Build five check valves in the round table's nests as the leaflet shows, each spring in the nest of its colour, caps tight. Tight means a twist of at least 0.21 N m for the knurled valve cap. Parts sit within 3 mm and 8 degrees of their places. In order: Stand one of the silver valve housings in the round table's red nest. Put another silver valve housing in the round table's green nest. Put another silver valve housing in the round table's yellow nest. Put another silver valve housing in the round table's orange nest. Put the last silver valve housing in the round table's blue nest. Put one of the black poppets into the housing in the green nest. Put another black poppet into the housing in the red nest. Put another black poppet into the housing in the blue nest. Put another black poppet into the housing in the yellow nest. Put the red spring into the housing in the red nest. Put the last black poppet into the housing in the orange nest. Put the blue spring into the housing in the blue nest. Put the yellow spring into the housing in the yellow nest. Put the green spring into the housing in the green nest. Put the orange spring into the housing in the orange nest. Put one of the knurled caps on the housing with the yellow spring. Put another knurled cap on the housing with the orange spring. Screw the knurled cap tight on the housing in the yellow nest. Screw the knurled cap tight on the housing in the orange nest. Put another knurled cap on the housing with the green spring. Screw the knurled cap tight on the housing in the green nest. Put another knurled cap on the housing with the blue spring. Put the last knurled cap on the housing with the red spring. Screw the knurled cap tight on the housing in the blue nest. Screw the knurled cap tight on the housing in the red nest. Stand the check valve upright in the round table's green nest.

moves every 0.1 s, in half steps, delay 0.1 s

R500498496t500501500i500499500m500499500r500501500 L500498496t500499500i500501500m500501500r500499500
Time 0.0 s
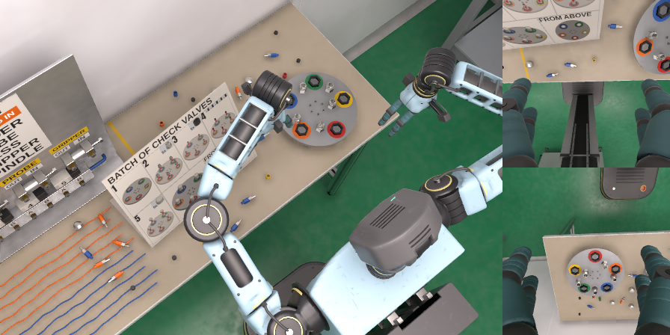C569 R614817412500600500420500440111t519434631i519566631m481566631r481434631e682779381 L524821398500600500580500560112t519566631i519434631m481434631r481566631e490784331

Rt500512500i500488500m500488500r500512500 L494486484500498500500t500488500i500512500m500512500r500488500
L487468466500496500500r500488500e482474476
Rt500511500i500489500m500489500r500511500 L473466434500490500500t500489500i500511500m500511500r500489500e455468449
Rt500511499i500490499m500490499r500510499 L456480399500482500500t500489500i500511500m500511500r500489500
Rt500511500i500490500m500490500r500510500 L446502373500478500500t500489500i500511500m500511500r500489500
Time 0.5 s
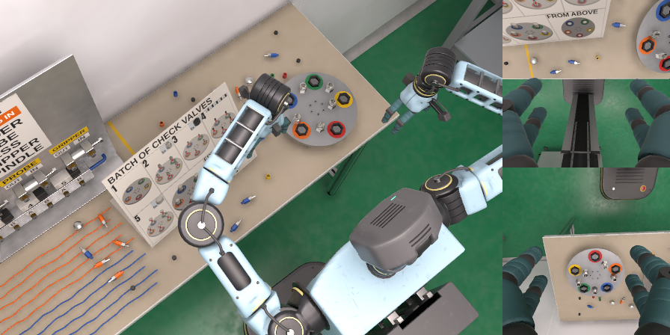C569 R614817412500600500420500440089t519447631i519553632m481553632r481447632e682779381 L521817392500600500578500563091t519553631i519446631m481446631r481554631e487781327

Rt500511500i500489500m500489500r500511500 L442520363500476500500t500489500i500511500m500511500r500489500
Rt500512500i500489500m500489500r500511500 L448528377498480500500t500489500i500511500m500511500r500489500
Rt500512500i500489500m500489500r500511500 L458528399498484498500t500489500i500511500m500511500r500489500
Rt500512500i500489500m500489500r500511500 L473522430t500489500i500511500m500511500r500489500
Rt500512500i500488500m500488500r500512500 L485512460t500488500i500512500m500512500r500488500
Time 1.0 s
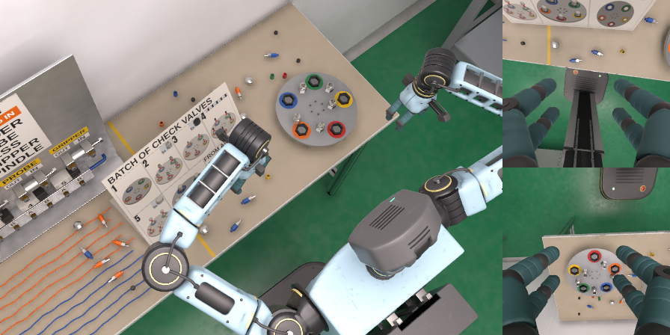C569 R613817411500600500420500440055t519466631i519538631m481538631r481462631e682779381 L511821369500600502568499573057t519535631i519462632m481462632r481538632e471783307

Rt500505500i500488500m500488500r500512500 L494504482496498500500t500490500i500512500m500512500r500488500
Rt500506500i500495500m500495500r500505500 Lt500494500i500505500m500505500r500495500
Rt500503500i500494500m500494500r500506500 L500500496t500497499i500506499m500506499r500494499
Rt500506499i500492498m500492498r500508498 L500500496t500495498i500507498m500507498r500493498
Rt500514496i500478493m500478493r500522493 Lt500489497i500516496m500516496r500484496
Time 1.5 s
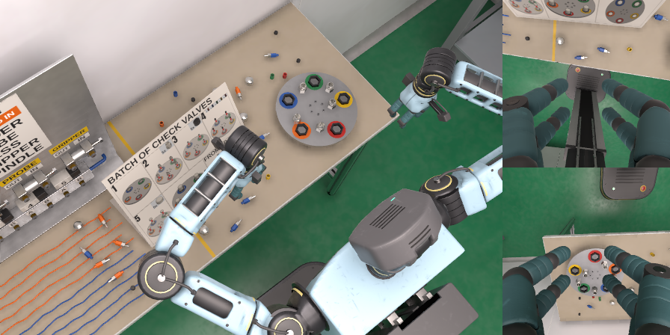C569 R614817412500600500420500440033t519476631i519526632m481526632r481474632e682779381 L510822365500600500567500574033t519524631i519474631m481474631r481526631e469784303

Rt500499500i500499500m500499500r500501500 Lt500497500i500505499m500505499r500495499
R500498494t500496501 L498498494t500504501i500497501m500497501r500503501
R500498494
Lt500504501
Rt500499500
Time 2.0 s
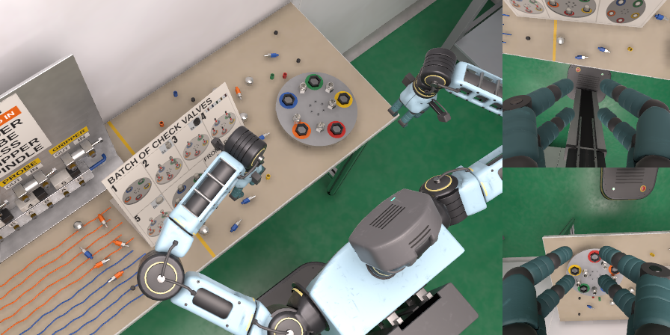C569 R614817411500600500420500440028t519478631i519522631m481522631r481478631e682779381 L510822365500600500567500574028t519522631i519478631m481478631r481522631e469784303

L500500496
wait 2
B501497501
B503490505
R502500498 B507478511
B511466517
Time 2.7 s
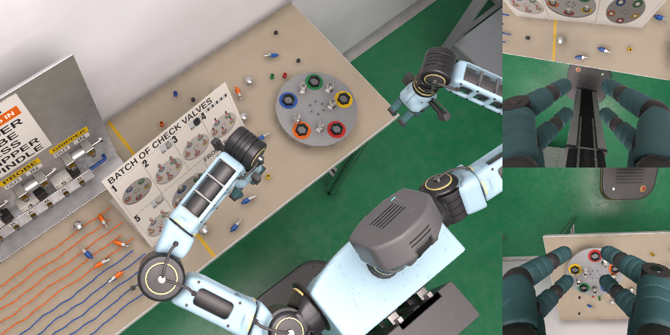C569 R613816413500600500421500439029t519477631i519523631m481523631r481477631e682779382 L510822365500600500567500575030t519523631i519477631m481477631r481523631e470784303

B515456521
B517449524
B519444527
B520441529
B520441529
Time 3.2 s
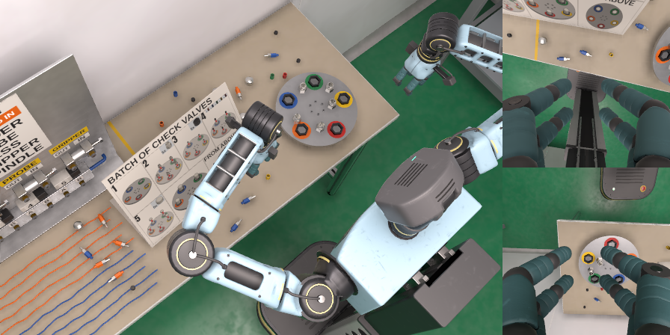C569 R619817437500600500426500433029t519477631i519523631m481523631r481477631e689779409 L520822382500600500560500580030t519523631i519477631m481477631r481523631e483784314

B519444527
B518450525
B515457521
B511467516
B507478511
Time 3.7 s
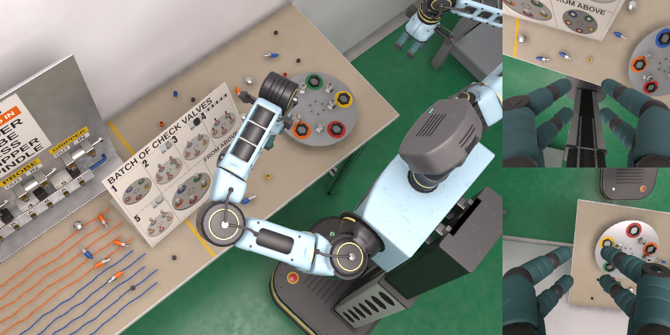C569 R622817463500600500432500426029t519477631i519523631m481523631r481477631e693779442 L528822399500600499553500585030t519523631i519477631m481477631r481523631e497784328

B503490505
hold
hold
hold
hold
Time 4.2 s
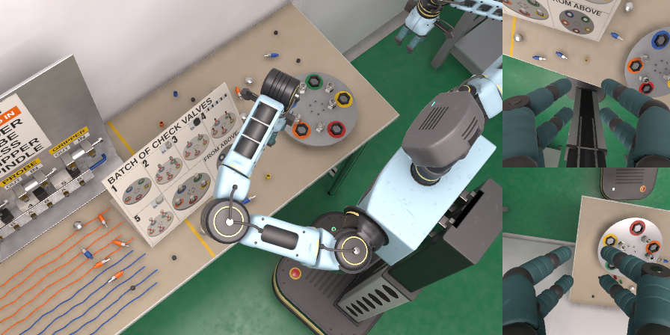C569 R621816465500600500433500425029t519477631i519523631m481523631r481477631e694779449 L528822400500600500552500586030t519523631i519477631m481477631r481523631e500784331

hold
hold
hold
hold
hold
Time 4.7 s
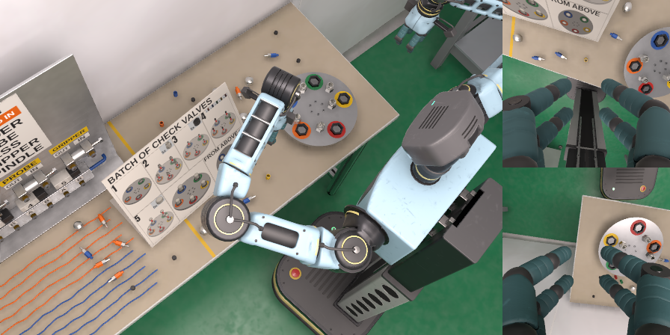C569 R622817466500600500433500425029t519477631i519523631m481523631r481477631e694779449 L529822401500600500552500585030t519523631i519477631m481477631r481523631e500784331

hold
hold
hold
R498504498
R492516502496500504500e496520514
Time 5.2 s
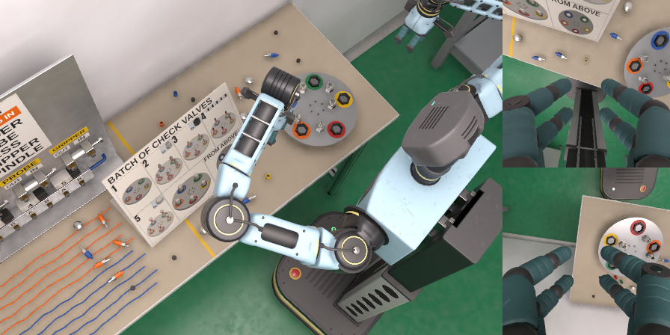C569 R622817466500600500433500425029t519477631i519523631m481523631r481477631e694779449 L529822401500600500552500585030t519523631i519477631m481477631r481523631e500784331

R480536508492498506500e490542530
R462562513486496510500e479570548
R442586511484490512500e463592563
R416610499482484512500e443608573
R392624480484476510500e417618577
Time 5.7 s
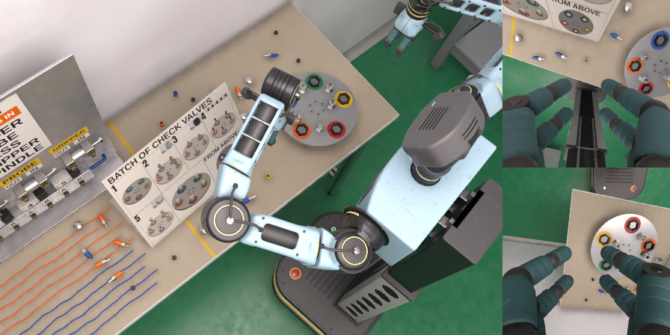C569 R615828468495600492436490424029t519477631i519523631m481523631r481477631e692788455 L529822401500600500552500585030t519523631i519477631m481477631r481523631e500784331

R369634454488468506500e387616578
R355634426494460504500e363610568
R350628404502452502500e345592557
R358614386510446500500e335568543
R376600382518444500500e338544529
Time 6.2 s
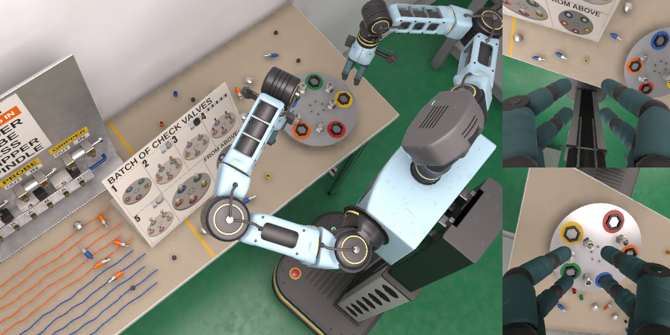C569 R588854457496598483457483411029t519477631i519523631m481523631r481477631e669811470 L528822401500600500552500585030t519523631i519477631m481477631r481523631e500784331

R398584386524446500500e346526514
R422568401524450502500e368516502
R445550423522460502500e396508496
R465532447516472502500e428500495
R482518470510484502500
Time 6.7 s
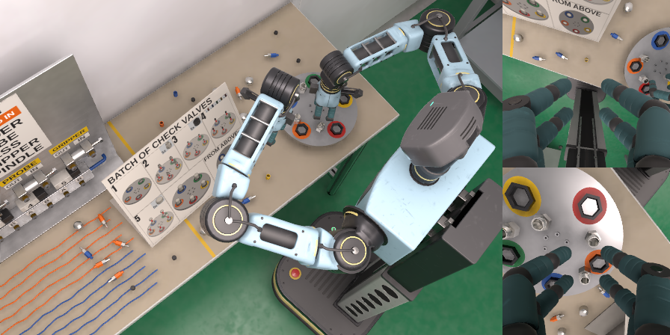C569 R570870438501600497490497401029t519477631i519523631m481523631r481477631e640818473 L528822400500600500552500586030t519523631i519477631m481477631r481523631e500784331

hold
hold
hold
R502498498
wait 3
R502500500
hold
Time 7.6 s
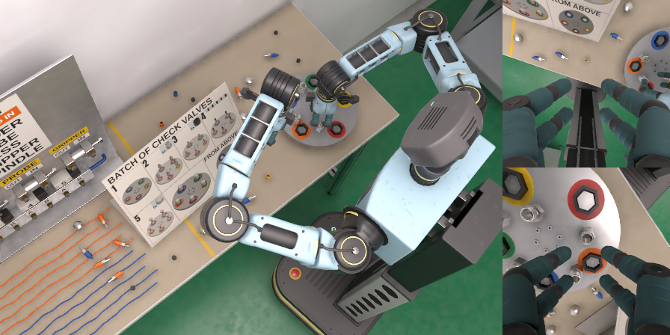C569 R568872435500600500494500400029t519477631i519523631m481523631r481477631e635817473 L528822400500600500552500585030t519523631i519477631m481477631r481523631e500784331

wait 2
R500514498
R500528498
R500540496
R500544496
R502542496
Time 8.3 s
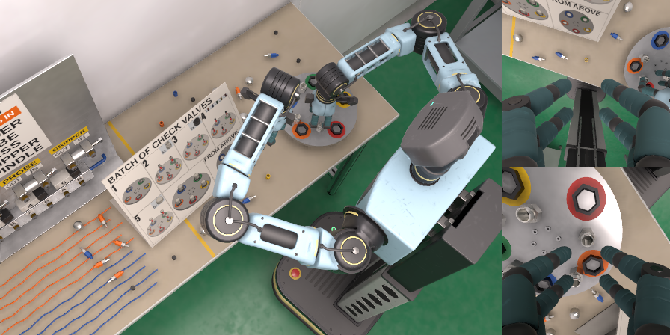C569 R568875435500600500495500400029t519477631i519523631m481523631r481477631e635819472 L528822400500600500552500585030t519523631i519477631m481477631r481523631e500784331

R502538498
R502534498
R500530498
R500526498
R502520498
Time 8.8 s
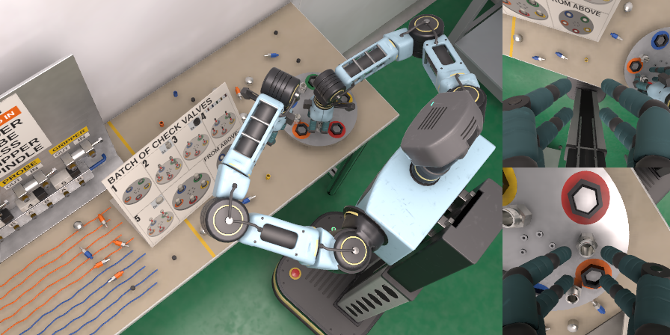C569 R568883435500600500494500400029t519477631i519523631m481523631r481477631e635822471 L528822400500600500552500585030t519523631i519477631m481477631r481523631e500784331

R502512498
hold
hold
hold
Rt500506500i500494500m500494500r500506500
Ri500495500m500495500r500505500
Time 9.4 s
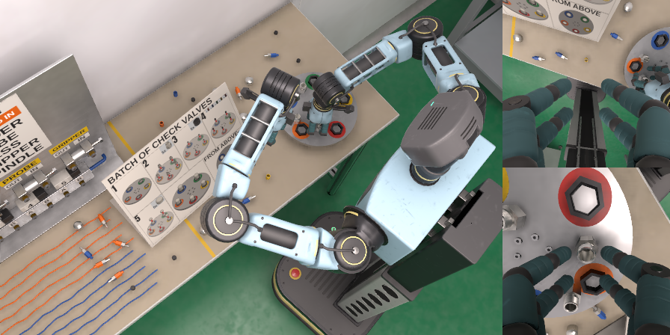C569 R568886435500600500494500400029t519477631i519523631m481523631r481477631e635823471 L528822400500600500552500585030t519523631i519477631m481477631r481523631e500784331

Rt500504499i500493498m500493498r500507498
Rt500504500i500495500m500495500r500505500
Rt500504500i500495500m500495500r500505500
Rt500501501i500501501
Rt500498500m500496500r500504500
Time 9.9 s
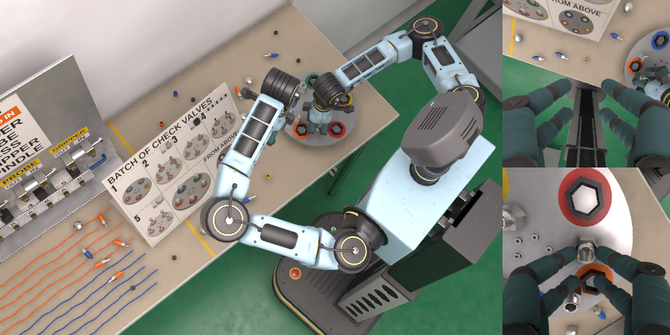C569 R568886435500600500494500400017t519484631i519517631m481515631r481485631e635823471 L528822400500600500552500585030t519523631i519477631m481477631r481523631e500784331

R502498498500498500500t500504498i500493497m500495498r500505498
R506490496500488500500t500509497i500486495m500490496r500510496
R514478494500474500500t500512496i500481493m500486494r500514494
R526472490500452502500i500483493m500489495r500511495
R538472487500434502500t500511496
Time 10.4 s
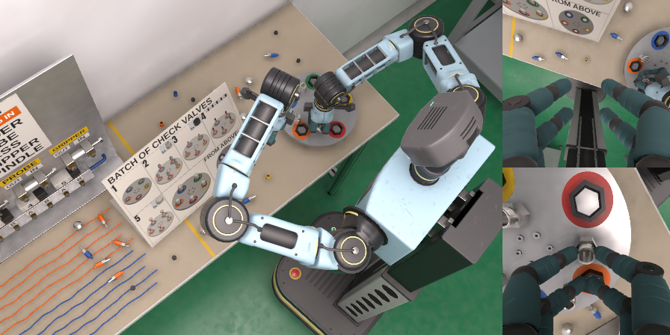C569 R569884434500600500503500400014t519485631i519515631m481506628r481494628e635823471 L528822400500600500552500585030t519523631i519477631m481477631r481523631e500784331

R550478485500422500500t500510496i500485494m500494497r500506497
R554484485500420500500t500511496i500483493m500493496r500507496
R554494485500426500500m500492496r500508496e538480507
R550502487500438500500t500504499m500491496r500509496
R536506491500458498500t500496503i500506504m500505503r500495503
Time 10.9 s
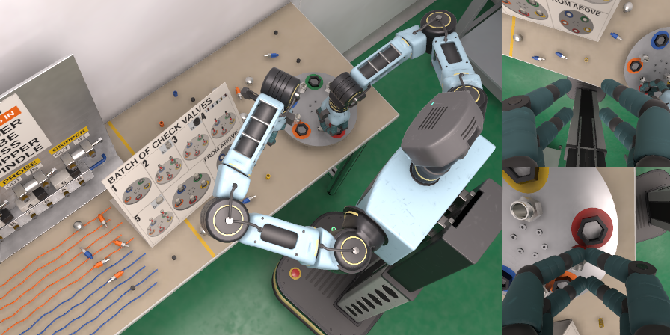C569 R579881432499600500552501415000t519493628i519505627m481506628r481494628e642819473 L528822400500600500552500585030t519523631i519477631m481477631r481523631e500784331

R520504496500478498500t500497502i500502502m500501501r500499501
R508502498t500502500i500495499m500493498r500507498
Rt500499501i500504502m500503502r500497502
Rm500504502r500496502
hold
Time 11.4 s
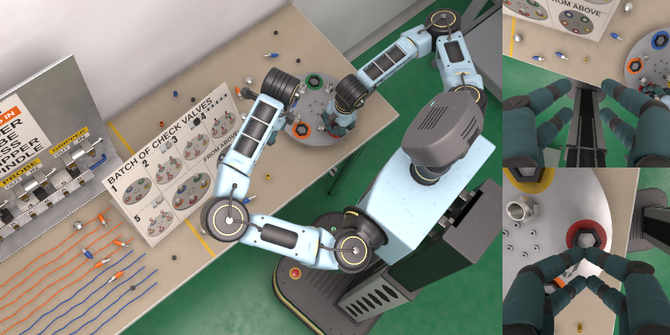C569 R582882431500600500563500423000t519491630i519507630m481508630r481492630e646818473 L528822400500600500552500586030t519523631i519477631m481477631r481523631e500784331

hold
R478490500500524500500t500490500i500510500m500510500r500490500
R456484503500548500500t500483500i500517500m500517500r500483500
R438492505500566500500
R438506505502566500500
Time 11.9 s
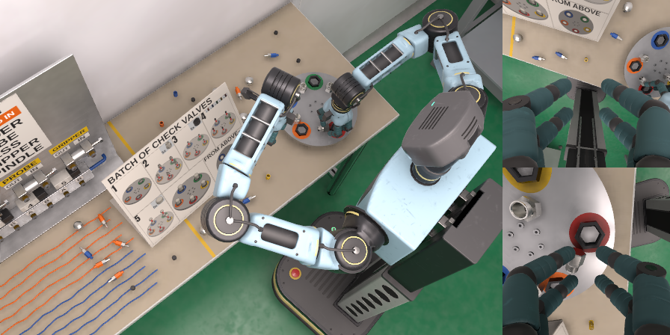C569 R578880432500600500551500414027t519478631i519521631m481521631r481479631e643818473 L529822400500600500552500585030t519523631i519477631m481477631r481523631e500784331

R456512503502548500500
hold
hold
hold
hold
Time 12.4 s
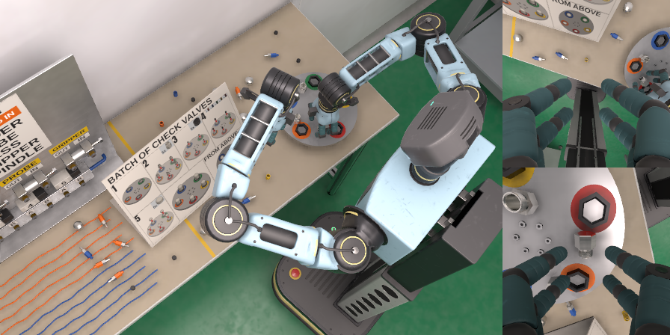C569 R571882432500600500527500404038t519473631i519527631m481527631r481473631e636821472 L528822400500600500552500585030t519523631i519477631m481477631r481523631e500784331

hold
R500512500
R500526500498500500500
R502534500
R504534500
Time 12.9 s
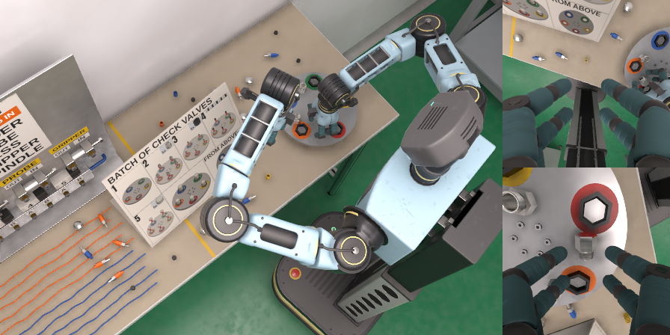C569 R571884433500600500527500404038t519473631i519528631m481527631r481473631e636821472 L528822400500600500552500586030t519523631i519477631m481477631r481523631e500784331

R504530500
R502524500
R500514498
hold
R502502498
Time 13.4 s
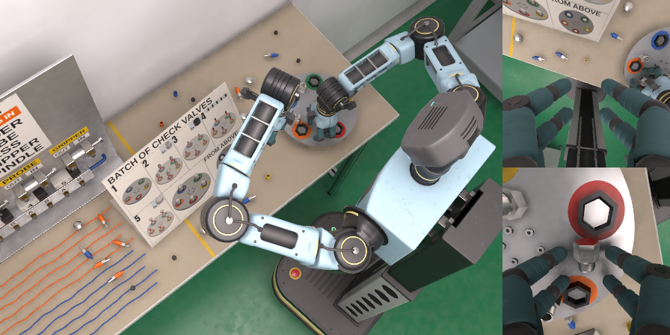C569 R571889433500600499527499404038t519473631i519528631m481527631r481473631e637823471 L528822400500600500552500585030t519523631i519477631m481477631r481523631e500784331

hold
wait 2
Rt500506500i500494500m500494500r500506500
Rt500512500i500488500m500488500r500512500
Rt500512500i500488500m500488500r500512500
Rt500511500i500488500m500489500r500511500
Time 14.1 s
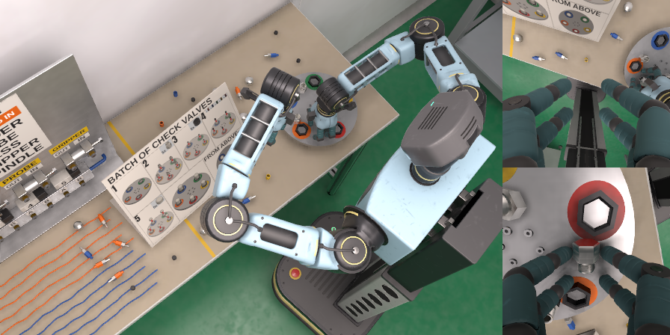C569 R571890433500600499527499404025t519480631i519521631m481520631r481480631e637824471 L528822400500600500552500585030t519523631i519477631m481477631r481523631e500784331

Rt500502499i500495498m500497499r500503499
R502500498500498502500t500506497i500488495m500494497r500506497
Rt500509495i500483492m500490494r500510494
R500496500500500502500
R500482504500502504500t500513495i500482493m500491496r500509496
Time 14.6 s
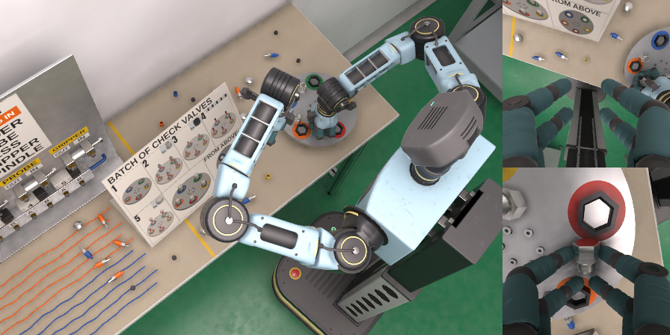C569 R571890433500600499528500404022t519481631i519519631m481508627r481492627e637824471 L528822400500600500552500585030t519523631i519477631m481477631r481523631e500784331

R502468512498504508500t500513496
R502456526496506518500m500495499r500505499
R505454542494508526500
R507458550493510534500
R507464556491510538500
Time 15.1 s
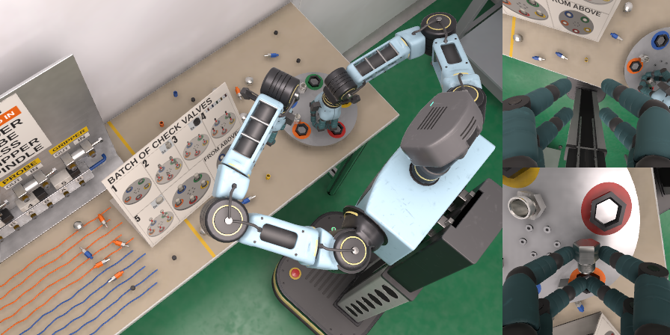C569 R571883437489599497524500403022t519481631i519520631m481506627r481494627e643821472 L528822400500600500552500585030t519523631i519477631m481477631r481523631e500784331

R507470558491512540500
R507474558493512540500
R507476558495512540500
R507478558495512540500
R507480560495512542500
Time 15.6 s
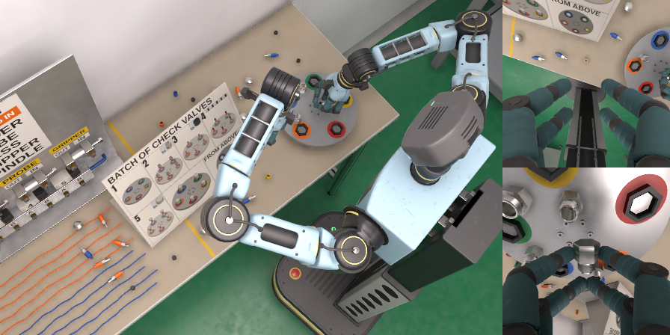C569 R572877449462592494516500401022t519481631i519520631m481506627r481494627e664815471 L528822400500600500552500585030t519523631i519477631m481477631r481523631e500784331

R509482560495512542500
R509482558497512542500
R509484558497512542500
R509484558497512542500
R509486558497512542500
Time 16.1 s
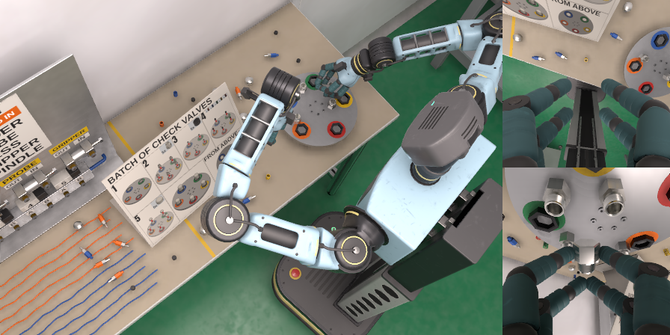C569 R572873462437577495508500400022t519481631i519520631m481506627r481494627e679808466 L529822401500600500552500585030t519523631i519477631m481477631r481523631e500784331

R509488558499512542500
R509488558499512540500
R509490556501510534500
R507490554500508526500
R505492552502508520500
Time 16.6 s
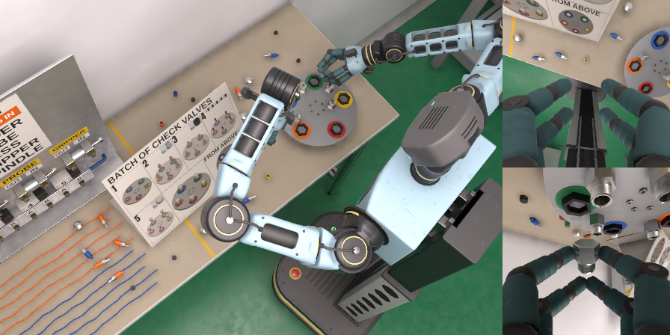C569 R573871473418557499501499400022t519481631i519520631m481506627r481494627e686804462 L529822401500600500552500586030t519523631i519477631m481477631r481523631e500784331

R503492546502506518500
R503494532
hold
hold
hold
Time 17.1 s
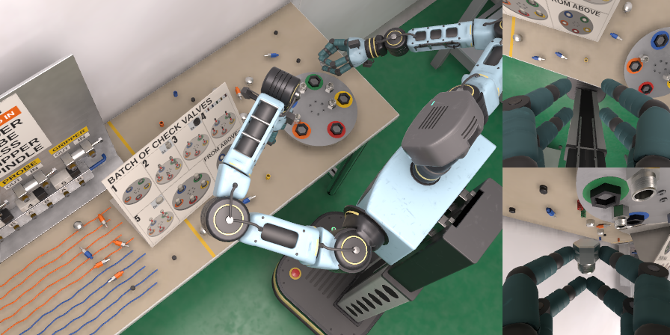C569 R574870481413549502498500400022t519481631i519520631m481506627r481494627e686804462 L529822401500600500552500585030t519523631i519477631m481477631r481523631e500784331

hold
hold
B496504497
B488513490
B478525480
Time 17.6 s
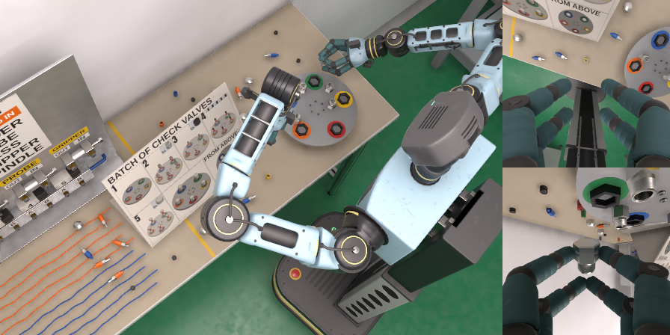C569 R574870481413549502497500400022t519481631i519520631m481506627r481494627e686804461 L529822401500600499552500585030t519523631i519477631m481477631r481523631e500784331

B469536472
B463543468
B460545466
B462543467
B467537471
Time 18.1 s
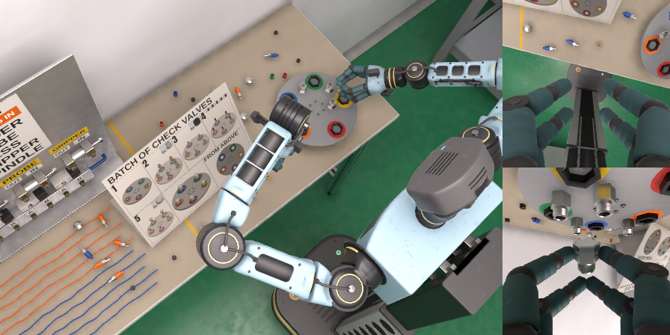C569 R587869457414549512487501401022t519481631i519520631m481506627r481494627e696804430 L533822381500600500561500579030t519523631i519477631m481477631r481523631e498784318

B476528478
B486516488
hold
hold
hold
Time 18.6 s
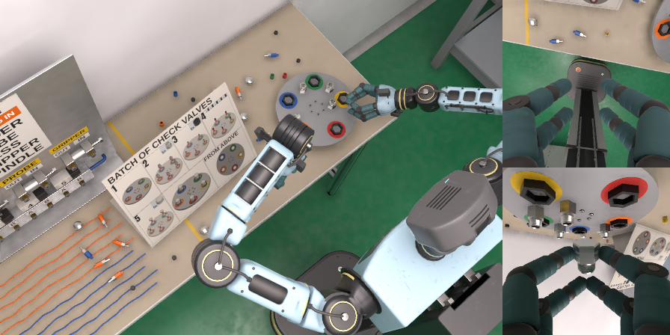C569 R592869446415549516482501402022t519481631i519520631m481506627r481494627e700805409 L535822373500600500565500576030t519523631i519477631m481477631r481523631e496784310

hold
hold
hold
hold
hold
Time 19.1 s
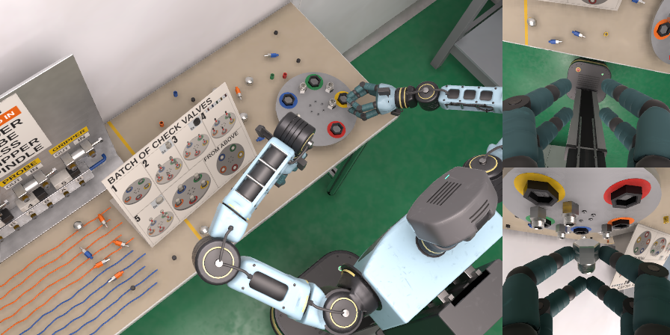C569 R593869446414549516482500402022t519481631i519520631m481506627r481494627e700804409 L535822374500600500565500576030t519523631i519477631m481477631r481523631e496784310

hold
R504512496500494506500
R506522492500490512500
R508530494502488518500
R508536498504484524500
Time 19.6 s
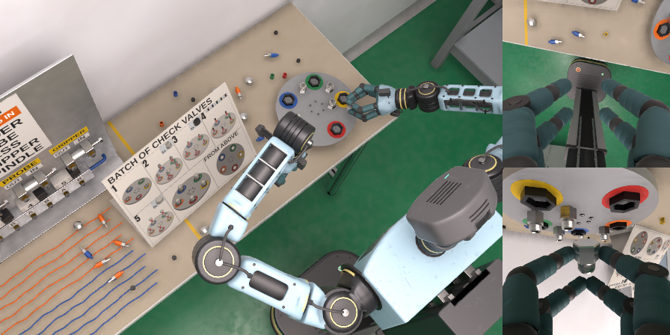C569 R593872446412546513485499401022t519481631i519520631m481506627r481494627e700805409 L535822374500600500565500576030t519523631i519477631m481477631r481523631e496784310

R508540502504482528500
R508544502504482530500
R506542500504484528500
R504530498502490518500
hold
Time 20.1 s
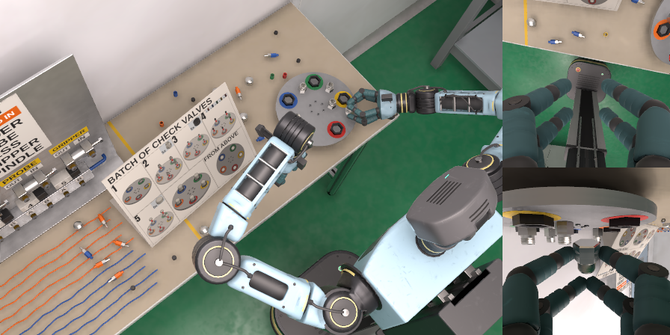C569 R594880446404529502498500400022t519481631i519520631m481506627r481494627e695812412 L535822374500600500565500576030t519523631i519477631m481477631r481523631e496784310

hold
hold
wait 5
R498498496
hold
hold
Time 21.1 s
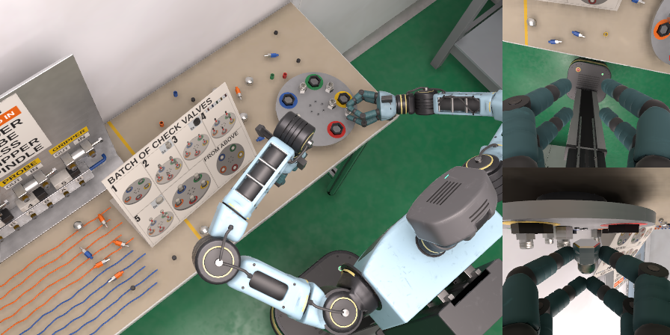C569 R594881446404527501499500400022t519481631i519520631m481506627r481494627e694815413 L535822374500600500565500576030t519523631i519477631m481477631r481523631e496784310

hold
R500506496
R500514496
R500518496
R500516496
hold
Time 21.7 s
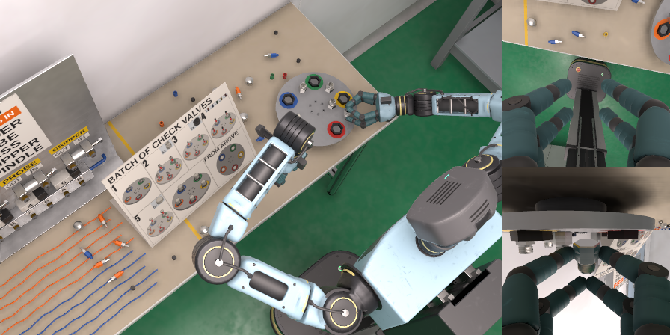C569 R594884446404527501499500400022t519481631i519520631m481506627r481494627e693816413 L535822374500600500565500576030t519523631i519477631m481477631r481523631e496784310

hold
hold
R500500498
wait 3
Rt500506498i500490497m500498499r500502499
Rt500501500i500501500m500501500r500501500
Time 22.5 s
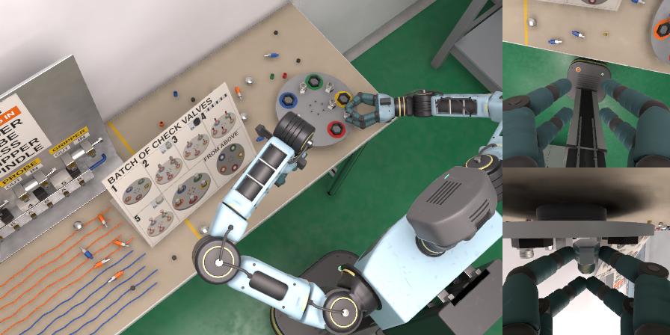C569 R594885446404527501499500400022t519481631i519520631m481506627r481494627e693817413 L535822374500600500565500576030t519523631i519477631m481477631r481523631e496784310

Rt500498500i500502500m500502500r500498500
R500496496t500496500i500504500m500504500r500496500
R504482496500498490500t500490500i500508500m500514502r500485502
R508466496500498478500m500516503r500484503
R510454496502498470500t500496500i500503499m500514502r500486502
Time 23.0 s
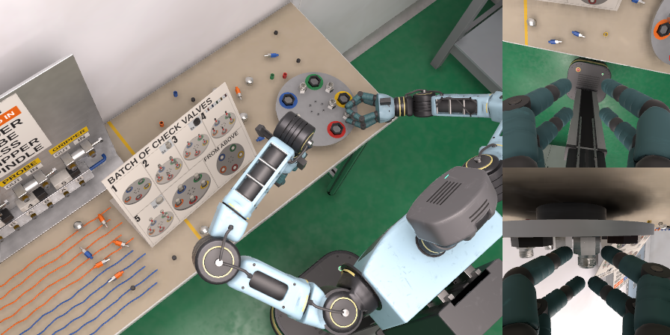C569 R594884446404528501499500400032t519476631i519525631m481512628r481489628e693816413 L535822374500600500565500576030t519523631i519477631m481477631r481523631e496784310

R510448496501500466500m500509501r500491501
R510446498501500466500i500499500m500505501r500494501
R512446498499500464500m500503501
R510446500499500464500
R512448500499500464500
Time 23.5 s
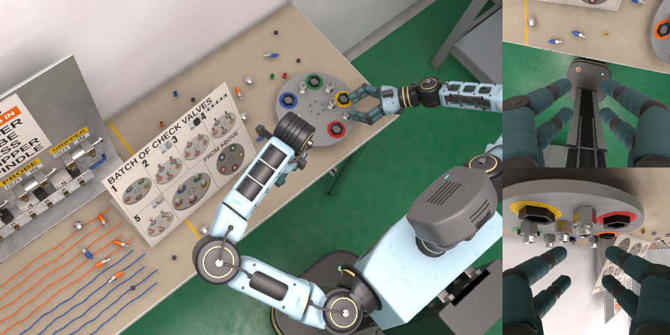C569 R597875445413549500500500400039t519472631i519528631m481526631r481474631e699806410 L535822374500600500565500576030t519523631i519477631m481477631r481523631e496784310

R512450500499500464500
R512454500499502466500
R508468500502502474500
R504482500
hold
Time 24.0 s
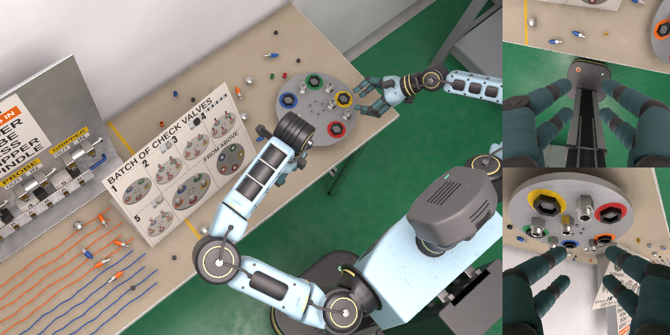C569 R599866445426568501499500400039t519472631i519528631m481527631r481473631e701802408 L535822374500600500565500576030t519523631i519477631m481477631r481523631e496784310

hold
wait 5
R500500496
hold
hold
R490496494502468488500t500501500i500498500m500498500r500502500
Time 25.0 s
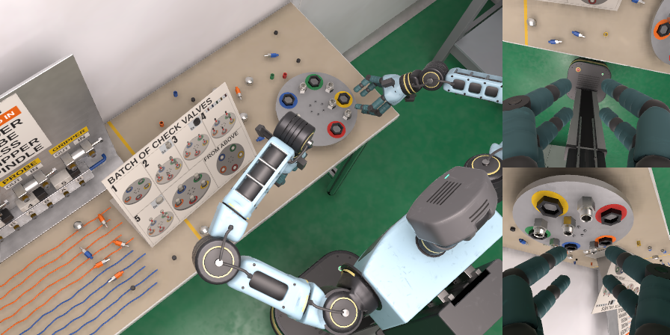C569 R599866446428570501499500400039t519472631i519528631m481527631r481473631e701802408 L535822374500600500565500576030t519523631i519477631m481477631r481523631e496784310

R480492494504434476500t500505499i500492498m500492498r500508498
R472496492507408466500t500501500i500498500m500498500r500502500e413538573
R472502492511398462500t500505499i500492498m500492498r500507498 L498500498
R476508488519396462500t500502501i500500501m500500501r500500501
R482512486525396466500t500503499i500495499m500495499r500505499
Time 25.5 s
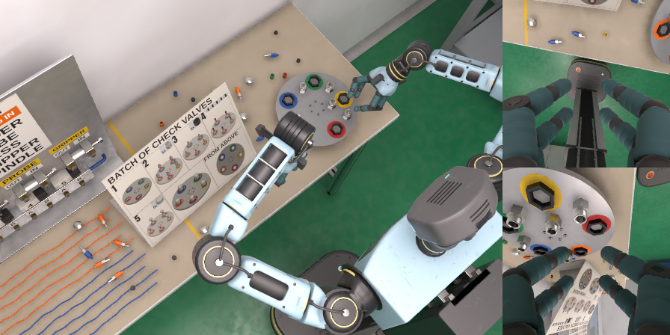C569 R596866444444580477539501408031t519475630i519523630m481522630r481477630e691807417 L535822374500600500565500576030t519523631i519477631m481477631r481523631e496784310

R488514484530396470500t500499501i500502501m500502501r500498501
R492518484534396473500t500500501m500502501
R498522486538396477500t500499501m500503501
R500522488540396483500e444498519
R506524488542396491500e464492513
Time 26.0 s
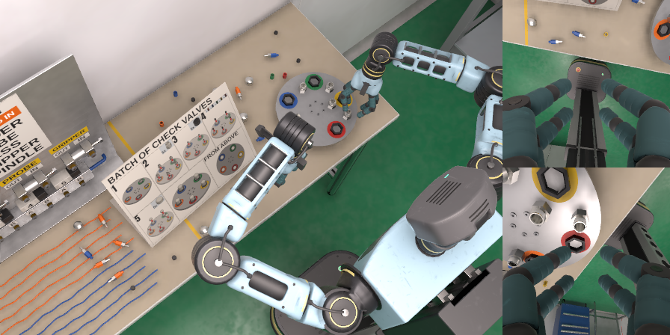C569 R595870441488595470594501465029t519477631i519523631m481522631r481478631e672810426 L535822374500600500565500576030t519523631i519477631m481477631r481523631e496784310

R508524490542396497500e482494506
R512528492542396503500
R514532496538402507500
R510524498526430508500
R506514498514462504500
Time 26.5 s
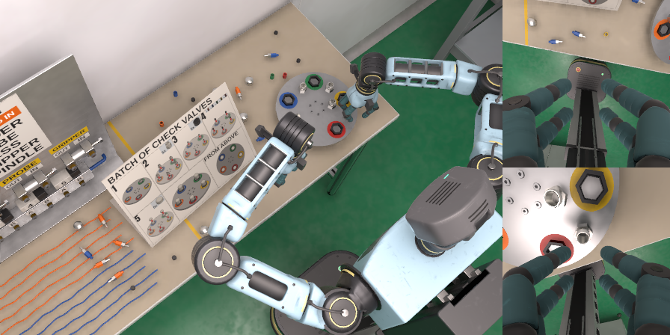C569 R597876441501600496593501536030t519477631i519523631m481523631r481477631e670810427 L535822374500600500565500576030t519523631i519477631m481477631r481523631e496784310

hold
hold
hold
hold
R500512498
R496526500
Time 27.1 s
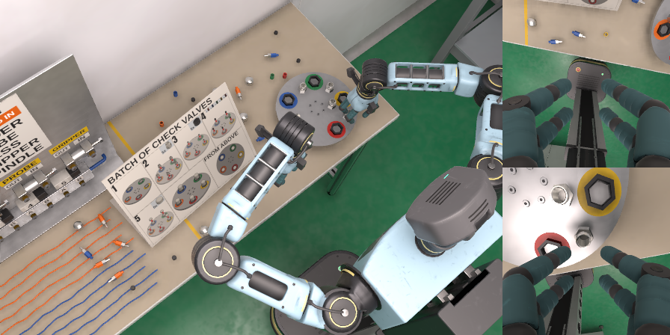C569 R597878441500600499589500545030t519477631i519523631m481523631r481477631e671810426 L535822374500600500565500576030t519523631i519477631m481477631r481523631e496784310

R494538500
R494538500
R498532498
R500524496
R500514498
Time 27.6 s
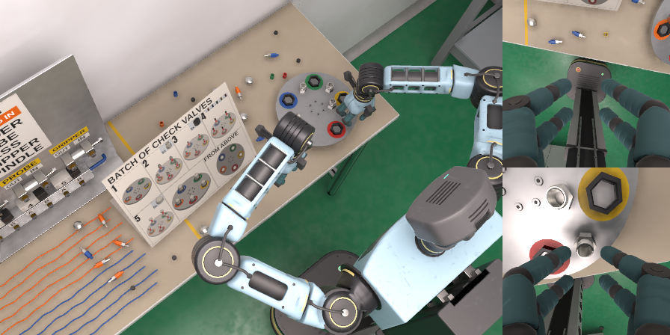C569 R596884441500600499589500545030t519477631i519523631m481523631r481477631e670812426 L535822374500600500565500576030t519523631i519477631m481477631r481523631e496784310

R500506498
hold
hold
Rt500507500i500494500m500494500r500505500
Rt500512500i500488500m500488500r500511500
Rt500503500i500498500m500497500r500502500
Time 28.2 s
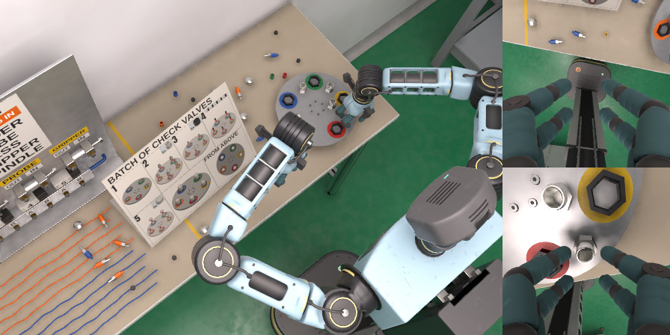C569 R596886441500600499589500545027t519478631i519522631m481522631r481478631e669813426 L535822374500600500565500576030t519523631i519477631m481477631r481523631e496784310

Rt500504498i500493498m500492498r500507498
Rt500508496i500486494m500488495r500512495
Rt500511495i500483493m500484493r500516493
Rt500510496r500512495
R500496496m500494497r500507498
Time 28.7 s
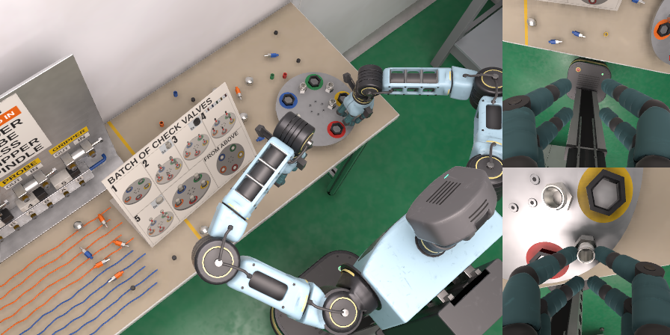C569 R596886441500600499589500545014t519485630i519515630m481506628r481492627e669813426 L535822374500600500565500576030t519523631i519477631m481477631r481523631e496784310

R496484490502506500500r500506498
R488472482502512500500
R471466462502524500500
R457468445500532500500
R451482437500536500500
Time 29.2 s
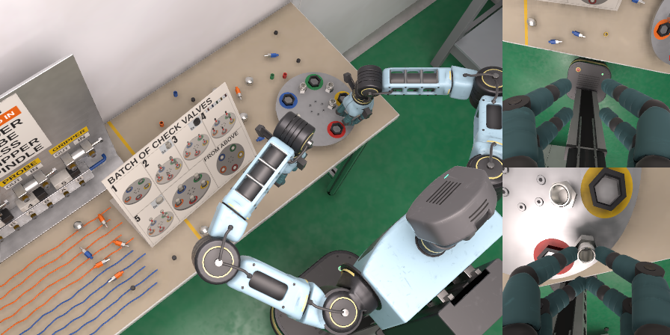C569 R595883439500600500592500540014t519485630i519515630m481506627r481493627e669812427 L535822374500600500565500576030t519523631i519477631m481477631r481523631e496784310

R455496441500532500500
R469504458500522500500
R484502476
R496500490
hold
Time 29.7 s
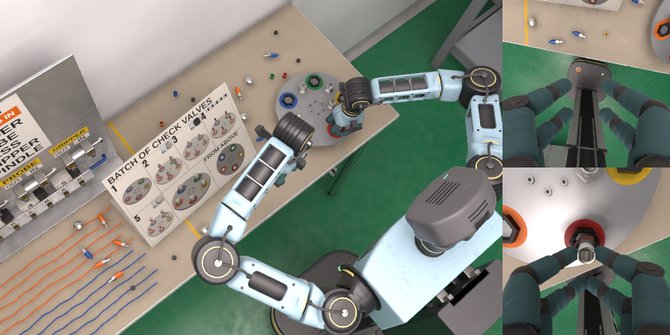C569 R587882429500600500598500521014t519485630i519515630m481506627r481493627e662814428 L535822374500600500565500576030t519523631i519477631m481477631r481523631e496784310

hold
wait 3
R500498500
hold
hold
hold
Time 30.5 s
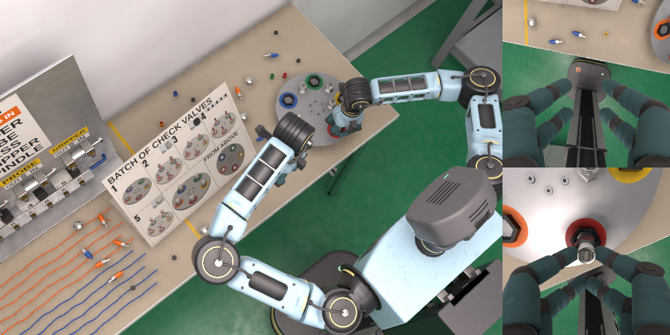C569 R587882429500600500598500521014t519485630i519515630m481506627r481493627e662814428 L535822374500600500565500576030t519523631i519477631m481477631r481523631e496784310

R504510500502490502500
R504520500502480502500
R504526500500480502500
R502522498
R502514498
hold
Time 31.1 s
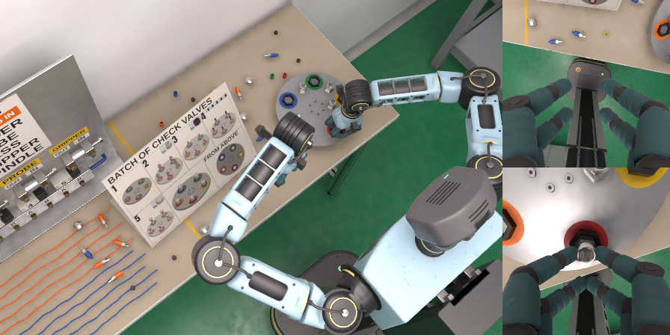C569 R587885430499600500595500530014t519485630i519515630m481506627r481493627e663815428 L535822374500600500565500576030t519523631i519477631m481477631r481523631e496784310

hold
hold
Rt500507498i500488495m500496498r500504498
Rt500502500i500496499m500499500r500501500
Rt500499500i500501500m500501500r500499500
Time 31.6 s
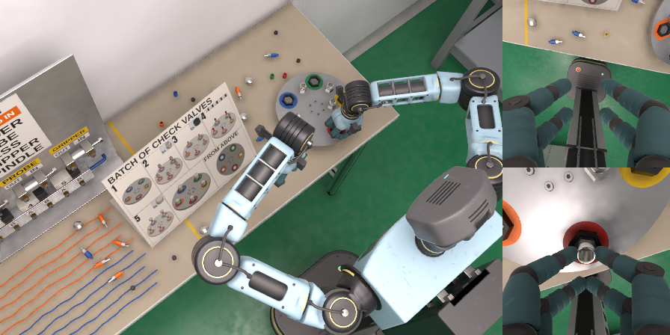C569 R587886430499600500595501530014t519485630i519515630m481506627r481493627e663816428 L535822374500600500565500576030t519523631i519477631m481477631r481523631e496784310

R502496498500496500500t500497500i500503500m500503500r500497500
R508484498502472498500t500495499i500505500m500505500r500495500
R516470500502444498500t500493500i500507500m500511502r500489502
R524462502502420498500t500496501i500505501m500512503r500489503e518472502
R530462502500406498500t500498501m500510503r500490503
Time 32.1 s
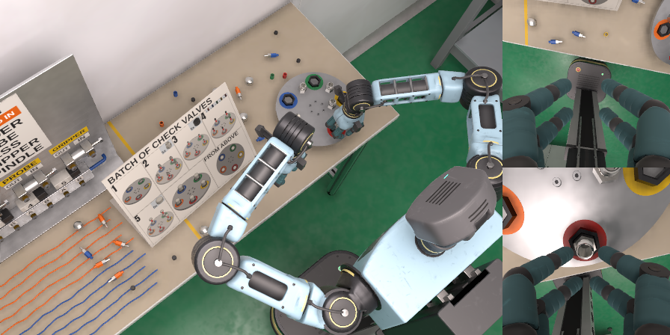C569 R588883430500600501588500547027t519478630i519521631m481514629r481486629e663815428 L535822374500600500565500576030t519523631i519477631m481477631r481523631e496784310

R534466503500402500500m500507502
R536470503498400500500r500496501
R534472503498400500500
R534474505500400500500
R536472505500400500500m500501500r500499500
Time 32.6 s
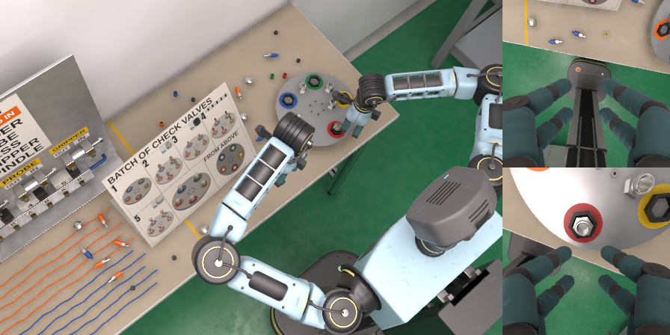C569 R595877431499600500538500592029t519477631i519523632m481522631r481478631e670810427 L535822374500600500565500576030t519523631i519477631m481477631r481523631e496784310

R538474503500406498500
R528480502500432498500
R516488500
hold
hold
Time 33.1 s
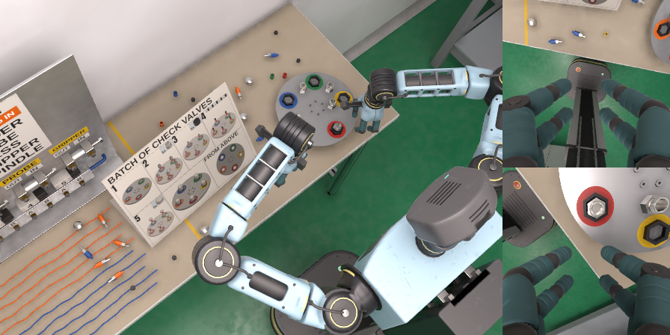C569 R601873432500600501489499599029t519477631i519523632m481523631r481477631e676807425 L535822374500600500565500576030t519523631i519477631m481477631r481523631e496784310

R500498498500500500500
hold
B502497502
B509489508
B520477516
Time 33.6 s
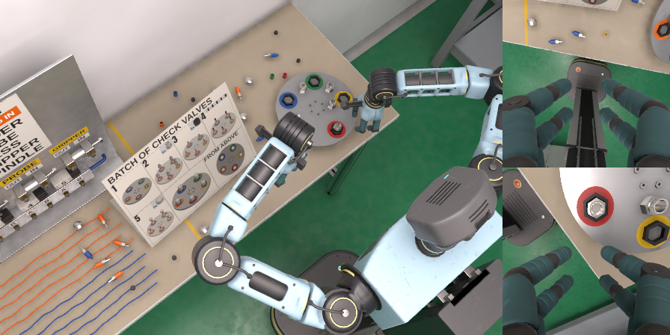C569 R600873432500600501488499599029t519477631i519523632m481523631r481477631e677807425 L535822374500600500565500576030t519523631i519477631m481477631r481523631e496784311

B530467523
B537459528
B540455531
B540455531
B536459529
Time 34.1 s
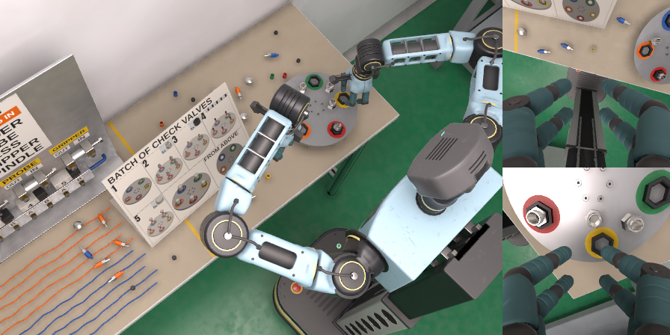C569 R593873457500600500479500598029t519477631i519523632m481523631r481477631e670807452 L533822393500600499557500582030t519523631i519477631m481477631r481523631e500784323

B530467523
B520477516
B509489508
hold
hold
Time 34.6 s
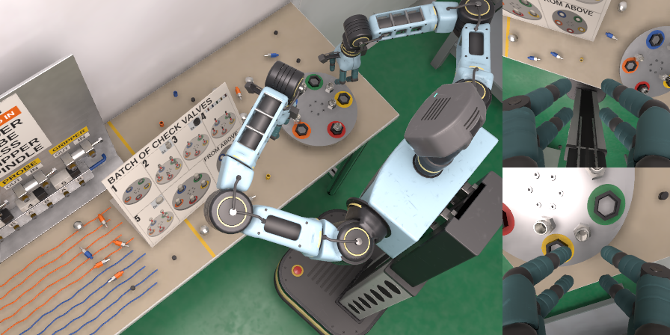C569 R587873472500600500473500596029t519477631i519523632m481523631r481477631e663807475 L531822404500600499552500585030t519523631i519477631m481477631r481523631e502784334

hold
hold
hold
hold
hold
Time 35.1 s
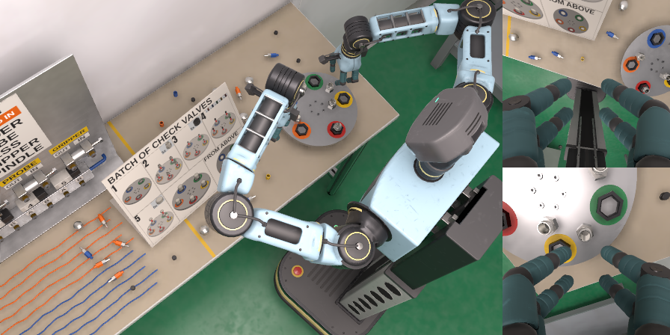C569 R587873471500600500473500596029t519477631i519523632m481523631r481477631e663807475 L531822403500600500552500585030t519523631i519477631m481477631r481523631e502784334

hold
hold
hold
hold
R498508502500478500500
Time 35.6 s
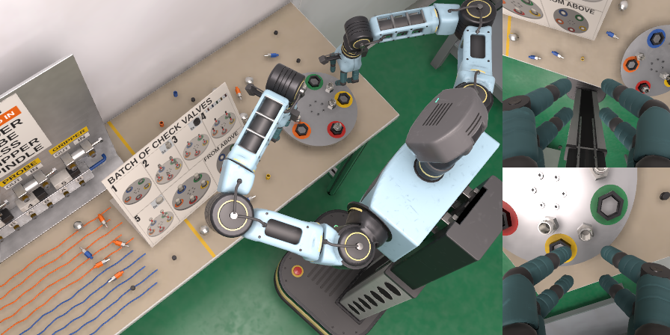C569 R587873471500600500473500596029t519477631i519523632m481523631r481477631e663807475 L531822403500600500552500585030t519523631i519477631m481477631r481523631e502784334

R496516504500458500500
R496524506500442500500
R496526506500440500500
R498520506500456500500
hold
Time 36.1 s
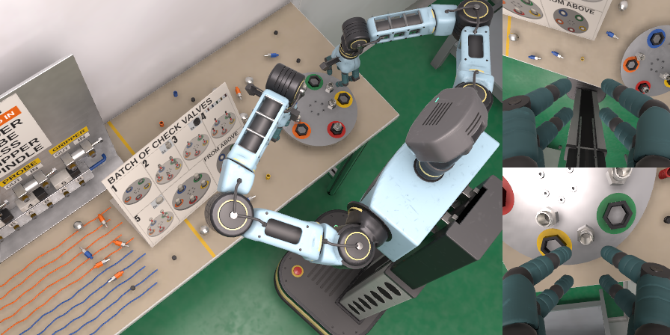C569 R586877472500600500446500584029t519477631i519523632m481523631r481477631e662808475 L531822403500600500552500585030t519523631i519477631m481477631r481523631e502784334

R500502500
hold
hold
R498512496
R496526494
R496536492
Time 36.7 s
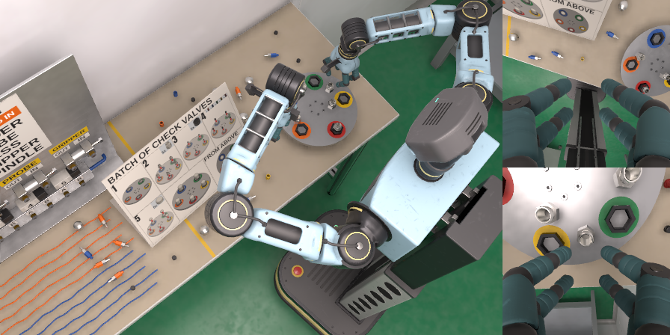C569 R586878472500600500440500580029t519477631i519523632m481523631r481477631e661809475 L531822403500600500552500585030t519523631i519477631m481477631r481523631e502784334

R496536492
R498532494
R500524496
R502516498
hold
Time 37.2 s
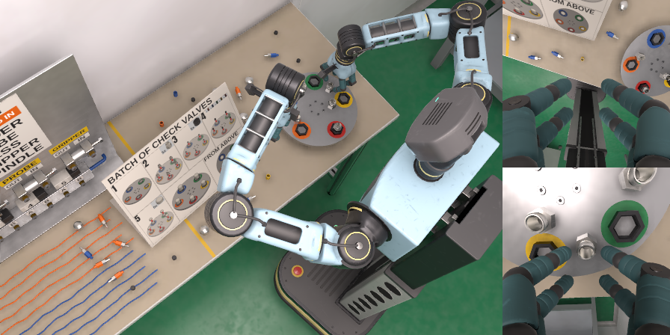C569 R585885471500600500440500580029t519477631i519523632m481523631r481477631e660811475 L531822403500600500552500585030t519523631i519477631m481477631r481523631e502784334

hold
hold
hold
Rt500512500i500488500m500488500r500512500
R500498498500498500500t500503499i500494498m500495499r500505499
Rt500503500i500495499m500496500r500503500
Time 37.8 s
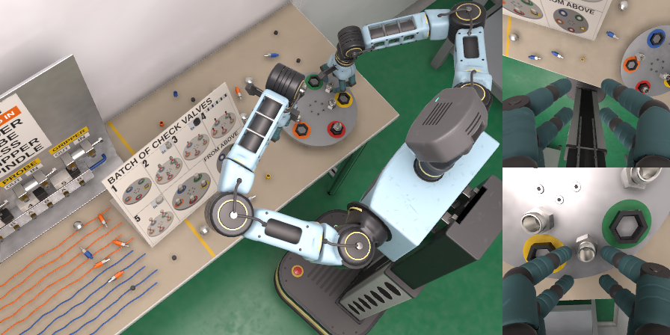C569 R585886472500600500440500580025t519480631i519521632m481521631r481479631e660812475 L531822403500600500552500585030t519523631i519477631m481477631r481523631e502784334

R500498498500500500500t500501500m500495500r500505500
Rt500499500i500501500m500496500r500504500
Rt500499500m500495500r500505500
Rt500503499i500497499m500497499r500502499
R500496498t500508498i500490497m500492497r500508497
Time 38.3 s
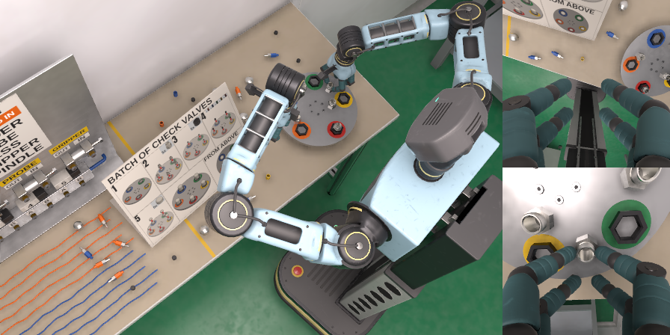C569 R585886472500600500440500580019t519482631i519517631m481513631r481487631e660812475 L531822403500600500552500585030t519523631i519477631m481477631r481523631e502784334

R496486500500508500500t500511496i500484494m500487494r500513494
R488474504500516500500t500510496i500484494m500488494r500512494
R470468510500534500500t500510497i500484494m500491496r500509496
R456470519500546498500t500510497
R446482523502550498500
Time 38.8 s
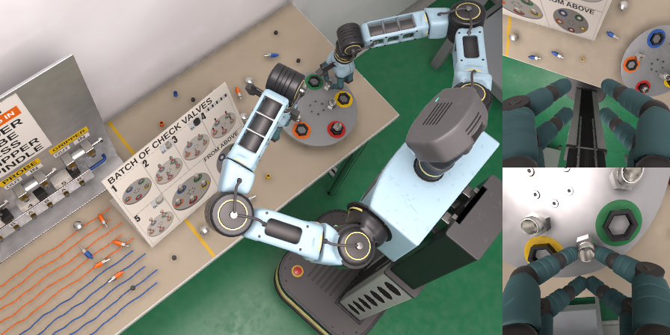C569 R584884472500600500444500583013t519485630i519515630m481506628r481494628e658811476 L531822403500600500552500585030t519523631i519477631m481477631r481523631e502784334

R448494523502544500500
R464500515502530500500
hold
hold
hold
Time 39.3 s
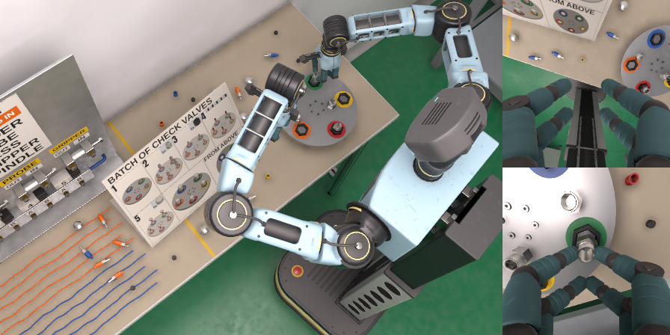C569 R575881477501600500471500596013t519485631i519515631m481506628r481494628e650812476 L531822403500600500552500585030t519523631i519477631m481477631r481523631e502784334

hold
hold
R500510500500492502500
R500520500500486502500
R500526498500486502500
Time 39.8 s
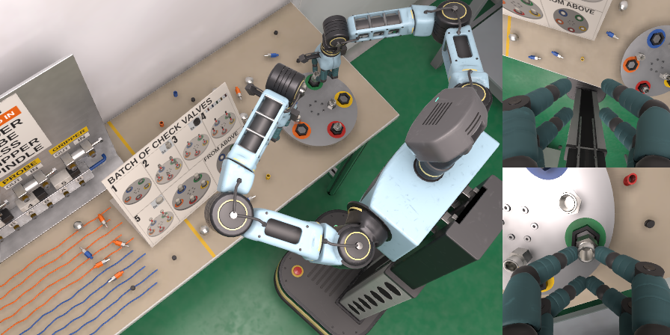C569 R574881477501600500472500596013t519485631i519515631m481506628r481494628e650812476 L531822403500600500552500585030t519523631i519477631m481477631r481523631e502784334

R500524498500492502500
hold
R502508498
hold
hold
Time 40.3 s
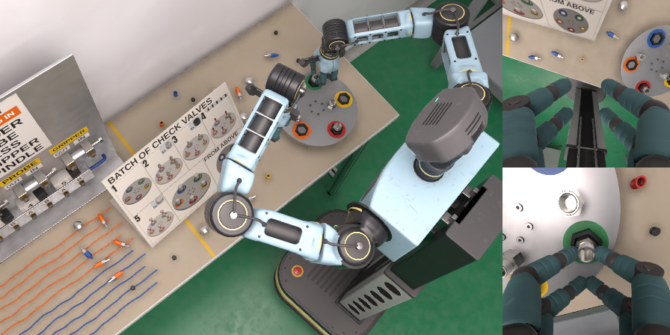C569 R574886477500600500465500594013t519485631i519515631m481506628r481494628e649814476 L531822403500600500552500585030t519523631i519477631m481477631r481523631e502784334

Rt500505498i500492497m500496498r500504498
Rt500499500i500499500m500501500r500501500
Rt500498500i500502500m500502500r500498500
R502496496t500496500i500504500m500504500r500496500
R506478490502498496500t500493500i500508500m500511501r500489501
R512456478504496490500t500493500i500508500m500512502r500488502
R525442454508490482500t500497500i500504500m500511502r500489502e490476504
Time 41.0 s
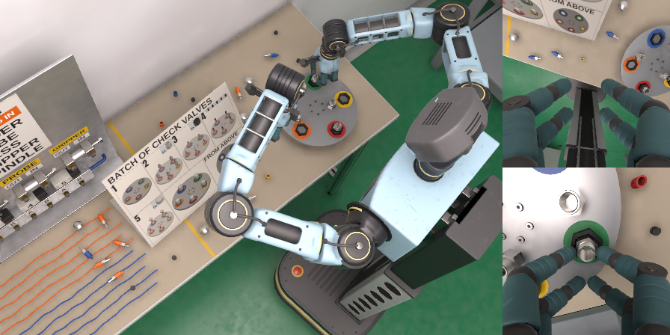C569 R575885476500600500465500594022t519480631i519519631m481511629r481489629e650814476 L531822403500600500552500585030t519523631i519477631m481477631r481523631e502784334

R539442429510488474500m500507501r500493501e484474504
R547454413512486470500r500495501
R549470411514486470500m500503501
R543490423512488476500
R535506439508492482500
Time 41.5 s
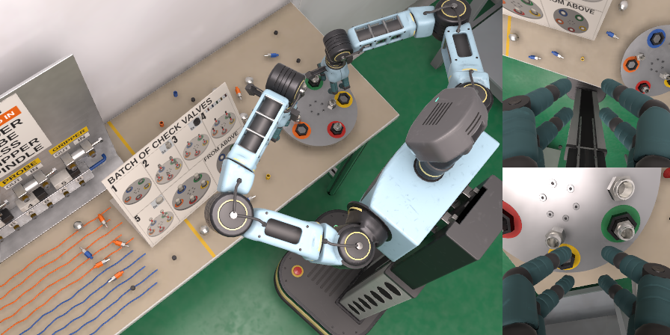C569 R582876464515599507458499591030t519477631i519524631m481522631r481478631e648809477 L531822403500600500552500585030t519523631i519477631m481477631r481523631e502784334

R523510462
hold
hold
hold
hold
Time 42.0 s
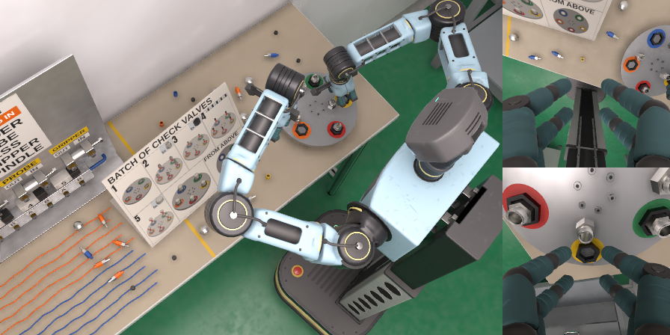C569 R587877456522597511455500589030t519477631i519524631m481523631r481477631e645810477 L531822403500600500552500585030t519523631i519477631m481477631r481523631e502784334

R500512496
R500526496
R500536496
R500538498
R500532498
R500526498
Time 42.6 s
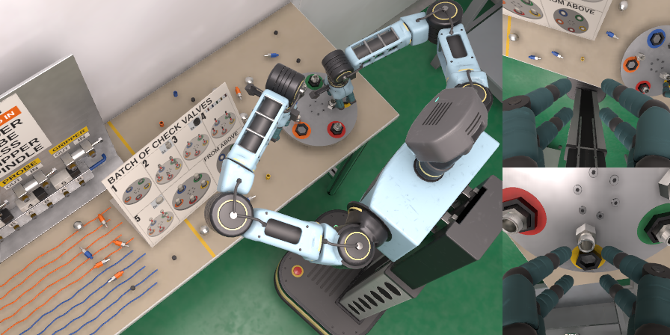C569 R586881456522597511455500589030t519477631i519524631m481523631r481477631e644812476 L531822403500600500552500585030t519523631i519477631m481477631r481523631e502784334

hold
hold
hold
hold
Rt500505500i500495500m500493500r500505500
Rt500511500i500489500m500488500r500511500
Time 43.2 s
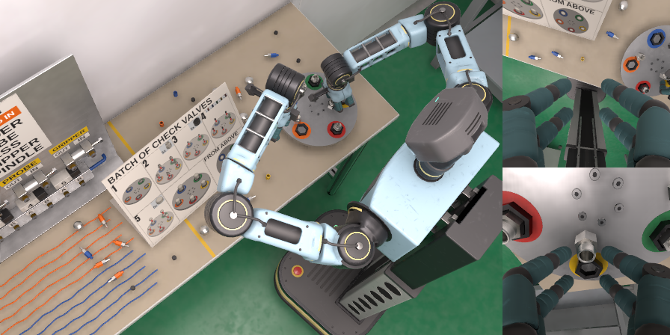C569 R586885456522597511455500589030t519477631i519524631m481523631r481477631e644814476 L531822403500600500552500585030t519523631i519477631m481477631r481523631e502784334

Rt500511500i500489500r500511500
Rt500505500i500495500m500494499r500505500
Rt500501500i500498500
Rt500505498i500492497m500494497r500505498
Rt500509496i500486494m500488495r500511495
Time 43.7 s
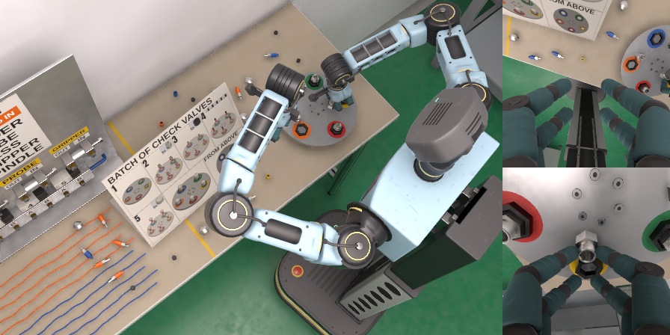C569 R586885456522597511455500589016t519485632i519517632m481512631r481487631e644814476 L531822403500600500552500585030t519523631i519477631m481477631r481523631e502784334

R502498498t500511495i500482492m500486493r500514493
R506488500500508500500m500489495r500510495
R514476502500520500500t500511496r500509496
R530468510500538500500
R546470517500552500500
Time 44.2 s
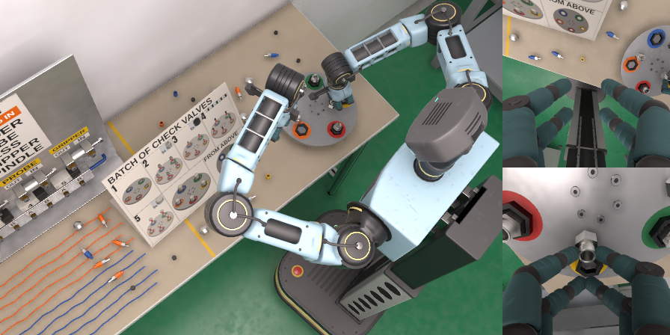C569 R587883456522597510458500591013t519486631i519516631m481505628r481493628e645813476 L531822403500600500552500585030t519523631i519477631m481477631r481523631e502784334

R554482521500556500500
R552494521500550500500
R536502513500534498500
R520502508
hold
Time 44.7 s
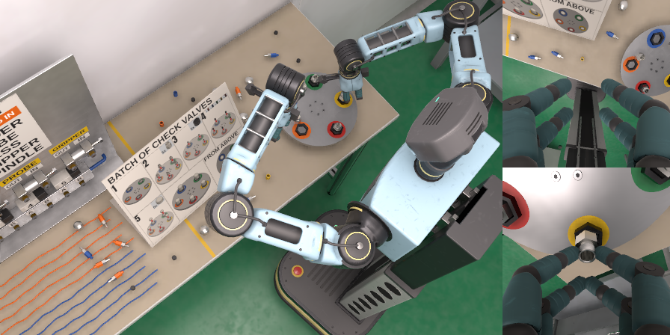C569 R596880460524597502491500600013t519486631i519516631m481505628r481493628e656811476 L531822403500600500552500585030t519523631i519477631m481477631r481523631e502784334

hold
hold
hold
R500508496500506502500
R500518494500512502500
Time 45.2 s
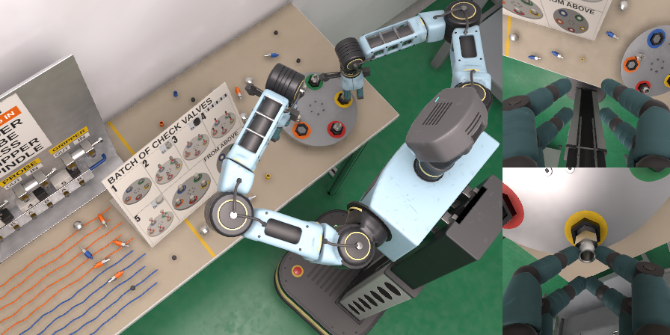C569 R597880460525597502494500600013t519486631i519516631m481505628r481493628e656811476 L531822403500600500552500585030t519523631i519477631m481477631r481523631e502784334

R500524494500514500500
R500522494500512500500
R500514496
hold
hold
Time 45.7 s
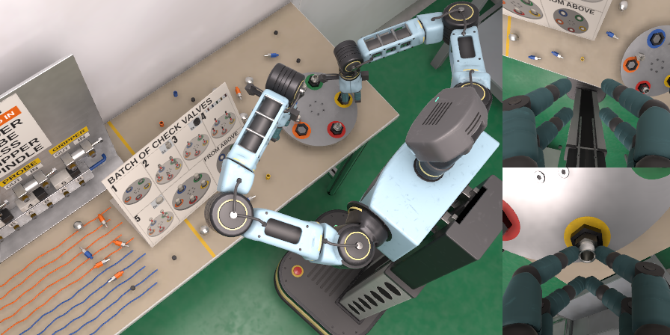C569 R597885460525597499501500600013t519486631i519516631m481505628r481493628e656813476 L531822403500600500552500585030t519523631i519477631m481477631r481523631e502784334

hold
Rt500508497i500487495m500494497r500506497
Rt500503499i500495499m500498499r500502499
Rt500499500i500501500m500501500r500499500
R498496496t500497500i500503500m500503500r500497500
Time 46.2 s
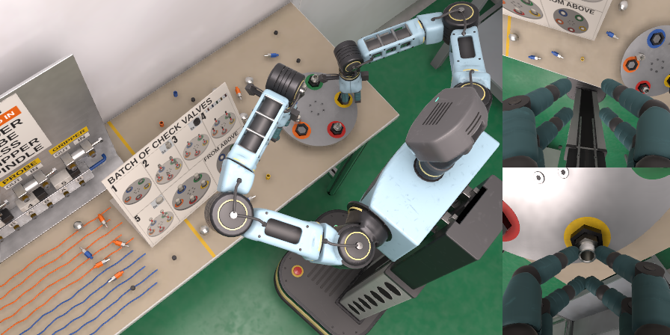C569 R597885460525597499501500600015t519486631i519517631m481506628r481493628e656813476 L531822403500600500552500585030t519523631i519477631m481477631r481523631e502784334

R486478490500498504500t500495500i500505499m500505500r500495500
R470460482502496506500t500491500i500508500m500512502r500489502
R439452469500494514500t500494500m500513502r500489502
R411456455500490518500i500502500m500511502r500490502e436494505
R389466444498488524500i500499500e418498501
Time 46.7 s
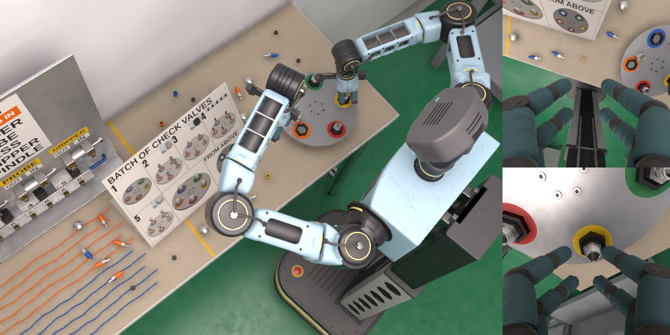C569 R591879457520598500499500600031t519477631i519525631m481517630r481482630e653812476 L531822403500600500552500585030t519523631i519477631m481477631r481523631e502784334

R379476440498486526500m500504501e410502497
R381486440498486526500
R389494444498488526500
R409504451498490520500r500499500
R431512461498494514500
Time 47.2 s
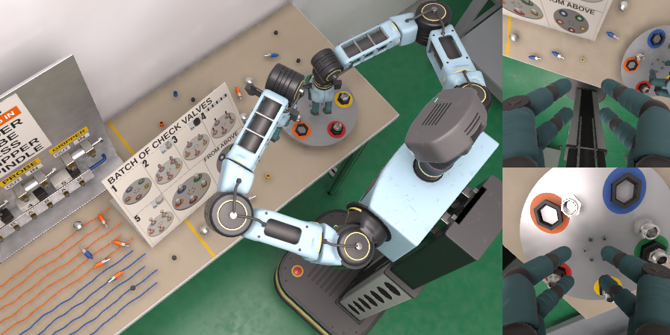C569 R567875446504600501490500599030t519477631i519523631m481522631r481478631e636813475 L531822403500600500552500585030t519523631i519477631m481477631r481523631e502784334

R458514477
hold
hold
hold
hold
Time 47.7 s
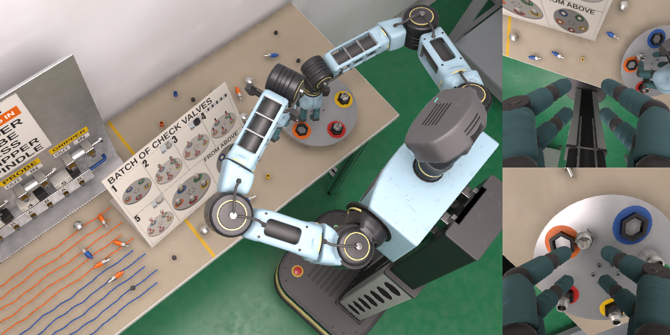C569 R559877442500600500488500599030t519477631i519523631m481522631r481477631e629815473 L531822403500600500552500585030t519523631i519477631m481477631r481523631e502784334

hold
R502514496
R500528494
R500538494
R502538496
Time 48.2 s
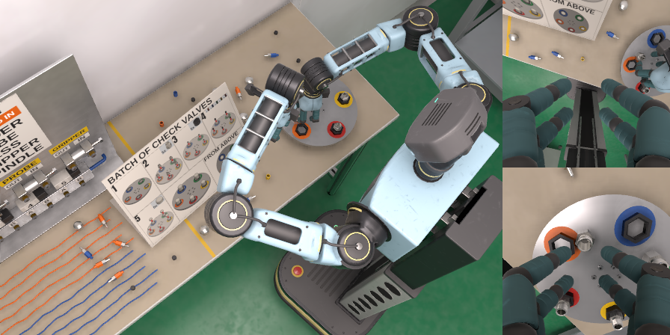C569 R559879442500600500488500599030t519477631i519523631m481522631r481477631e629815473 L531822403500600500552500585030t519523631i519477631m481477631r481523631e502784334

R502532496
R502524498
R502516498
hold
hold
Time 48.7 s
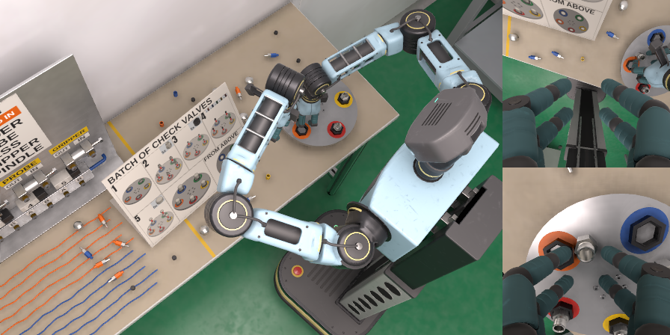C569 R559886441500600500488500599030t519477631i519523631m481522631r481477631e628818472 L531822403500600500552500585030t519523631i519477631m481477631r481523631e502784334

hold
hold
Rt500512500i500488500m500489500r500511500
hold
Rt500503500i500497499m500497500r500503500
Rt500503498i500493497m500495498r500505498
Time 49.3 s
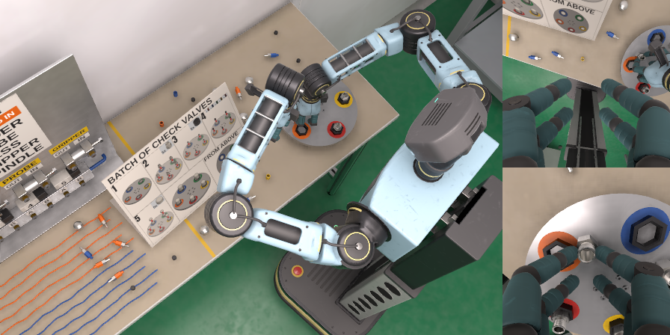C569 R559886441500600500488500599015t519485632i519517632m481514631r481485631e628818472 L531822403500600500552500585030t519523631i519477631m481477631r481523631e502784334

Rt500507496i500487494m500490495r500510495
Rt500510496i500483493m500486494r500514494
hold
R502496498t500510497i500484494
R502486496500494500500m500494498
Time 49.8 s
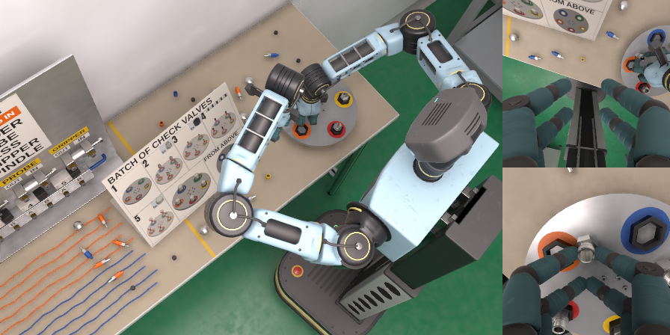C569 R559886441500600500488500599013t519485630i519515630m481506627r481494627e628818472 L531822403500600500552500585030t519523631i519477631m481477631r481523631e502784334

R504476494500484500500
R510470484500470500500t500510496
R516472474500458500500
R519482466500456500500
R519492464500460500500
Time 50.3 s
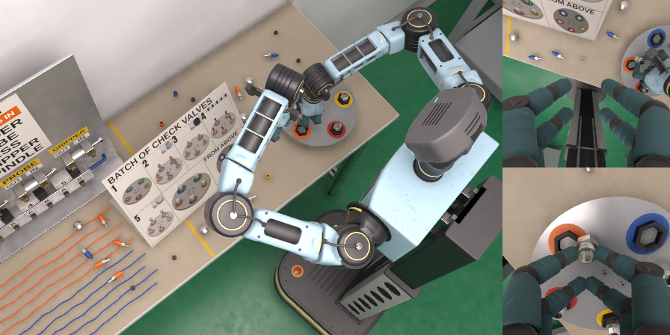C569 R560882439500600500471500596013t519486630i519516631m481506628r481493627e628817473 L531822403500600500552500585030t519523631i519477631m481477631r481523631e502784334

R514498474500474500500
R508500484500486500500
hold
hold
hold
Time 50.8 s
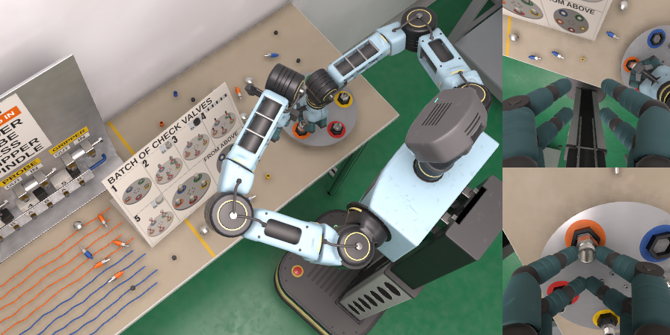C569 R562881435500600500457500591013t519486630i519516631m481506628r481493627e628816473 L531822403500600500552500585030t519523631i519477631m481477631r481523631e502784334

R504510498
R504520496500502500500
R504526496
R504524496
R502516498
hold
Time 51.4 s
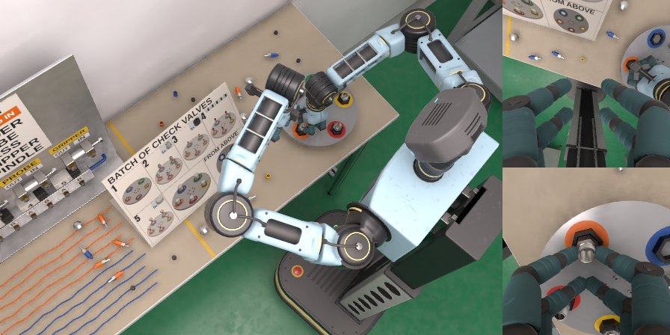C569 R563885434500600500458500591013t519486630i519516631m481506628r481493627e628818472 L531822403500600500552500585030t519523631i519477631m481477631r481523631e502784334

hold
hold
Rt500507497i500487495m500496498r500504498
Rt500502499i500496498m500499499r500501499
Rt500499500i500501500m500501500r500499500
R502496500500504500500t500497500i500503500m500503500r500497500
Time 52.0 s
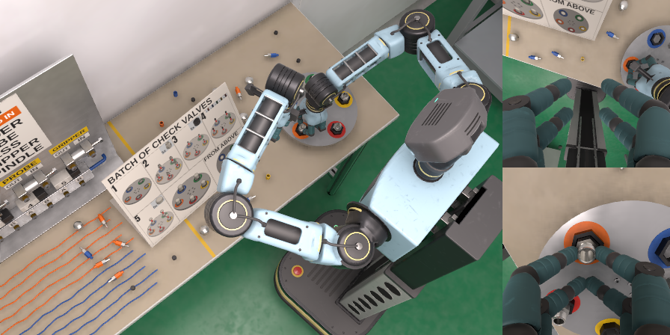C569 R563886434500600500458500591015t519485630i519516631m481506628r481493627e628818472 L531822403500600500552500585030t519523631i519477631m481477631r481523631e502784334

R504480506500520498500t500495500i500505500m500505500r500495500
R504462514502542494500t500492500i500507500m500512502r500490502
R504456522502566492500t500494500i500505500m500512503r500489503
R504462526502582490500t500497501i500502500m500510503r500490503
R502472530500592490500m500507502
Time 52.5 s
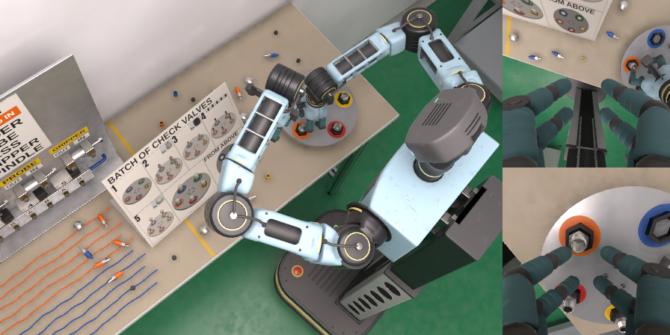C569 R563881437503600500481500598030t519477631i519523631m481517630r481483629e628817473 L531822403500600500552500585030t519523631i519477631m481477631r481523631e502784334

R503478532500594490500r500496501
R501482534498596488500
R499484534498596490500
R497486536496596490500
R495488538494596490500e508492504
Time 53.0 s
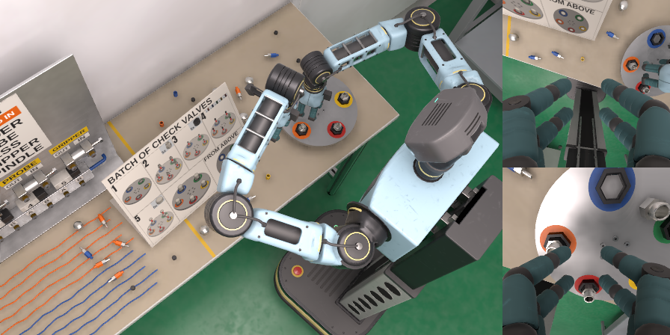C569 R563877444509599495547501588030t519477632i519523631m481522631r481478631e630816473 L531822403500600500552500585030t519523631i519477631m481477631r481523631e502784334

R495490540494596492500e512494504
R493490542492596494500
R493490542492596494500
R493494544490594496500
R493496548490596496500
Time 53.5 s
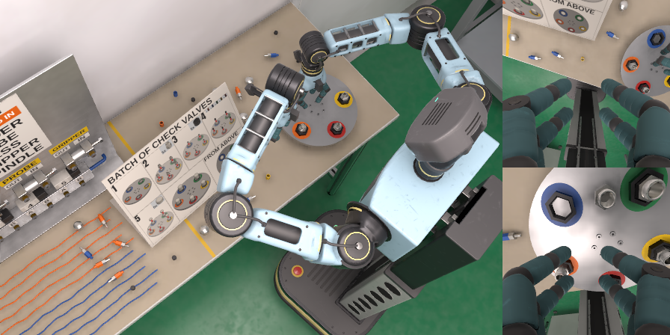C569 R562875452507598483592500539030t519477632i519523631m481523631r481478631e633816474 L531822403500600500552500585030t519523631i519477631m481477631r481523631e502784334

R493498550490592498500
R493504552492582500500
R497512550494564500500
R499512536496540500500
R500506520
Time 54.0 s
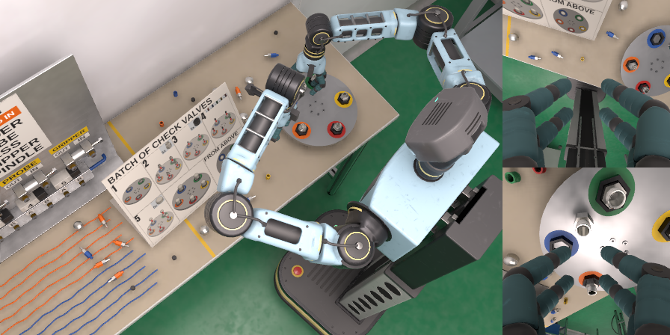C569 R560875461497597476599500486030t519477632i519523631m481523631r481478631e638817475 L531822403500600500552500585030t519523631i519477631m481477631r481523631e502784334

hold
R500500500502502502500
hold
hold
R502498498500500500500
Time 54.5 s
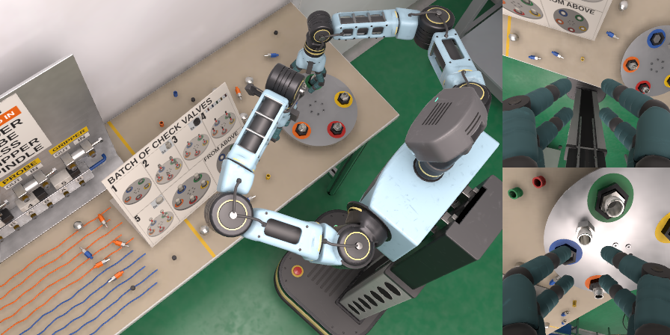C569 R559876464494597476597500477030t519477632i519523631m481523631r481478631e639817475 L531822403500600500552500585030t519523631i519477631m481477631r481523631e502784334

hold
R502500498
R500514498
R500528496
R500536496500500498500
R498536496
R498530498
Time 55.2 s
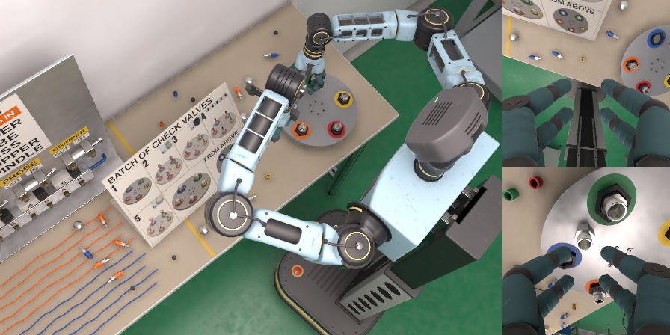C569 R560880464495597476597500477030t519477632i519523631m481523631r481478631e639818475 L531822403500600500552500585030t519523631i519477631m481477631r481523631e502784334

R500524498
R502514498
hold
R502502498
hold
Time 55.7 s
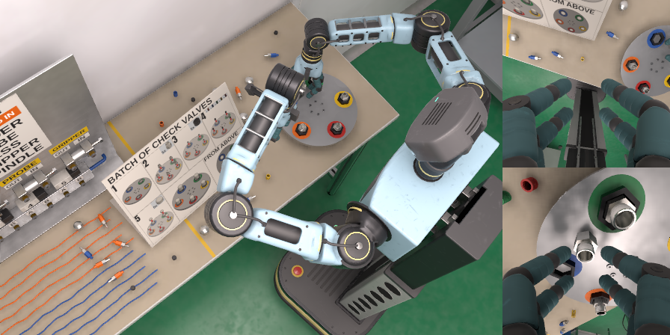C569 R559885464495597476597499477030t519477632i519523631m481523631r481478631e638820474 L531822403500600500552500585030t519523631i519477631m481477631r481523631e502784334

hold
hold
Rt500512499i500488500m500489500r500511500
hold
Rt500502499i500498499m500497499r500502499
Rt500502498i500495497m500495497r500504498
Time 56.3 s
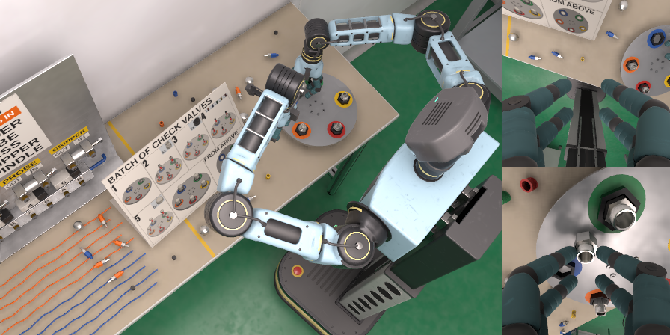C569 R559885464495597476597499477019t519483631i519518631m481518631r481482631e638820474 L531822403500600500552500585030t519523631i519477631m481477631r481523631e502784334

Rt500507497i500488495m500491496r500509496
Rt500510496i500485494m500487494r500513495
Rt500509497i500487495m500490496r500510496
R500496498t500510497i500486495m500493498r500507498
R496484492500496502500r500505498
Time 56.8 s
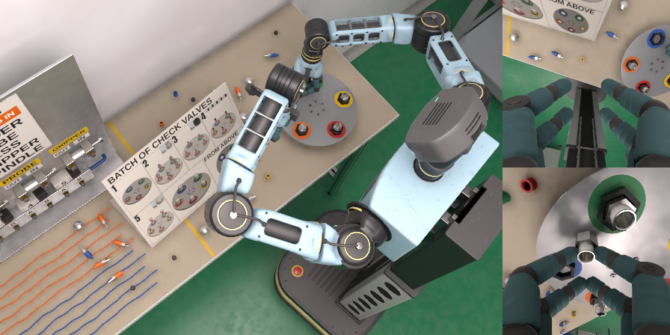C569 R559885464495597476597499477014t519485630i519515630m481506627r481493627e638820474 L531822403500600500552500585030t519523631i519477631m481477631r481523631e502784334

R488470484500490502500m500495498
R469464468500482502500i500485494
R453468453500474500500
R445482447500474500500
R449496451502476500500
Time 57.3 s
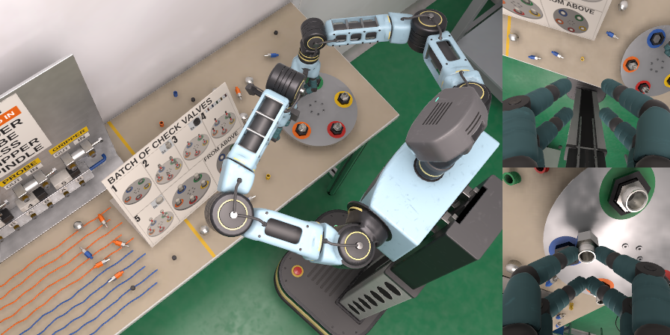C569 R555880460496597475599500485013t519486630i519516630m481506627r481493627e634819473 L531822403500600500552500585030t519523631i519477631m481477631r481523631e502784334

R467504467
R484504480500492502500
hold
hold
hold
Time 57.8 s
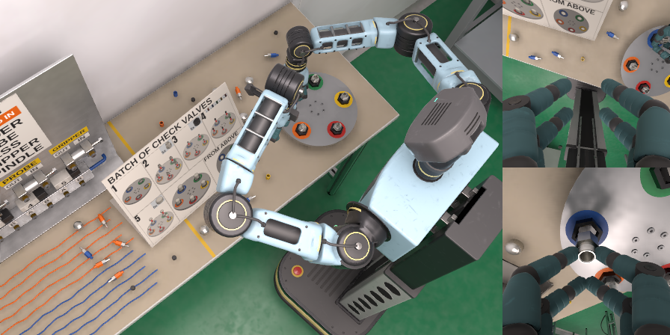C569 R548880454499597475600500496013t519486630i519516630m481506627r481493627e626820471 L531822403500600500552500585030t519523631i519477631m481477631r481523631e502784334

hold
R502508500502504500500
R502520502502506498500
R502524502502506498500
R502522502
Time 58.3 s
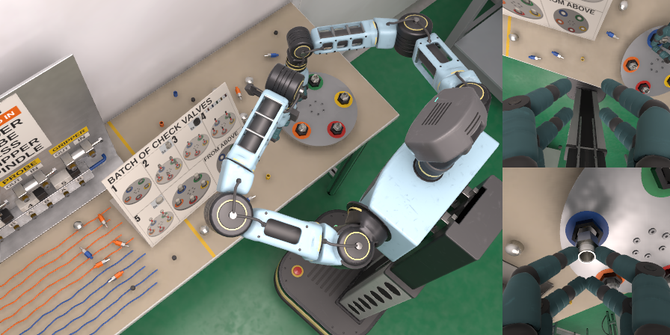C569 R548882454498597475600500495013t519486630i519516630m481506627r481493627e626820471 L531822403500600500552500585030t519523631i519477631m481477631r481523631e502784334

R502514502
hold
R502500498500502502500
R502498498
hold
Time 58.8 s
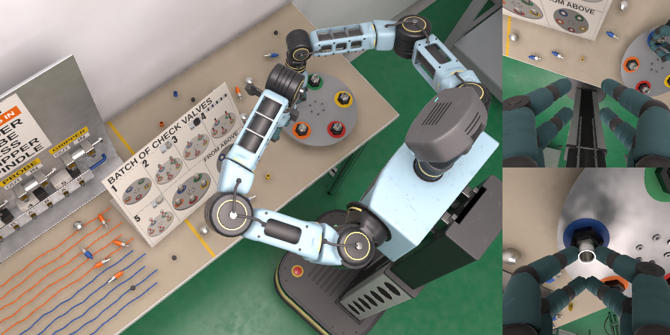C569 R548885454499597476600500493013t519486630i519516630m481506627r481493627e626821470 L531822403500600500552500585030t519523631i519477631m481477631r481523631e502784334

hold
Rt500504499i500492498m500497499r500503499 Lt500496499i500505499m500505499r500495499
Rt500501500i500501500m500501500r500501500 Lt500486495i500521493m500521493r500479493
Rt500498500i500502500m500502500r500498500 Lt500495498i500508498m500508498r500492498
R502498500t500496500i500504500m500504500r500496500 L500500494t500485494i500522490m500522490r500478490
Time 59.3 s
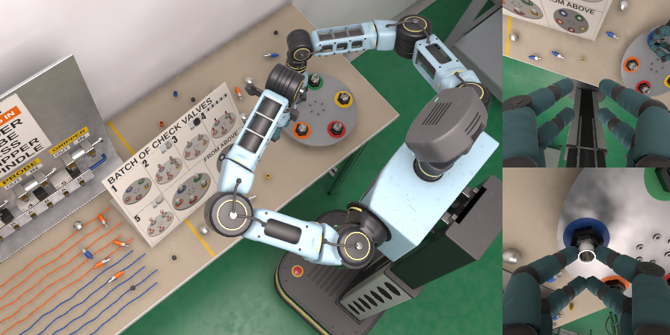C569 R548885454498597475600500492015t519485631i519516631m481506628r481493628e626821471 L531822403500600500552500585019t519518630i519483630m481483630r481517630e502784334

R504488506502500500500t500493500i500507500m500510501r500490501 L484510476500496500500t500505503i500492504m500492504r500508504
R506478518t500493500i500505500m500512502r500488502 L461524455500492500500i500490504m500490504r500510504
R511474534506500498500t500496500i500503500m500511502r500489502 L437540427500482500500
R515480550508498498500m500507502r500493502 L418552407500472500500
R519490564512498498500m500505501 L410560395500460500500
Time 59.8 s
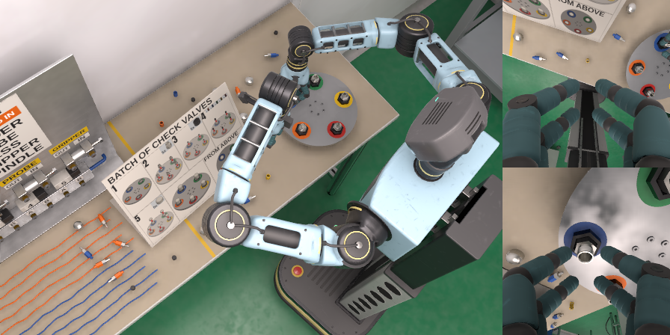C569 R549882457498597476600500492029t519477631i519523631m481518629r481482629e627820471 L526825398500600500549500587018t519518631i519484630m481484630r481516630e501786327

R523498576514498500500m500503501r500497501 L406566393500452500500
R525504584516498500500 L406568393498446500500
R527510588518500500500 L406570395498444500500
R527514588518500498500 L406572397498444502500
R527518586518500498500 L406574397498444502500
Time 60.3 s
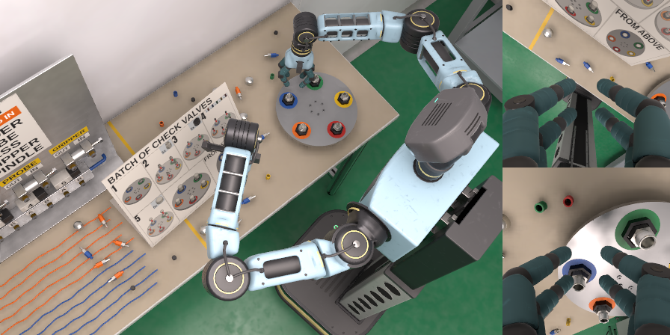C569 R553882472499599486600500494029t519477631i519523631m481523631r481477631e630818473 L507838377501600501519499598021t519519631i519481631m481481631r481518631e502795301

R525520582518498498500 L406578399498444502500
R525522578516498500500 L406584401498444502500
R521522568514498500500 L408590403498444502500
R519524558510500500500 L410596407498444502500
R515524544508500500500 L415606413500444502500
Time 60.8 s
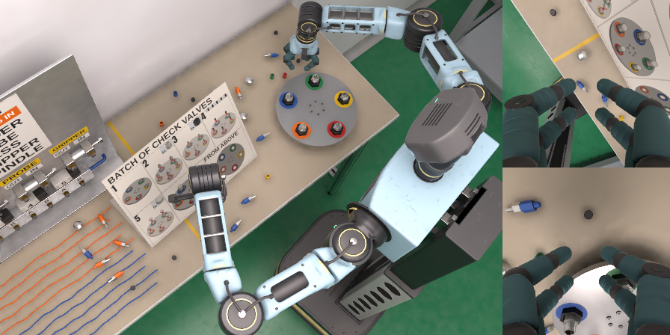C569 R558886489500600497600500494029t519477631i519523631m481523631r481477631e632818473 L487855357501600500480500598021t519519631i519481631m481481631r481519631e510801283

R512524530 L421614421500444502500
R508518518 L433622433500452502500
R504510508 L447624445498462504500
L465612465500474504500
L482592478500484504500
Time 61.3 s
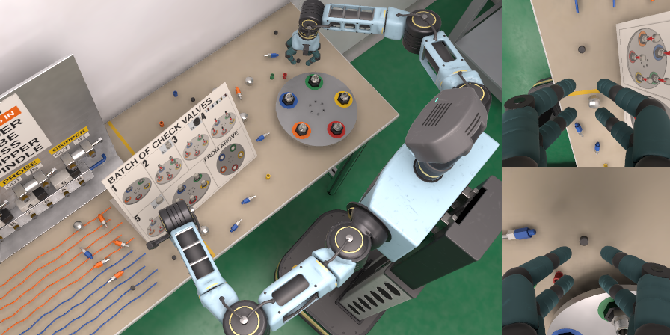C569 R560890496500600500600500494029t519477631i519523631m481523631r481477631e631819473 L472878341501600500446501584021t519519631i519481631m481481631r481519631e513804280

L492558492500490502500
L500530498
L502510502500498502500
hold
hold
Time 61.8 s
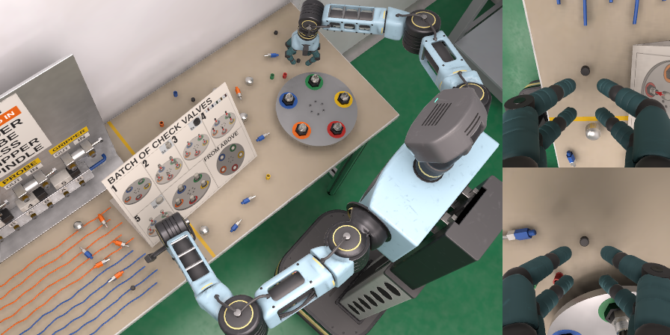C569 R560891496500600500600500494029t519477631i519523631m481523631r481477631e631819473 L469890339500600500440500580021t519519631i519481631m481481631r481519631e512806282

hold
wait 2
L504496502
L504496504
hold
hold
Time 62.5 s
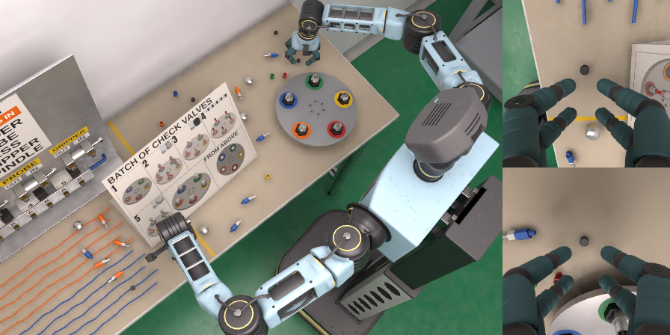C569 R560891496500600500600500494029t519477631i519523631m481523631r481477631e631819473 L469890339500600500440500580021t519519631i519481631m481481631r481519631e512806282

hold
R502512498t500502500i500498500m500499500r500502500 L502512496
R500526498i500497500m500497500r500503500 L500526494e492502510
R500536498t500503500i500494499m500494499r500506499 L500538492e492504512
R498538498t500501500i500498500m500499500r500501500 L500538492e490504514
R500536498t500503499i500495499m500495499r500505499 L502536496
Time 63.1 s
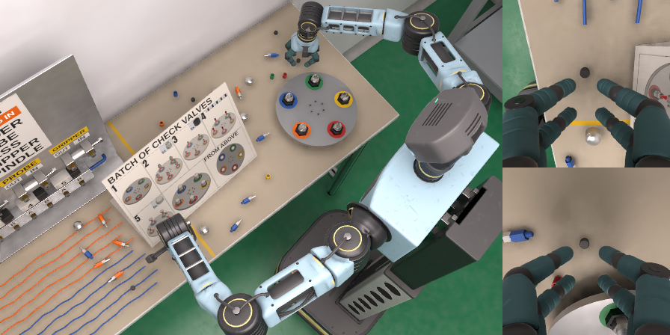C569 R559894495500600500600500494024t519479631i519520631m481520631r481480631e630820472 L469894339500600500440500580021t519519631i519481631m481481631r481519631e511806283

R502530498t500501500i500498500m500499500r500502500 L502530496
R502526498t500503499i500495499m500496499r500505499 L504524498
R502520498500500502500t500500501i500499500m500499500r500501500 L502518500
R502512498i500503501m500502501r500498501 L502512500
hold
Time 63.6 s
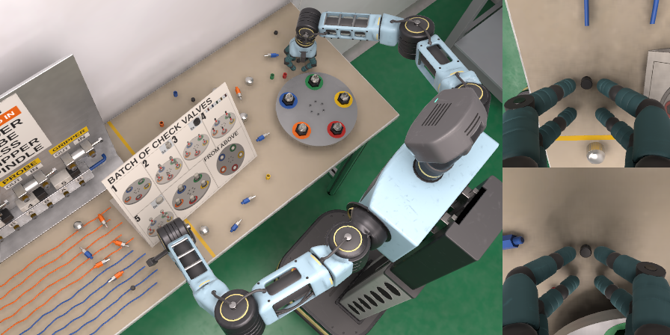C569 R559900495500600500600500494017t519482630i519516630m481516630r481484630e629823471 L469900338500600500440500580021t519519631i519481631m481481631r481519631e510807285

Ri500503501r500497501
hold
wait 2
Rt500505500i500495500m500495500r500505500 Lt500495500i500504500m500504500r500496500
hold
Rt500505500i500495500r500505500 Lt500495500i500504500m500504500r500496500
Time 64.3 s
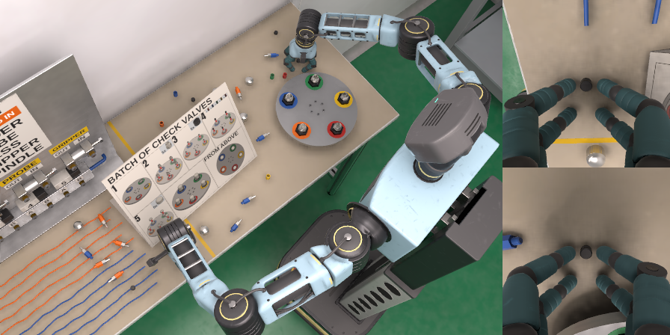C569 R559901495500600500600500494020t519482631i519518631m481518631r481482631e629823471 L469901338500600500440500580020t519518631i519482631m481482631r481518631e510808285

Rt500505500i500495500m500495500r500505500 Lt500495500i500504500m500504500r500496500
Rt500503499i500495499m500496499r500504499 Li500504500m500504500r500496500
Rt500504498i500494498m500494498r500506498 Lt500496499i500504499m500504499r500496499
Rt500505498i500493497m500495498r500506498 Lt500496498i500505498m500505498r500495498
Rt500504499 L504498500t500495498i500506498m500505498r500495498
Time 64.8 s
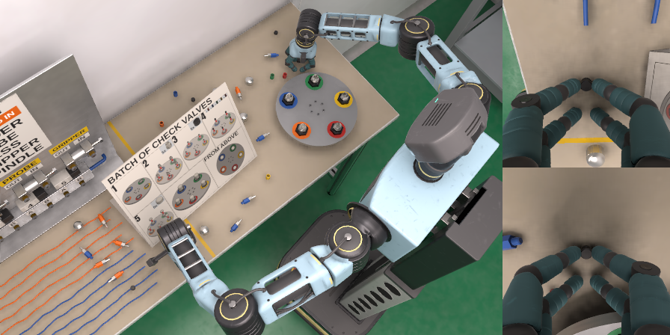C569 R559901495500600500600500494009t519487631i519513631m481511630r481489630e629823471 L469901338500600500440500580010t519513631i519487631m481488631r481512631e510808285

R502492500r500502499 L506484502500504500500
R502482500500498500500i500494498 L514466506500510500500
R504468498 L528446518500516500500
R504460496500496500500 L547436531500522500500t500497499
R508450492500496500500 L571434551500536500500
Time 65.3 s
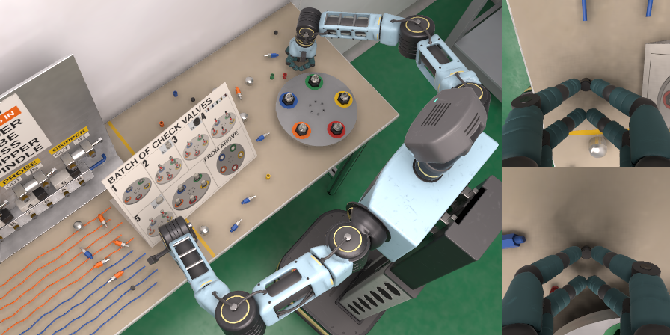C569 R559899495500600500600500495008t519488631i519513631m481508629r481493629e629822471 L471897339500600500444500583009t519512631i519487631m481492629r481508629e511807283

R510442488500494500500 L593438565500552498500
R514432478500490500500 L607446574500572498500
R519426468500488500500 L615454576500588498500
R525428452500486498500 L617464576500598500500
R531434437500486498500e538466513 L617470574500602500500
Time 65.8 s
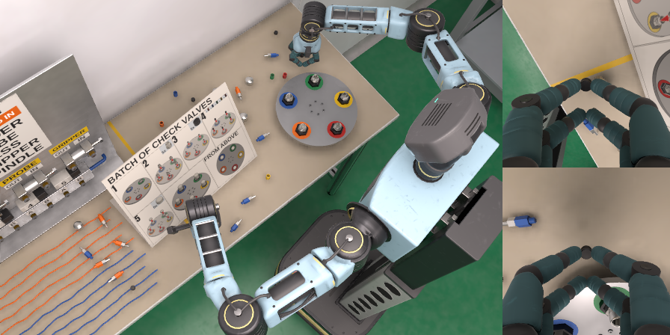C569 R560888493500600500600500499008t519488631i519513631m481508629r481493629e635817474 L486886350500600500472500596009t519512631i519487631m481492629r481508629e511805282

R535448427498486498500e542476509 L615474576500604498500
R539462423498488500500e540482507 L611478576500604498500
R537478427498490500500 L609480578500604498500e461498583
R533490435498492498500 L607484580500604498500e461500593
R525502448498494498500 L605486580500602498500
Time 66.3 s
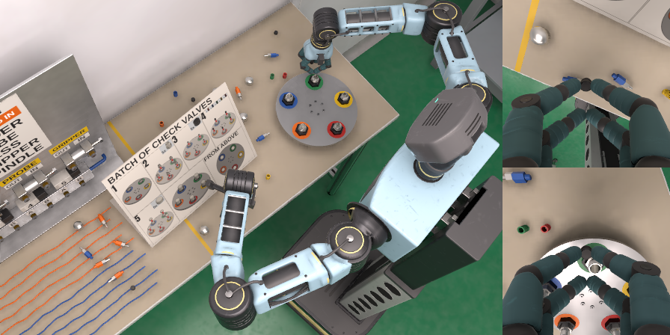C569 R567877478499600501600501509008t519488631i519513631m481508629r481493629e644813476 L511880367499600500549500587009t519512631i519487631m481492629r481508629e505806293

R519512460 L603488582500602498500
R512512474 L601488584500602498500
R506506486498498500500 L601490586502602500500
R504502494 L601490588502602500500
L601492590502602498500
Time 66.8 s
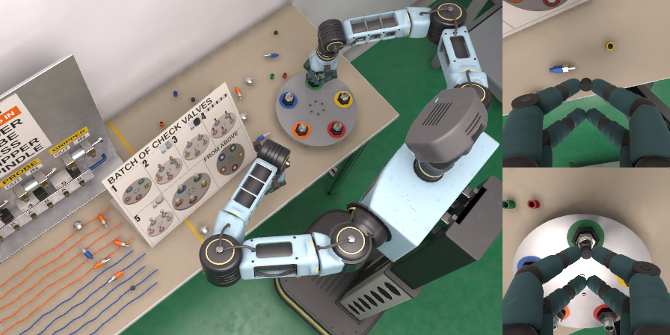C569 R571878471500600501599500512008t519488631i519513631m481508629r481493629e647813476 L531878384500600499594501533009t519512631i519487631m481492629r481508629e499807317

L600492592500602498500e522496644
L600494596500602498500
L600496598502602500500
L602496600502602498500i500507497
L604498602502598498500
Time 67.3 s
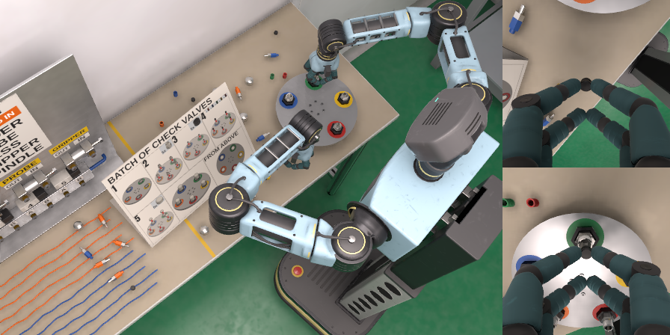C569 R571878471500600500599500512008t519488631i519513631m481508629r481493629e647813476 L551876404500600499593500462009t519512631i519487631m481492629r481508629e504807346

L606498602502592498500
R500498498 L606500600504574498500
L604502592504554498500
L589508579504536498500
L571510561502524500500
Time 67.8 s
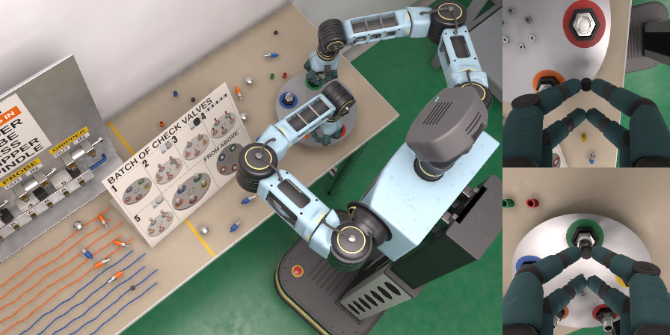C569 R571878471500600500599500512008t519488631i519513631m481508629r481493629e647813476 L572876424500600499555499416009t519512631i519487630m481492629r481508629e521808370

L543508537504514500500
hold
hold
hold
hold
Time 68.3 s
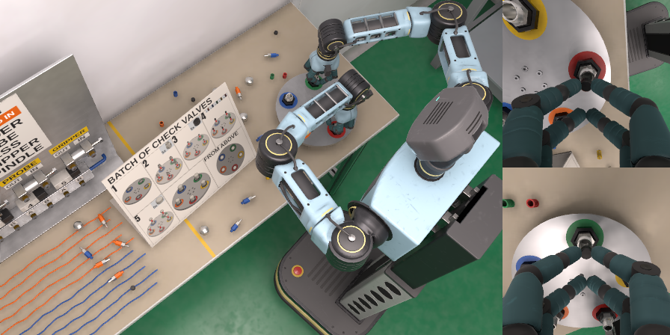C569 R571878471500600500599500512008t519488631i519513631m481508629r481493629e647813476 L582878433500600500545500411009t519512631i519487630m481492629r481508629e530810378

L500500498
hold
hold
L498500496
L498500494
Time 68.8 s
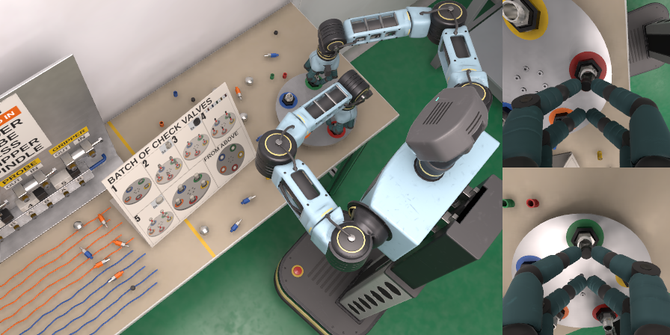C569 R571878471500600500599500512008t519488631i519513631m481508629r481493629e647813476 L582878433500600500545500411009t519512631i519487630m481492629r481508629e530810378

hold
L500500496
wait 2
R500512496 L500512496
R498526494 L502526494498500500500
R498532494 L502532494
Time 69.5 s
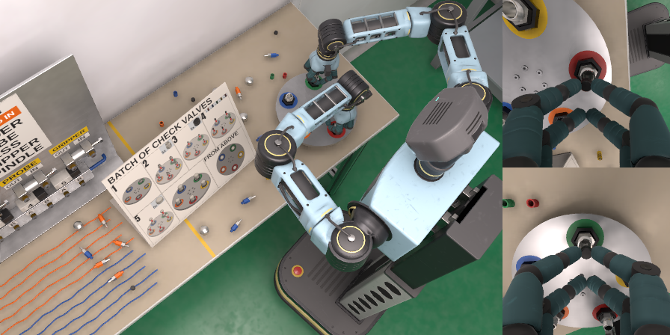C569 R571878471500600500599500512008t519488631i519513631m481508629r481493629e647813476 L582878433500600500545500411009t519512631i519487630m481492629r481508629e530810378

R498528496502500500500 L502528496
R500518496 L500518498
hold
hold
hold
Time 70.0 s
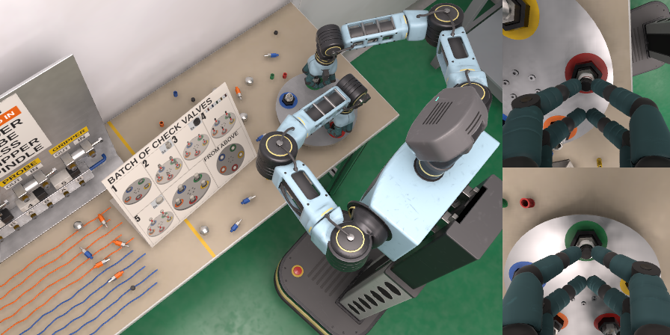C569 R570883471500600500599500512008t519488631i519513631m481508629r481493629e646815476 L582883432500600499545499411009t519512631i519487630m481492629r481508629e531812378

hold
Rt500503499i500495499 Lt500498499i500505498
Rt500501500i500498500 Lt500499500i500502500
Rt500499500i500501500m500501500r500499500 Lt500501500i500499500m500499500r500501500
R500498498t500497500i500503500m500504500r500496500 L500498496t500503500i500497500m500496500r500504500
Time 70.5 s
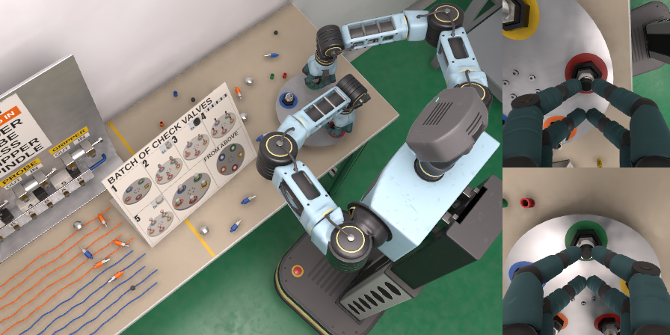C569 R570883471500600501599500512009t519488631i519513631m481508629r481493629e646815476 L582884432500600499545499411009t519513631i519487630m481492629r481508629e531812378

R500484498498506500500t500495500i500505500m500506500r500494500 L500484496502496500500t500505500i500495500m500494500r500506500
R498466498498512500500t500493500i500507500m500508501r500492501 L500464496502490500500t500506500i500493500m500492501r500508501
R498446498500518500500t500495500i500504500m500507502r500492502 L502446496502486500500i500495501m500493502r500507502
R498438496500518500500t500498500 L502438494500484500500t500502500i500498500m500495502r500505502
R498450496500514500500m500503501r500496501 L502452494500488500500m500496501r500504501
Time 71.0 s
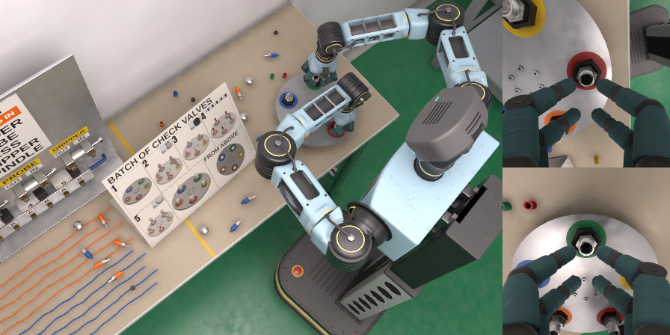C569 R570880471500600500600500507022t519481631i519519631m481515630r481485630e646814476 L582879432500600500549500413022t519519631i519481631m481485630r481515630e530810377

hold
Rm500502500
Rm500501500
hold
hold
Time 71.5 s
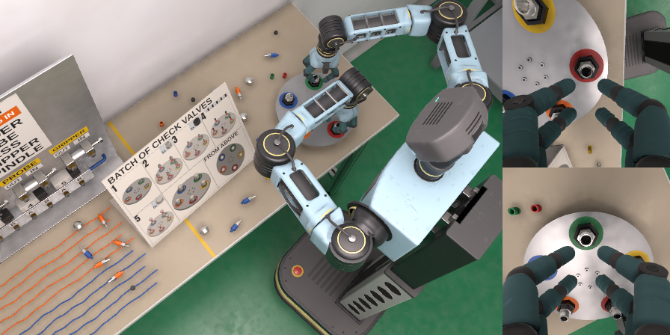C569 R570873471500600500600500501022t519481631i519520631m481519631r481481631e646812476 L582873432500600500553500415022t519520631i519481631m481481631r481519631e529808377

hold
hold
R500498496 L500498496
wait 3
B505503496
B513507490
L498500498 B524512482
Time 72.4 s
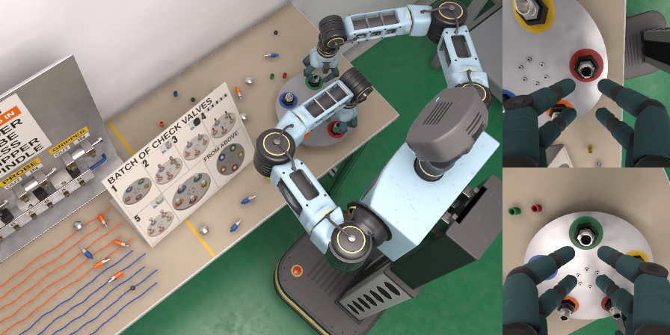C569 R570873471500600500600500500022t519481631i519520631m481519631r481481631e646812476 L582873432500600500553500415022t519520631i519481631m481481631r481519631e528808378

B533516475
R494502500 B541520469
B547523464
B552526461
B555527459
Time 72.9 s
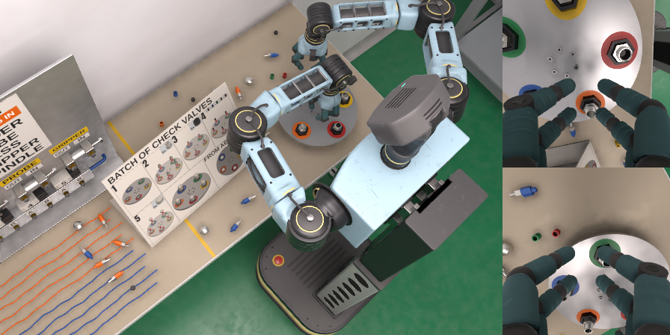C569 R561873482500600500599500490022t519481631i519520631m481519631r481481631e638812479 L569873442500600500544500410022t519520631i519481631m481481631r481519631e512808392

B556527458
B555526459
B552525461
B546523465
B539520470
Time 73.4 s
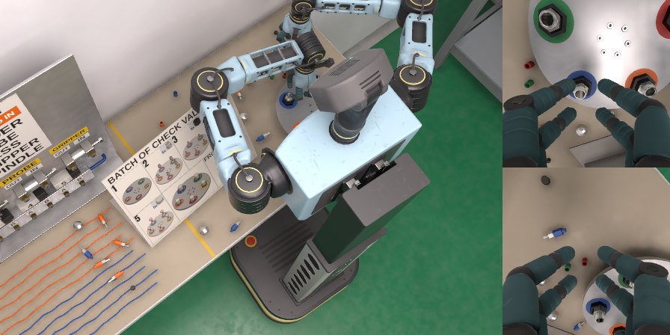C569 R551874499500600500597500476022t519481631i519520631m481519631r481481631e627812485 L553873459500600500530500405022t519520631i519481631m481481631r481519631e490808417

B531516476
B523511483
B513506490
hold
hold
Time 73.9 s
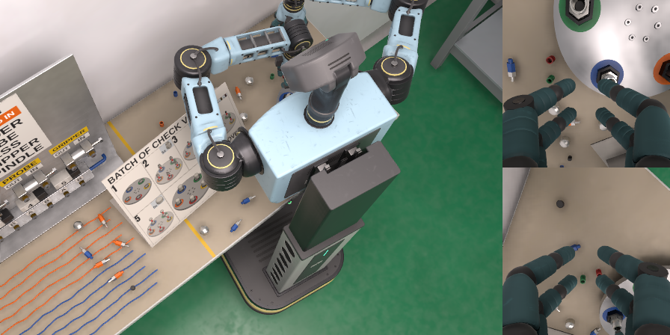C569 R547874508500600500595500469022t519481631i519520631m481519631r481481631e622812489 L547873467500600500524500403022t519520631i519481631m481481631r481519631e480808432

hold
hold
hold
hold
hold
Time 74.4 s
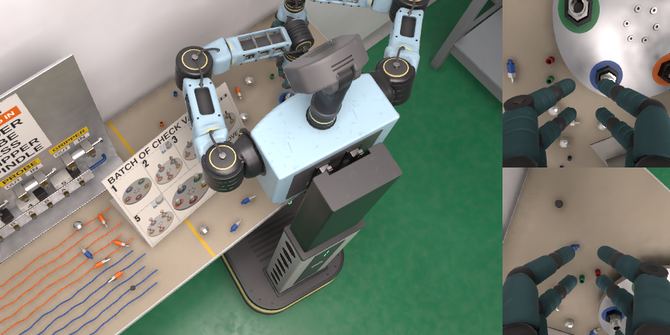C569 R548873507500600500595500469022t519481631i519520631m481519631r481481631e622812489 L547873467500600500524500403022t519520631i519481631m481481631r481519631e480808432

hold
hold
hold
hold
R494506508500502500500 L468504495500496500500
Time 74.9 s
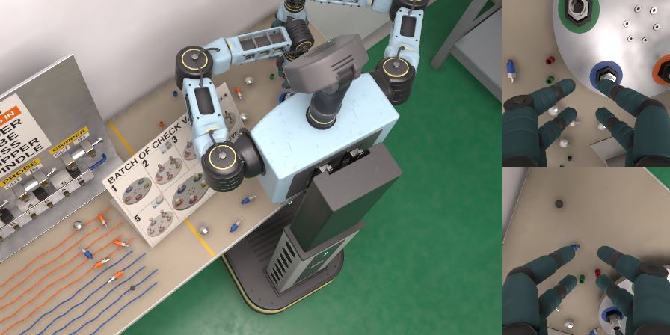C569 R548873507500600500595500469022t519481631i519520631m481519631r481481631e622812489 L547873467500600500524500403022t519520631i519481631m481481631r481519631e480808432

R488512518500504500500 L434508491500492500500
R482520528500510500500 L392512486500478500500
R477524534500516500500 L364516482500466500500
R473532540502520500500 L346520480500456500500
R473538544502524500500 L340522477500450500500
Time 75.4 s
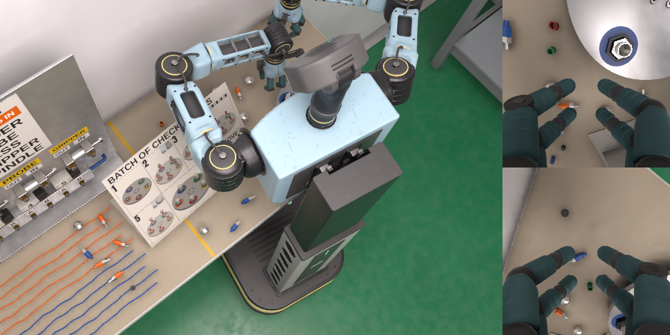C569 R545877512500600499593500464022t519481631i519520631m481519631r481481631e618814490 L530875465500600501536500407022t519520631i519481631m481481631r481519631e468808427

R475542544502524500500 L340524477498448500500
R477544540502524500500 L342526477498446500500
R482542530502522500500 L342528479498446502500
R486540522502518500500 L344532479498448502500
R492536512502512500500 L350536480500452502500
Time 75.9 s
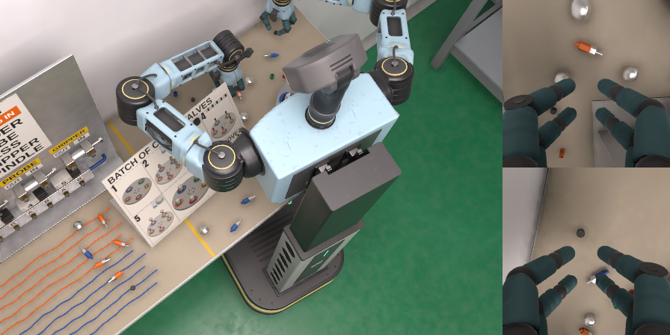C569 R540886521500600499586499449022t519481631i519520631m481519631r481481631e610817490 L498881461501600500567500426022t519520631i519481631m481481631r481519631e446808410

R496532506502508500500 L362540482500458502500
R498520502 L388544486500468502500
R500510500 L420544487500480502500
L454532493
L480518496500496502500
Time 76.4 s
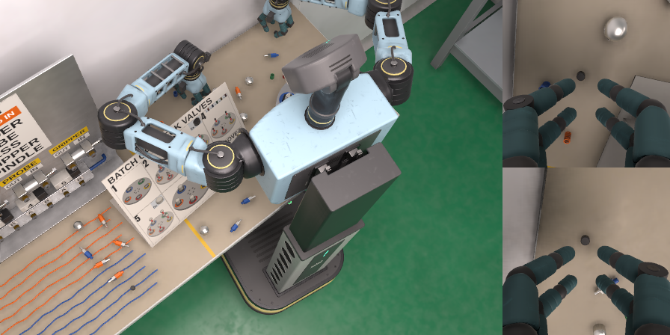C569 R539891522501600500584499445022t519481631i519520631m481519631r481481631e607820490 L474889458500600500583500444022t519520631i519481631m481481631r481519631e437810395

L494506498
hold
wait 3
L502498500
R502500500 L504498500
hold
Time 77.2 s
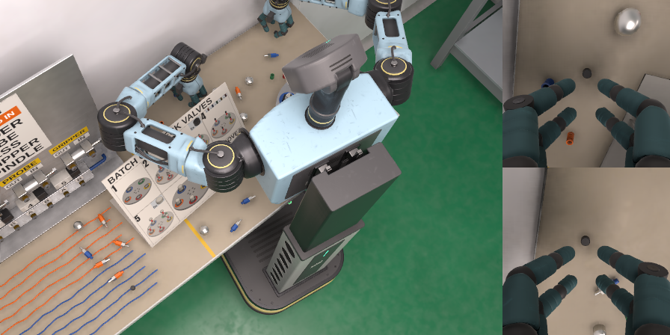C569 R539891522501600500584500445022t519481631i519520631m481519631r481481631e607820490 L472891458500600500584500445022t519520631i519481631m481481631r481519631e437811394

hold
hold
hold
R500512496500500502500 L500512496
R500524496 L500526496
R500536496 L500536494
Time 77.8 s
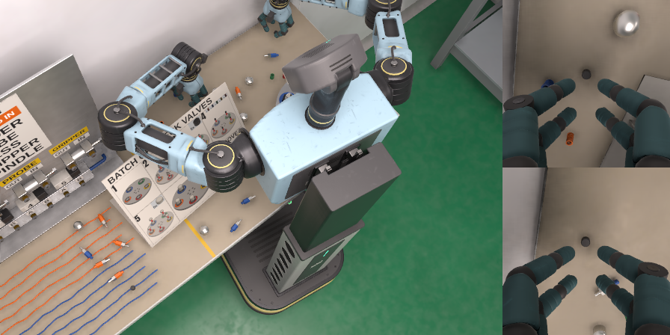C569 R539891522500600500584500445022t519481631i519520631m481519631r481481631e607820490 L472891458500600500584500445022t519520631i519481631m481481631r481519631e437811395

R498536496 L500538494
R498534496 L500536496
R500530496502500500500 L500532496
R502524496 L500524498
R502520498 L500520498
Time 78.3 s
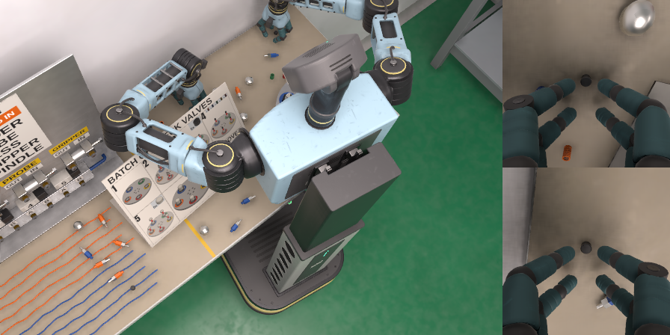C569 R539898522500600500584500445022t519481631i519520631m481519631r481481631e605823489 L472898458500600500584500445022t519520631i519481631m481481631r481519631e438814395

hold
hold
hold
hold
hold
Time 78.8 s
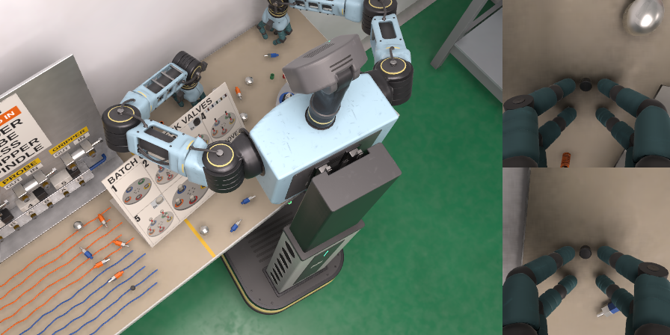C569 R539901522500600501584500445022t519481631i519519631m481519631r481481631e605824489 L472901458500600500584500445022t519519631i519481631m481481631r481519631e438816396

Rt500505500i500495500m500496500r500504500 Lt500496500i500504500m500504500r500496500
hold
Rt500505500m500496500r500504500 Lt500495500m500504500r500496500
Rt500505500i500495500m500496500r500504500 Lt500495500i500504500m500504500r500496500
Ri500494500m500496500r500504500 Li500504500m500504500r500496500
Rt500501500i500496499m500498500r500502500 Lt500496500
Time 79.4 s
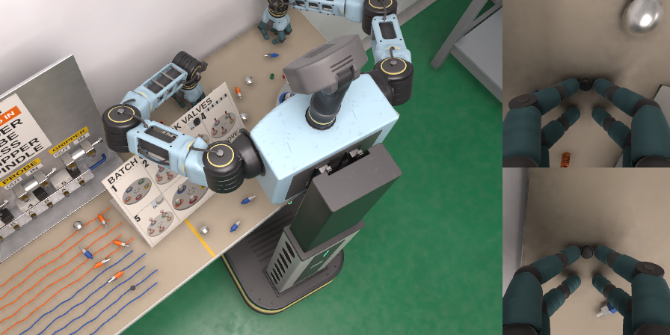C569 R539901522500600501584500445012t519488631i519516631m481514631r481486631e605824489 L472901457500600500584500445013t519514631i519486631m481486631r481514631e438816396

Rt500504498i500492497m500494498r500506498 Lt500497499i500503499m500504499r500496499
R500500498 L500500500500500500500t500496498i500505498m500504498r500496498
R500488496 L502488500t500496498i500506498m500505498r500495498
R504472490500498500500 L508470502m500503499r500497499
R510452478500494500500 L522450508500502500500
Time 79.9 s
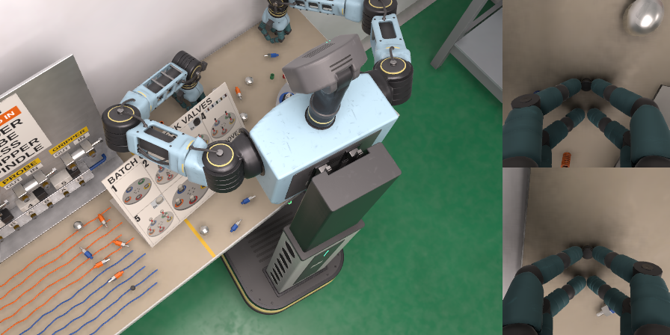C569 R539900522500600501584500445008t519489630i519514631m481508629r481492629e605824489 L472900458500600500584500445009t519512630i519487631m481492629r481508629e438816396

R519438460500490500500 L538438517500506500500
R531430435498484500500 L565430531500510500500
R545426413498478500500 L585426543500512500500
R552428393498474500500 L605428552500512498500e547476579
R558432383498472500500 L613434556500514500500
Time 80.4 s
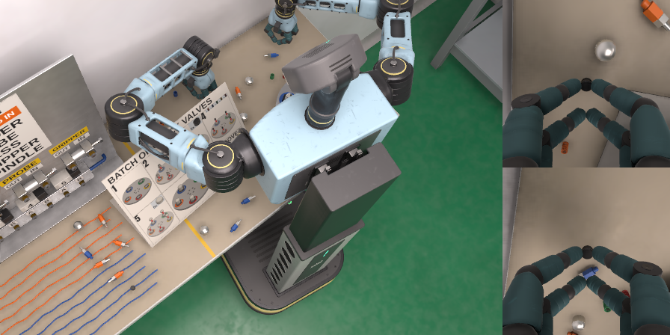C569 R544888511500600501588501453008t519489630i519514631m481508629r481492629e615819489 L483887463500600500581500441009t519512630i519487631m481492629r481508629e440812401

R560438375498472498500 L619440560500514500500
R560444373498472498500 L621444560500514500500
R556452379496476498500 L615450556500512498500
R550458391496482498500 L603458548
R535472423496488498500 L571472533502506498500
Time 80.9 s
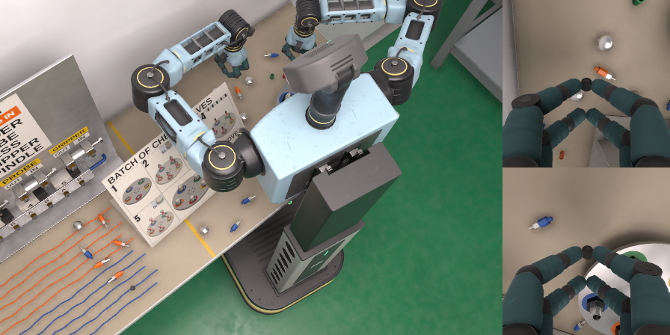C569 R555876487499600501596501471008t519489630i519514631m481508629r481492629e631814485 L506876476500600499575499434009t519512630i519487631m481492629r481508629e454808418

hold
L512494504
L500498498502500500500
hold
hold
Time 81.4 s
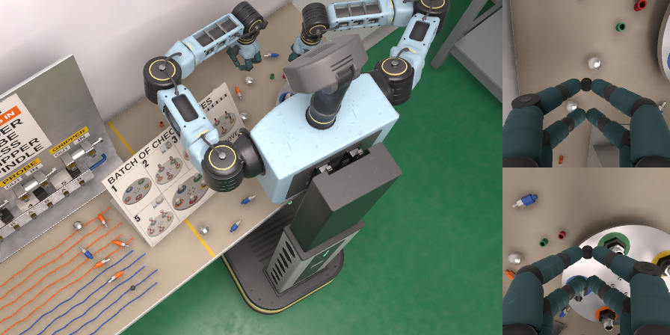C569 R559873480500600500597500474008t519489630i519514631m481508629r481492629e635812483 L513873479501600500574499432009t519512630i519487631m481492629r481508629e461807423

hold
hold
L498500498
L496500496
L496500496
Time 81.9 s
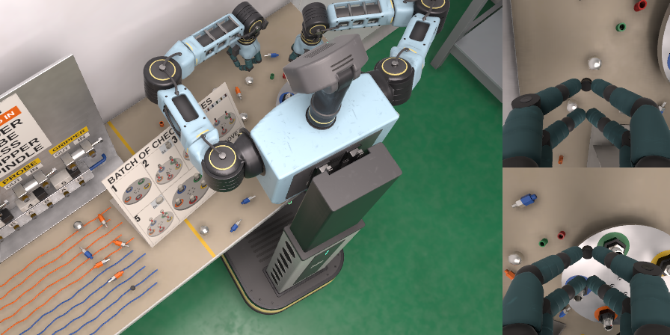C569 R559873480500600499597500474008t519489630i519514631m481508629r481492629e635812483 L513873479500600500574500432009t519512630i519487631m481492629r481508629e461807423

hold
hold
hold
B497498500
B486494500
B472488500
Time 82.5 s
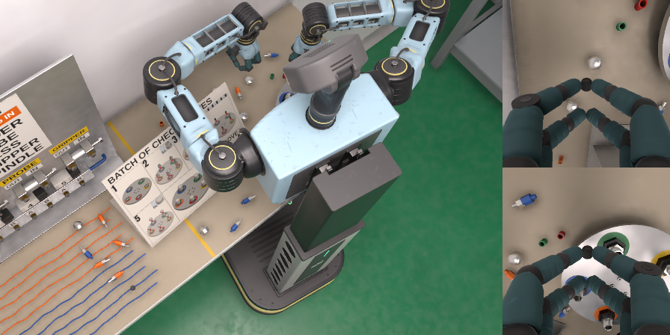C569 R559874480500600499597500474008t519489630i519514631m481508629r481492629e635812483 L513874479501600500574499432009t519512630i519487631m481492629r481508629e461807423

B459482500
B450478500
B445476500
B447477500
B454480500
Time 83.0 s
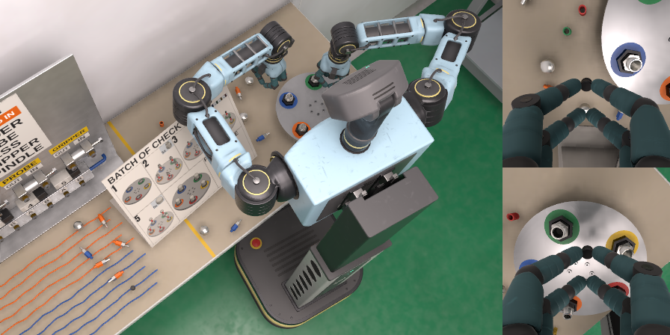C569 R578873466500600500597500474008t519489630i519514631m481508629r481492629e654812469 L532873465500600500574500432009t519512630i519487631m481492629r481508629e479807409

B465485500
B479491500
hold
hold
hold
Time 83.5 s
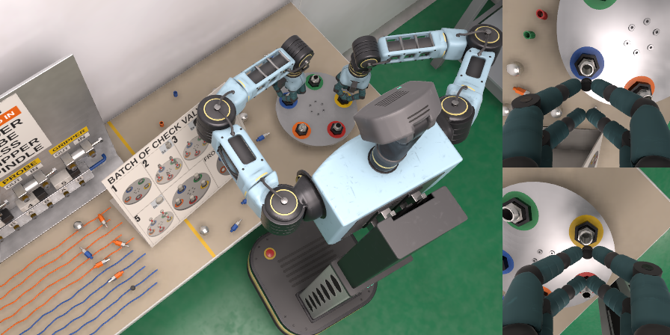C569 R591873456500600500597500474008t519489630i519514631m481508629r481492629e666813459 L545873455500600500574500432009t519512630i519487631m481492629r481508629e493807399

hold
hold
hold
hold
hold
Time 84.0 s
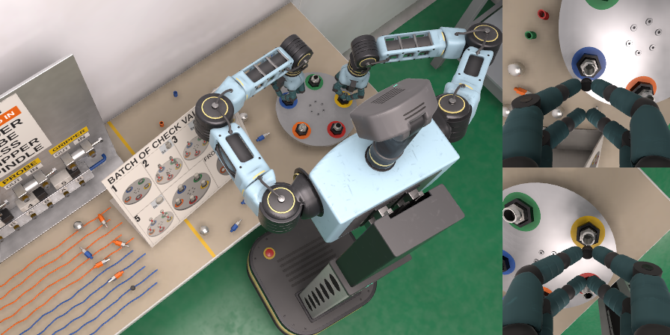C569 R591873456500600500597500474008t519489630i519514631m481508629r481492629e667812459 L545873455500600500574500432009t519512630i519487631m481492629r481508629e493807399

Lt500498500i500507498
hold
hold
hold
hold
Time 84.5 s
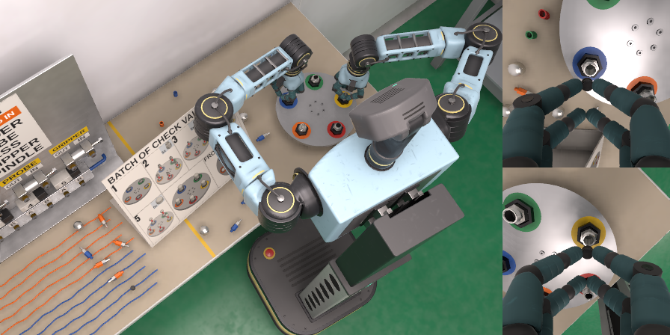C569 R591873456500600499597500474008t519489630i519514631m481508629r481492629e667812459 L544873455500600500574500432009t519514631i519488631m481492629r481508629e493807399

R502516494500496500500 L502516496500502500500
R502530492502494500500 L504532494t500496499i500504498
R504530492 L504532494
L504520494
L502506496502502500500
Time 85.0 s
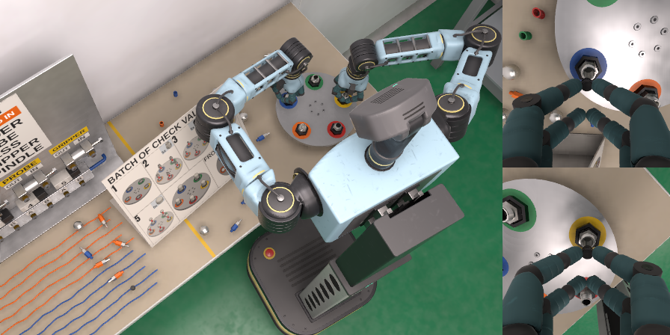C569 R591877456500600500597500477008t519489630i519514631m481508629r481492629e667814459 L545878455500600500573500432009t519513631i519488630m481492629r481508629e493809400

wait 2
L498498496500500500500
hold
R500502498 L500500498
R500512498 L502512498
R500526500 L504524498
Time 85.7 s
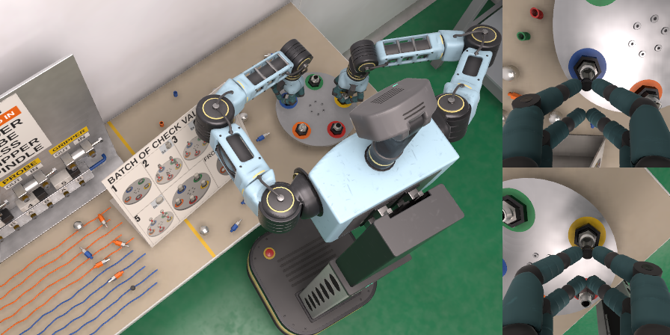C569 R591878456500600500597500477008t519489630i519514631m481508629r481492629e667814459 L545878455500600500573500431009t519513631i519488630m481492629r481508629e493809400

R500530500 L504530498
R500528500 L502528498
R500518498 L500518498
R498510496500500500500 L500508498500500500500
R498502498
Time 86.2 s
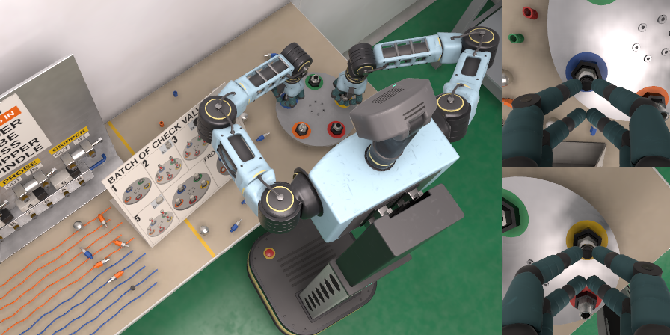C569 R591883456500600500597500477008t519489630i519514631m481508629r481492629e667816459 L546883455500600500573500431009t519513631i519488630m481492629r481508629e495811400

hold
hold
Ri500495499
Rt500501500i500498500 Lt500499499i500502499
Rt500499500i500501500m500501500r500499500 Lt500501500i500499500m500499500r500501500
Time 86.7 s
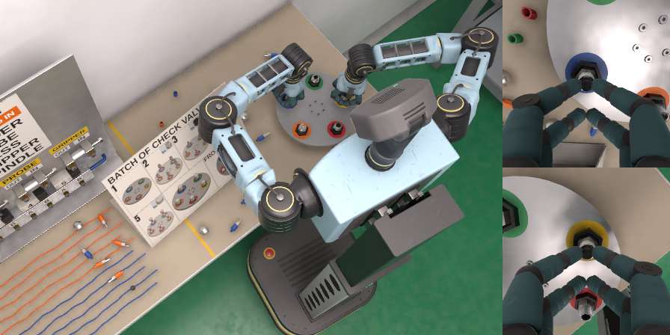C569 R591883456500600500597500477008t519489630i519514631m481508629r481492629e666816459 L546883455500600500573500431009t519513631i519488630m481492629r481508629e495812400

R498498498t500497500i500502500m500503500r500497500 L498496494t500503500i500497500m500497500r500503500
R486486504498510500500t500495500i500504499m500505500r500495500 L492472486500496500500t500505500i500495500m500495500r500505500
R472474510498520500500t500494500i500506500m500508501r500492501 L480444470500492502500t500506500i500494500m500493501r500508501
R454468521496540500500m500507501r500492501 L457424443498486502500t500504500i500496500m500493501r500507501
R444474527496556502500i500501500m500506501r500494501 L437422413498480502500t500501500m500494502r500506502
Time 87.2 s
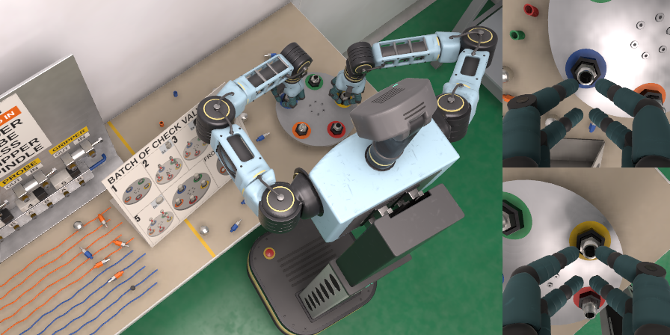C569 R590882457500600499596500473017t519484630i519518631m481512629r481488629e665816459 L545880453500600500574500433019t519518631i519483631m481488629r481512629e493810399

R438482531496568502500m500504501r500496501 L420432389496470504500r500504501
R439488533496574504500t500499501 L412444375492460504500m500497501
R441492533496576504500i500499500 L410458367490452504500
R443494535496576506500 L410466367488446504500
R445496535496576506500 L410472365488442504500
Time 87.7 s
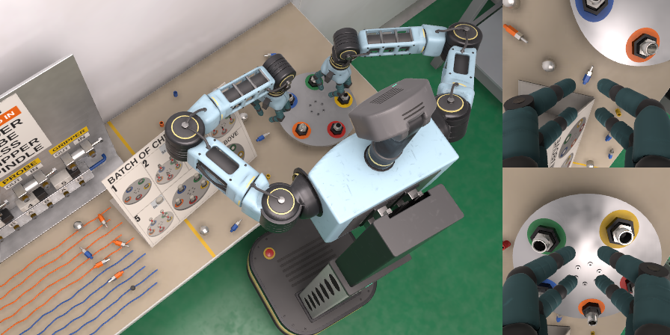C569 R578878464498600496575499434022t519481631i519519631m481518631r481482631e656818463 L530867433498600498586501450022t519519631i519481631m481482631r481518631e475803383

R447498535498576506500e458504511 L408476365486440504500r500501500
R447500535498576506500 L408482365486440502500
R449500537500578508500 L408486365486440502500
R449502537500578508500 L410490367486440502500
R453502537500578508500 L410492369486440500500
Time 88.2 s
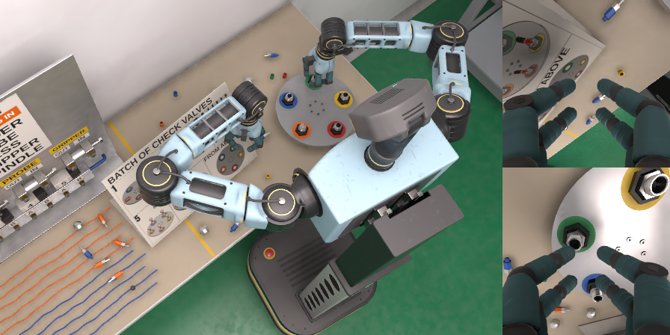C569 R566878471492600497530499405022t519481631i519519631m481518631r481482631e647819465 L511862406499600491599500488022t519519631i519481631m481481631r481519631e463801353

R453506537500576508500 L410494369488440500500
R455506539502576508500 L408498369488442500500
R457508537504576508500 L408500369488442498500
R459510537504578506500 L408502371488442498500
R461514535504578506500e470510496 L408506371488440496500e584508361
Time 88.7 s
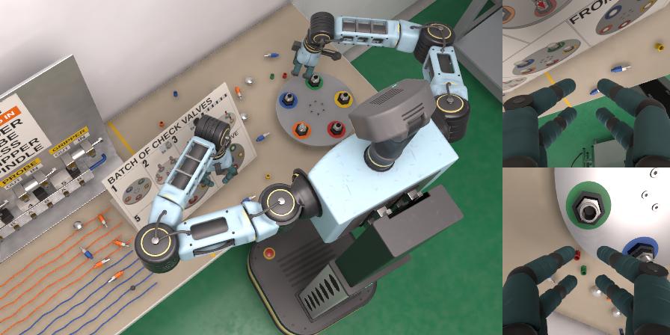C569 R556879479487599503476499403022t519481631i519519631m481518631r481482631e639822465 L493861380505599485596499529022t519519631i519481631m481481631r481519631e467802316

R461516535504576506500e456512497 L408508371488440496500e590510381
R463524533506570506500 L408512373488440496500e586510401
R464530529506562506500 L408516373490442494500e581504421
R472538522506550504500 L406520373490442494500e567502443
R482538516504536504500 L406524373490442494500e555496455
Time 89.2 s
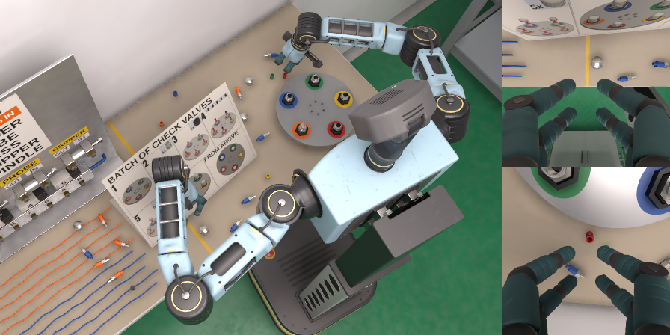C569 R548883486487598512431500427022t519481631i519519631m481518631r481482631e630825465 L474863355516597483576499565022t519519631i519481631m481481631r481519631e485803291

R492530510502522502500 L406528373490440494500e540498471
L408534375492442494500e524498484
L408544377494446494500e510502494
L412558381494452494500e494502504
L420574393496462496500e480506514
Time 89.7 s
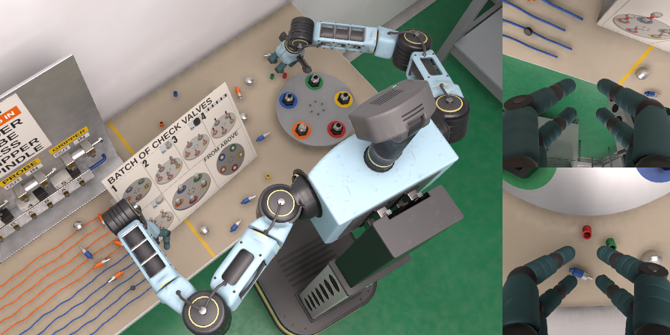C569 R545888489488598515420500440022t519481631i519519631m481518631r481482631e626827464 L455869331529595487544499590022t519519631i519481631m481481631r481519631e493803285

L433586409496472498500e470512522
L451588435496482500500e468514525
L469580456496488502500
L486554476
L496528488
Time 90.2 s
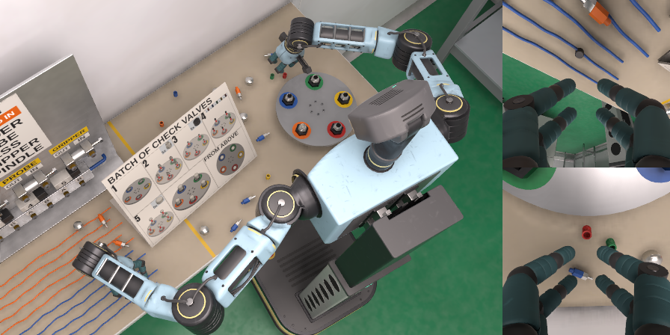C569 R545889489488598516420500440022t519481631i519519631m481518631r481482631e626827464 L442884315534594492525499597022t519519631i519481631m481481631r481519631e487805289

hold
hold
hold
hold
hold
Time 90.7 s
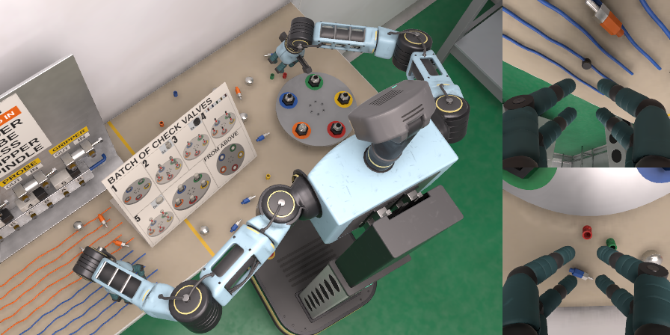C569 R545888489488598515420500440022t519481631i519519631m481518631r481482631e626827464 L441889313533594492523501597022t519519631i519481631m481481631r481519631e486805290

L504498500
L506498502
R504500500
hold
L504498500
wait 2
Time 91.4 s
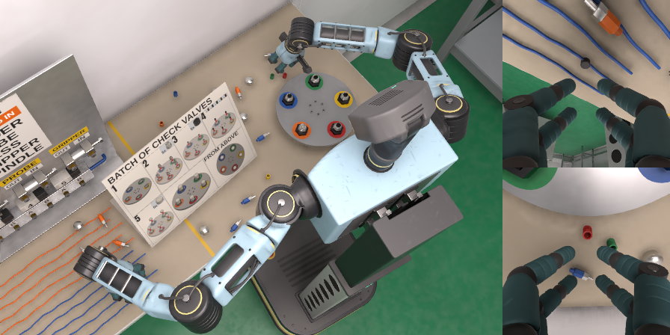C569 R545889489488598515420500440022t519481631i519519631m481518631r481482631e627827464 L441889313533594491523501597022t519519631i519481631m481481631r481519631e487805290

hold
R502512498 L504512498502498500500
R502526496502500500500 L504524498
R502536494 L504534496
R502536494 L502536498
R504532496 L502534498
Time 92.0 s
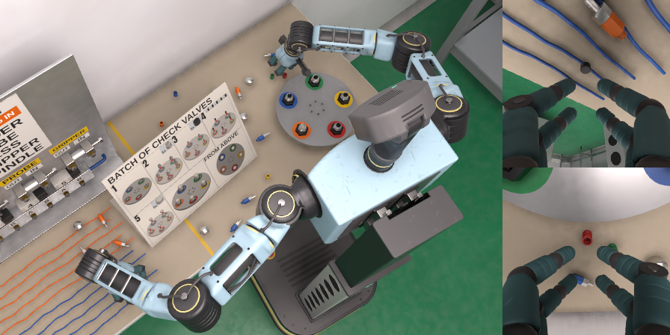C569 R545893488488598516420500440022t519481631i519519631m481518631r481482631e626829463 L442893313534594492522500597022t519519631i519481631m481481631r481519631e486806290

R504530498 L504530498
R504526500 L504524498
R504520500 L504518498
R502512498
L502504500
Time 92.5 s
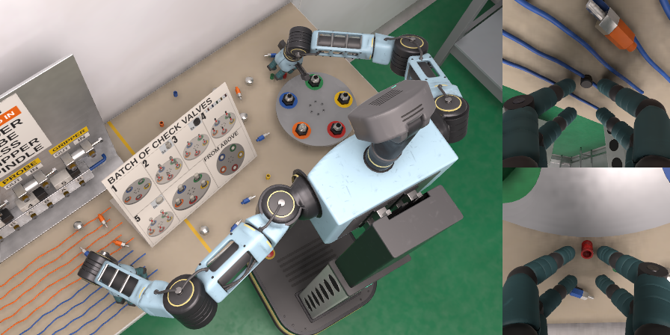C569 R545898488488598516420500440022t519481631i519519631m481518631r481482631e626831462 L442899313534594493522500597022t519519631i519481631m481481631r481519631e483806292

hold
R502500500
Li500500501
Lt500501500
Rt500506499i500496500m500496500r500504500 Lt500495500i500504500m500505500r500496500
Li500504500
Ri500496500 Li500505500m500505500r500496500
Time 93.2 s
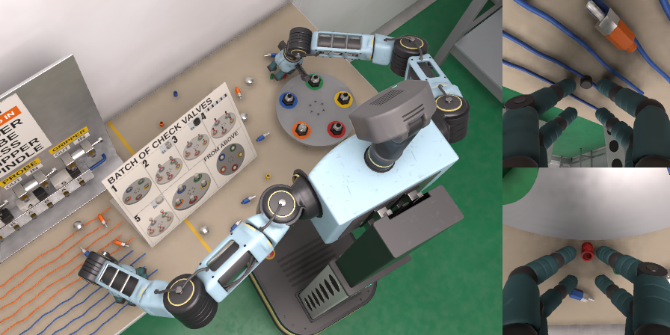C569 R545899488488598516420500440017t519484631i519517631m481517631r481483631e625831462 L442899313533594493522500597019t518517631i519482631m481483631r481518631e483806293

Rt500504500i500496500m500496500r500504500 Lt500495500m500505500r500496500
Ri500496500m500496500r500504500 Li500505500r500496500
Rt500501500i500497499m500497499r500503499 Lt500499500i500501500m500501500r500499500
Rt500502499i500495498m500496499r500504499 Lt500496499i500508498m500506498r500495499
Rt500504499i500493498m500495499r500505499 Lm500506498r500495499
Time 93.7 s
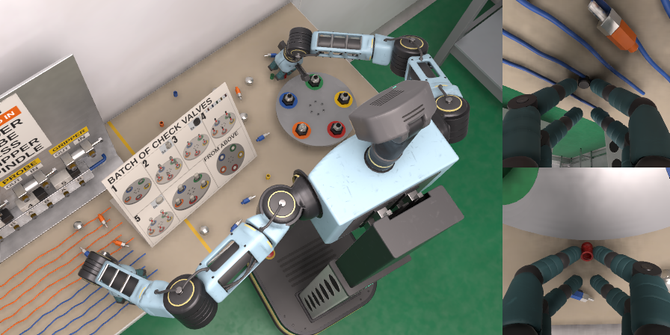C569 R545899488488598516420500440010t519487631i519514631m481512630r481488630e625831462 L442899313533594492522500597013t518512631i519483631m481488631r481513631e483806293

R502490498i500494498m500496499r500504499 L506494504502502500500t500497499r500495498
R504476498 L510478510500504500500t500498499i500508498m500503499e512500490
R508454498500498500500 L524462522t500497499m500502499r500498499e520498482
R516434494t500504498 L543448537500506500500i500505499m500501500r500499500e528494476
R532416485500496500500 L565444557500510500500i500504499e534490471
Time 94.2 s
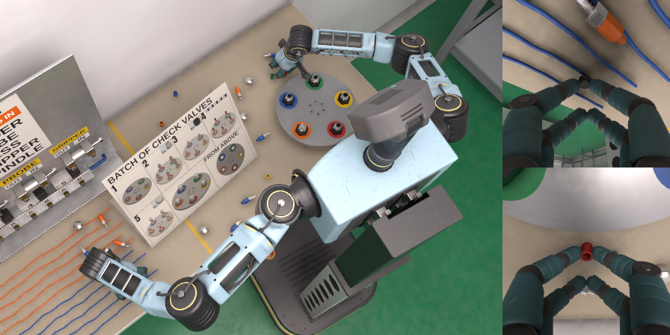C569 R546895488488598516420500440008t519488631i519513631m481508629r481492629e626830462 L443896315533594492524500597008t518511631i519486631m481494629r481508629e485806291

R554402475498494500500 L585444577500514498500e530490476
R579402463498490500500 L600450592500518498500e520488484
R601412452498490500500 L610456602500524498500e510492492
R619432444498488500500 L614462606502530498500i500506498m500502499e496492502
R629452440498488498500 L616468608502532498500e480496514
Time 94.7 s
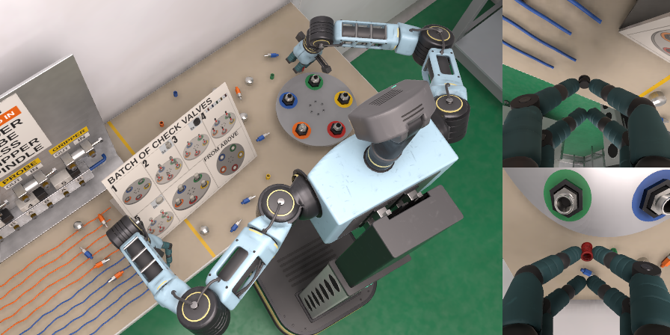C569 R559876482486598516423500436008t519488631i519513631m481508629r481492629e640823465 L461886332531594487535501594009t518510631i519485631m481494630r481509630e491804286

R635468436498490498500 L616472608502532498500e464500529
R637478434498490498500 L616476608500532498500e447502545
R635488436498490498500 L616478608500532498500e435506559
R631496438498490498500 L616480608502534498500
R615504446 L616480608502534498500
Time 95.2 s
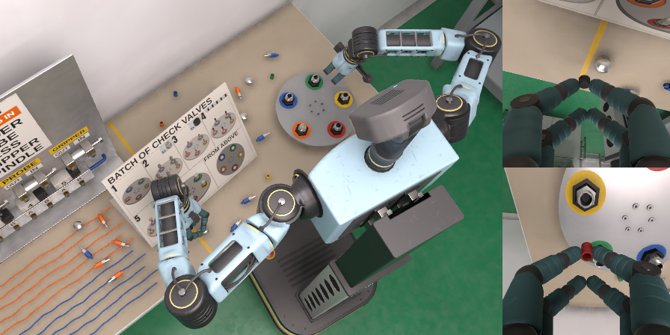C569 R585870470485598515428500430008t519488631i519513631m481508629r481492629e667816458 L483881354528594480556501583009t518510631i519485631m481494629r481509630e484804292

R593510452498496498500 L616482608502534498500
R565512467 L616484610502532498500
R536508481498498498500 L616486610502532498500
R516504492 L616488610502532498500e443492701
L618488610500532498500e465492711
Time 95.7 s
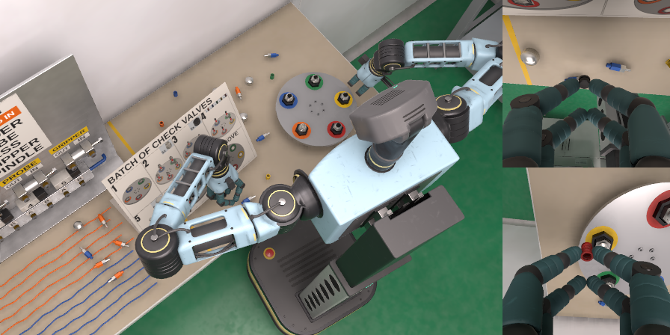C569 R600872462485598514430500428008t519488631i519513631m481508629r481492629e684808446 L506877376522594474574501568009t518510631i519485631m481494629r481509630e466804319

L616490610500532498500e493490716
L616490608502532498500
L618490608502532498500
L618492608502532498500
L618492610502532498500
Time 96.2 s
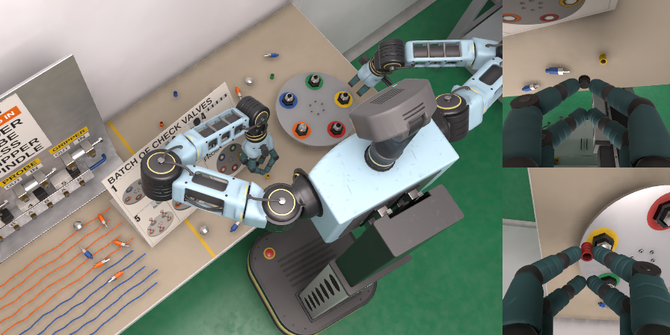C569 R601872462486598514431500428008t519488631i519513631m481508629r481492629e684808446 L526876396516594470586502551009t518510631i519485631m481494629r481509630e464803361

L618494610502530496500
L616496610504526496500e606508634
L612498604502520498500
L600504592504514498500
L581508575504510498500
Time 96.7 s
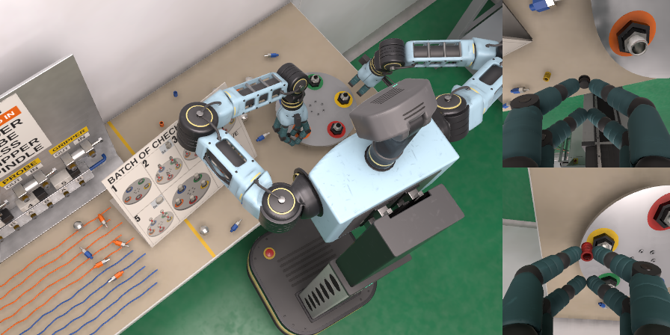C569 R601872462486598514431500428008t519488631i519513631m481508629r481492629e684808446 L551875421510594466595501532009t518510631i519485631m481494629r481509630e483805392

L557512551
L532508527
hold
hold
hold
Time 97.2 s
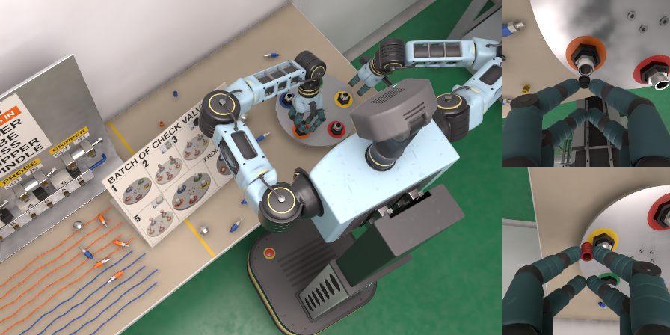C569 R601872462486598514431500428008t519488631i519513631m481508629r481492629e684808446 L560876429510594467596500528009t518510631i519485631m481494629r481509630e496807401

hold
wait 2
L496500496
R498498496
L496500496
hold
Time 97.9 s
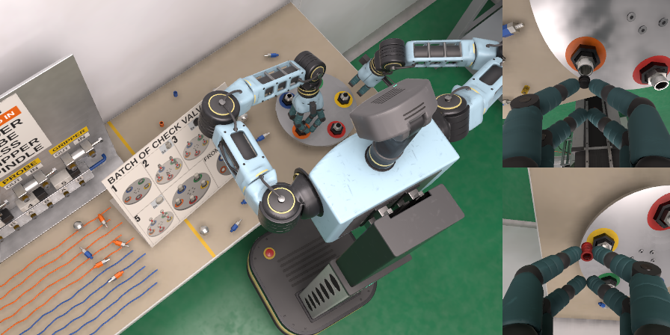C569 R601872462486598514431500428008t519488631i519513631m481508629r481492629e684808446 L560877429510594467596500528009t518510631i519485631m481494629r481509630e495807401

hold
L500512496
L502524496
L504530496
L502526496500500500500
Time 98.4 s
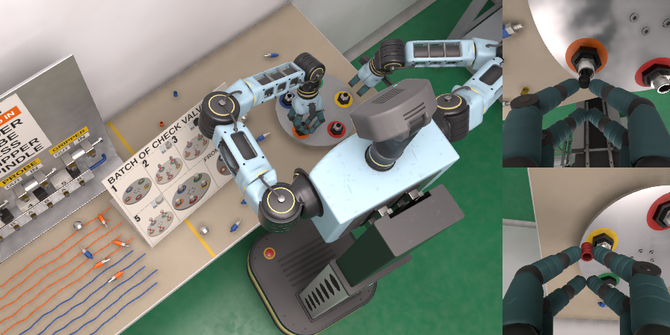C569 R601872462486598514431500428008t519488631i519513631m481508629r481492629e684808446 L560879429510594467596500528009t518510631i519485631m481494629r481509630e496808401

L502516496
L500508496
hold
hold
Lt500498499i500504499m500501500
Lt500499500i500501500m500501500r500499500
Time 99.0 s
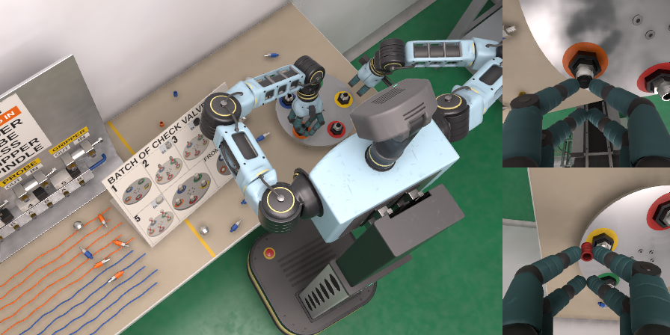C569 R601872462486598514431500428008t519488631i519513631m481508629r481492629e684808446 L560882429510594467596500528009t518510631i519485631m481494629r481509630e496810401

Lt500501500i500499500m500499500r500501500
R498498494500496500500 L498496496t500503500i500497500m500497500r500503500
R490486484500478500500 L490480492504496502500t500505500i500495500m500494500r500506500
R480474472500454500500 L480460484508492504500t500509500i500493500m500490501r500508501
R471472460500430500500 L458452473516484508500t500506500i500498500m500491501r500507501
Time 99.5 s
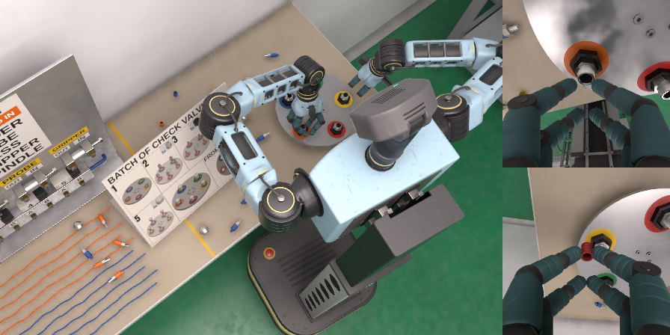C569 R600871461485598513435500424008t519488631i519513631m481508629r481492629e684808446 L560880429510594468596500529016t518514631i519482632m481490630r481512630e496809401

R469480452500414500500 L437456459524478510500m500493501r500505501
R469490450500406500500 L421470449530472514500
R469496450500404500500 L415480443530470514500m500497500
R473500450500404500500 L415490443530470516500
R475504450500404500500 L419496447526472516500m500499500r500501500
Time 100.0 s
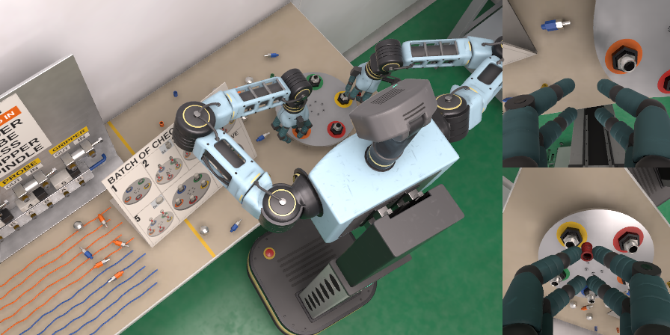C569 R594868452480598502490500401008t519488631i519513631m481508629r481492629e681809449 L546873421506599487589500545023t518519631i519480631m481482631r481518631e481800391

R477506450500404500500e472512524 L429500455520478514500
R479508452498404502500 L441500463512484510500
R479508452498404502500 L462500475
R481508454498404500500 L480500486502496502500
R483510454500404500500
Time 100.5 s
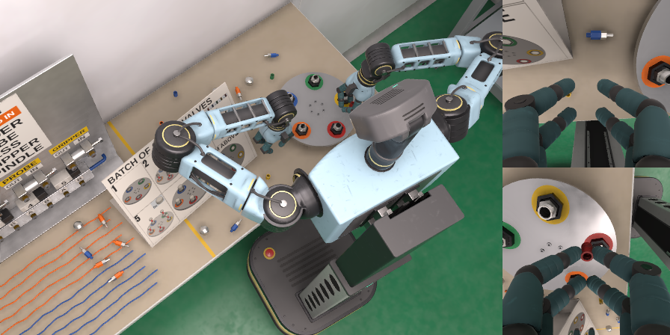C569 R589870442483598489554500416008t519488631i519513631m481508629r481492629e676812453 L534873413500600500583500556022t518519631i519480631m481481631r481519631e471797377

R487510456500404500500
R487512458500404502500
R487514460500406502500
R487522460500416502500
R487528462500430500500
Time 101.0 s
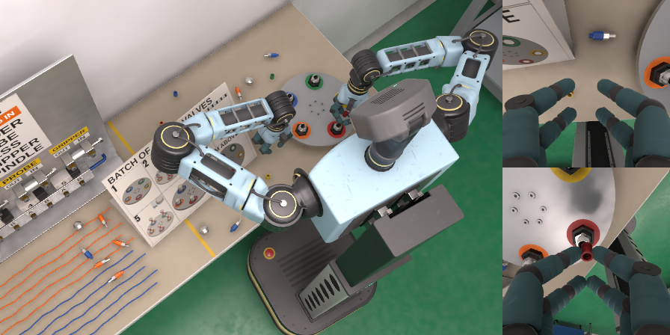C569 R587872434493598481595500468008t519488631i519513631m481508629r481492629e666818458 L533873413500600500583500556022t518519631i519480631m481481631r481519631e470797376

R490522472500454500500
hold
hold
hold
hold
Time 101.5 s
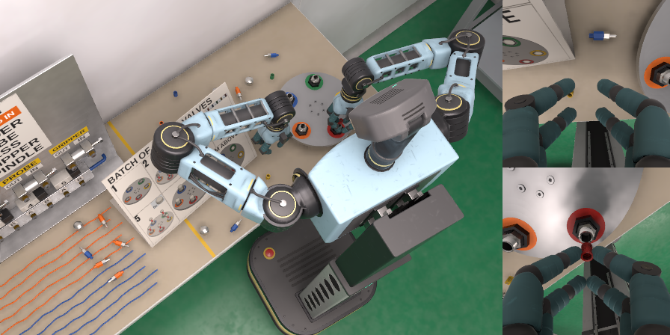C569 R585876430499598480600500494008t519488631i519513631m481508629r481492629e660821460 L533873413500600500583500556022t518519631i519480631m481481631r481519631e470797376

hold
R498516500
R498530502502500500500
R498536502
R500532502
R502520500
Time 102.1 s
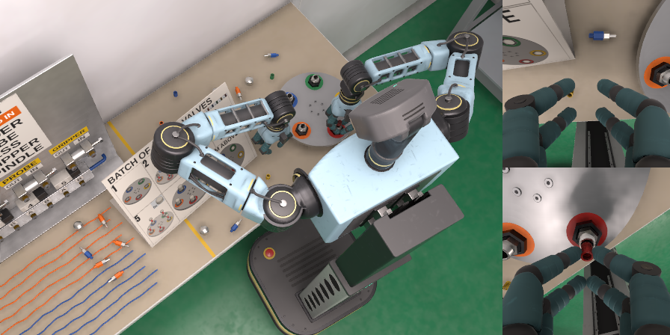C569 R585879430499598480600500494008t519489631i519513631m481508629r481492629e660823460 L533873413500600500583500556022t518519631i519480631m481481631r481519631e470797376

hold
hold
R500500498
hold
hold
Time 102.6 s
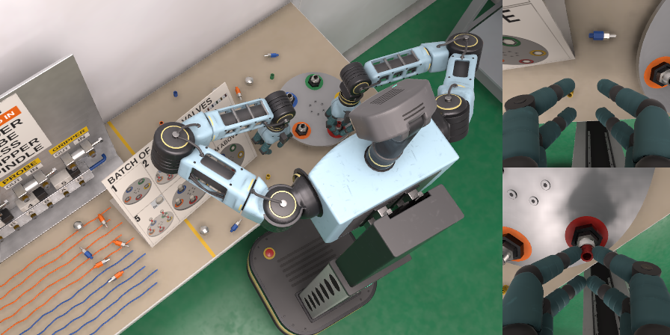C569 R585882431499598480600500494008t519489630i519513631m481508629r481492629e660824460 L533873413500600500583500556022t518519631i519480631m481481631r481519631e470797376

R500500498500498500500t500501500i500497499
Rt500499500i500499500
Rt500498500i500502500m500502500r500498500
R500498498t500496500i500504500m500505500r500495500 L500494498
R500492498t500494500i500506500m500508501r500492501 L498470498500492500500
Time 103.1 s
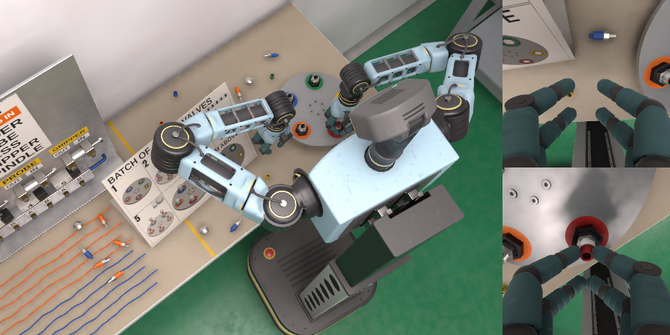C569 R585882431499598480600500495011t519487631i519515631m481508629r481491629e660824460 L533873413500600500583500556022t518519631i519480631m481481631r481519631e470797376

R498484496498500500500m500508501r500492501 L494440500498482498500
R496476492i500502500m500506501r500494501 L486408502496456494500e492456470
R494474490496498500500m500504501r500496501 L478386504492432490500
R490472486494498500500m500503501r500497501 L462376507492412488500
R488472482492496500500 L448374507490404486500
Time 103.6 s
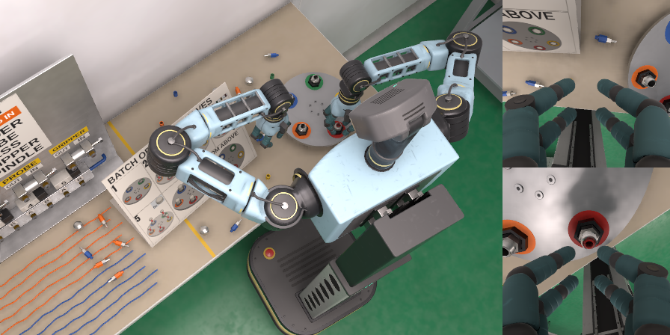C569 R584879430499598479600500495022t519481631i519519631m481517631r481483631e659823460 L531858414503600498566499575022t518519631i519480631m481481631r481519631e469791371

R484472478492496500500 L432378505492400484500
R480472476492496500500e472494512 L420382505494400484500
R480474476494496500500 L410388505496398484500
R482478478494498500500 L406394504498402484500
R490486484 L404402502500416486500
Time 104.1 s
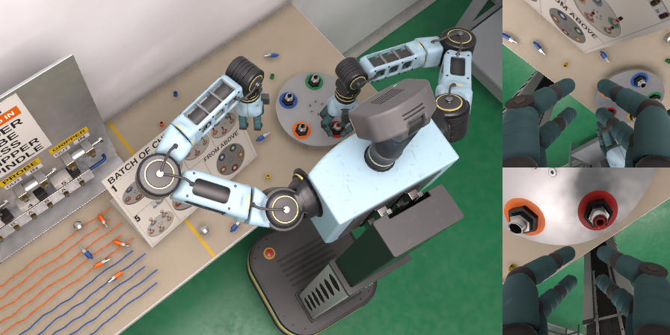C569 R581873426500597474600500498022t519481631i519519631m481519631r481481631e654822462 L516834416516599501502499600022t518519631i519480631m481481631r481519631e464786354

L412414499500436490500
L436440497500462494500
hold
R502500498 L488488498
hold
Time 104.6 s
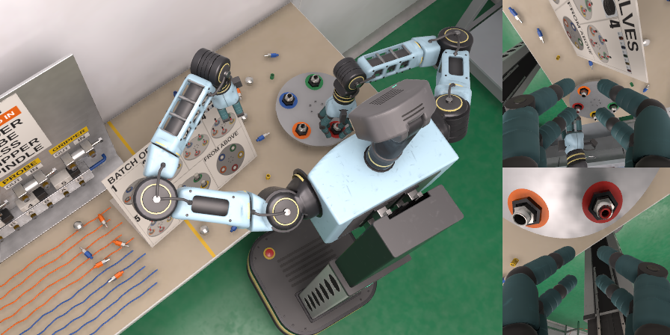C569 R579872424500596472600500498022t519481631i519519631m481519631r481481631e652822463 L502821416521598507467500594022t518519631i519480631m481481631r481519631e463785343

hold
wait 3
L504498500
hold
hold
L504500498
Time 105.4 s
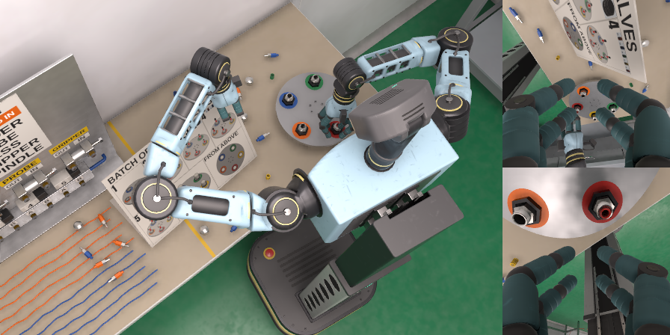C569 R579872424500596472600500498022t519481631i519519631m481519631r481481631e652822463 L502821416521598507467500594022t518519631i519480631m481481631r481519631e463785343

hold
hold
hold
B500503497
B502513487
B504526472
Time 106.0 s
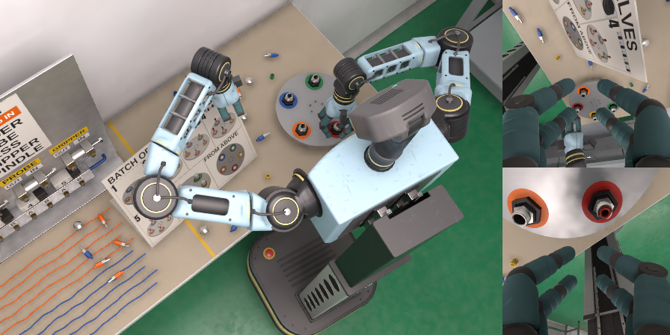C569 R579872424499596472600500498022t519481631i519519631m481519631r481481631e652822462 L503821416520598507467500595022t518519631i519480631m481481631r481519631e463785343

B507539458
B509549448
B510556442
B510557440
B510554443
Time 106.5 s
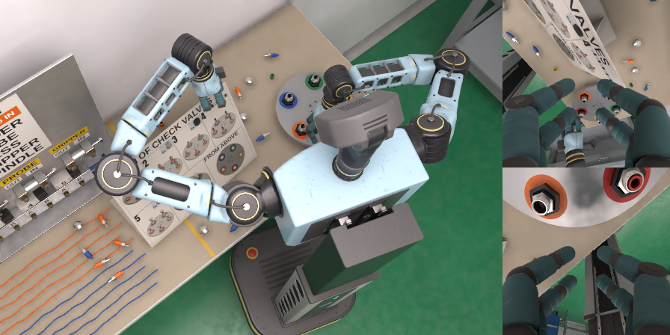C569 R568872418495596473598500481022t519481631i519519631m481519631r481481631e648822446 L491821423522598503484500599022t518519631i519480631m481481631r481519631e443785356

B509547450
B507537461
B504524474
hold
hold
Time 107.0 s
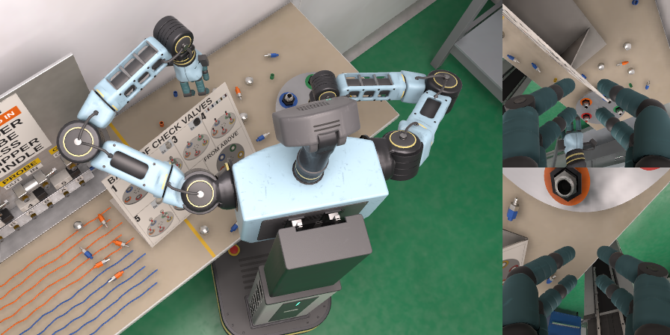C569 R558872415491596474594500467022t519481631i519519631m481519631r481481631e641822429 L482821431522598500498500600022t518519631i519480631m481481631r481519631e424785373

hold
hold
hold
R494500498 L492504502
R486502490 L488520516500494498500
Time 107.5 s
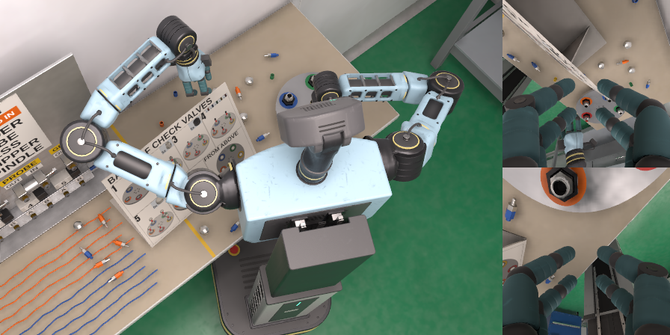C569 R559872415491596474594500467022t519481631i519519631m481519631r481481631e640822429 L483821431522598500498500600022t518519631i519480631m481481631r481519631e424785373

R478508482498498500500 L481540534500482498500
R466512473494496502500 L469564557502460494500
R453516469490496504500 L455582573504438490500
R441518463488494504500 L447594581506418488500
R433522459486494504500 L443602581508408486500
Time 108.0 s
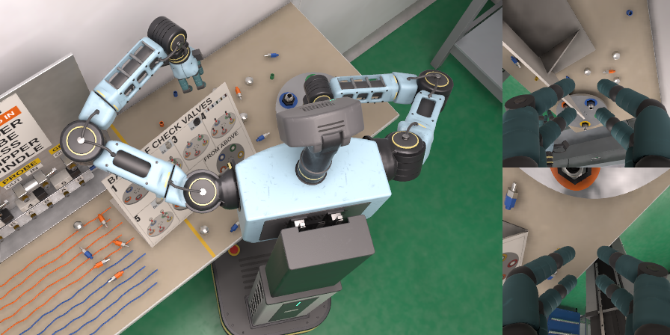C569 R553874411491595470595499469022t519481631i519519631m481519631r481481631e635825431 L478831441525597506475501597022t518519631i519480631m481481631r481519631e423788374

R429524455484492506500 L445606577510402486500
R431528453484492506500 L447608573512400488500
R435530455484492506500 L449612567514398490500e496528496
R441532459486492506500 L453616561516398492500e500524506
R449534467488494506500 L459620553518398494500
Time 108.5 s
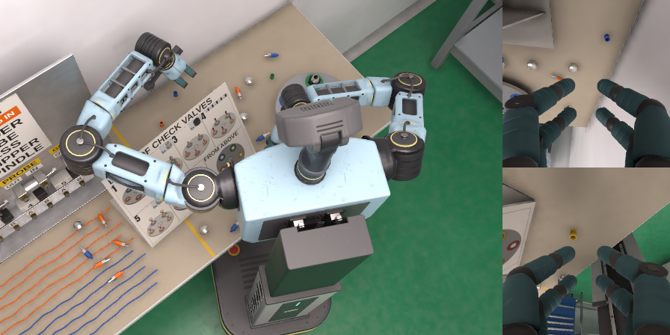C569 R539879402490591459597499474022t519481631i519519631m481519631r481481631e621832433 L467853457522594528420501560022t518519631i519480631m481481631r481519631e422796373

R462534473490496504500 L465624543520402496500
R474534482492498502500 L472624530518410498500
R484532488496498502500 L482620520518422498500
R494524492 L490604510514442500500
R498512496500500502500 L496584504510462500500
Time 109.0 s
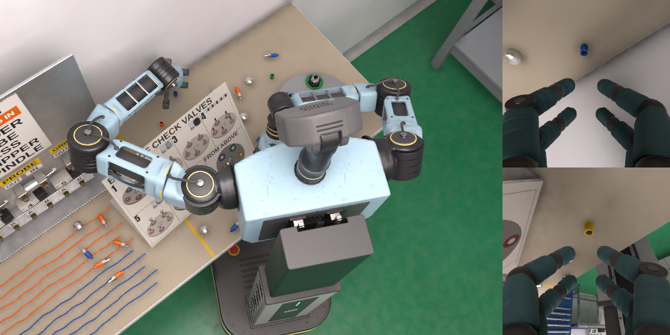C569 R532886397490588453597499478022t519481631i519519631m481519631r481481631e613838432 L459879465500589545400500500022t518519631i519480631m481481631r481519631e423802377

L500552500506480500500
hold
L502508498
hold
hold
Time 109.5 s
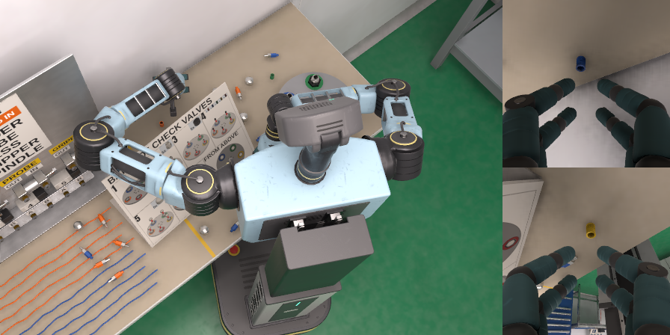C569 R531887397490588453597500477022t519481631i519519631m481519631r481481631e613838432 L459887466494588548401500488022t518519631i519480631m481481631r481519631e425807380

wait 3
R504500500 L504496500
hold
hold
R504498498
hold
hold
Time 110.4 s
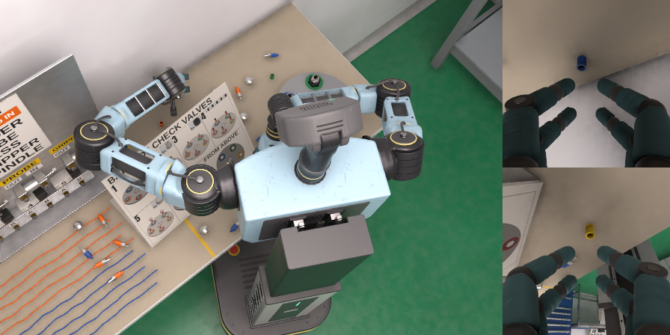C569 R532887397489588453597500477022t519481631i519519631m481519631r481481631e613838432 L459887466494588548401500488022t518519631i519480631m481481631r481519631e425807381

hold
R504514494 L504512502e506498514
R504528490 L506526506
R506538486 L508536510
R506538484 L508536512
R506534486 L508534508
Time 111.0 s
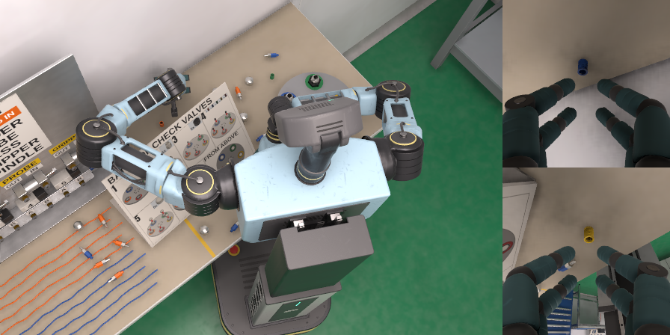C569 R532890396490588453597500477022t519481631i519519631m481519631r481481631e614840431 L459890467494588548401500488022t518519631i519480631m481481631r481519631e426807383

R504530488 L508530506
R504526492 L504524502
R502520496 L504518500
R502512498 L502510500
R502506498
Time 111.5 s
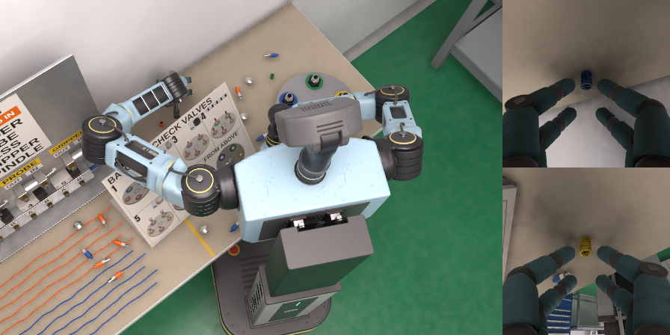C569 R532897394490588453597500477022t519481631i519519631m481519631r481481631e614842429 L460897468494588548401500488022t518519631i519480631m481481631r481519631e428811386

hold
hold
hold
Rt500504500i500495500m500495500r500505500 Lt500496500i500506499m500504500r500496500
hold
Rt500504500i500495500m500495500r500505500 Lt500496500m500504500r500496500
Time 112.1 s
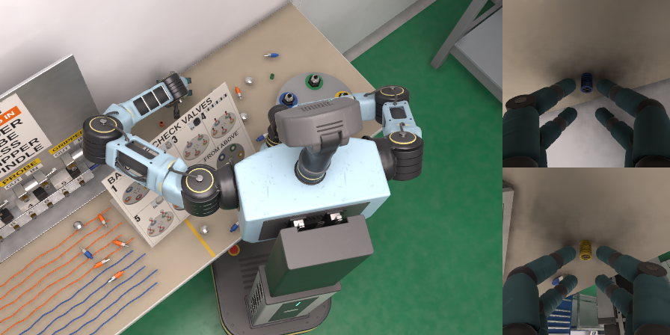C569 R532898394489588453597500477018t519483631i519517631m481517631r481483631e614842429 L460898469494588548401500488018t518517631i519483631m481483631r481518631e428811386

Rt500504500i500495500m500495500r500505500 Lt500496500i500505500m500504500r500496500
Rt500501500i500498500m500498500r500501500 Lt500496500m500504500r500496500
Rt500504499i500494498m500494498r500506498 Lt500499499i500502499m500502499r500497499
Lt500498499i500504498m500503499r500496499
R502498498i500494498m500495498r500505498 L502496498
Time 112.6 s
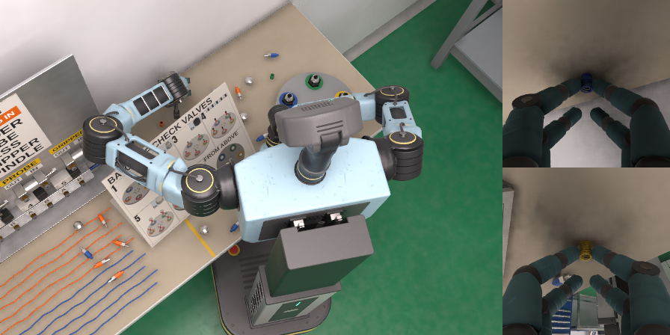C569 R532898394489588453597500477009t519487631i519512631m481510630r481489630e614842429 L460898469494588548401500488010t518514631i519487631m481488630r481512630e428811386

R502488500r500503499 L502482498t500497499i500505499m500503499r500497499
R504476500500502502500t500504499 L504460498500502502500
R506462502500504502500 L506432498500504502500t500496499
R508452506500508502500 L510408498500506502500e486460482
R516442516500512500500 L518380498500510500500i500505498m500501500r500499500e486452480
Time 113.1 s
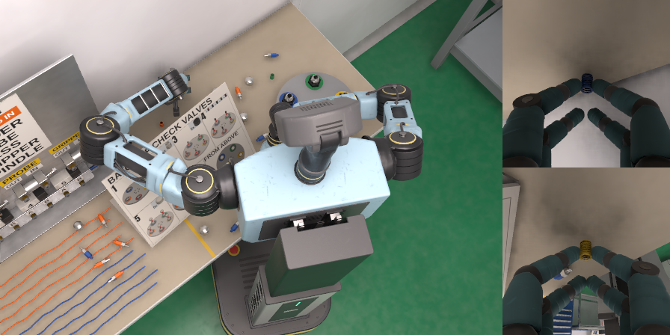C569 R533894395488588454597500476008t519487631i519512631m481507629r481493629e615841430 L460891468494588548401500489009t518513630i519488631m481490629r481509629e427809385

R526434526500516500500 L528360498500514500500e486446480
R541430541500524500500 L542348497500520500500m500501500
R553432555500532500500 L556348495498524500500
R563442565500538500500 L576354493498526500500
R569450573500540500500 L592364493498526500500e514452522
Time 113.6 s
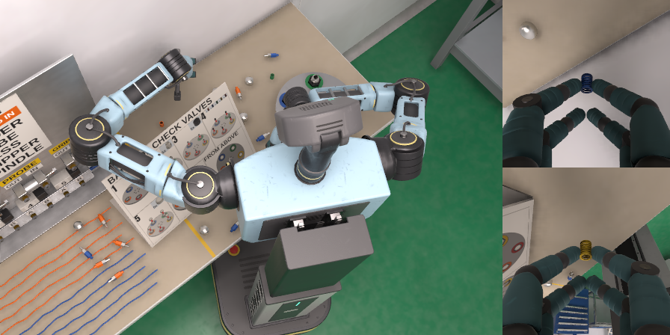C569 R539881402481588456592501461008t519487631i519512631m481507629r481493629e624835431 L467863468500587548400500501009t518513631i519488631m481491629r481508629e424799380

R573460577498540500500 L612378490500526500500e525450538
R575468581498540498500 L628394490500526500500e535450551
R575476583498540498500 L642416486500526500500e545458563
R575480583500540498500 L652434486500526500500e557460573
R577484583500540500500 L658458485500528500500e567468579
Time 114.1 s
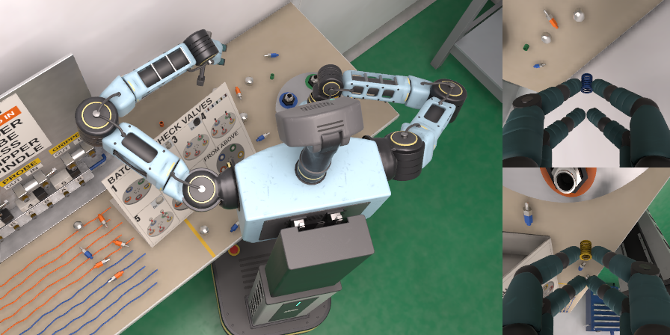C569 R553873418469588463577500437008t519487631i519512631m481507629r481493629e644826425 L491841466508588547402499518009t518513631i519488631m481492629r481508629e429790387

R577488583500542500500 L662478485500528500500e575474581
R577492585500542500500 L664500483500526498500e585486583
R577494585502540500500 L662520483500526498500e593496581
R577496585502540498500 L656544483500526498500e593510575
R575498583502540498500 L646566486500526498500e595524568
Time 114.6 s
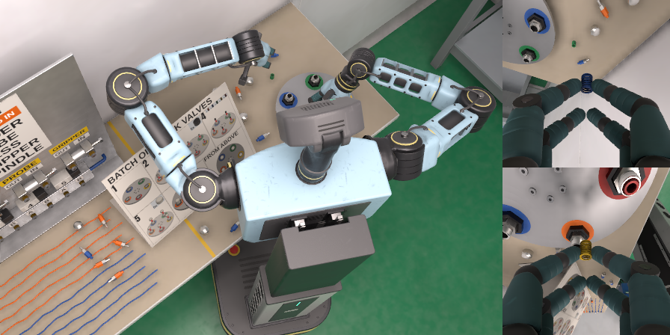C569 R567871434461588472558500419008t519487631i519512631m481507629r481493629e657817415 L521838464515588545406499534009t518513631i519488631m481492629r481508629e445784404

R575502583500540498500 L628590486500526498500
R573504581500538500500 L610612486500526498500
R567506573500530500500 L582626489502522498500
R559510563502520500500 L558632491502516498500
R547514549502512498500 L532620491502510498500e536564517
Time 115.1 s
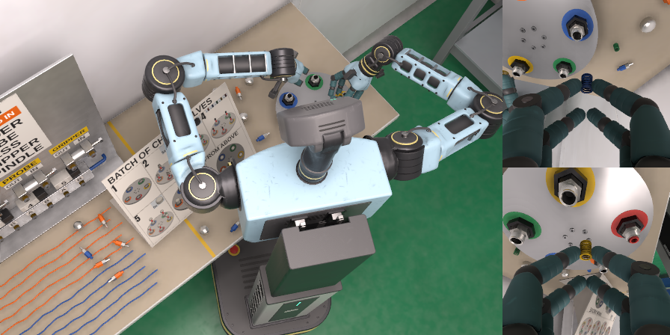C569 R583872452455588483535500406008t519487631i519512631m481507629r481493629e662813408 L547856462523588541413499550009t518513631i519488631m481492629r481508629e463792416

R535518537502508498500 L516598494502506498500e524548512
R520514522 L504562496e514530504
hold
L498510496
hold
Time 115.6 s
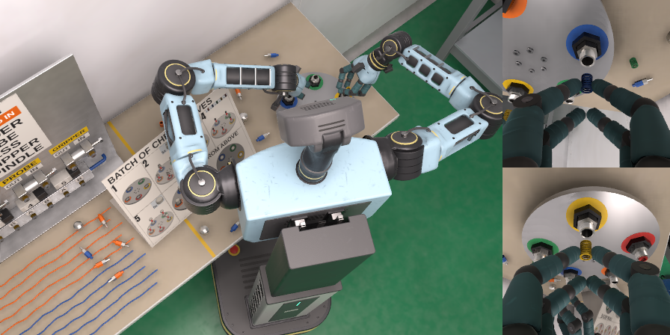C569 R590875460454588486529500404008t519487631i519512631m481507629r481493629e662813408 L552874461526588541416499554009t518513631i519488631m481492629r481508629e468801418

hold
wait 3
R496498496 L496498498
R494496496
hold
L496500496
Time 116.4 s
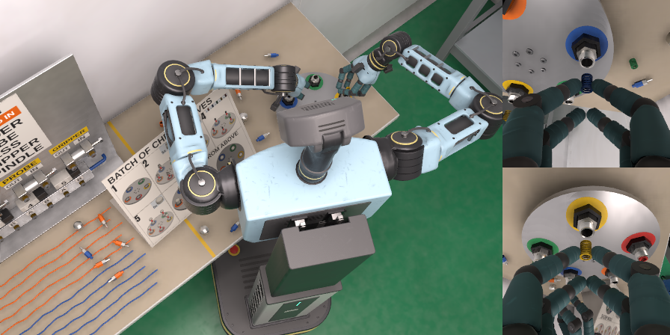C569 R590875460454588486529500404008t519487631i519512631m481507629r481493629e662813408 L551875461526588541416499554009t518513631i519488631m481492629r481508629e467802418

hold
hold
hold
R500514496 L498514496
R502530496 L498528494
R502538496498500500500 L498534494
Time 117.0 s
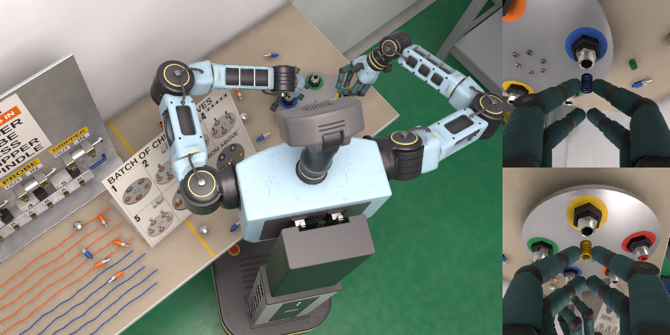C569 R589875460454588486529500404008t519487631i519512631m481507629r481493629e662813408 L551875461526588541416499554009t518513631i519488631m481492629r481508629e467802418

R502534496 L498532494
R500520496
L498510496
R498502498502500500500
hold
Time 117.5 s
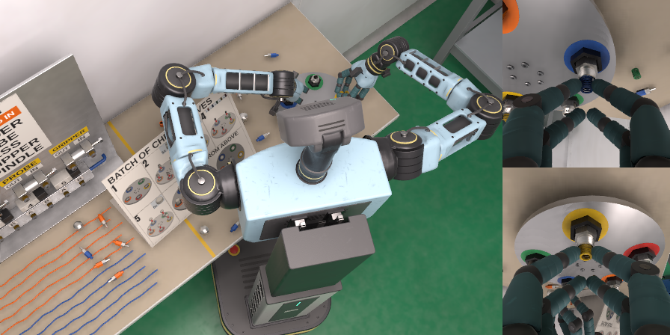C569 R590881459454588485529499404008t519487631i519512631m481507629r481493629e661815409 L551881461526588541416499554009t518513631i519488631m481492629r481508629e468805418

hold
hold
Rt500502499i500497499 Lt500499500i500503499
Rt500499500i500499500m500501500r500501500 Lt501500500i500499500
Rt500498500i500502500m500502500r500498500 Lt500502500i500498500m500498500r500502500
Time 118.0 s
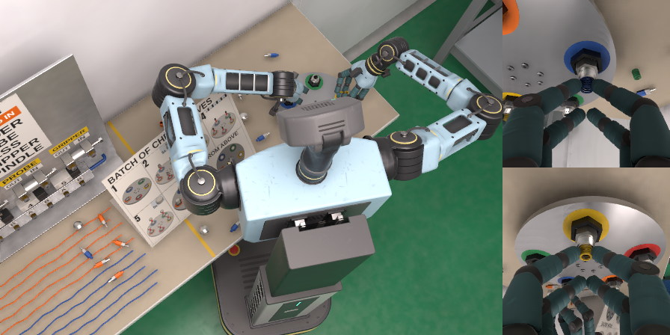C569 R590881459454588486529500404008t519487631i519512631m481507629r481493629e661815409 L551881460526588541416499554009t518513631i519488631m481492629r481508629e468805418

R498496498t500496500i500504500m500505500r500495500 L498494498t500504500i500496500m500495500r500505500
R486486502500492498500t500494500i500506500m500508501r500492501 L496468498498502498500t500505500i500495500m500494500r500506500
R472474506502484496500t500496500m500508501r500492501 L494434498t500503500m500494501r500506501
R454470513504468494500m500506501r500493501e484510524 L490396496496502500500t500502500i500497500m500495501r500506501e480440494
R442474517506454490500m500504501r500495501e445522567 L482368496496502502500m500496501e478426490
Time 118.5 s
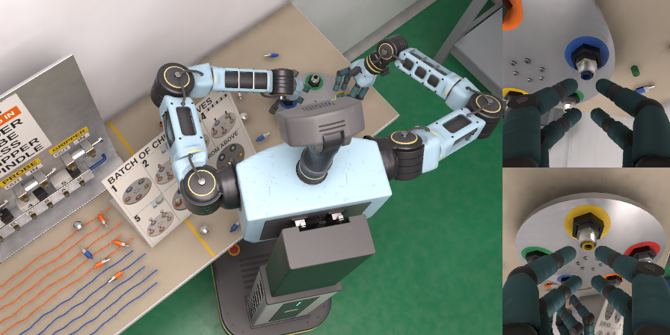C569 R588880460455588485533500405020t519481631i519518631m481514630r481486630e660815410 L551877460526588540416500555019t519518631i519483631m481486629r481514630e466804418

R436482519506440488500 L472352494492502504500m500497501r500503501e474420484
R434490519508432486500m500502501 L462348493490504506500m500497501r500502501e464424477
R434494517512428486500 L446352489488506508500
R436496517514426486500 L432358485488506508500r500501500
R438498517516426488500 L414368481486506508500
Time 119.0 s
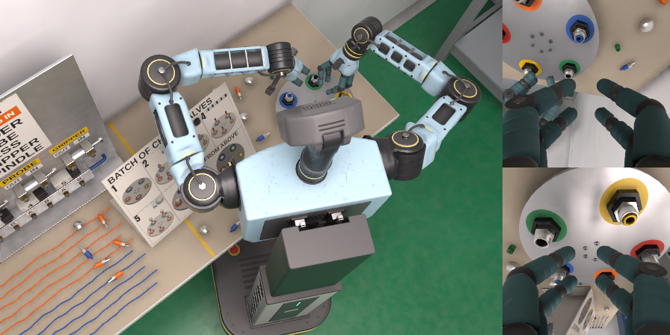C569 R577876464471592474567500425021t519481631i519519631m481519631r481482631e647820424 L545849460525590535417501556021t519519631i519481631m481482631r481518631e460788414

R440500517516426490500 L398382480486506510500
R442502517518426492500 L380400476486506510500
R442504517518426494500 L368418474486506510500
R444504519518426496500 L356440472486506510500
R444506519518426498500 L350460470486506510500
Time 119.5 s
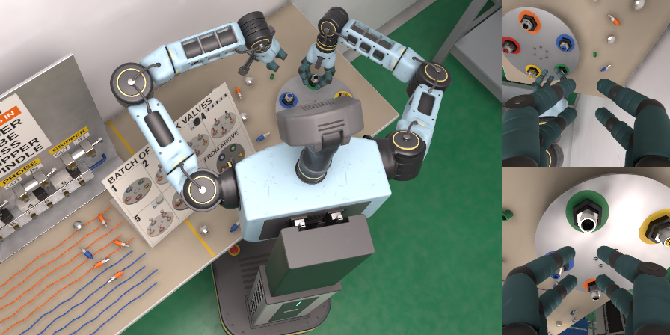C569 R565877468491596474595500469021t519481631i519519631m481519631r481481631e631821435 L524826456521594527419501559021t519519631i519481631m481481631r481519631e446781404

R446508521520428500500 L346482470486506510500
R446510523520426502500 L345502468486504510500e431520421
R448512523520426504500 L345524468486504512500e439526423
R450514525518426506500 L350544470486504512500e445532425
R452516525518426508500 L360566472488506512500e453540431
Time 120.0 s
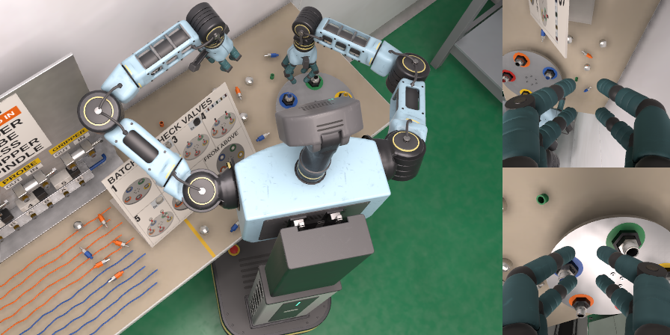C569 R554879473503599485598500521021t519481631i519519631m481519631r481481631e617820440 L493823450516597518422501562021t519519631i519481631m481481631r481519631e431784388

R452520527518428508500 L370586474488506512500e461540437
R452528527516436508500 L384606476488506512500
R454534525512448508500 L398620478486504512500
R466540519508462508500 L414634481488504512500
R478540512506472506500 L430644485488504512500
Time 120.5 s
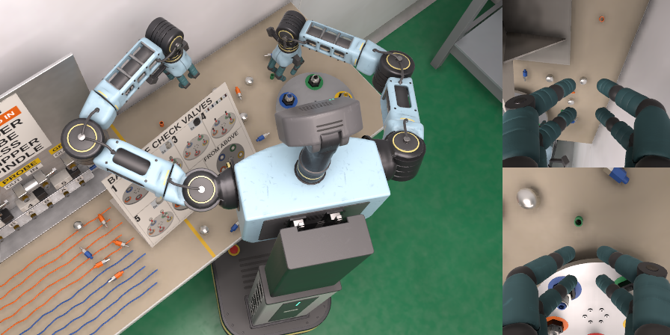C569 R544884479503600497577500564021t519481631i519519631m481519631r481481631e608820441 L467840445510599509424501565021t519519631i519481631m481481631r481519631e423792375

R490530506 L446652487490506512500
L460654489490506512500
L472652490
L482644492494502506500e508534524
L490624494
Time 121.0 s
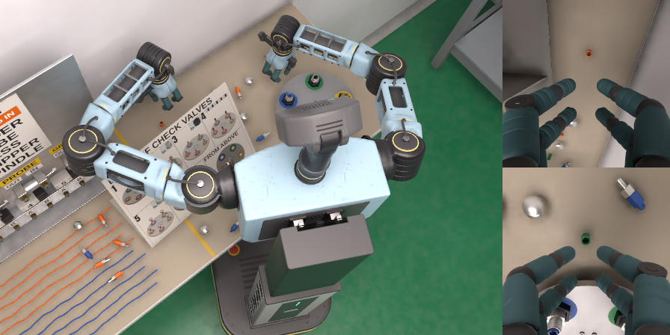C569 R541889481501600500568500573021t519481631i519519631m481519631r481481631e605822441 L456870443503600501427502568021t519519631i519481631m481481631r481519631e422801374

L496600496498502504500
L498562496
L500532496
L502510496
hold
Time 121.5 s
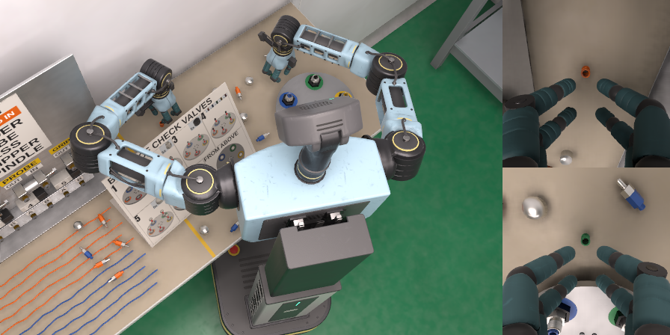C569 R541889481500600500568500573021t519481631i519519631m481519631r481481631e605822441 L454889443501600499427502569021t519519631i519481631m481481631r481519631e424806378

hold
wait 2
R504500498 L504498500
R506500498 L506498500
hold
hold
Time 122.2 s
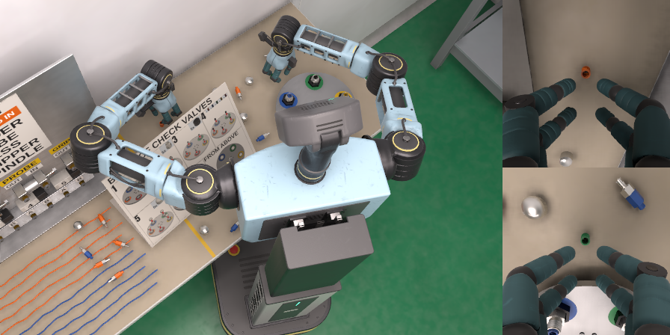C569 R541889481500600500568500573021t519481631i519519631m481519631r481481631e606822441 L454889443501600499427501569021t519519631i519481631m481481631r481519631e424806378

hold
hold
R500512498 L502512498502500502500
R500526498 L502526496
R498536498 L502536496
R498538498 L502536496
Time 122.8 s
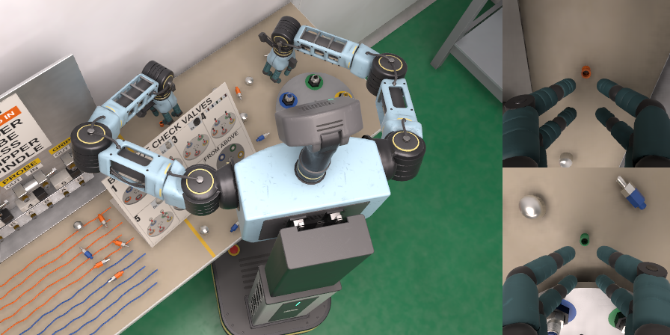C569 R541891481500600500569500573021t519481631i519519631m481519631r481481631e605823440 L454891443500600500427500569021t519519631i519481631m481481631r481519631e424806379

R500534498 L502534496
R500530498 L502530496
R502526498 L502526496
R502520498 L502518498
L502512498
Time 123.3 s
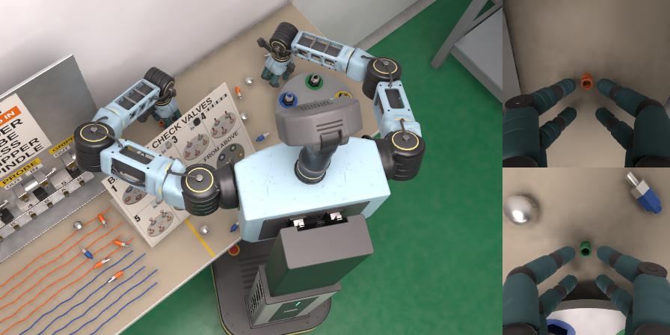C569 R541898481501600500568500573021t519481631i519519631m481519631r481481631e603826439 L454898442500600500427500569021t519519631i519481631m481481631r481519631e425809380

hold
R502500498
hold
hold
Rt500505500i500494500m500494500r500504500 Lt500495500i500505500m500505500r500496500
hold
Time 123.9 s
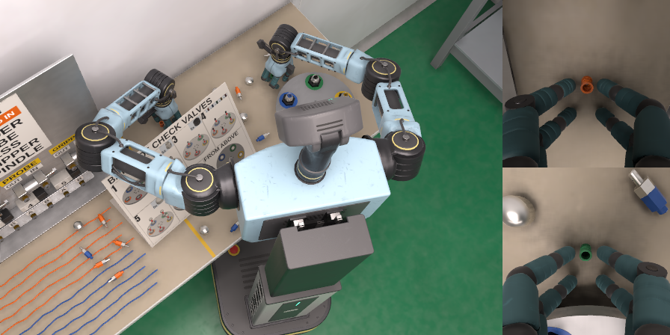C569 R541900481500600500568500573021t519481631i519519631m481519631r481482631e603826439 L454900442500600500427500569021t519519631i519481631m481481631r481519631e425810381

Rt500505500m500494500r500504500 Lt500495500i500505500m500505500r500496500
Rt500504500i500496500m500496500r500504500 Lt500496500i500505500m500505500r500496500
Rt500501500i500498499m500498499r500501500 Lt500499500i500502500m500501500r500499500
Rt500503498i500493497m500494497r500505498 Lt500497499i500506498m500505498r500495498
hold
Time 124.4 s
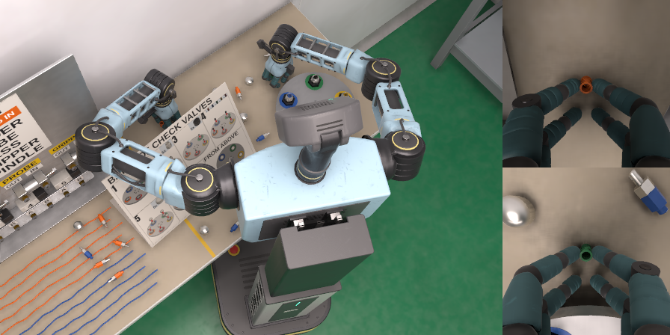C569 R541900481500600500568500573010t519486631i519513631m481512631r481487631e603826439 L454900442500600500427500569010t519513631i519487631m481487631r481514631e425810381

R502498498t500504499i500494498m500496499r500504499 L502496498t500495498i500506497m500505498r500495498
R502490498 L502480498i500506498
R504478498 L502460498i500505498r500498500
R506466498 L504432498t500496499
R508456496 L508410498
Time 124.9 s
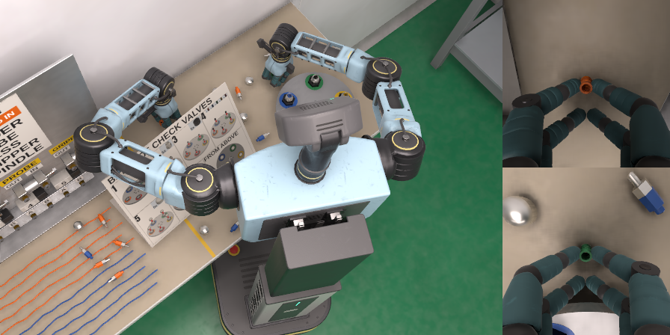C569 R541898481500600500568500573009t519487631i519512631m481507629r481491629e603826439 L454896442500600500427500569008t519512631i519487631m481492629r481509629e425809380

R512444494498502502500m500499500 L512382500e490460484
R518432492498504502500 L520360500500498500500e492454488
R534422491500506500500i500494498 L528346500
R548418487500506500500 L538342499
R564422481500506500500 L548344497
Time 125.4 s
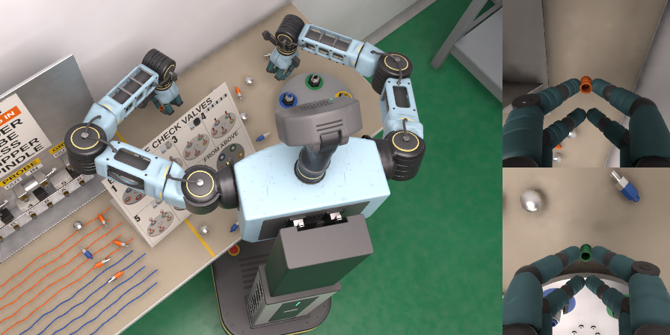C569 R543887480500600500570500572009t519487631i519512631m481506629r481491629e609821441 L457874443500600501427499568009t519512631i519487631m481492629r481508629e422801376

R578432477498506500500 L560348499
R590446475498508500500 L574354499
R598458474 L588362501498498500500e529446550
R602470472498508500500 L604374500e539444561
R604480472 L616384500e549442569
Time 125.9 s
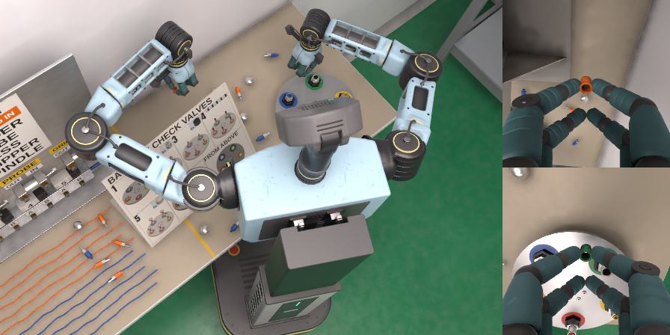C569 R560873475499600500573500568009t519487631i519512631m481506629r481491630e626816438 L470842443500600501426499567008t519512631i519487631m481492629r481508629e424792379

R606490470498508498500 L630398498e559444575
R604496470 L638412500e571444579
R596506472498506498500 L648428500e583446581
R582512477 L652442500500498500500
R556512485 L656454497
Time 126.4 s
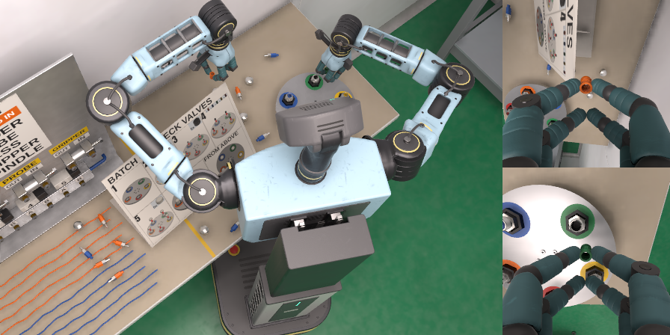C569 R580872470499600500576500565009t519487631i519512631m481506629r481491630e644813429 L497823443499600501426499567008t519512631i519487631m481492629r481508629e436781394

L660466499500498498500
R508500496500500500500 L662476499
L662486499
L662496497
L660506497
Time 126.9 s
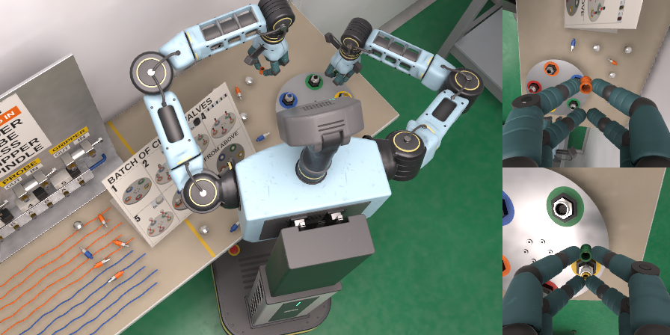C569 R586873469499600500576501565009t519487631i519512631m481506629r481491630e649813425 L529817444499600500425499566008t519512631i519487631m481492629r481508629e459773408

L648522498
R500500496 L628534498502498498500
L586530497
L544518497
hold
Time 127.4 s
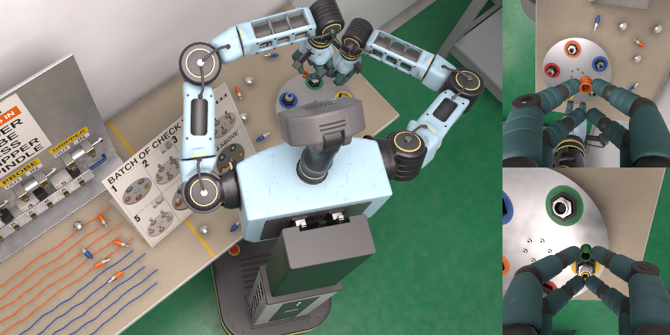C569 R586873469499600500576501565009t519487631i519512631m481506629r481491630e649813425 L555821444498600500425499566008t519512631i519487631m481492629r481508629e484773415

hold
hold
hold
R500498498
hold
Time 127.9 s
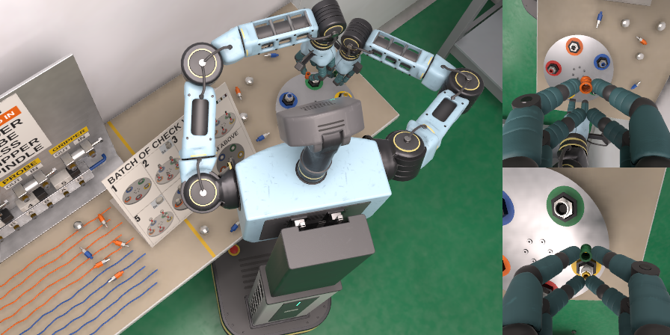C569 R586873469499600500576501565009t519487631i519512631m481506629r481491630e649813425 L556822444499600500424499566008t519512631i519487631m481492629r481508629e486773415

R496498498 L496500496
hold
R496498498
hold
L498500496
hold
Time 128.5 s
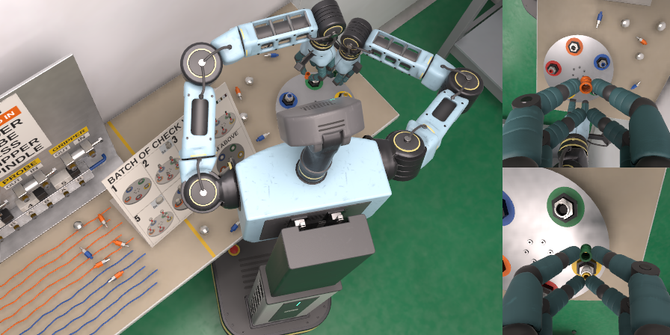C569 R585873469499600500576501565009t519487631i519512631m481506629r481491630e648813425 L556822444500600500425499566008t519512631i519487631m481492629r481508629e485773415

hold
B499498503
B496491514
B492480530
B488470545
B485461558
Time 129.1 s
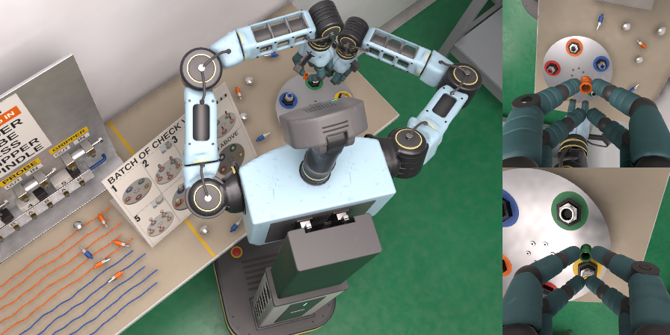C569 R583873470500600500573500569009t519487631i519512631m481506629r481491630e649813428 L555822443500600500421500561008t519512631i519487631m481492629r481508629e487773412

B483455567
B482450574
B481449576
B482450575
B483455569
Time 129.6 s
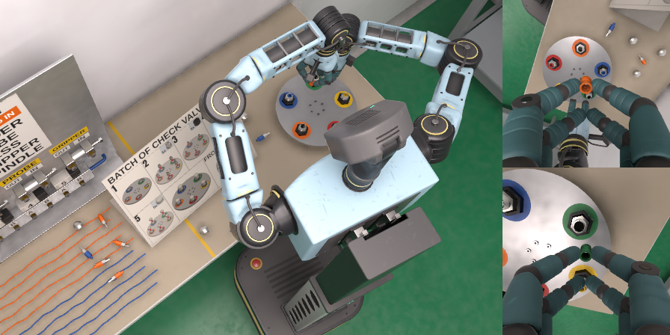C569 R578873472499600500553501584009t519487631i519512631m481506629r481491630e651813447 L558822439499600500408499540008t519512631i519487631m481492629r481508629e497773393

Rt500504498i500495499 B485461560
B488469547
B491478533
B495489517
hold
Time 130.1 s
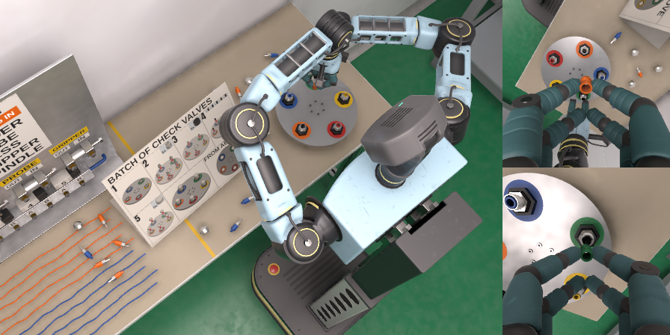C569 R573873473499600499538501593008t519488630i519513632m481506629r481491630e649813463 L559822438499600500403499523008t519512631i519487631m481492629r481508629e508773379

hold
hold
hold
hold
R506498498 L504524498
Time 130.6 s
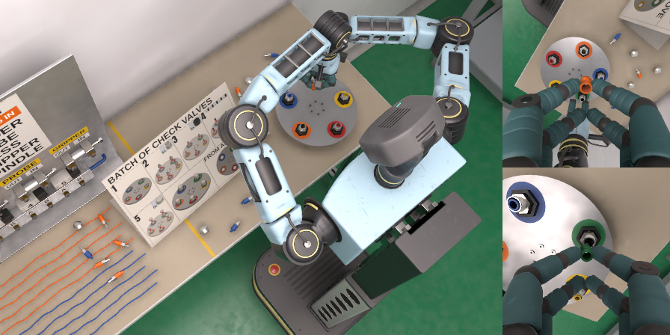C569 R573873473500600500538501593008t519488630i519513632m481506629r481491630e649813464 L558822437500600500403500523008t519512631i519487631m481492629r481508629e509773379

R508498498t500503499i500493497 L502552498
R508502498 L502588496
R510508500502502500500 L504612498
R508512498 L508628498
R506514498500502500500 L508636498
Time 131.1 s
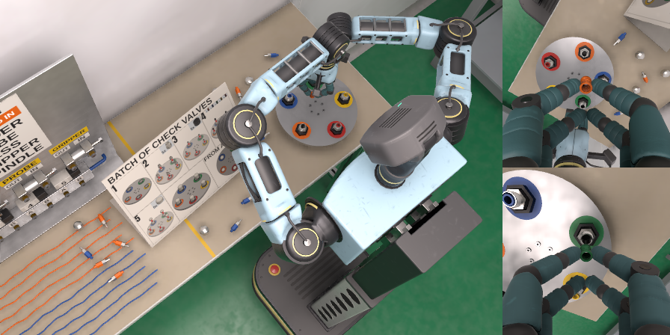C569 R574874473499600500538500592008t519488630i519512631m481506629r481491630e650813463 L559836437499600500403499523008t519512631i519487631m481492629r481508629e508778380

R504514498500502498500 L508638496
R502512498 L504638496
L502630496
L502620496
R500500496 L502600496
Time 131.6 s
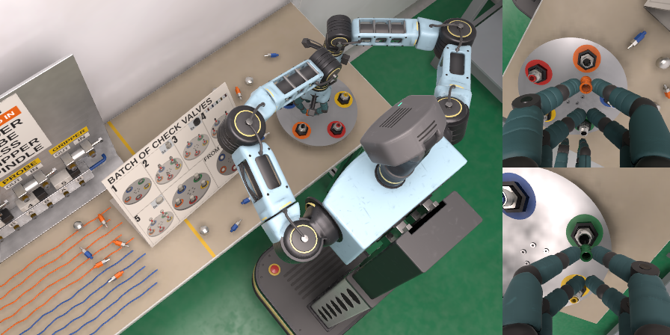C569 R575877473500600500539500592008t519488630i519512631m481506629r481491630e651814463 L560864438499600499403499523008t519512631i519487631m481492629r481508629e509790384

L502578496
L500548496
hold
hold
hold
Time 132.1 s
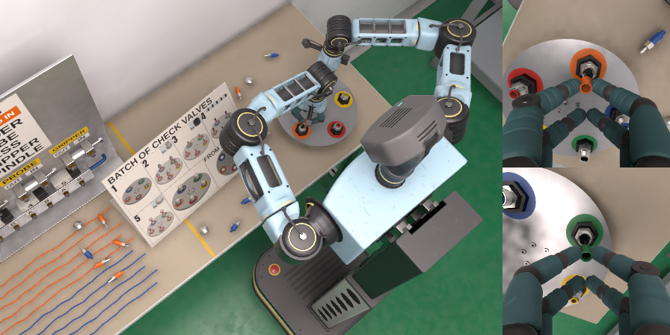C569 R575877473500600500539500592008t519488630i519512631m481506629r481491630e651814463 L561877437499600500403499523008t519512631i519487631m481492629r481508629e510797385

hold
hold
hold
R498498496 L498498498
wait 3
R494514498 L496514494500500498500
R490528498 L494528494
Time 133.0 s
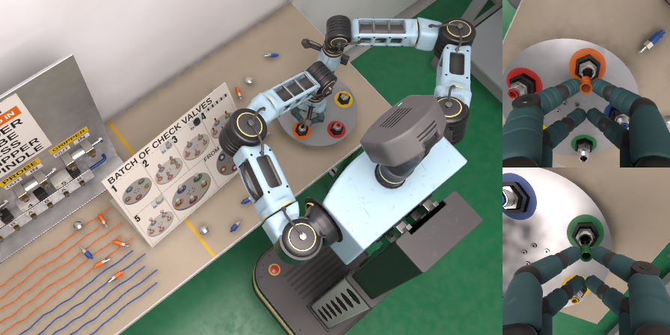C569 R575877473500600500539500592008t519488630i519512631m481506629r481491630e650814463 L560877438499600500403499523008t519512631i519487631m481492629r481508629e510797385

R490536498500500502500 L494538494
R494532498 L496534496
R500522498 L498522496
hold
hold
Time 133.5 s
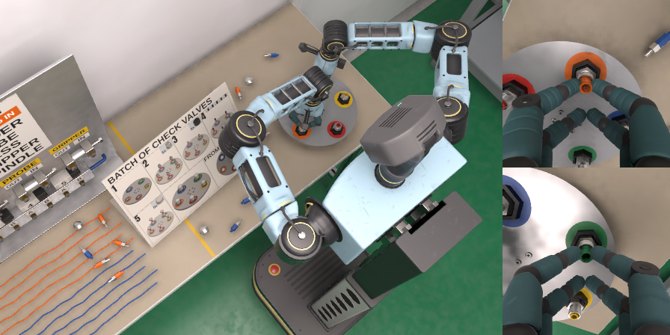C569 R574883473500600500539500592008t519488630i519512631m481506629r481491630e649816463 L559883437500600500403500523008t519512631i519487631m481492629r481508629e510801385

hold
hold
hold
Rt500502500i500495499 L500498496500498500500t500497499i500504499
Rt500501500i500498500 Lt500499500i500501500
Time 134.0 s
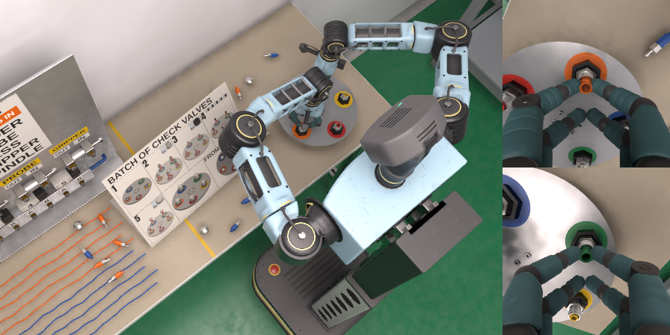C569 R574883473499600500539500592008t519488630i519512631m481506629r481491630e649816463 L559883437500600500403500523009t519512631i519487631m481492629r481508629e510801385

Rt500499500i500501500m500501500r500499500 Lt500501500i500499500m500499500r500501500
R498496496t500497499i500503499m500504500r500496500 L498496496t500503500i500497500m500496500r500504500
R490486492t500495499i500505499m500506500r500494500 L486478484500498500500t500505499i500495499m500494500r500506500
R478476486t500485500i500516499m500519501r500484501 L469460466500494500500t500515500i500485500m500483502r500516502
R460472477t500488501i500513500m500518501r500485501 L441450437500486500500i500488500m500484502r500516502
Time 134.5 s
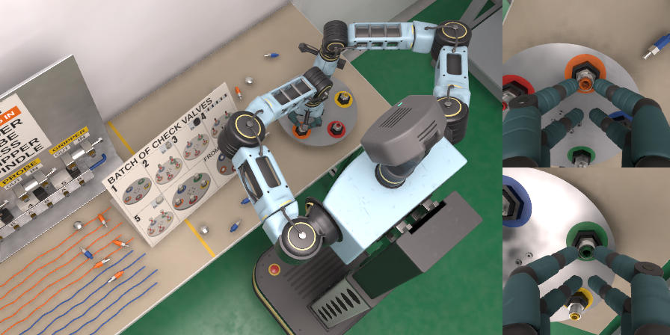C569 R573883473499600500539500592014t519484630i519515631m481509629r481488630e649816463 L559882437500600500402500522014t519515631i519484631m481490629r481511629e509800385

R441474467m500514501 L415452411500480500500m500487501
R427480459502500498500 L396462394500472500500t500503500m500493501
R417486455t500499500r500497500 L386474386500464500500r500503500
R413492453 L384482382498460500500r500502500
R411496451m500501500 L384490380496458500500m500499500
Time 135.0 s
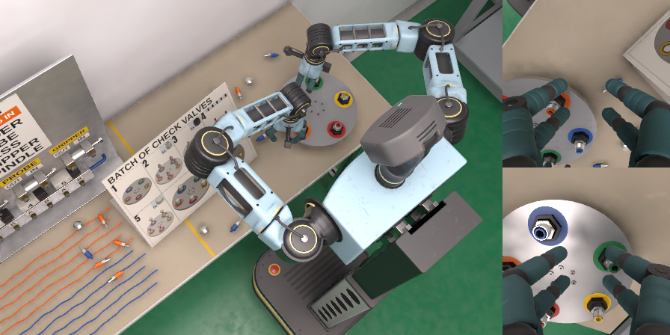C569 R560878467500600500539500592039t519472631i519528631m481527631r481473631e638817465 L541874418500600501400500505039t519528631i519472631m481473631r481527631e491791371

R411498449 L386494380496458500500e424480361
R411502449 L384498378498458500500
R411504451 L384502378498458502500
R411508451 L386506378498458502500
R411510451500500502500 L386512378496458500500e477538314
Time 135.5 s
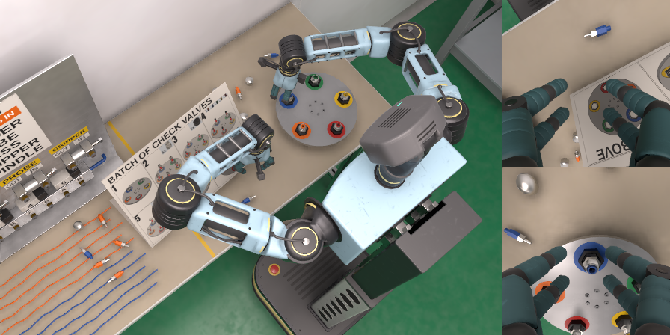C569 R542878457501600500539499592039t519472631i519528631m481528631r481472631e620819463 L517873395500600501403501476039t519528631i519472631m481472631r481528631e475788341

R413516453 L388518380498460500500e499558312
R417522455 L388526378496458500500e519568312
R423528457 L390536380496460502500e537564327
R435532463 L398548388496464502500
R450536471 L412562401498472502500
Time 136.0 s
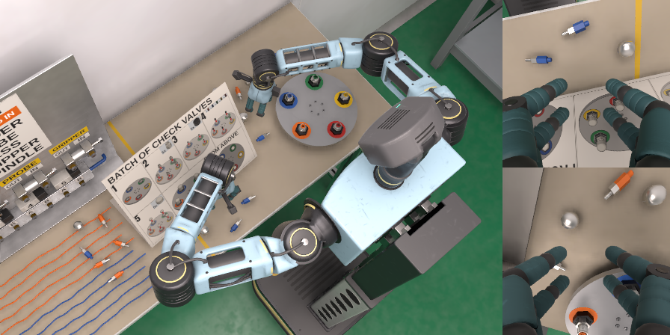C569 R524883448501600500539500592039t519472631i519528631m481528631r481472631e602822456 L494877371501600501414501450039t519528631i519472631m481472631r481528631e475798303

R466538483 L437568427498480502500
R480536490500500502500 L459566453498488502500
R492526496 L480548474
hold
R502504500
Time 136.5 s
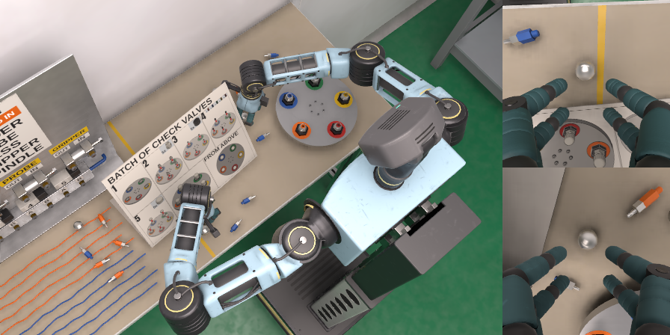C569 R518889445501600500539500592039t519472631i519528631m481528631r481472631e594824451 L483889359501600500420501440039t519528631i519472631m481472631r481528631e481804289

L502500496
hold
hold
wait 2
R506500502 L504498502
hold
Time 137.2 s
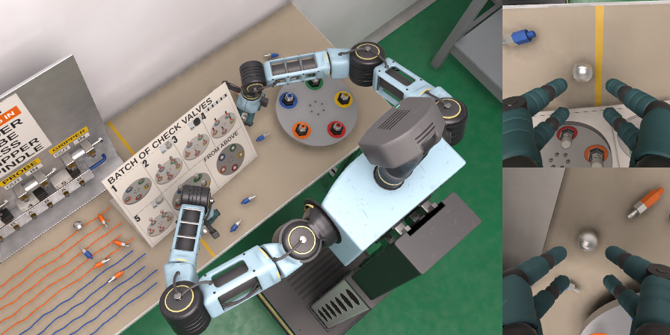C569 R518890445500600500539500592039t519472631i519528631m481528631r481472631e594825450 L482890359500600500420500440039t519528631i519472631m481472631r481528631e481804288

hold
L504500502
hold
hold
hold
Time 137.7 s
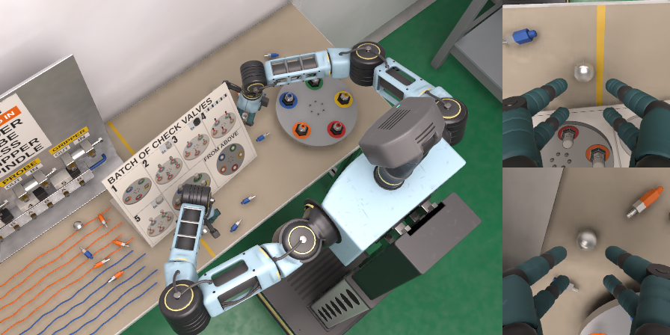C569 R518890445500600500539500592039t519472631i519528631m481528631r481472631e594825451 L483890359500600500420500440039t519528631i519472631m481472631r481528631e481804289

R504512500 L506512500
R504526500 L508524500
R504536502 L508534500
R504538500 L508536500
R504534500 L506534500
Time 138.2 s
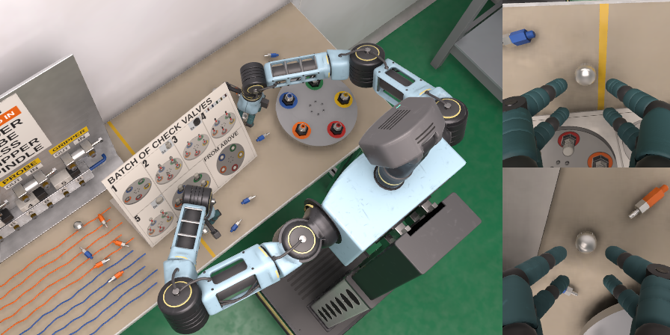C569 R518893445500600500539500592039t519472631i519528631m481528631r481472631e594826450 L483893359500600500420500440039t519528631i519472631m481472631r481528631e480804291

R504532500 L506530500
R504524500 L504524500500498502500e496508512
R504520500 L502518500
L502512500
L502506498500500500500
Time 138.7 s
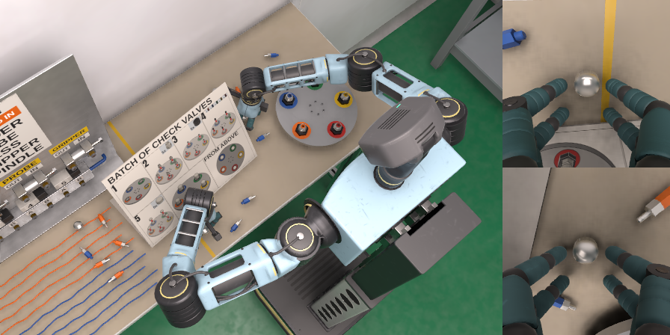C569 R519900445500600500539500592039t519472631i519528631m481528631r481472631e594828448 L484900359500600500420500440039t519528631i519472631m481472631r481528631e479806294

hold
R502500500
hold
hold
Rt500512500i500488500m500489500r500511500 Lt500488500i500512500m500512500r500488500
hold
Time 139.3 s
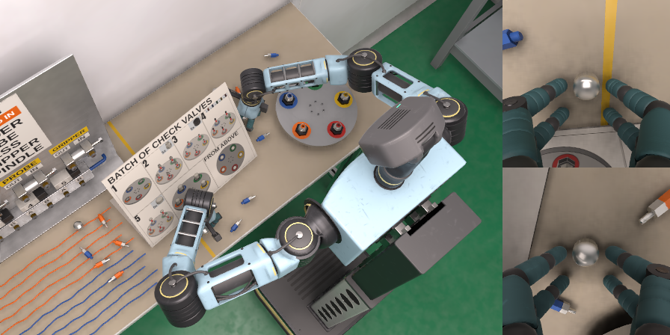C569 R518900445500600500539500592039t519472631i519528631m481528631r481472631e593828448 L484901359500600500420500440039t519528631i519472631m481472631r481528631e479806294

Rt500511500i500488500m500489500r500511500 Lt500489500i500511500m500511500r500488500
Rt500501499i500498499m500498499r500501499 Lt500498499i500505499m500504499r500496499
Rt500504497i500492496m500495497r500505497 Lt500494497i500511496m500507497r500493497
Rt500508496i500485494m500490496r500510496 Lt500490495i500517493m500512494r500488494
Rt500509496i500485494m500489496r500511496
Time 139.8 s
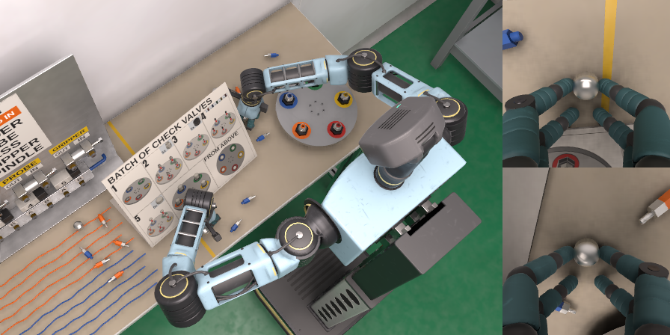C569 R518900445500600500539500592023t519480631i519520631m481517630r481483630e593828448 L484901359500600500420500440023t519519631i519480632m481485630r481515630e479806294

R504496498t500511497i500484495m500491497r500509497 L504494500t500488496i500518493m500509496r500491496
R504486500 L506482502m500505499
R506472500498498500500i500484494 L510466508500502500500r500496499
R512456502498496500500i500483494 L518448518500504500500
R520444504500492500500 L533436533500508500500
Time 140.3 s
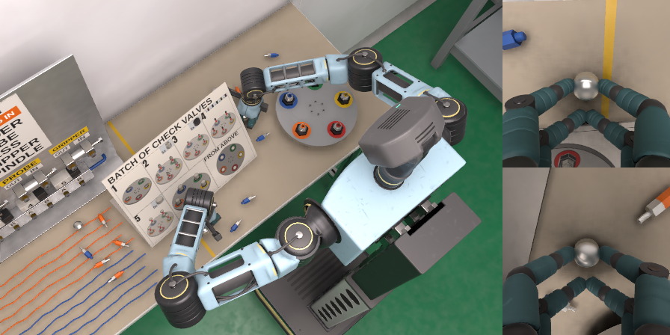C569 R519899445500600500539500592021t519482630i519520631m481507626r481493626e594828449 L484899359500600500420500440022t519519630i519481631m481494627r481507627e479806293

R538430507500486500500 L555430555500514500500
R556422513500478500500 L577432579500520500500
R580424519498470500500 L594440597500526500500
R598432524500464500500 L604450604500530500500
R614446524498460498500 L606460608500532500500e472488654
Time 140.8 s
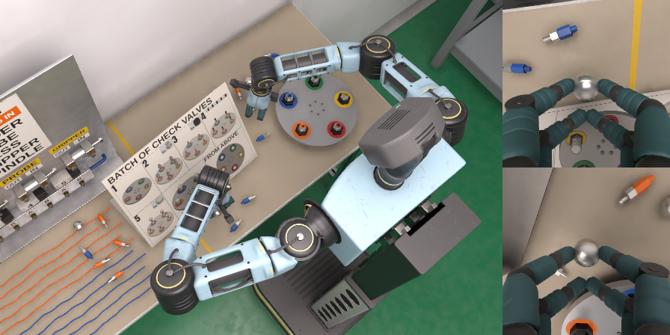C569 R526886447500600500529500596021t519482630i519520631m481507626r481493626e602823456 L495886371500600500414500448022t519519630i519481631m481494627r481507627e475804303

R622456526500458498500 L610468610502532500500e487486664
R626466524498458498500 L610474610502532498500e503490666
R626474526498458498500 L612478610502532498500e521492668
R628480526498458498500 L612482610500532498500e535500659
R628486526500458498500 L612484612502532500500e553504657
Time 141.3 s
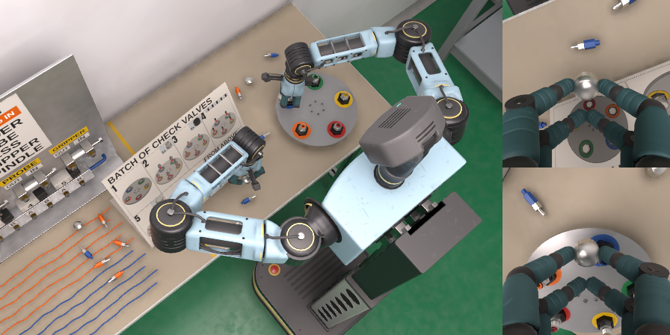C569 R549877452499600500500500600021t519482630i519520631m481507626r481493626e626817465 L516879393499600500405499468021t519519630i519481631m481494627r481507627e472802335

R628490526500460498500 L612488612502532498500e562508643
R626494526500460498500 L612490612502532498500
R626498526500460496500 L612492610502532498500
R624504526500460496500 L610496608502530500500
R616508522498466498500 L604498604504526500500
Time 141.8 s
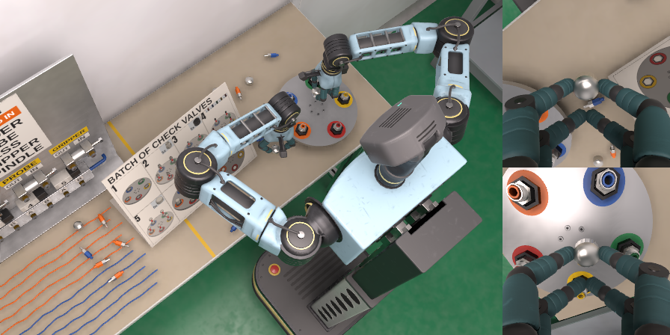C569 R575875458499600500472499596021t519482630i519520631m481507626r481493626e652812463 L538877416500600499400500491021t519519630i519481631m481494627r481507627e485803365

R602510518498476498500 L596502596504520500500
R582514513498484498500 L579508581504514498500
R560518507500490498500 L559512561
R536514503 L533510537504504498500
L514506518
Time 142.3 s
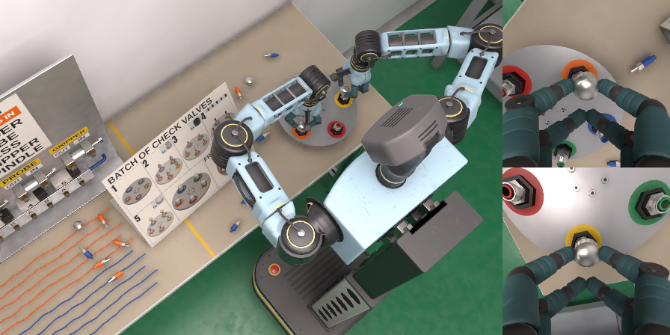C569 R595877462500600499456500590021t519482630i519520631m481507626r481493626e670808455 L557878435500600499400500504021t519519630i519481631m481494627r481507627e505806382

hold
hold
hold
hold
hold
L498498498
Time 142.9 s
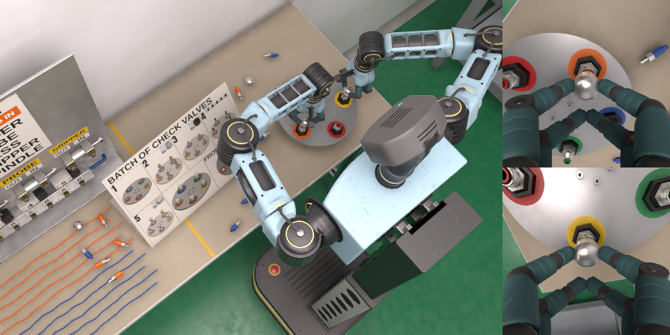C569 R597878463500600500455500589021t519482630i519520631m481507626r481493626e671808454 L559879438500600500400500505021t519519630i519481631m481494627r481507627e507807384

R498498496 L496498496
R496498494
L496500496
hold
Lt500489497i500519492
L500498496
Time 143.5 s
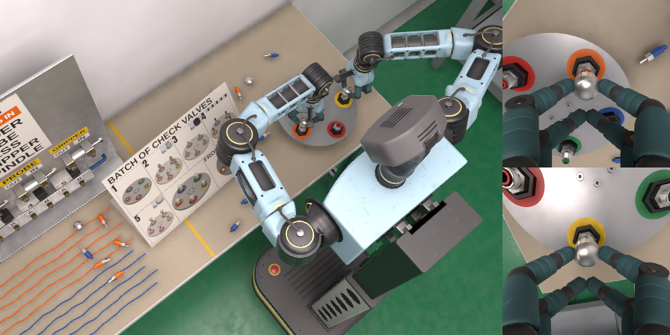C569 R597878462500600500455500589021t519482630i519520631m481507626r481493626e671808454 L559879438500600500400500505021t519519630i519481631m481494627r481507627e507807383

hold
R500506498 L500504494
R500518496 L502518492498500500500
R498528496 L502528492
R498528496 L502530492
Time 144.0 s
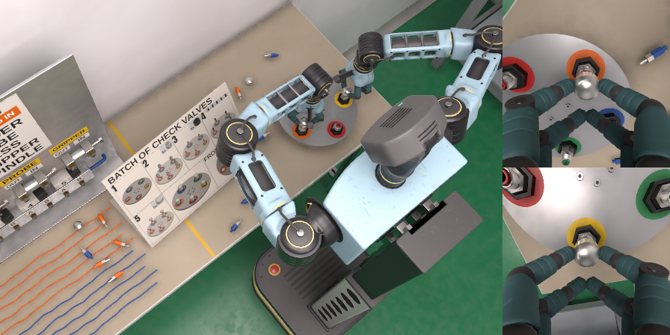C569 R597880462500600500455500589021t519482630i519520631m481507626r481493626e671808454 L559880437500600500400500505021t519519631i519481631m481494627r481507627e507808383

R500520496 L500522494
R500512496 L500512496
hold
hold
hold
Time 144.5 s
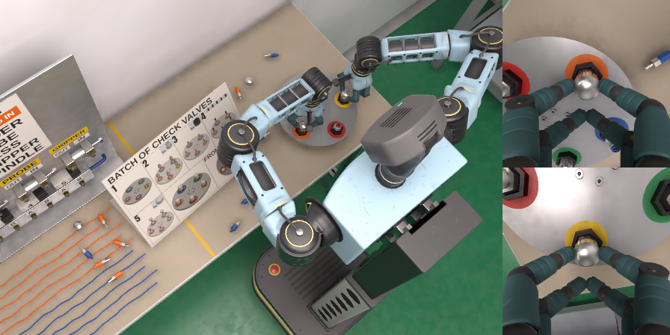C569 R596884462500600500455500589021t519482630i519520631m481507626r481493626e670809455 L559884437500600499400500505021t519519631i519481631m481494627r481507627e507810384

R502498494502526500500 L504500496500530500500
R502498490502554500500 L508500496500560500500
R502498486502586500500 L514500492502592500500
R502500482500604500500 L516500490502610500500
R500500480500614500500 L516500486502620500500
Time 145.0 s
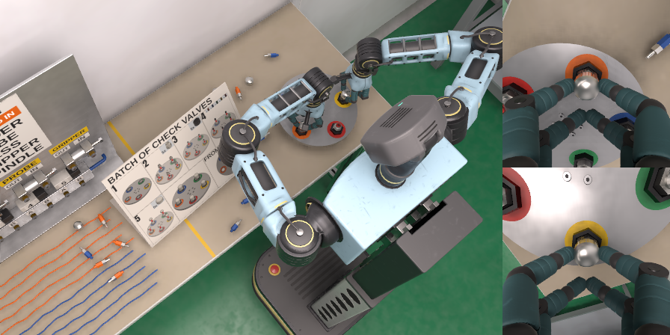C569 R597884461500600500477500597021t519482631i519520631m481507626r481493626e670809454 L560884437500600499405500530021t519519631i519482631m481494627r481507627e508810384

R496500480500616500500 L514500484500624500500
R494500480500618500500 L512500482500626500500
R492500482500618500500 L510500480500628500500
R488498484500618500500e486502508 L506500478500628500500
R486500486500618500500 L504500478500626500500
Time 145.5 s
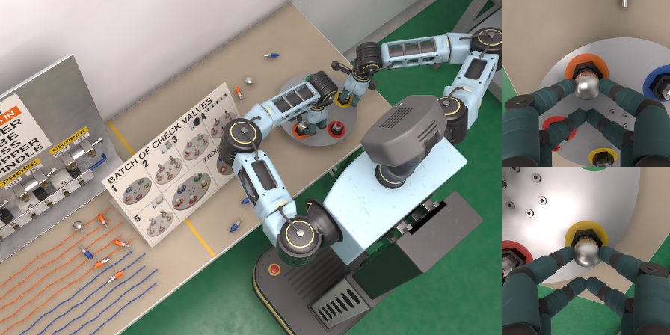C569 R596884458500600500555500584021t518482631i519519631m481507626r481493626e670810454 L563884434500600500461500592021t519519631i519482631m481494627r481507627e508809384

R484498488500618500500 L500500478500626500500
R484500490500618500500 L496500478500626500500i500517493
R482500494500618500500 L492500478500626500500
R482500496500618500500 L490500480500626500500
R482500500500620500500 L488500482500626500500
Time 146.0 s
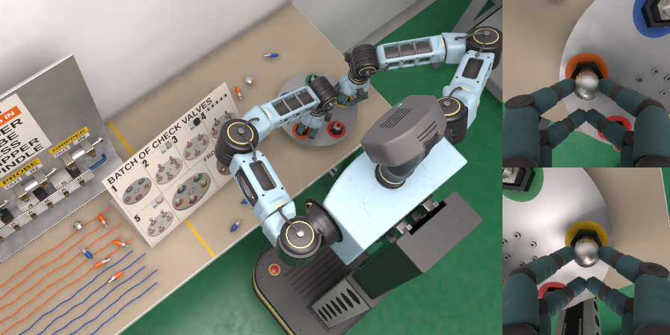C569 R593884456500600500599500516021t518482631i519520631m481507626r481493626e668812456 L563884430500600501547499588021t519519631i519482631m481494627r481507627e506807383

R482500502500620500500 L484500486498626500500
R484500506500618500500 L482500488498628500500
R486500508502618500500 L482500492500628500500
R488500510502618500500 L482500494500628500500
R490500512500618500500e486500506 L482500498500626500500
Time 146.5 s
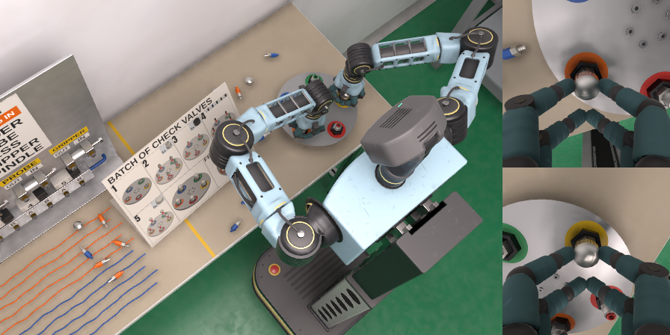C569 R590884457500600500578500438021t518482631i519520631m481507626r481493626e665814457 L560884428500600500598500518021t519519631i519482631m481494627r481507627e503806381

R492498514500618500500e490502504 L482500502500626500500
R494498514500618500500e492500504 L482500504500626500500
R498500514500618500500 L484500508500626500500
R500500514500618500500 L486500510500628500500
R504500514500618500500 L488500512500628500500
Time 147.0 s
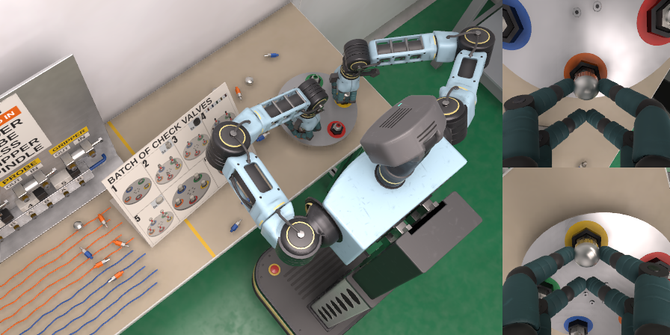C569 R588884460500600500515500401021t518482631i519520631m481507626r481493626e663814458 L556884429500600500582500442021t519519631i519481631m481494627r481507627e501805380

R506500514500618500500t500509497i500482493 L492500514500628500500
R510500512502618500500 L496500514500626500500
R512500510502616500500 L498500514500624500500
R512498508500608500500 L500500514500616500500
R512498506500594500500 L502500512500602500500
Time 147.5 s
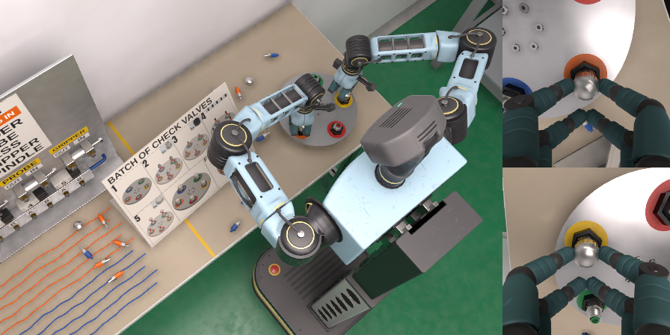C569 R589884463500600500431500428021t518481631i519519631m481507626r481493626e665815457 L554884433501600500498500400022t519518631i519481631m481494627r481507627e502805381

R508500502500564500500 L502500506500570500500
hold
hold
hold
hold
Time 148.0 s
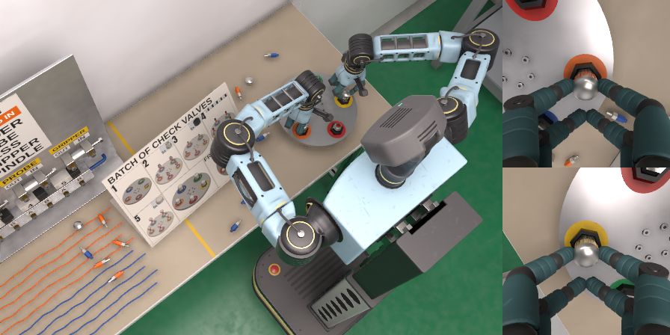C569 R591884464500600500407500464021t518481631i519519631m481507626r481493626e666815456 L555884435501600499453499412022t519518631i519481631m481494627r481507627e504806382

hold
Rt500505499i500491497m500499500r500501500 Lt500495498i500510497m500502499r500498499
Rt500501500i500501500m500499500r500499500 Lt501500500i500501500m500501500r500500501
Rt500498500i500502500m500502500r500498500 Lt500502500i500498500m500498500r500502500
R500500496500494500500t500496500i500504500m500504500r500496500 L500500496502494502500t500504500i500496500m500496500r500504500
R496500494500466500500t500493500i500506500m500512502r500490502 L498500492502466502500t499508500i500493500m500487502r500512501
R490498492500432500500i500506500m500514503r500487503 L498500488500432500500t500506500i500492500m500485503r500514503
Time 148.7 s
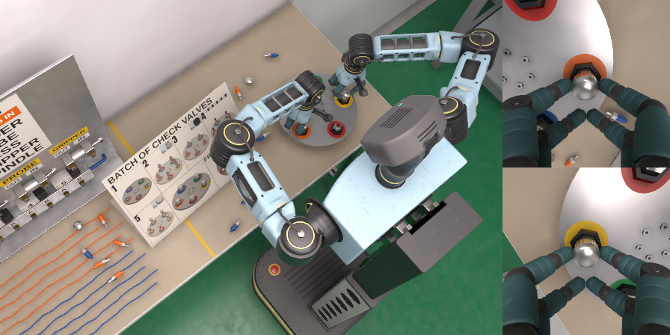C569 R591884464500600500407500463026t518479631i519522631m481508627r481491626e666815456 L555884434500600499453500412027t519521631i519477631m481492627r481509628e504806382

R488498488500398500500t500497500i500503500m500513503r500488503 L498498482500396500500t500503500i500497500m500487503r500513503
R486498484500374500500m500509502r500491502e484498508 L498498478500374500500i500501500m500491502r500509502e490494494
R488498482500362500500m500506502r500494502 L502498476500360500500e490492494
R490498478500356500500e492498506 L506500476500356500500
R496500476500356500500e494498504 L512500478500354500500m500498500r500502500
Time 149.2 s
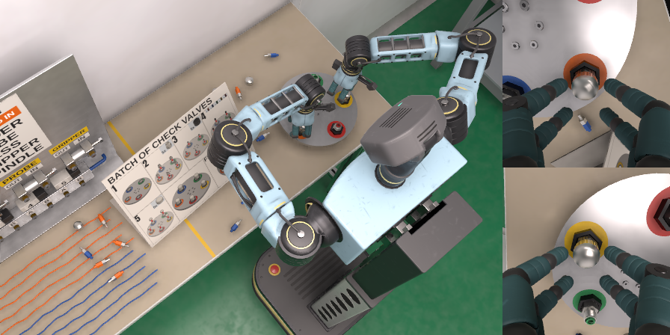C569 R589884463500600499450499413036t518474631i519527631m481524630r481476630e664815457 L554884432500600500519500402037t519526631i519473631m481476631r481524631e502805381

R500498476500354500500e498494502 L514498482500354500500
R504500478500354500500r500499500e502490502 L518500486500354500500
R508498478500354500500e506490500 L520500488500354500500
R512498480500356500500e510490498 L522500492502354500500
R516498484500356500500 L522500496502354500500
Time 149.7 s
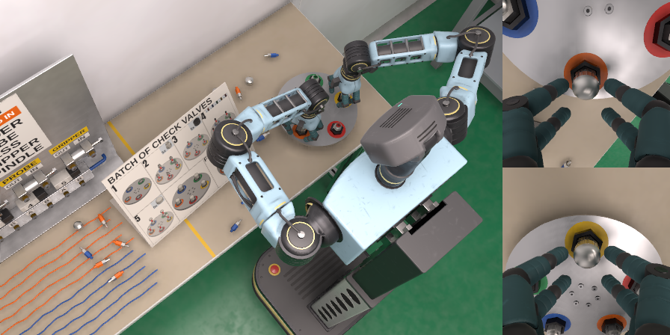C569 R589884459500600500539500408036t518474631i519527631m481526631r481474631e663814458 L557884429500600500590500456036t519526631i519474631m481474631r481526631e502804381

R518500486500356500500 L522498502502354500500
R520500490500354502500 L520498506500352500500
R520500494500354502500 L518500510500352500500
R522500500500354500500 L514500514500354500500
R520498504500354500500 L510500516500354500500
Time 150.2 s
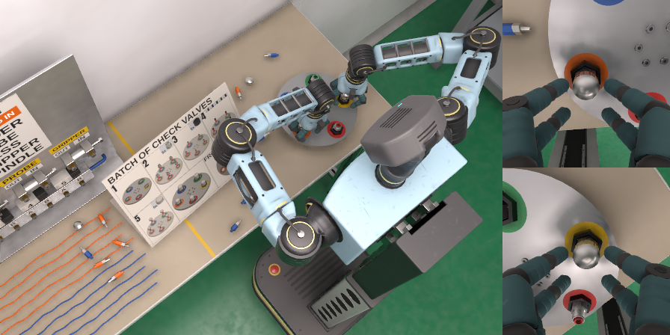C569 R592884456500600500600500496036t518474631i519527631m481526631r481474631e667812456 L562884429500600500578500563036t519526631i519474631m481474631r481526631e505806383

R520498508500354500500 L508498518500354500500
R516498510500354500500 L504500518500354500500
R514500514500356500500 L498500518502354500500
R510500516500356500500 L494500518502354500500
R506498518500354500500 L490498516502354500500
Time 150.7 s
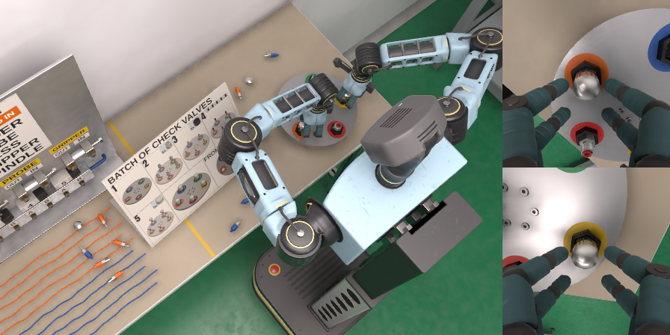C569 R596884458500600500556500583036t518474631i519527631m481526631r481474631e670810454 L563885433500600500487500599036t519526631i519474631m481474631r481526631e508808384

R500498518500354500500 L486498514500354500500
R496498518500354500500e492494506 L482498512500354500500
R492498518500354500500 L480498508500354500500
R490498516500356500500 L478500504500356500500
R488498512500368500500 L480500498500366500500
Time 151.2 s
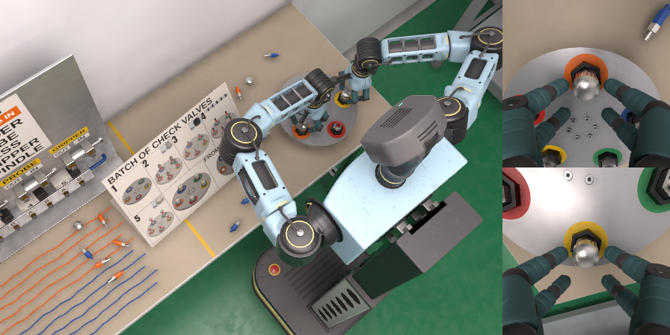C569 R596884462500600500458500591036t518474631i519527631m481526631r481474631e670809455 L560884437500600500408500540036t519526631i519474631m481474631r481526631e508809384

R488498508500386500500 L482500496500384500500
R490498504500422500500 L488498496500422500500
L494498496500458500500
hold
hold
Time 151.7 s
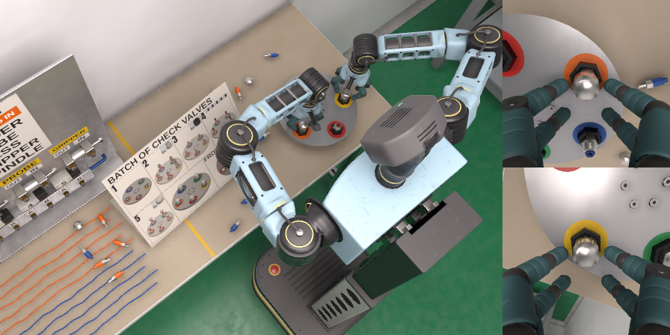C569 R594884465500600500408500540036t518474631i519527631m481526631r481474631e668810456 L557884437500600499405500469036t519526631i519474631m481474631r481526631e507809383

hold
hold
R500500498t500512500i500489500m500489500r500512500 Lt500488500i500512500m500512500r500489500
hold
Rt500505500i500495500m500495500r500505500 L500500496500502500500t500498500i500503500m500503500r500498500
R500498496502502500500t500503498i500495498m500495498r500504498 Lt500495497i500510496m500507497r500493497
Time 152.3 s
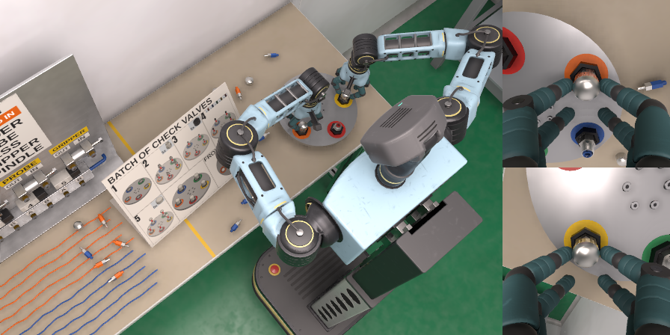C569 R594884465500600500408500539024t518480632i519521631m481519631r481481631e668810456 L557884437500600499406500467024t519520632i519480632m481481631r481519631e507809383

Rt500509496i500485494m500488494r500511495 L500500498t500489494i500519491m500515493r500485493
Rt500515494i500477490m500480490r500519491 Lt500484494i500524489m500521491r500479491
R500498496500502500500 L500498498502502500500m500515493
R502498496500506500500t500517494i500476490m500488495r500512495 L500498496502506500500t500484495i500524490m500509496r500490496
R504498494500530500500 L504498498500530500500
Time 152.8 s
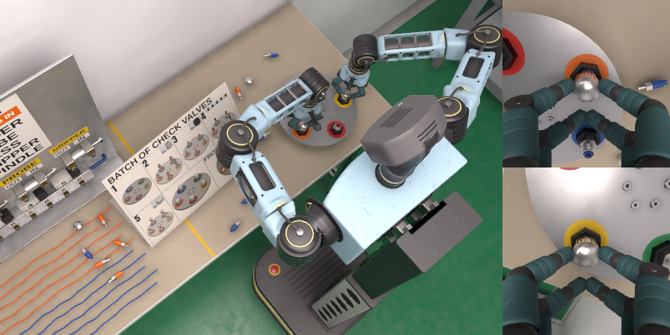C569 R594885465500600500408500540022t518481630i519519630m481505626r481494626e668810456 L557885437500600499405500468021t519519630i519481631m481495626r481506626e507810383

R508498492500558500500 L508498498500560500500t500487496i500521492m500506498r500494498
R512498488500590500500i500475490 L514498498500590500500t499492498i500514496m500499501r500501501
R512498486500610500500t501511497i500482494m500496499r500504499 L518498496500610500500t499493498i500513496m500498501r500502501
R512498482500620500500t501509497i500485495m500499500r500502499 L520498494500620500500t500491497i500515494m500501499r500499499
R510498480500624500500t500511496i500482493m500496498r500504498 L520500490500626500500t500489496i500518493m500504498r500496498
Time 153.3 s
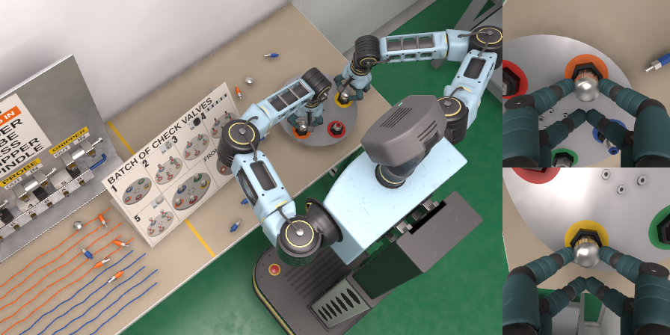C569 R596885463500600500432500574021t518482631i519520631m481505627r481493627e669810455 L559885437500600499400500510022t519519631i519481631m481493627r481507627e508809384

R506500478500626500500t500513495i500480492m500493496r500507496 L518500488500626500500t500487495i500520492m500507497r500494497
R502500478500626500500t500515494i500477491m500491495r500509495 L516498484500628500500t500485495i500522491m500508496r500492497
R500500476500628500500t500516493i500475489m500489494r500511494e498496502 L514498482500626500500t500484494i500524489m500510495r500490495
R496498478502628500500t500516494e496496504 L512498480500626500500
R492498478502628500500e490500506 L508500478500626498500
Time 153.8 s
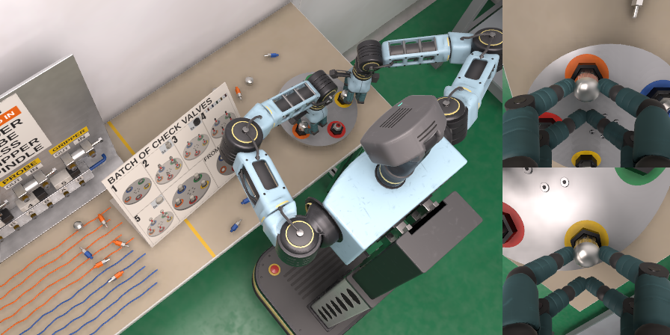C569 R597885459500600500514500599021t518482630i519520631m481505627r481494627e671810454 L562885435499600500445500583021t519519631i519481631m481494627r481506626e509808385

R488498480500626500500 L504500476500628498500
R486498482500626500500 L500500476500628498500
R484498486500626500500 L498500476500628500500
R482498488500626500500 L494500476500626500500
R482498492500626500500 L490500478500626500500
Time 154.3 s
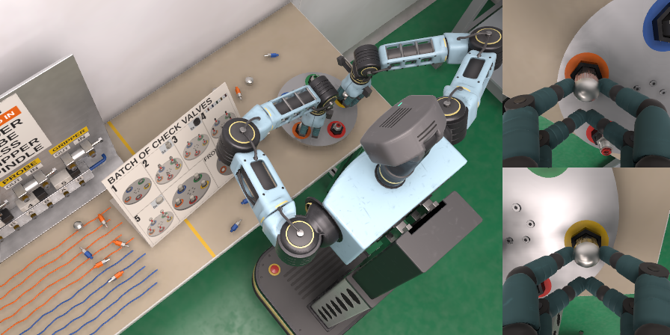C569 R595885456500600500586500552021t518482630i519520631m481505626r481494627e669811455 L563885431500600500531500595021t519519630i519481631m481494627r481506626e507807384

R480498494500626500500 L486500480500626500500
R480500498500628500500 L484500484500628500500
R480500502502628500500 L482500488500628500500
R482500506502628500500 L480500490500628500500
R484498508500626500500 L480500494500626500500
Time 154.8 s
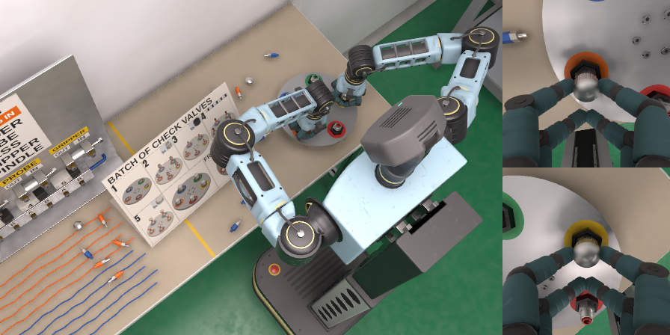C569 R591885456500600500594500466021t518482630i519520631m481505626r481494627e666813457 L560885428500600501593500536021t519519630i519482631m481494627r481506626e504806382

R486498510500626500500 L480500498500626500500
R490498514500626500500e488500506 L480500502500626500500
R492498514500626500500 L482500504500628500500
R496498516500626500500 L482500508500628500500
R498498516502626500500 L486500510500628500500
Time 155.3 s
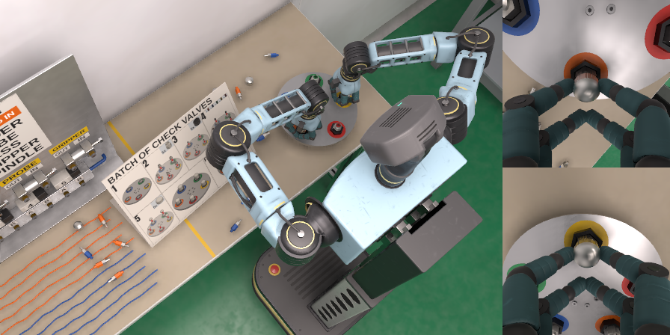C569 R588885459500600499533499406021t518482630i519520631m481505626r481494627e663815458 L556885429500600500587500450021t519519630i519482631m481494627r481506626e501805380

R502498516502626500500 L488500512500628500500
R506498516500626500500 L492500514500628500500
R510500514500628500500 L494500516500626500500
R512498512500626500500 L498500516500624500500
R512498510500616498500 L500500514500616500500
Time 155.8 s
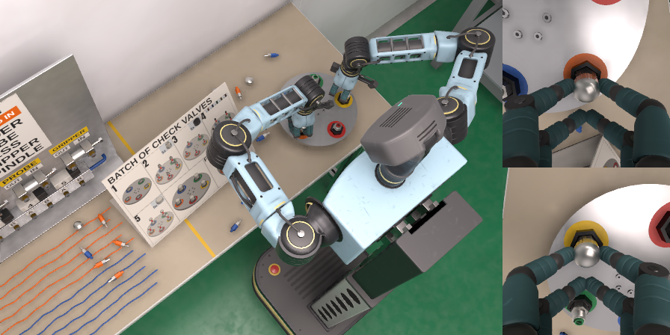C569 R589885463500600500447499415021t518482630i519520631m481505626r481494627e664815457 L554885432501600500515500401021t519518630i519481631m481494627r481506626e502805381

R512498506500600500500 L502500512500602500500
R508498502500568500500 L502500506500570502500
L500498502
Rt500513496i500478491m500493497r500507497
Rt500508498i500485495m500499500r500501500
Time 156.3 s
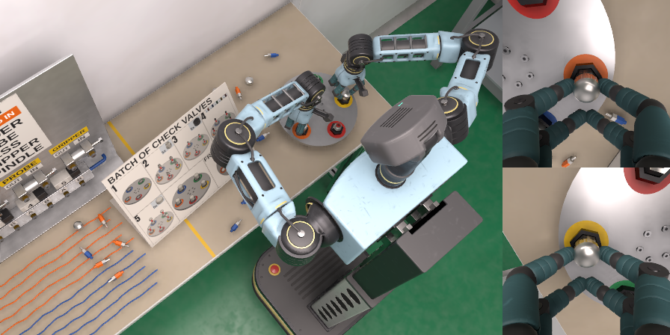C569 R591885465499600500407499463021t518482630i519520631m481505626r481494627e666815456 L555885435500600499454499411021t519518630i519481631m481494627r481506626e504806382

Rt500506499i500488496m500502501r500498501
hold
Rt500504499i500494498r500500499 Lt500492498i501513496m500505498r500496498
Rt500501499i500500501m500499499r500501499 Lt500501500i500501500m500499500r500499500
Rt500498500i500502500m500501500r500499500 Lt500502500i500498500m500498500r500502500
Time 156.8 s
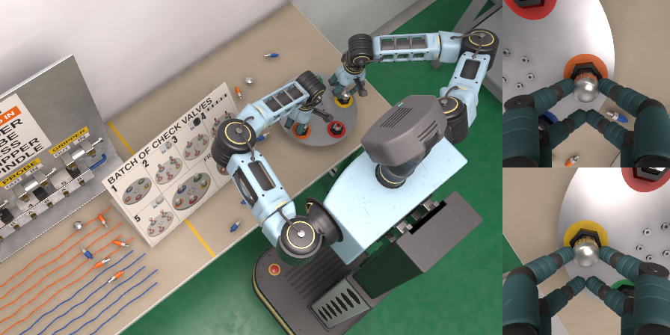C569 R591885465500600500407499464023t518480631i519520631m481507628r481492627e666815456 L555885435500600499453499412022t519519631i519481631m481494627r481506627e504805382

Rt500496500i500504500m500503500r500497501 L498500496500498500500t500504500i500496500m500496500r500504500
R498500496500480500500t500493500i500507500m500512502r500488502 L498500494500480500500t500507500i500494500m500488502r500512502
R492500494500450500500t500493500i500505500m500515503r500486503 L498500490500450500500i500493500m500486503r500514503
R488500490500414500500t500498500i500502500m500514503r500487503 L498498484502414500500t499503500i500496500m500487503r500513503
R486498484502384500500m500509502e484498508 L498498478502384500500i500500499m500491502r500509502
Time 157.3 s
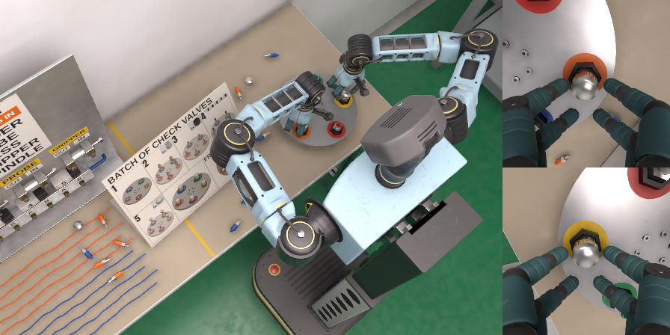C569 R590885464500600499413499450037t518473631i519526631m481518629r481481630e665815456 L554885434500600499466499406037t519526631i519473631m481482629r481518629e504806382

R488498480502366500500m500505501r500495501 L500498476502366500500r500506501
R490498476500358500500m500503501 L504500474500358498500i500501500m500497501r500504501
R494498476500356500500m500502500r500498500 L510500476500354498500m500498501
R498498476500356500500 L514500478500354500500e500496500
R502498476500354500500m500501500 L518498482500354500500m500499500
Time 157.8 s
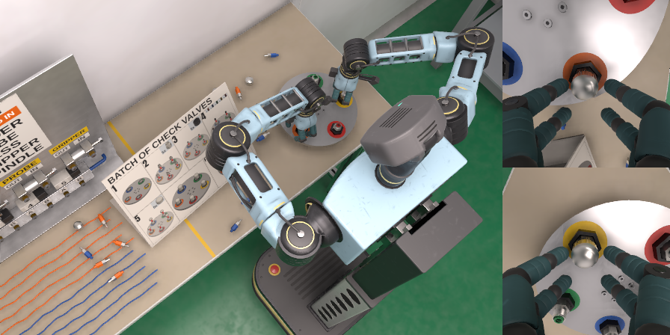C569 R588885461500600500489500401035t518474631i519526631m481525631r481475631e663815458 L555885430500600500556500417036t518526631i519474631m481475631r481525631e501805380

R506498476500354500500 L520498486500354500500
R512500476500354500500 L522498490500354500500
R516498480500356500500 L522500494500354500500
R518498482500356500500 L522500498500354500500
R520498488500354500500 L522500502500354500500
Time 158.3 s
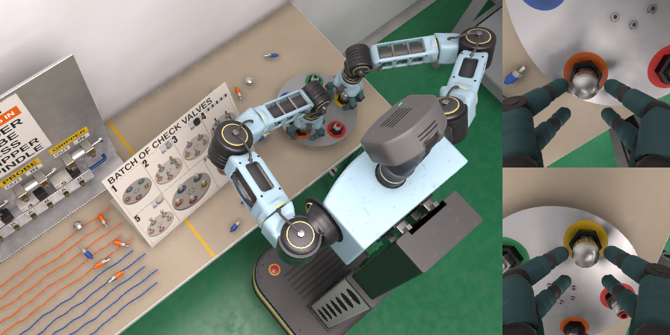C569 R590885456500600500579500439035t518474631i519526631m481526631r481474631e664814457 L559885428500600500600500506036t518526631i519474631m481474631r481526631e503805381

R522500492500354500500 L520498508502352500500
R522500496500354500500 L518498512502352500500
R522500502500356500500 L514498516502354500500
R522498506500354500500 L510498518500354500500
R520498510500354500500 L506500520500354500500
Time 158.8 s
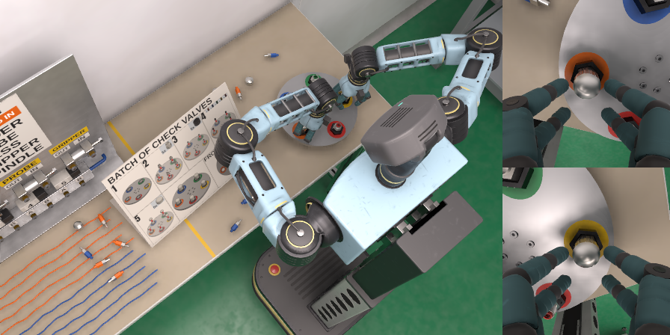C569 R594885456500600500593500536035t518474631i519526631m481526631r481474631e668812455 L563885430500600500546500589036t518526631i519474631m481474631r481526631e506807383

R516498514500354500500 L502500520500354500500e518506510
R512498516500354500500e508486498 L496500520500354500500e514502508
R508498518500354500500 L492498518500354500500
R504498520500354500500 L488498516502354500500
R500498520500356500500 L484498512502354500500
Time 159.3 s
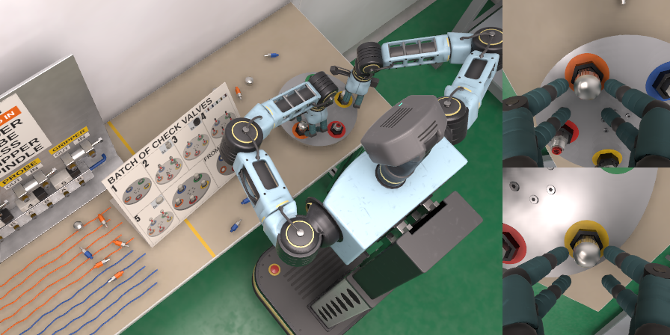C569 R597885459500600500517500598035t518474631i519526631m481526631r481474631e671810454 L563885435500600500448500585036t518526631i519474631m481474631r481526631e509809385

R494498520500356500500 L480498510502354500500
R488498518500354500500 L478498506500354500500
R486498516500360500500 L478500502500360500500
R484498512500374500500 L478500498500372500500
R488498508500404500500 L482500496500402500500
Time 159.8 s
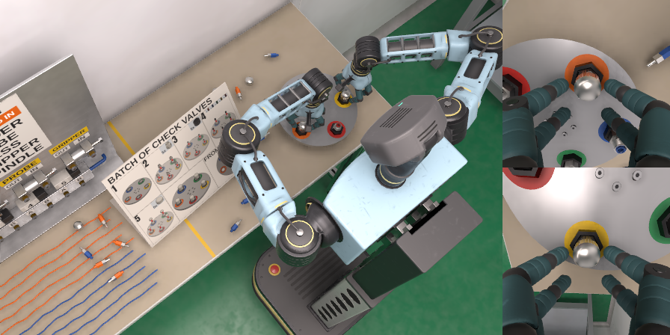C569 R596885464500600500426500567035t518474631i519526631m481526631r481474631e669810455 L559885437500600500400500501036t518526631i519474631m481474631r481526631e508810384

R492500502500442500500 L490498496500442500500
L496498496500474500500
hold
hold
R500498498
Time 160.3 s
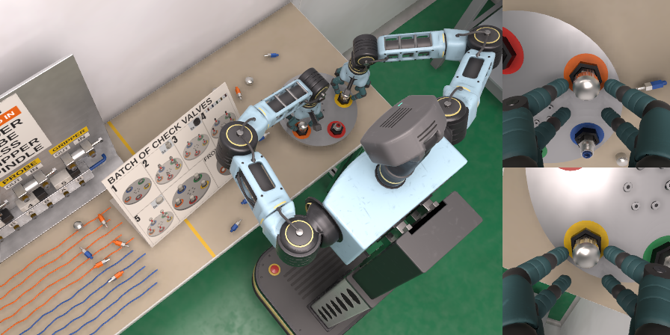C569 R594885464500600500408500539035t518474631i519526631m481526631r481474631e668810456 L557885437500600500406500467036t518526631i519474631m481474631r481526631e506810383

Rt500506500i500494500m500494500r500506500 Lt500495500i500506500m500506500r500495500
Rt500503500i500497500m500498500r500502500 Lt500489500i500512500m500512500r500489500
R500496496t500507498i500489497m500490497r500510497 Lt500493500i500506500m500506500r500494500
Rt500505500i500495500m500495500r500505500 L502498496500502500500t500496499i500508498m500507498r500493498
Ri500496500 Lt500491497i500516494m500513495r500487495
Rt500499500i500502500m500498501r500502501 Lt500485494i500524489m500521490r500479491
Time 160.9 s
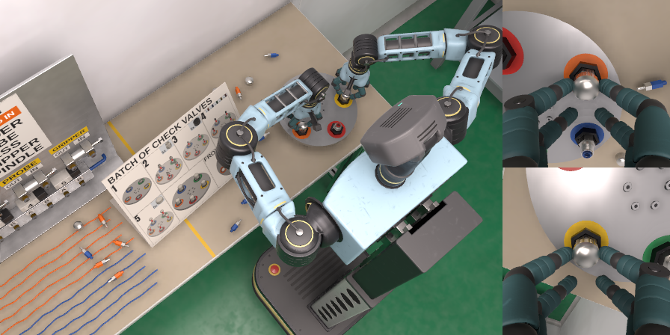C569 R594885464500600500408500539024t518480631i519520631m481518630r481482630e668810456 L557885437500600499405500467023t518520631i519480631m481484630r481517630e506810383

R500498498500502500500i500501500m500497501r500503501
Rt500506498i500492498m500495498r500505498 L500498498500502500500t500483493i500525489m500512494r500487494
R500500496502506500500t500513496i500482494m500487494r500513494 L500498498500506500500
R504500494502530500500t500518494i500475490m500480490r500520490 L504498498500530500500t500484494
R508498492500558500500i500475489m500482492r500518492 L510500498500558500500r500490495
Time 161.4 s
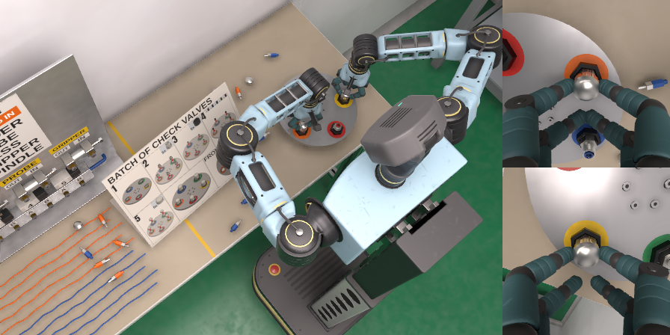C569 R594885464500600500409500541021t518481631i519519631m481510628r481491628e668810456 L557885437500600499405499470021t518518630i519481631m481494626r481506626e507810383

R512498488500590500500i500475489m500489495r500511495 L514500498500590500500
R512498484500610500500 L518498496500610500500
R512500482500620500500 L518498494500622500500
R510498480500624500500 L520498490500626500500
R506498478500626500500e506494498 L518498486500626500500
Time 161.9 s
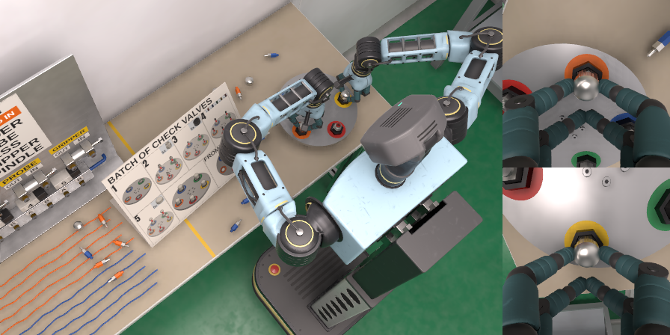C569 R597885462500600500453500588021t518482630i519519631m481506627r481494627e670810455 L560885437499600499406500535021t518519630i519481631m481494626r481506626e508810384

R504498476500628500500 L516498484500626498500
R500498476500628500500 L514498480500626498500
R496500478500626500500 L510500478500626498500
R492500478500626500500 L508500476500626500500
R490498480500626500500 L504500476500628500500
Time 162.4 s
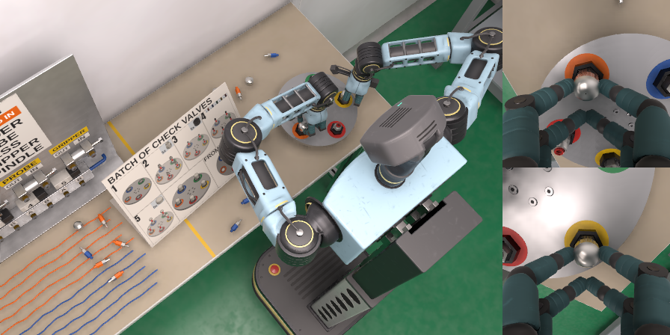C569 R597885458500600500539500592021t518482630i519519631m481506627r481494627e671810454 L563885434500600500468500595021t518519630i519482631m481494626r481506626e509809384

R486498482500628500500 L500500476500628500500
R484498484500628498500 L496500476500628500500
R482500488500626500500 L494498476500626500500
R482500490500626500500 L490498478500626500500
R480500494500626500500e482508510 L488500480500626500500
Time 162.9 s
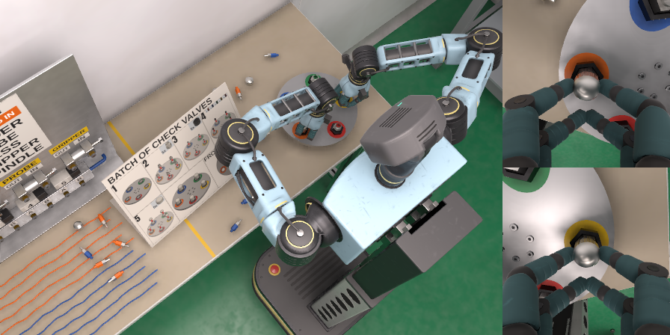C569 R594885456500600500596500527021t518482630i519519631m481506627r481494627e668812455 L563885430500600501554500584021t519519630i519482631m481494626r481506626e506807383

R480498498500628500500e478508510 L484500484500626500500
R480498502500628500500e480506510 L482500486500626500500
R482498504500626500500e482508508 L480500490500628500500
R484500508500626500500e484510506 L480500494500628500500
R486500510500626500500e486506506 L480500498500628500500
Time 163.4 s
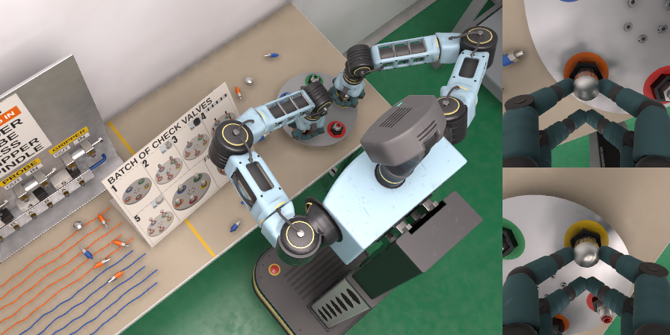C569 R590885456500600500582500442021t518482630i519519631m481506627r481494627e665813457 L559885428500600501599500510021t519519630i519481631m481494626r481506626e503806381

R490500512500626500500e488506504 L480500502500626500500
R492498514500626500500 L482500504500626500500
R496498514500626500500 L484500508500626500500
R498500516500628500500 L486498510500628500500
R502500516502628498500 L488498512500628500500
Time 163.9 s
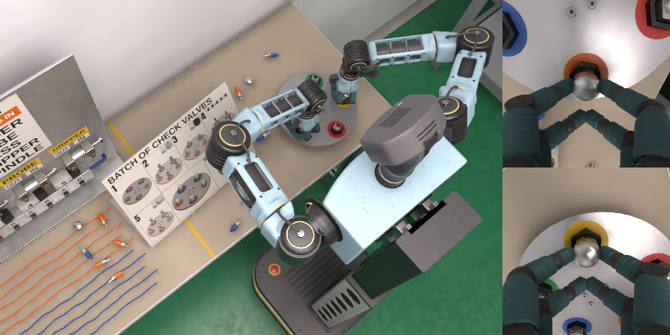C569 R588885460500600499507499400021t518482630i519519631m481506627r481494627e663815458 L555885429501600500571500429021t519518630i519481631m481494626r481506626e501805380

R504500514502628498500 L492498514500628500500
R508498514500626500500 L496500514500628500500
R510498512500624500500 L498500516500626500500
R512498508500616500500 L502498514500616500500
R512498506500600500500 L502498512500600500500
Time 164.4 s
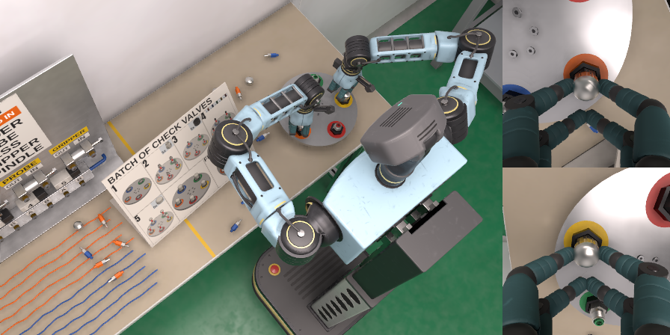C569 R589885464500600499427500432021t518482631i519519631m481506627r481494627e664815457 L554885433501600500489500401021t518518630i519481631m481494626r481506626e503805381

R508500502502568500500 L502498506500568500500
hold
hold
R500498496500504500500
hold
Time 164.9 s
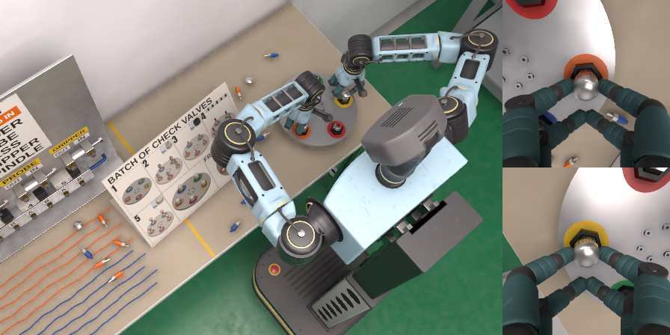C569 R591885465500600500407500463021t518482631i519519631m481506627r481494627e665815456 L555885435501600499453500412021t518518630i519481631m481494626r481506626e504806382

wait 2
Rt500508498i500487496m500495498r500505498 Lt500492498i500514496m500505498r500495498
Rt501500500i500499500m500499500r500499500 Lt500499500i500499500m500501500r500501500
R498498496500498500500t500498500i500502500m500502500r500498500 Lt500502500i500498500m500498500r500502500
R498500496500492500500t500496500i500504500m500504500r500496500 L498500496500494500500t500504500i500496500m500496500r500504500
R494500494500466500500t500493500i500508500m500512502r500489502 L498500492500470500500t500508500i500495500m500489502r500511502
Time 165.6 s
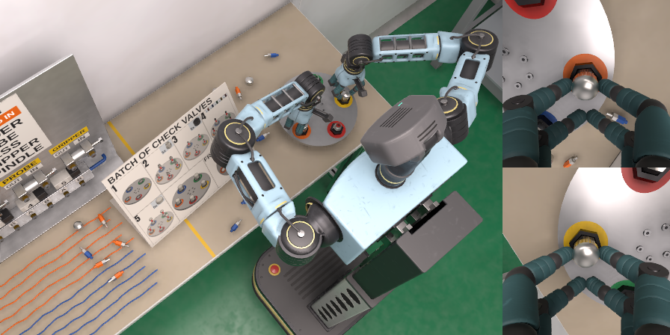C569 R591885464500600500407500463025t518479631i519521631m481507627r481492627e665815456 L555885435500600499454500411026t518520631i519478632m481493627r481508627e504806382

R490500492500434500500t500493500i500506500m500514503r500486503 L498500488500438500500t500506500i500494499m500486503r500514503
R488498488500398500500t500497500i500503500m500513503r500487503e488496508 L498498482500406500500t500503500i500497499m500487503r500513503
R486498484500374500500m500509502r500491502 L498498478500384500500m500490502r500509502
R488498478500360500500m500506501r500494501 L500498476500372500500i500501500r500506501
R492498476500356500500m500504501r500496501 L504498476500368500500m500496501r500504501
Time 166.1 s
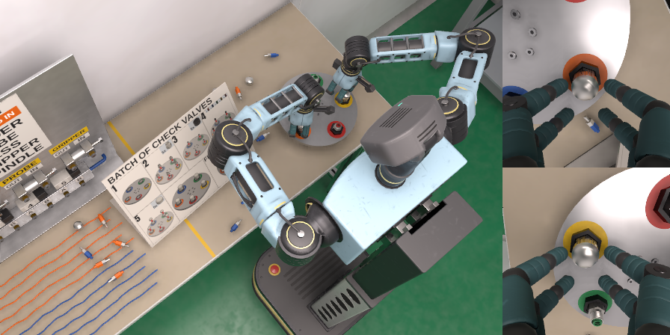C569 R589885463500600499442500418037t518473631i519527631m481523630r481477630e664815457 L554885432501600499505499400036t518526631i519473631m481477630r481523630e503805381

R496498474500354502500 L510498478500366500500e496496498
R500498474500354502500 L514498480500364500500e502494502
R506500476500354500500 L516500482500364500500
R510498476500354500500 L518498486500366500500
R514500478500356500500 L520500488500366500500
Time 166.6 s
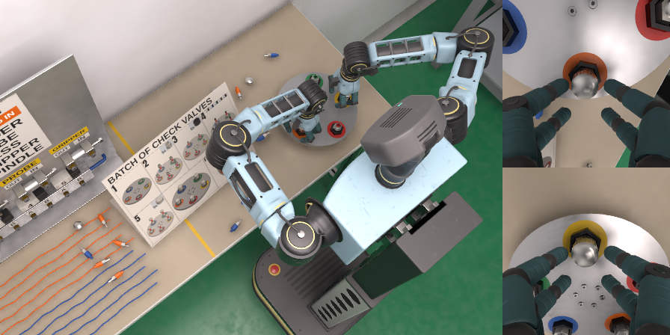C569 R588885458500600500540500408037t518473631i519527631m481525631r481474631e663815458 L556885429501600500584499445036t518526631i519474631m481475631r481526631e502805381

R516498482500356500500 L520498492500366500500
R520498486500354500500 L522498498500366500500
R522498490500354500500 L522498502500366500500
R522498494500354500500 L520500506500366500500
R522500500500354500500 L518500508500364500500
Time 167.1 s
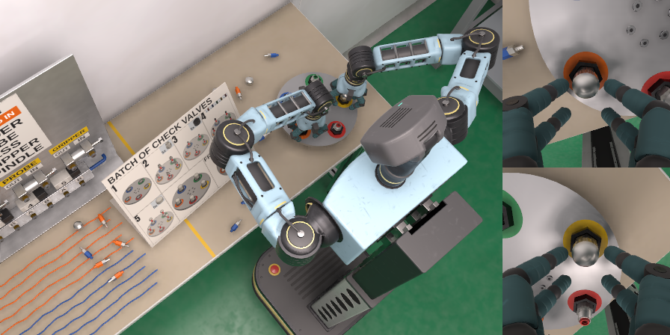C569 R592885455500600500599500486037t518473631i519527631m481526631r481474631e666813457 L561885428500600500593500536036t518526631i519474631m481474631r481526631e504806382

R522500504500354500500 L514500512500364500500
R520498508500354500500 L512498514500364500500
R518498512500354500500 L508498516500366500500
R514498514500354500500e512486496 L506498518500366500500
R510498518500354500500e506488498 L500500518500366502500
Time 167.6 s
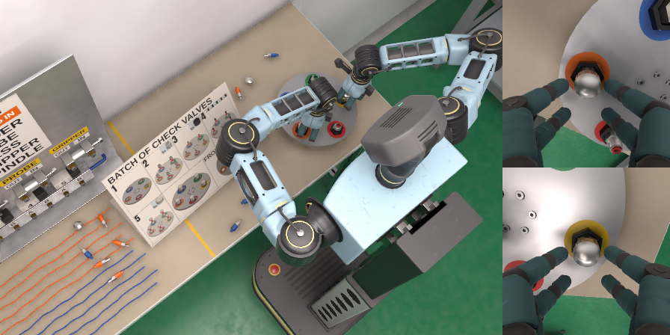C569 R596885457500600500563500578037t518473631i519527631m481526631r481474631e670811455 L563885431500600500525500597036t518526631i519474631m481474631r481526631e507808384

R506498520500356500500e502490500 L496500518500368502500
R502498520500368500500 L494500516502378500500
R498500516500386500500 L494498514502394500500
R498498510500422500500 L494498508502428500500
L496498502500462500500
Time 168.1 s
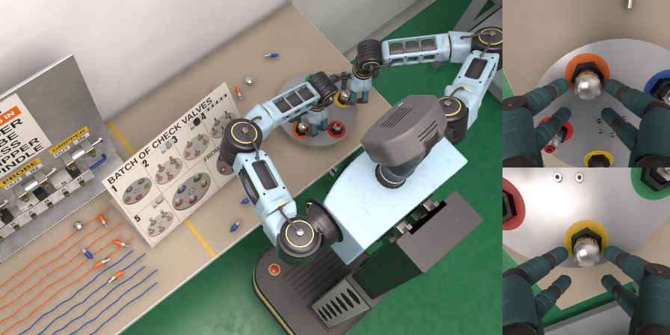C569 R597885461500600500476500597036t518473631i519527631m481526631r481474631e671809454 L563885435500600500443500582036t518526631i519474631m481474631r481526631e509809384

R500498500500484500500 L498498498500486500500
hold
hold
hold
Rt501512500i500488500m500489500r500511500 L498500498t500489500i500511500m500511500r500489500
R498498496
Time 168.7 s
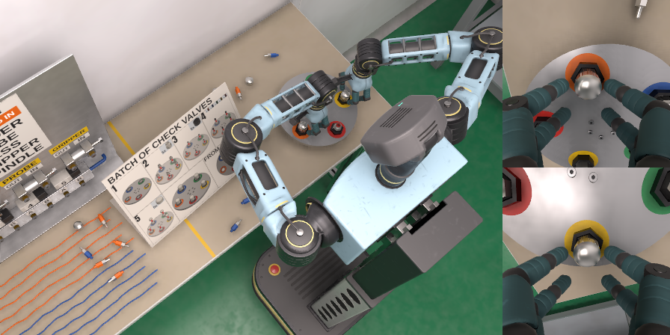C569 R597885462500600500464500593036t518474631i519526631m481525631r481474631e670809454 L562885435500600500435500576035t518526631i519474631m481475631r481525631e509810384

R498498496500502500500t500502499i500496499m500496499r500504499 L498500498500502500500t500497500i500502500m500502500r500498500
Rt500505497i500489495m500490496r500510496 Lt500498498i500505497m500504498r500496498
Rt500512495i500479491m500483493r500517493 Lt500492496i500515494m500511495r500488495
R500500496500502500500t500516494i500476490m500479491r500521491 Lt500486494i500523490m500520491r500480491
Rm500486493r500514493 Lt500487495i500521491
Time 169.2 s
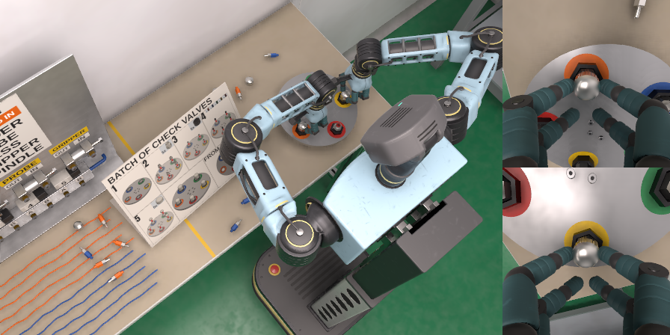C569 R597885462500600500465500594021t519481630i519519630m481507627r481492627e670809455 L562885436500600500435500576022t518520630i519481630m481488628r481512628e509810384

R500498496500506500500t500516494i500476490m500489495r500511495 L500498496500506500500t500485495i500523491m500512495r500488495
R500498492500530500500m500490495r500510495 L502498494500528500500t500485495i500524490r500491496
R502498488500560500500 L504498490500554500500
R500498482502594500500 L506498486502580500500
R500498478502614500500 L506498482502598500500
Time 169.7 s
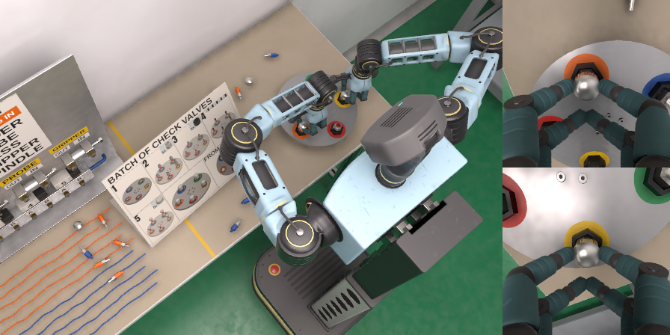C569 R597885461500600500484500599021t518482630i519519631m481506626r481494626e670810454 L563885435500600500450500586021t519519630i519481630m481494626r481506626e509810384

R496498476500626500500 L504498480500608500500
R492498478500630500500 L502498478500612500500
R488498480500632500500 L498498478500614500500
R486498480500632500500e486504508 L496500478500614500500
R484498484500632500500 L492500480500614500500
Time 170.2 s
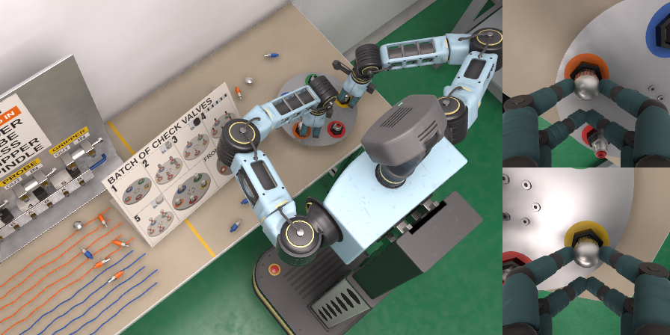C569 R596885457500600500566500575021t518482630i519519631m481506626r481494626e670811454 L563885432500600500523500597021t519519630i519482630m481494626r481506626e507808384

R482498486500630500500 L490498480500614500500
R480498490500630500500 L488498482500614500500
R478498494500632500500 L486498484500614500500
R478498498500632500500 L484500486500614500500
R480498502500630500500 L484500488500612500500
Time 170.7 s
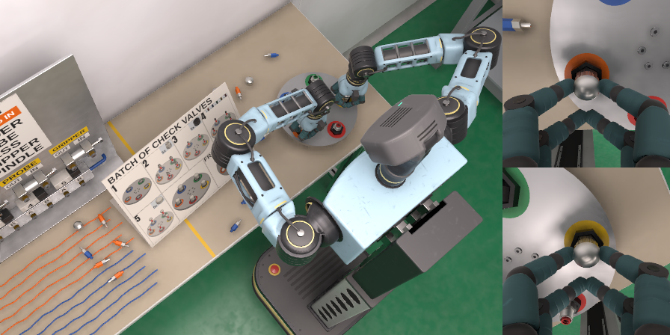C569 R592885456500600500600500493021t518482630i519519631m481506626r481494626e667812456 L561885429500600500586500551021t519519630i519482630m481494626r481506626e504807382

R482498504500620500500 L484500492500604500500
R486498504502604500500 L486498494500590500500
R490498502502570500500 L490498496500560500500
R496498500500538500500 L494498496500532500500
R498498498500514500500
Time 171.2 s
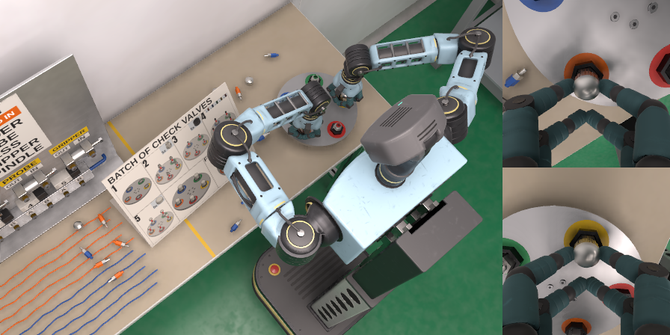C569 R589885457500600500572500430021t519482630i519519631m481506626r481494626e664815457 L558885428500600500600500493021t519519630i519482630m481494626r481506626e502806381

hold
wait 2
Rt500515495i500474489
hold
R500498494
hold
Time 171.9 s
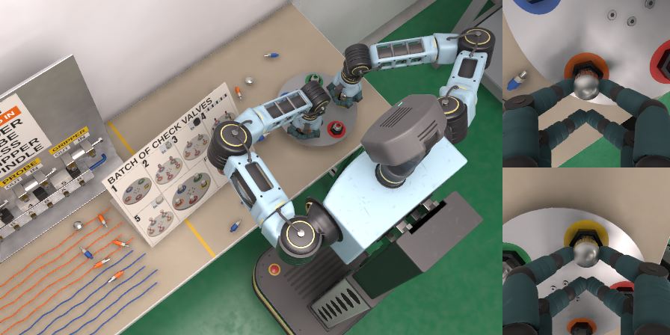C569 R589885457500600500567500426021t519482630i519519631m481506626r481494626e664815457 L558885428500600500599500488021t519519630i519482630m481494626r481506626e502806381

hold
Rt500512496i500481492m500492496r500508496
Rt500504499i500494498m500497499r500503499
Rt500499500i500501500m500501500r500499500
R500498494500498500500t500497500i500503500m500503500r500497500
Rt500495500i500505500m500505500r500495500
R500498496500492500500t500493500i500507500m500513502r500487502
R504498494500468500500i500505500m500515503r500486503e500492502
R508498492500442500500t500498500i500502500m500513503r500487503
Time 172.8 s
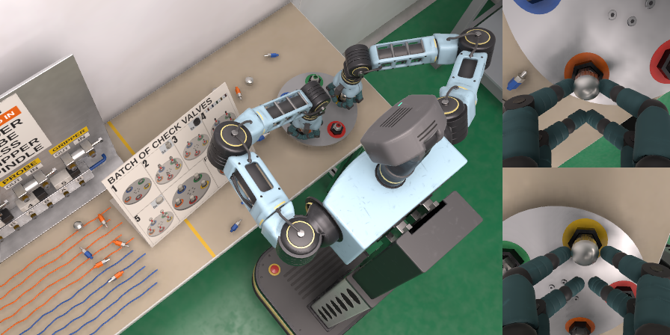C569 R589885456500600500568500427032t519475631i519524631m481512627r481488627e664815457 L558885428500600500599500488021t519519630i519482630m481494626r481506626e502806381

R506498492500444500500t500501500m500508502
R504498494m500505501r500495501
Rm500503501r500497501
hold
hold
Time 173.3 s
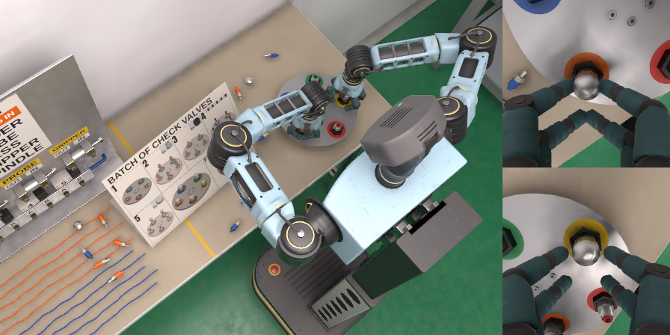C569 R590885456500600499586500449036t519474631i519526631m481525630r481475630e665814457 L558885428500600500599500488021t519519630i519482630m481494626r481506626e502806381

hold
R502498500
hold
R502498502
hold
hold
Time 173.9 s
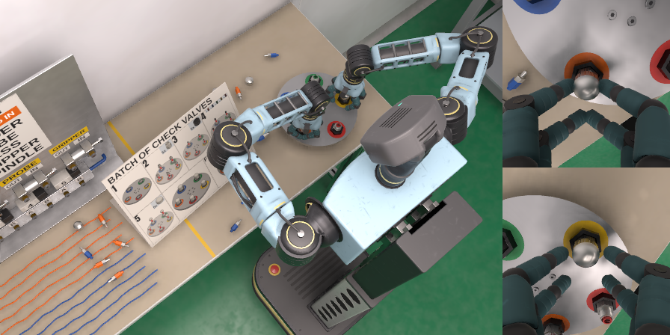C569 R590885456500600499586500449035t519474631i519526631m481526631r481474631e665814457 L558885428500600500599500488021t519519630i519482630m481494626r481506626e502806381

hold
Rt500505500i500494500m500494500r500506500 Lt500482493i501528486m500513493r500486493
Ri500496500m500496500r500504500 Lt500472486i501541473m500526481r500474481
Rt500509498i500486496m500486496r500514496 Lt500469483i501544468m500529477r500471477
Rt500504500i500496500m500496500r500504500 Lt500468482i501545467m500530476r500470476
Rt500499501i500501501m500497501r500503501 Lt500469483
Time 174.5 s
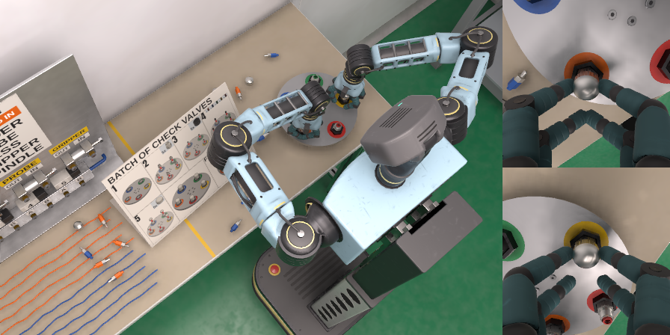C569 R590885456500600499586500449024t519480630i519520630m481518630r481482630e665813457 L558885428500600500599500488020t519518630i519482630m481495626r481505626e502806381

Rm500499502r500501502 Li501545467
Rt500499500m500497501r500503501
Rt500515495i500478492m500481492r500518492
Rt500527488i500461479m500466479r500534479
Rt500533481i500453466m500460468r500540468
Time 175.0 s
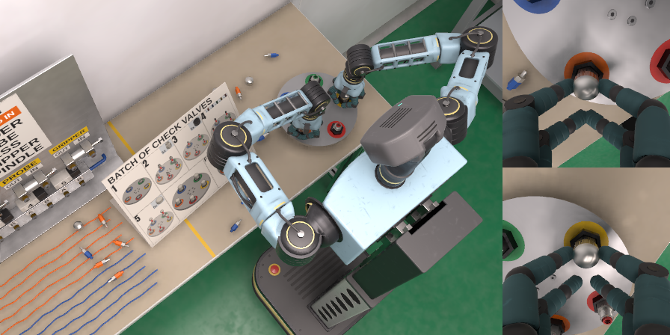C569 R590885457500600499586500449022t519481631i519519631m481507628r481492628e665813457 L558885428500600500599500488020t519518629i519482630m481495626r481505626e502806381

R500498496502504500500m500469474r500532474 L500500496500504500500
R496500498502524500500t500529484i500456469m500471477r500530477 L496500496500526500500
R494500500500550500500t500523490i500462477m500477485r500523485 L492500498500552500500
R490500504500578500500t500517493i500469484m500484491r500516491 L488502500500578500500
R490502508500596500500t500514496i500474489m500489495r500511495 L486502502500596500500
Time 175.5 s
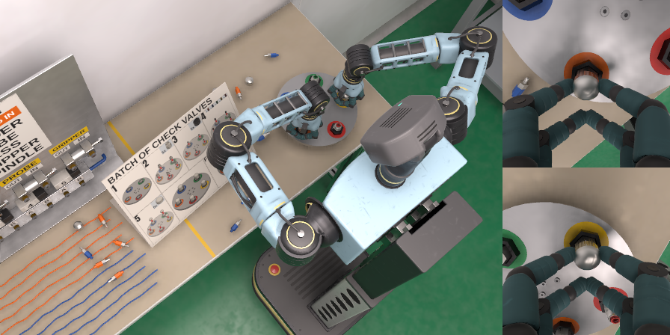C569 R590885457500600500577500436020t519483630i519519631m481505627r481495627e665814457 L557885428500600500596500472020t519518629i519482630m481495626r481505626e502806381

R490502512500606500500t500518493i500470485m500484491r500516491 L484502506500606500500
R492502512500608500500t500522490i500465481m500480487r500520487 L486502508500610500500
R494500512500602500500t500525488i500462477m500476483r500524483 L488502508500602500500i501545467
R496500512500588500500t500528486i500458473m500472480r500528480 L490502508500590500500i501545467
R496500506500560500500t500530484i500455468m500469476r500530476 L494500504500560500500i501545467
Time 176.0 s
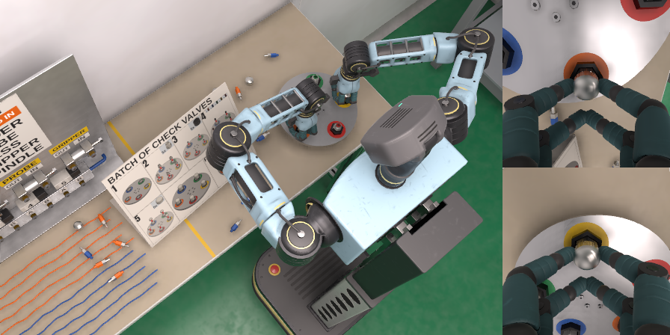C569 R588885460500600500516500401020t518483630i519519631m481505627r481495627e663815458 L555886430500600500554500416020t519518629i519482630m481495626r481505626e502806380

Rt500531483i500453466m500468474r500532474 Li501545467
R496500500 L498500498500512500500t499470484i501545467
R496500498502504500500 Li501546466
Li501546466
Li501545466
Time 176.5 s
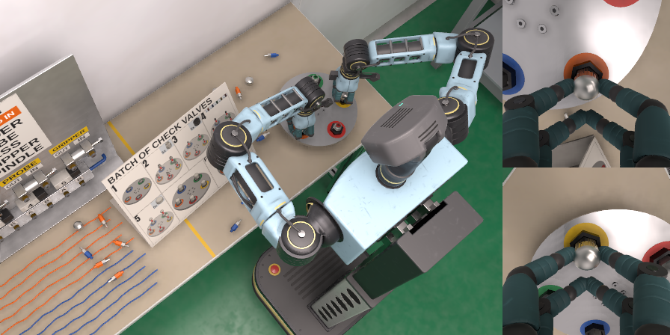C569 R588885461500600499496499400019t518483630i519519631m481505627r481495627e663816458 L554886431500600500536500407020t519518629i519482630m481495626r481505626e502806381

Li501545466
Rt500517493i500473487m500482489r500518489 Li501545466
Rt500501500i500501500m500501500r500501500 Li501545466
Rt500498500i500502500m500502500r500498500 Li502545466
R498500498500498500500t500496500i500504500m500504500r500496500 Li502546466
Rt500492500i500506500m500512501r500487501 Li502545466
Rt500491501i500507500m500514503r500485503 Li502545466
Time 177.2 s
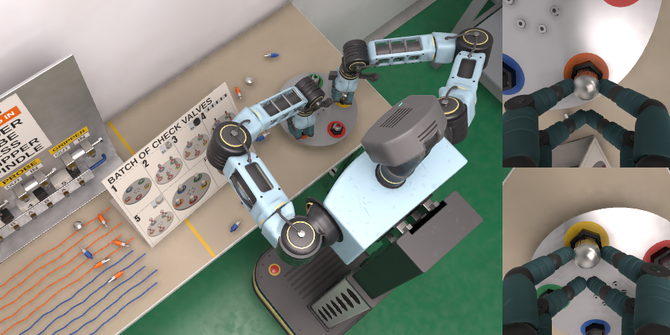C569 R588886461500600500496500400027t518479630i519523631m481509627r481492627e663816458 L554886431500600500536500407020t519518630i519482630m481495626r481505626e502806381

R500498494500482500500t500496501i500503500m500514503r500486503 Li502545466
R502498488500450502500m500509502r500491502e498488502 Li502545466
R502496486500440502500i500499500m500506501r500494501e498488502 Li502546466
R500496490500454500500t500501500e500492502 Li502546466
R500498494500476500500 Li502546466
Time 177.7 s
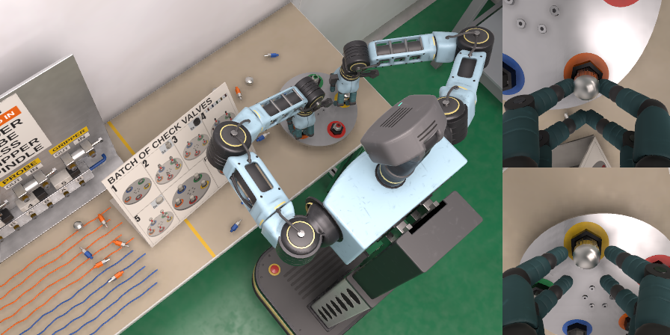C569 R588886460500600500520500402037t518473631i519527631m481524631r481476630e663815458 L554886431500600500536500407020t519518629i519482630m481495626r481505626e502805381

Li502546466
Li502546466
Li502546466
Li502546465
R498496496 Li502546465
Li502546465
Li502546465
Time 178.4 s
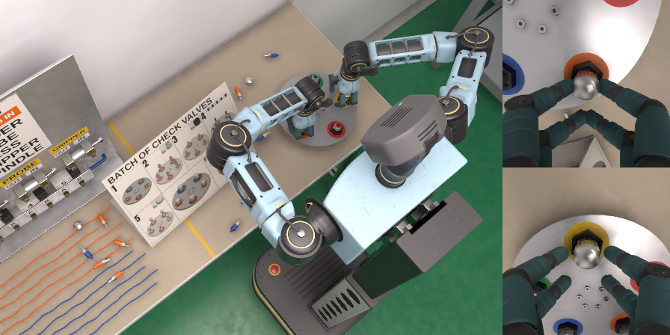C569 R588885459500600499526499403036t518474631i519527631m481525631r481475631e663815458 L554886431500600500536500407020t519518630i519482630m481495626r481505626e502805381

Li502546465
R500498496 Li502546465
Li502546465
Li502546465
Li502546465
Rt500512500i500488500m500489501r500511501 Li502546465
Rt500509498i500487497m500488498r500511498 Li502546465
Rt500504500i500496500m500497500r500503500 Li502546465
Rm500496500r500504500 Li502546465
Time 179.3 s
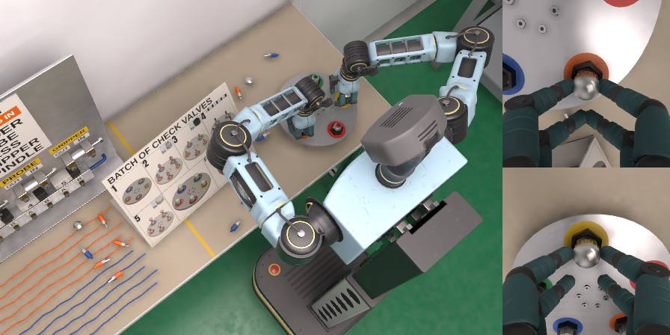C569 R588885459500600499526499403023t518481631i519520631m481518631r481481631e663815458 L554886431500600500536500407020t519518630i519482630m481495626r481505626e502805381

Rt500514495i500480492m500482493r500518493 Li502546465
Rt500527487i500462479m500465480r500535480 Li502546465
Rt500533480i500453466m500460468r500540469 Li502546465
Rt500531482m500469475r500531476 Li502546465
R498498498502508500500t500531483r500531476 L498502496500508500500i502546465
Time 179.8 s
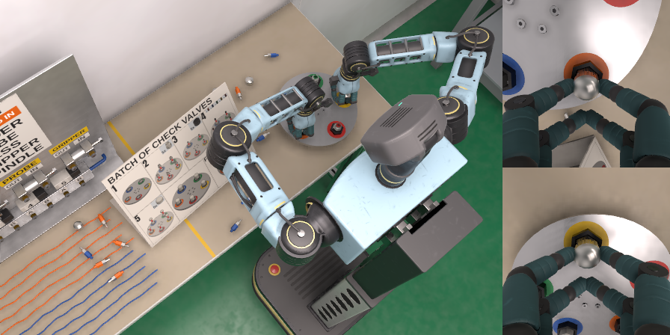C569 R588885459500600499526499403020t518483630i519519631m481505626r481495626e663815458 L554886431500600500536500407020t519518630i519482630m481495626r481505626e502805381

R498498500502522500500i500453465 L498502498500520500500i502546465
R498498502502534500500 L496500500500534500500i502546465
R498500502500542500500 L496500502500542500500i502546465
R498500502500538500500 L498500502500538500500i502546465
Li502546465
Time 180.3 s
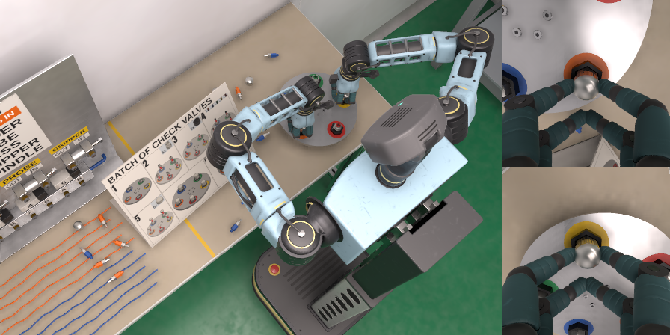C569 R588885460500600500512500401019t518483629i519519631m481505626r481495626e663815458 L554886432500600500522500402020t519518629i519482630m481495626r481505626e502805381

Li502546465
L498500496i502546465
Li502546465
Li502546465
R498498496500504500500 L498500496500504500500t499470485i502546465
R498498498500516500500 L498500498500516500500i503546465
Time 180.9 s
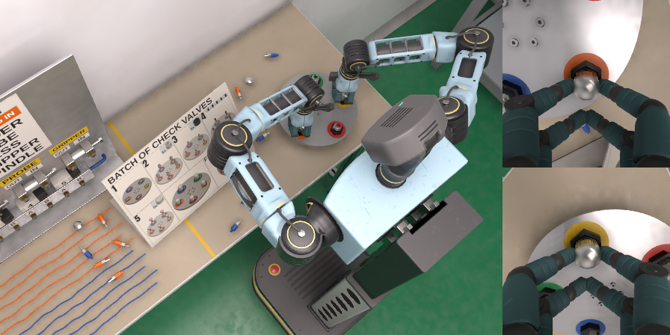C569 R588885460500600500501500400019t518483629i519519631m481505626r481495626e663815458 L554886432500600500512500401020t519518630i519482630m481495626r481505626e502805381

R500498500500528500500 L498500500500528500500i503546465
R500500502500540500500 L498500502500538500500i503546465
R500500504500542500500 L498500502500542500500i503546465
R500500502500532500500 L498500500500532500500i503546465
Li503546465
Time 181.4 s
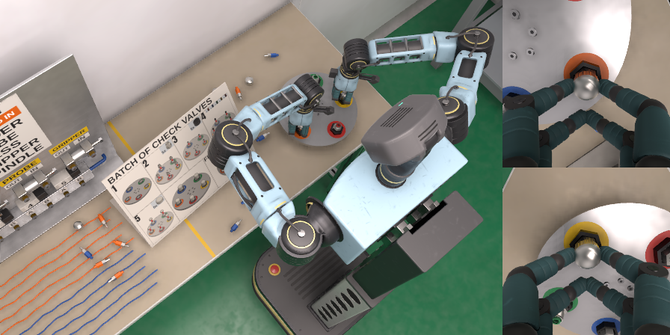C569 R588885461500600499481499402019t517483630i519519631m481505626r481495626e663815458 L554886433500600500491500400020t519518630i519482630m481495626r481505626e502806381

R498498498 Li503546465
Li503546465
Li503546465
Li503546465
Rt501516494i499472487m500483490r500517490 Lt500484494i502527487m500517490r500483490
Rt500501500i500501500m500501500r500501500 Lt500499500i500499500m500501500r500501500
Rt500498500i500502500m500502500r500498500 Lt500502500i500498500m500498500r500502500
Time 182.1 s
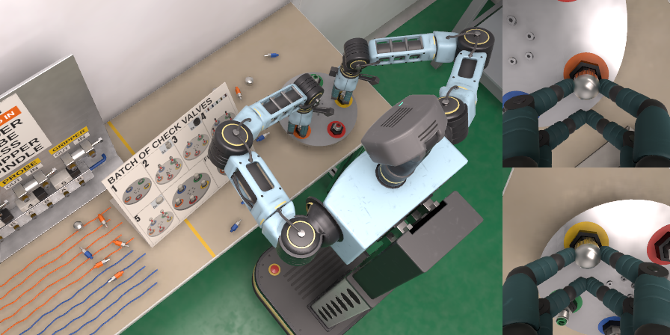C569 R588885461500600499477499403020t517483630i519520631m481505626r481495626e663815458 L554886433500600500487500401021t519518630i519481630m481495626r481505626e503806381

Rt500496500i500504500m500504500r500496500 L500502496t500504500i500497500m500496500r500504500
Rt500491500i500508500m500513502r500486502 Lt500509500i500493500m500487502r500513502
Rt501489500i500508500m500516503r500484503 Lt500509501i500492500m500484503r500516503
R502490502502502500500t501493500i500504499m500515503r500485503 L498484494500496500500t500505501i500494500m500485504r500515504
R500472510502504500500t501499500i500501499m500511502r500489502 L494456490500490500500i500498501m500489503r500510503
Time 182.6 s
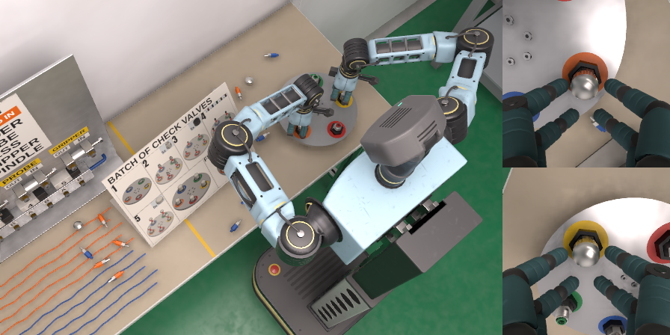C569 R588885461500600499476499403040t518472630i519528631m481519629r481481629e663815458 L554886433500600500486500401039t519527631i519472631m481482629r481519629e503806381

R500456530502510500500t501501501i500499500 L480426476500476500500i500501500r500506501
R501448556502518498500m500504501r500496501 L461404455500458500500i500501500m500496501r500504501e451436463
R501452582502526498500 L443394433500440500500e433430441
R502460602502530498500 L427396415498430500500m500498500
R502470612500534500500 L416404403498426500500r500501500
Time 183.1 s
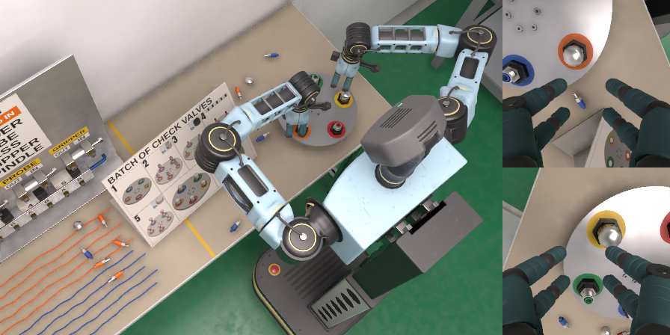C569 R588877471500600500466500406040t519472631i519528631m481527631r481473631e663813458 L547870426500600501511501401039t519528631i519472631m481473631r481527631e495797376

R502478618500534500500r500499500 L412414397496424500500
R504484616502532500500 L412422397496430502500
R504488606502526500500 L416432403496442502500
R503492582 L433448423496460502500
R501496548502508500500 L459468453498478500500
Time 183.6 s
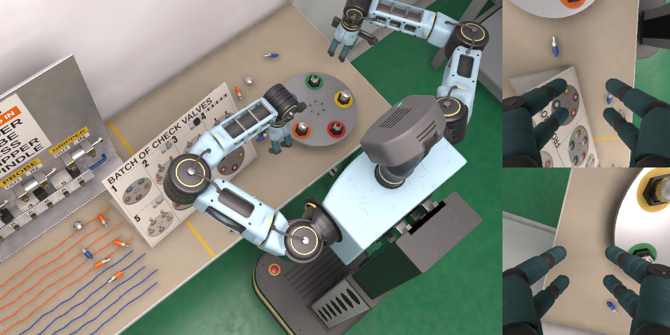C569 R589874495500600499447500415039t519472631i519528631m481528631r481472631e658813461 L530854407500600501555500416039t519528631i519472631m481472631r481528631e480787353

hold
L496496492
hold
R502498498
hold
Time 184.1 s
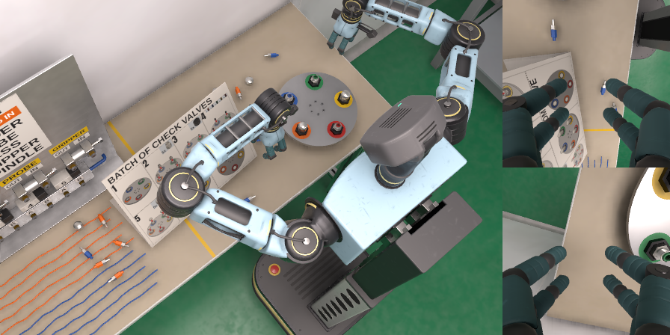C569 R589873499500600500445500417039t519472631i519528631m481528631r481472631e655813462 L527851403500600500560500420039t519528631i519472631m481472631r481528631e477786346

hold
hold
R500498498
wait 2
B502503501
B506512505
B512524511
B517537517
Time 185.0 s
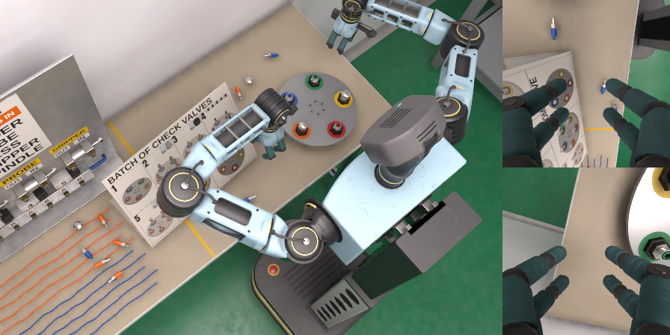C569 R588873499500600500445500416039t519472631i519528631m481528631r481472631e653813461 L526851403500600500560500420039t519528631i519472631m481472631r481528631e475786345

B522547522
B526555525
L498500494500500500500 B528558526
L504498498 B527558526
B525554525
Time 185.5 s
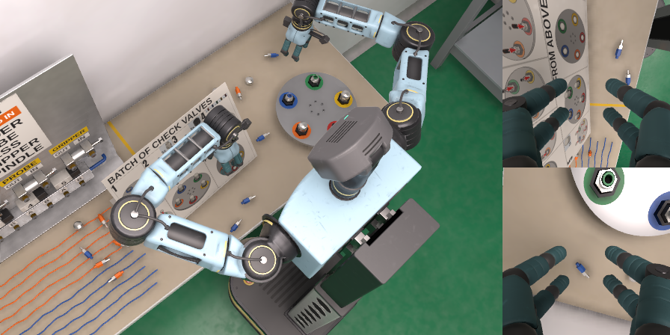C569 R548873491501600500452501412039t519472631i519528631m481528631r481472631e618813459 L494851389500600500566499425039t519528631i519472631m481472631r481528631e450786328

B522547522
B518538517
B512526512
B506513506
hold
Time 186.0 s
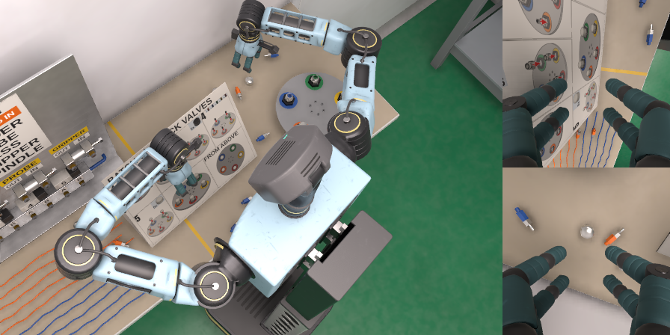C569 R514873480501600501458501409039t519472631i519528631m481528631r481472631e587813454 L467851375501600500571499430039t519528631i519472631m481472631r481528631e428786312

hold
hold
hold
hold
hold
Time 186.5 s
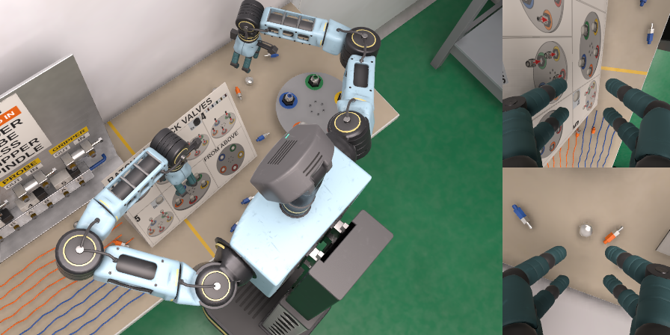C569 R515873481500600500458500409039t519472631i519528631m481528631r481472631e586813453 L468851376500600499572500430039t519528631i519472631m481472631r481528631e427786311

hold
hold
hold
hold
hold
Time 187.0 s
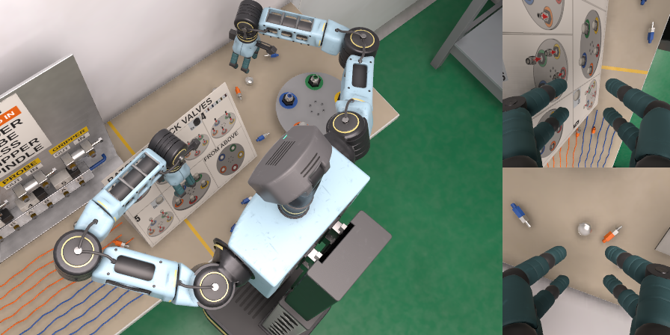C569 R514873480500600500458500409039t519472631i519528631m481528631r481472631e586813453 L468851375500600499572500430039t519528631i519472631m481472631r481528631e427786311

R500520496500504500500
R502542494500510500500
R504564494500518500500
R504574496500522502500
R502572498500520502500
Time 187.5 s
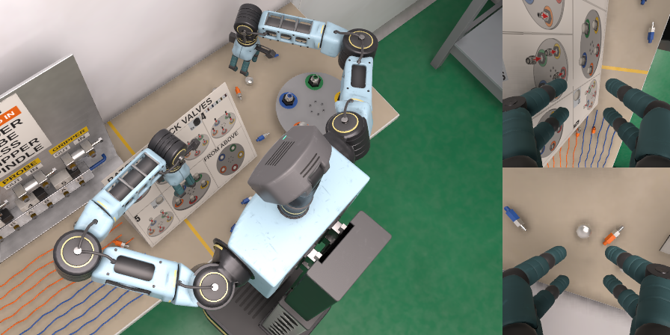C569 R514878480501600500454500411039t519472631i519528631m481528631r481472631e585815453 L468851375500600499572500430039t519528631i519472631m481472631r481528631e427786311

R502560498500516500500
R502538498
hold
hold
hold
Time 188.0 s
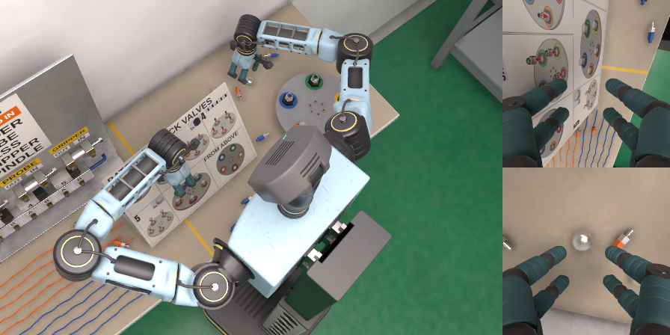C569 R515890480501600499445500416039t519472631i519528631m481528631r481472631e584819452 L468851375500600499572499430039t519528631i519472631m481472631r481528631e427786311

hold
R500512500
R502526504
R502536506
R504538506502500500500
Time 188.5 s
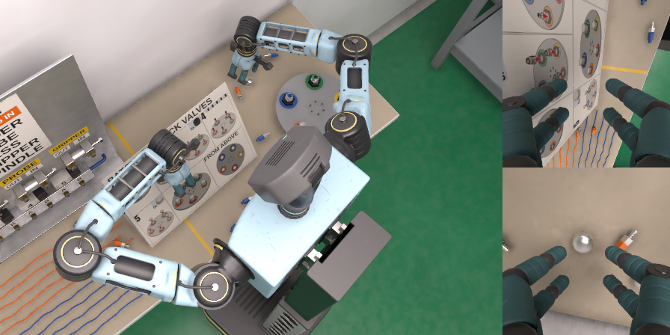C569 R515892481501600499445500416039t519472631i519528631m481528631r481472631e584819452 L468851375500600499572500430039t519528631i519472631m481472631r481528631e427786311

R504534502
R502530500
R502524498
R500520498
hold
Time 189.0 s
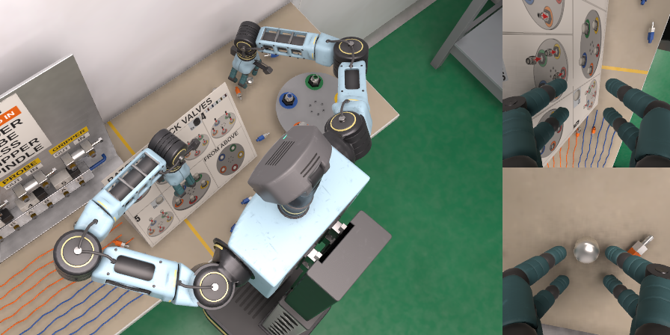C569 R515899482501600500445500416039t519472631i519528631m481528631r481472631e582822452 L468851375500600499572500430039t519528631i519472631m481472631r481528631e427786311

hold
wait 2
Rt500506500i500494500m500494500r500506500
Rt500512500i500488500m500488500r500512500
Rt500512500i500488500m500488500
Rt500502499i500497499m500497499r500502499
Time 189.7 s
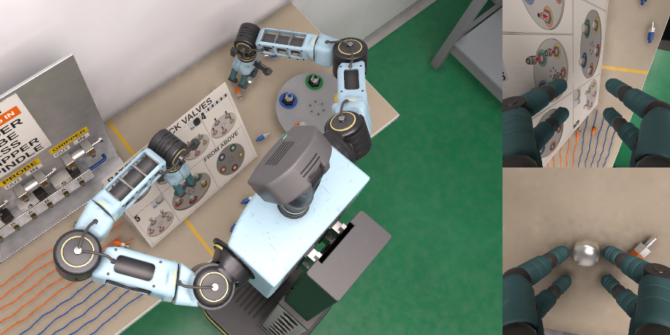C569 R515901482501600500445501416029t519477631i519523631m481523631r481477631e582822452 L468851375500600499572500430039t519528631i519472631m481472631r481528631e427786311

Rt500504498i500492497m500495498r500505498
Rt500508496i500486494m500490496r500510496
Rt500511496i500484494m500487495r500513495
R500496496500498500500
R502482496500488500500t500511497i500483495m500494498r500506498
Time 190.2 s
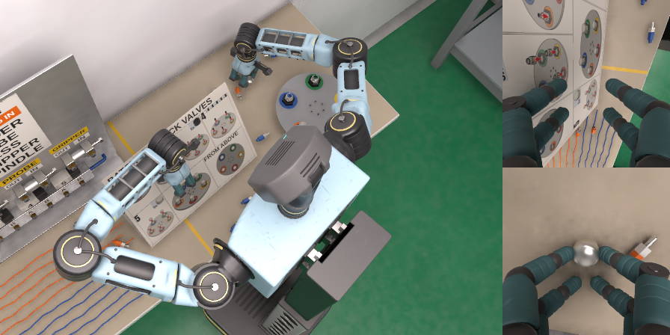C569 R515901482501600500445501416022t519481630i519519631m481510628r481489628e582822452 L468851375500600499572499430039t519528631i519472631m481472631r481528631e427786311

R504464494498476502500i500483494
R510446490498454502500
R516438486500432500500
R524440482500414500500
R530446478500402500500
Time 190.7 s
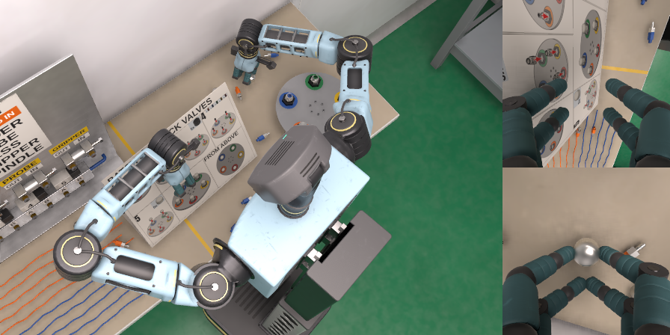C569 R516894481500600500464500407022t519481631i519520631m481506627r481493627e585819452 L468851375500600499572499430039t519528631i519472631m481472631r481528631e427786311

R536454477500396500500
R544460477500394500500
R550466477498394498500
R556470477498394498500
R560474479500394498500
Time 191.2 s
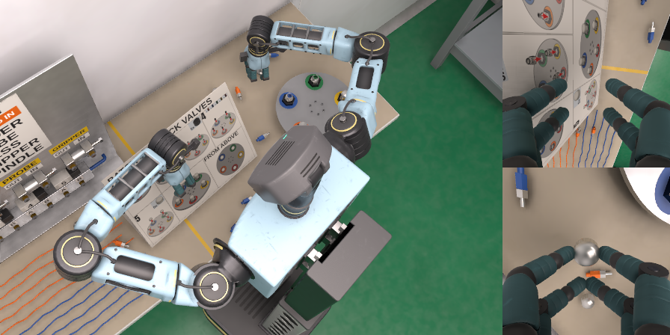C569 R523884477499600500534500406022t519481631i519520631m481506627r481493627e595814451 L468851375500600499572499430039t519528631i519472631m481472631r481528631e427786311

R562476481500394500500
R566478483500394500500
R568480485498394500500
R570482487498394500500
R572486489498394498500
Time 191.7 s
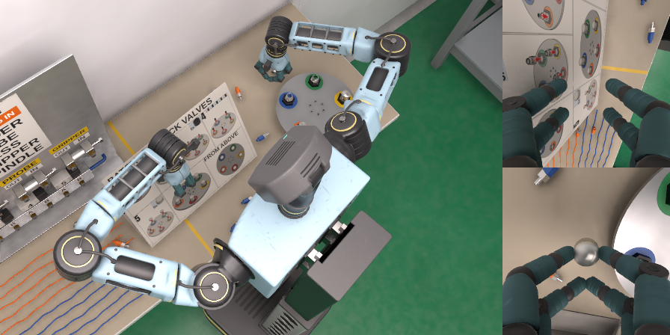C569 R536880473500600500589500454022t519481631i519520631m481506627r481493627e606807446 L468851375500600499572499430039t519528631i519472631m481472631r481528631e427786311

R572488491500392498500
R572488493500392500500
R572490497500394500500
R572490499500394500500
R572492501500394498500e537476465
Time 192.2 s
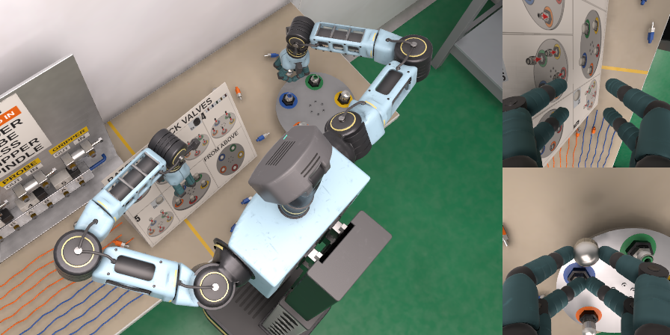C569 R551878472500600500596500528022t519481631i519520631m481506627r481493627e617800440 L468851376500600499572499430039t519528631i519472631m481472631r481528631e427786311

R570494503500394500500
R570496505500394500500
R572500505500398500500
R574504505500412498500
R570510503500432498500
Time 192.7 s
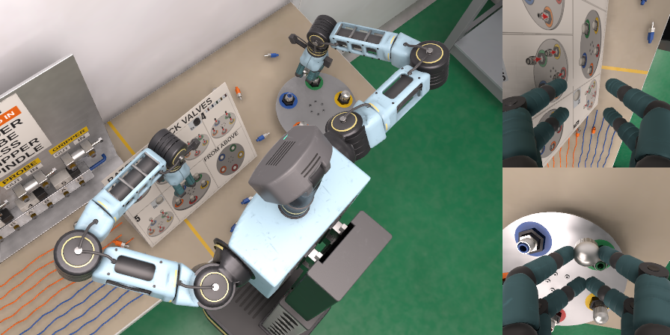C569 R565877473500600500552500585022t519481631i519520631m481506627r481493627e624794432 L468851376500600499572499430039t519528631i519472631m481472631r481528631e427786311

R550510499500458498500
R528506500500478500500
R510500498
hold
hold
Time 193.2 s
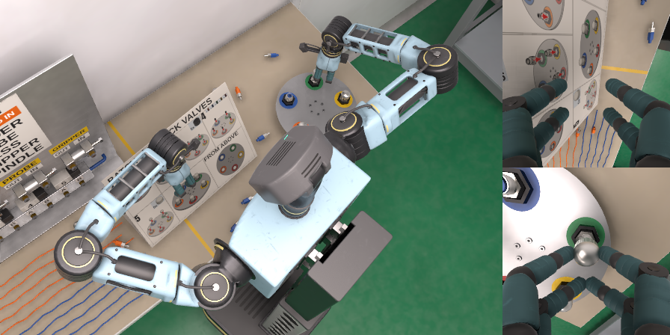C569 R575879474500600500523500597022t519481631i519520631m481506627r481493627e627791428 L468851375500600499572499430039t519528631i519472631m481472631r481528631e427786311

hold
R498510496
R498524494
R498530494
R500526496
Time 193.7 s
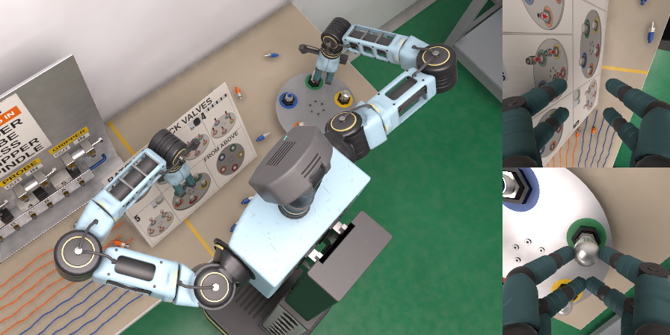C569 R574881474500600500523500597022t519481631i519520631m481506627r481493627e626792428 L468851375500600499572500430039t519528631i519472631m481472631r481528631e427786311

R500516498
hold
hold
hold
hold
R498500492500530500500
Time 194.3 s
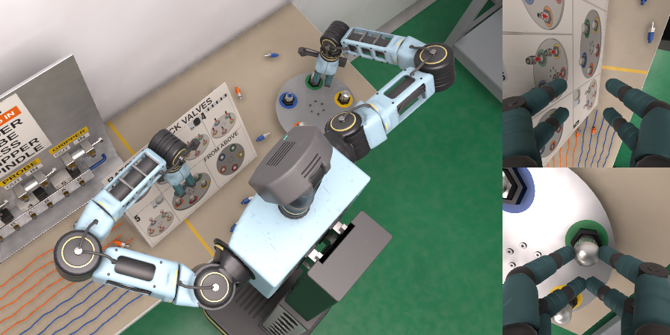C569 R574884474500600500523500597022t519481631i519520631m481506627r481493627e625792430 L468851375500600499572500430039t519528631i519472631m481472631r481528631e427786311

R496500488500562500500
R492500484500598500500
R488500482500618500500e498506502
R484500482500628500500e500510502
R482500486500632500500
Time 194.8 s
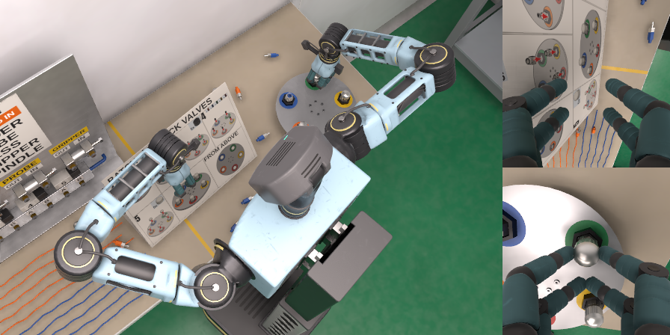C569 R573884472500600500569500572022t519481631i519520631m481506627r481493627e625792430 L468851375500600499572500430039t519528631i519472631m481472631r481528631e427786311

R480500488500634500500
R478500492500634500500
R478500496500636500500
R478500500500634500500
R480500504500634500500
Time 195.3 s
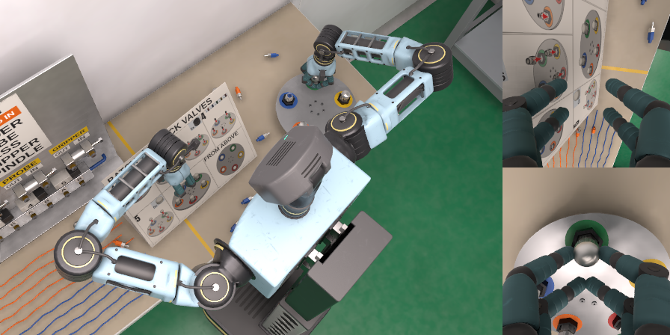C569 R570884470500600500600500496022t519481631i519520631m481506627r481493627e625794431 L468851375500600499572500430039t519528631i519472631m481472631r481528631e427786311

R482500508500634500500
R484500512500636500500
R486500514500636500500e492520512
R490500516500636500500e492518510
R494500518500634500500
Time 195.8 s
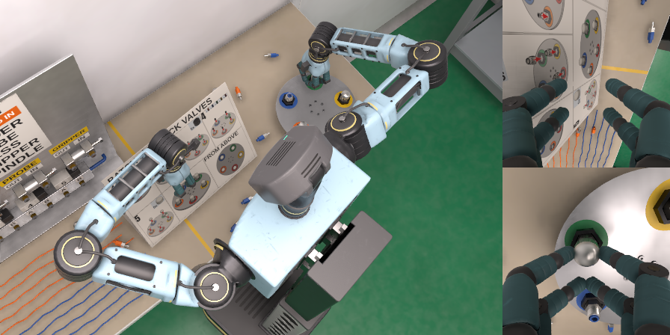C569 R566884473500600500547500412022t519481631i519520631m481506627r481493627e623795433 L468851375500600499572500430039t519528631i519472631m481472631r481528631e427786311

R498500518500634500500
R500500518500634500500
R504500518500636500500
R508500516502636500500
R512500514502634500500
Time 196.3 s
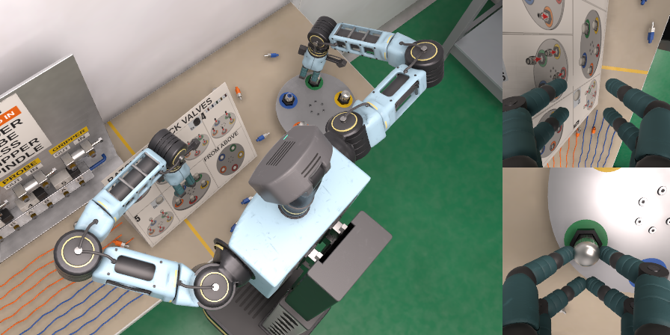C569 R566884477500600499456499410022t519481631i519520631m481506627r481493627e621797435 L468851375500600499572500430039t519528631i519472631m481472631r481528631e427786311

R516500512502634500500
R518500508500634500500
R520500504500634500500
R518500500500624500500
R516500498500608500500e506500494
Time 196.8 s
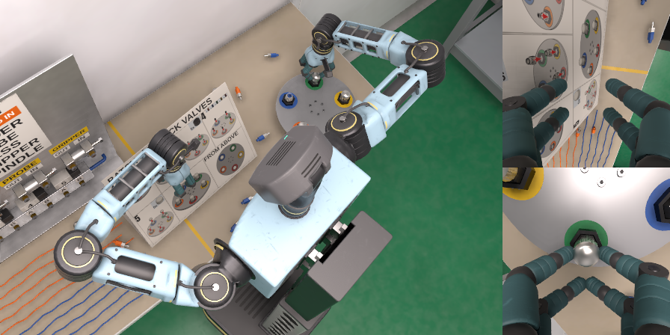C569 R569884480500600500401500483022t519481631i519519631m481506627r481493627e622796435 L468851375500600499572500430039t519528631i519472631m481472631r481528631e427786311

R512498498502572500500e506502494
R506498496502538500500
hold
hold
R500500498
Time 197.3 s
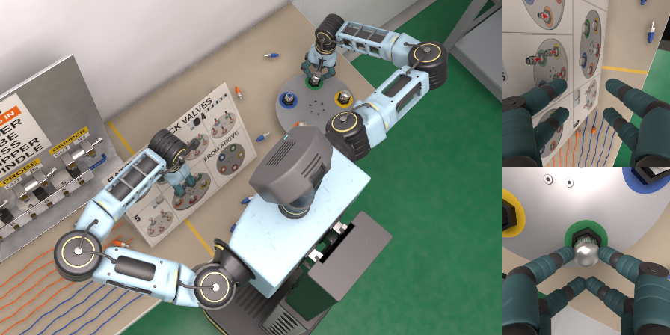C569 R571884480500600500403500523022t519481631i519519631m481506627r481493627e623796433 L468851375500600499572500430039t519528631i519472631m481472631r481528631e427786311

hold
Rt500505498i500491497m500499499r500501499
Rt500499500i500499500m500499500r500499500
Rt500498500i500502500m500502500r500498500
Rt500496500i500504500m500504500r500496500
R496500498500482500500t500494500i500507500m500512502r500489502
R492498498500450500500t500494500m500514503r500487503
R486498498500414500500t500498500i500503500m500513503r500488503
R482498494500384500500m500509502r500492502
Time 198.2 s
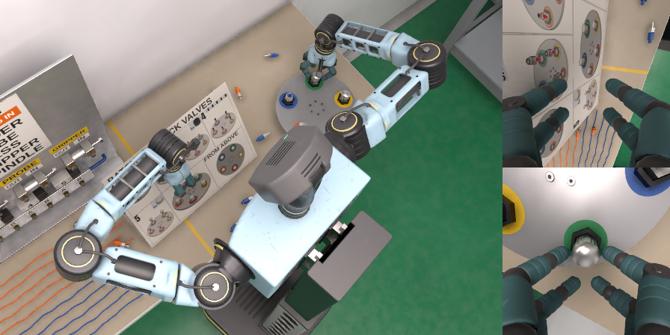C569 R570884480500600500401500514035t519474631i519525631m481515628r481483628e623796434 L468851376500600499572499430039t519528631i519472631m481472631r481528631e427786311

R480498492500366500500m500506502r500495502
R480498488500358500500m500504501r500497501
R482498484500356500500r500498501
R484498480500356500500
R488498478500356500500
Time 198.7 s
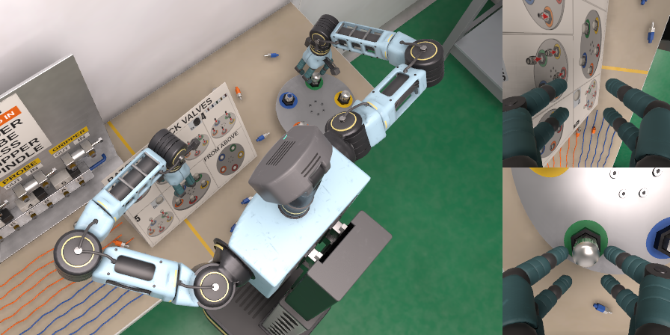C569 R567884478500600500427500432036t519474631i519526631m481525631r481475631e621797435 L468851376500600499572499430039t519528631i519472631m481472631r481528631e427786311

R492500476500354500500r500499500e504506498
R498500476500354500500
R502498476500354502500
R508498476500356500500
R512498478500356500500
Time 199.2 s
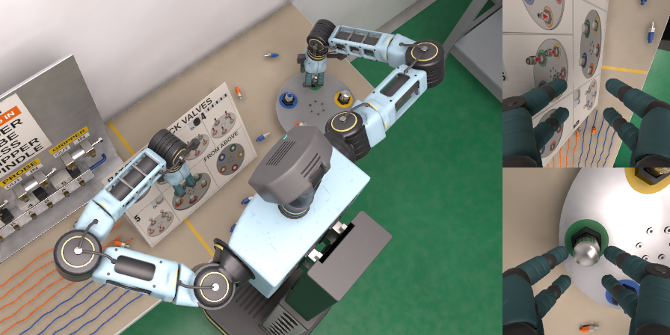C569 R565884475500600500510500401036t519474631i519526631m481526631r481474631e622797434 L468851375500600499572499430039t519528631i519472631m481472631r481528631e427786311

R514498480500356500500
R518500482500354500500
R522498486500354500500
R524498492500354500500e512494486
R524498496500356500500
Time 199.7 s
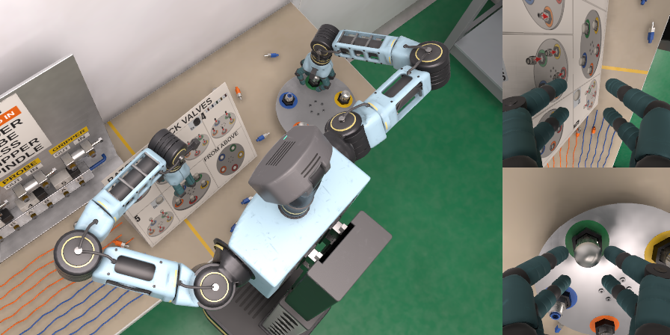C569 R568885471500600500594500466036t519474631i519526631m481526631r481474631e624794432 L468851375500600499572499430039t519528631i519472631m481472631r481528631e427786311

R522498502500356500500
R520500506500356500500
R520498510500354500500
R516498512500354500500
R514498516500354500500
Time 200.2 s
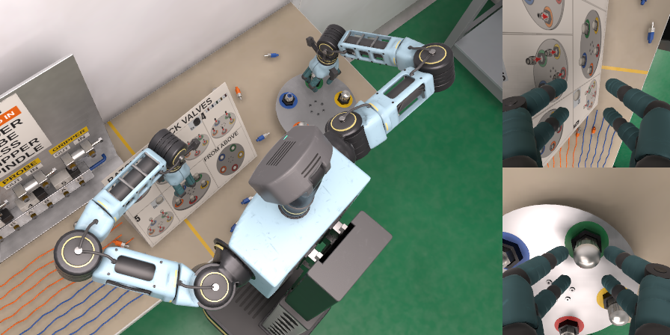C569 R572885472500600500578500562036t519474631i519526631m481526631r481474631e625793430 L468851375500600499572499430039t519528631i519472631m481472631r481528631e427786311

R508498518500354500500e498508504
R504498520500354500500
R500498520500362500500
R498498516500374500500
R496498512500404500500
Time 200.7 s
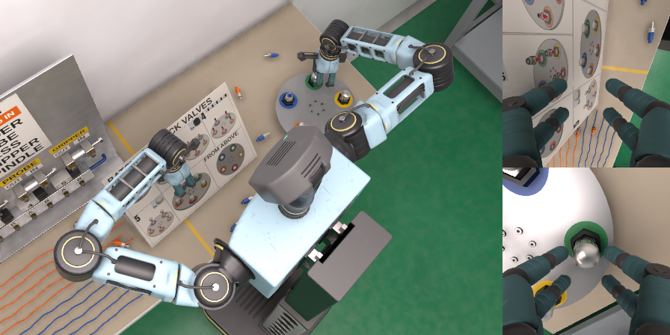C569 R574884476500600500488500599036t519474631i519526631m481526631r481474631e625793430 L468851375500600499572500430039t519528631i519472631m481472631r481528631e427786311

R496498506500442500500
R498498502500474500500
R500498498
hold
hold
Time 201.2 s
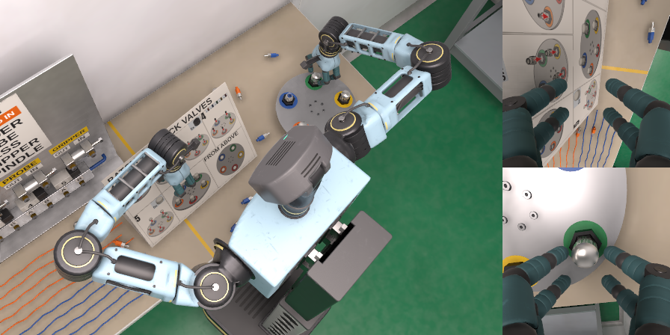C569 R574884478500600500447500585036t519474631i519526631m481526631r481474631e624794432 L468851375500600499572500430039t519528631i519472631m481472631r481528631e427786311

R502498496t500505500i500494500m500495500r500506500
Rt500511500i500488500m500489500r500512500
Rt500504500i500496500m500497500r500503500
Rt500505499i500492498m500492498r500508498
R502500496500502500500t500509496i500484493m500486494r500514494
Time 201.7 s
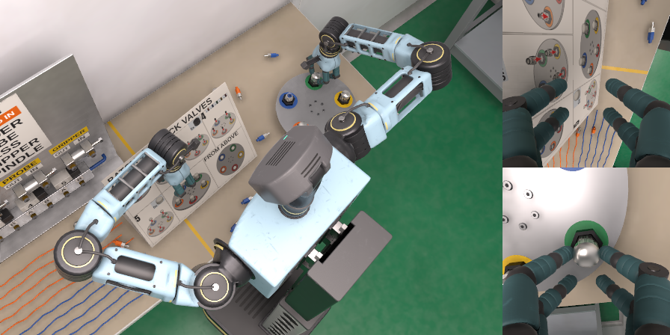C569 R574884477500600500447500585025t519480631i519521631m481519631r481481631e624794431 L468851375500600499572499430039t519528631i519472631m481472631r481528631e427786311

Rt500515494i500476489m500478490r500523490
Ri500477490m500482492r500518492
R500498496502506500500t500516494i500476490r500511495
R502498492502530500500
R504498488500558500500
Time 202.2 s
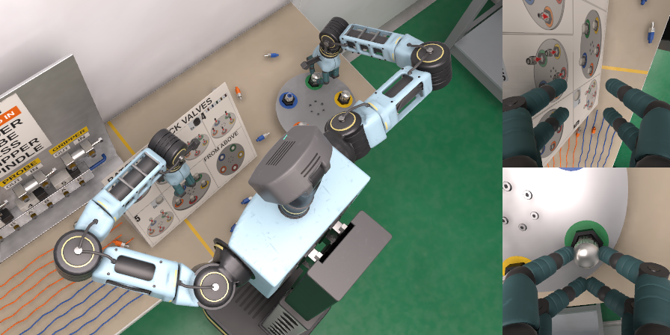C569 R574885477500600500450500586021t519482630i519519630m481506626r481494626e624794431 L468851376500600499572499430039t519528631i519472631m481472631r481528631e427786311

R504498484500590500500
R504498480500610500500e504500494
R502498478500620500500e504500494
R498498478500624500500e506502494
R494498478500626500500
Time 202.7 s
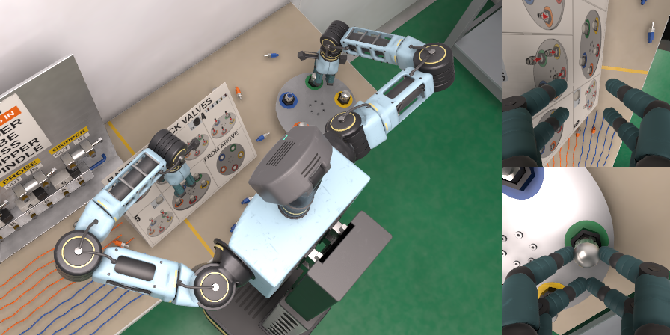C569 R575885475500600500505500600021t519482630i519519630m481506626r481494626e625793430 L468851375500600499572499430039t519528631i519472631m481472631r481528631e427786311

R492498478500626500500
R488498480500626500500
R486498482500626500500
R484498486500626500500
R482498488500626500500
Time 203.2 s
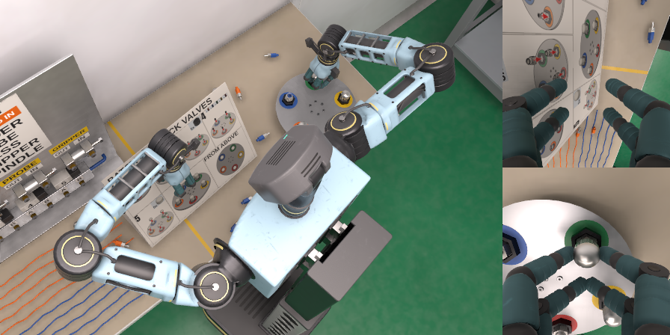C569 R572885471500600500585500553021t519482630i519519630m481506626r481494626e625792430 L468851376500600499572499430039t519528631i519472631m481472631r481528631e427786311

R482498492500626500500e494512508
R480498496500628500500e496514508
R480498500500628500500
R482498504500626500500
R484500506500626500500
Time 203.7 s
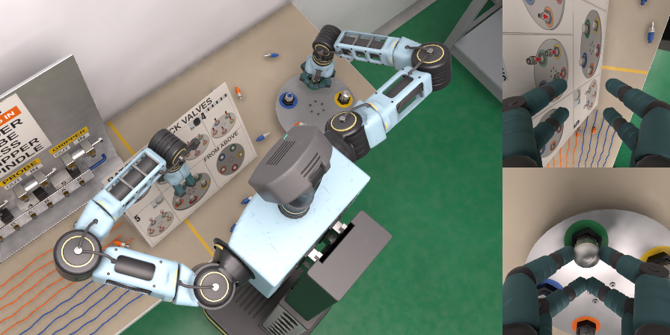C569 R568885471500600499594500467021t519482630i519519631m481506626r481494626e624794431 L468851376500600499572500430039t519528631i519472631m481472631r481528631e427786311

R486500510500626500500
R488498512500626500500
R490498514500626498500
R494498514500626498500
R496498516500628498500
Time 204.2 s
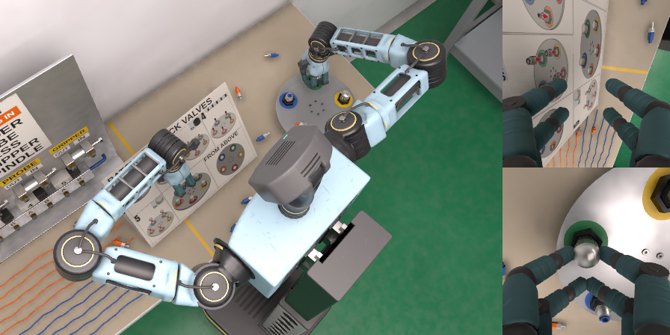C569 R566885474500600499534499406021t519482630i519519631m481506626r481494626e622796434 L468851376500600499572499430039t519528631i519472631m481472631r481528631e427786311

R500498516502628500500
R504498516502626500500e498510504
R506498514502626500500
R510498514500626500500
R512498512500626500500
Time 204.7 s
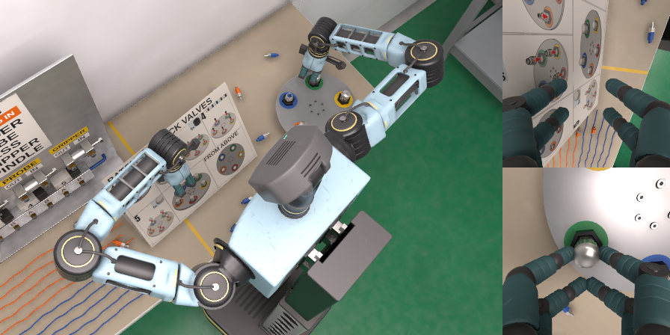C569 R566885477500600500448500414021t519482630i519519631m481506626r481494626e621797435 L468851376500600499572500430039t519528631i519472631m481472631r481528631e427786311

R514498510500626500500
R518498506500626500500
R518498504500626500500
R518498500500616500500
R516498498500600500500
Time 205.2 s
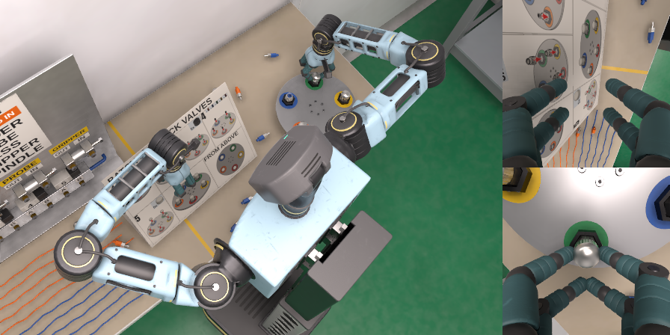C569 R569885480500600500401500486021t519482630i519519631m481506626r481494626e622797434 L468851375500600499572500430039t519528631i519472631m481472631r481528631e427786311

R512498498500568500500
Rt500514495i500475489
R502498498
hold
hold
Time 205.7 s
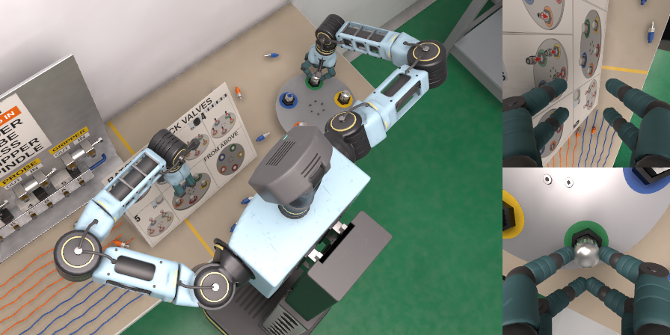C569 R571885480499600500403500523021t519482630i519519631m481506626r481494626e623796434 L468851375500600499572499430039t519528631i519472631m481472631r481528631e427786311

hold
Rt500507498i500487496m500495498r500505498
Rt500499500i500499500m500501500r500501500
Rt500498500i500502500m500502500r500498500
R500498498502494500500t500496500i500504500m500504500r500496500
R494498498502466500500t500494500i500507500m500510502r500488502
R490498498500432500500t500493500m500513503r500486503
R482498494500396500500t500497501i500503500m500513504r500487504e492514510
R480498492500374500500m500510503r500490503e496514506
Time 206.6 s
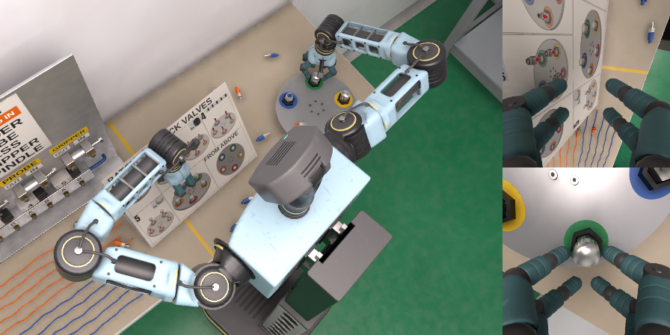C569 R570885480499600500400499509035t519474630i519526631m481515628r481485628e622796434 L468851376500600499572500430039t519528631i519472631m481472631r481528631e427786311

R480498488500362500500
R482498484500358500500m500504501
R484498482500356500500r500498500
R486498480502354500500
R492498476502354500500
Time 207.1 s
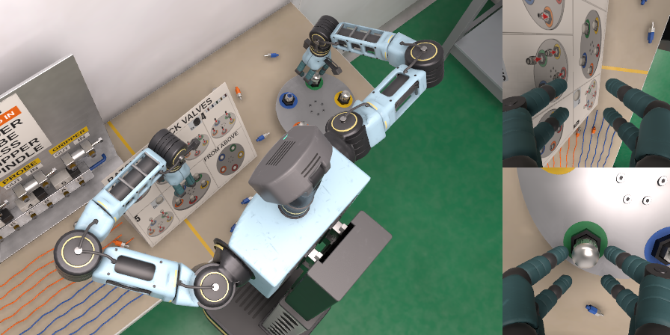C569 R567885478500600499434499425036t519474631i519527631m481525631r481475631e621797435 L468851375500600499572500430039t519528631i519472631m481472631r481528631e427786311

R496498474500354500500
R502498474500356500500
R506498474500356500500
R510498478500356500500
R514498478500354500500e508496490
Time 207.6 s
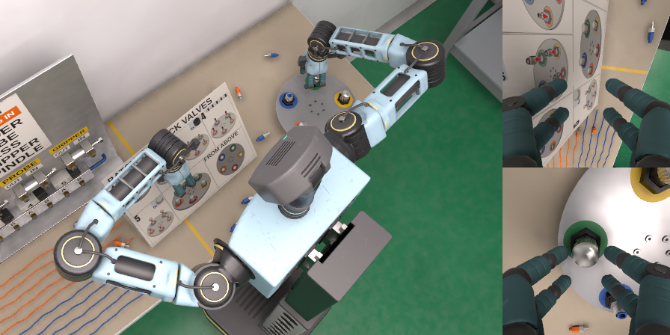C569 R566885474500600500530500405036t519474631i519527631m481526631r481474631e622796434 L468851375500600499572499430039t519528631i519472631m481472631r481528631e427786311

R516498482500354500500e510496488
R520498486500354500500e512496486
R522498490500356500500
R522498494500354500500
R524498498500354500500
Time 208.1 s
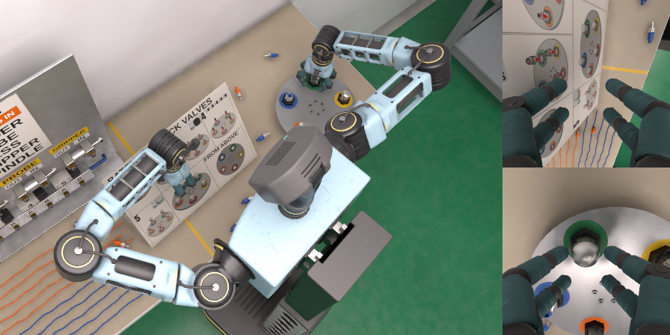C569 R568885471500600500594500466036t519474631i519527631m481526631r481474631e624794431 L468851375500600499572499430039t519528631i519472631m481472631r481528631e427786311

R522498504500354500500
R520498508500356500500
R518498512500356500500e504502496
R514498516500354500500
R512498518500354500500
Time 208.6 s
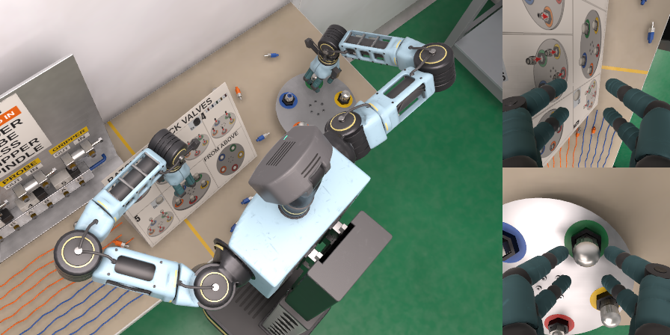C569 R573885472500600500571500570036t519474631i519527631m481526631r481474631e625792430 L468851375500600499572499430039t519528631i519472631m481472631r481528631e427786311

R506500520500354500500
R502498520500356500500
R498498518500368500500
R496498514500386500500
R496498508500422500500
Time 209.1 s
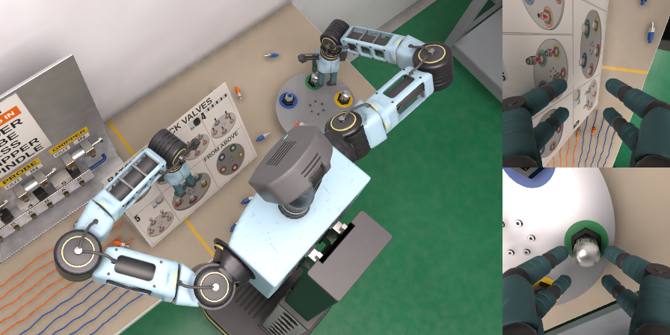C569 R575885476500600500479500598036t519474631i519527631m481526631r481474631e625793431 L468851376500600499572499430039t519528631i519472631m481472631r481528631e427786311

hold
R500498500
hold
hold
hold
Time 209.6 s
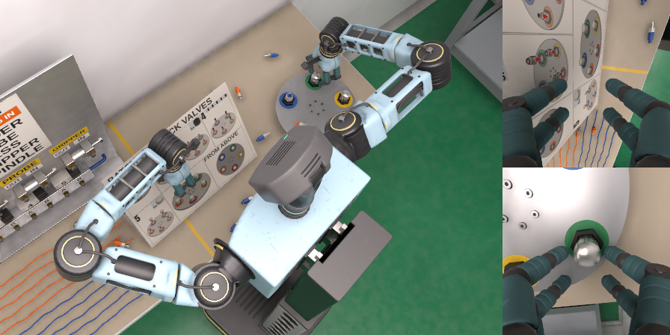C569 R574885477500600500447500585036t519474631i519527631m481526631r481474631e624793432 L468851375500600499572500430039t519528631i519472631m481472631r481528631e427786311

Rt500512500i500488500m500489500r500511500
R498498498
Rt500502499i500497499m500497499r500503499
Rt500505497i500491496m500492497r500508497
R500500498500502500500t500512494i500481492m500485493r500515493
R500498498t500517493i500476490m500479491r500521491
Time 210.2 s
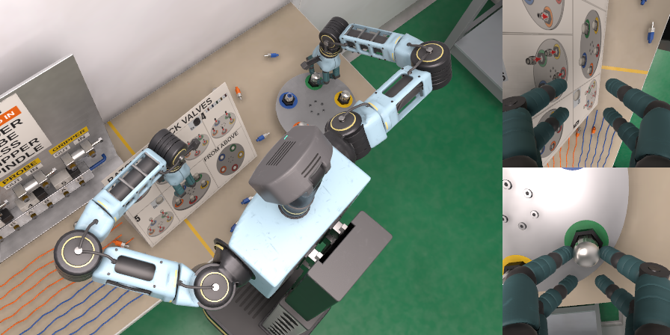C569 R574885478500600500447500585024t519480631i519521631m481517630r481483630e624794432 L468851375500600499572500430039t519528631i519472631m481472631r481528631e427786311

Rt500515494i500478491m500485493r500515493
R500496496502506500500t500516494i500476490m500490496
R502498494502530500500m500491496r500509496
R504498488500560500500e506504494
R504498484500590500500
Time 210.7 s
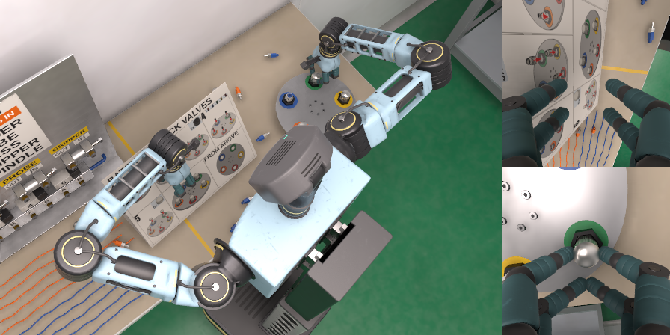C569 R574885477500600500451500587021t519481630i519519630m481506626r481494626e624793432 L468851376500600499572499430039t519528631i519472631m481472631r481528631e427786311

R504498480500610500500
R500498478500620500500
R498498478500624500500
R494498478500626500500
R490498480500626500500
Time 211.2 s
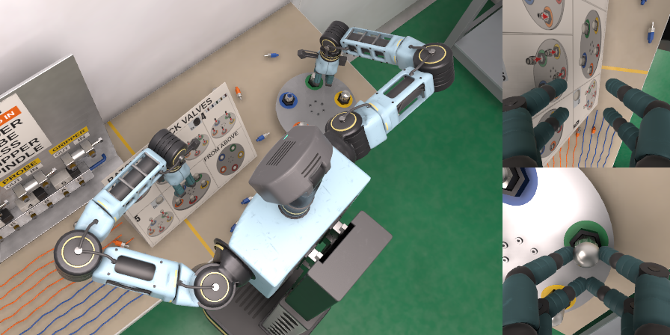C569 R574885474500600500521500598021t519481630i519519630m481506626r481494626e625793430 L468851375500600499572499430039t519528631i519472631m481472631r481528631e427786311

R488498482500626500500
R486498484500626500500e502506500
R484498486500626500500
R482498490500628500500
R480498492500628500500
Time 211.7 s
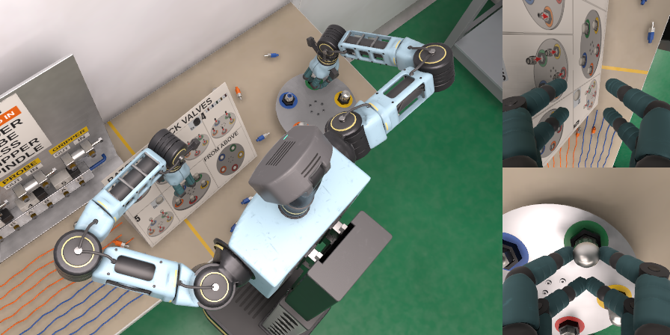C569 R572885471500600500589500545021t519482630i519519630m481506626r481494626e625793430 L468851375500600499572499430039t519528631i519472631m481472631r481528631e427786311

R480498496502628500500
R480498500502626500500
R480498504500626500500
R482498508500626500500
R484498510500626500500
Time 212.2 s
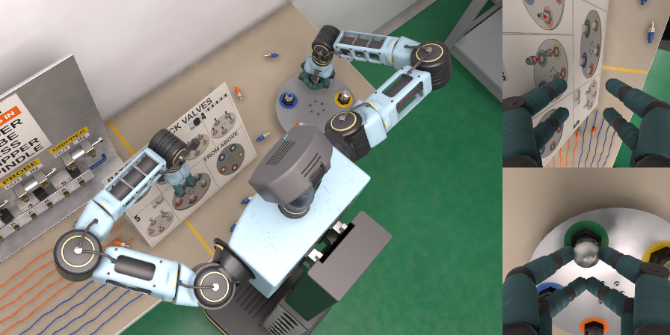C569 R568885471500600500591500459021t519482630i519519630m481506626r481494626e624794432 L468851376500600499572499430039t519528631i519472631m481472631r481528631e427786311

R486498512500626500500e490516512
R490498514500626500500e494514508
R492498516500626500500e494514508
R496498516502626500500
R500498516502626498500
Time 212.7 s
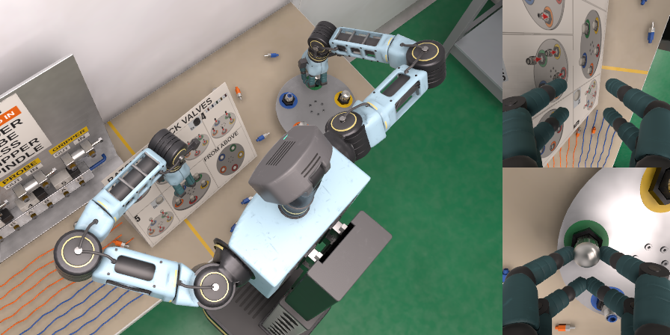C569 R565885474500600499526499403021t519482630i519519630m481506626r481494626e622797434 L468851376500600499572500430039t519528631i519472631m481472631r481528631e427786311

R504498516500626498500
R506498516500626500500
R510498514500628500500
R512498512502628500500
R516498510502626500500
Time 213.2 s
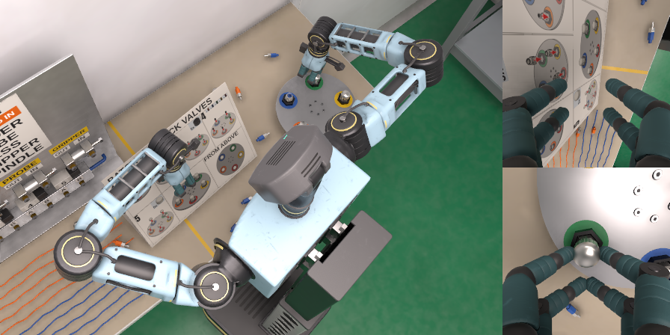C569 R566885478500600499441499419021t519482630i519519630m481506626r481494626e621797435 L468851376500600499572500430039t519528631i519472631m481472631r481528631e427786311

R518498506500626500500
R518498504500624500500
R518498500500616500500e504502496
R516498498500600500500e506502494
R510498498500568500500
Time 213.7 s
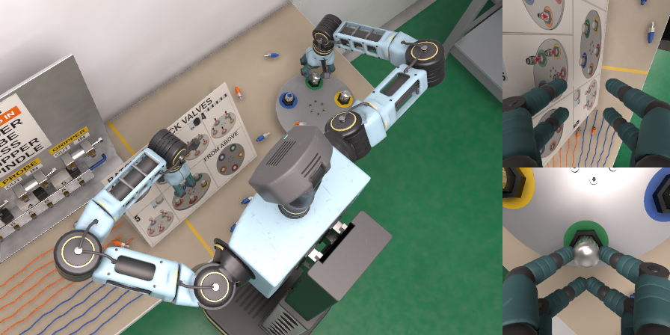C569 R570885480500600500400500494021t519482630i519519630m481506626r481494626e622796434 L468851375500600499572499430039t519528631i519472631m481472631r481528631e427786311

hold
hold
hold
hold
Rt500511497i500481493m500493497r500507497
Rt500504499i500493498m500498499r500502499
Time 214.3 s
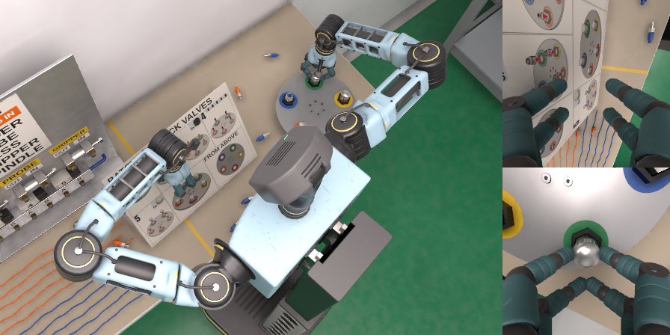C569 R571885480500600500403500523021t519482630i519519630m481506626r481494626e622797434 L468851375500600499572500430039t519528631i519472631m481472631r481528631e427786311

Rt500499500i500501500m500501500r500499500
R500498498500494500500t500497500i500503500m500503500r500497500
R494498498500466500500t500496500i500505500m500505500r500495500
R490498498500432500500t500494500i500507500m500513503r500487503
R484498496502396500500i500504500m500514503r500486503
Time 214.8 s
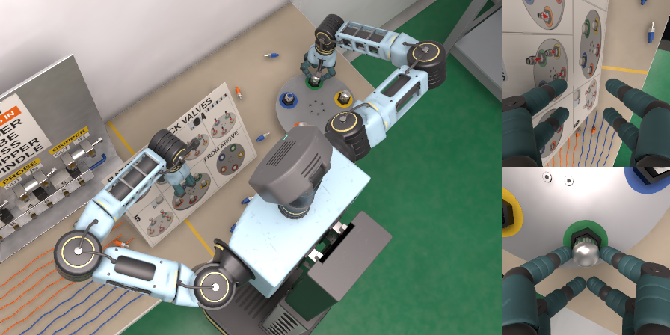C569 R571885480500600500402500519028t519478631i519522631m481509627r481491627e622797434 L468851375500600499572499430039t519528631i519472631m481472631r481528631e427786311

R480498492502374500500t500498500m500513503r500488503
R480498488500360500500m500508502r500492502
R480498484500356500500m500505501
R484498482500354500500m500503501r500497501
R486496478500354500500
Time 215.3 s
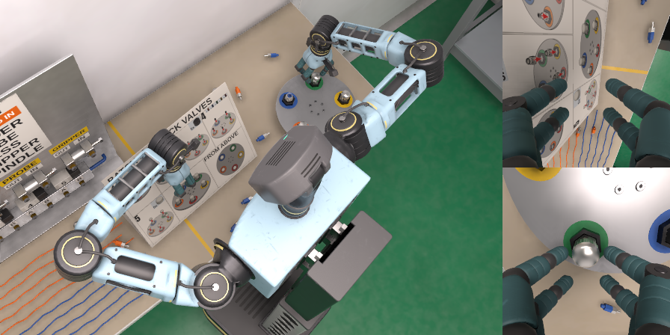C569 R567885479500600500415500448036t519474631i519526631m481524630r481477630e621797435 L468851375500600499572500430039t519528631i519472631m481472631r481528631e427786311

R492498476500352500500e506500496
R496498474500352500500e504502496
R502498474500352500500r500499500e508500492
R506498474500354500500
R512498476500354500500
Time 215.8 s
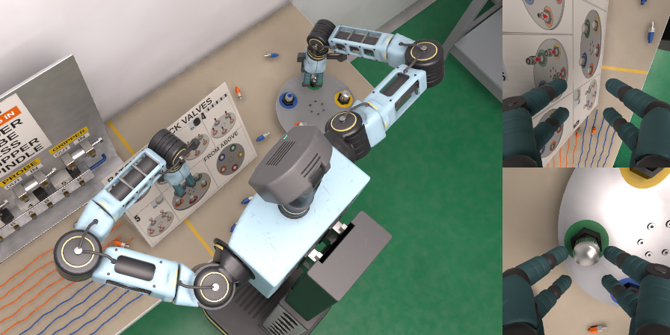C569 R565885475500600500512500401036t519474631i519526631m481526631r481475631e622797435 L468851375500600499572499430039t519528631i519472631m481472631r481528631e427786311

R514498480500354500500
R518498482500354500500
R520498486500354500500
R522498490500354500500
R522498496500352500500e510494488
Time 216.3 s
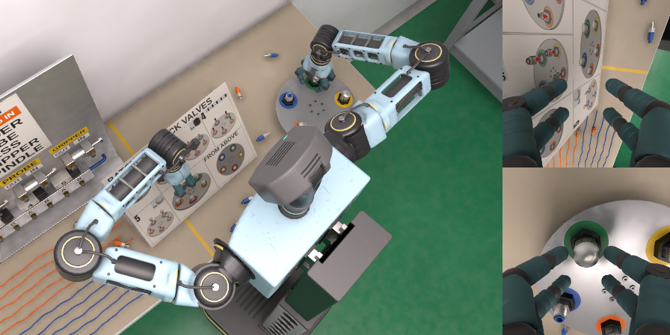C569 R568885471500600500591500459036t519474631i519526631m481526631r481474631e624794432 L468851375500600499572499430039t519528631i519472631m481472631r481528631e427786311

R524498500500352500500e510498488
R522498504498352500500
R520498508498354500500
R518498512500356500500
R514498514500366500500
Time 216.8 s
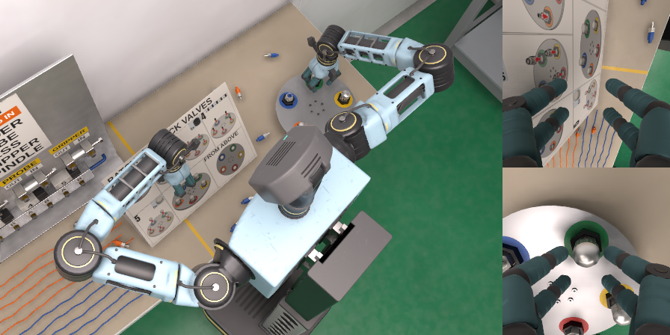C569 R572885471501600500582500558036t519474631i519526631m481526631r481474631e625793430 L468851375500600499572499430039t519528631i519472631m481472631r481528631e427786311

R510498514500384500500
R506498510500420500500
hold
hold
hold
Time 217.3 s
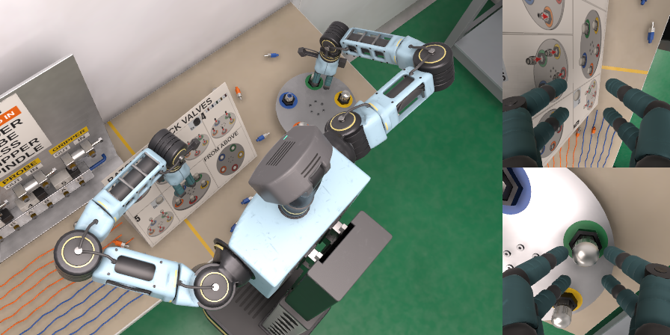C569 R574885474500600500524500597036t519474631i519526631m481526631r481474631e625793430 L468851375500600499572499430039t519528631i519472631m481472631r481528631e427786311

hold
hold
Rt500511500i500489500m500489500r500512500
R498498496
R498498496500502500500t500503500i500497500m500498500r500502500
Rt500503499i500494498m500494498r500505498
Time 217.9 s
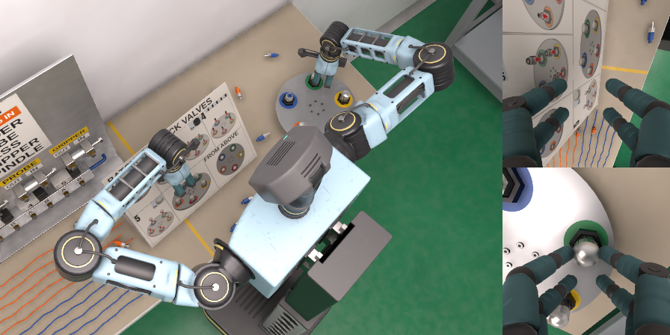C569 R574885474500600500521500598023t519480631i519520631m481518631r481483631e625792430 L468851375500600499572500430039t519528631i519472631m481472631r481528631e427786311

Rt500509496i500484494m500487494r500513494
Rt500514494i500477490m500479490r500521490
Rt500514494m500483492r500517492
R500498496500506500500t500516494i500476490m500488495r500511495
R498498492500532500500m500490496
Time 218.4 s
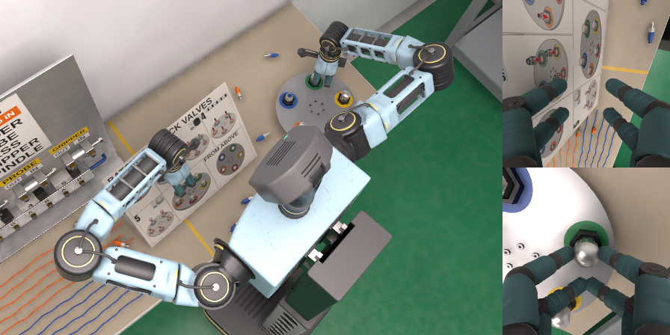C569 R574885474501600500522500598021t519481630i519519630m481506626r481494626e625793430 L468851376500600499572499430039t519528631i519472631m481472631r481528631e427786311

R496498488500562500500
R492498484502594500500e502504498
R490498482502616500500e502504498
R486498482502628500500e504508498
R482498484500632500500
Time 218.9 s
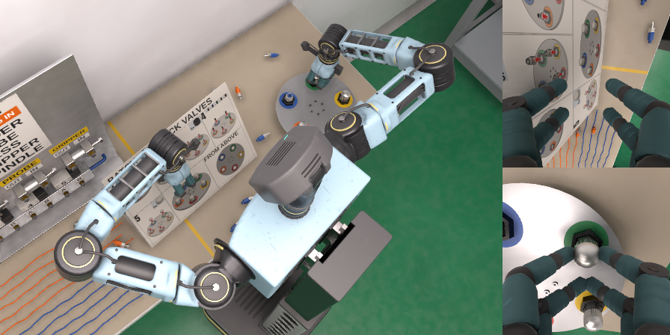C569 R573885472501600500568499573021t519482630i519519630m481505626r481494626e625793430 L468851375500600499572500430039t519528631i519472631m481472631r481528631e427786311

R480498488500632502500
R480498492500632500500
R478498496500634500500
R478498498500634500500
R478498502500634500500
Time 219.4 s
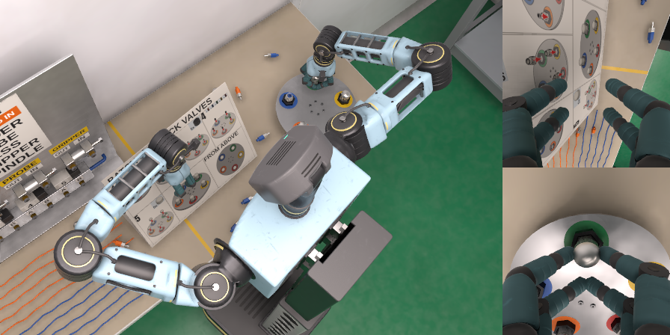C569 R569885471501600499599499489021t519482630i519519631m481505626r481494626e624794431 L468851375500600499572499430039t519528631i519472631m481472631r481528631e427786311

R480498506502634500500
R482498510502634500500
R486498512502632500500
R490498514500622500500i500475489
R492498512500604500500e494514508
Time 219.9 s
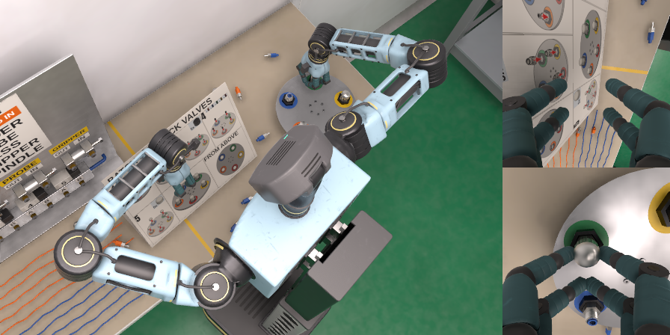C569 R566885473500600500550500413021t519482630i519519631m481505626r481494626e622796434 L468851376500600499572500430039t519528631i519472631m481472631r481528631e427786311

R496498508500570500500
R498498502502538500500
hold
hold
hold
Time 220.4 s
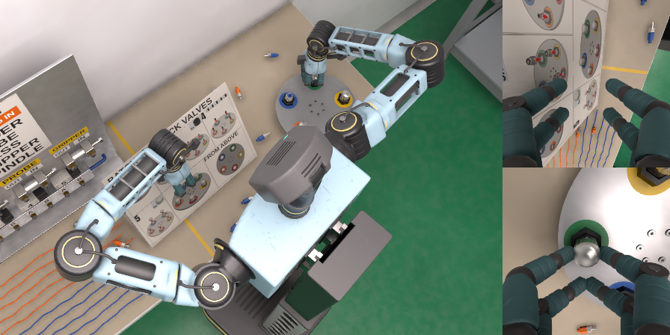C569 R565885475500600500512500401021t519482630i519519631m481505626r481494626e622797435 L468851376500600499572500430039t519528631i519472631m481472631r481528631e427786311

hold
R500498500500524500500t500523490i500464479m500479487r500521487
R500500506500548500500t500530484i500455468m500470477r500530477
R500500510500576500500t500531483i500454467m500470476r500530476
R502500512500592500500m500470476r500531476
R504500512500600500500i500454466
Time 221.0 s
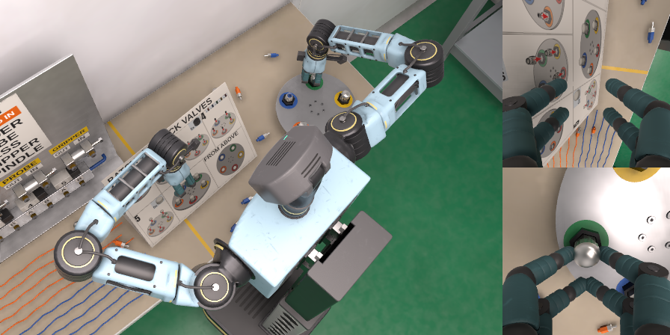C569 R565885476500600500485500401020t519482630i519519630m481504626r481495626e621797435 L468851375500600499572500430039t519528631i519472631m481472631r481528631e427786311

R506500512500602500500
R508500510500594500500
R508500508502582500500
R504500504502556500500
hold
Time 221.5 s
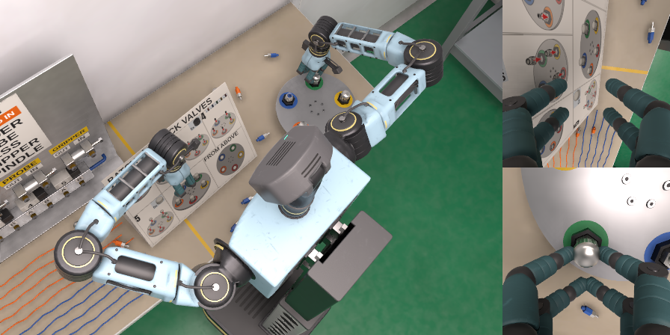C569 R567885478500600500428500431020t519482630i519518630m481505626r481495626e621797435 L468851375500600499572500430039t519528631i519472631m481472631r481528631e427786311

R500500500500512500500
hold
hold
hold
R500500498500514500500
R502500500500528500500
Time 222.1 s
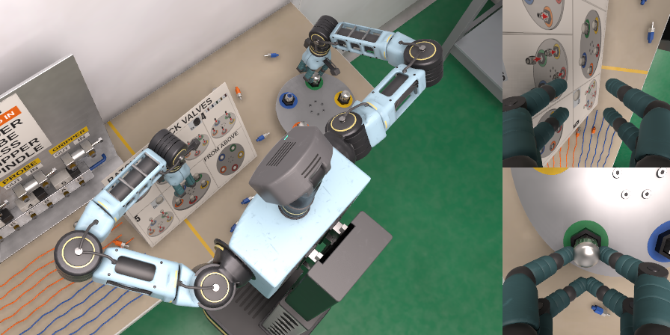C569 R567885479500600500422500437020t519482630i519518630m481505626r481495626e621797436 L468851375500600499572500430039t519528631i519472631m481472631r481528631e427786311

R504500500502540500500
R504500500502542500500
R504500500502530500500
hold
hold
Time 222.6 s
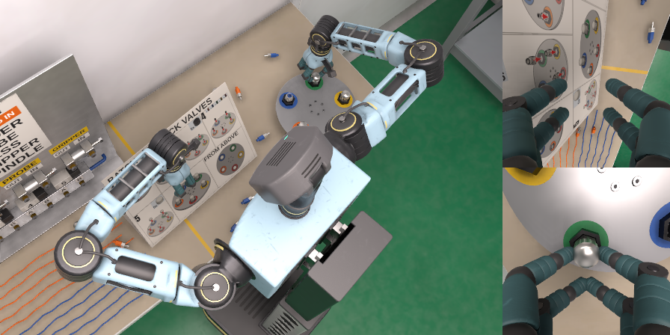C569 R568886479500600500410500456020t519482630i519518630m481505626r481495626e621797435 L468851375500600499572500430039t519528631i519472631m481472631r481528631e427786311

hold
R498500498500502502500
hold
hold
hold
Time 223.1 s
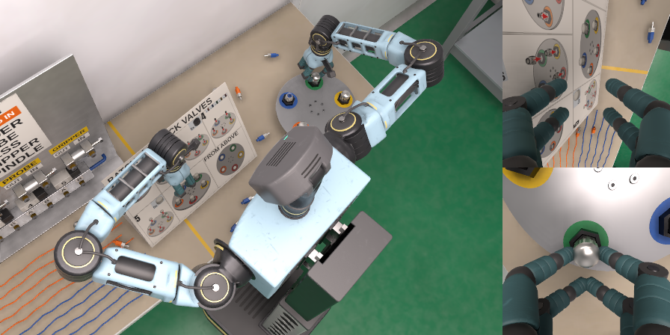C569 R568886479500600500409500458020t519482630i519518630m481505626r481495626e621797435 L468851375500600499572500430039t519528631i519472631m481472631r481528631e427786311

R500500498500514500500
R502500500500526500500
R504500500500536500500
R504500500502538500500
R502500500502528500500
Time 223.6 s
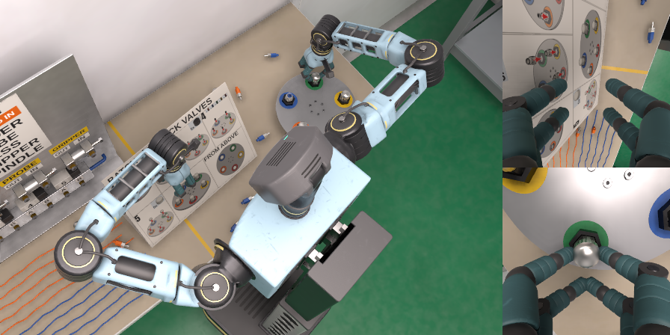C569 R568886479500600500405500468020t518482630i519518630m481505626r481495626e621797435 L468851375500600499572500430039t519528631i519472631m481472631r481528631e427786311

hold
R500500498
hold
R498500498500502500500
hold
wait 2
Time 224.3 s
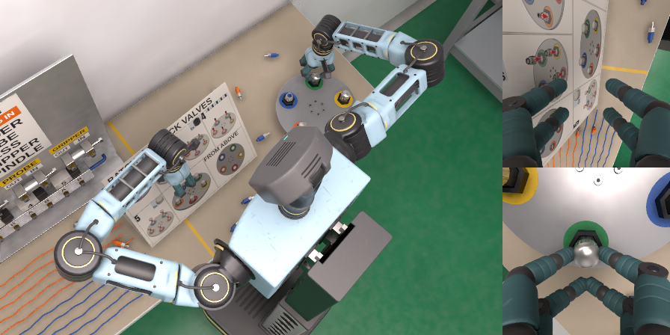C569 R569886480500600500402500480020t518482630i519518630m481505626r481495626e621797435 L468851375500600499572500430039t519528631i519472631m481472631r481528631e427786311

Rt500517494i500473487m500483490r500517490
Rt500499500i500499500m500501500r500501500
Rt500498500i500502500m500502500r500498500
Rt500497500i500504500m500504500r500496500
R500500498t501492500i500509500m500513502r500486502
R498496496t501491500i500509500m500516503r500484503 L500496492500498500500
R488486496500498500500i500505500m500515503r500485503 L496486470500492500500
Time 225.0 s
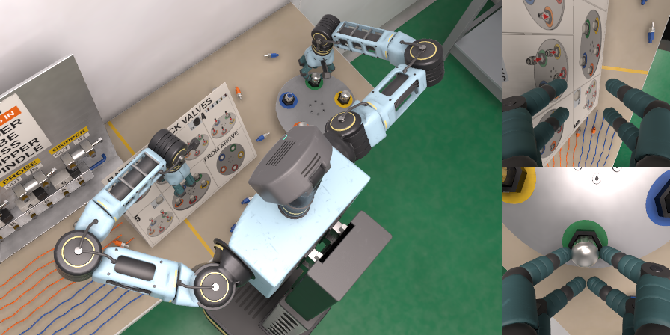C569 R569886480500600500402500480030t518476630i519523631m481510627r481490627e621797435 L468851376500600499572499430039t519528631i519472631m481472631r481528631e427786311

R472478494500496500500t500499500m500511502r500489502 L489474442502482500500
R450476493500494500500 L475472410502464500500
R430478491502492500500m500504501r500496501 L460476385500448500500
R412484489502488500500t500502501 L444486377498428500500
R396490488502484500500t500508500 L428496383498412500500
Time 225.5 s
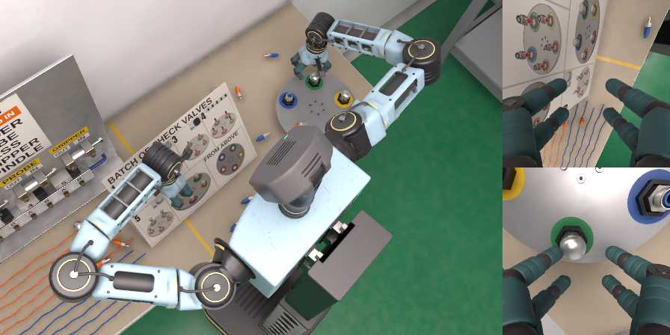C569 R563883479500600500403500478046t519465631i519528631m481526630r481473630e619798437 L464847364500600501582500443039t519528631i519472631m481472631r481528631e426786297

R382496488500482502500t500515499 L412506401498402500500
R386502490500482500500t500505499 L401512420498398500500
R392502490500482502500t500501500e429536543 L395518442498398500500e533530413
R396504490500480502500t500498500 L391524460498398502500e525520444
R396506490502480500500 L388532482498396502500
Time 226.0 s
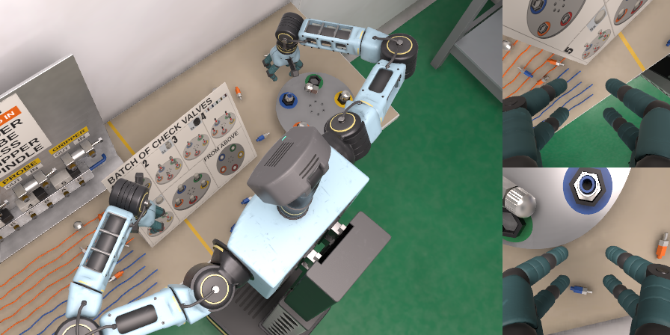C569 R543882478500600500405500467038t519474631i519528631m481527631r481473631e608807446 L449847346501600501600499497039t519528631i519472631m481472631r481528631e431793270

R394508490502480500500t500499500 L382540498498396502500
R392508490502480500500 L382550516498396502500
R392510488500480502500 L384558526498398502500
R394510488500480502500 L391566538500398502500
R394512488500482502500 L399576544500398502500
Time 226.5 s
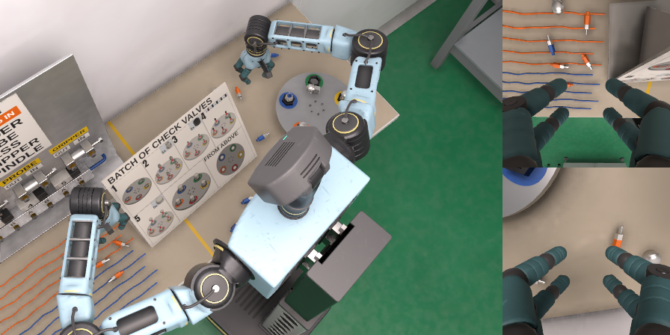C569 R519884476501600500412500453039t519472631i519528631m481527631r481473631e590813452 L424856345501600500572500569039t519528631i519472631m481472631r481528631e432795269

R396512488502482502500 L407586550500398504500
R400514490502482502500 L415598549500400504500e473516584
R412516489502486502500 L431608545500414504500e477522584
R424516491502490502500 L445612537502430504500
R442518493 L464604527502452504500
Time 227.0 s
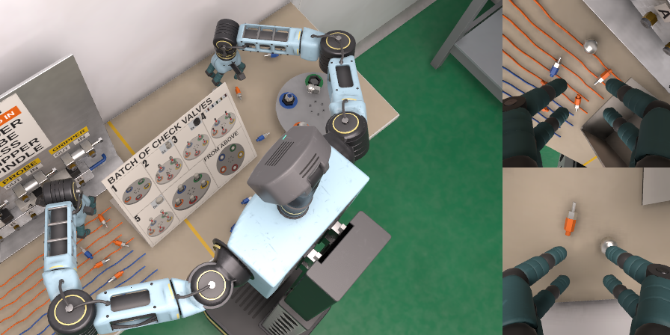C569 R498887474500600500418500442039t519472631i519528631m481527631r481473631e571818454 L405874355502600499512501599039t519528631i519472631m481472631r481528631e426798284

R458518495502496500500 L480586514502468504500
R476514496 L492556506502482504500
hold
R498502498
R502500498500500502500
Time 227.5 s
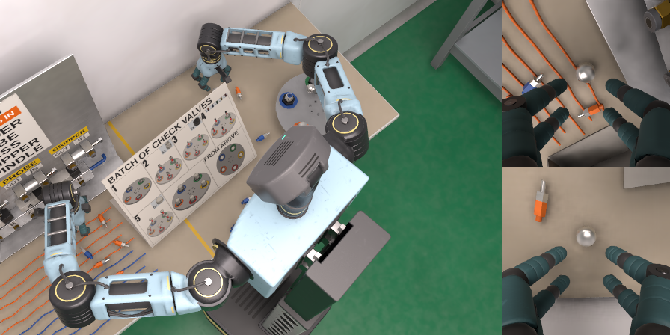C569 R489890473500600500420501440039t519472631i519528631m481527631r481473631e562820452 L400890358501600500488501599039t519528631i519472631m481472631r481528631e425803293

hold
hold
L502498500
hold
R502500500 L504498502
L504498502
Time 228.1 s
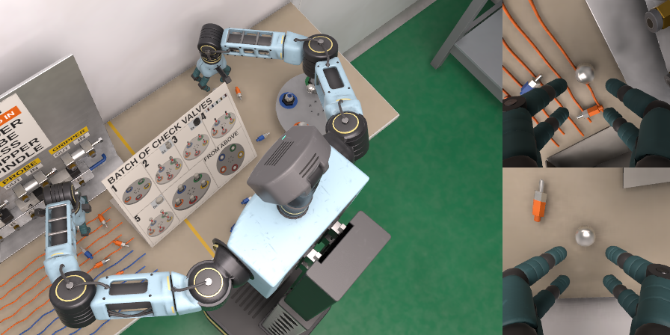C569 R489890473500600500420500440039t519472631i519528631m481527631r481473631e562820452 L400890358500600500488500599039t519528631i519472631m481472631r481528631e425803292

hold
L504498500
hold
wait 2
R504512498 L502512496
R506526496 L502526496
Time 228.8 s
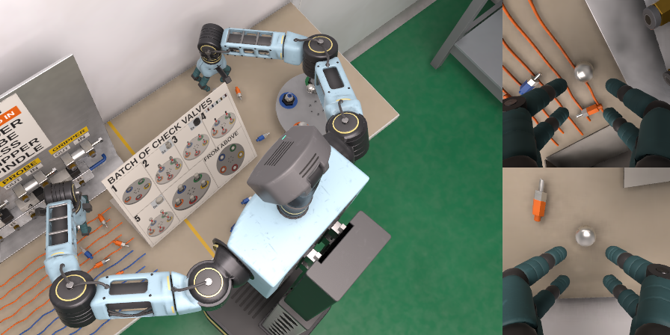C569 R489890473500600500420500440039t519472631i519528631m481527631r481473631e562820452 L401890359500600500488500599039t519528631i519472631m481472631r481528631e425803293

R508536494 L502536494
R508536492 L504538494
R508534494 L504534496
R506530496 L504530498
R504524498 L502524498
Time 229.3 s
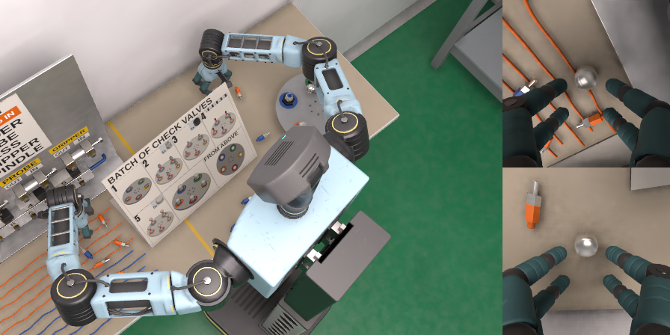C569 R490896472500600500420500440039t519472631i519528631m481527631r481473631e562823451 L401896358500600500488500599039t519528631i519472631m481472631r481528631e425806294

R502520498 L502520498
L502512498
hold
R502500498
hold
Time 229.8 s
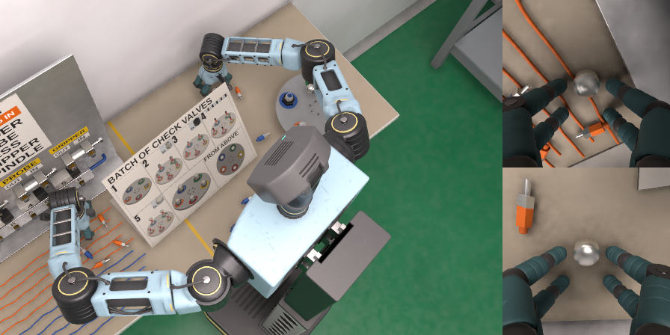C569 R490900472500600500420500440039t519472631i519528631m481527631r481473631e561824451 L401900358500600500488500599039t519528631i519472631m481472631r481528631e425808295

hold
Rt500512500i500489500m500488500r500511500 Lt500488500i500512500m500512500r500488500
hold
Rt500511500i500488500m500489500r500511500 Lt500489500i500512500m500512500r500488500
Rt500501499i500497499m500498499r500503499 Lt500498499i500504499m500503499r500497499
Rt500504497i500491496m500494497r500506497 Lt500495497i500510496m500506497r500494497
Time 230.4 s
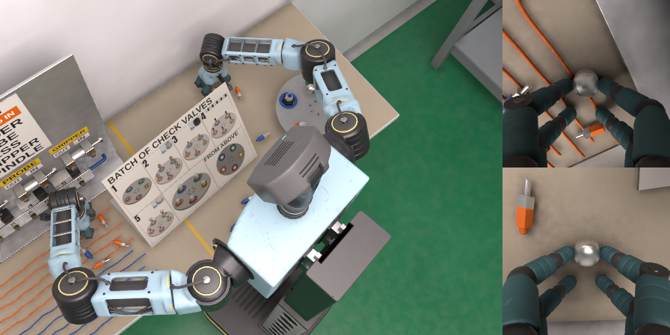C569 R490900472500600500420500440024t519481632i519521632m481517631r481482631e561824451 L401900358500600500488500599024t519519632i519479632m481482631r481517631e425808295

Rt500509496i500485494m500489495r500511495 Lt500491496i500516493m500511495r500489495
Rm500489495 Lr500490495
R502496498500498500500t500511497i500484495m500491497r500509497 Lt500488496i500517493m500509496r500491496
R502482498500492500500 L504488492i500516494m500505498r500495498
R500464496500480500500 L504476482
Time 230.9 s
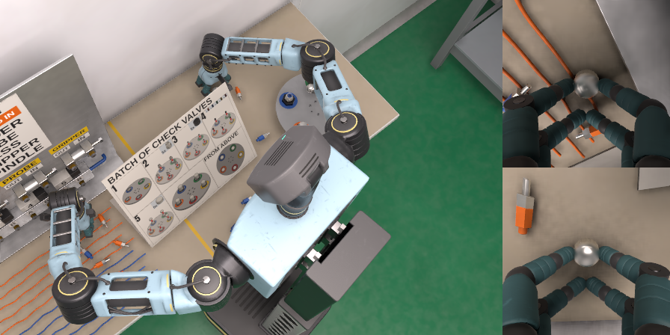C569 R490901472500600500420500440022t519481630i519520631m481507626r481493627e561824451 L401900358500600500488500599022t519519631i519481631m481493627r481507626e425808295

R498448494500458500500i500483494 L506458472
R496438492500436500500 L509444464500498500500
R494432488500416500500 L515422462500488500500
R494432486500404500500 L519404462500474500500
R496432484500400500500 L523386468500458500500
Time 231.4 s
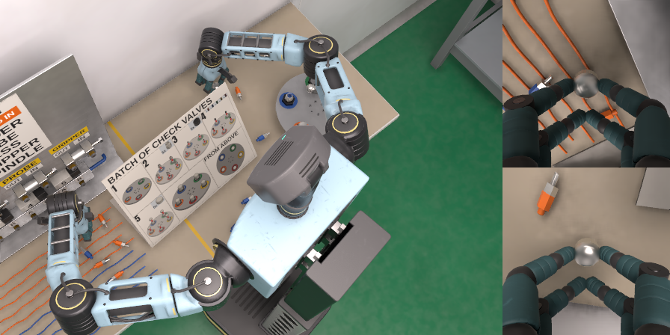C569 R489892471500600500437500422022t519482630i519520631m481506627r481493627e563821452 L402894354500600500487500599022t519519631i519481631m481493627r481506626e425804287

R498434482500398500500 L528376476500448498500e515460450
R500432482500398500500 L530370486500442498500
R502434482500398498500 L532368495500440498500
R506434484500398498500 L532368501498440498500
R508434484500398500500 L532368507498438498500
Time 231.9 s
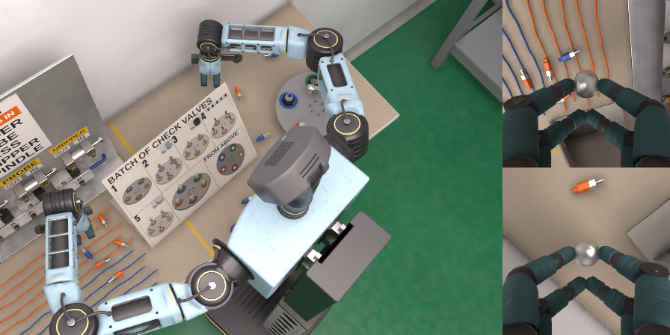C569 R488879468499600500503500400022t519482630i519520631m481506627r481493627e564815454 L406871348499600501458499591022t519519631i519481631m481493627r481506626e429797276

R510434484500398500500 L534368513498438498500
R512434486500396500500 L534368517498440498500
R514434488500396500500 L536368519498442498500e498454526
R514432488498398498500 L536370521498444498500e498452530
R514424490500406498500 L534378521500456500500e500450530
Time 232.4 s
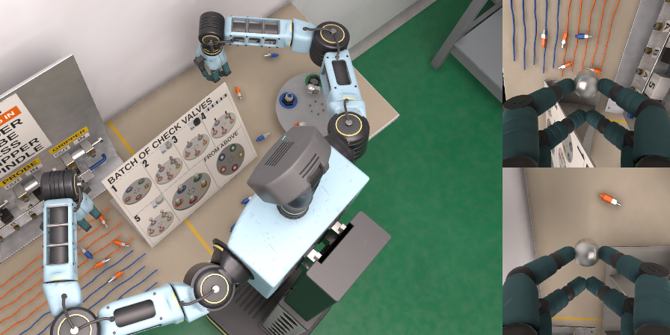C569 R490864465499600500574501432022t519482630i519520631m481506627r481493627e566810455 L413842351499600501421499562022t519519631i519481631m481493627r481506626e429790276

R514420492500418498500 L532392519500470500500
R512436496500444500500 L522424514500484500500
L514458506
hold
hold
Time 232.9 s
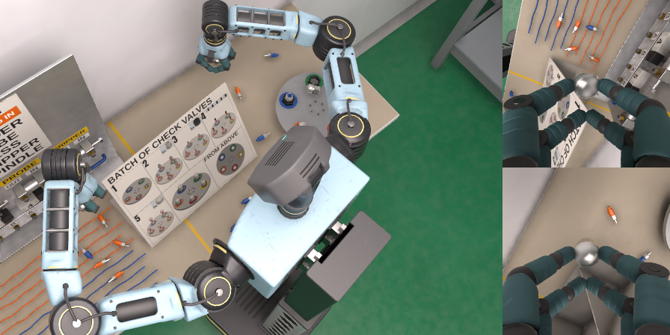C569 R492851463500600500597500478022t519482630i519520631m481506627r481493627e568805456 L418822354499600500410499544022t519519631i519481631m481493627r481506626e430783280

hold
R502498498500500500500
R502498498
hold
L504500498
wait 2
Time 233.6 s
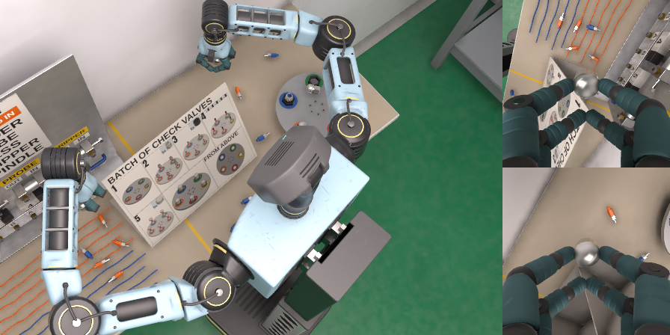C569 R492851463500600500598500479022t519482630i519520631m481506627r481493627e568805456 L418822355499600500410499544022t519519631i519481631m481493627r481506626e430783280

hold
hold
L502498498 B500499494
B499497484
B498494471
B498491460
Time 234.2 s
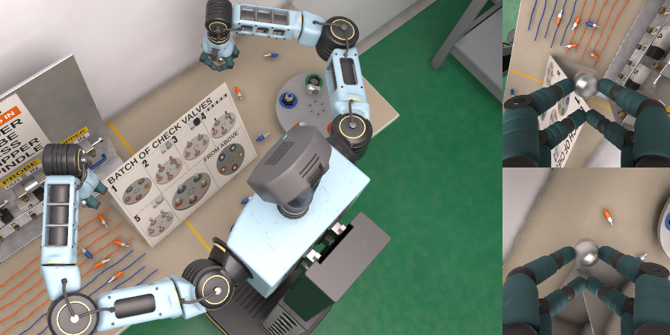C569 R496851465500600500597500476022t519482630i519520631m481506627r481493627e571805455 L419822358500600500411500546022t519519631i519481631m481493627r481506626e429783282

B497489449
B496487440
B496486432
B496484426
B495483421
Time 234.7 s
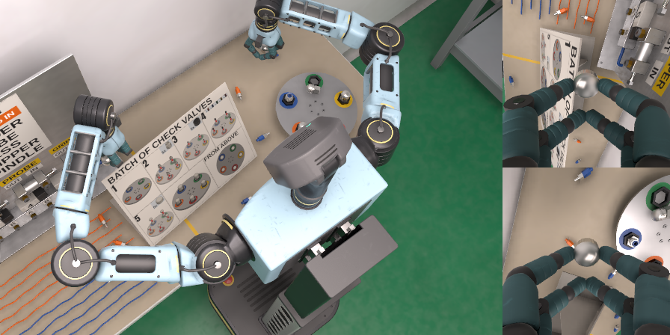C569 R530851476500600500590500457022t519482630i519520631m481506627r481493627e598805452 L434822387500600500423499563022t519519631i519481631m481493627r481506626e427783308

B494483418
B494483417
B495483418
B495483421
B495484425
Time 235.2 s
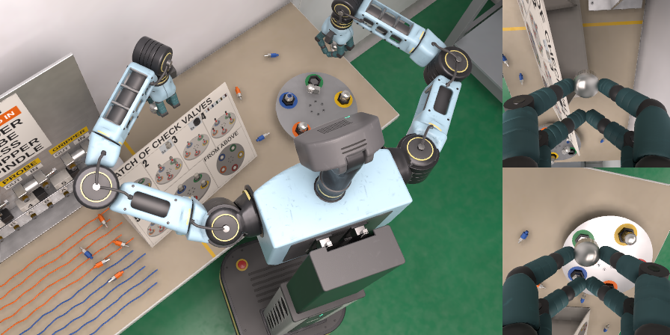C569 R581851478500600500574500433022t519482630i519520631m481506627r481493627e639805435 L463822421500600500444499583022t519519631i519481631m481493627r481506626e433783347

B496486431
B497488439
B497489449
B497491460
B498494471
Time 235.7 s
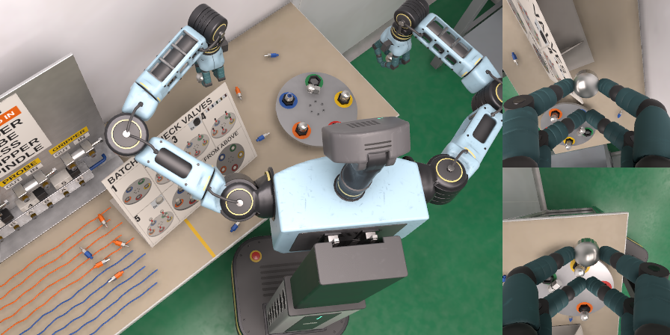C569 R618851470500600500557500418022t519482630i519520631m481506627r481493627e667805414 L490822440500600500464499593022t519519631i519481631m481493627r481506626e447783376

B499497482
hold
hold
hold
hold
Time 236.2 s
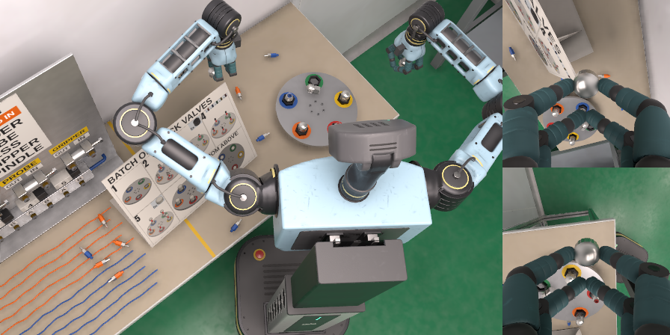C569 R625851468500600500554500416022t519482630i519520631m481506627r481493627e673805408 L496822443500600500468499595022t519519631i519481631m481493627r481506626e451783383

L502498496
hold
hold
hold
R480506478500484500500 L516508502500498500500
R459514457500464500500 L534518507498494500500
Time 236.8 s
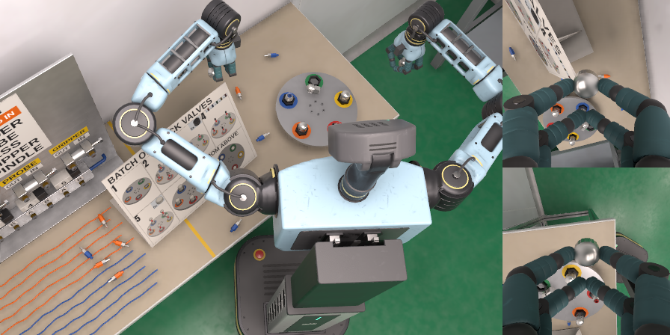C569 R625851468500600500554500416022t519482630i519520631m481506627r481493627e673805408 L496822443500600501468499595022t519519631i519481631m481493627r481506626e451783382

R449520443500438500500 L554528515498488500500
R453520441500418500500t500509498i500482493 L568536521500482500500
R459520443500404500500 L578544525500474500500
R463518447500398500500 L586550529502466500500
R465518449498396500500 L589554531502458498500
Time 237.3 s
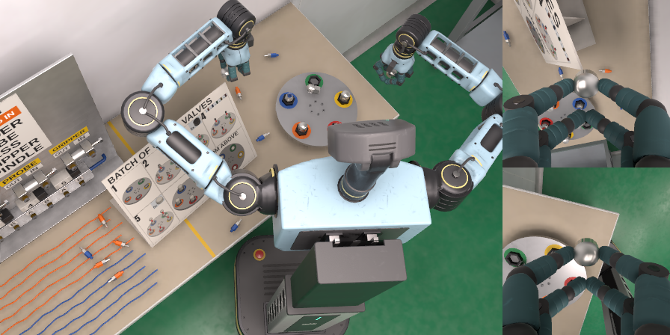C569 R616854458500600500583500444022t519481631i519519631m481506627r481493627e673806407 L506828446499600500459500591022t519519631i519481631m481493627r481506626e455782390

R465518453498396500500 L589556531502456498500
R467520455498396500500 L586558529502454498500e559498557
R465520457500396502500 L584560529502454498500e563502557
R465522459500398502500 L582562529502454500500
R465522461500398502500t500511496i500484494 L582564527502454500500i501517494r500497499
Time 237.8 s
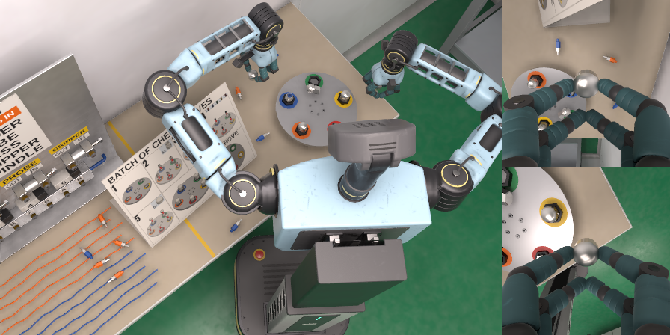C569 R609858449501600500599499515022t519481631i519519630m481506627r481493627e673808407 L523840453500600499434500575022t519519631i519481631m481493627r481506626e467782402

R465522465498398500500 L578568527502454500500
R463524469498396500500 L574572525502454498500
R462526471500396500500 L568576523502454498500
R460526471500396502500 L562582521502456498500
R460528473500396502500e478506516 L554586519502456498500
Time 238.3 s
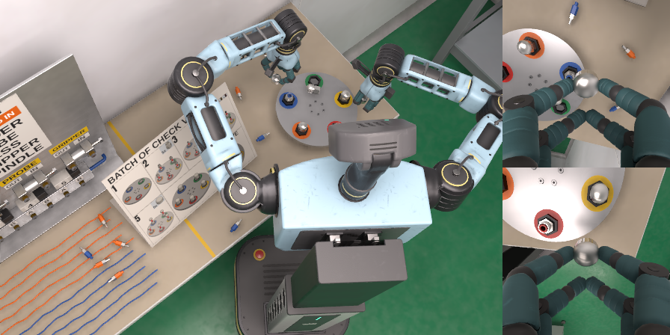C569 R602864442500600500564500577021t519481631i519519630m481506627r481493627e671810409 L539854459499600499414500551022t519519631i519481631m481493627r481506627e480786412

R460532475500398500500 L546590515502458498500
R458538477500398500500 L534586509502466500500
R456544477500404500500 L524578506502476500500
R462552479500420500500 L514566504502486500500
R468556483500442502500 L506552502502492498500
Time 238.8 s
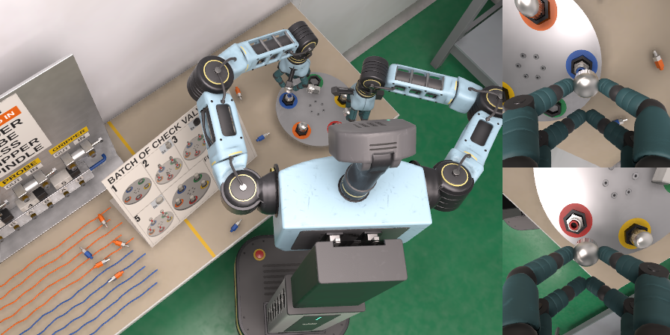C569 R594871438501600500497500600021t519481631i519519630m481506627r481493627e666812413 L549871462499600499404500526022t519519631i519481631m481493627r481506627e491794417

R482542488500466502500 L502534498502496500500
R490522494
R498508496500494500500
hold
L498498498
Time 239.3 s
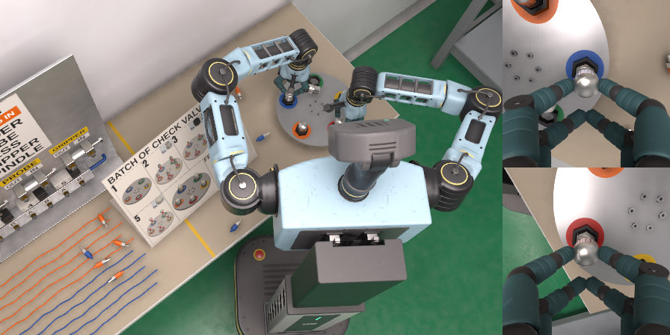C569 R590879436500600500471500596021t519481631i519519630m481506627r481493627e663816414 L550879463500600500403500523022t519519631i519481631m481493627r481506627e493798418

R498498498
hold
hold
L498498500
hold
hold
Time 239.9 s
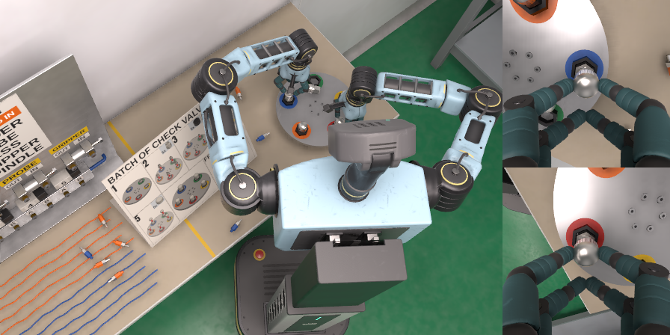C569 R590879436500600500471500596021t519481631i519519630m481506627r481493627e662816414 L549879463500600500403500523022t519519631i519481631m481493627r481506627e492798418

hold
R502512496 L502512496
R502524494 L504524494500500498500
R502530494 L504530494
R500526496 L504526496
R500518496 L500516496
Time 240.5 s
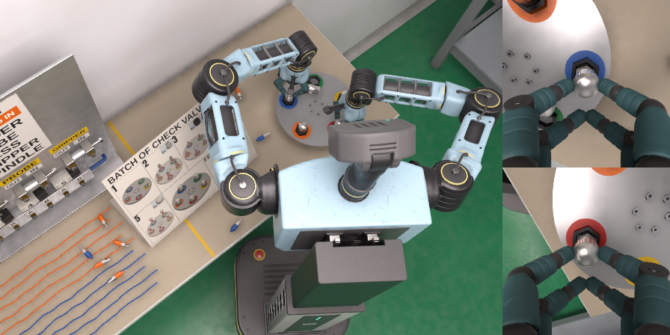C569 R590881436500600500471500596021t519481631i519519630m481506627r481493627e662817414 L550881463500600500403500523022t519519631i519481631m481493627r481506627e493800418

hold
hold
R500500498
L500500498
Lt499489497i501518493
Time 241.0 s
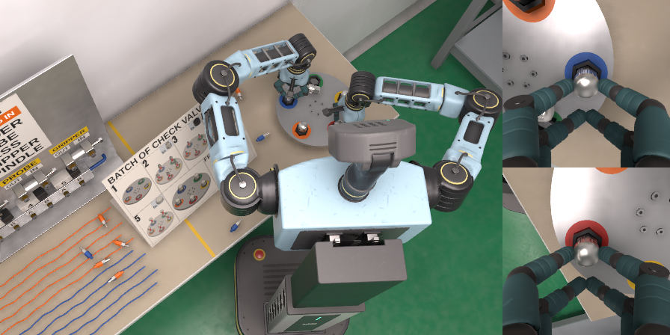C569 R590884435500600500471500596021t519482631i519519630m481506627r481493627e662818414 L550884463501600500403501523022t519519631i519481631m481493627r481506627e493801418

hold
R500500496500514500500 L502500496500514500500
R500500492500542500500 L506500496502542500500
R500500486500572500500 L512500492502574500500
R500500482502598500500 L514500490500600500500
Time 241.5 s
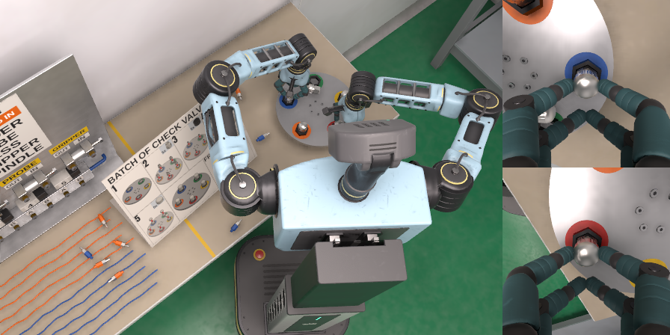C569 R590884435500600500477500597021t519481631i519519630m481506627r481493627e663818413 L550884463500600500404500529022t518519631i519481631m481493627r481506627e494801418

R498500480502614500500 L516500486500616500500
R494500480500620500500e504514494 L514500482500622500500e508500502
R492500480500624500500 L512500480500626500500
R488500482500624500500 L510500478500626500500
R486500484500624500500 L506500476500626500500
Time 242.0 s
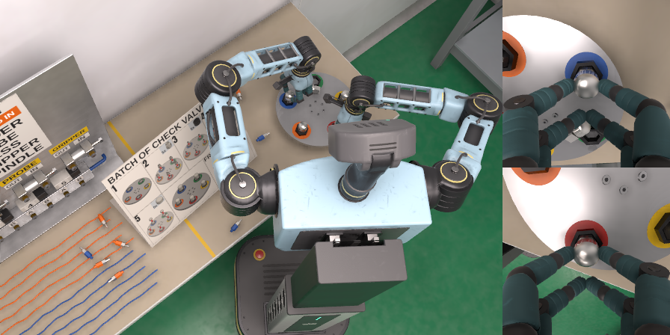C569 R589884432500600500551500586021t519481631i519519630m481506627r481493627e663821412 L553884460500600500452500588022t518519631i519481631m481493627r481506627e495801419

R484500486500624500500 L502500476500626500500
R482500490500624500500 L498500476500626500500
R480500492500624500500 L494500476500626500500
R480500496500624500500 L492500478500626500500
R480500500500622500500 L488500478498626500500
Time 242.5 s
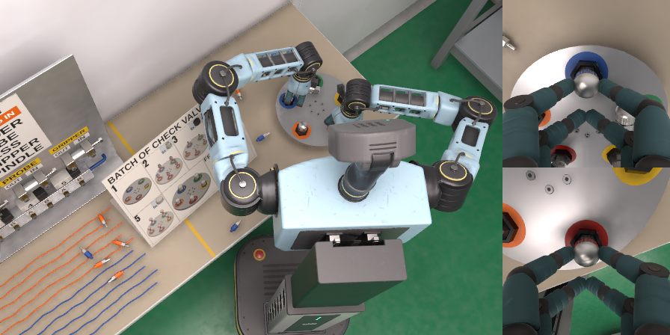C569 R586884430500600500599500517021t519481631i519519630m481506627r481493627e661825412 L553884456500600500538500592022t518519631i519481631m481493627r481506627e493801418

R482500504500622500500 L484500482498626500500
R482500506500622498500 L482500484498626500500
R484500508500624498500 L480500488500624500500e484496496
R486500510500624500500 L480500492500626500500
R490500514502624500500 L480500496500626500500
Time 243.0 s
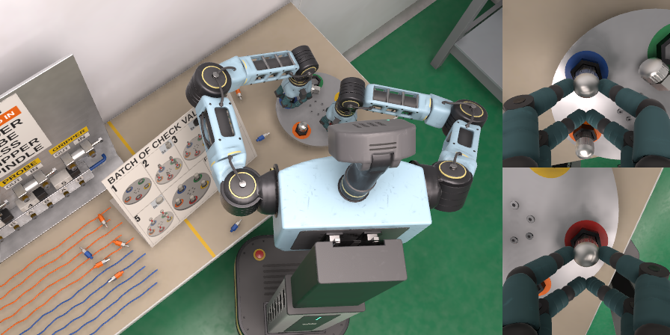C569 R582884431500600500577500436021t519481631i519519630m481506627r481493627e656830412 L550884453500600500596500529022t518519631i519481631m481493627r481506627e489801417

R492500514502624500500 L480500498498626500500
R496500516500624500500 L480500502498626500500
R498500516500624500500 L480500506500626500500
R502500516500624500500 L482500510500626500500
R504500516500624500500 L484502512500626500500
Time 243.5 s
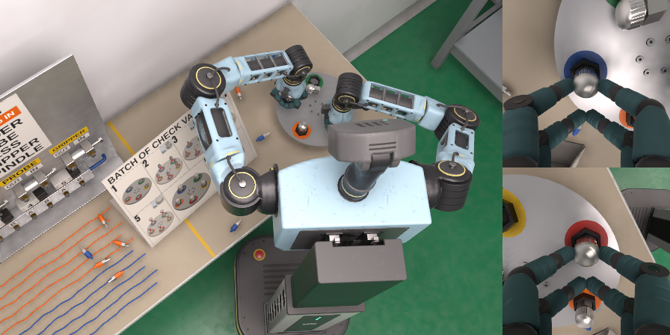C569 R581884434500600500500500400022t519481631i519519630m481506627r481493627e653835410 L546884454500600500583500444022t518519631i519481631m481493627r481506627e486801416

R508500514500624500500 L488500514500626500500
R510500512500622500500 L492500516500626500500e508502504
R514500510500622500500 L494500518500626500500
R516500508500624498500 L498500518500626500500
R516500506500618498500 L502500518500620500500
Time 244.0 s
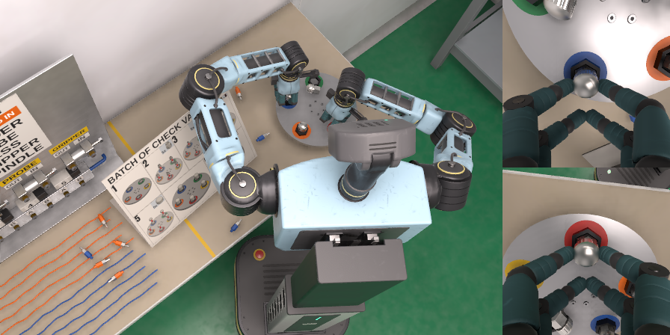C569 R583884438500600499424499435022t519481631i519519630m481506627r481493627e652840408 L544884457500600500509500400022t518518631i519481631m481493627r481506627e485802416

R516500502500608498500 L504500516500610500500
R512500500502582500500 L504500510502586500500
R508500498502550500500 L502500504502552500500i499518494
Li499518494
Lt501490496i499518493
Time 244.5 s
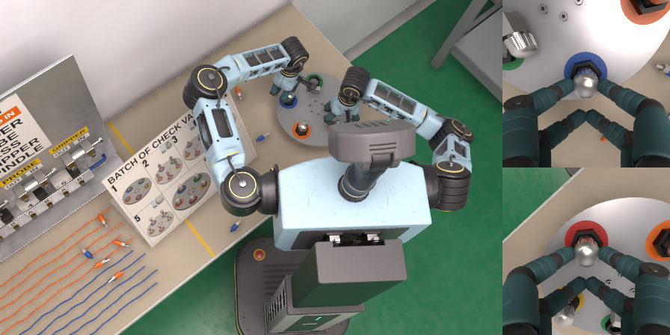C569 R586884439500600500400500498022t518481631i519519630m481506627r481493627e652844405 L545884460500600500443501418022t518518631i519480631m481493627r481506627e487803416

Li499518493
Li499518493
Rt500508498i500487496m500498499r500502499 L500500498t500492497i499514495m500502499r500498499
Rt500503500i500496499m500499500r500501500 Lt500497500i500505499m500501500r500499500
Rt500499500i500501500m500501500r500499500 Lt500501500i500499500m500499500r500501500
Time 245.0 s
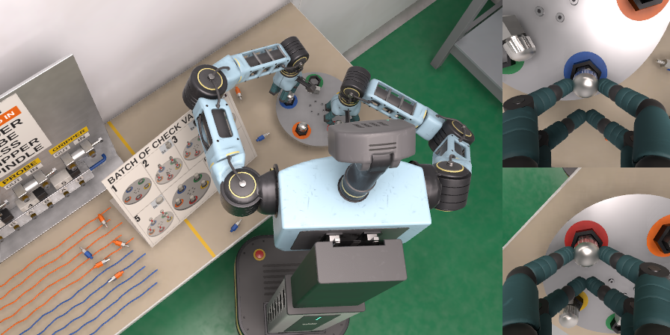C569 R586884439500600500400500501022t518481631i519520631m481506627r481493627e653844404 L545884461500600501441501420022t519518630i519480631m481493627r481506627e487803416

R498500498500498500500t500497500i500503500m500503500r500497500 Lt500503500i500497500m500497500r500503500
R498500498500492500500t500495499i500505500m500505500r500495500 L500500498500498502500t500505500i500495500m500495500r500505500
R494500498500464500500t500493500i500508500m500514503r500487503 Lt499508500i500493500m500487503r500513503
R490500496500432500500t500495500i500504500m500515503r500486503 L498500496500492500500t499505500i500496500m500486503r500514503
R484500494500394500500t500498500i500501500m500513503r500488503 L496500492500466500500i500499500m500488503r500512503
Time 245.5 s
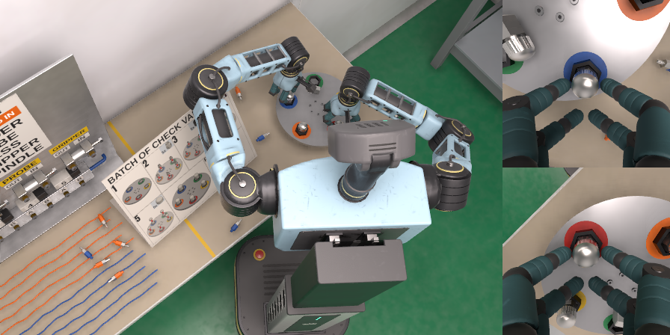C569 R585884439500600500400500499030t518477631i519524631m481510627r481489627e652844405 L545884461500600500441500419030t519522631i519476631m481489627r481510627e487803417

R482500488500370500500r500492502 L494500486500434500500i500501500m500492502r500508502
R482498486500356500500m500504501 L496498480500398500500e494492498
R484498482500352500500 L496498476500374500500r500503501e494488498
R488500480500350500500 L500498474500360500500
R492500476500350500500m500501500 L504500474500356500500m500499500
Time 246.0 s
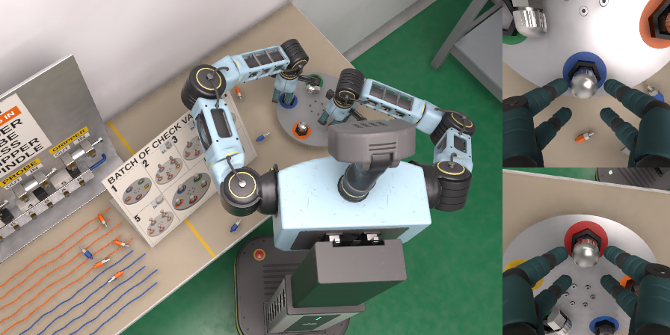C569 R582884437501600500438500421036t518474631i519526631m481525631r481475631e652838409 L544884458500600500485500401036t518526631i519473631m481475631r481525631e486802416

R498500476498350502500 L510500476500354500500
R502498474498350500500 L514500478500354500500
R508500476498350500500 L518500482500354500500
R512500478500350500500 L522500484500354500500
R516500482500350500500 L524500488500354500500
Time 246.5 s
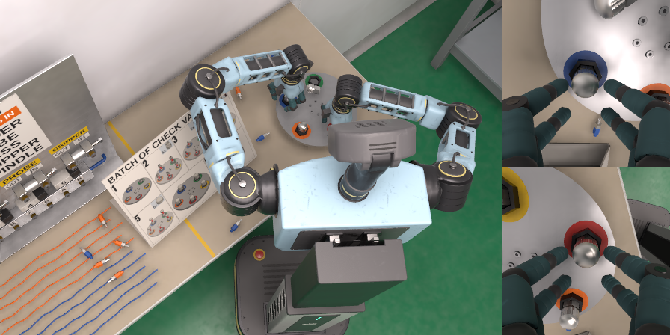C569 R581884432501600500538500408036t518474631i519526631m481526631r481475631e654832411 L546884454499600500576500435036t518526631i519474631m481474631r481525631e486802416

R518498484500350502500 L524498492500354500500e520496508
R522500488500350500500 L524498500502354500500
R522500492498348500500 L524498504502354500500
R524500498500348500500 L522500508500354500500
R522498504498348500500 L520500512500354500500
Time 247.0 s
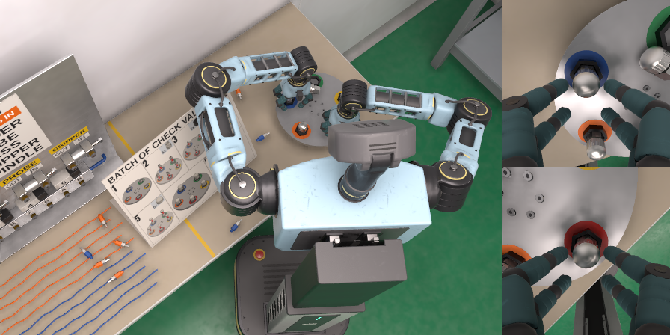C569 R585885430500600501599500488036t518474631i519526631m481526631r481475631e659827412 L551884453500600500595500532036t518526631i519474631m481474631r481525631e489801417

R520498508500350500500 L514500516500354500500
R518498512500350500500 L512500520500354500500
R514500514500350500500 L506500520500354500500
R512498518500350500500 L502498522500354500500
R506498520500350500500 L496498522500354500500e514498504
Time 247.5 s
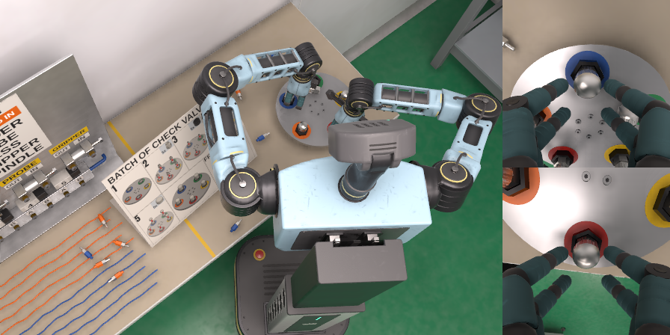C569 R589885432500600500559500581036t518474631i519526631m481526631r481475631e663821412 L554885457500600499522501598036t518526631i519474631m481474631r481525631e493802418

R502498522500350500500 L490498520502354500500e510492502
R496500522500350500500 L486498518502354500500
R492500520500350500500 L482498516500354500500
R490498516500362500500 L480500512500354500500
R488498512500380500500 L476500508500356500500
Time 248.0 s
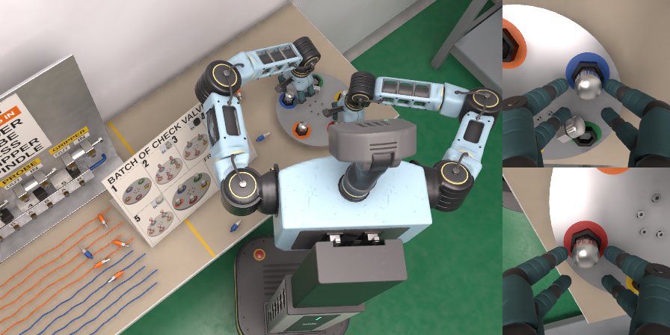C569 R590885436500600500458500591036t518474631i519526631m481526631r481475631e662817414 L552884461500600500427500569036t518526631i519474631m481474631r481525631e495801419

R492498508500420500500 L478498504500368500500
R494500502500456500500 L480498500500386500500
L486498496500422500500
hold
R500498498
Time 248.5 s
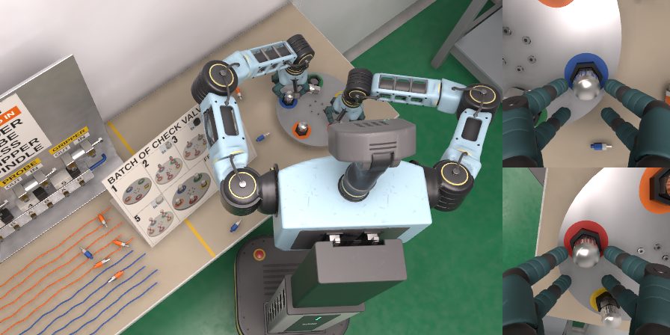C569 R588885438500600500417500556036t518474631i519526631m481526631r481475631e660815416 L549885463500600500400500493036t518526631i519474631m481474631r481525631e492800418

hold
hold
hold
Rt500511500i500489500m500489500r500511500 Lt500489500i500512500m500512500r500489500
R500498498500502500500 L502498498
Rt500503500i500497500m500498500r500502499 Lt500499499i500504499m500503499r500496499
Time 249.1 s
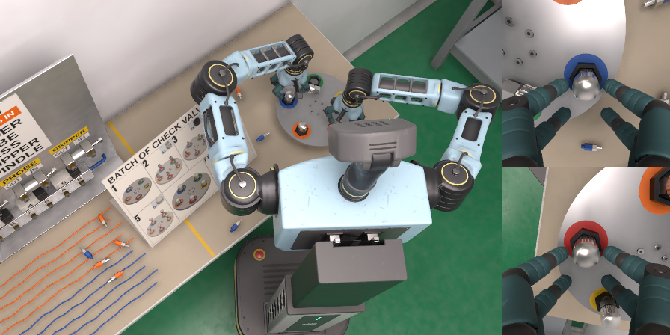C569 R588885438499600500416500555032t518476631i519524631m481524631r481476631e660815416 L548885462500600500402500482032t518524631i519476631m481476631r481524631e492800418

Rt500503498i500493497m500495497r500506497 Lt500496498i500510496m500507497r500491497
Rt500509496i500484493m500487494r500514494 L500500498500502500500t500489495i500519492m500515493r500484493
R500498498500502500500t500515494i500477490m500479491r500522491 Lt500484494i500523490m500520491r500480490
Lm500515493r500485493
R502498496500506500500t500516494i500476490m500489495r500511495 L500498498500506500500t500484494i500524490m500510495r500490495
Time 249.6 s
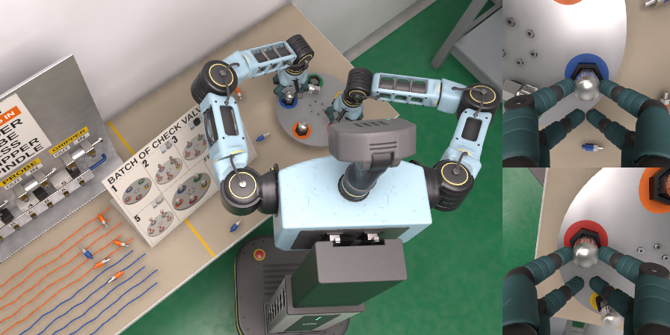C569 R588885438499600500417500556022t518481630i519519630m481508626r481493626e660815416 L548885462500600500402500483022t518519630i519481631m481493626r481506626e492800418

R504498494500530500500 L504498498500530500500t500484495m500510496
R508498490500560500500m500490496 L510498498500560500500
R510498486500592500500 L514498496500590500500
R510498482500614500500 L518498494500610500500
R508498478500626500500 L518498490500620500500
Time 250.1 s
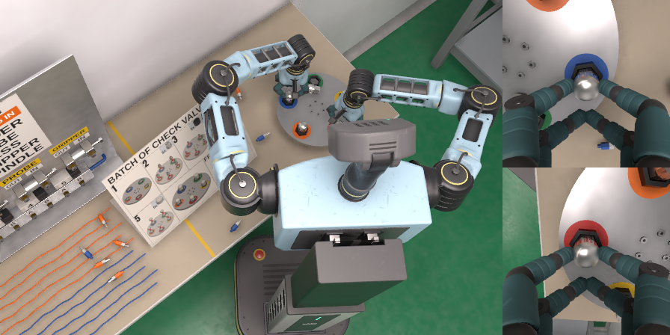C569 R589885437499600500435500576021t518481630i519519630m481506626r481495626e661816415 L549885462500600500400500509021t518519630i519481631m481494626r481506626e493801418

R506498478500630500500 L518498488502626500500
R502498476500630500500 L516498484500626500500
R498498476500630500500 L514498482500628500500
R494498476500632500500 L512498480500626500500e502498500
R490498478500632500500 L508498478500626498500e498498500
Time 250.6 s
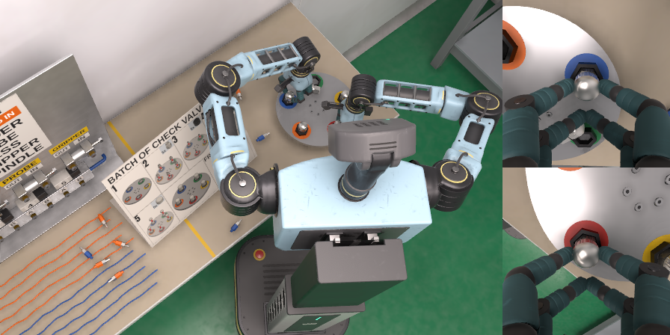C569 R590885433499600500518500598021t518481630i519519630m481506627r481495627e663819412 L553885461500600500442500582021t518519630i519481631m481494627r481506626e494802419

R486498480500632500500 L504498476500626498500
R484498484500630500500 L500500476500628500500
R482498486500630500500 L496500476500628500500
R480498490500630500500 L494500476500628500500
R480498494500632500500 L490500478500626500500
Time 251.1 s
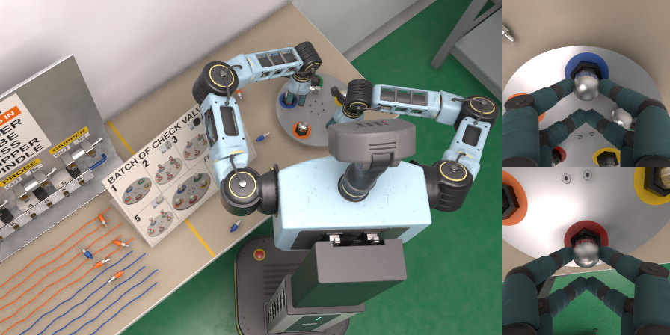C569 R588885430500600500589500545021t518481630i519519630m481506627r481495627e662824412 L554885457500600500528500596021t518519630i519481631m481494627r481506626e493802418

R478500496500632500500 L486500480500626500500
R480500500500632500500 L484500484500626500500
R480500504500630500500 L482500488500628500500
R482498508500630500500 L480500490500628500500e486496496
R484498512502630500500 L480500494500628500500
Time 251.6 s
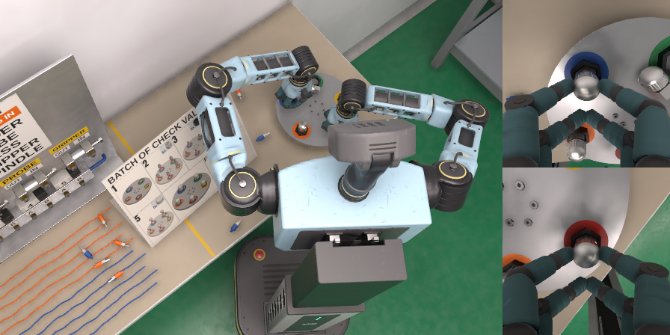C569 R583885430500600500590500456021t518481630i519519630m481506627r481495627e658830411 L551885453500600500592500539021t518519630i519481631m481494627r481506626e489802417

R488498514502632498500 L480500498500626502500
R490500516502632498500 L480500502500626502500
R494500516500632500500 L482500504500626500500
R498498518500630500500 L482500508500628500500
R502498518500630500500 L486500510500628500500
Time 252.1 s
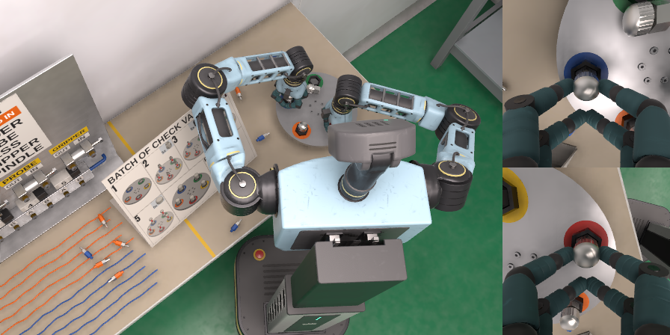C569 R581885433501600500528500404021t518481630i519519630m481506627r481495627e654835411 L547885454499600500592501461021t518519630i519481631m481494627r481506626e486802416

R506498518502630500500 L488500512500628500500
R508498516502630500500 L492500514500628500500
R512500514502632500500 L494500516500628500500
R514500512500632500500 L498500516500628500500
R518498508500630498500 L502498516500626500500
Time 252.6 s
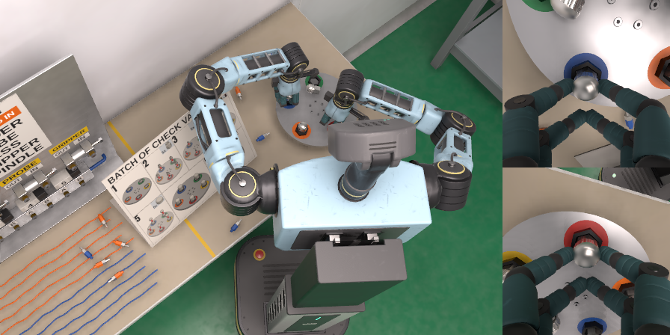C569 R582885437500600500433500425021t518481630i519519630m481506627r481495627e652840408 L545885457500600500518500402021t518518630i519481631m481494627r481506626e485803416

R518498504500620498500 L504498516500616502500e518500506
R516498502500602498500 L506500512500600502500
R510498500500570500500 L504498508500568500500
L502498502500536500500
hold
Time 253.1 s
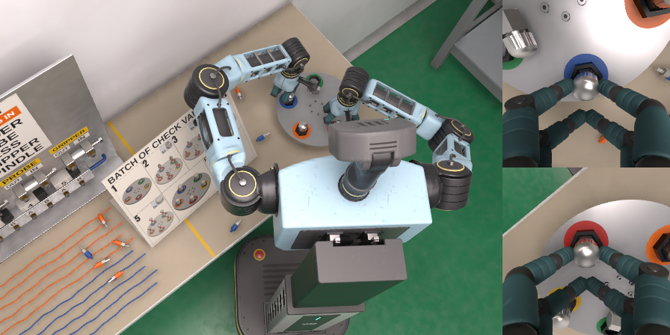C569 R585885439500600499400500491021t518481630i519519631m481506627r481495627e652844404 L545885460500600500448500414021t518518630i519481631m481494627r481506626e488803417

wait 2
Rt500511496i500481492m500493496r500508496 Lt500489496i500519492m500507496r500492496
Rt500504499i500493498m500497499r500503499 Lt500496499i500507498m500502499r500497499
Rt500499500i500501500m500501500r500499500 Lt500501500i500499500m500499500r500501500
R500498496500492500500t500497500i500503500m500503500r500497500 L498500496500494500500t500503500i500497500m500497500r500503500
R494500496500464500500t500495500i500505500m500505500r500495500 L496500492500466500500t500505500i500496500m500495500r500505500
R488500494500430500500t500493500i500507500m500513502r500486502 L494500488500432500500t500508500i500494499m500487502r500513502
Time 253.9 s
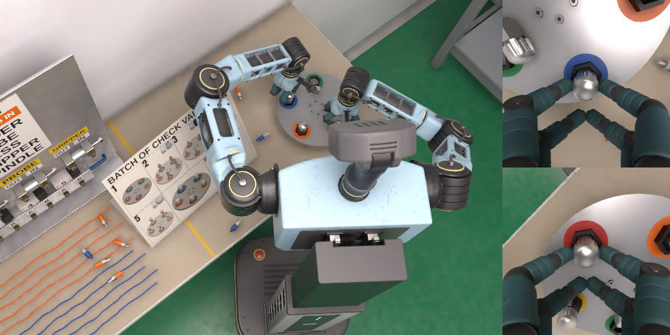C569 R585885439500600499400500500026t518479630i519521631m481508627r481493627e652844404 L545885460500600500440500420026t518520631i519478631m481492627r481507627e488803417

R484500492500394500500t500496500i500504500m500514503r500485503 L494498482500396500500t500504501i500495500m500486504r500515504
R480498490500370500500m500513503r500487503 L496498478500374500500i500498500m500488504r500513504
R482498486500358500500m500508502r500492502 L500498476500362500500m500492502r500508502
R484498482500352500500t500501500 L504498476500356500500m500495501r500505501e498490500
R488498478500350502500t500500501m500503501r500497501 L508498476500354500500e500494500
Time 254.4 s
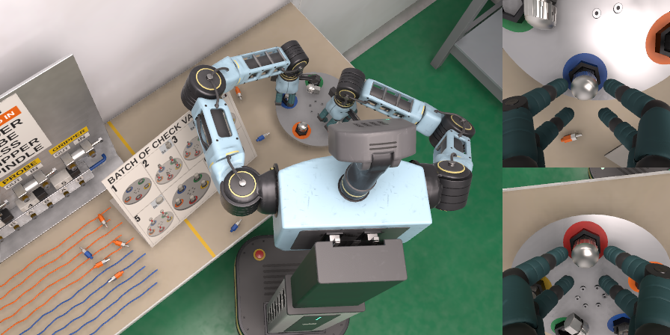C569 R583885438500600499417500444036t518474630i519526631m481522630r481478630e652840407 L544885458500600500494500400036t518526631i519473631m481478630r481522630e486803416

R494498474500350502500 L512498478500354500500e508494504
R498498474500350502500 L516500480500354500500
R504498474500350500500 L520500486500354500500
R508500476500350500500 L522500490500354500500
R512498478500350500500 L524498494500354500500
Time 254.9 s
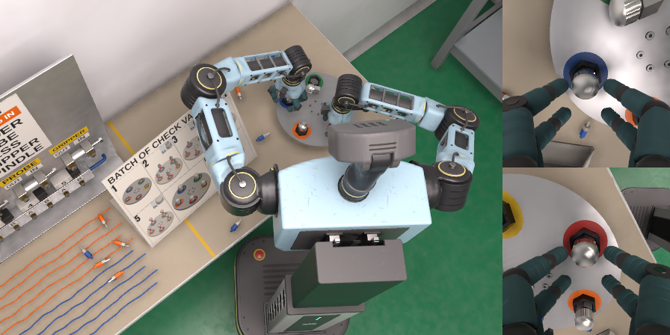C569 R581885433500600500518500402036t518474631i519526631m481526631r481474631e654834411 L547885454500600500587500451036t518526631i519474631m481475631r481525631e486802416

R516498482500350500500 L524498498500354500500
R518498484500350500500 L522498502500354500500
R522500488500350500500 L520500506500354500500e524496508
R524500492500348500500e516482500 L518500510500354500500e526498508
R526500498498350498500e522468502 L514498516500354500500
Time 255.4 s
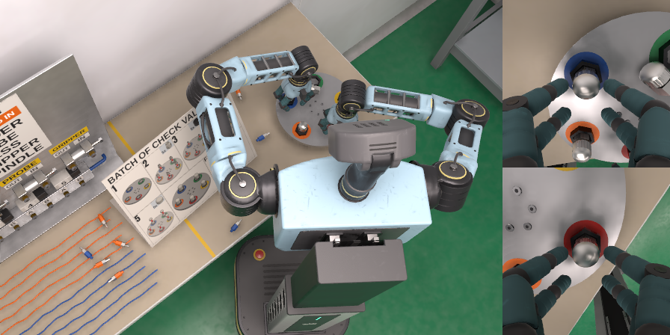C569 R584885430500600501595500468036t518474631i519526631m481526631r481474631e658828412 L551885454500600499587500550036t518526631i519474631m481475631r481526631e490802417

R524498504500350500500 L512498518500354500500
R522498508500350500500 L506498520500354500500
R518498512500350500500 L502500520500354500500
R514498516500350500500 L498498520500354500500
R510498518500350500500 L492498520500354500500
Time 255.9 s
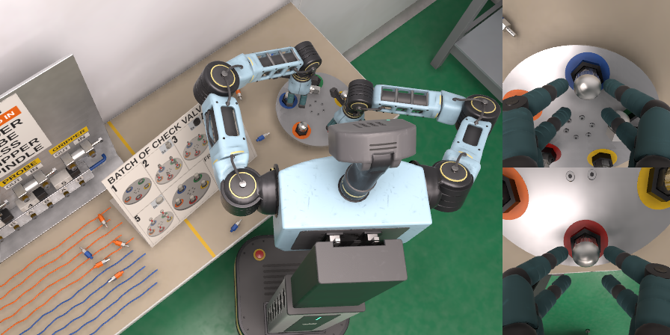C569 R589885431500600501575500567036t518474631i519526631m481526631r481474631e663822412 L554885458501600499502501600036t518526631i519474631m481475631r481526631e494802418

R506500520500348500500 L488498518500354500500
R502498522500348500500 L484498516500354502500
R496498522500348500500 L480498512500354502500
R492498520500352500500 L478498508500356500500
R488498518500364500500 L478500504502366500500
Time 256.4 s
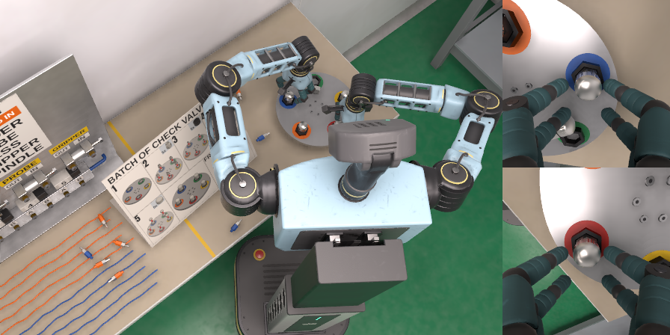C569 R590885435499600500478500598036t518474631i519526631m481526631r481474631e663818413 L552885462500600500416501554036t518526631i519474631m481475631r481526631e494802419

R486500512500382500500 L480500500502384500500
R490498508500420500500 L486500498500422500500
R494500502500456500500 L492498496500458500500
L498498496
hold
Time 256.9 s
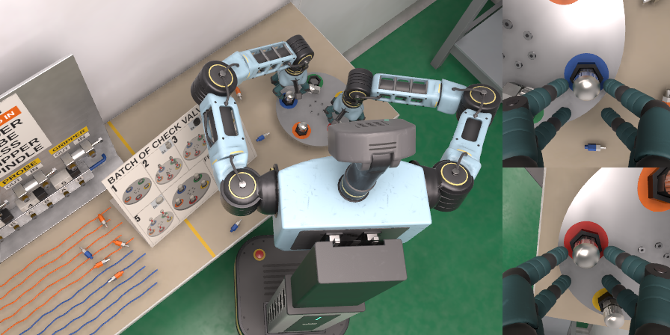C569 R588885438499600499418500557036t518474631i519526631m481526631r481474631e660815415 L548885462500600500401500484036t518526631i519474631m481475631r481526631e492801418

hold
R500498498
hold
Rt500506500i500495500m500494500r500506500 Lt500493500i500506500m500506500r500495500
Rt500512500i500489500m500489500r500512500 Lt500497500i500503500m500502500r500498500
R500498498t500507500i500494500m500494500r500506500 Lt500493498i500511498m500510498r500490498
Rt500504498i500493498m500493498r500507498 Lt500499499i500505500m500505500r500496500
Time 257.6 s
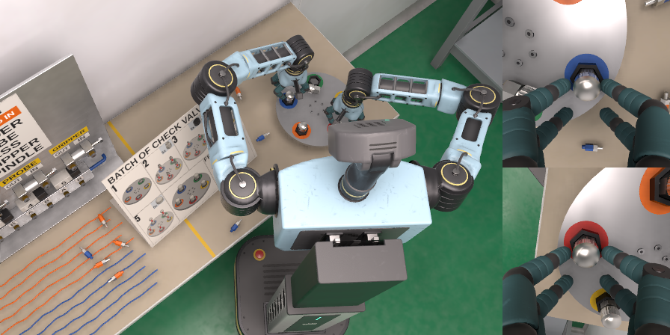C569 R588885438499600500417500555027t518479631i519522631m481521631r481479631e660815415 L548885462500600500402500482029t518522632i519477631m481477631r481523631e492801418

R500498498500502500500t500509496i500485495m500487495r500513495 L500498498500502500500i500505500r500496500
Rt500515493i500477490m500479490r500520490 Lt500501500i500499500m500503501r500497501
Ri500477490m500483492r500517492 Lm500503501r500497501
Rt500517494i500475490m500488495r500512495 Li500502499m500501500r500498500
R500498498500506500500 L500498498500506500500t500493499i500512497m500509497r500492497
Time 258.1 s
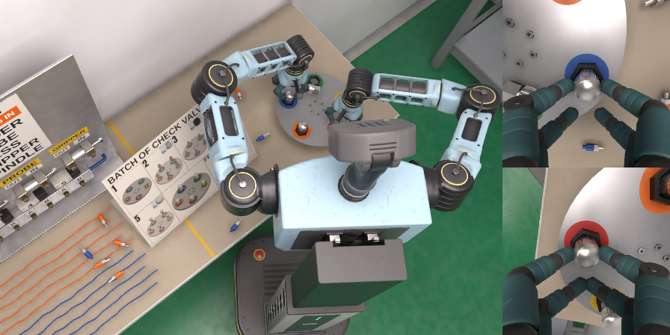C569 R588885438499600500417500556021t518482630i519520631m481506626r481494626e660815415 L548885462500600500401500483027t518522631i519479631m481484631r481517631e492801418

R504498494500532500500 L504500498500530500500t500487496i500521493m500517492r500484493
R508498492500562500500i500475489r500510495 L508500498500560500500t500484494i500525489m500521489r500480490
R510498486500592498500 L514500496500590500500m500515492
R510498482500612498500 L516498494500610500500t500484494i500525489m500512494r500487494
R508498480500624500500 L518498490500620500500e514504504
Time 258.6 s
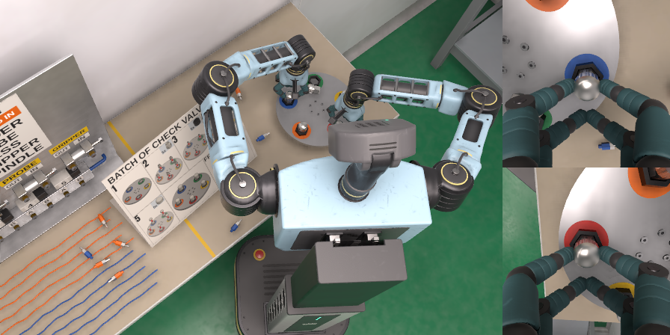C569 R589885437499600500435500576021t518482630i519520631m481506627r481494627e661816415 L550885462500600500400500509021t518519630i519482631m481495626r481506627e493802418

R506498478500630500500 L518498488500626500500r500488494e512498502
R502498476500632500500 L516498484500626500500
R498498476500632500500 L514498482500628500500
R494500476500630500500 L510498480500626500500
R490500478500630500500 L508498478500628500500
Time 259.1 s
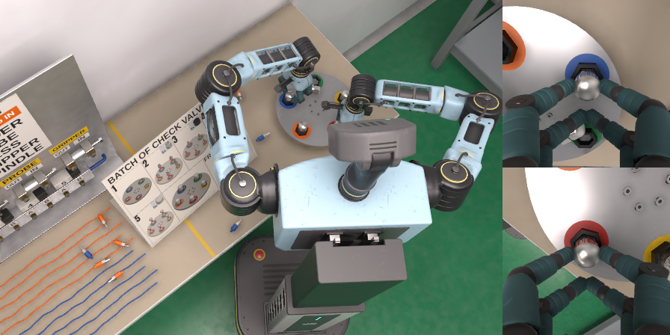C569 R590885433500600500519500598021t518482630i519520631m481506627r481494627e663819412 L553885460500600500443500582021t518519630i519482631m481495627r481506627e495802419

R488500480500630500500 L504500476500626500500
R484498482500632500500 L500500476500626500500
R482498486500632500500 L496500476500626500500
R480498490500632500500 L494500478500628500500
R480500494500630500500 L490500480500628500500
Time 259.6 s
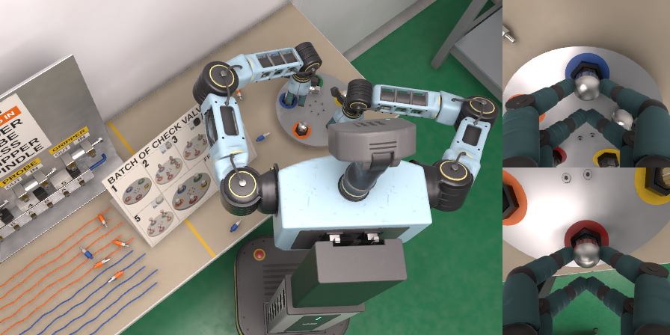C569 R587885430500600500590500544021t518482630i519520631m481506627r481494627e662824411 L553885456500600500528500596021t519519630i519482631m481495627r481506627e493802418

R480498496500630500500 L488500480500628500500
R480500500500630498500 L484500484498626500500
R480498504500632498500 L484500486498626500500
R482500508500632498500e478520504 L482500490498626500500
R484500510502632500500 L480500494500628500500e486496496
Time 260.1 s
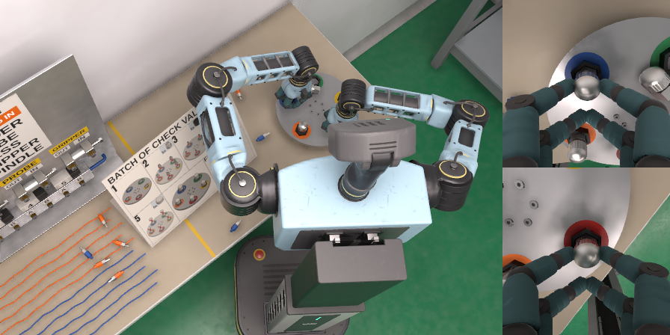C569 R583885430500600499590499456021t518482630i519520631m481506627r481494627e657829411 L551885454500600500592501538021t519519630i519482631m481495627r481506627e489802417

R488498514502630500500 L480500498500628500500
R492498514502630500500 L480500500500628500500
R494498516500630500500 L482500504500628500500
R498500518500632500500t500515495 L484500508500628500500
R502500518500632500500 L486500510498626500500
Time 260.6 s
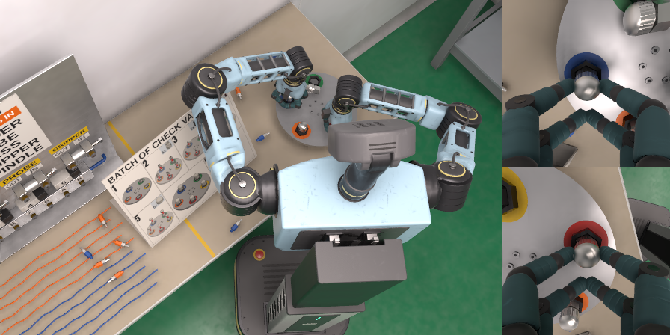C569 R581885433500600500519500402021t518482630i519520631m481506627r481494627e654834411 L547885454499600500588501452021t519519630i519482631m481495627r481506627e486802416

R506498516500632500500 L488500512498626500500
R510498516500630498500 L492500514498626500500
R512498514502630498500 L494500516500628500500
R514500510502630498500 L498500516500628500500e508502502
R516500508502630500500 L500500516500626500500e516502506
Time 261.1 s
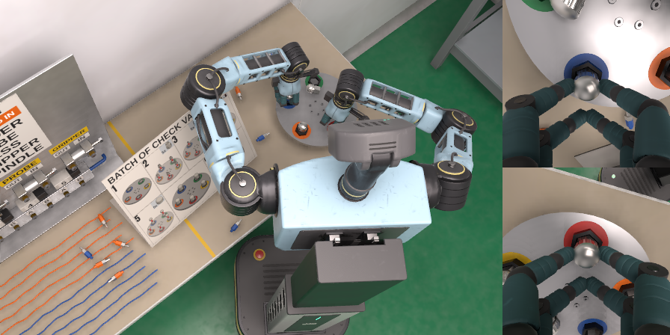C569 R582885437500600499433499425021t518481631i519519631m481506627r481494627e652839409 L545885457500600500518500402021t519519630i519482631m481495627r481506627e486803416

R518500504500620500500 L504500514500616500500
R516498502500604500500 L504500510500600500500
R510498500500570500500 L504500506500568500500
L502498502500538500500
Lt500485495i501526488
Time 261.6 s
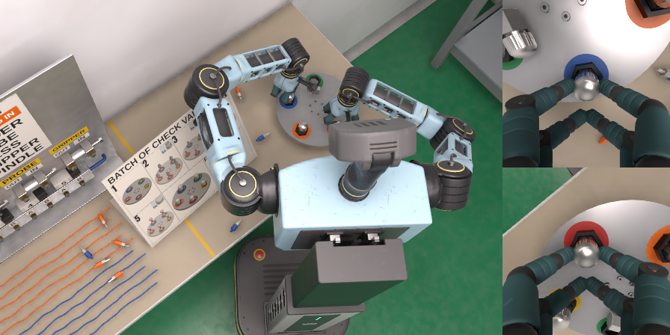C569 R585885439500600499400500495021t518481631i519519631m481506627r481494627e653843405 L545885460500600500445500417021t518519630i519482631m481495627r481506627e488803417

R500498498
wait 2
Rt500508497i500487495m500495497r500505497 L498500496500498500500t500492498i500514495m500506497r500494497
Rt500499500i500499500m500501500r500501500 Lt500500499i500501500m500499500r500499500
Rt500498500i500502500m500502500r500498500 Lt500502500i500498500m500498500r500502500
R498498498500494500500t500496500i500504500m500504500r500496500 L498500496500492500500t500504500i500496500m500496500r500504500
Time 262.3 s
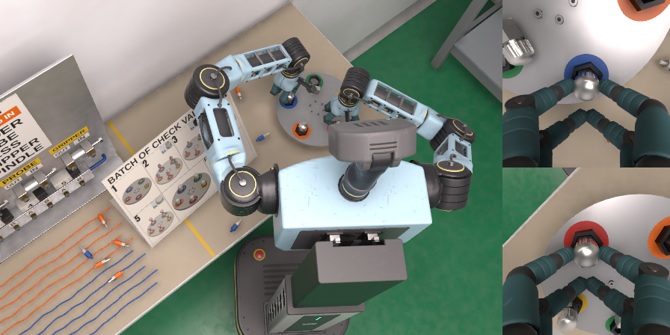C569 R586885439500600500400500500023t518481631i519520631m481507627r481494627e653843404 L545885461500600500439500421023t519520631i519481631m481494627r481506627e488803417

R494500496500468500500t500493500i500508500m500512502r500487502 L496498492500464500500t500508500i500494499m500488501r500513501
R490500496500438500500t500493500m500514503r500485503 L494498488500432500500t500506501i500494500m500485503r500515503
R484500494500406500500t500497500i500502500m500513503r500487503 L494498482500396500500t500502501i500496500m500486503r500513503
R482498490500386500500m500509502r500491502 L496498478500372500500i500499500m500491502r500509502
R482498486500374500500 L500498476500360500500t500499500m500495501
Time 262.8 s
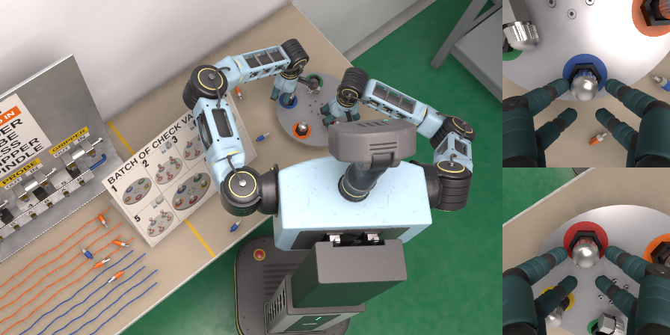C569 R584885438500600499404500473038t518473631i519527631m481520630r481480630e653841406 L545885459500600500466500406037t519527631i519474631m481480630r481520630e487803416

R484498484500368500500m500503501r500497501 L504498476500354500500m500497501e498492500
R488498480500366500500m500502501r500498501 L508500476500352500500
R492500478500366500500 L512500478500352500500
R496498478500366500500r500499500 L516498482500352500500m500499500
R500500478500368500500 L520498486500352500500
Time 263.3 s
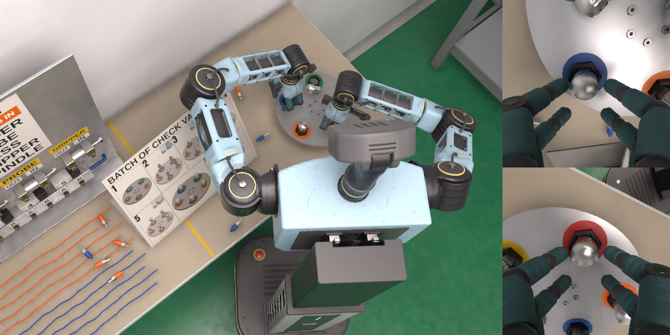C569 R581885436500600500462500407036t518473631i519526631m481526631r481475631e653837410 L545885455500600500561500421036t518526631i519474631m481475631r481525631e486802416

R502498478500366500500 L522498490500352500500
R506498478498366500500 L522500494500352500500r500501500
R510498480498366500500 L522500498500352500500e522496508
R514500480498368500500e510484502 L522500502500352500500e524498508
R516500484500368502500e520474502 L520498508500352500500e526498508
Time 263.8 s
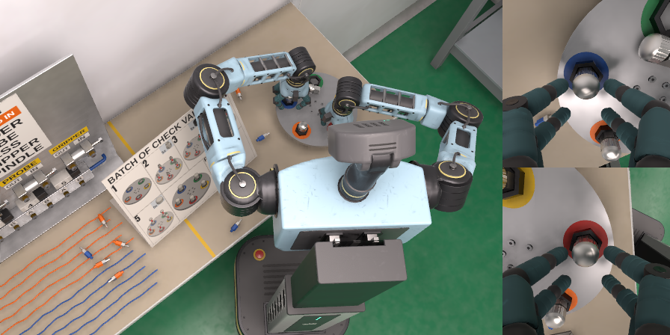C569 R582885432501600500553500415036t518473631i519526631m481526631r481474631e655832412 L550885453500600500599500513036t518526631i519474631m481474631r481526631e488802417

R518498486500368502500e522472500 L520498512500354500500
R520498492500366500500 L516498516500354500500
R522498494500366500500 L512498518500354500500
R522500500500366500500 L506498520500352500500
R520500502500368500500 L500498520500354500500
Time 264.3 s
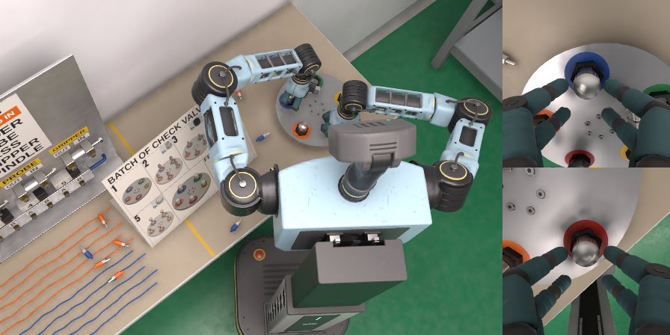C569 R585885429500600500600500492036t518473631i519526631m481526631r481474631e659826412 L553885456500600499539501592036t518526631i519474631m481474631r481526631e493802418

R518498504500378500500 L498500518500366500500
R514498506500394500500 L494500516502384500500
R510498504500430500500 L494500510502420500500
R504500502500462500500 L496498504
L498498500
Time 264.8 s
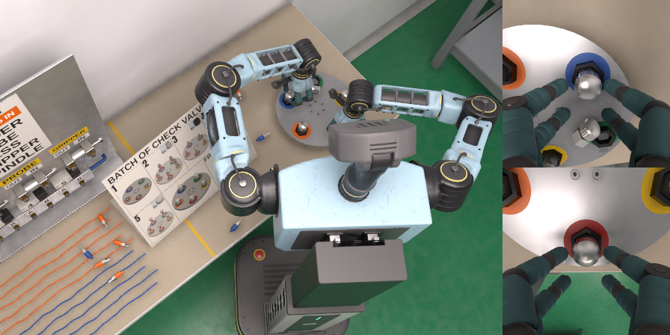C569 R589885430500600501575500567036t518473631i519526631m481526631r481474631e663822412 L553885460501600500453500588036t518526631i519474631m481474631r481526631e494803419

hold
hold
hold
R498498500
hold
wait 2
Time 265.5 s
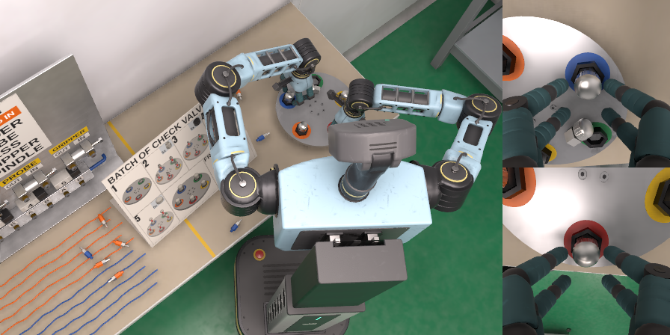C569 R589885431500600500570500571036t518473631i519526631m481526631r481474631e663822412 L553885460501600500447500585036t518526631i519474631m481474631r481526631e494803419

hold
R498498500t500512500i500488500m500488500r500512500 L498498498t500488500i500512500m500512500r500489500
hold
R498498500500502500500t500502499i500497499m500497499r500503499 Lt500497500i500503500m500502500r500498500
Rt501505497i500490496m500492496r500507497 L498498498500502500500t500497497i500505497m500503497r500497498
R500500498t501511495i500481492m500484493r500515493 Lt500491495i500515493m500511494r500489495
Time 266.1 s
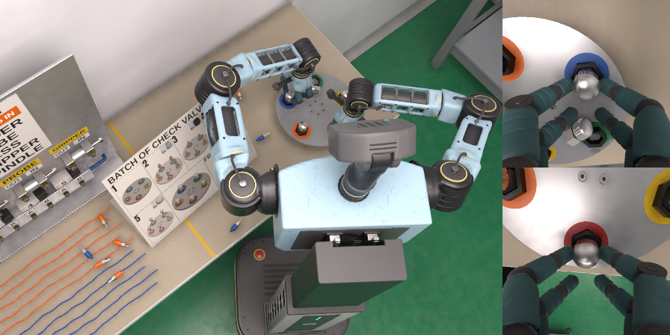C569 R589885431500600500571500571024t518480632i519520632m481517631r481483631e662822412 L553885460501600500448500585025t518520632i519479632m481483631r481518631e494802419

R500500498500502500500t500516494i500476490m500479490r500521491 Lt500486494i500522490m500520491r500480491
Ri500478490m500485493r500515493 Lm500516493r500484493
R498498496500506500500t500516494i500476489m500490495r500510495 L500498496500506500500t500484494i500523490m500512495r500488495
R496498494500526500500i500476490 L502498492500530500500t500484495i500523491m500508497r500492497
R492498492500550500500 L504498488500562500500
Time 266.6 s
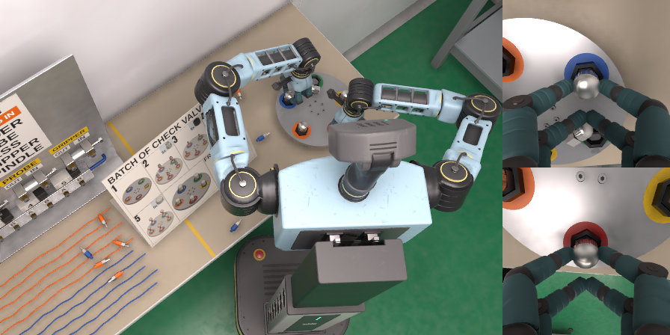C569 R589885431500600500572500570021t518481630i519518631m481505626r481494626e662822412 L553885460501600500449500586022t519519630i519481630m481494625r481506625e494802418

R488498492500576500500 L504498482500594500500t500485495
R486498490500594500500 L502500478500614500500
R482498492500604500500 L498500476500626500500
R482498494500608500500 L496500476500630500500
R480500498500610498500 L492498478500632500500e490496498
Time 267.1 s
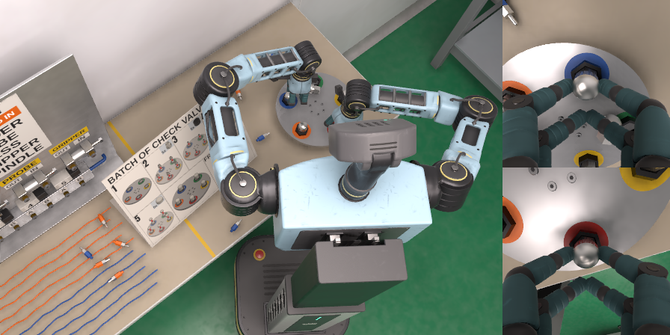C569 R587885430500600500596500526021t519481630i519519631m481505626r481494626e661825412 L554885458500600500507500600021t519518630i519481631m481495626r481506626e493803418

R480500500502610500500 L488498480500630500500e490496498
R482500502502610500500 L484498482500630500500e486494496
R482498504502610500500 L482498484500630500500
R484498508500610500500 L480498488500632500500
R484498510500608500500t500515495i501475489 L478498490500630500500
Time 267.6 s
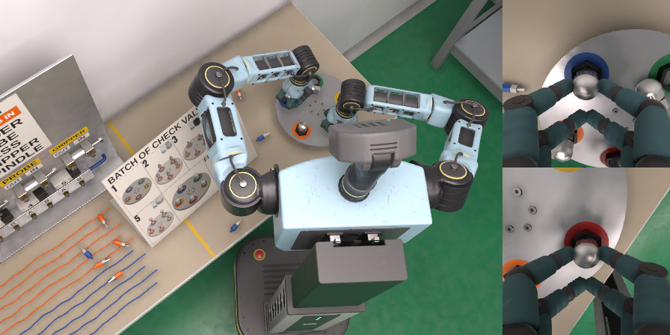C569 R583885430500600500587500451021t519482630i519519631m481505626r481494626e657829412 L552885454500600500584500554022t519518630i519480631m481495626r481506626e490802417

R488500510500600500500 L480498494500620500500
R490500510502586500500 L482498498500604500500
R492500506502558500500 L488498498500570500500
L492498498500538500500i500524490
hold
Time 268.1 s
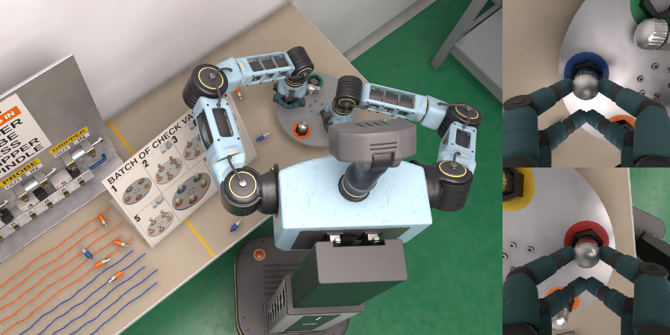C569 R581885433500600500539500408021t519482630i519519631m481505626r481494626e654833411 L548885453500600499598500479022t519518630i519480631m481495626r481506626e487802416

Lt500491497i500517493m500501499r500498499
Lt500495499i500511497m500496502r500504502
hold
R498500500500512500500t500522490i501463479m500479487r500521487 L498500498502514500500t500490497i500517494m500503499r500497499
R496500504500534500500t500530484i501454467m500470477r500530477 L494500500502540500500t500485494i500523490m500510495r500490495
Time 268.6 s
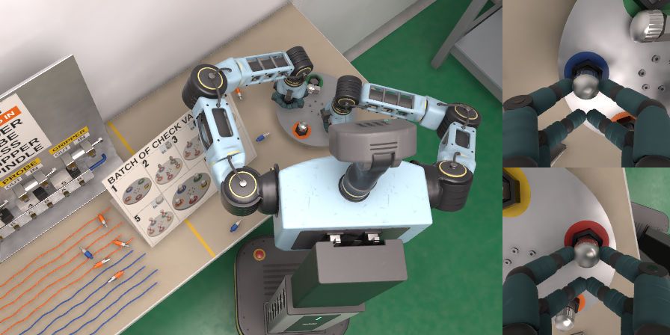C569 R581885433500600500534500406021t519482630i519519631m481505626r481494626e654833411 L548885453500600499596500473023t519519631i519480631m481492627r481508627e486802416

R496500510500560500500t500530483i501454466m500470476r500530476 L488502502500570500500i500524490m500511495r500489495
R496502512500582500500t500531483i501453465m500470476r500531476 L486502506500594500500t500483494i500526489m500510495r500490495
R498502514502596500500i501453465 L484502510500608500500t499482493i500528487m500512494r500488494
R500502516502604500500i501453465 L486500512500614500500t499479492i500533484m500516491r500484491
R502502516502600500500 L488500512500610500500t499476489i500537479m500520487r500480487
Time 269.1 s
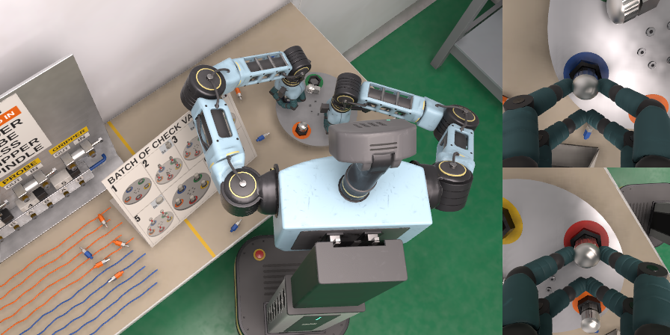C569 R581885435500600499494499400019t519483630i519519631m481504626r481495626e653835410 L546886454500600500574500432021t519518630i519481631m481495626r481506626e486803416

R504500514500592500500 L492500512500602500500t500473487i500540475m500524484r500476484
R504500510500570500500 L494500510500578500500t500471484i500544470m500527480r500473480
R502502506502544500500 L496500506500548500500t500468482i500546466m500530476r500470476
R500502502502520500500
Ri501453465
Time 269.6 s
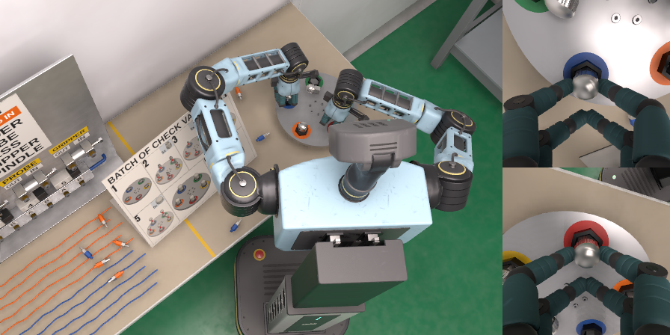C569 R582885437500600499440499420019t519483630i519519631m481504626r481495626e652838409 L544886457500600500519500402020t519517630i519481631m481496626r481505626e485803416

Ri501453465
Ri501453465
Ri501453465 Lt500476488i500538477m500523483r500476483
Ri501453465 Lt500491497i500515495m500509495r500491495
Ri501453464 Lt500501500i500499500m500499500r500501500
Ri501453464 L500500498t500503500i500497500m500497500r500503500
Ri501453464 Lt500505500i500495500m500496500r500504500e504496502
Ri501453464 L500500498500498500500t499508500i500493500m500486503r500513503
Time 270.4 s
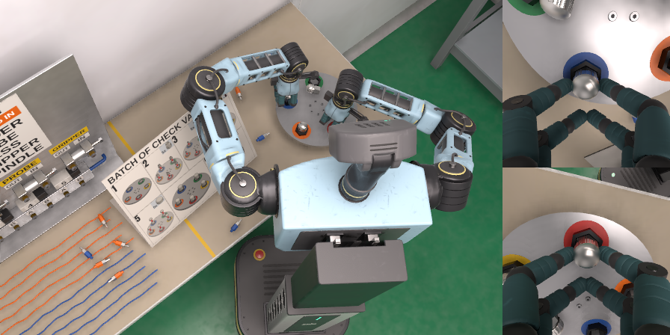C569 R582886437500600499437500422019t519483630i519519631m481504626r481495626e652838409 L544886457500600500516500401026t519520630i519478631m481493626r481508627e485803416

Ri501453464 L500498498500492500500t499506501m500485504r500514504
R498500500t500530484i501453465 L500498494500466500500t499503501i500498500m500486504r500513504
Ri501453465 L502496490500442500500m500491502r500508502
Ri501453464 L500498490500444500500i500501500r500505501
Ri501453464 L500498492i500501500m500497501
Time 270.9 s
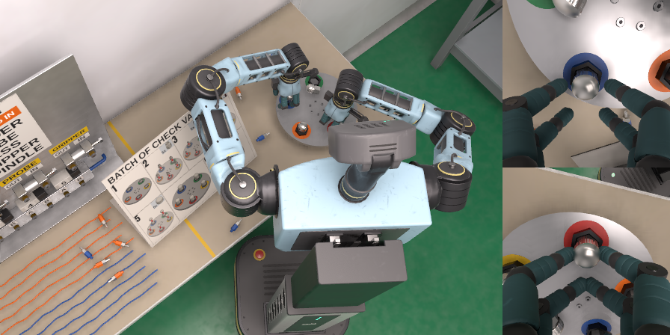C569 R582885437500600499437500422019t518483630i519519631m481504626r481495626e652839409 L545886456500600500530500405037t518527631i519473631m481478630r481523631e486803416

Ri502453464
Ri502453464
Ri502453464 Lm500499500r500501500
Ri502453464
Ri502453464 L500498500
Ri502453464 L504498502
Ri502453464
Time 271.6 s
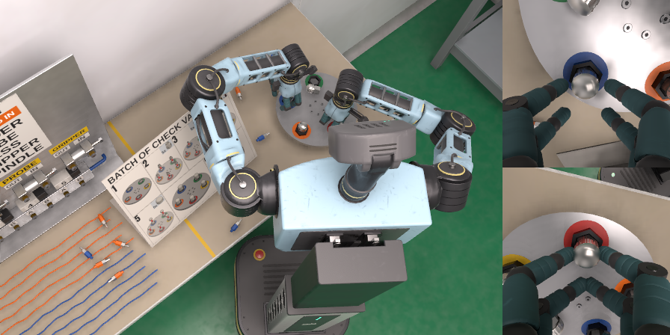C569 R582885437500600499437500422019t518483630i519519631m481504626r481495626e652839409 L545885456499600500544500410037t518526631i519474631m481474631r481526631e485803416

Ri502453464
Ri502453464
Ri502453464
Ri502453464
Ri502453464
Ri502453464 Lt500493500i500506500m500506500r500494500
Ri502453464 Lt500494500i500504500m500504500r500496500
Ri502453464 Lt500490497i500515496m500515496r500485496
Ri502453464 Lt500495500i500504500m500504500r500496500
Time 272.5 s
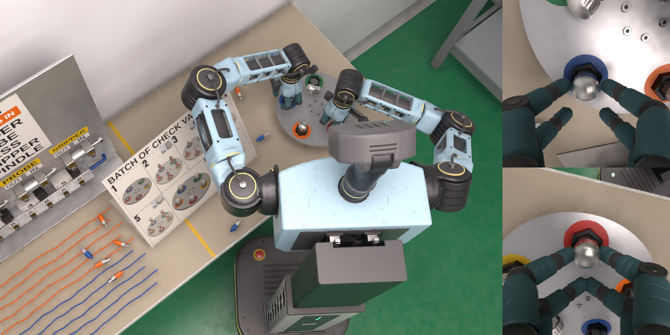C569 R582885437500600499437500422019t518483630i519519631m481504626r481495626e652839409 L545885456500600500544500410028t518522631i519477631m481477631r481523631e486803416

Ri502453463 Lt501500500i500499500m500504500r500497500
Ri502453464 Lm500501502r500499502
Ri502453463 Lt500494498i500509498m500506499r500494499
Ri502453464 Lt500481492i500528488m500524488r500476488
Ri502453464 Lt500470484i500542474m500537474r500463474
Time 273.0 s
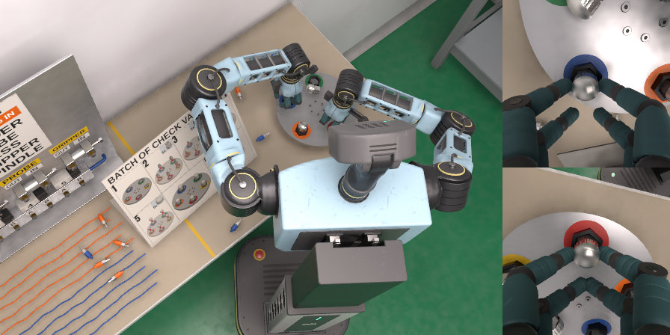C569 R582885437500600499437500422019t518483630i519518631m481504626r481495626e652839409 L545885456500600500544500410025t519519631i519478631m481485631r481515631e486803416

Ri502453464 Lt500468481i500545468m500535472r500465472
R498502500500502500500i502453464 L500500498500502500500i500546467m500531475r500469475
R500502502500512500500i502453464 L498500500500514500500t499470483r500470476
R500500502500526500500i502453464 L498500502500528500500
R502500504502538500500i502453464 L496502504500538500500t500471484
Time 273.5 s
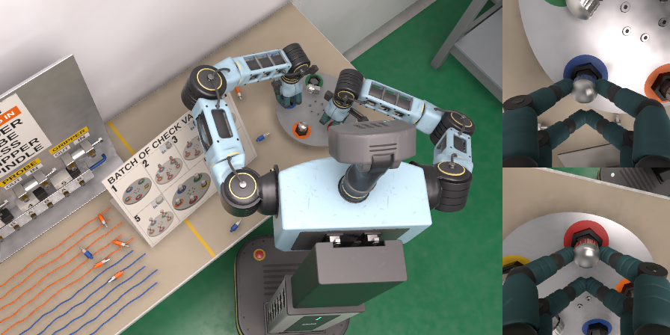C569 R582885437500600499436499423019t518483630i519518631m481504626r481495626e652839409 L545885456499600500542500409019t519515629i519480630m481495626r481505626e486803416

R502500504502540500500i502453464 L496502504500540500500
R502500504502530500500i502453463 L496502502500530500500
Ri502453463
Rt500530485i502453463
Ri502453463
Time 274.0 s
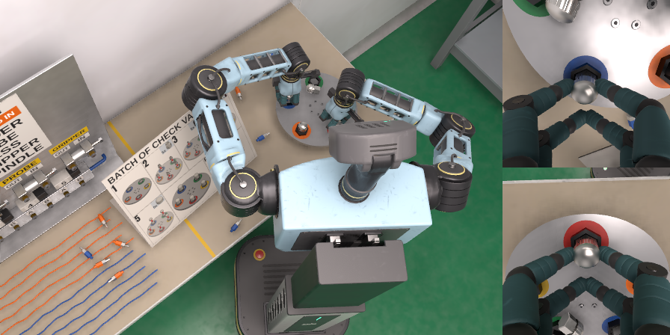C569 R583885438500600499421500439019t518483630i519518631m481504626r481495626e652840408 L545885457500600500521500402018t520515629i519481630m481495626r481505626e486803416

Ri502453463
Ri502453463
Ri502453463 Lt499484494i500527488m500517490r500483490
Ri502453463 Lt500499500i500499500m500501500r500501500
Ri502453463 Lt500502500i500498500m500498500r500502500
Ri502453463 Lt500504500i500496500m500496500r500504500
Ri502453463 L498502500500498500500t500508501i500494500m500488502r500511502
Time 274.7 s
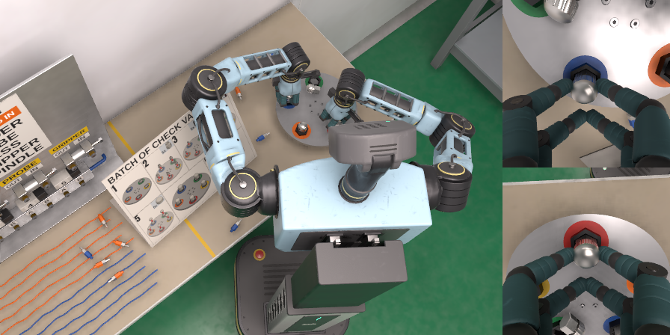C569 R583885438500600500420500440019t518482630i519518631m481504626r481495626e652840408 L545885457500600500521500402023t520517630i519478631m481494627r481507627e486803416

Ri502453463 Lt499509501i500493500m500486503r500514503
Ri502453463 L500498496500482500500t499508501i500497500m500486503r500513503
Ri502453463 L502498490500452500500t499502500i500501500m500490502r500510502
R498502500i502453463 L502498490500440500500t500500501i500502500m500494502r500506502
Ri502453463 L502498492500454500500m500496501
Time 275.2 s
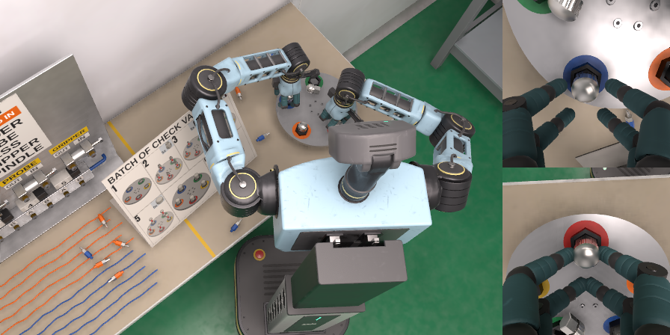C569 R583885438500600499420500440019t518482630i519518631m481504626r481495626e652840408 L545886456499600500529500404038t519527631i519473631m481478630r481522630e486803416

Ri502453463 L500498496500476500500r500502501
Ri502453463
Ri502453463 Lr500501500
Ri502453463
Ri502453463 Lt500493499i500506500m500505500r500494500
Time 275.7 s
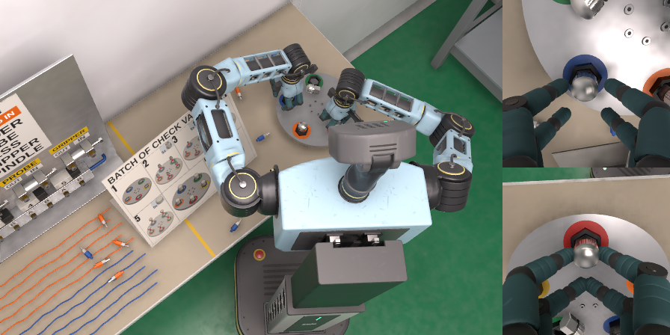C569 R583885438500600500420500440019t518482630i519518631m481504626r481495626e652840408 L546885456499600500548500413036t519526631i519474631m481474631r481526631e486803416

Ri502453463 Lt500494500i500504500m500504500r500496500
Ri502453463 Lt500490497i500514496m500514496r500486496
Ri502453463 Lt500480492i500530487m500530487r500470487
Ri501453463 Lt500472485i500543473m500541474r500459473
Ri501453463 Lt500471484i500543471m500534476r500466475
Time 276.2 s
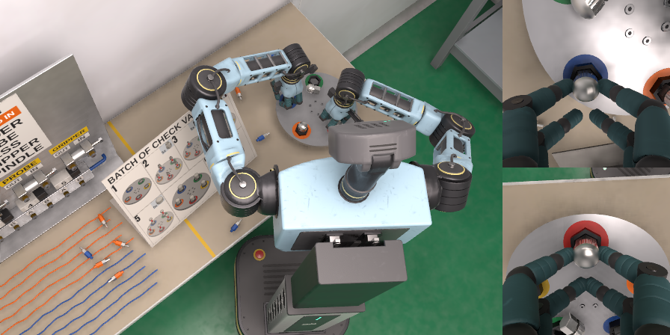C569 R583885438500600499420500440019t518482630i519518631m481504626r481495626e652840408 L545885456499600500548500413022t519518630i519480630m481488627r481511628e486803416

R498500500500502500500i501453463 L500500498500502500500t499470483i500545469m500529479r500471478
R500500502500514500500i501453463 L498500500500514500500
R502500504500528500500i501453463 L498500502500528498500
R504502504502540500500i501454463 L496500504500540498500e504496502
R504502504502542500500i501454463 L496500504500542500500
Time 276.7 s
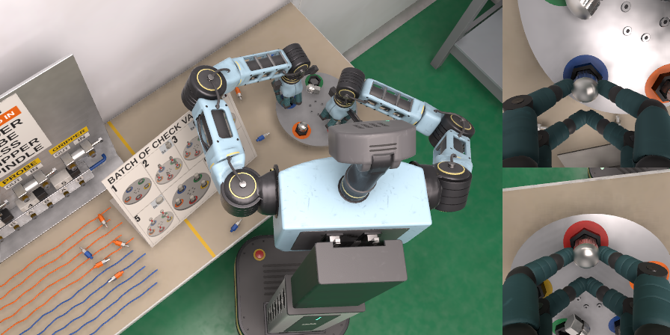C569 R583885438500600499415500447019t517482630i519518631m481504626r481495626e652841408 L545886456500600500541500409020t518517629i519481630m481495625r481505625e486803416

R504500502502532500500i501454463 L496500504500532500500
Ri501454463
Lt501472485
hold
R498502502
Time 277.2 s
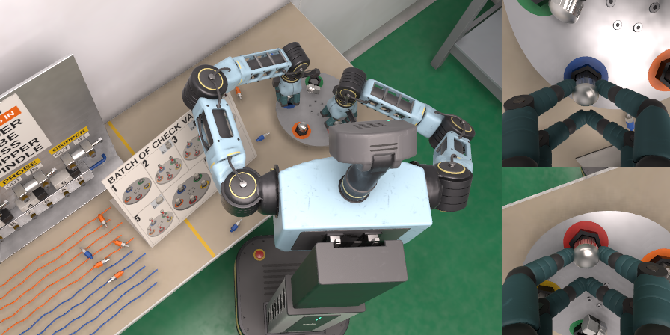C569 R584885438500600500408500462019t517482630i519518630m481504626r481495626e652841407 L545885457500600500525500403017t519516629i519482630m481495625r481505625e487803416

L496502498
hold
R500500502500504500500
R500500502500512500500
R502500502500520500500
R502500502502524500500
R502500502502520500500
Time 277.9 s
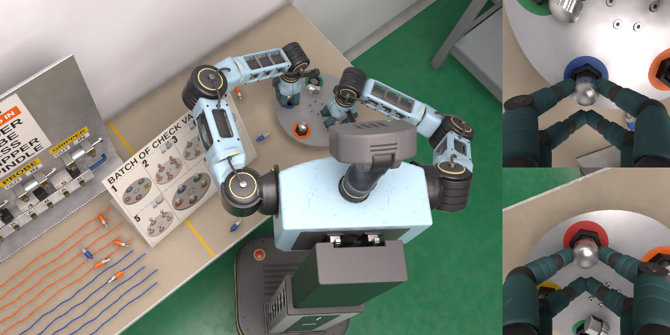C569 R584885439500600499406500466019t517482630i519518630m481504626r481495626e652842406 L545886457500600500525500403017t520516629i519482630m481495625r481505625e486803416

R500500502502514500500
hold
hold
hold
Rt501524489i500462475m500476483r500524483 Lt499478490i500536478m500522484r500477484
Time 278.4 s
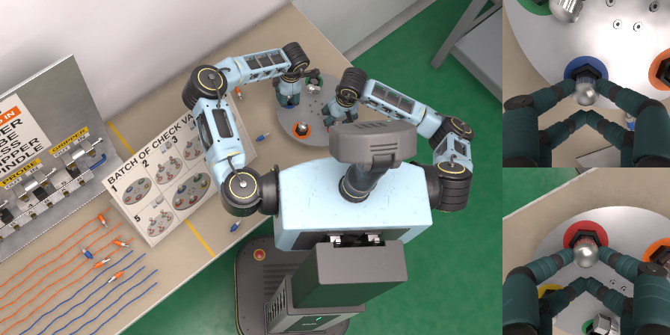C569 R584885439500600500403500475019t517482630i519518630m481504626r481495626e652842406 L545886457500600500525500403018t520516629i519482630m481495625r481505625e486803416

Rt501509497i500485494m500491495r500509495 Lt500492498i500514495m500508496r500492496
Rt500499500i500501500m500501500r500499500 Lt500501500i500499500m500499500r500501500
R500502500t500497500i500503500m500503500r500497500 Lt500503500i500497500m500497500r500503500
Rt500495500i500505500m500504500r500496500 Lt500504500i500495500m500496500r500504500
Rt501490500i500510500m500515503r500485503 Lt499507501i500494500m500487503r500512503
Rt501493500m500517504r500484504 Lt499509501i500494500m500485504r500514504
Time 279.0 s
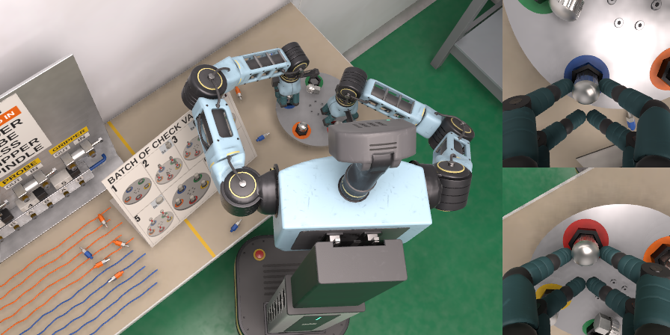C569 R584886439500600500403500475029t517477630i519522631m481508626r481491627e652842406 L545886457500600500525500403027t520521629i519478630m481491626r481509626e486803416

Rt501497500i500504500m500516503r500485503 Lt499508502i500497501m500486504r500513504
Rm500510502r500491502 Lt500501501m500491503r500509503
R500498498m500506501r500494501
L500498498m500497501r500503501
Lr500502500
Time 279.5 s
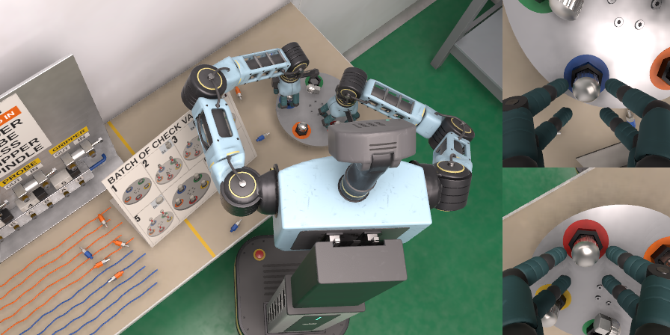C569 R584886439500600500403500475040t518472631i519528631m481526630r481473631e652842406 L545886457500600500525500403037t519527631i519474631m481476631r481524631e486803416

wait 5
L502500498
hold
hold
hold
L498496496
L498494494
hold
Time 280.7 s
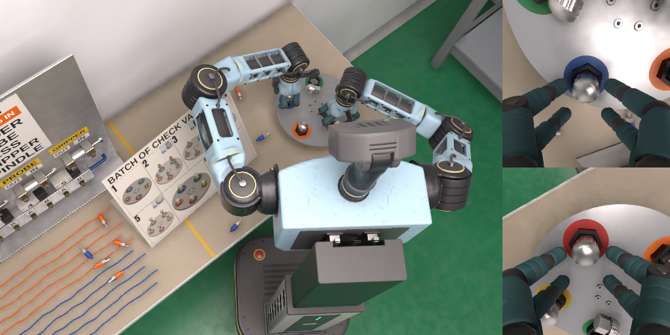C569 R584886439500600500403500475040t518472631i519528631m481527631r481472631e652842406 L545886457500600500525500403036t519526631i519474631m481475631r481526631e487803416

hold
hold
hold
L500498500t500488500i500512500m500511500r500489500
Lt500497499i500505499m500504499r500496499
L500498500500502500500t500492497i500513496m500513496r500487496
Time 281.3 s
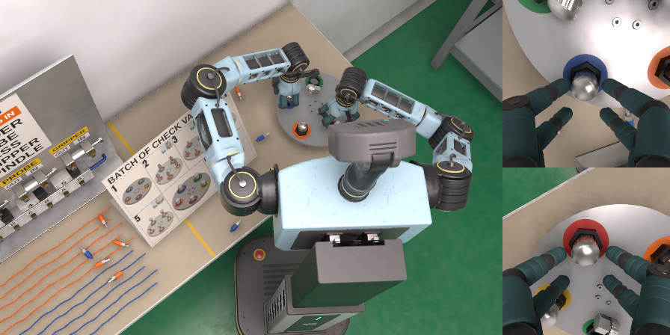C569 R584886439500600500403500475040t518472631i519528631m481527631r481472631e652842406 L545885457500600500525500403026t519521631i519478631m481479631r481521631e486802416

Lt500499500i500500499m500505500r500495500
Lt500502501i500499500m500503501r500498501
Lm500501502r500500502
L500498498502502500500t500496499i500507499m500504499r500496499
Lt500489497i500516495m500513495r500487495
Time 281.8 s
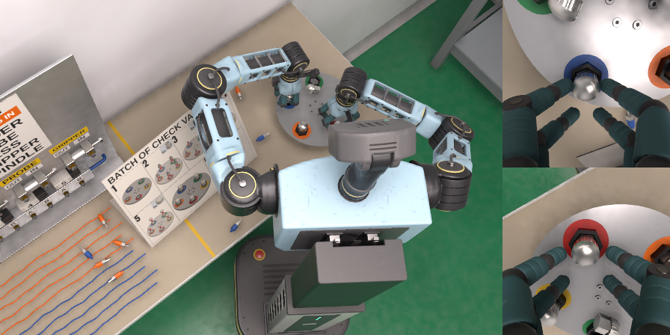C569 R584886439500600500403500475040t518472631i519528631m481527631r481472631e652842406 L545885457500600500524500403027t519522631i519479631m481485631r481516631e486802416

L500500498500504500500t500484494i500524491m500520490r500480490
L498500498500504500500t500485494i500524490m500517491r500482491
Lt500484494i500525489m500513493
hold
hold
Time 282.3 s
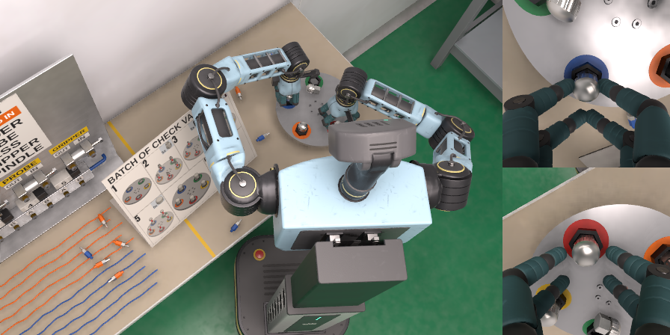C569 R584886439500600500403500475040t518472631i519528631m481527631r481472631e652842406 L545885457500600500522500402021t519518630i519481631m481495627r481506627e486802416

L498500500500514500500t499477490i500536480m500523485r500477486
L498500502500526500500t499469483i500545468m500532474r500468474
L498500504500536500500i500545467m500532473r500467474
L498502502500538500500i500545467m500532473
L498502502500528500500
hold
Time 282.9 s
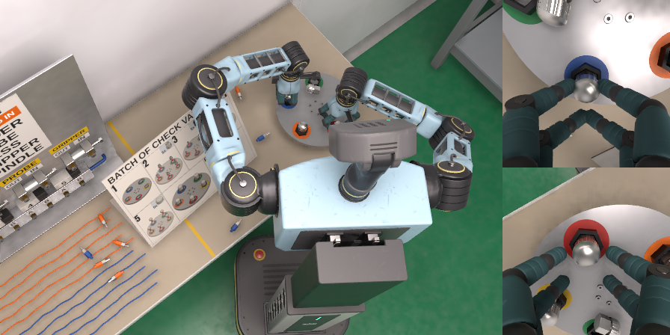C569 R584886439500600500403500475040t518472631i519528631m481527631r481472631e652842406 L545885458500600500506500400019t519518630i519482630m481495627r481505627e486803416

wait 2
L496500498
hold
Lt500483494i500526488m500518489r500482489
Lt499500500i500501500m500501500r500500499
Lt500502500i500498500m500498500r500502500
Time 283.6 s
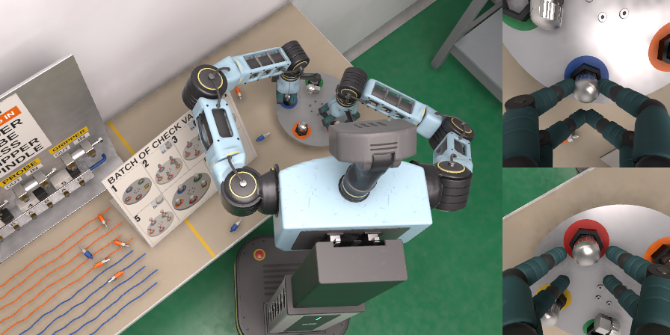C569 R584886439500600500403500475040t518472631i519528631m481527631r481472631e652842406 L545885458500600500500500400020t519518630i519482631m481495627r481505627e486803416

Lt500504500i500496500m500496500r500504500
Lt500509500i500491500m500485502r500514502
Lt500511501i500490500m500483503r500516503
R500488498500498500500 L502482498t500506501i500495500m500484503r500515503
R500468498 L502454498t500500501m500490502r500510502
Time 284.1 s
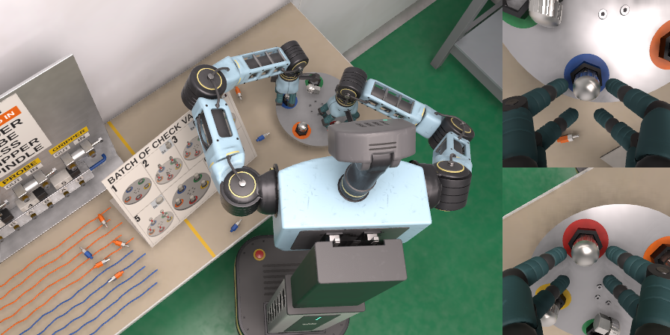C569 R584886439500600500403500475040t518472631i519528631m481527631r481472631e652842406 L545886458500600500499500400041t519529631i519472631m481481630r481519629e486803416

R498446498500490500500 L498416494500502500500m500494501r500506501
R494430500500478500500e500462530 L494382490500508500500r500504501
R490430504500458500500e503438544 L486364474500514500500m500498500
R486438510500442500500e505416552 L473362452500520500500
R482454518498430500500e499418546 L459380425498524502500m500499500
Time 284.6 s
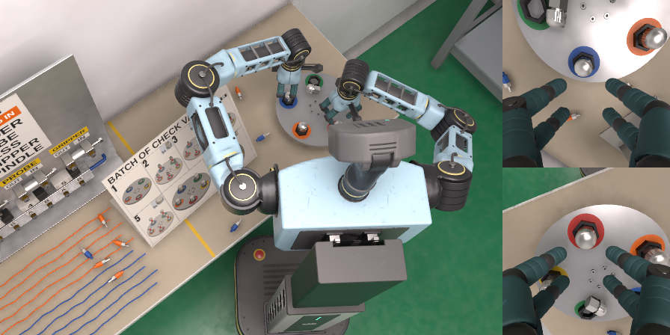C569 R583876440500600500406500465040t518472631i519528631m481527631r481472631e652837410 L544869457500600501496501400040t519528631i519472631m481473631r481527631e482795414

R480470528498426500500e487438536 L442408399498526502500
R479484536498424500500 L432442379498526502500
R479496538500422500500 L426472367498526500500
R479506540500424500500 L426492365496524502500
R479514542502428500500 L430506371496520502500e419510415
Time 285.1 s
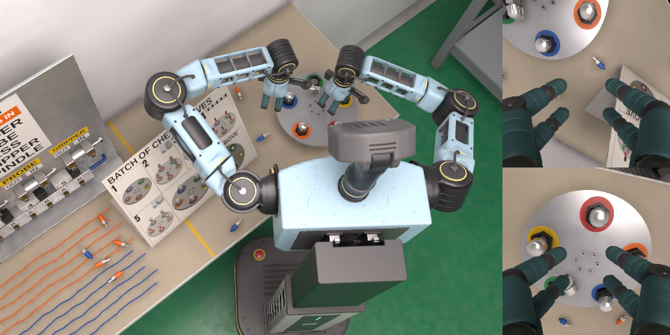C569 R579870446501600499440500420040t518472631i519528631m481527631r481472631e650825417 L531852435500600502477502403040t519528631i519472631m481472631r481528631e465787402

R483514536502444502500 L446510397496514502500e437510429
R490510522502466502500 L469508436
R498504510 L488504470
hold
hold
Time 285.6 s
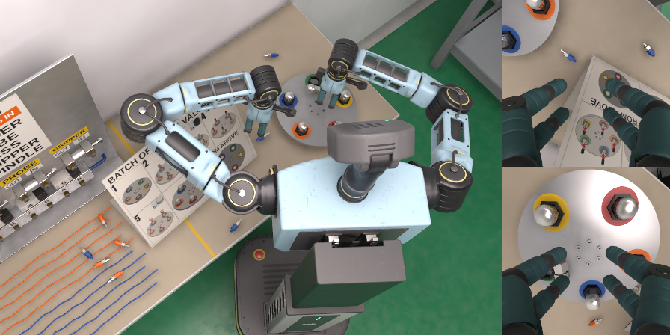C569 R576872452500600499467500406040t518472631i519528631m481527631r481472631e645823419 L523853420500600501470501405040t519528631i519472631m481472631r481528631e453789390

hold
B501500501
B508498509
B520494524
B531491537
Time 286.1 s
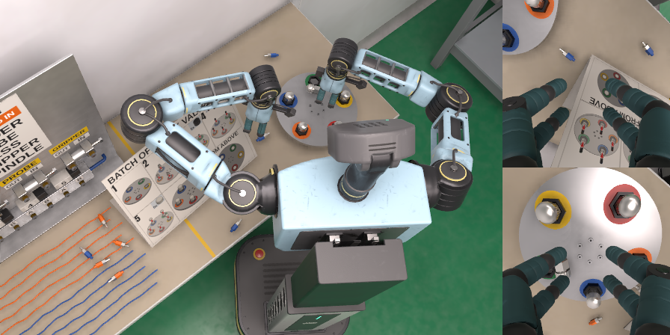C569 R575872453500600500468500405040t518472631i519528631m481527631r481472631e645824421 L522853420500600500471500404040t519528631i519472631m481472631r481528631e453789390

B534490541
B529491534
B517495520
L502494484
hold
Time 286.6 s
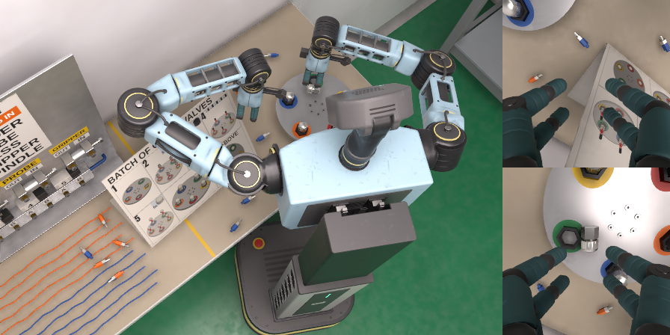C569 R565873469500600499479499402040t518472631i519528631m481527631r481472631e638824443 L516853430500600499482499402040t519528631i519472631m481472631r481528631e451789390

hold
hold
hold
hold
hold
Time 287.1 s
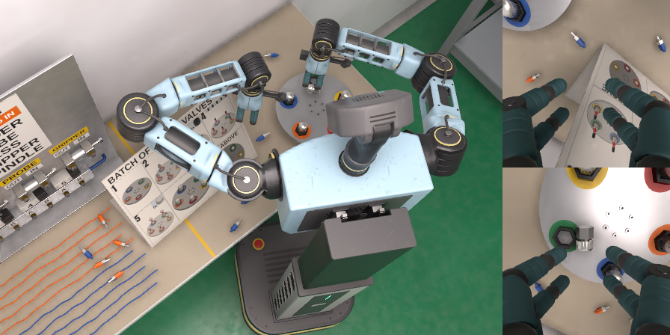C569 R565873467500600500479500402040t518472631i519528631m481527631r481472631e637824443 L516853429500600500482500402040t519528631i519472631m481472631r481528631e451789390

hold
hold
hold
hold
R496518502i500499500m500499500r500501500
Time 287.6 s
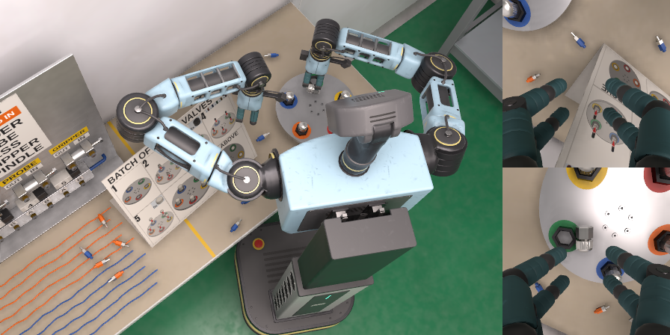C569 R565872467500600500479500402040t518472631i519528631m481527631r481472631e638824443 L516853428500600500482500402040t519528631i519472631m481472631r481528631e451789390

R490532502t500509498i500486497m500486497r500514497
R486544502500502500500t500502500i500498500m500498500r500502500
R484542504t500512497i500482495m500482495r500518495
R490530504t500497501i500504501m500505501r500495501
Rm500506502
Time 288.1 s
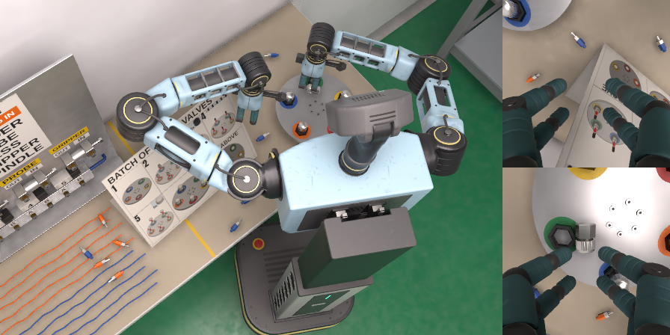C569 R563879468500600499478499403020t518480629i519517629m481516629r481483629e635826443 L516853428500600500482500402040t519528631i519472631m481472631r481528631e451789390

R500506498
hold
hold
R502498498
R502506498506500500500
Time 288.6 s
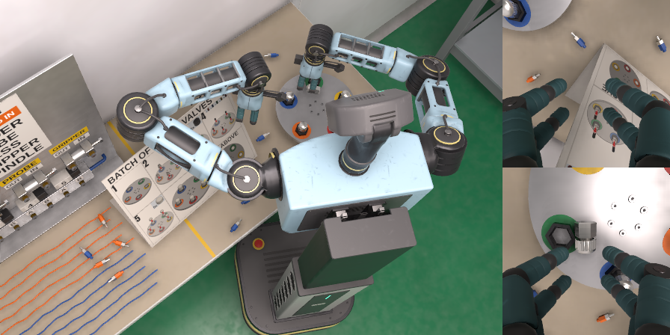C569 R562881468500600500478500403034t518474631i519525631m481525631r481475631e634826442 L516853428500600500482500402040t519528631i519472631m481472631r481528631e451789390

R504520498514500498500
R504532496520500496500
R504536494524500496500
R502532494524498496500
R502528494522498496500
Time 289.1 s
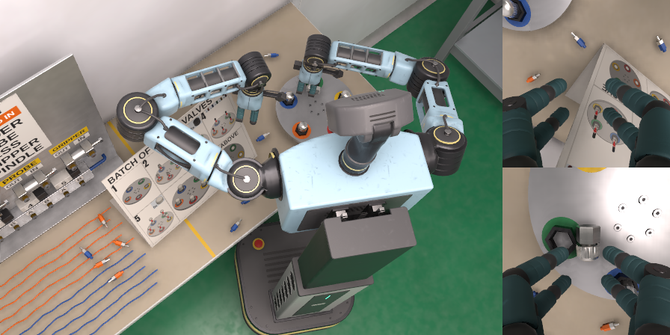C569 R563885468502599510478511403034t518474631i519525631m481525631r481474631e635828442 L516853428500600500482500402040t519528631i519472631m481472631r481528631e451789390

R500520496516500498500
hold
hold
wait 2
R502500498t500511501i500489501m500489500r500511501
hold
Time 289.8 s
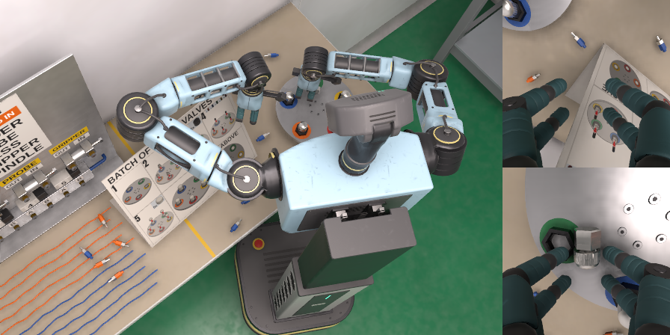C569 R562889468504598519478519404034t518474631i519525631m481525631r481474631e635829441 L516853428500600500482500402040t519528631i519472631m481472631r481528631e451789390

Rt500503500i500498500m500497499r500502500
Rt500502498i500493497m500494497r500505497
Rt500509495i500483492m500486493r500513493
Rt500514494i500476489m500479490r500521490
Rr500516493
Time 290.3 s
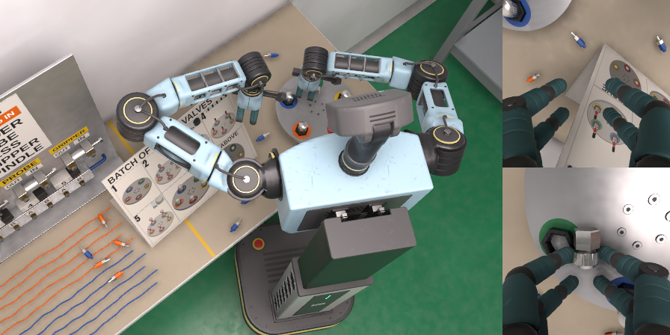C569 R562889468504598519478519404022t518481630i519520631m481513629r481486629e635829441 L516853428500600500482500402040t519528631i519472631m481472631r481528631e451789390

Rt500515495i500475490m500489496r500511496
hold
hold
R502492498
R502482498
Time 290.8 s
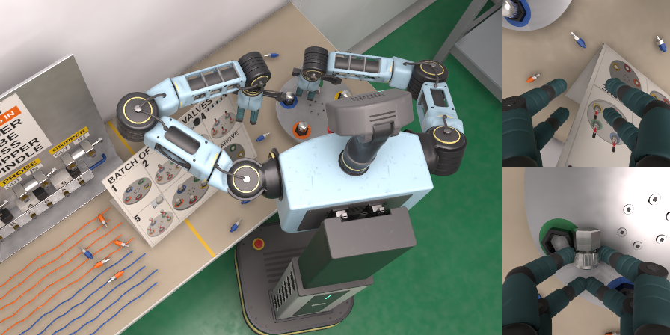C569 R563889468504598519478519404021t518482630i519519631m481505627r481494627e635829441 L516853428500600500482500402040t519528631i519472631m481472631r481528631e451789390

R502470500494500500500
R502460500488500502500
R502454502480500504500
R502454500476500506500
R502460502476500504500
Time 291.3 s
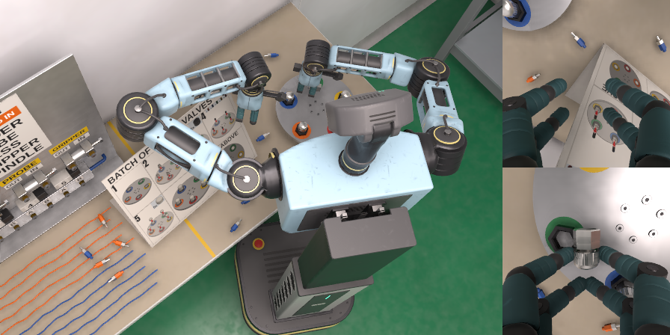C569 R563883468503599514478514403021t518482630i519519631m481505627r481494627e636827442 L516853428500600500482500402040t519528631i519472631m481472631r481528631e451789390

R502468500478500504500
R502478500
hold
hold
hold
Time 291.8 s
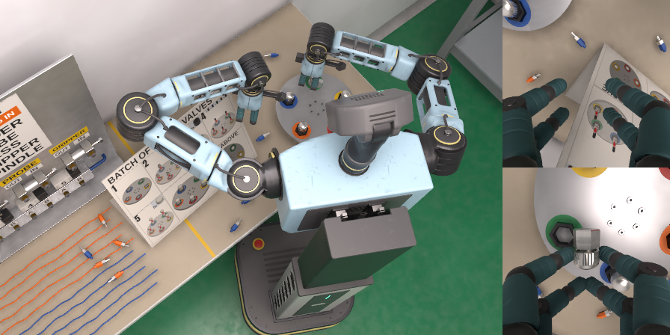C569 R563878468500600501478501402021t518482630i519519631m481505627r481494627e635825443 L516853428500600500482500402040t519528631i519472631m481472631r481528631e451789390

hold
hold
hold
R502500498
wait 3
R504496498502492508500
R506492500502484516500i500475488r500510495
R508490500504474524500
R510490502502468530500
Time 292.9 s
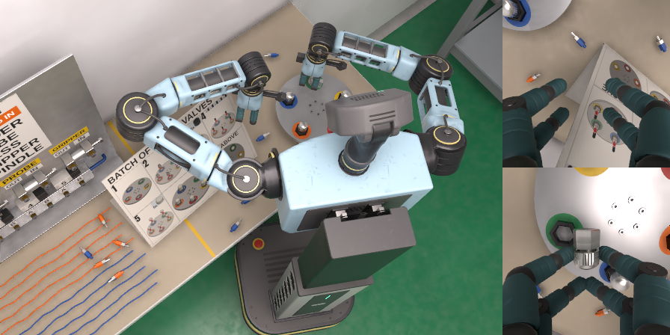C569 R563877468497600501481500402021t518482630i519519631m481505627r481494627e637826442 L516853428500600500482500402040t519528631i519472631m481472631r481528631e451789390

R512490502503462534500
R512490504501460538500
R512490504499458542500
R514490506497456544500
R514490508493456546500
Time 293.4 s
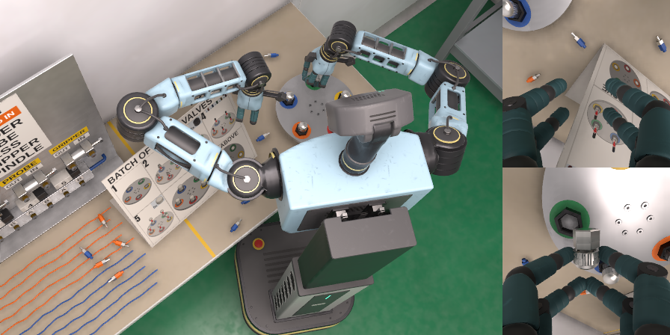C569 R564876469473596498507500400021t518481630i519519631m481505627r481494627e649827439 L516853428500600500482500402040t519528631i519472631m481472631r481528631e451789390

R516492508491458546500
R516492512487462548500
R516494512485466548500
R516498514483472548500
R516502514481480548500
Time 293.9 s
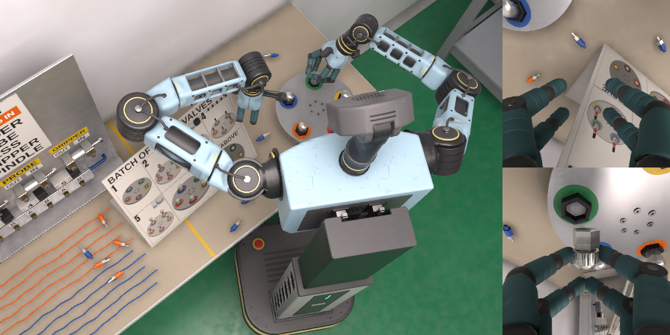C569 R566874471447582480535500406021t518481630i519519631m481505627r481494627e656831434 L516853428500600500482500402040t519528631i519472631m481472631r481528631e451789390

R514506514481488546500
R514508512481496544500
R512510512481500544500
R512512510481500542500
R510514508481500540500
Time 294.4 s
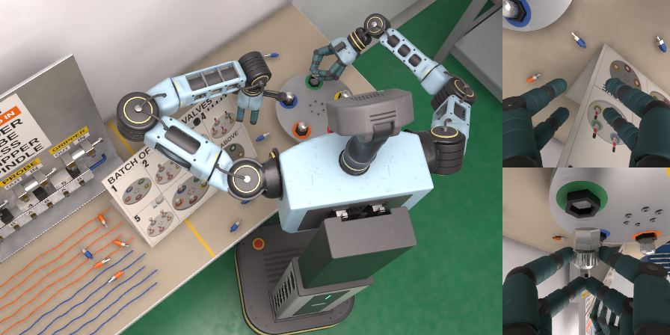C569 R569875474426557464543500410021t518481630i519519631m481505627r481494627e654837431 L516853428500600500482500402040t519528631i519472631m481472631r481528631e451789390

R510514506483500538500
R508514504485502534500
R508514502485500532500
R506512500486500528500
R504510500488500524500
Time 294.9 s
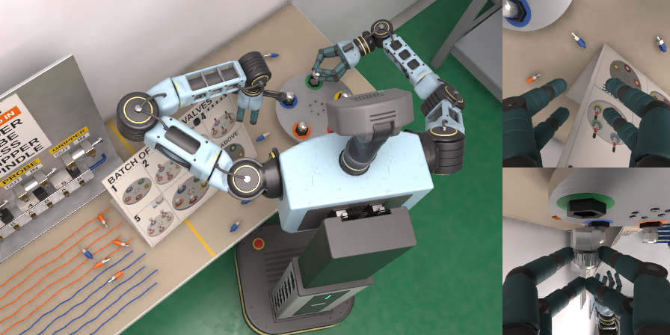C569 R570877475414531459543500410021t518481630i519519631m481505627r481494627e648842430 L516853428500600500482500402040t519528631i519472631m481472631r481528631e451789390

R502506498
R502504498496500508500
hold
hold
hold
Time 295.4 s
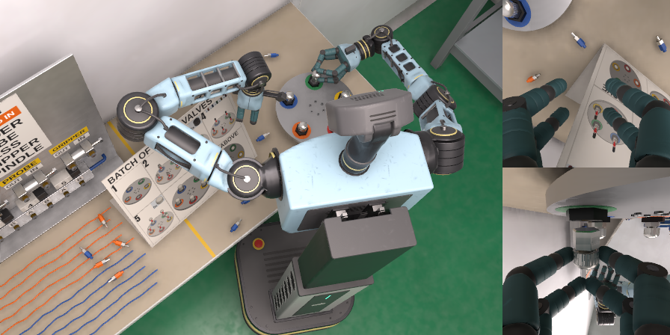C569 R571879475412519457544500410021t518481630i519519631m481505627r481494627e644844430 L516853428500600500482500402040t519528631i519472631m481472631r481528631e451789390

hold
hold
hold
R500496496
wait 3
R500502498498500504500
R500504498496500510500
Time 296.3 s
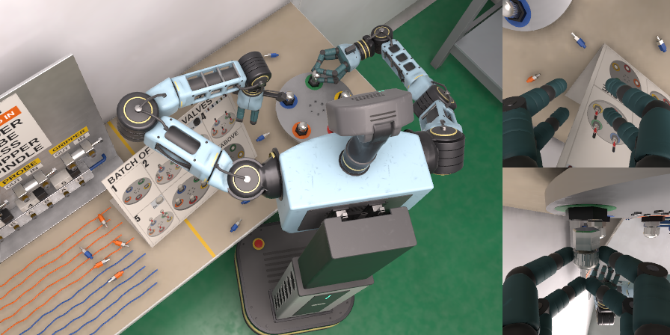C569 R571878475412519457544500410021t518481630i519519631m481505627r481494627e644844430 L516853428500600500482500402040t519528631i519472631m481472631r481528631e451789390

R500506498494500512500
R500506498494498514500
R500508498
R500508498
R500510498
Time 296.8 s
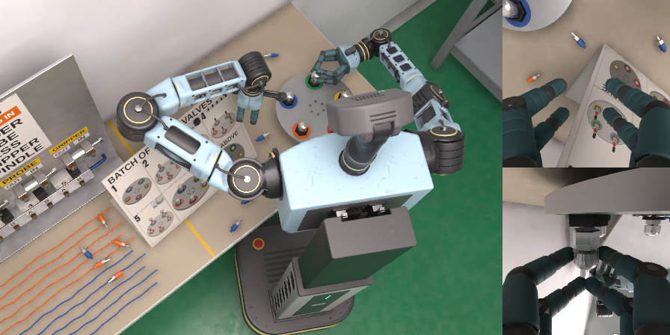C569 R571880475411511456544500410021t518481630i519519631m481505627r481494627e639844431 L516853428500600500482500402040t519528631i519472631m481472631r481528631e451789390

R502510496
R502510496
R500510496
hold
hold
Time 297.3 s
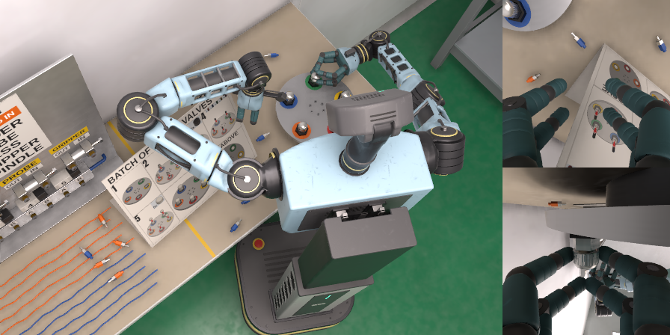C569 R571882475411510456544500410021t518481630i519519631m481505627r481494627e636844432 L516853428500600500482500402040t519528631i519472631m481472631r481528631e451789390

Rt501514496i500474488
hold
hold
Rt500509497i500483493m500493497r500507497
Rt500502499i500496499m500498499r500502499
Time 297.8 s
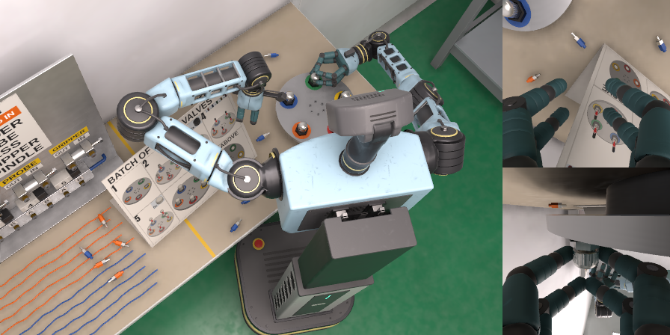C569 R571883475411510456544500410021t519481631i519518631m481505627r481494627e635843432 L516853428500600500482500402040t519528631i519472631m481472631r481528631e451789390

Rt499499500i500502500m500501500r500498500
Rt500497500i500504500m500504500r500496500
Rt500494500i500506500m500510501r500491501
R502496498t500488500i500512500m500519503r500483503
R506486500t500492500i500508500m500518503r500483503
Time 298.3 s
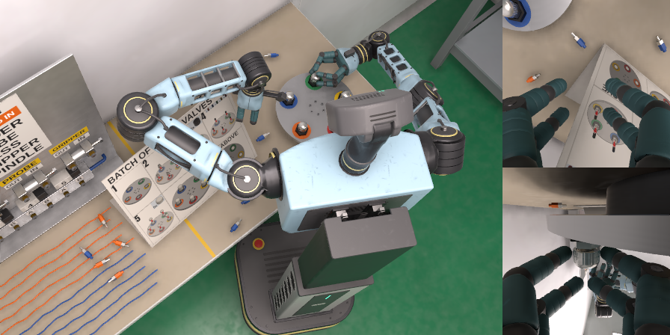C569 R571883476411510456544500410031t519476631i519524631m481511628r481487628e635843432 L516853428500600500482500402040t519528631i519472631m481472631r481528631e451789390

R514472504t500496500m500514503r500487503
R522454508502500494500i500501500m500508501r500492501
R530438510506500488500m500505501
R536422513510500478500
R540412513516500470500
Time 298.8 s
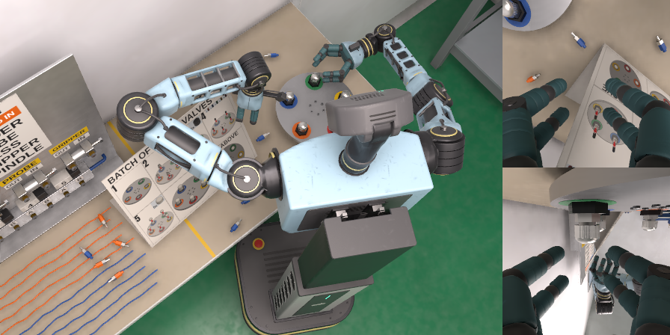C569 R574875477411515456544500410044t519470631i519530631m481529631r481471631e641843432 L516853428500600500482500402040t519528631i519472631m481472631r481528631e451789390

R542406515517500464500
R540404515519500460500
R538410515519500460500
R536418515519500460500
R530432514517500466500
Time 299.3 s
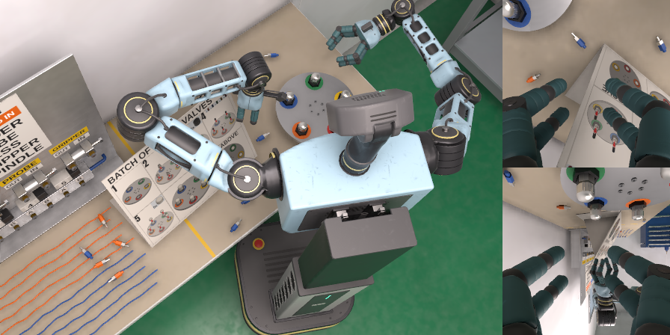C569 R582858481419543460544500410044t519470631i519530631m481529631r481471631e656833432 L516853428500600500482500402040t519528631i519472631m481472631r481528631e451789390

R524448510514498472500
R514468504510498482500
R508484500
R502494498
hold
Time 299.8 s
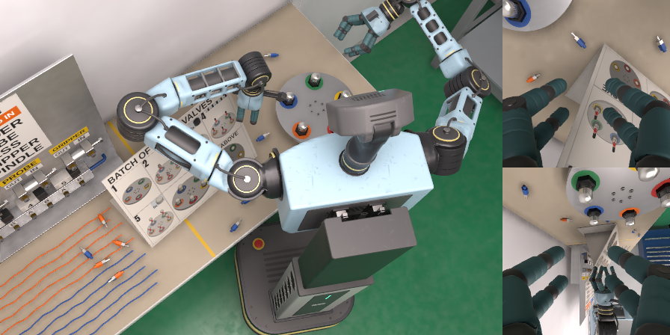C569 R586850483427558464545500410044t519470631i519530631m481529631r481471631e660825434 L516853428500600500482500402040t519528631i519472631m481472631r481528631e451789390

R500498498
hold
hold
hold
hold
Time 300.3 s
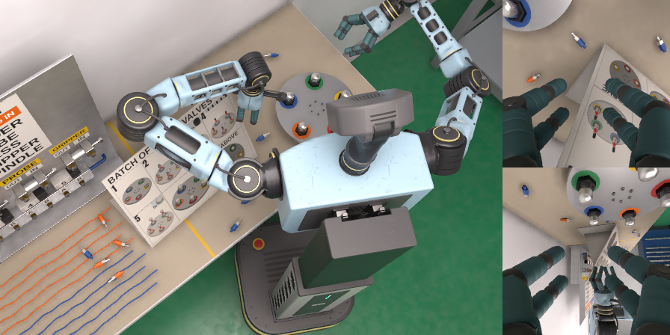C569 R586850483427558464545500411044t519470631i519530631m481529631r481471631e660825434 L516853428500600500482500402040t519528631i519472631m481472631r481528631e451789390

hold
hold
hold
hold
hold
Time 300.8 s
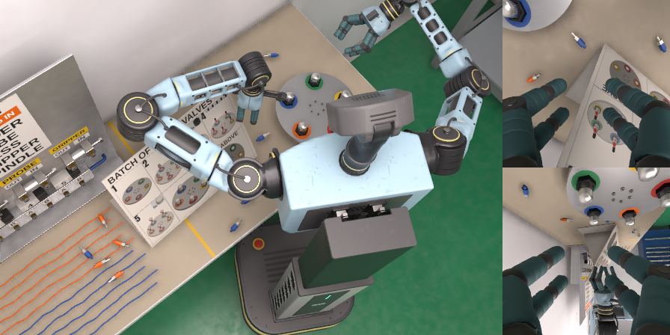C569 R586850483427558464545500411044t519470631i519530631m481529631r481471631e660825434 L516853428500600500482500402040t519528631i519472631m481472631r481528631e451789390

done
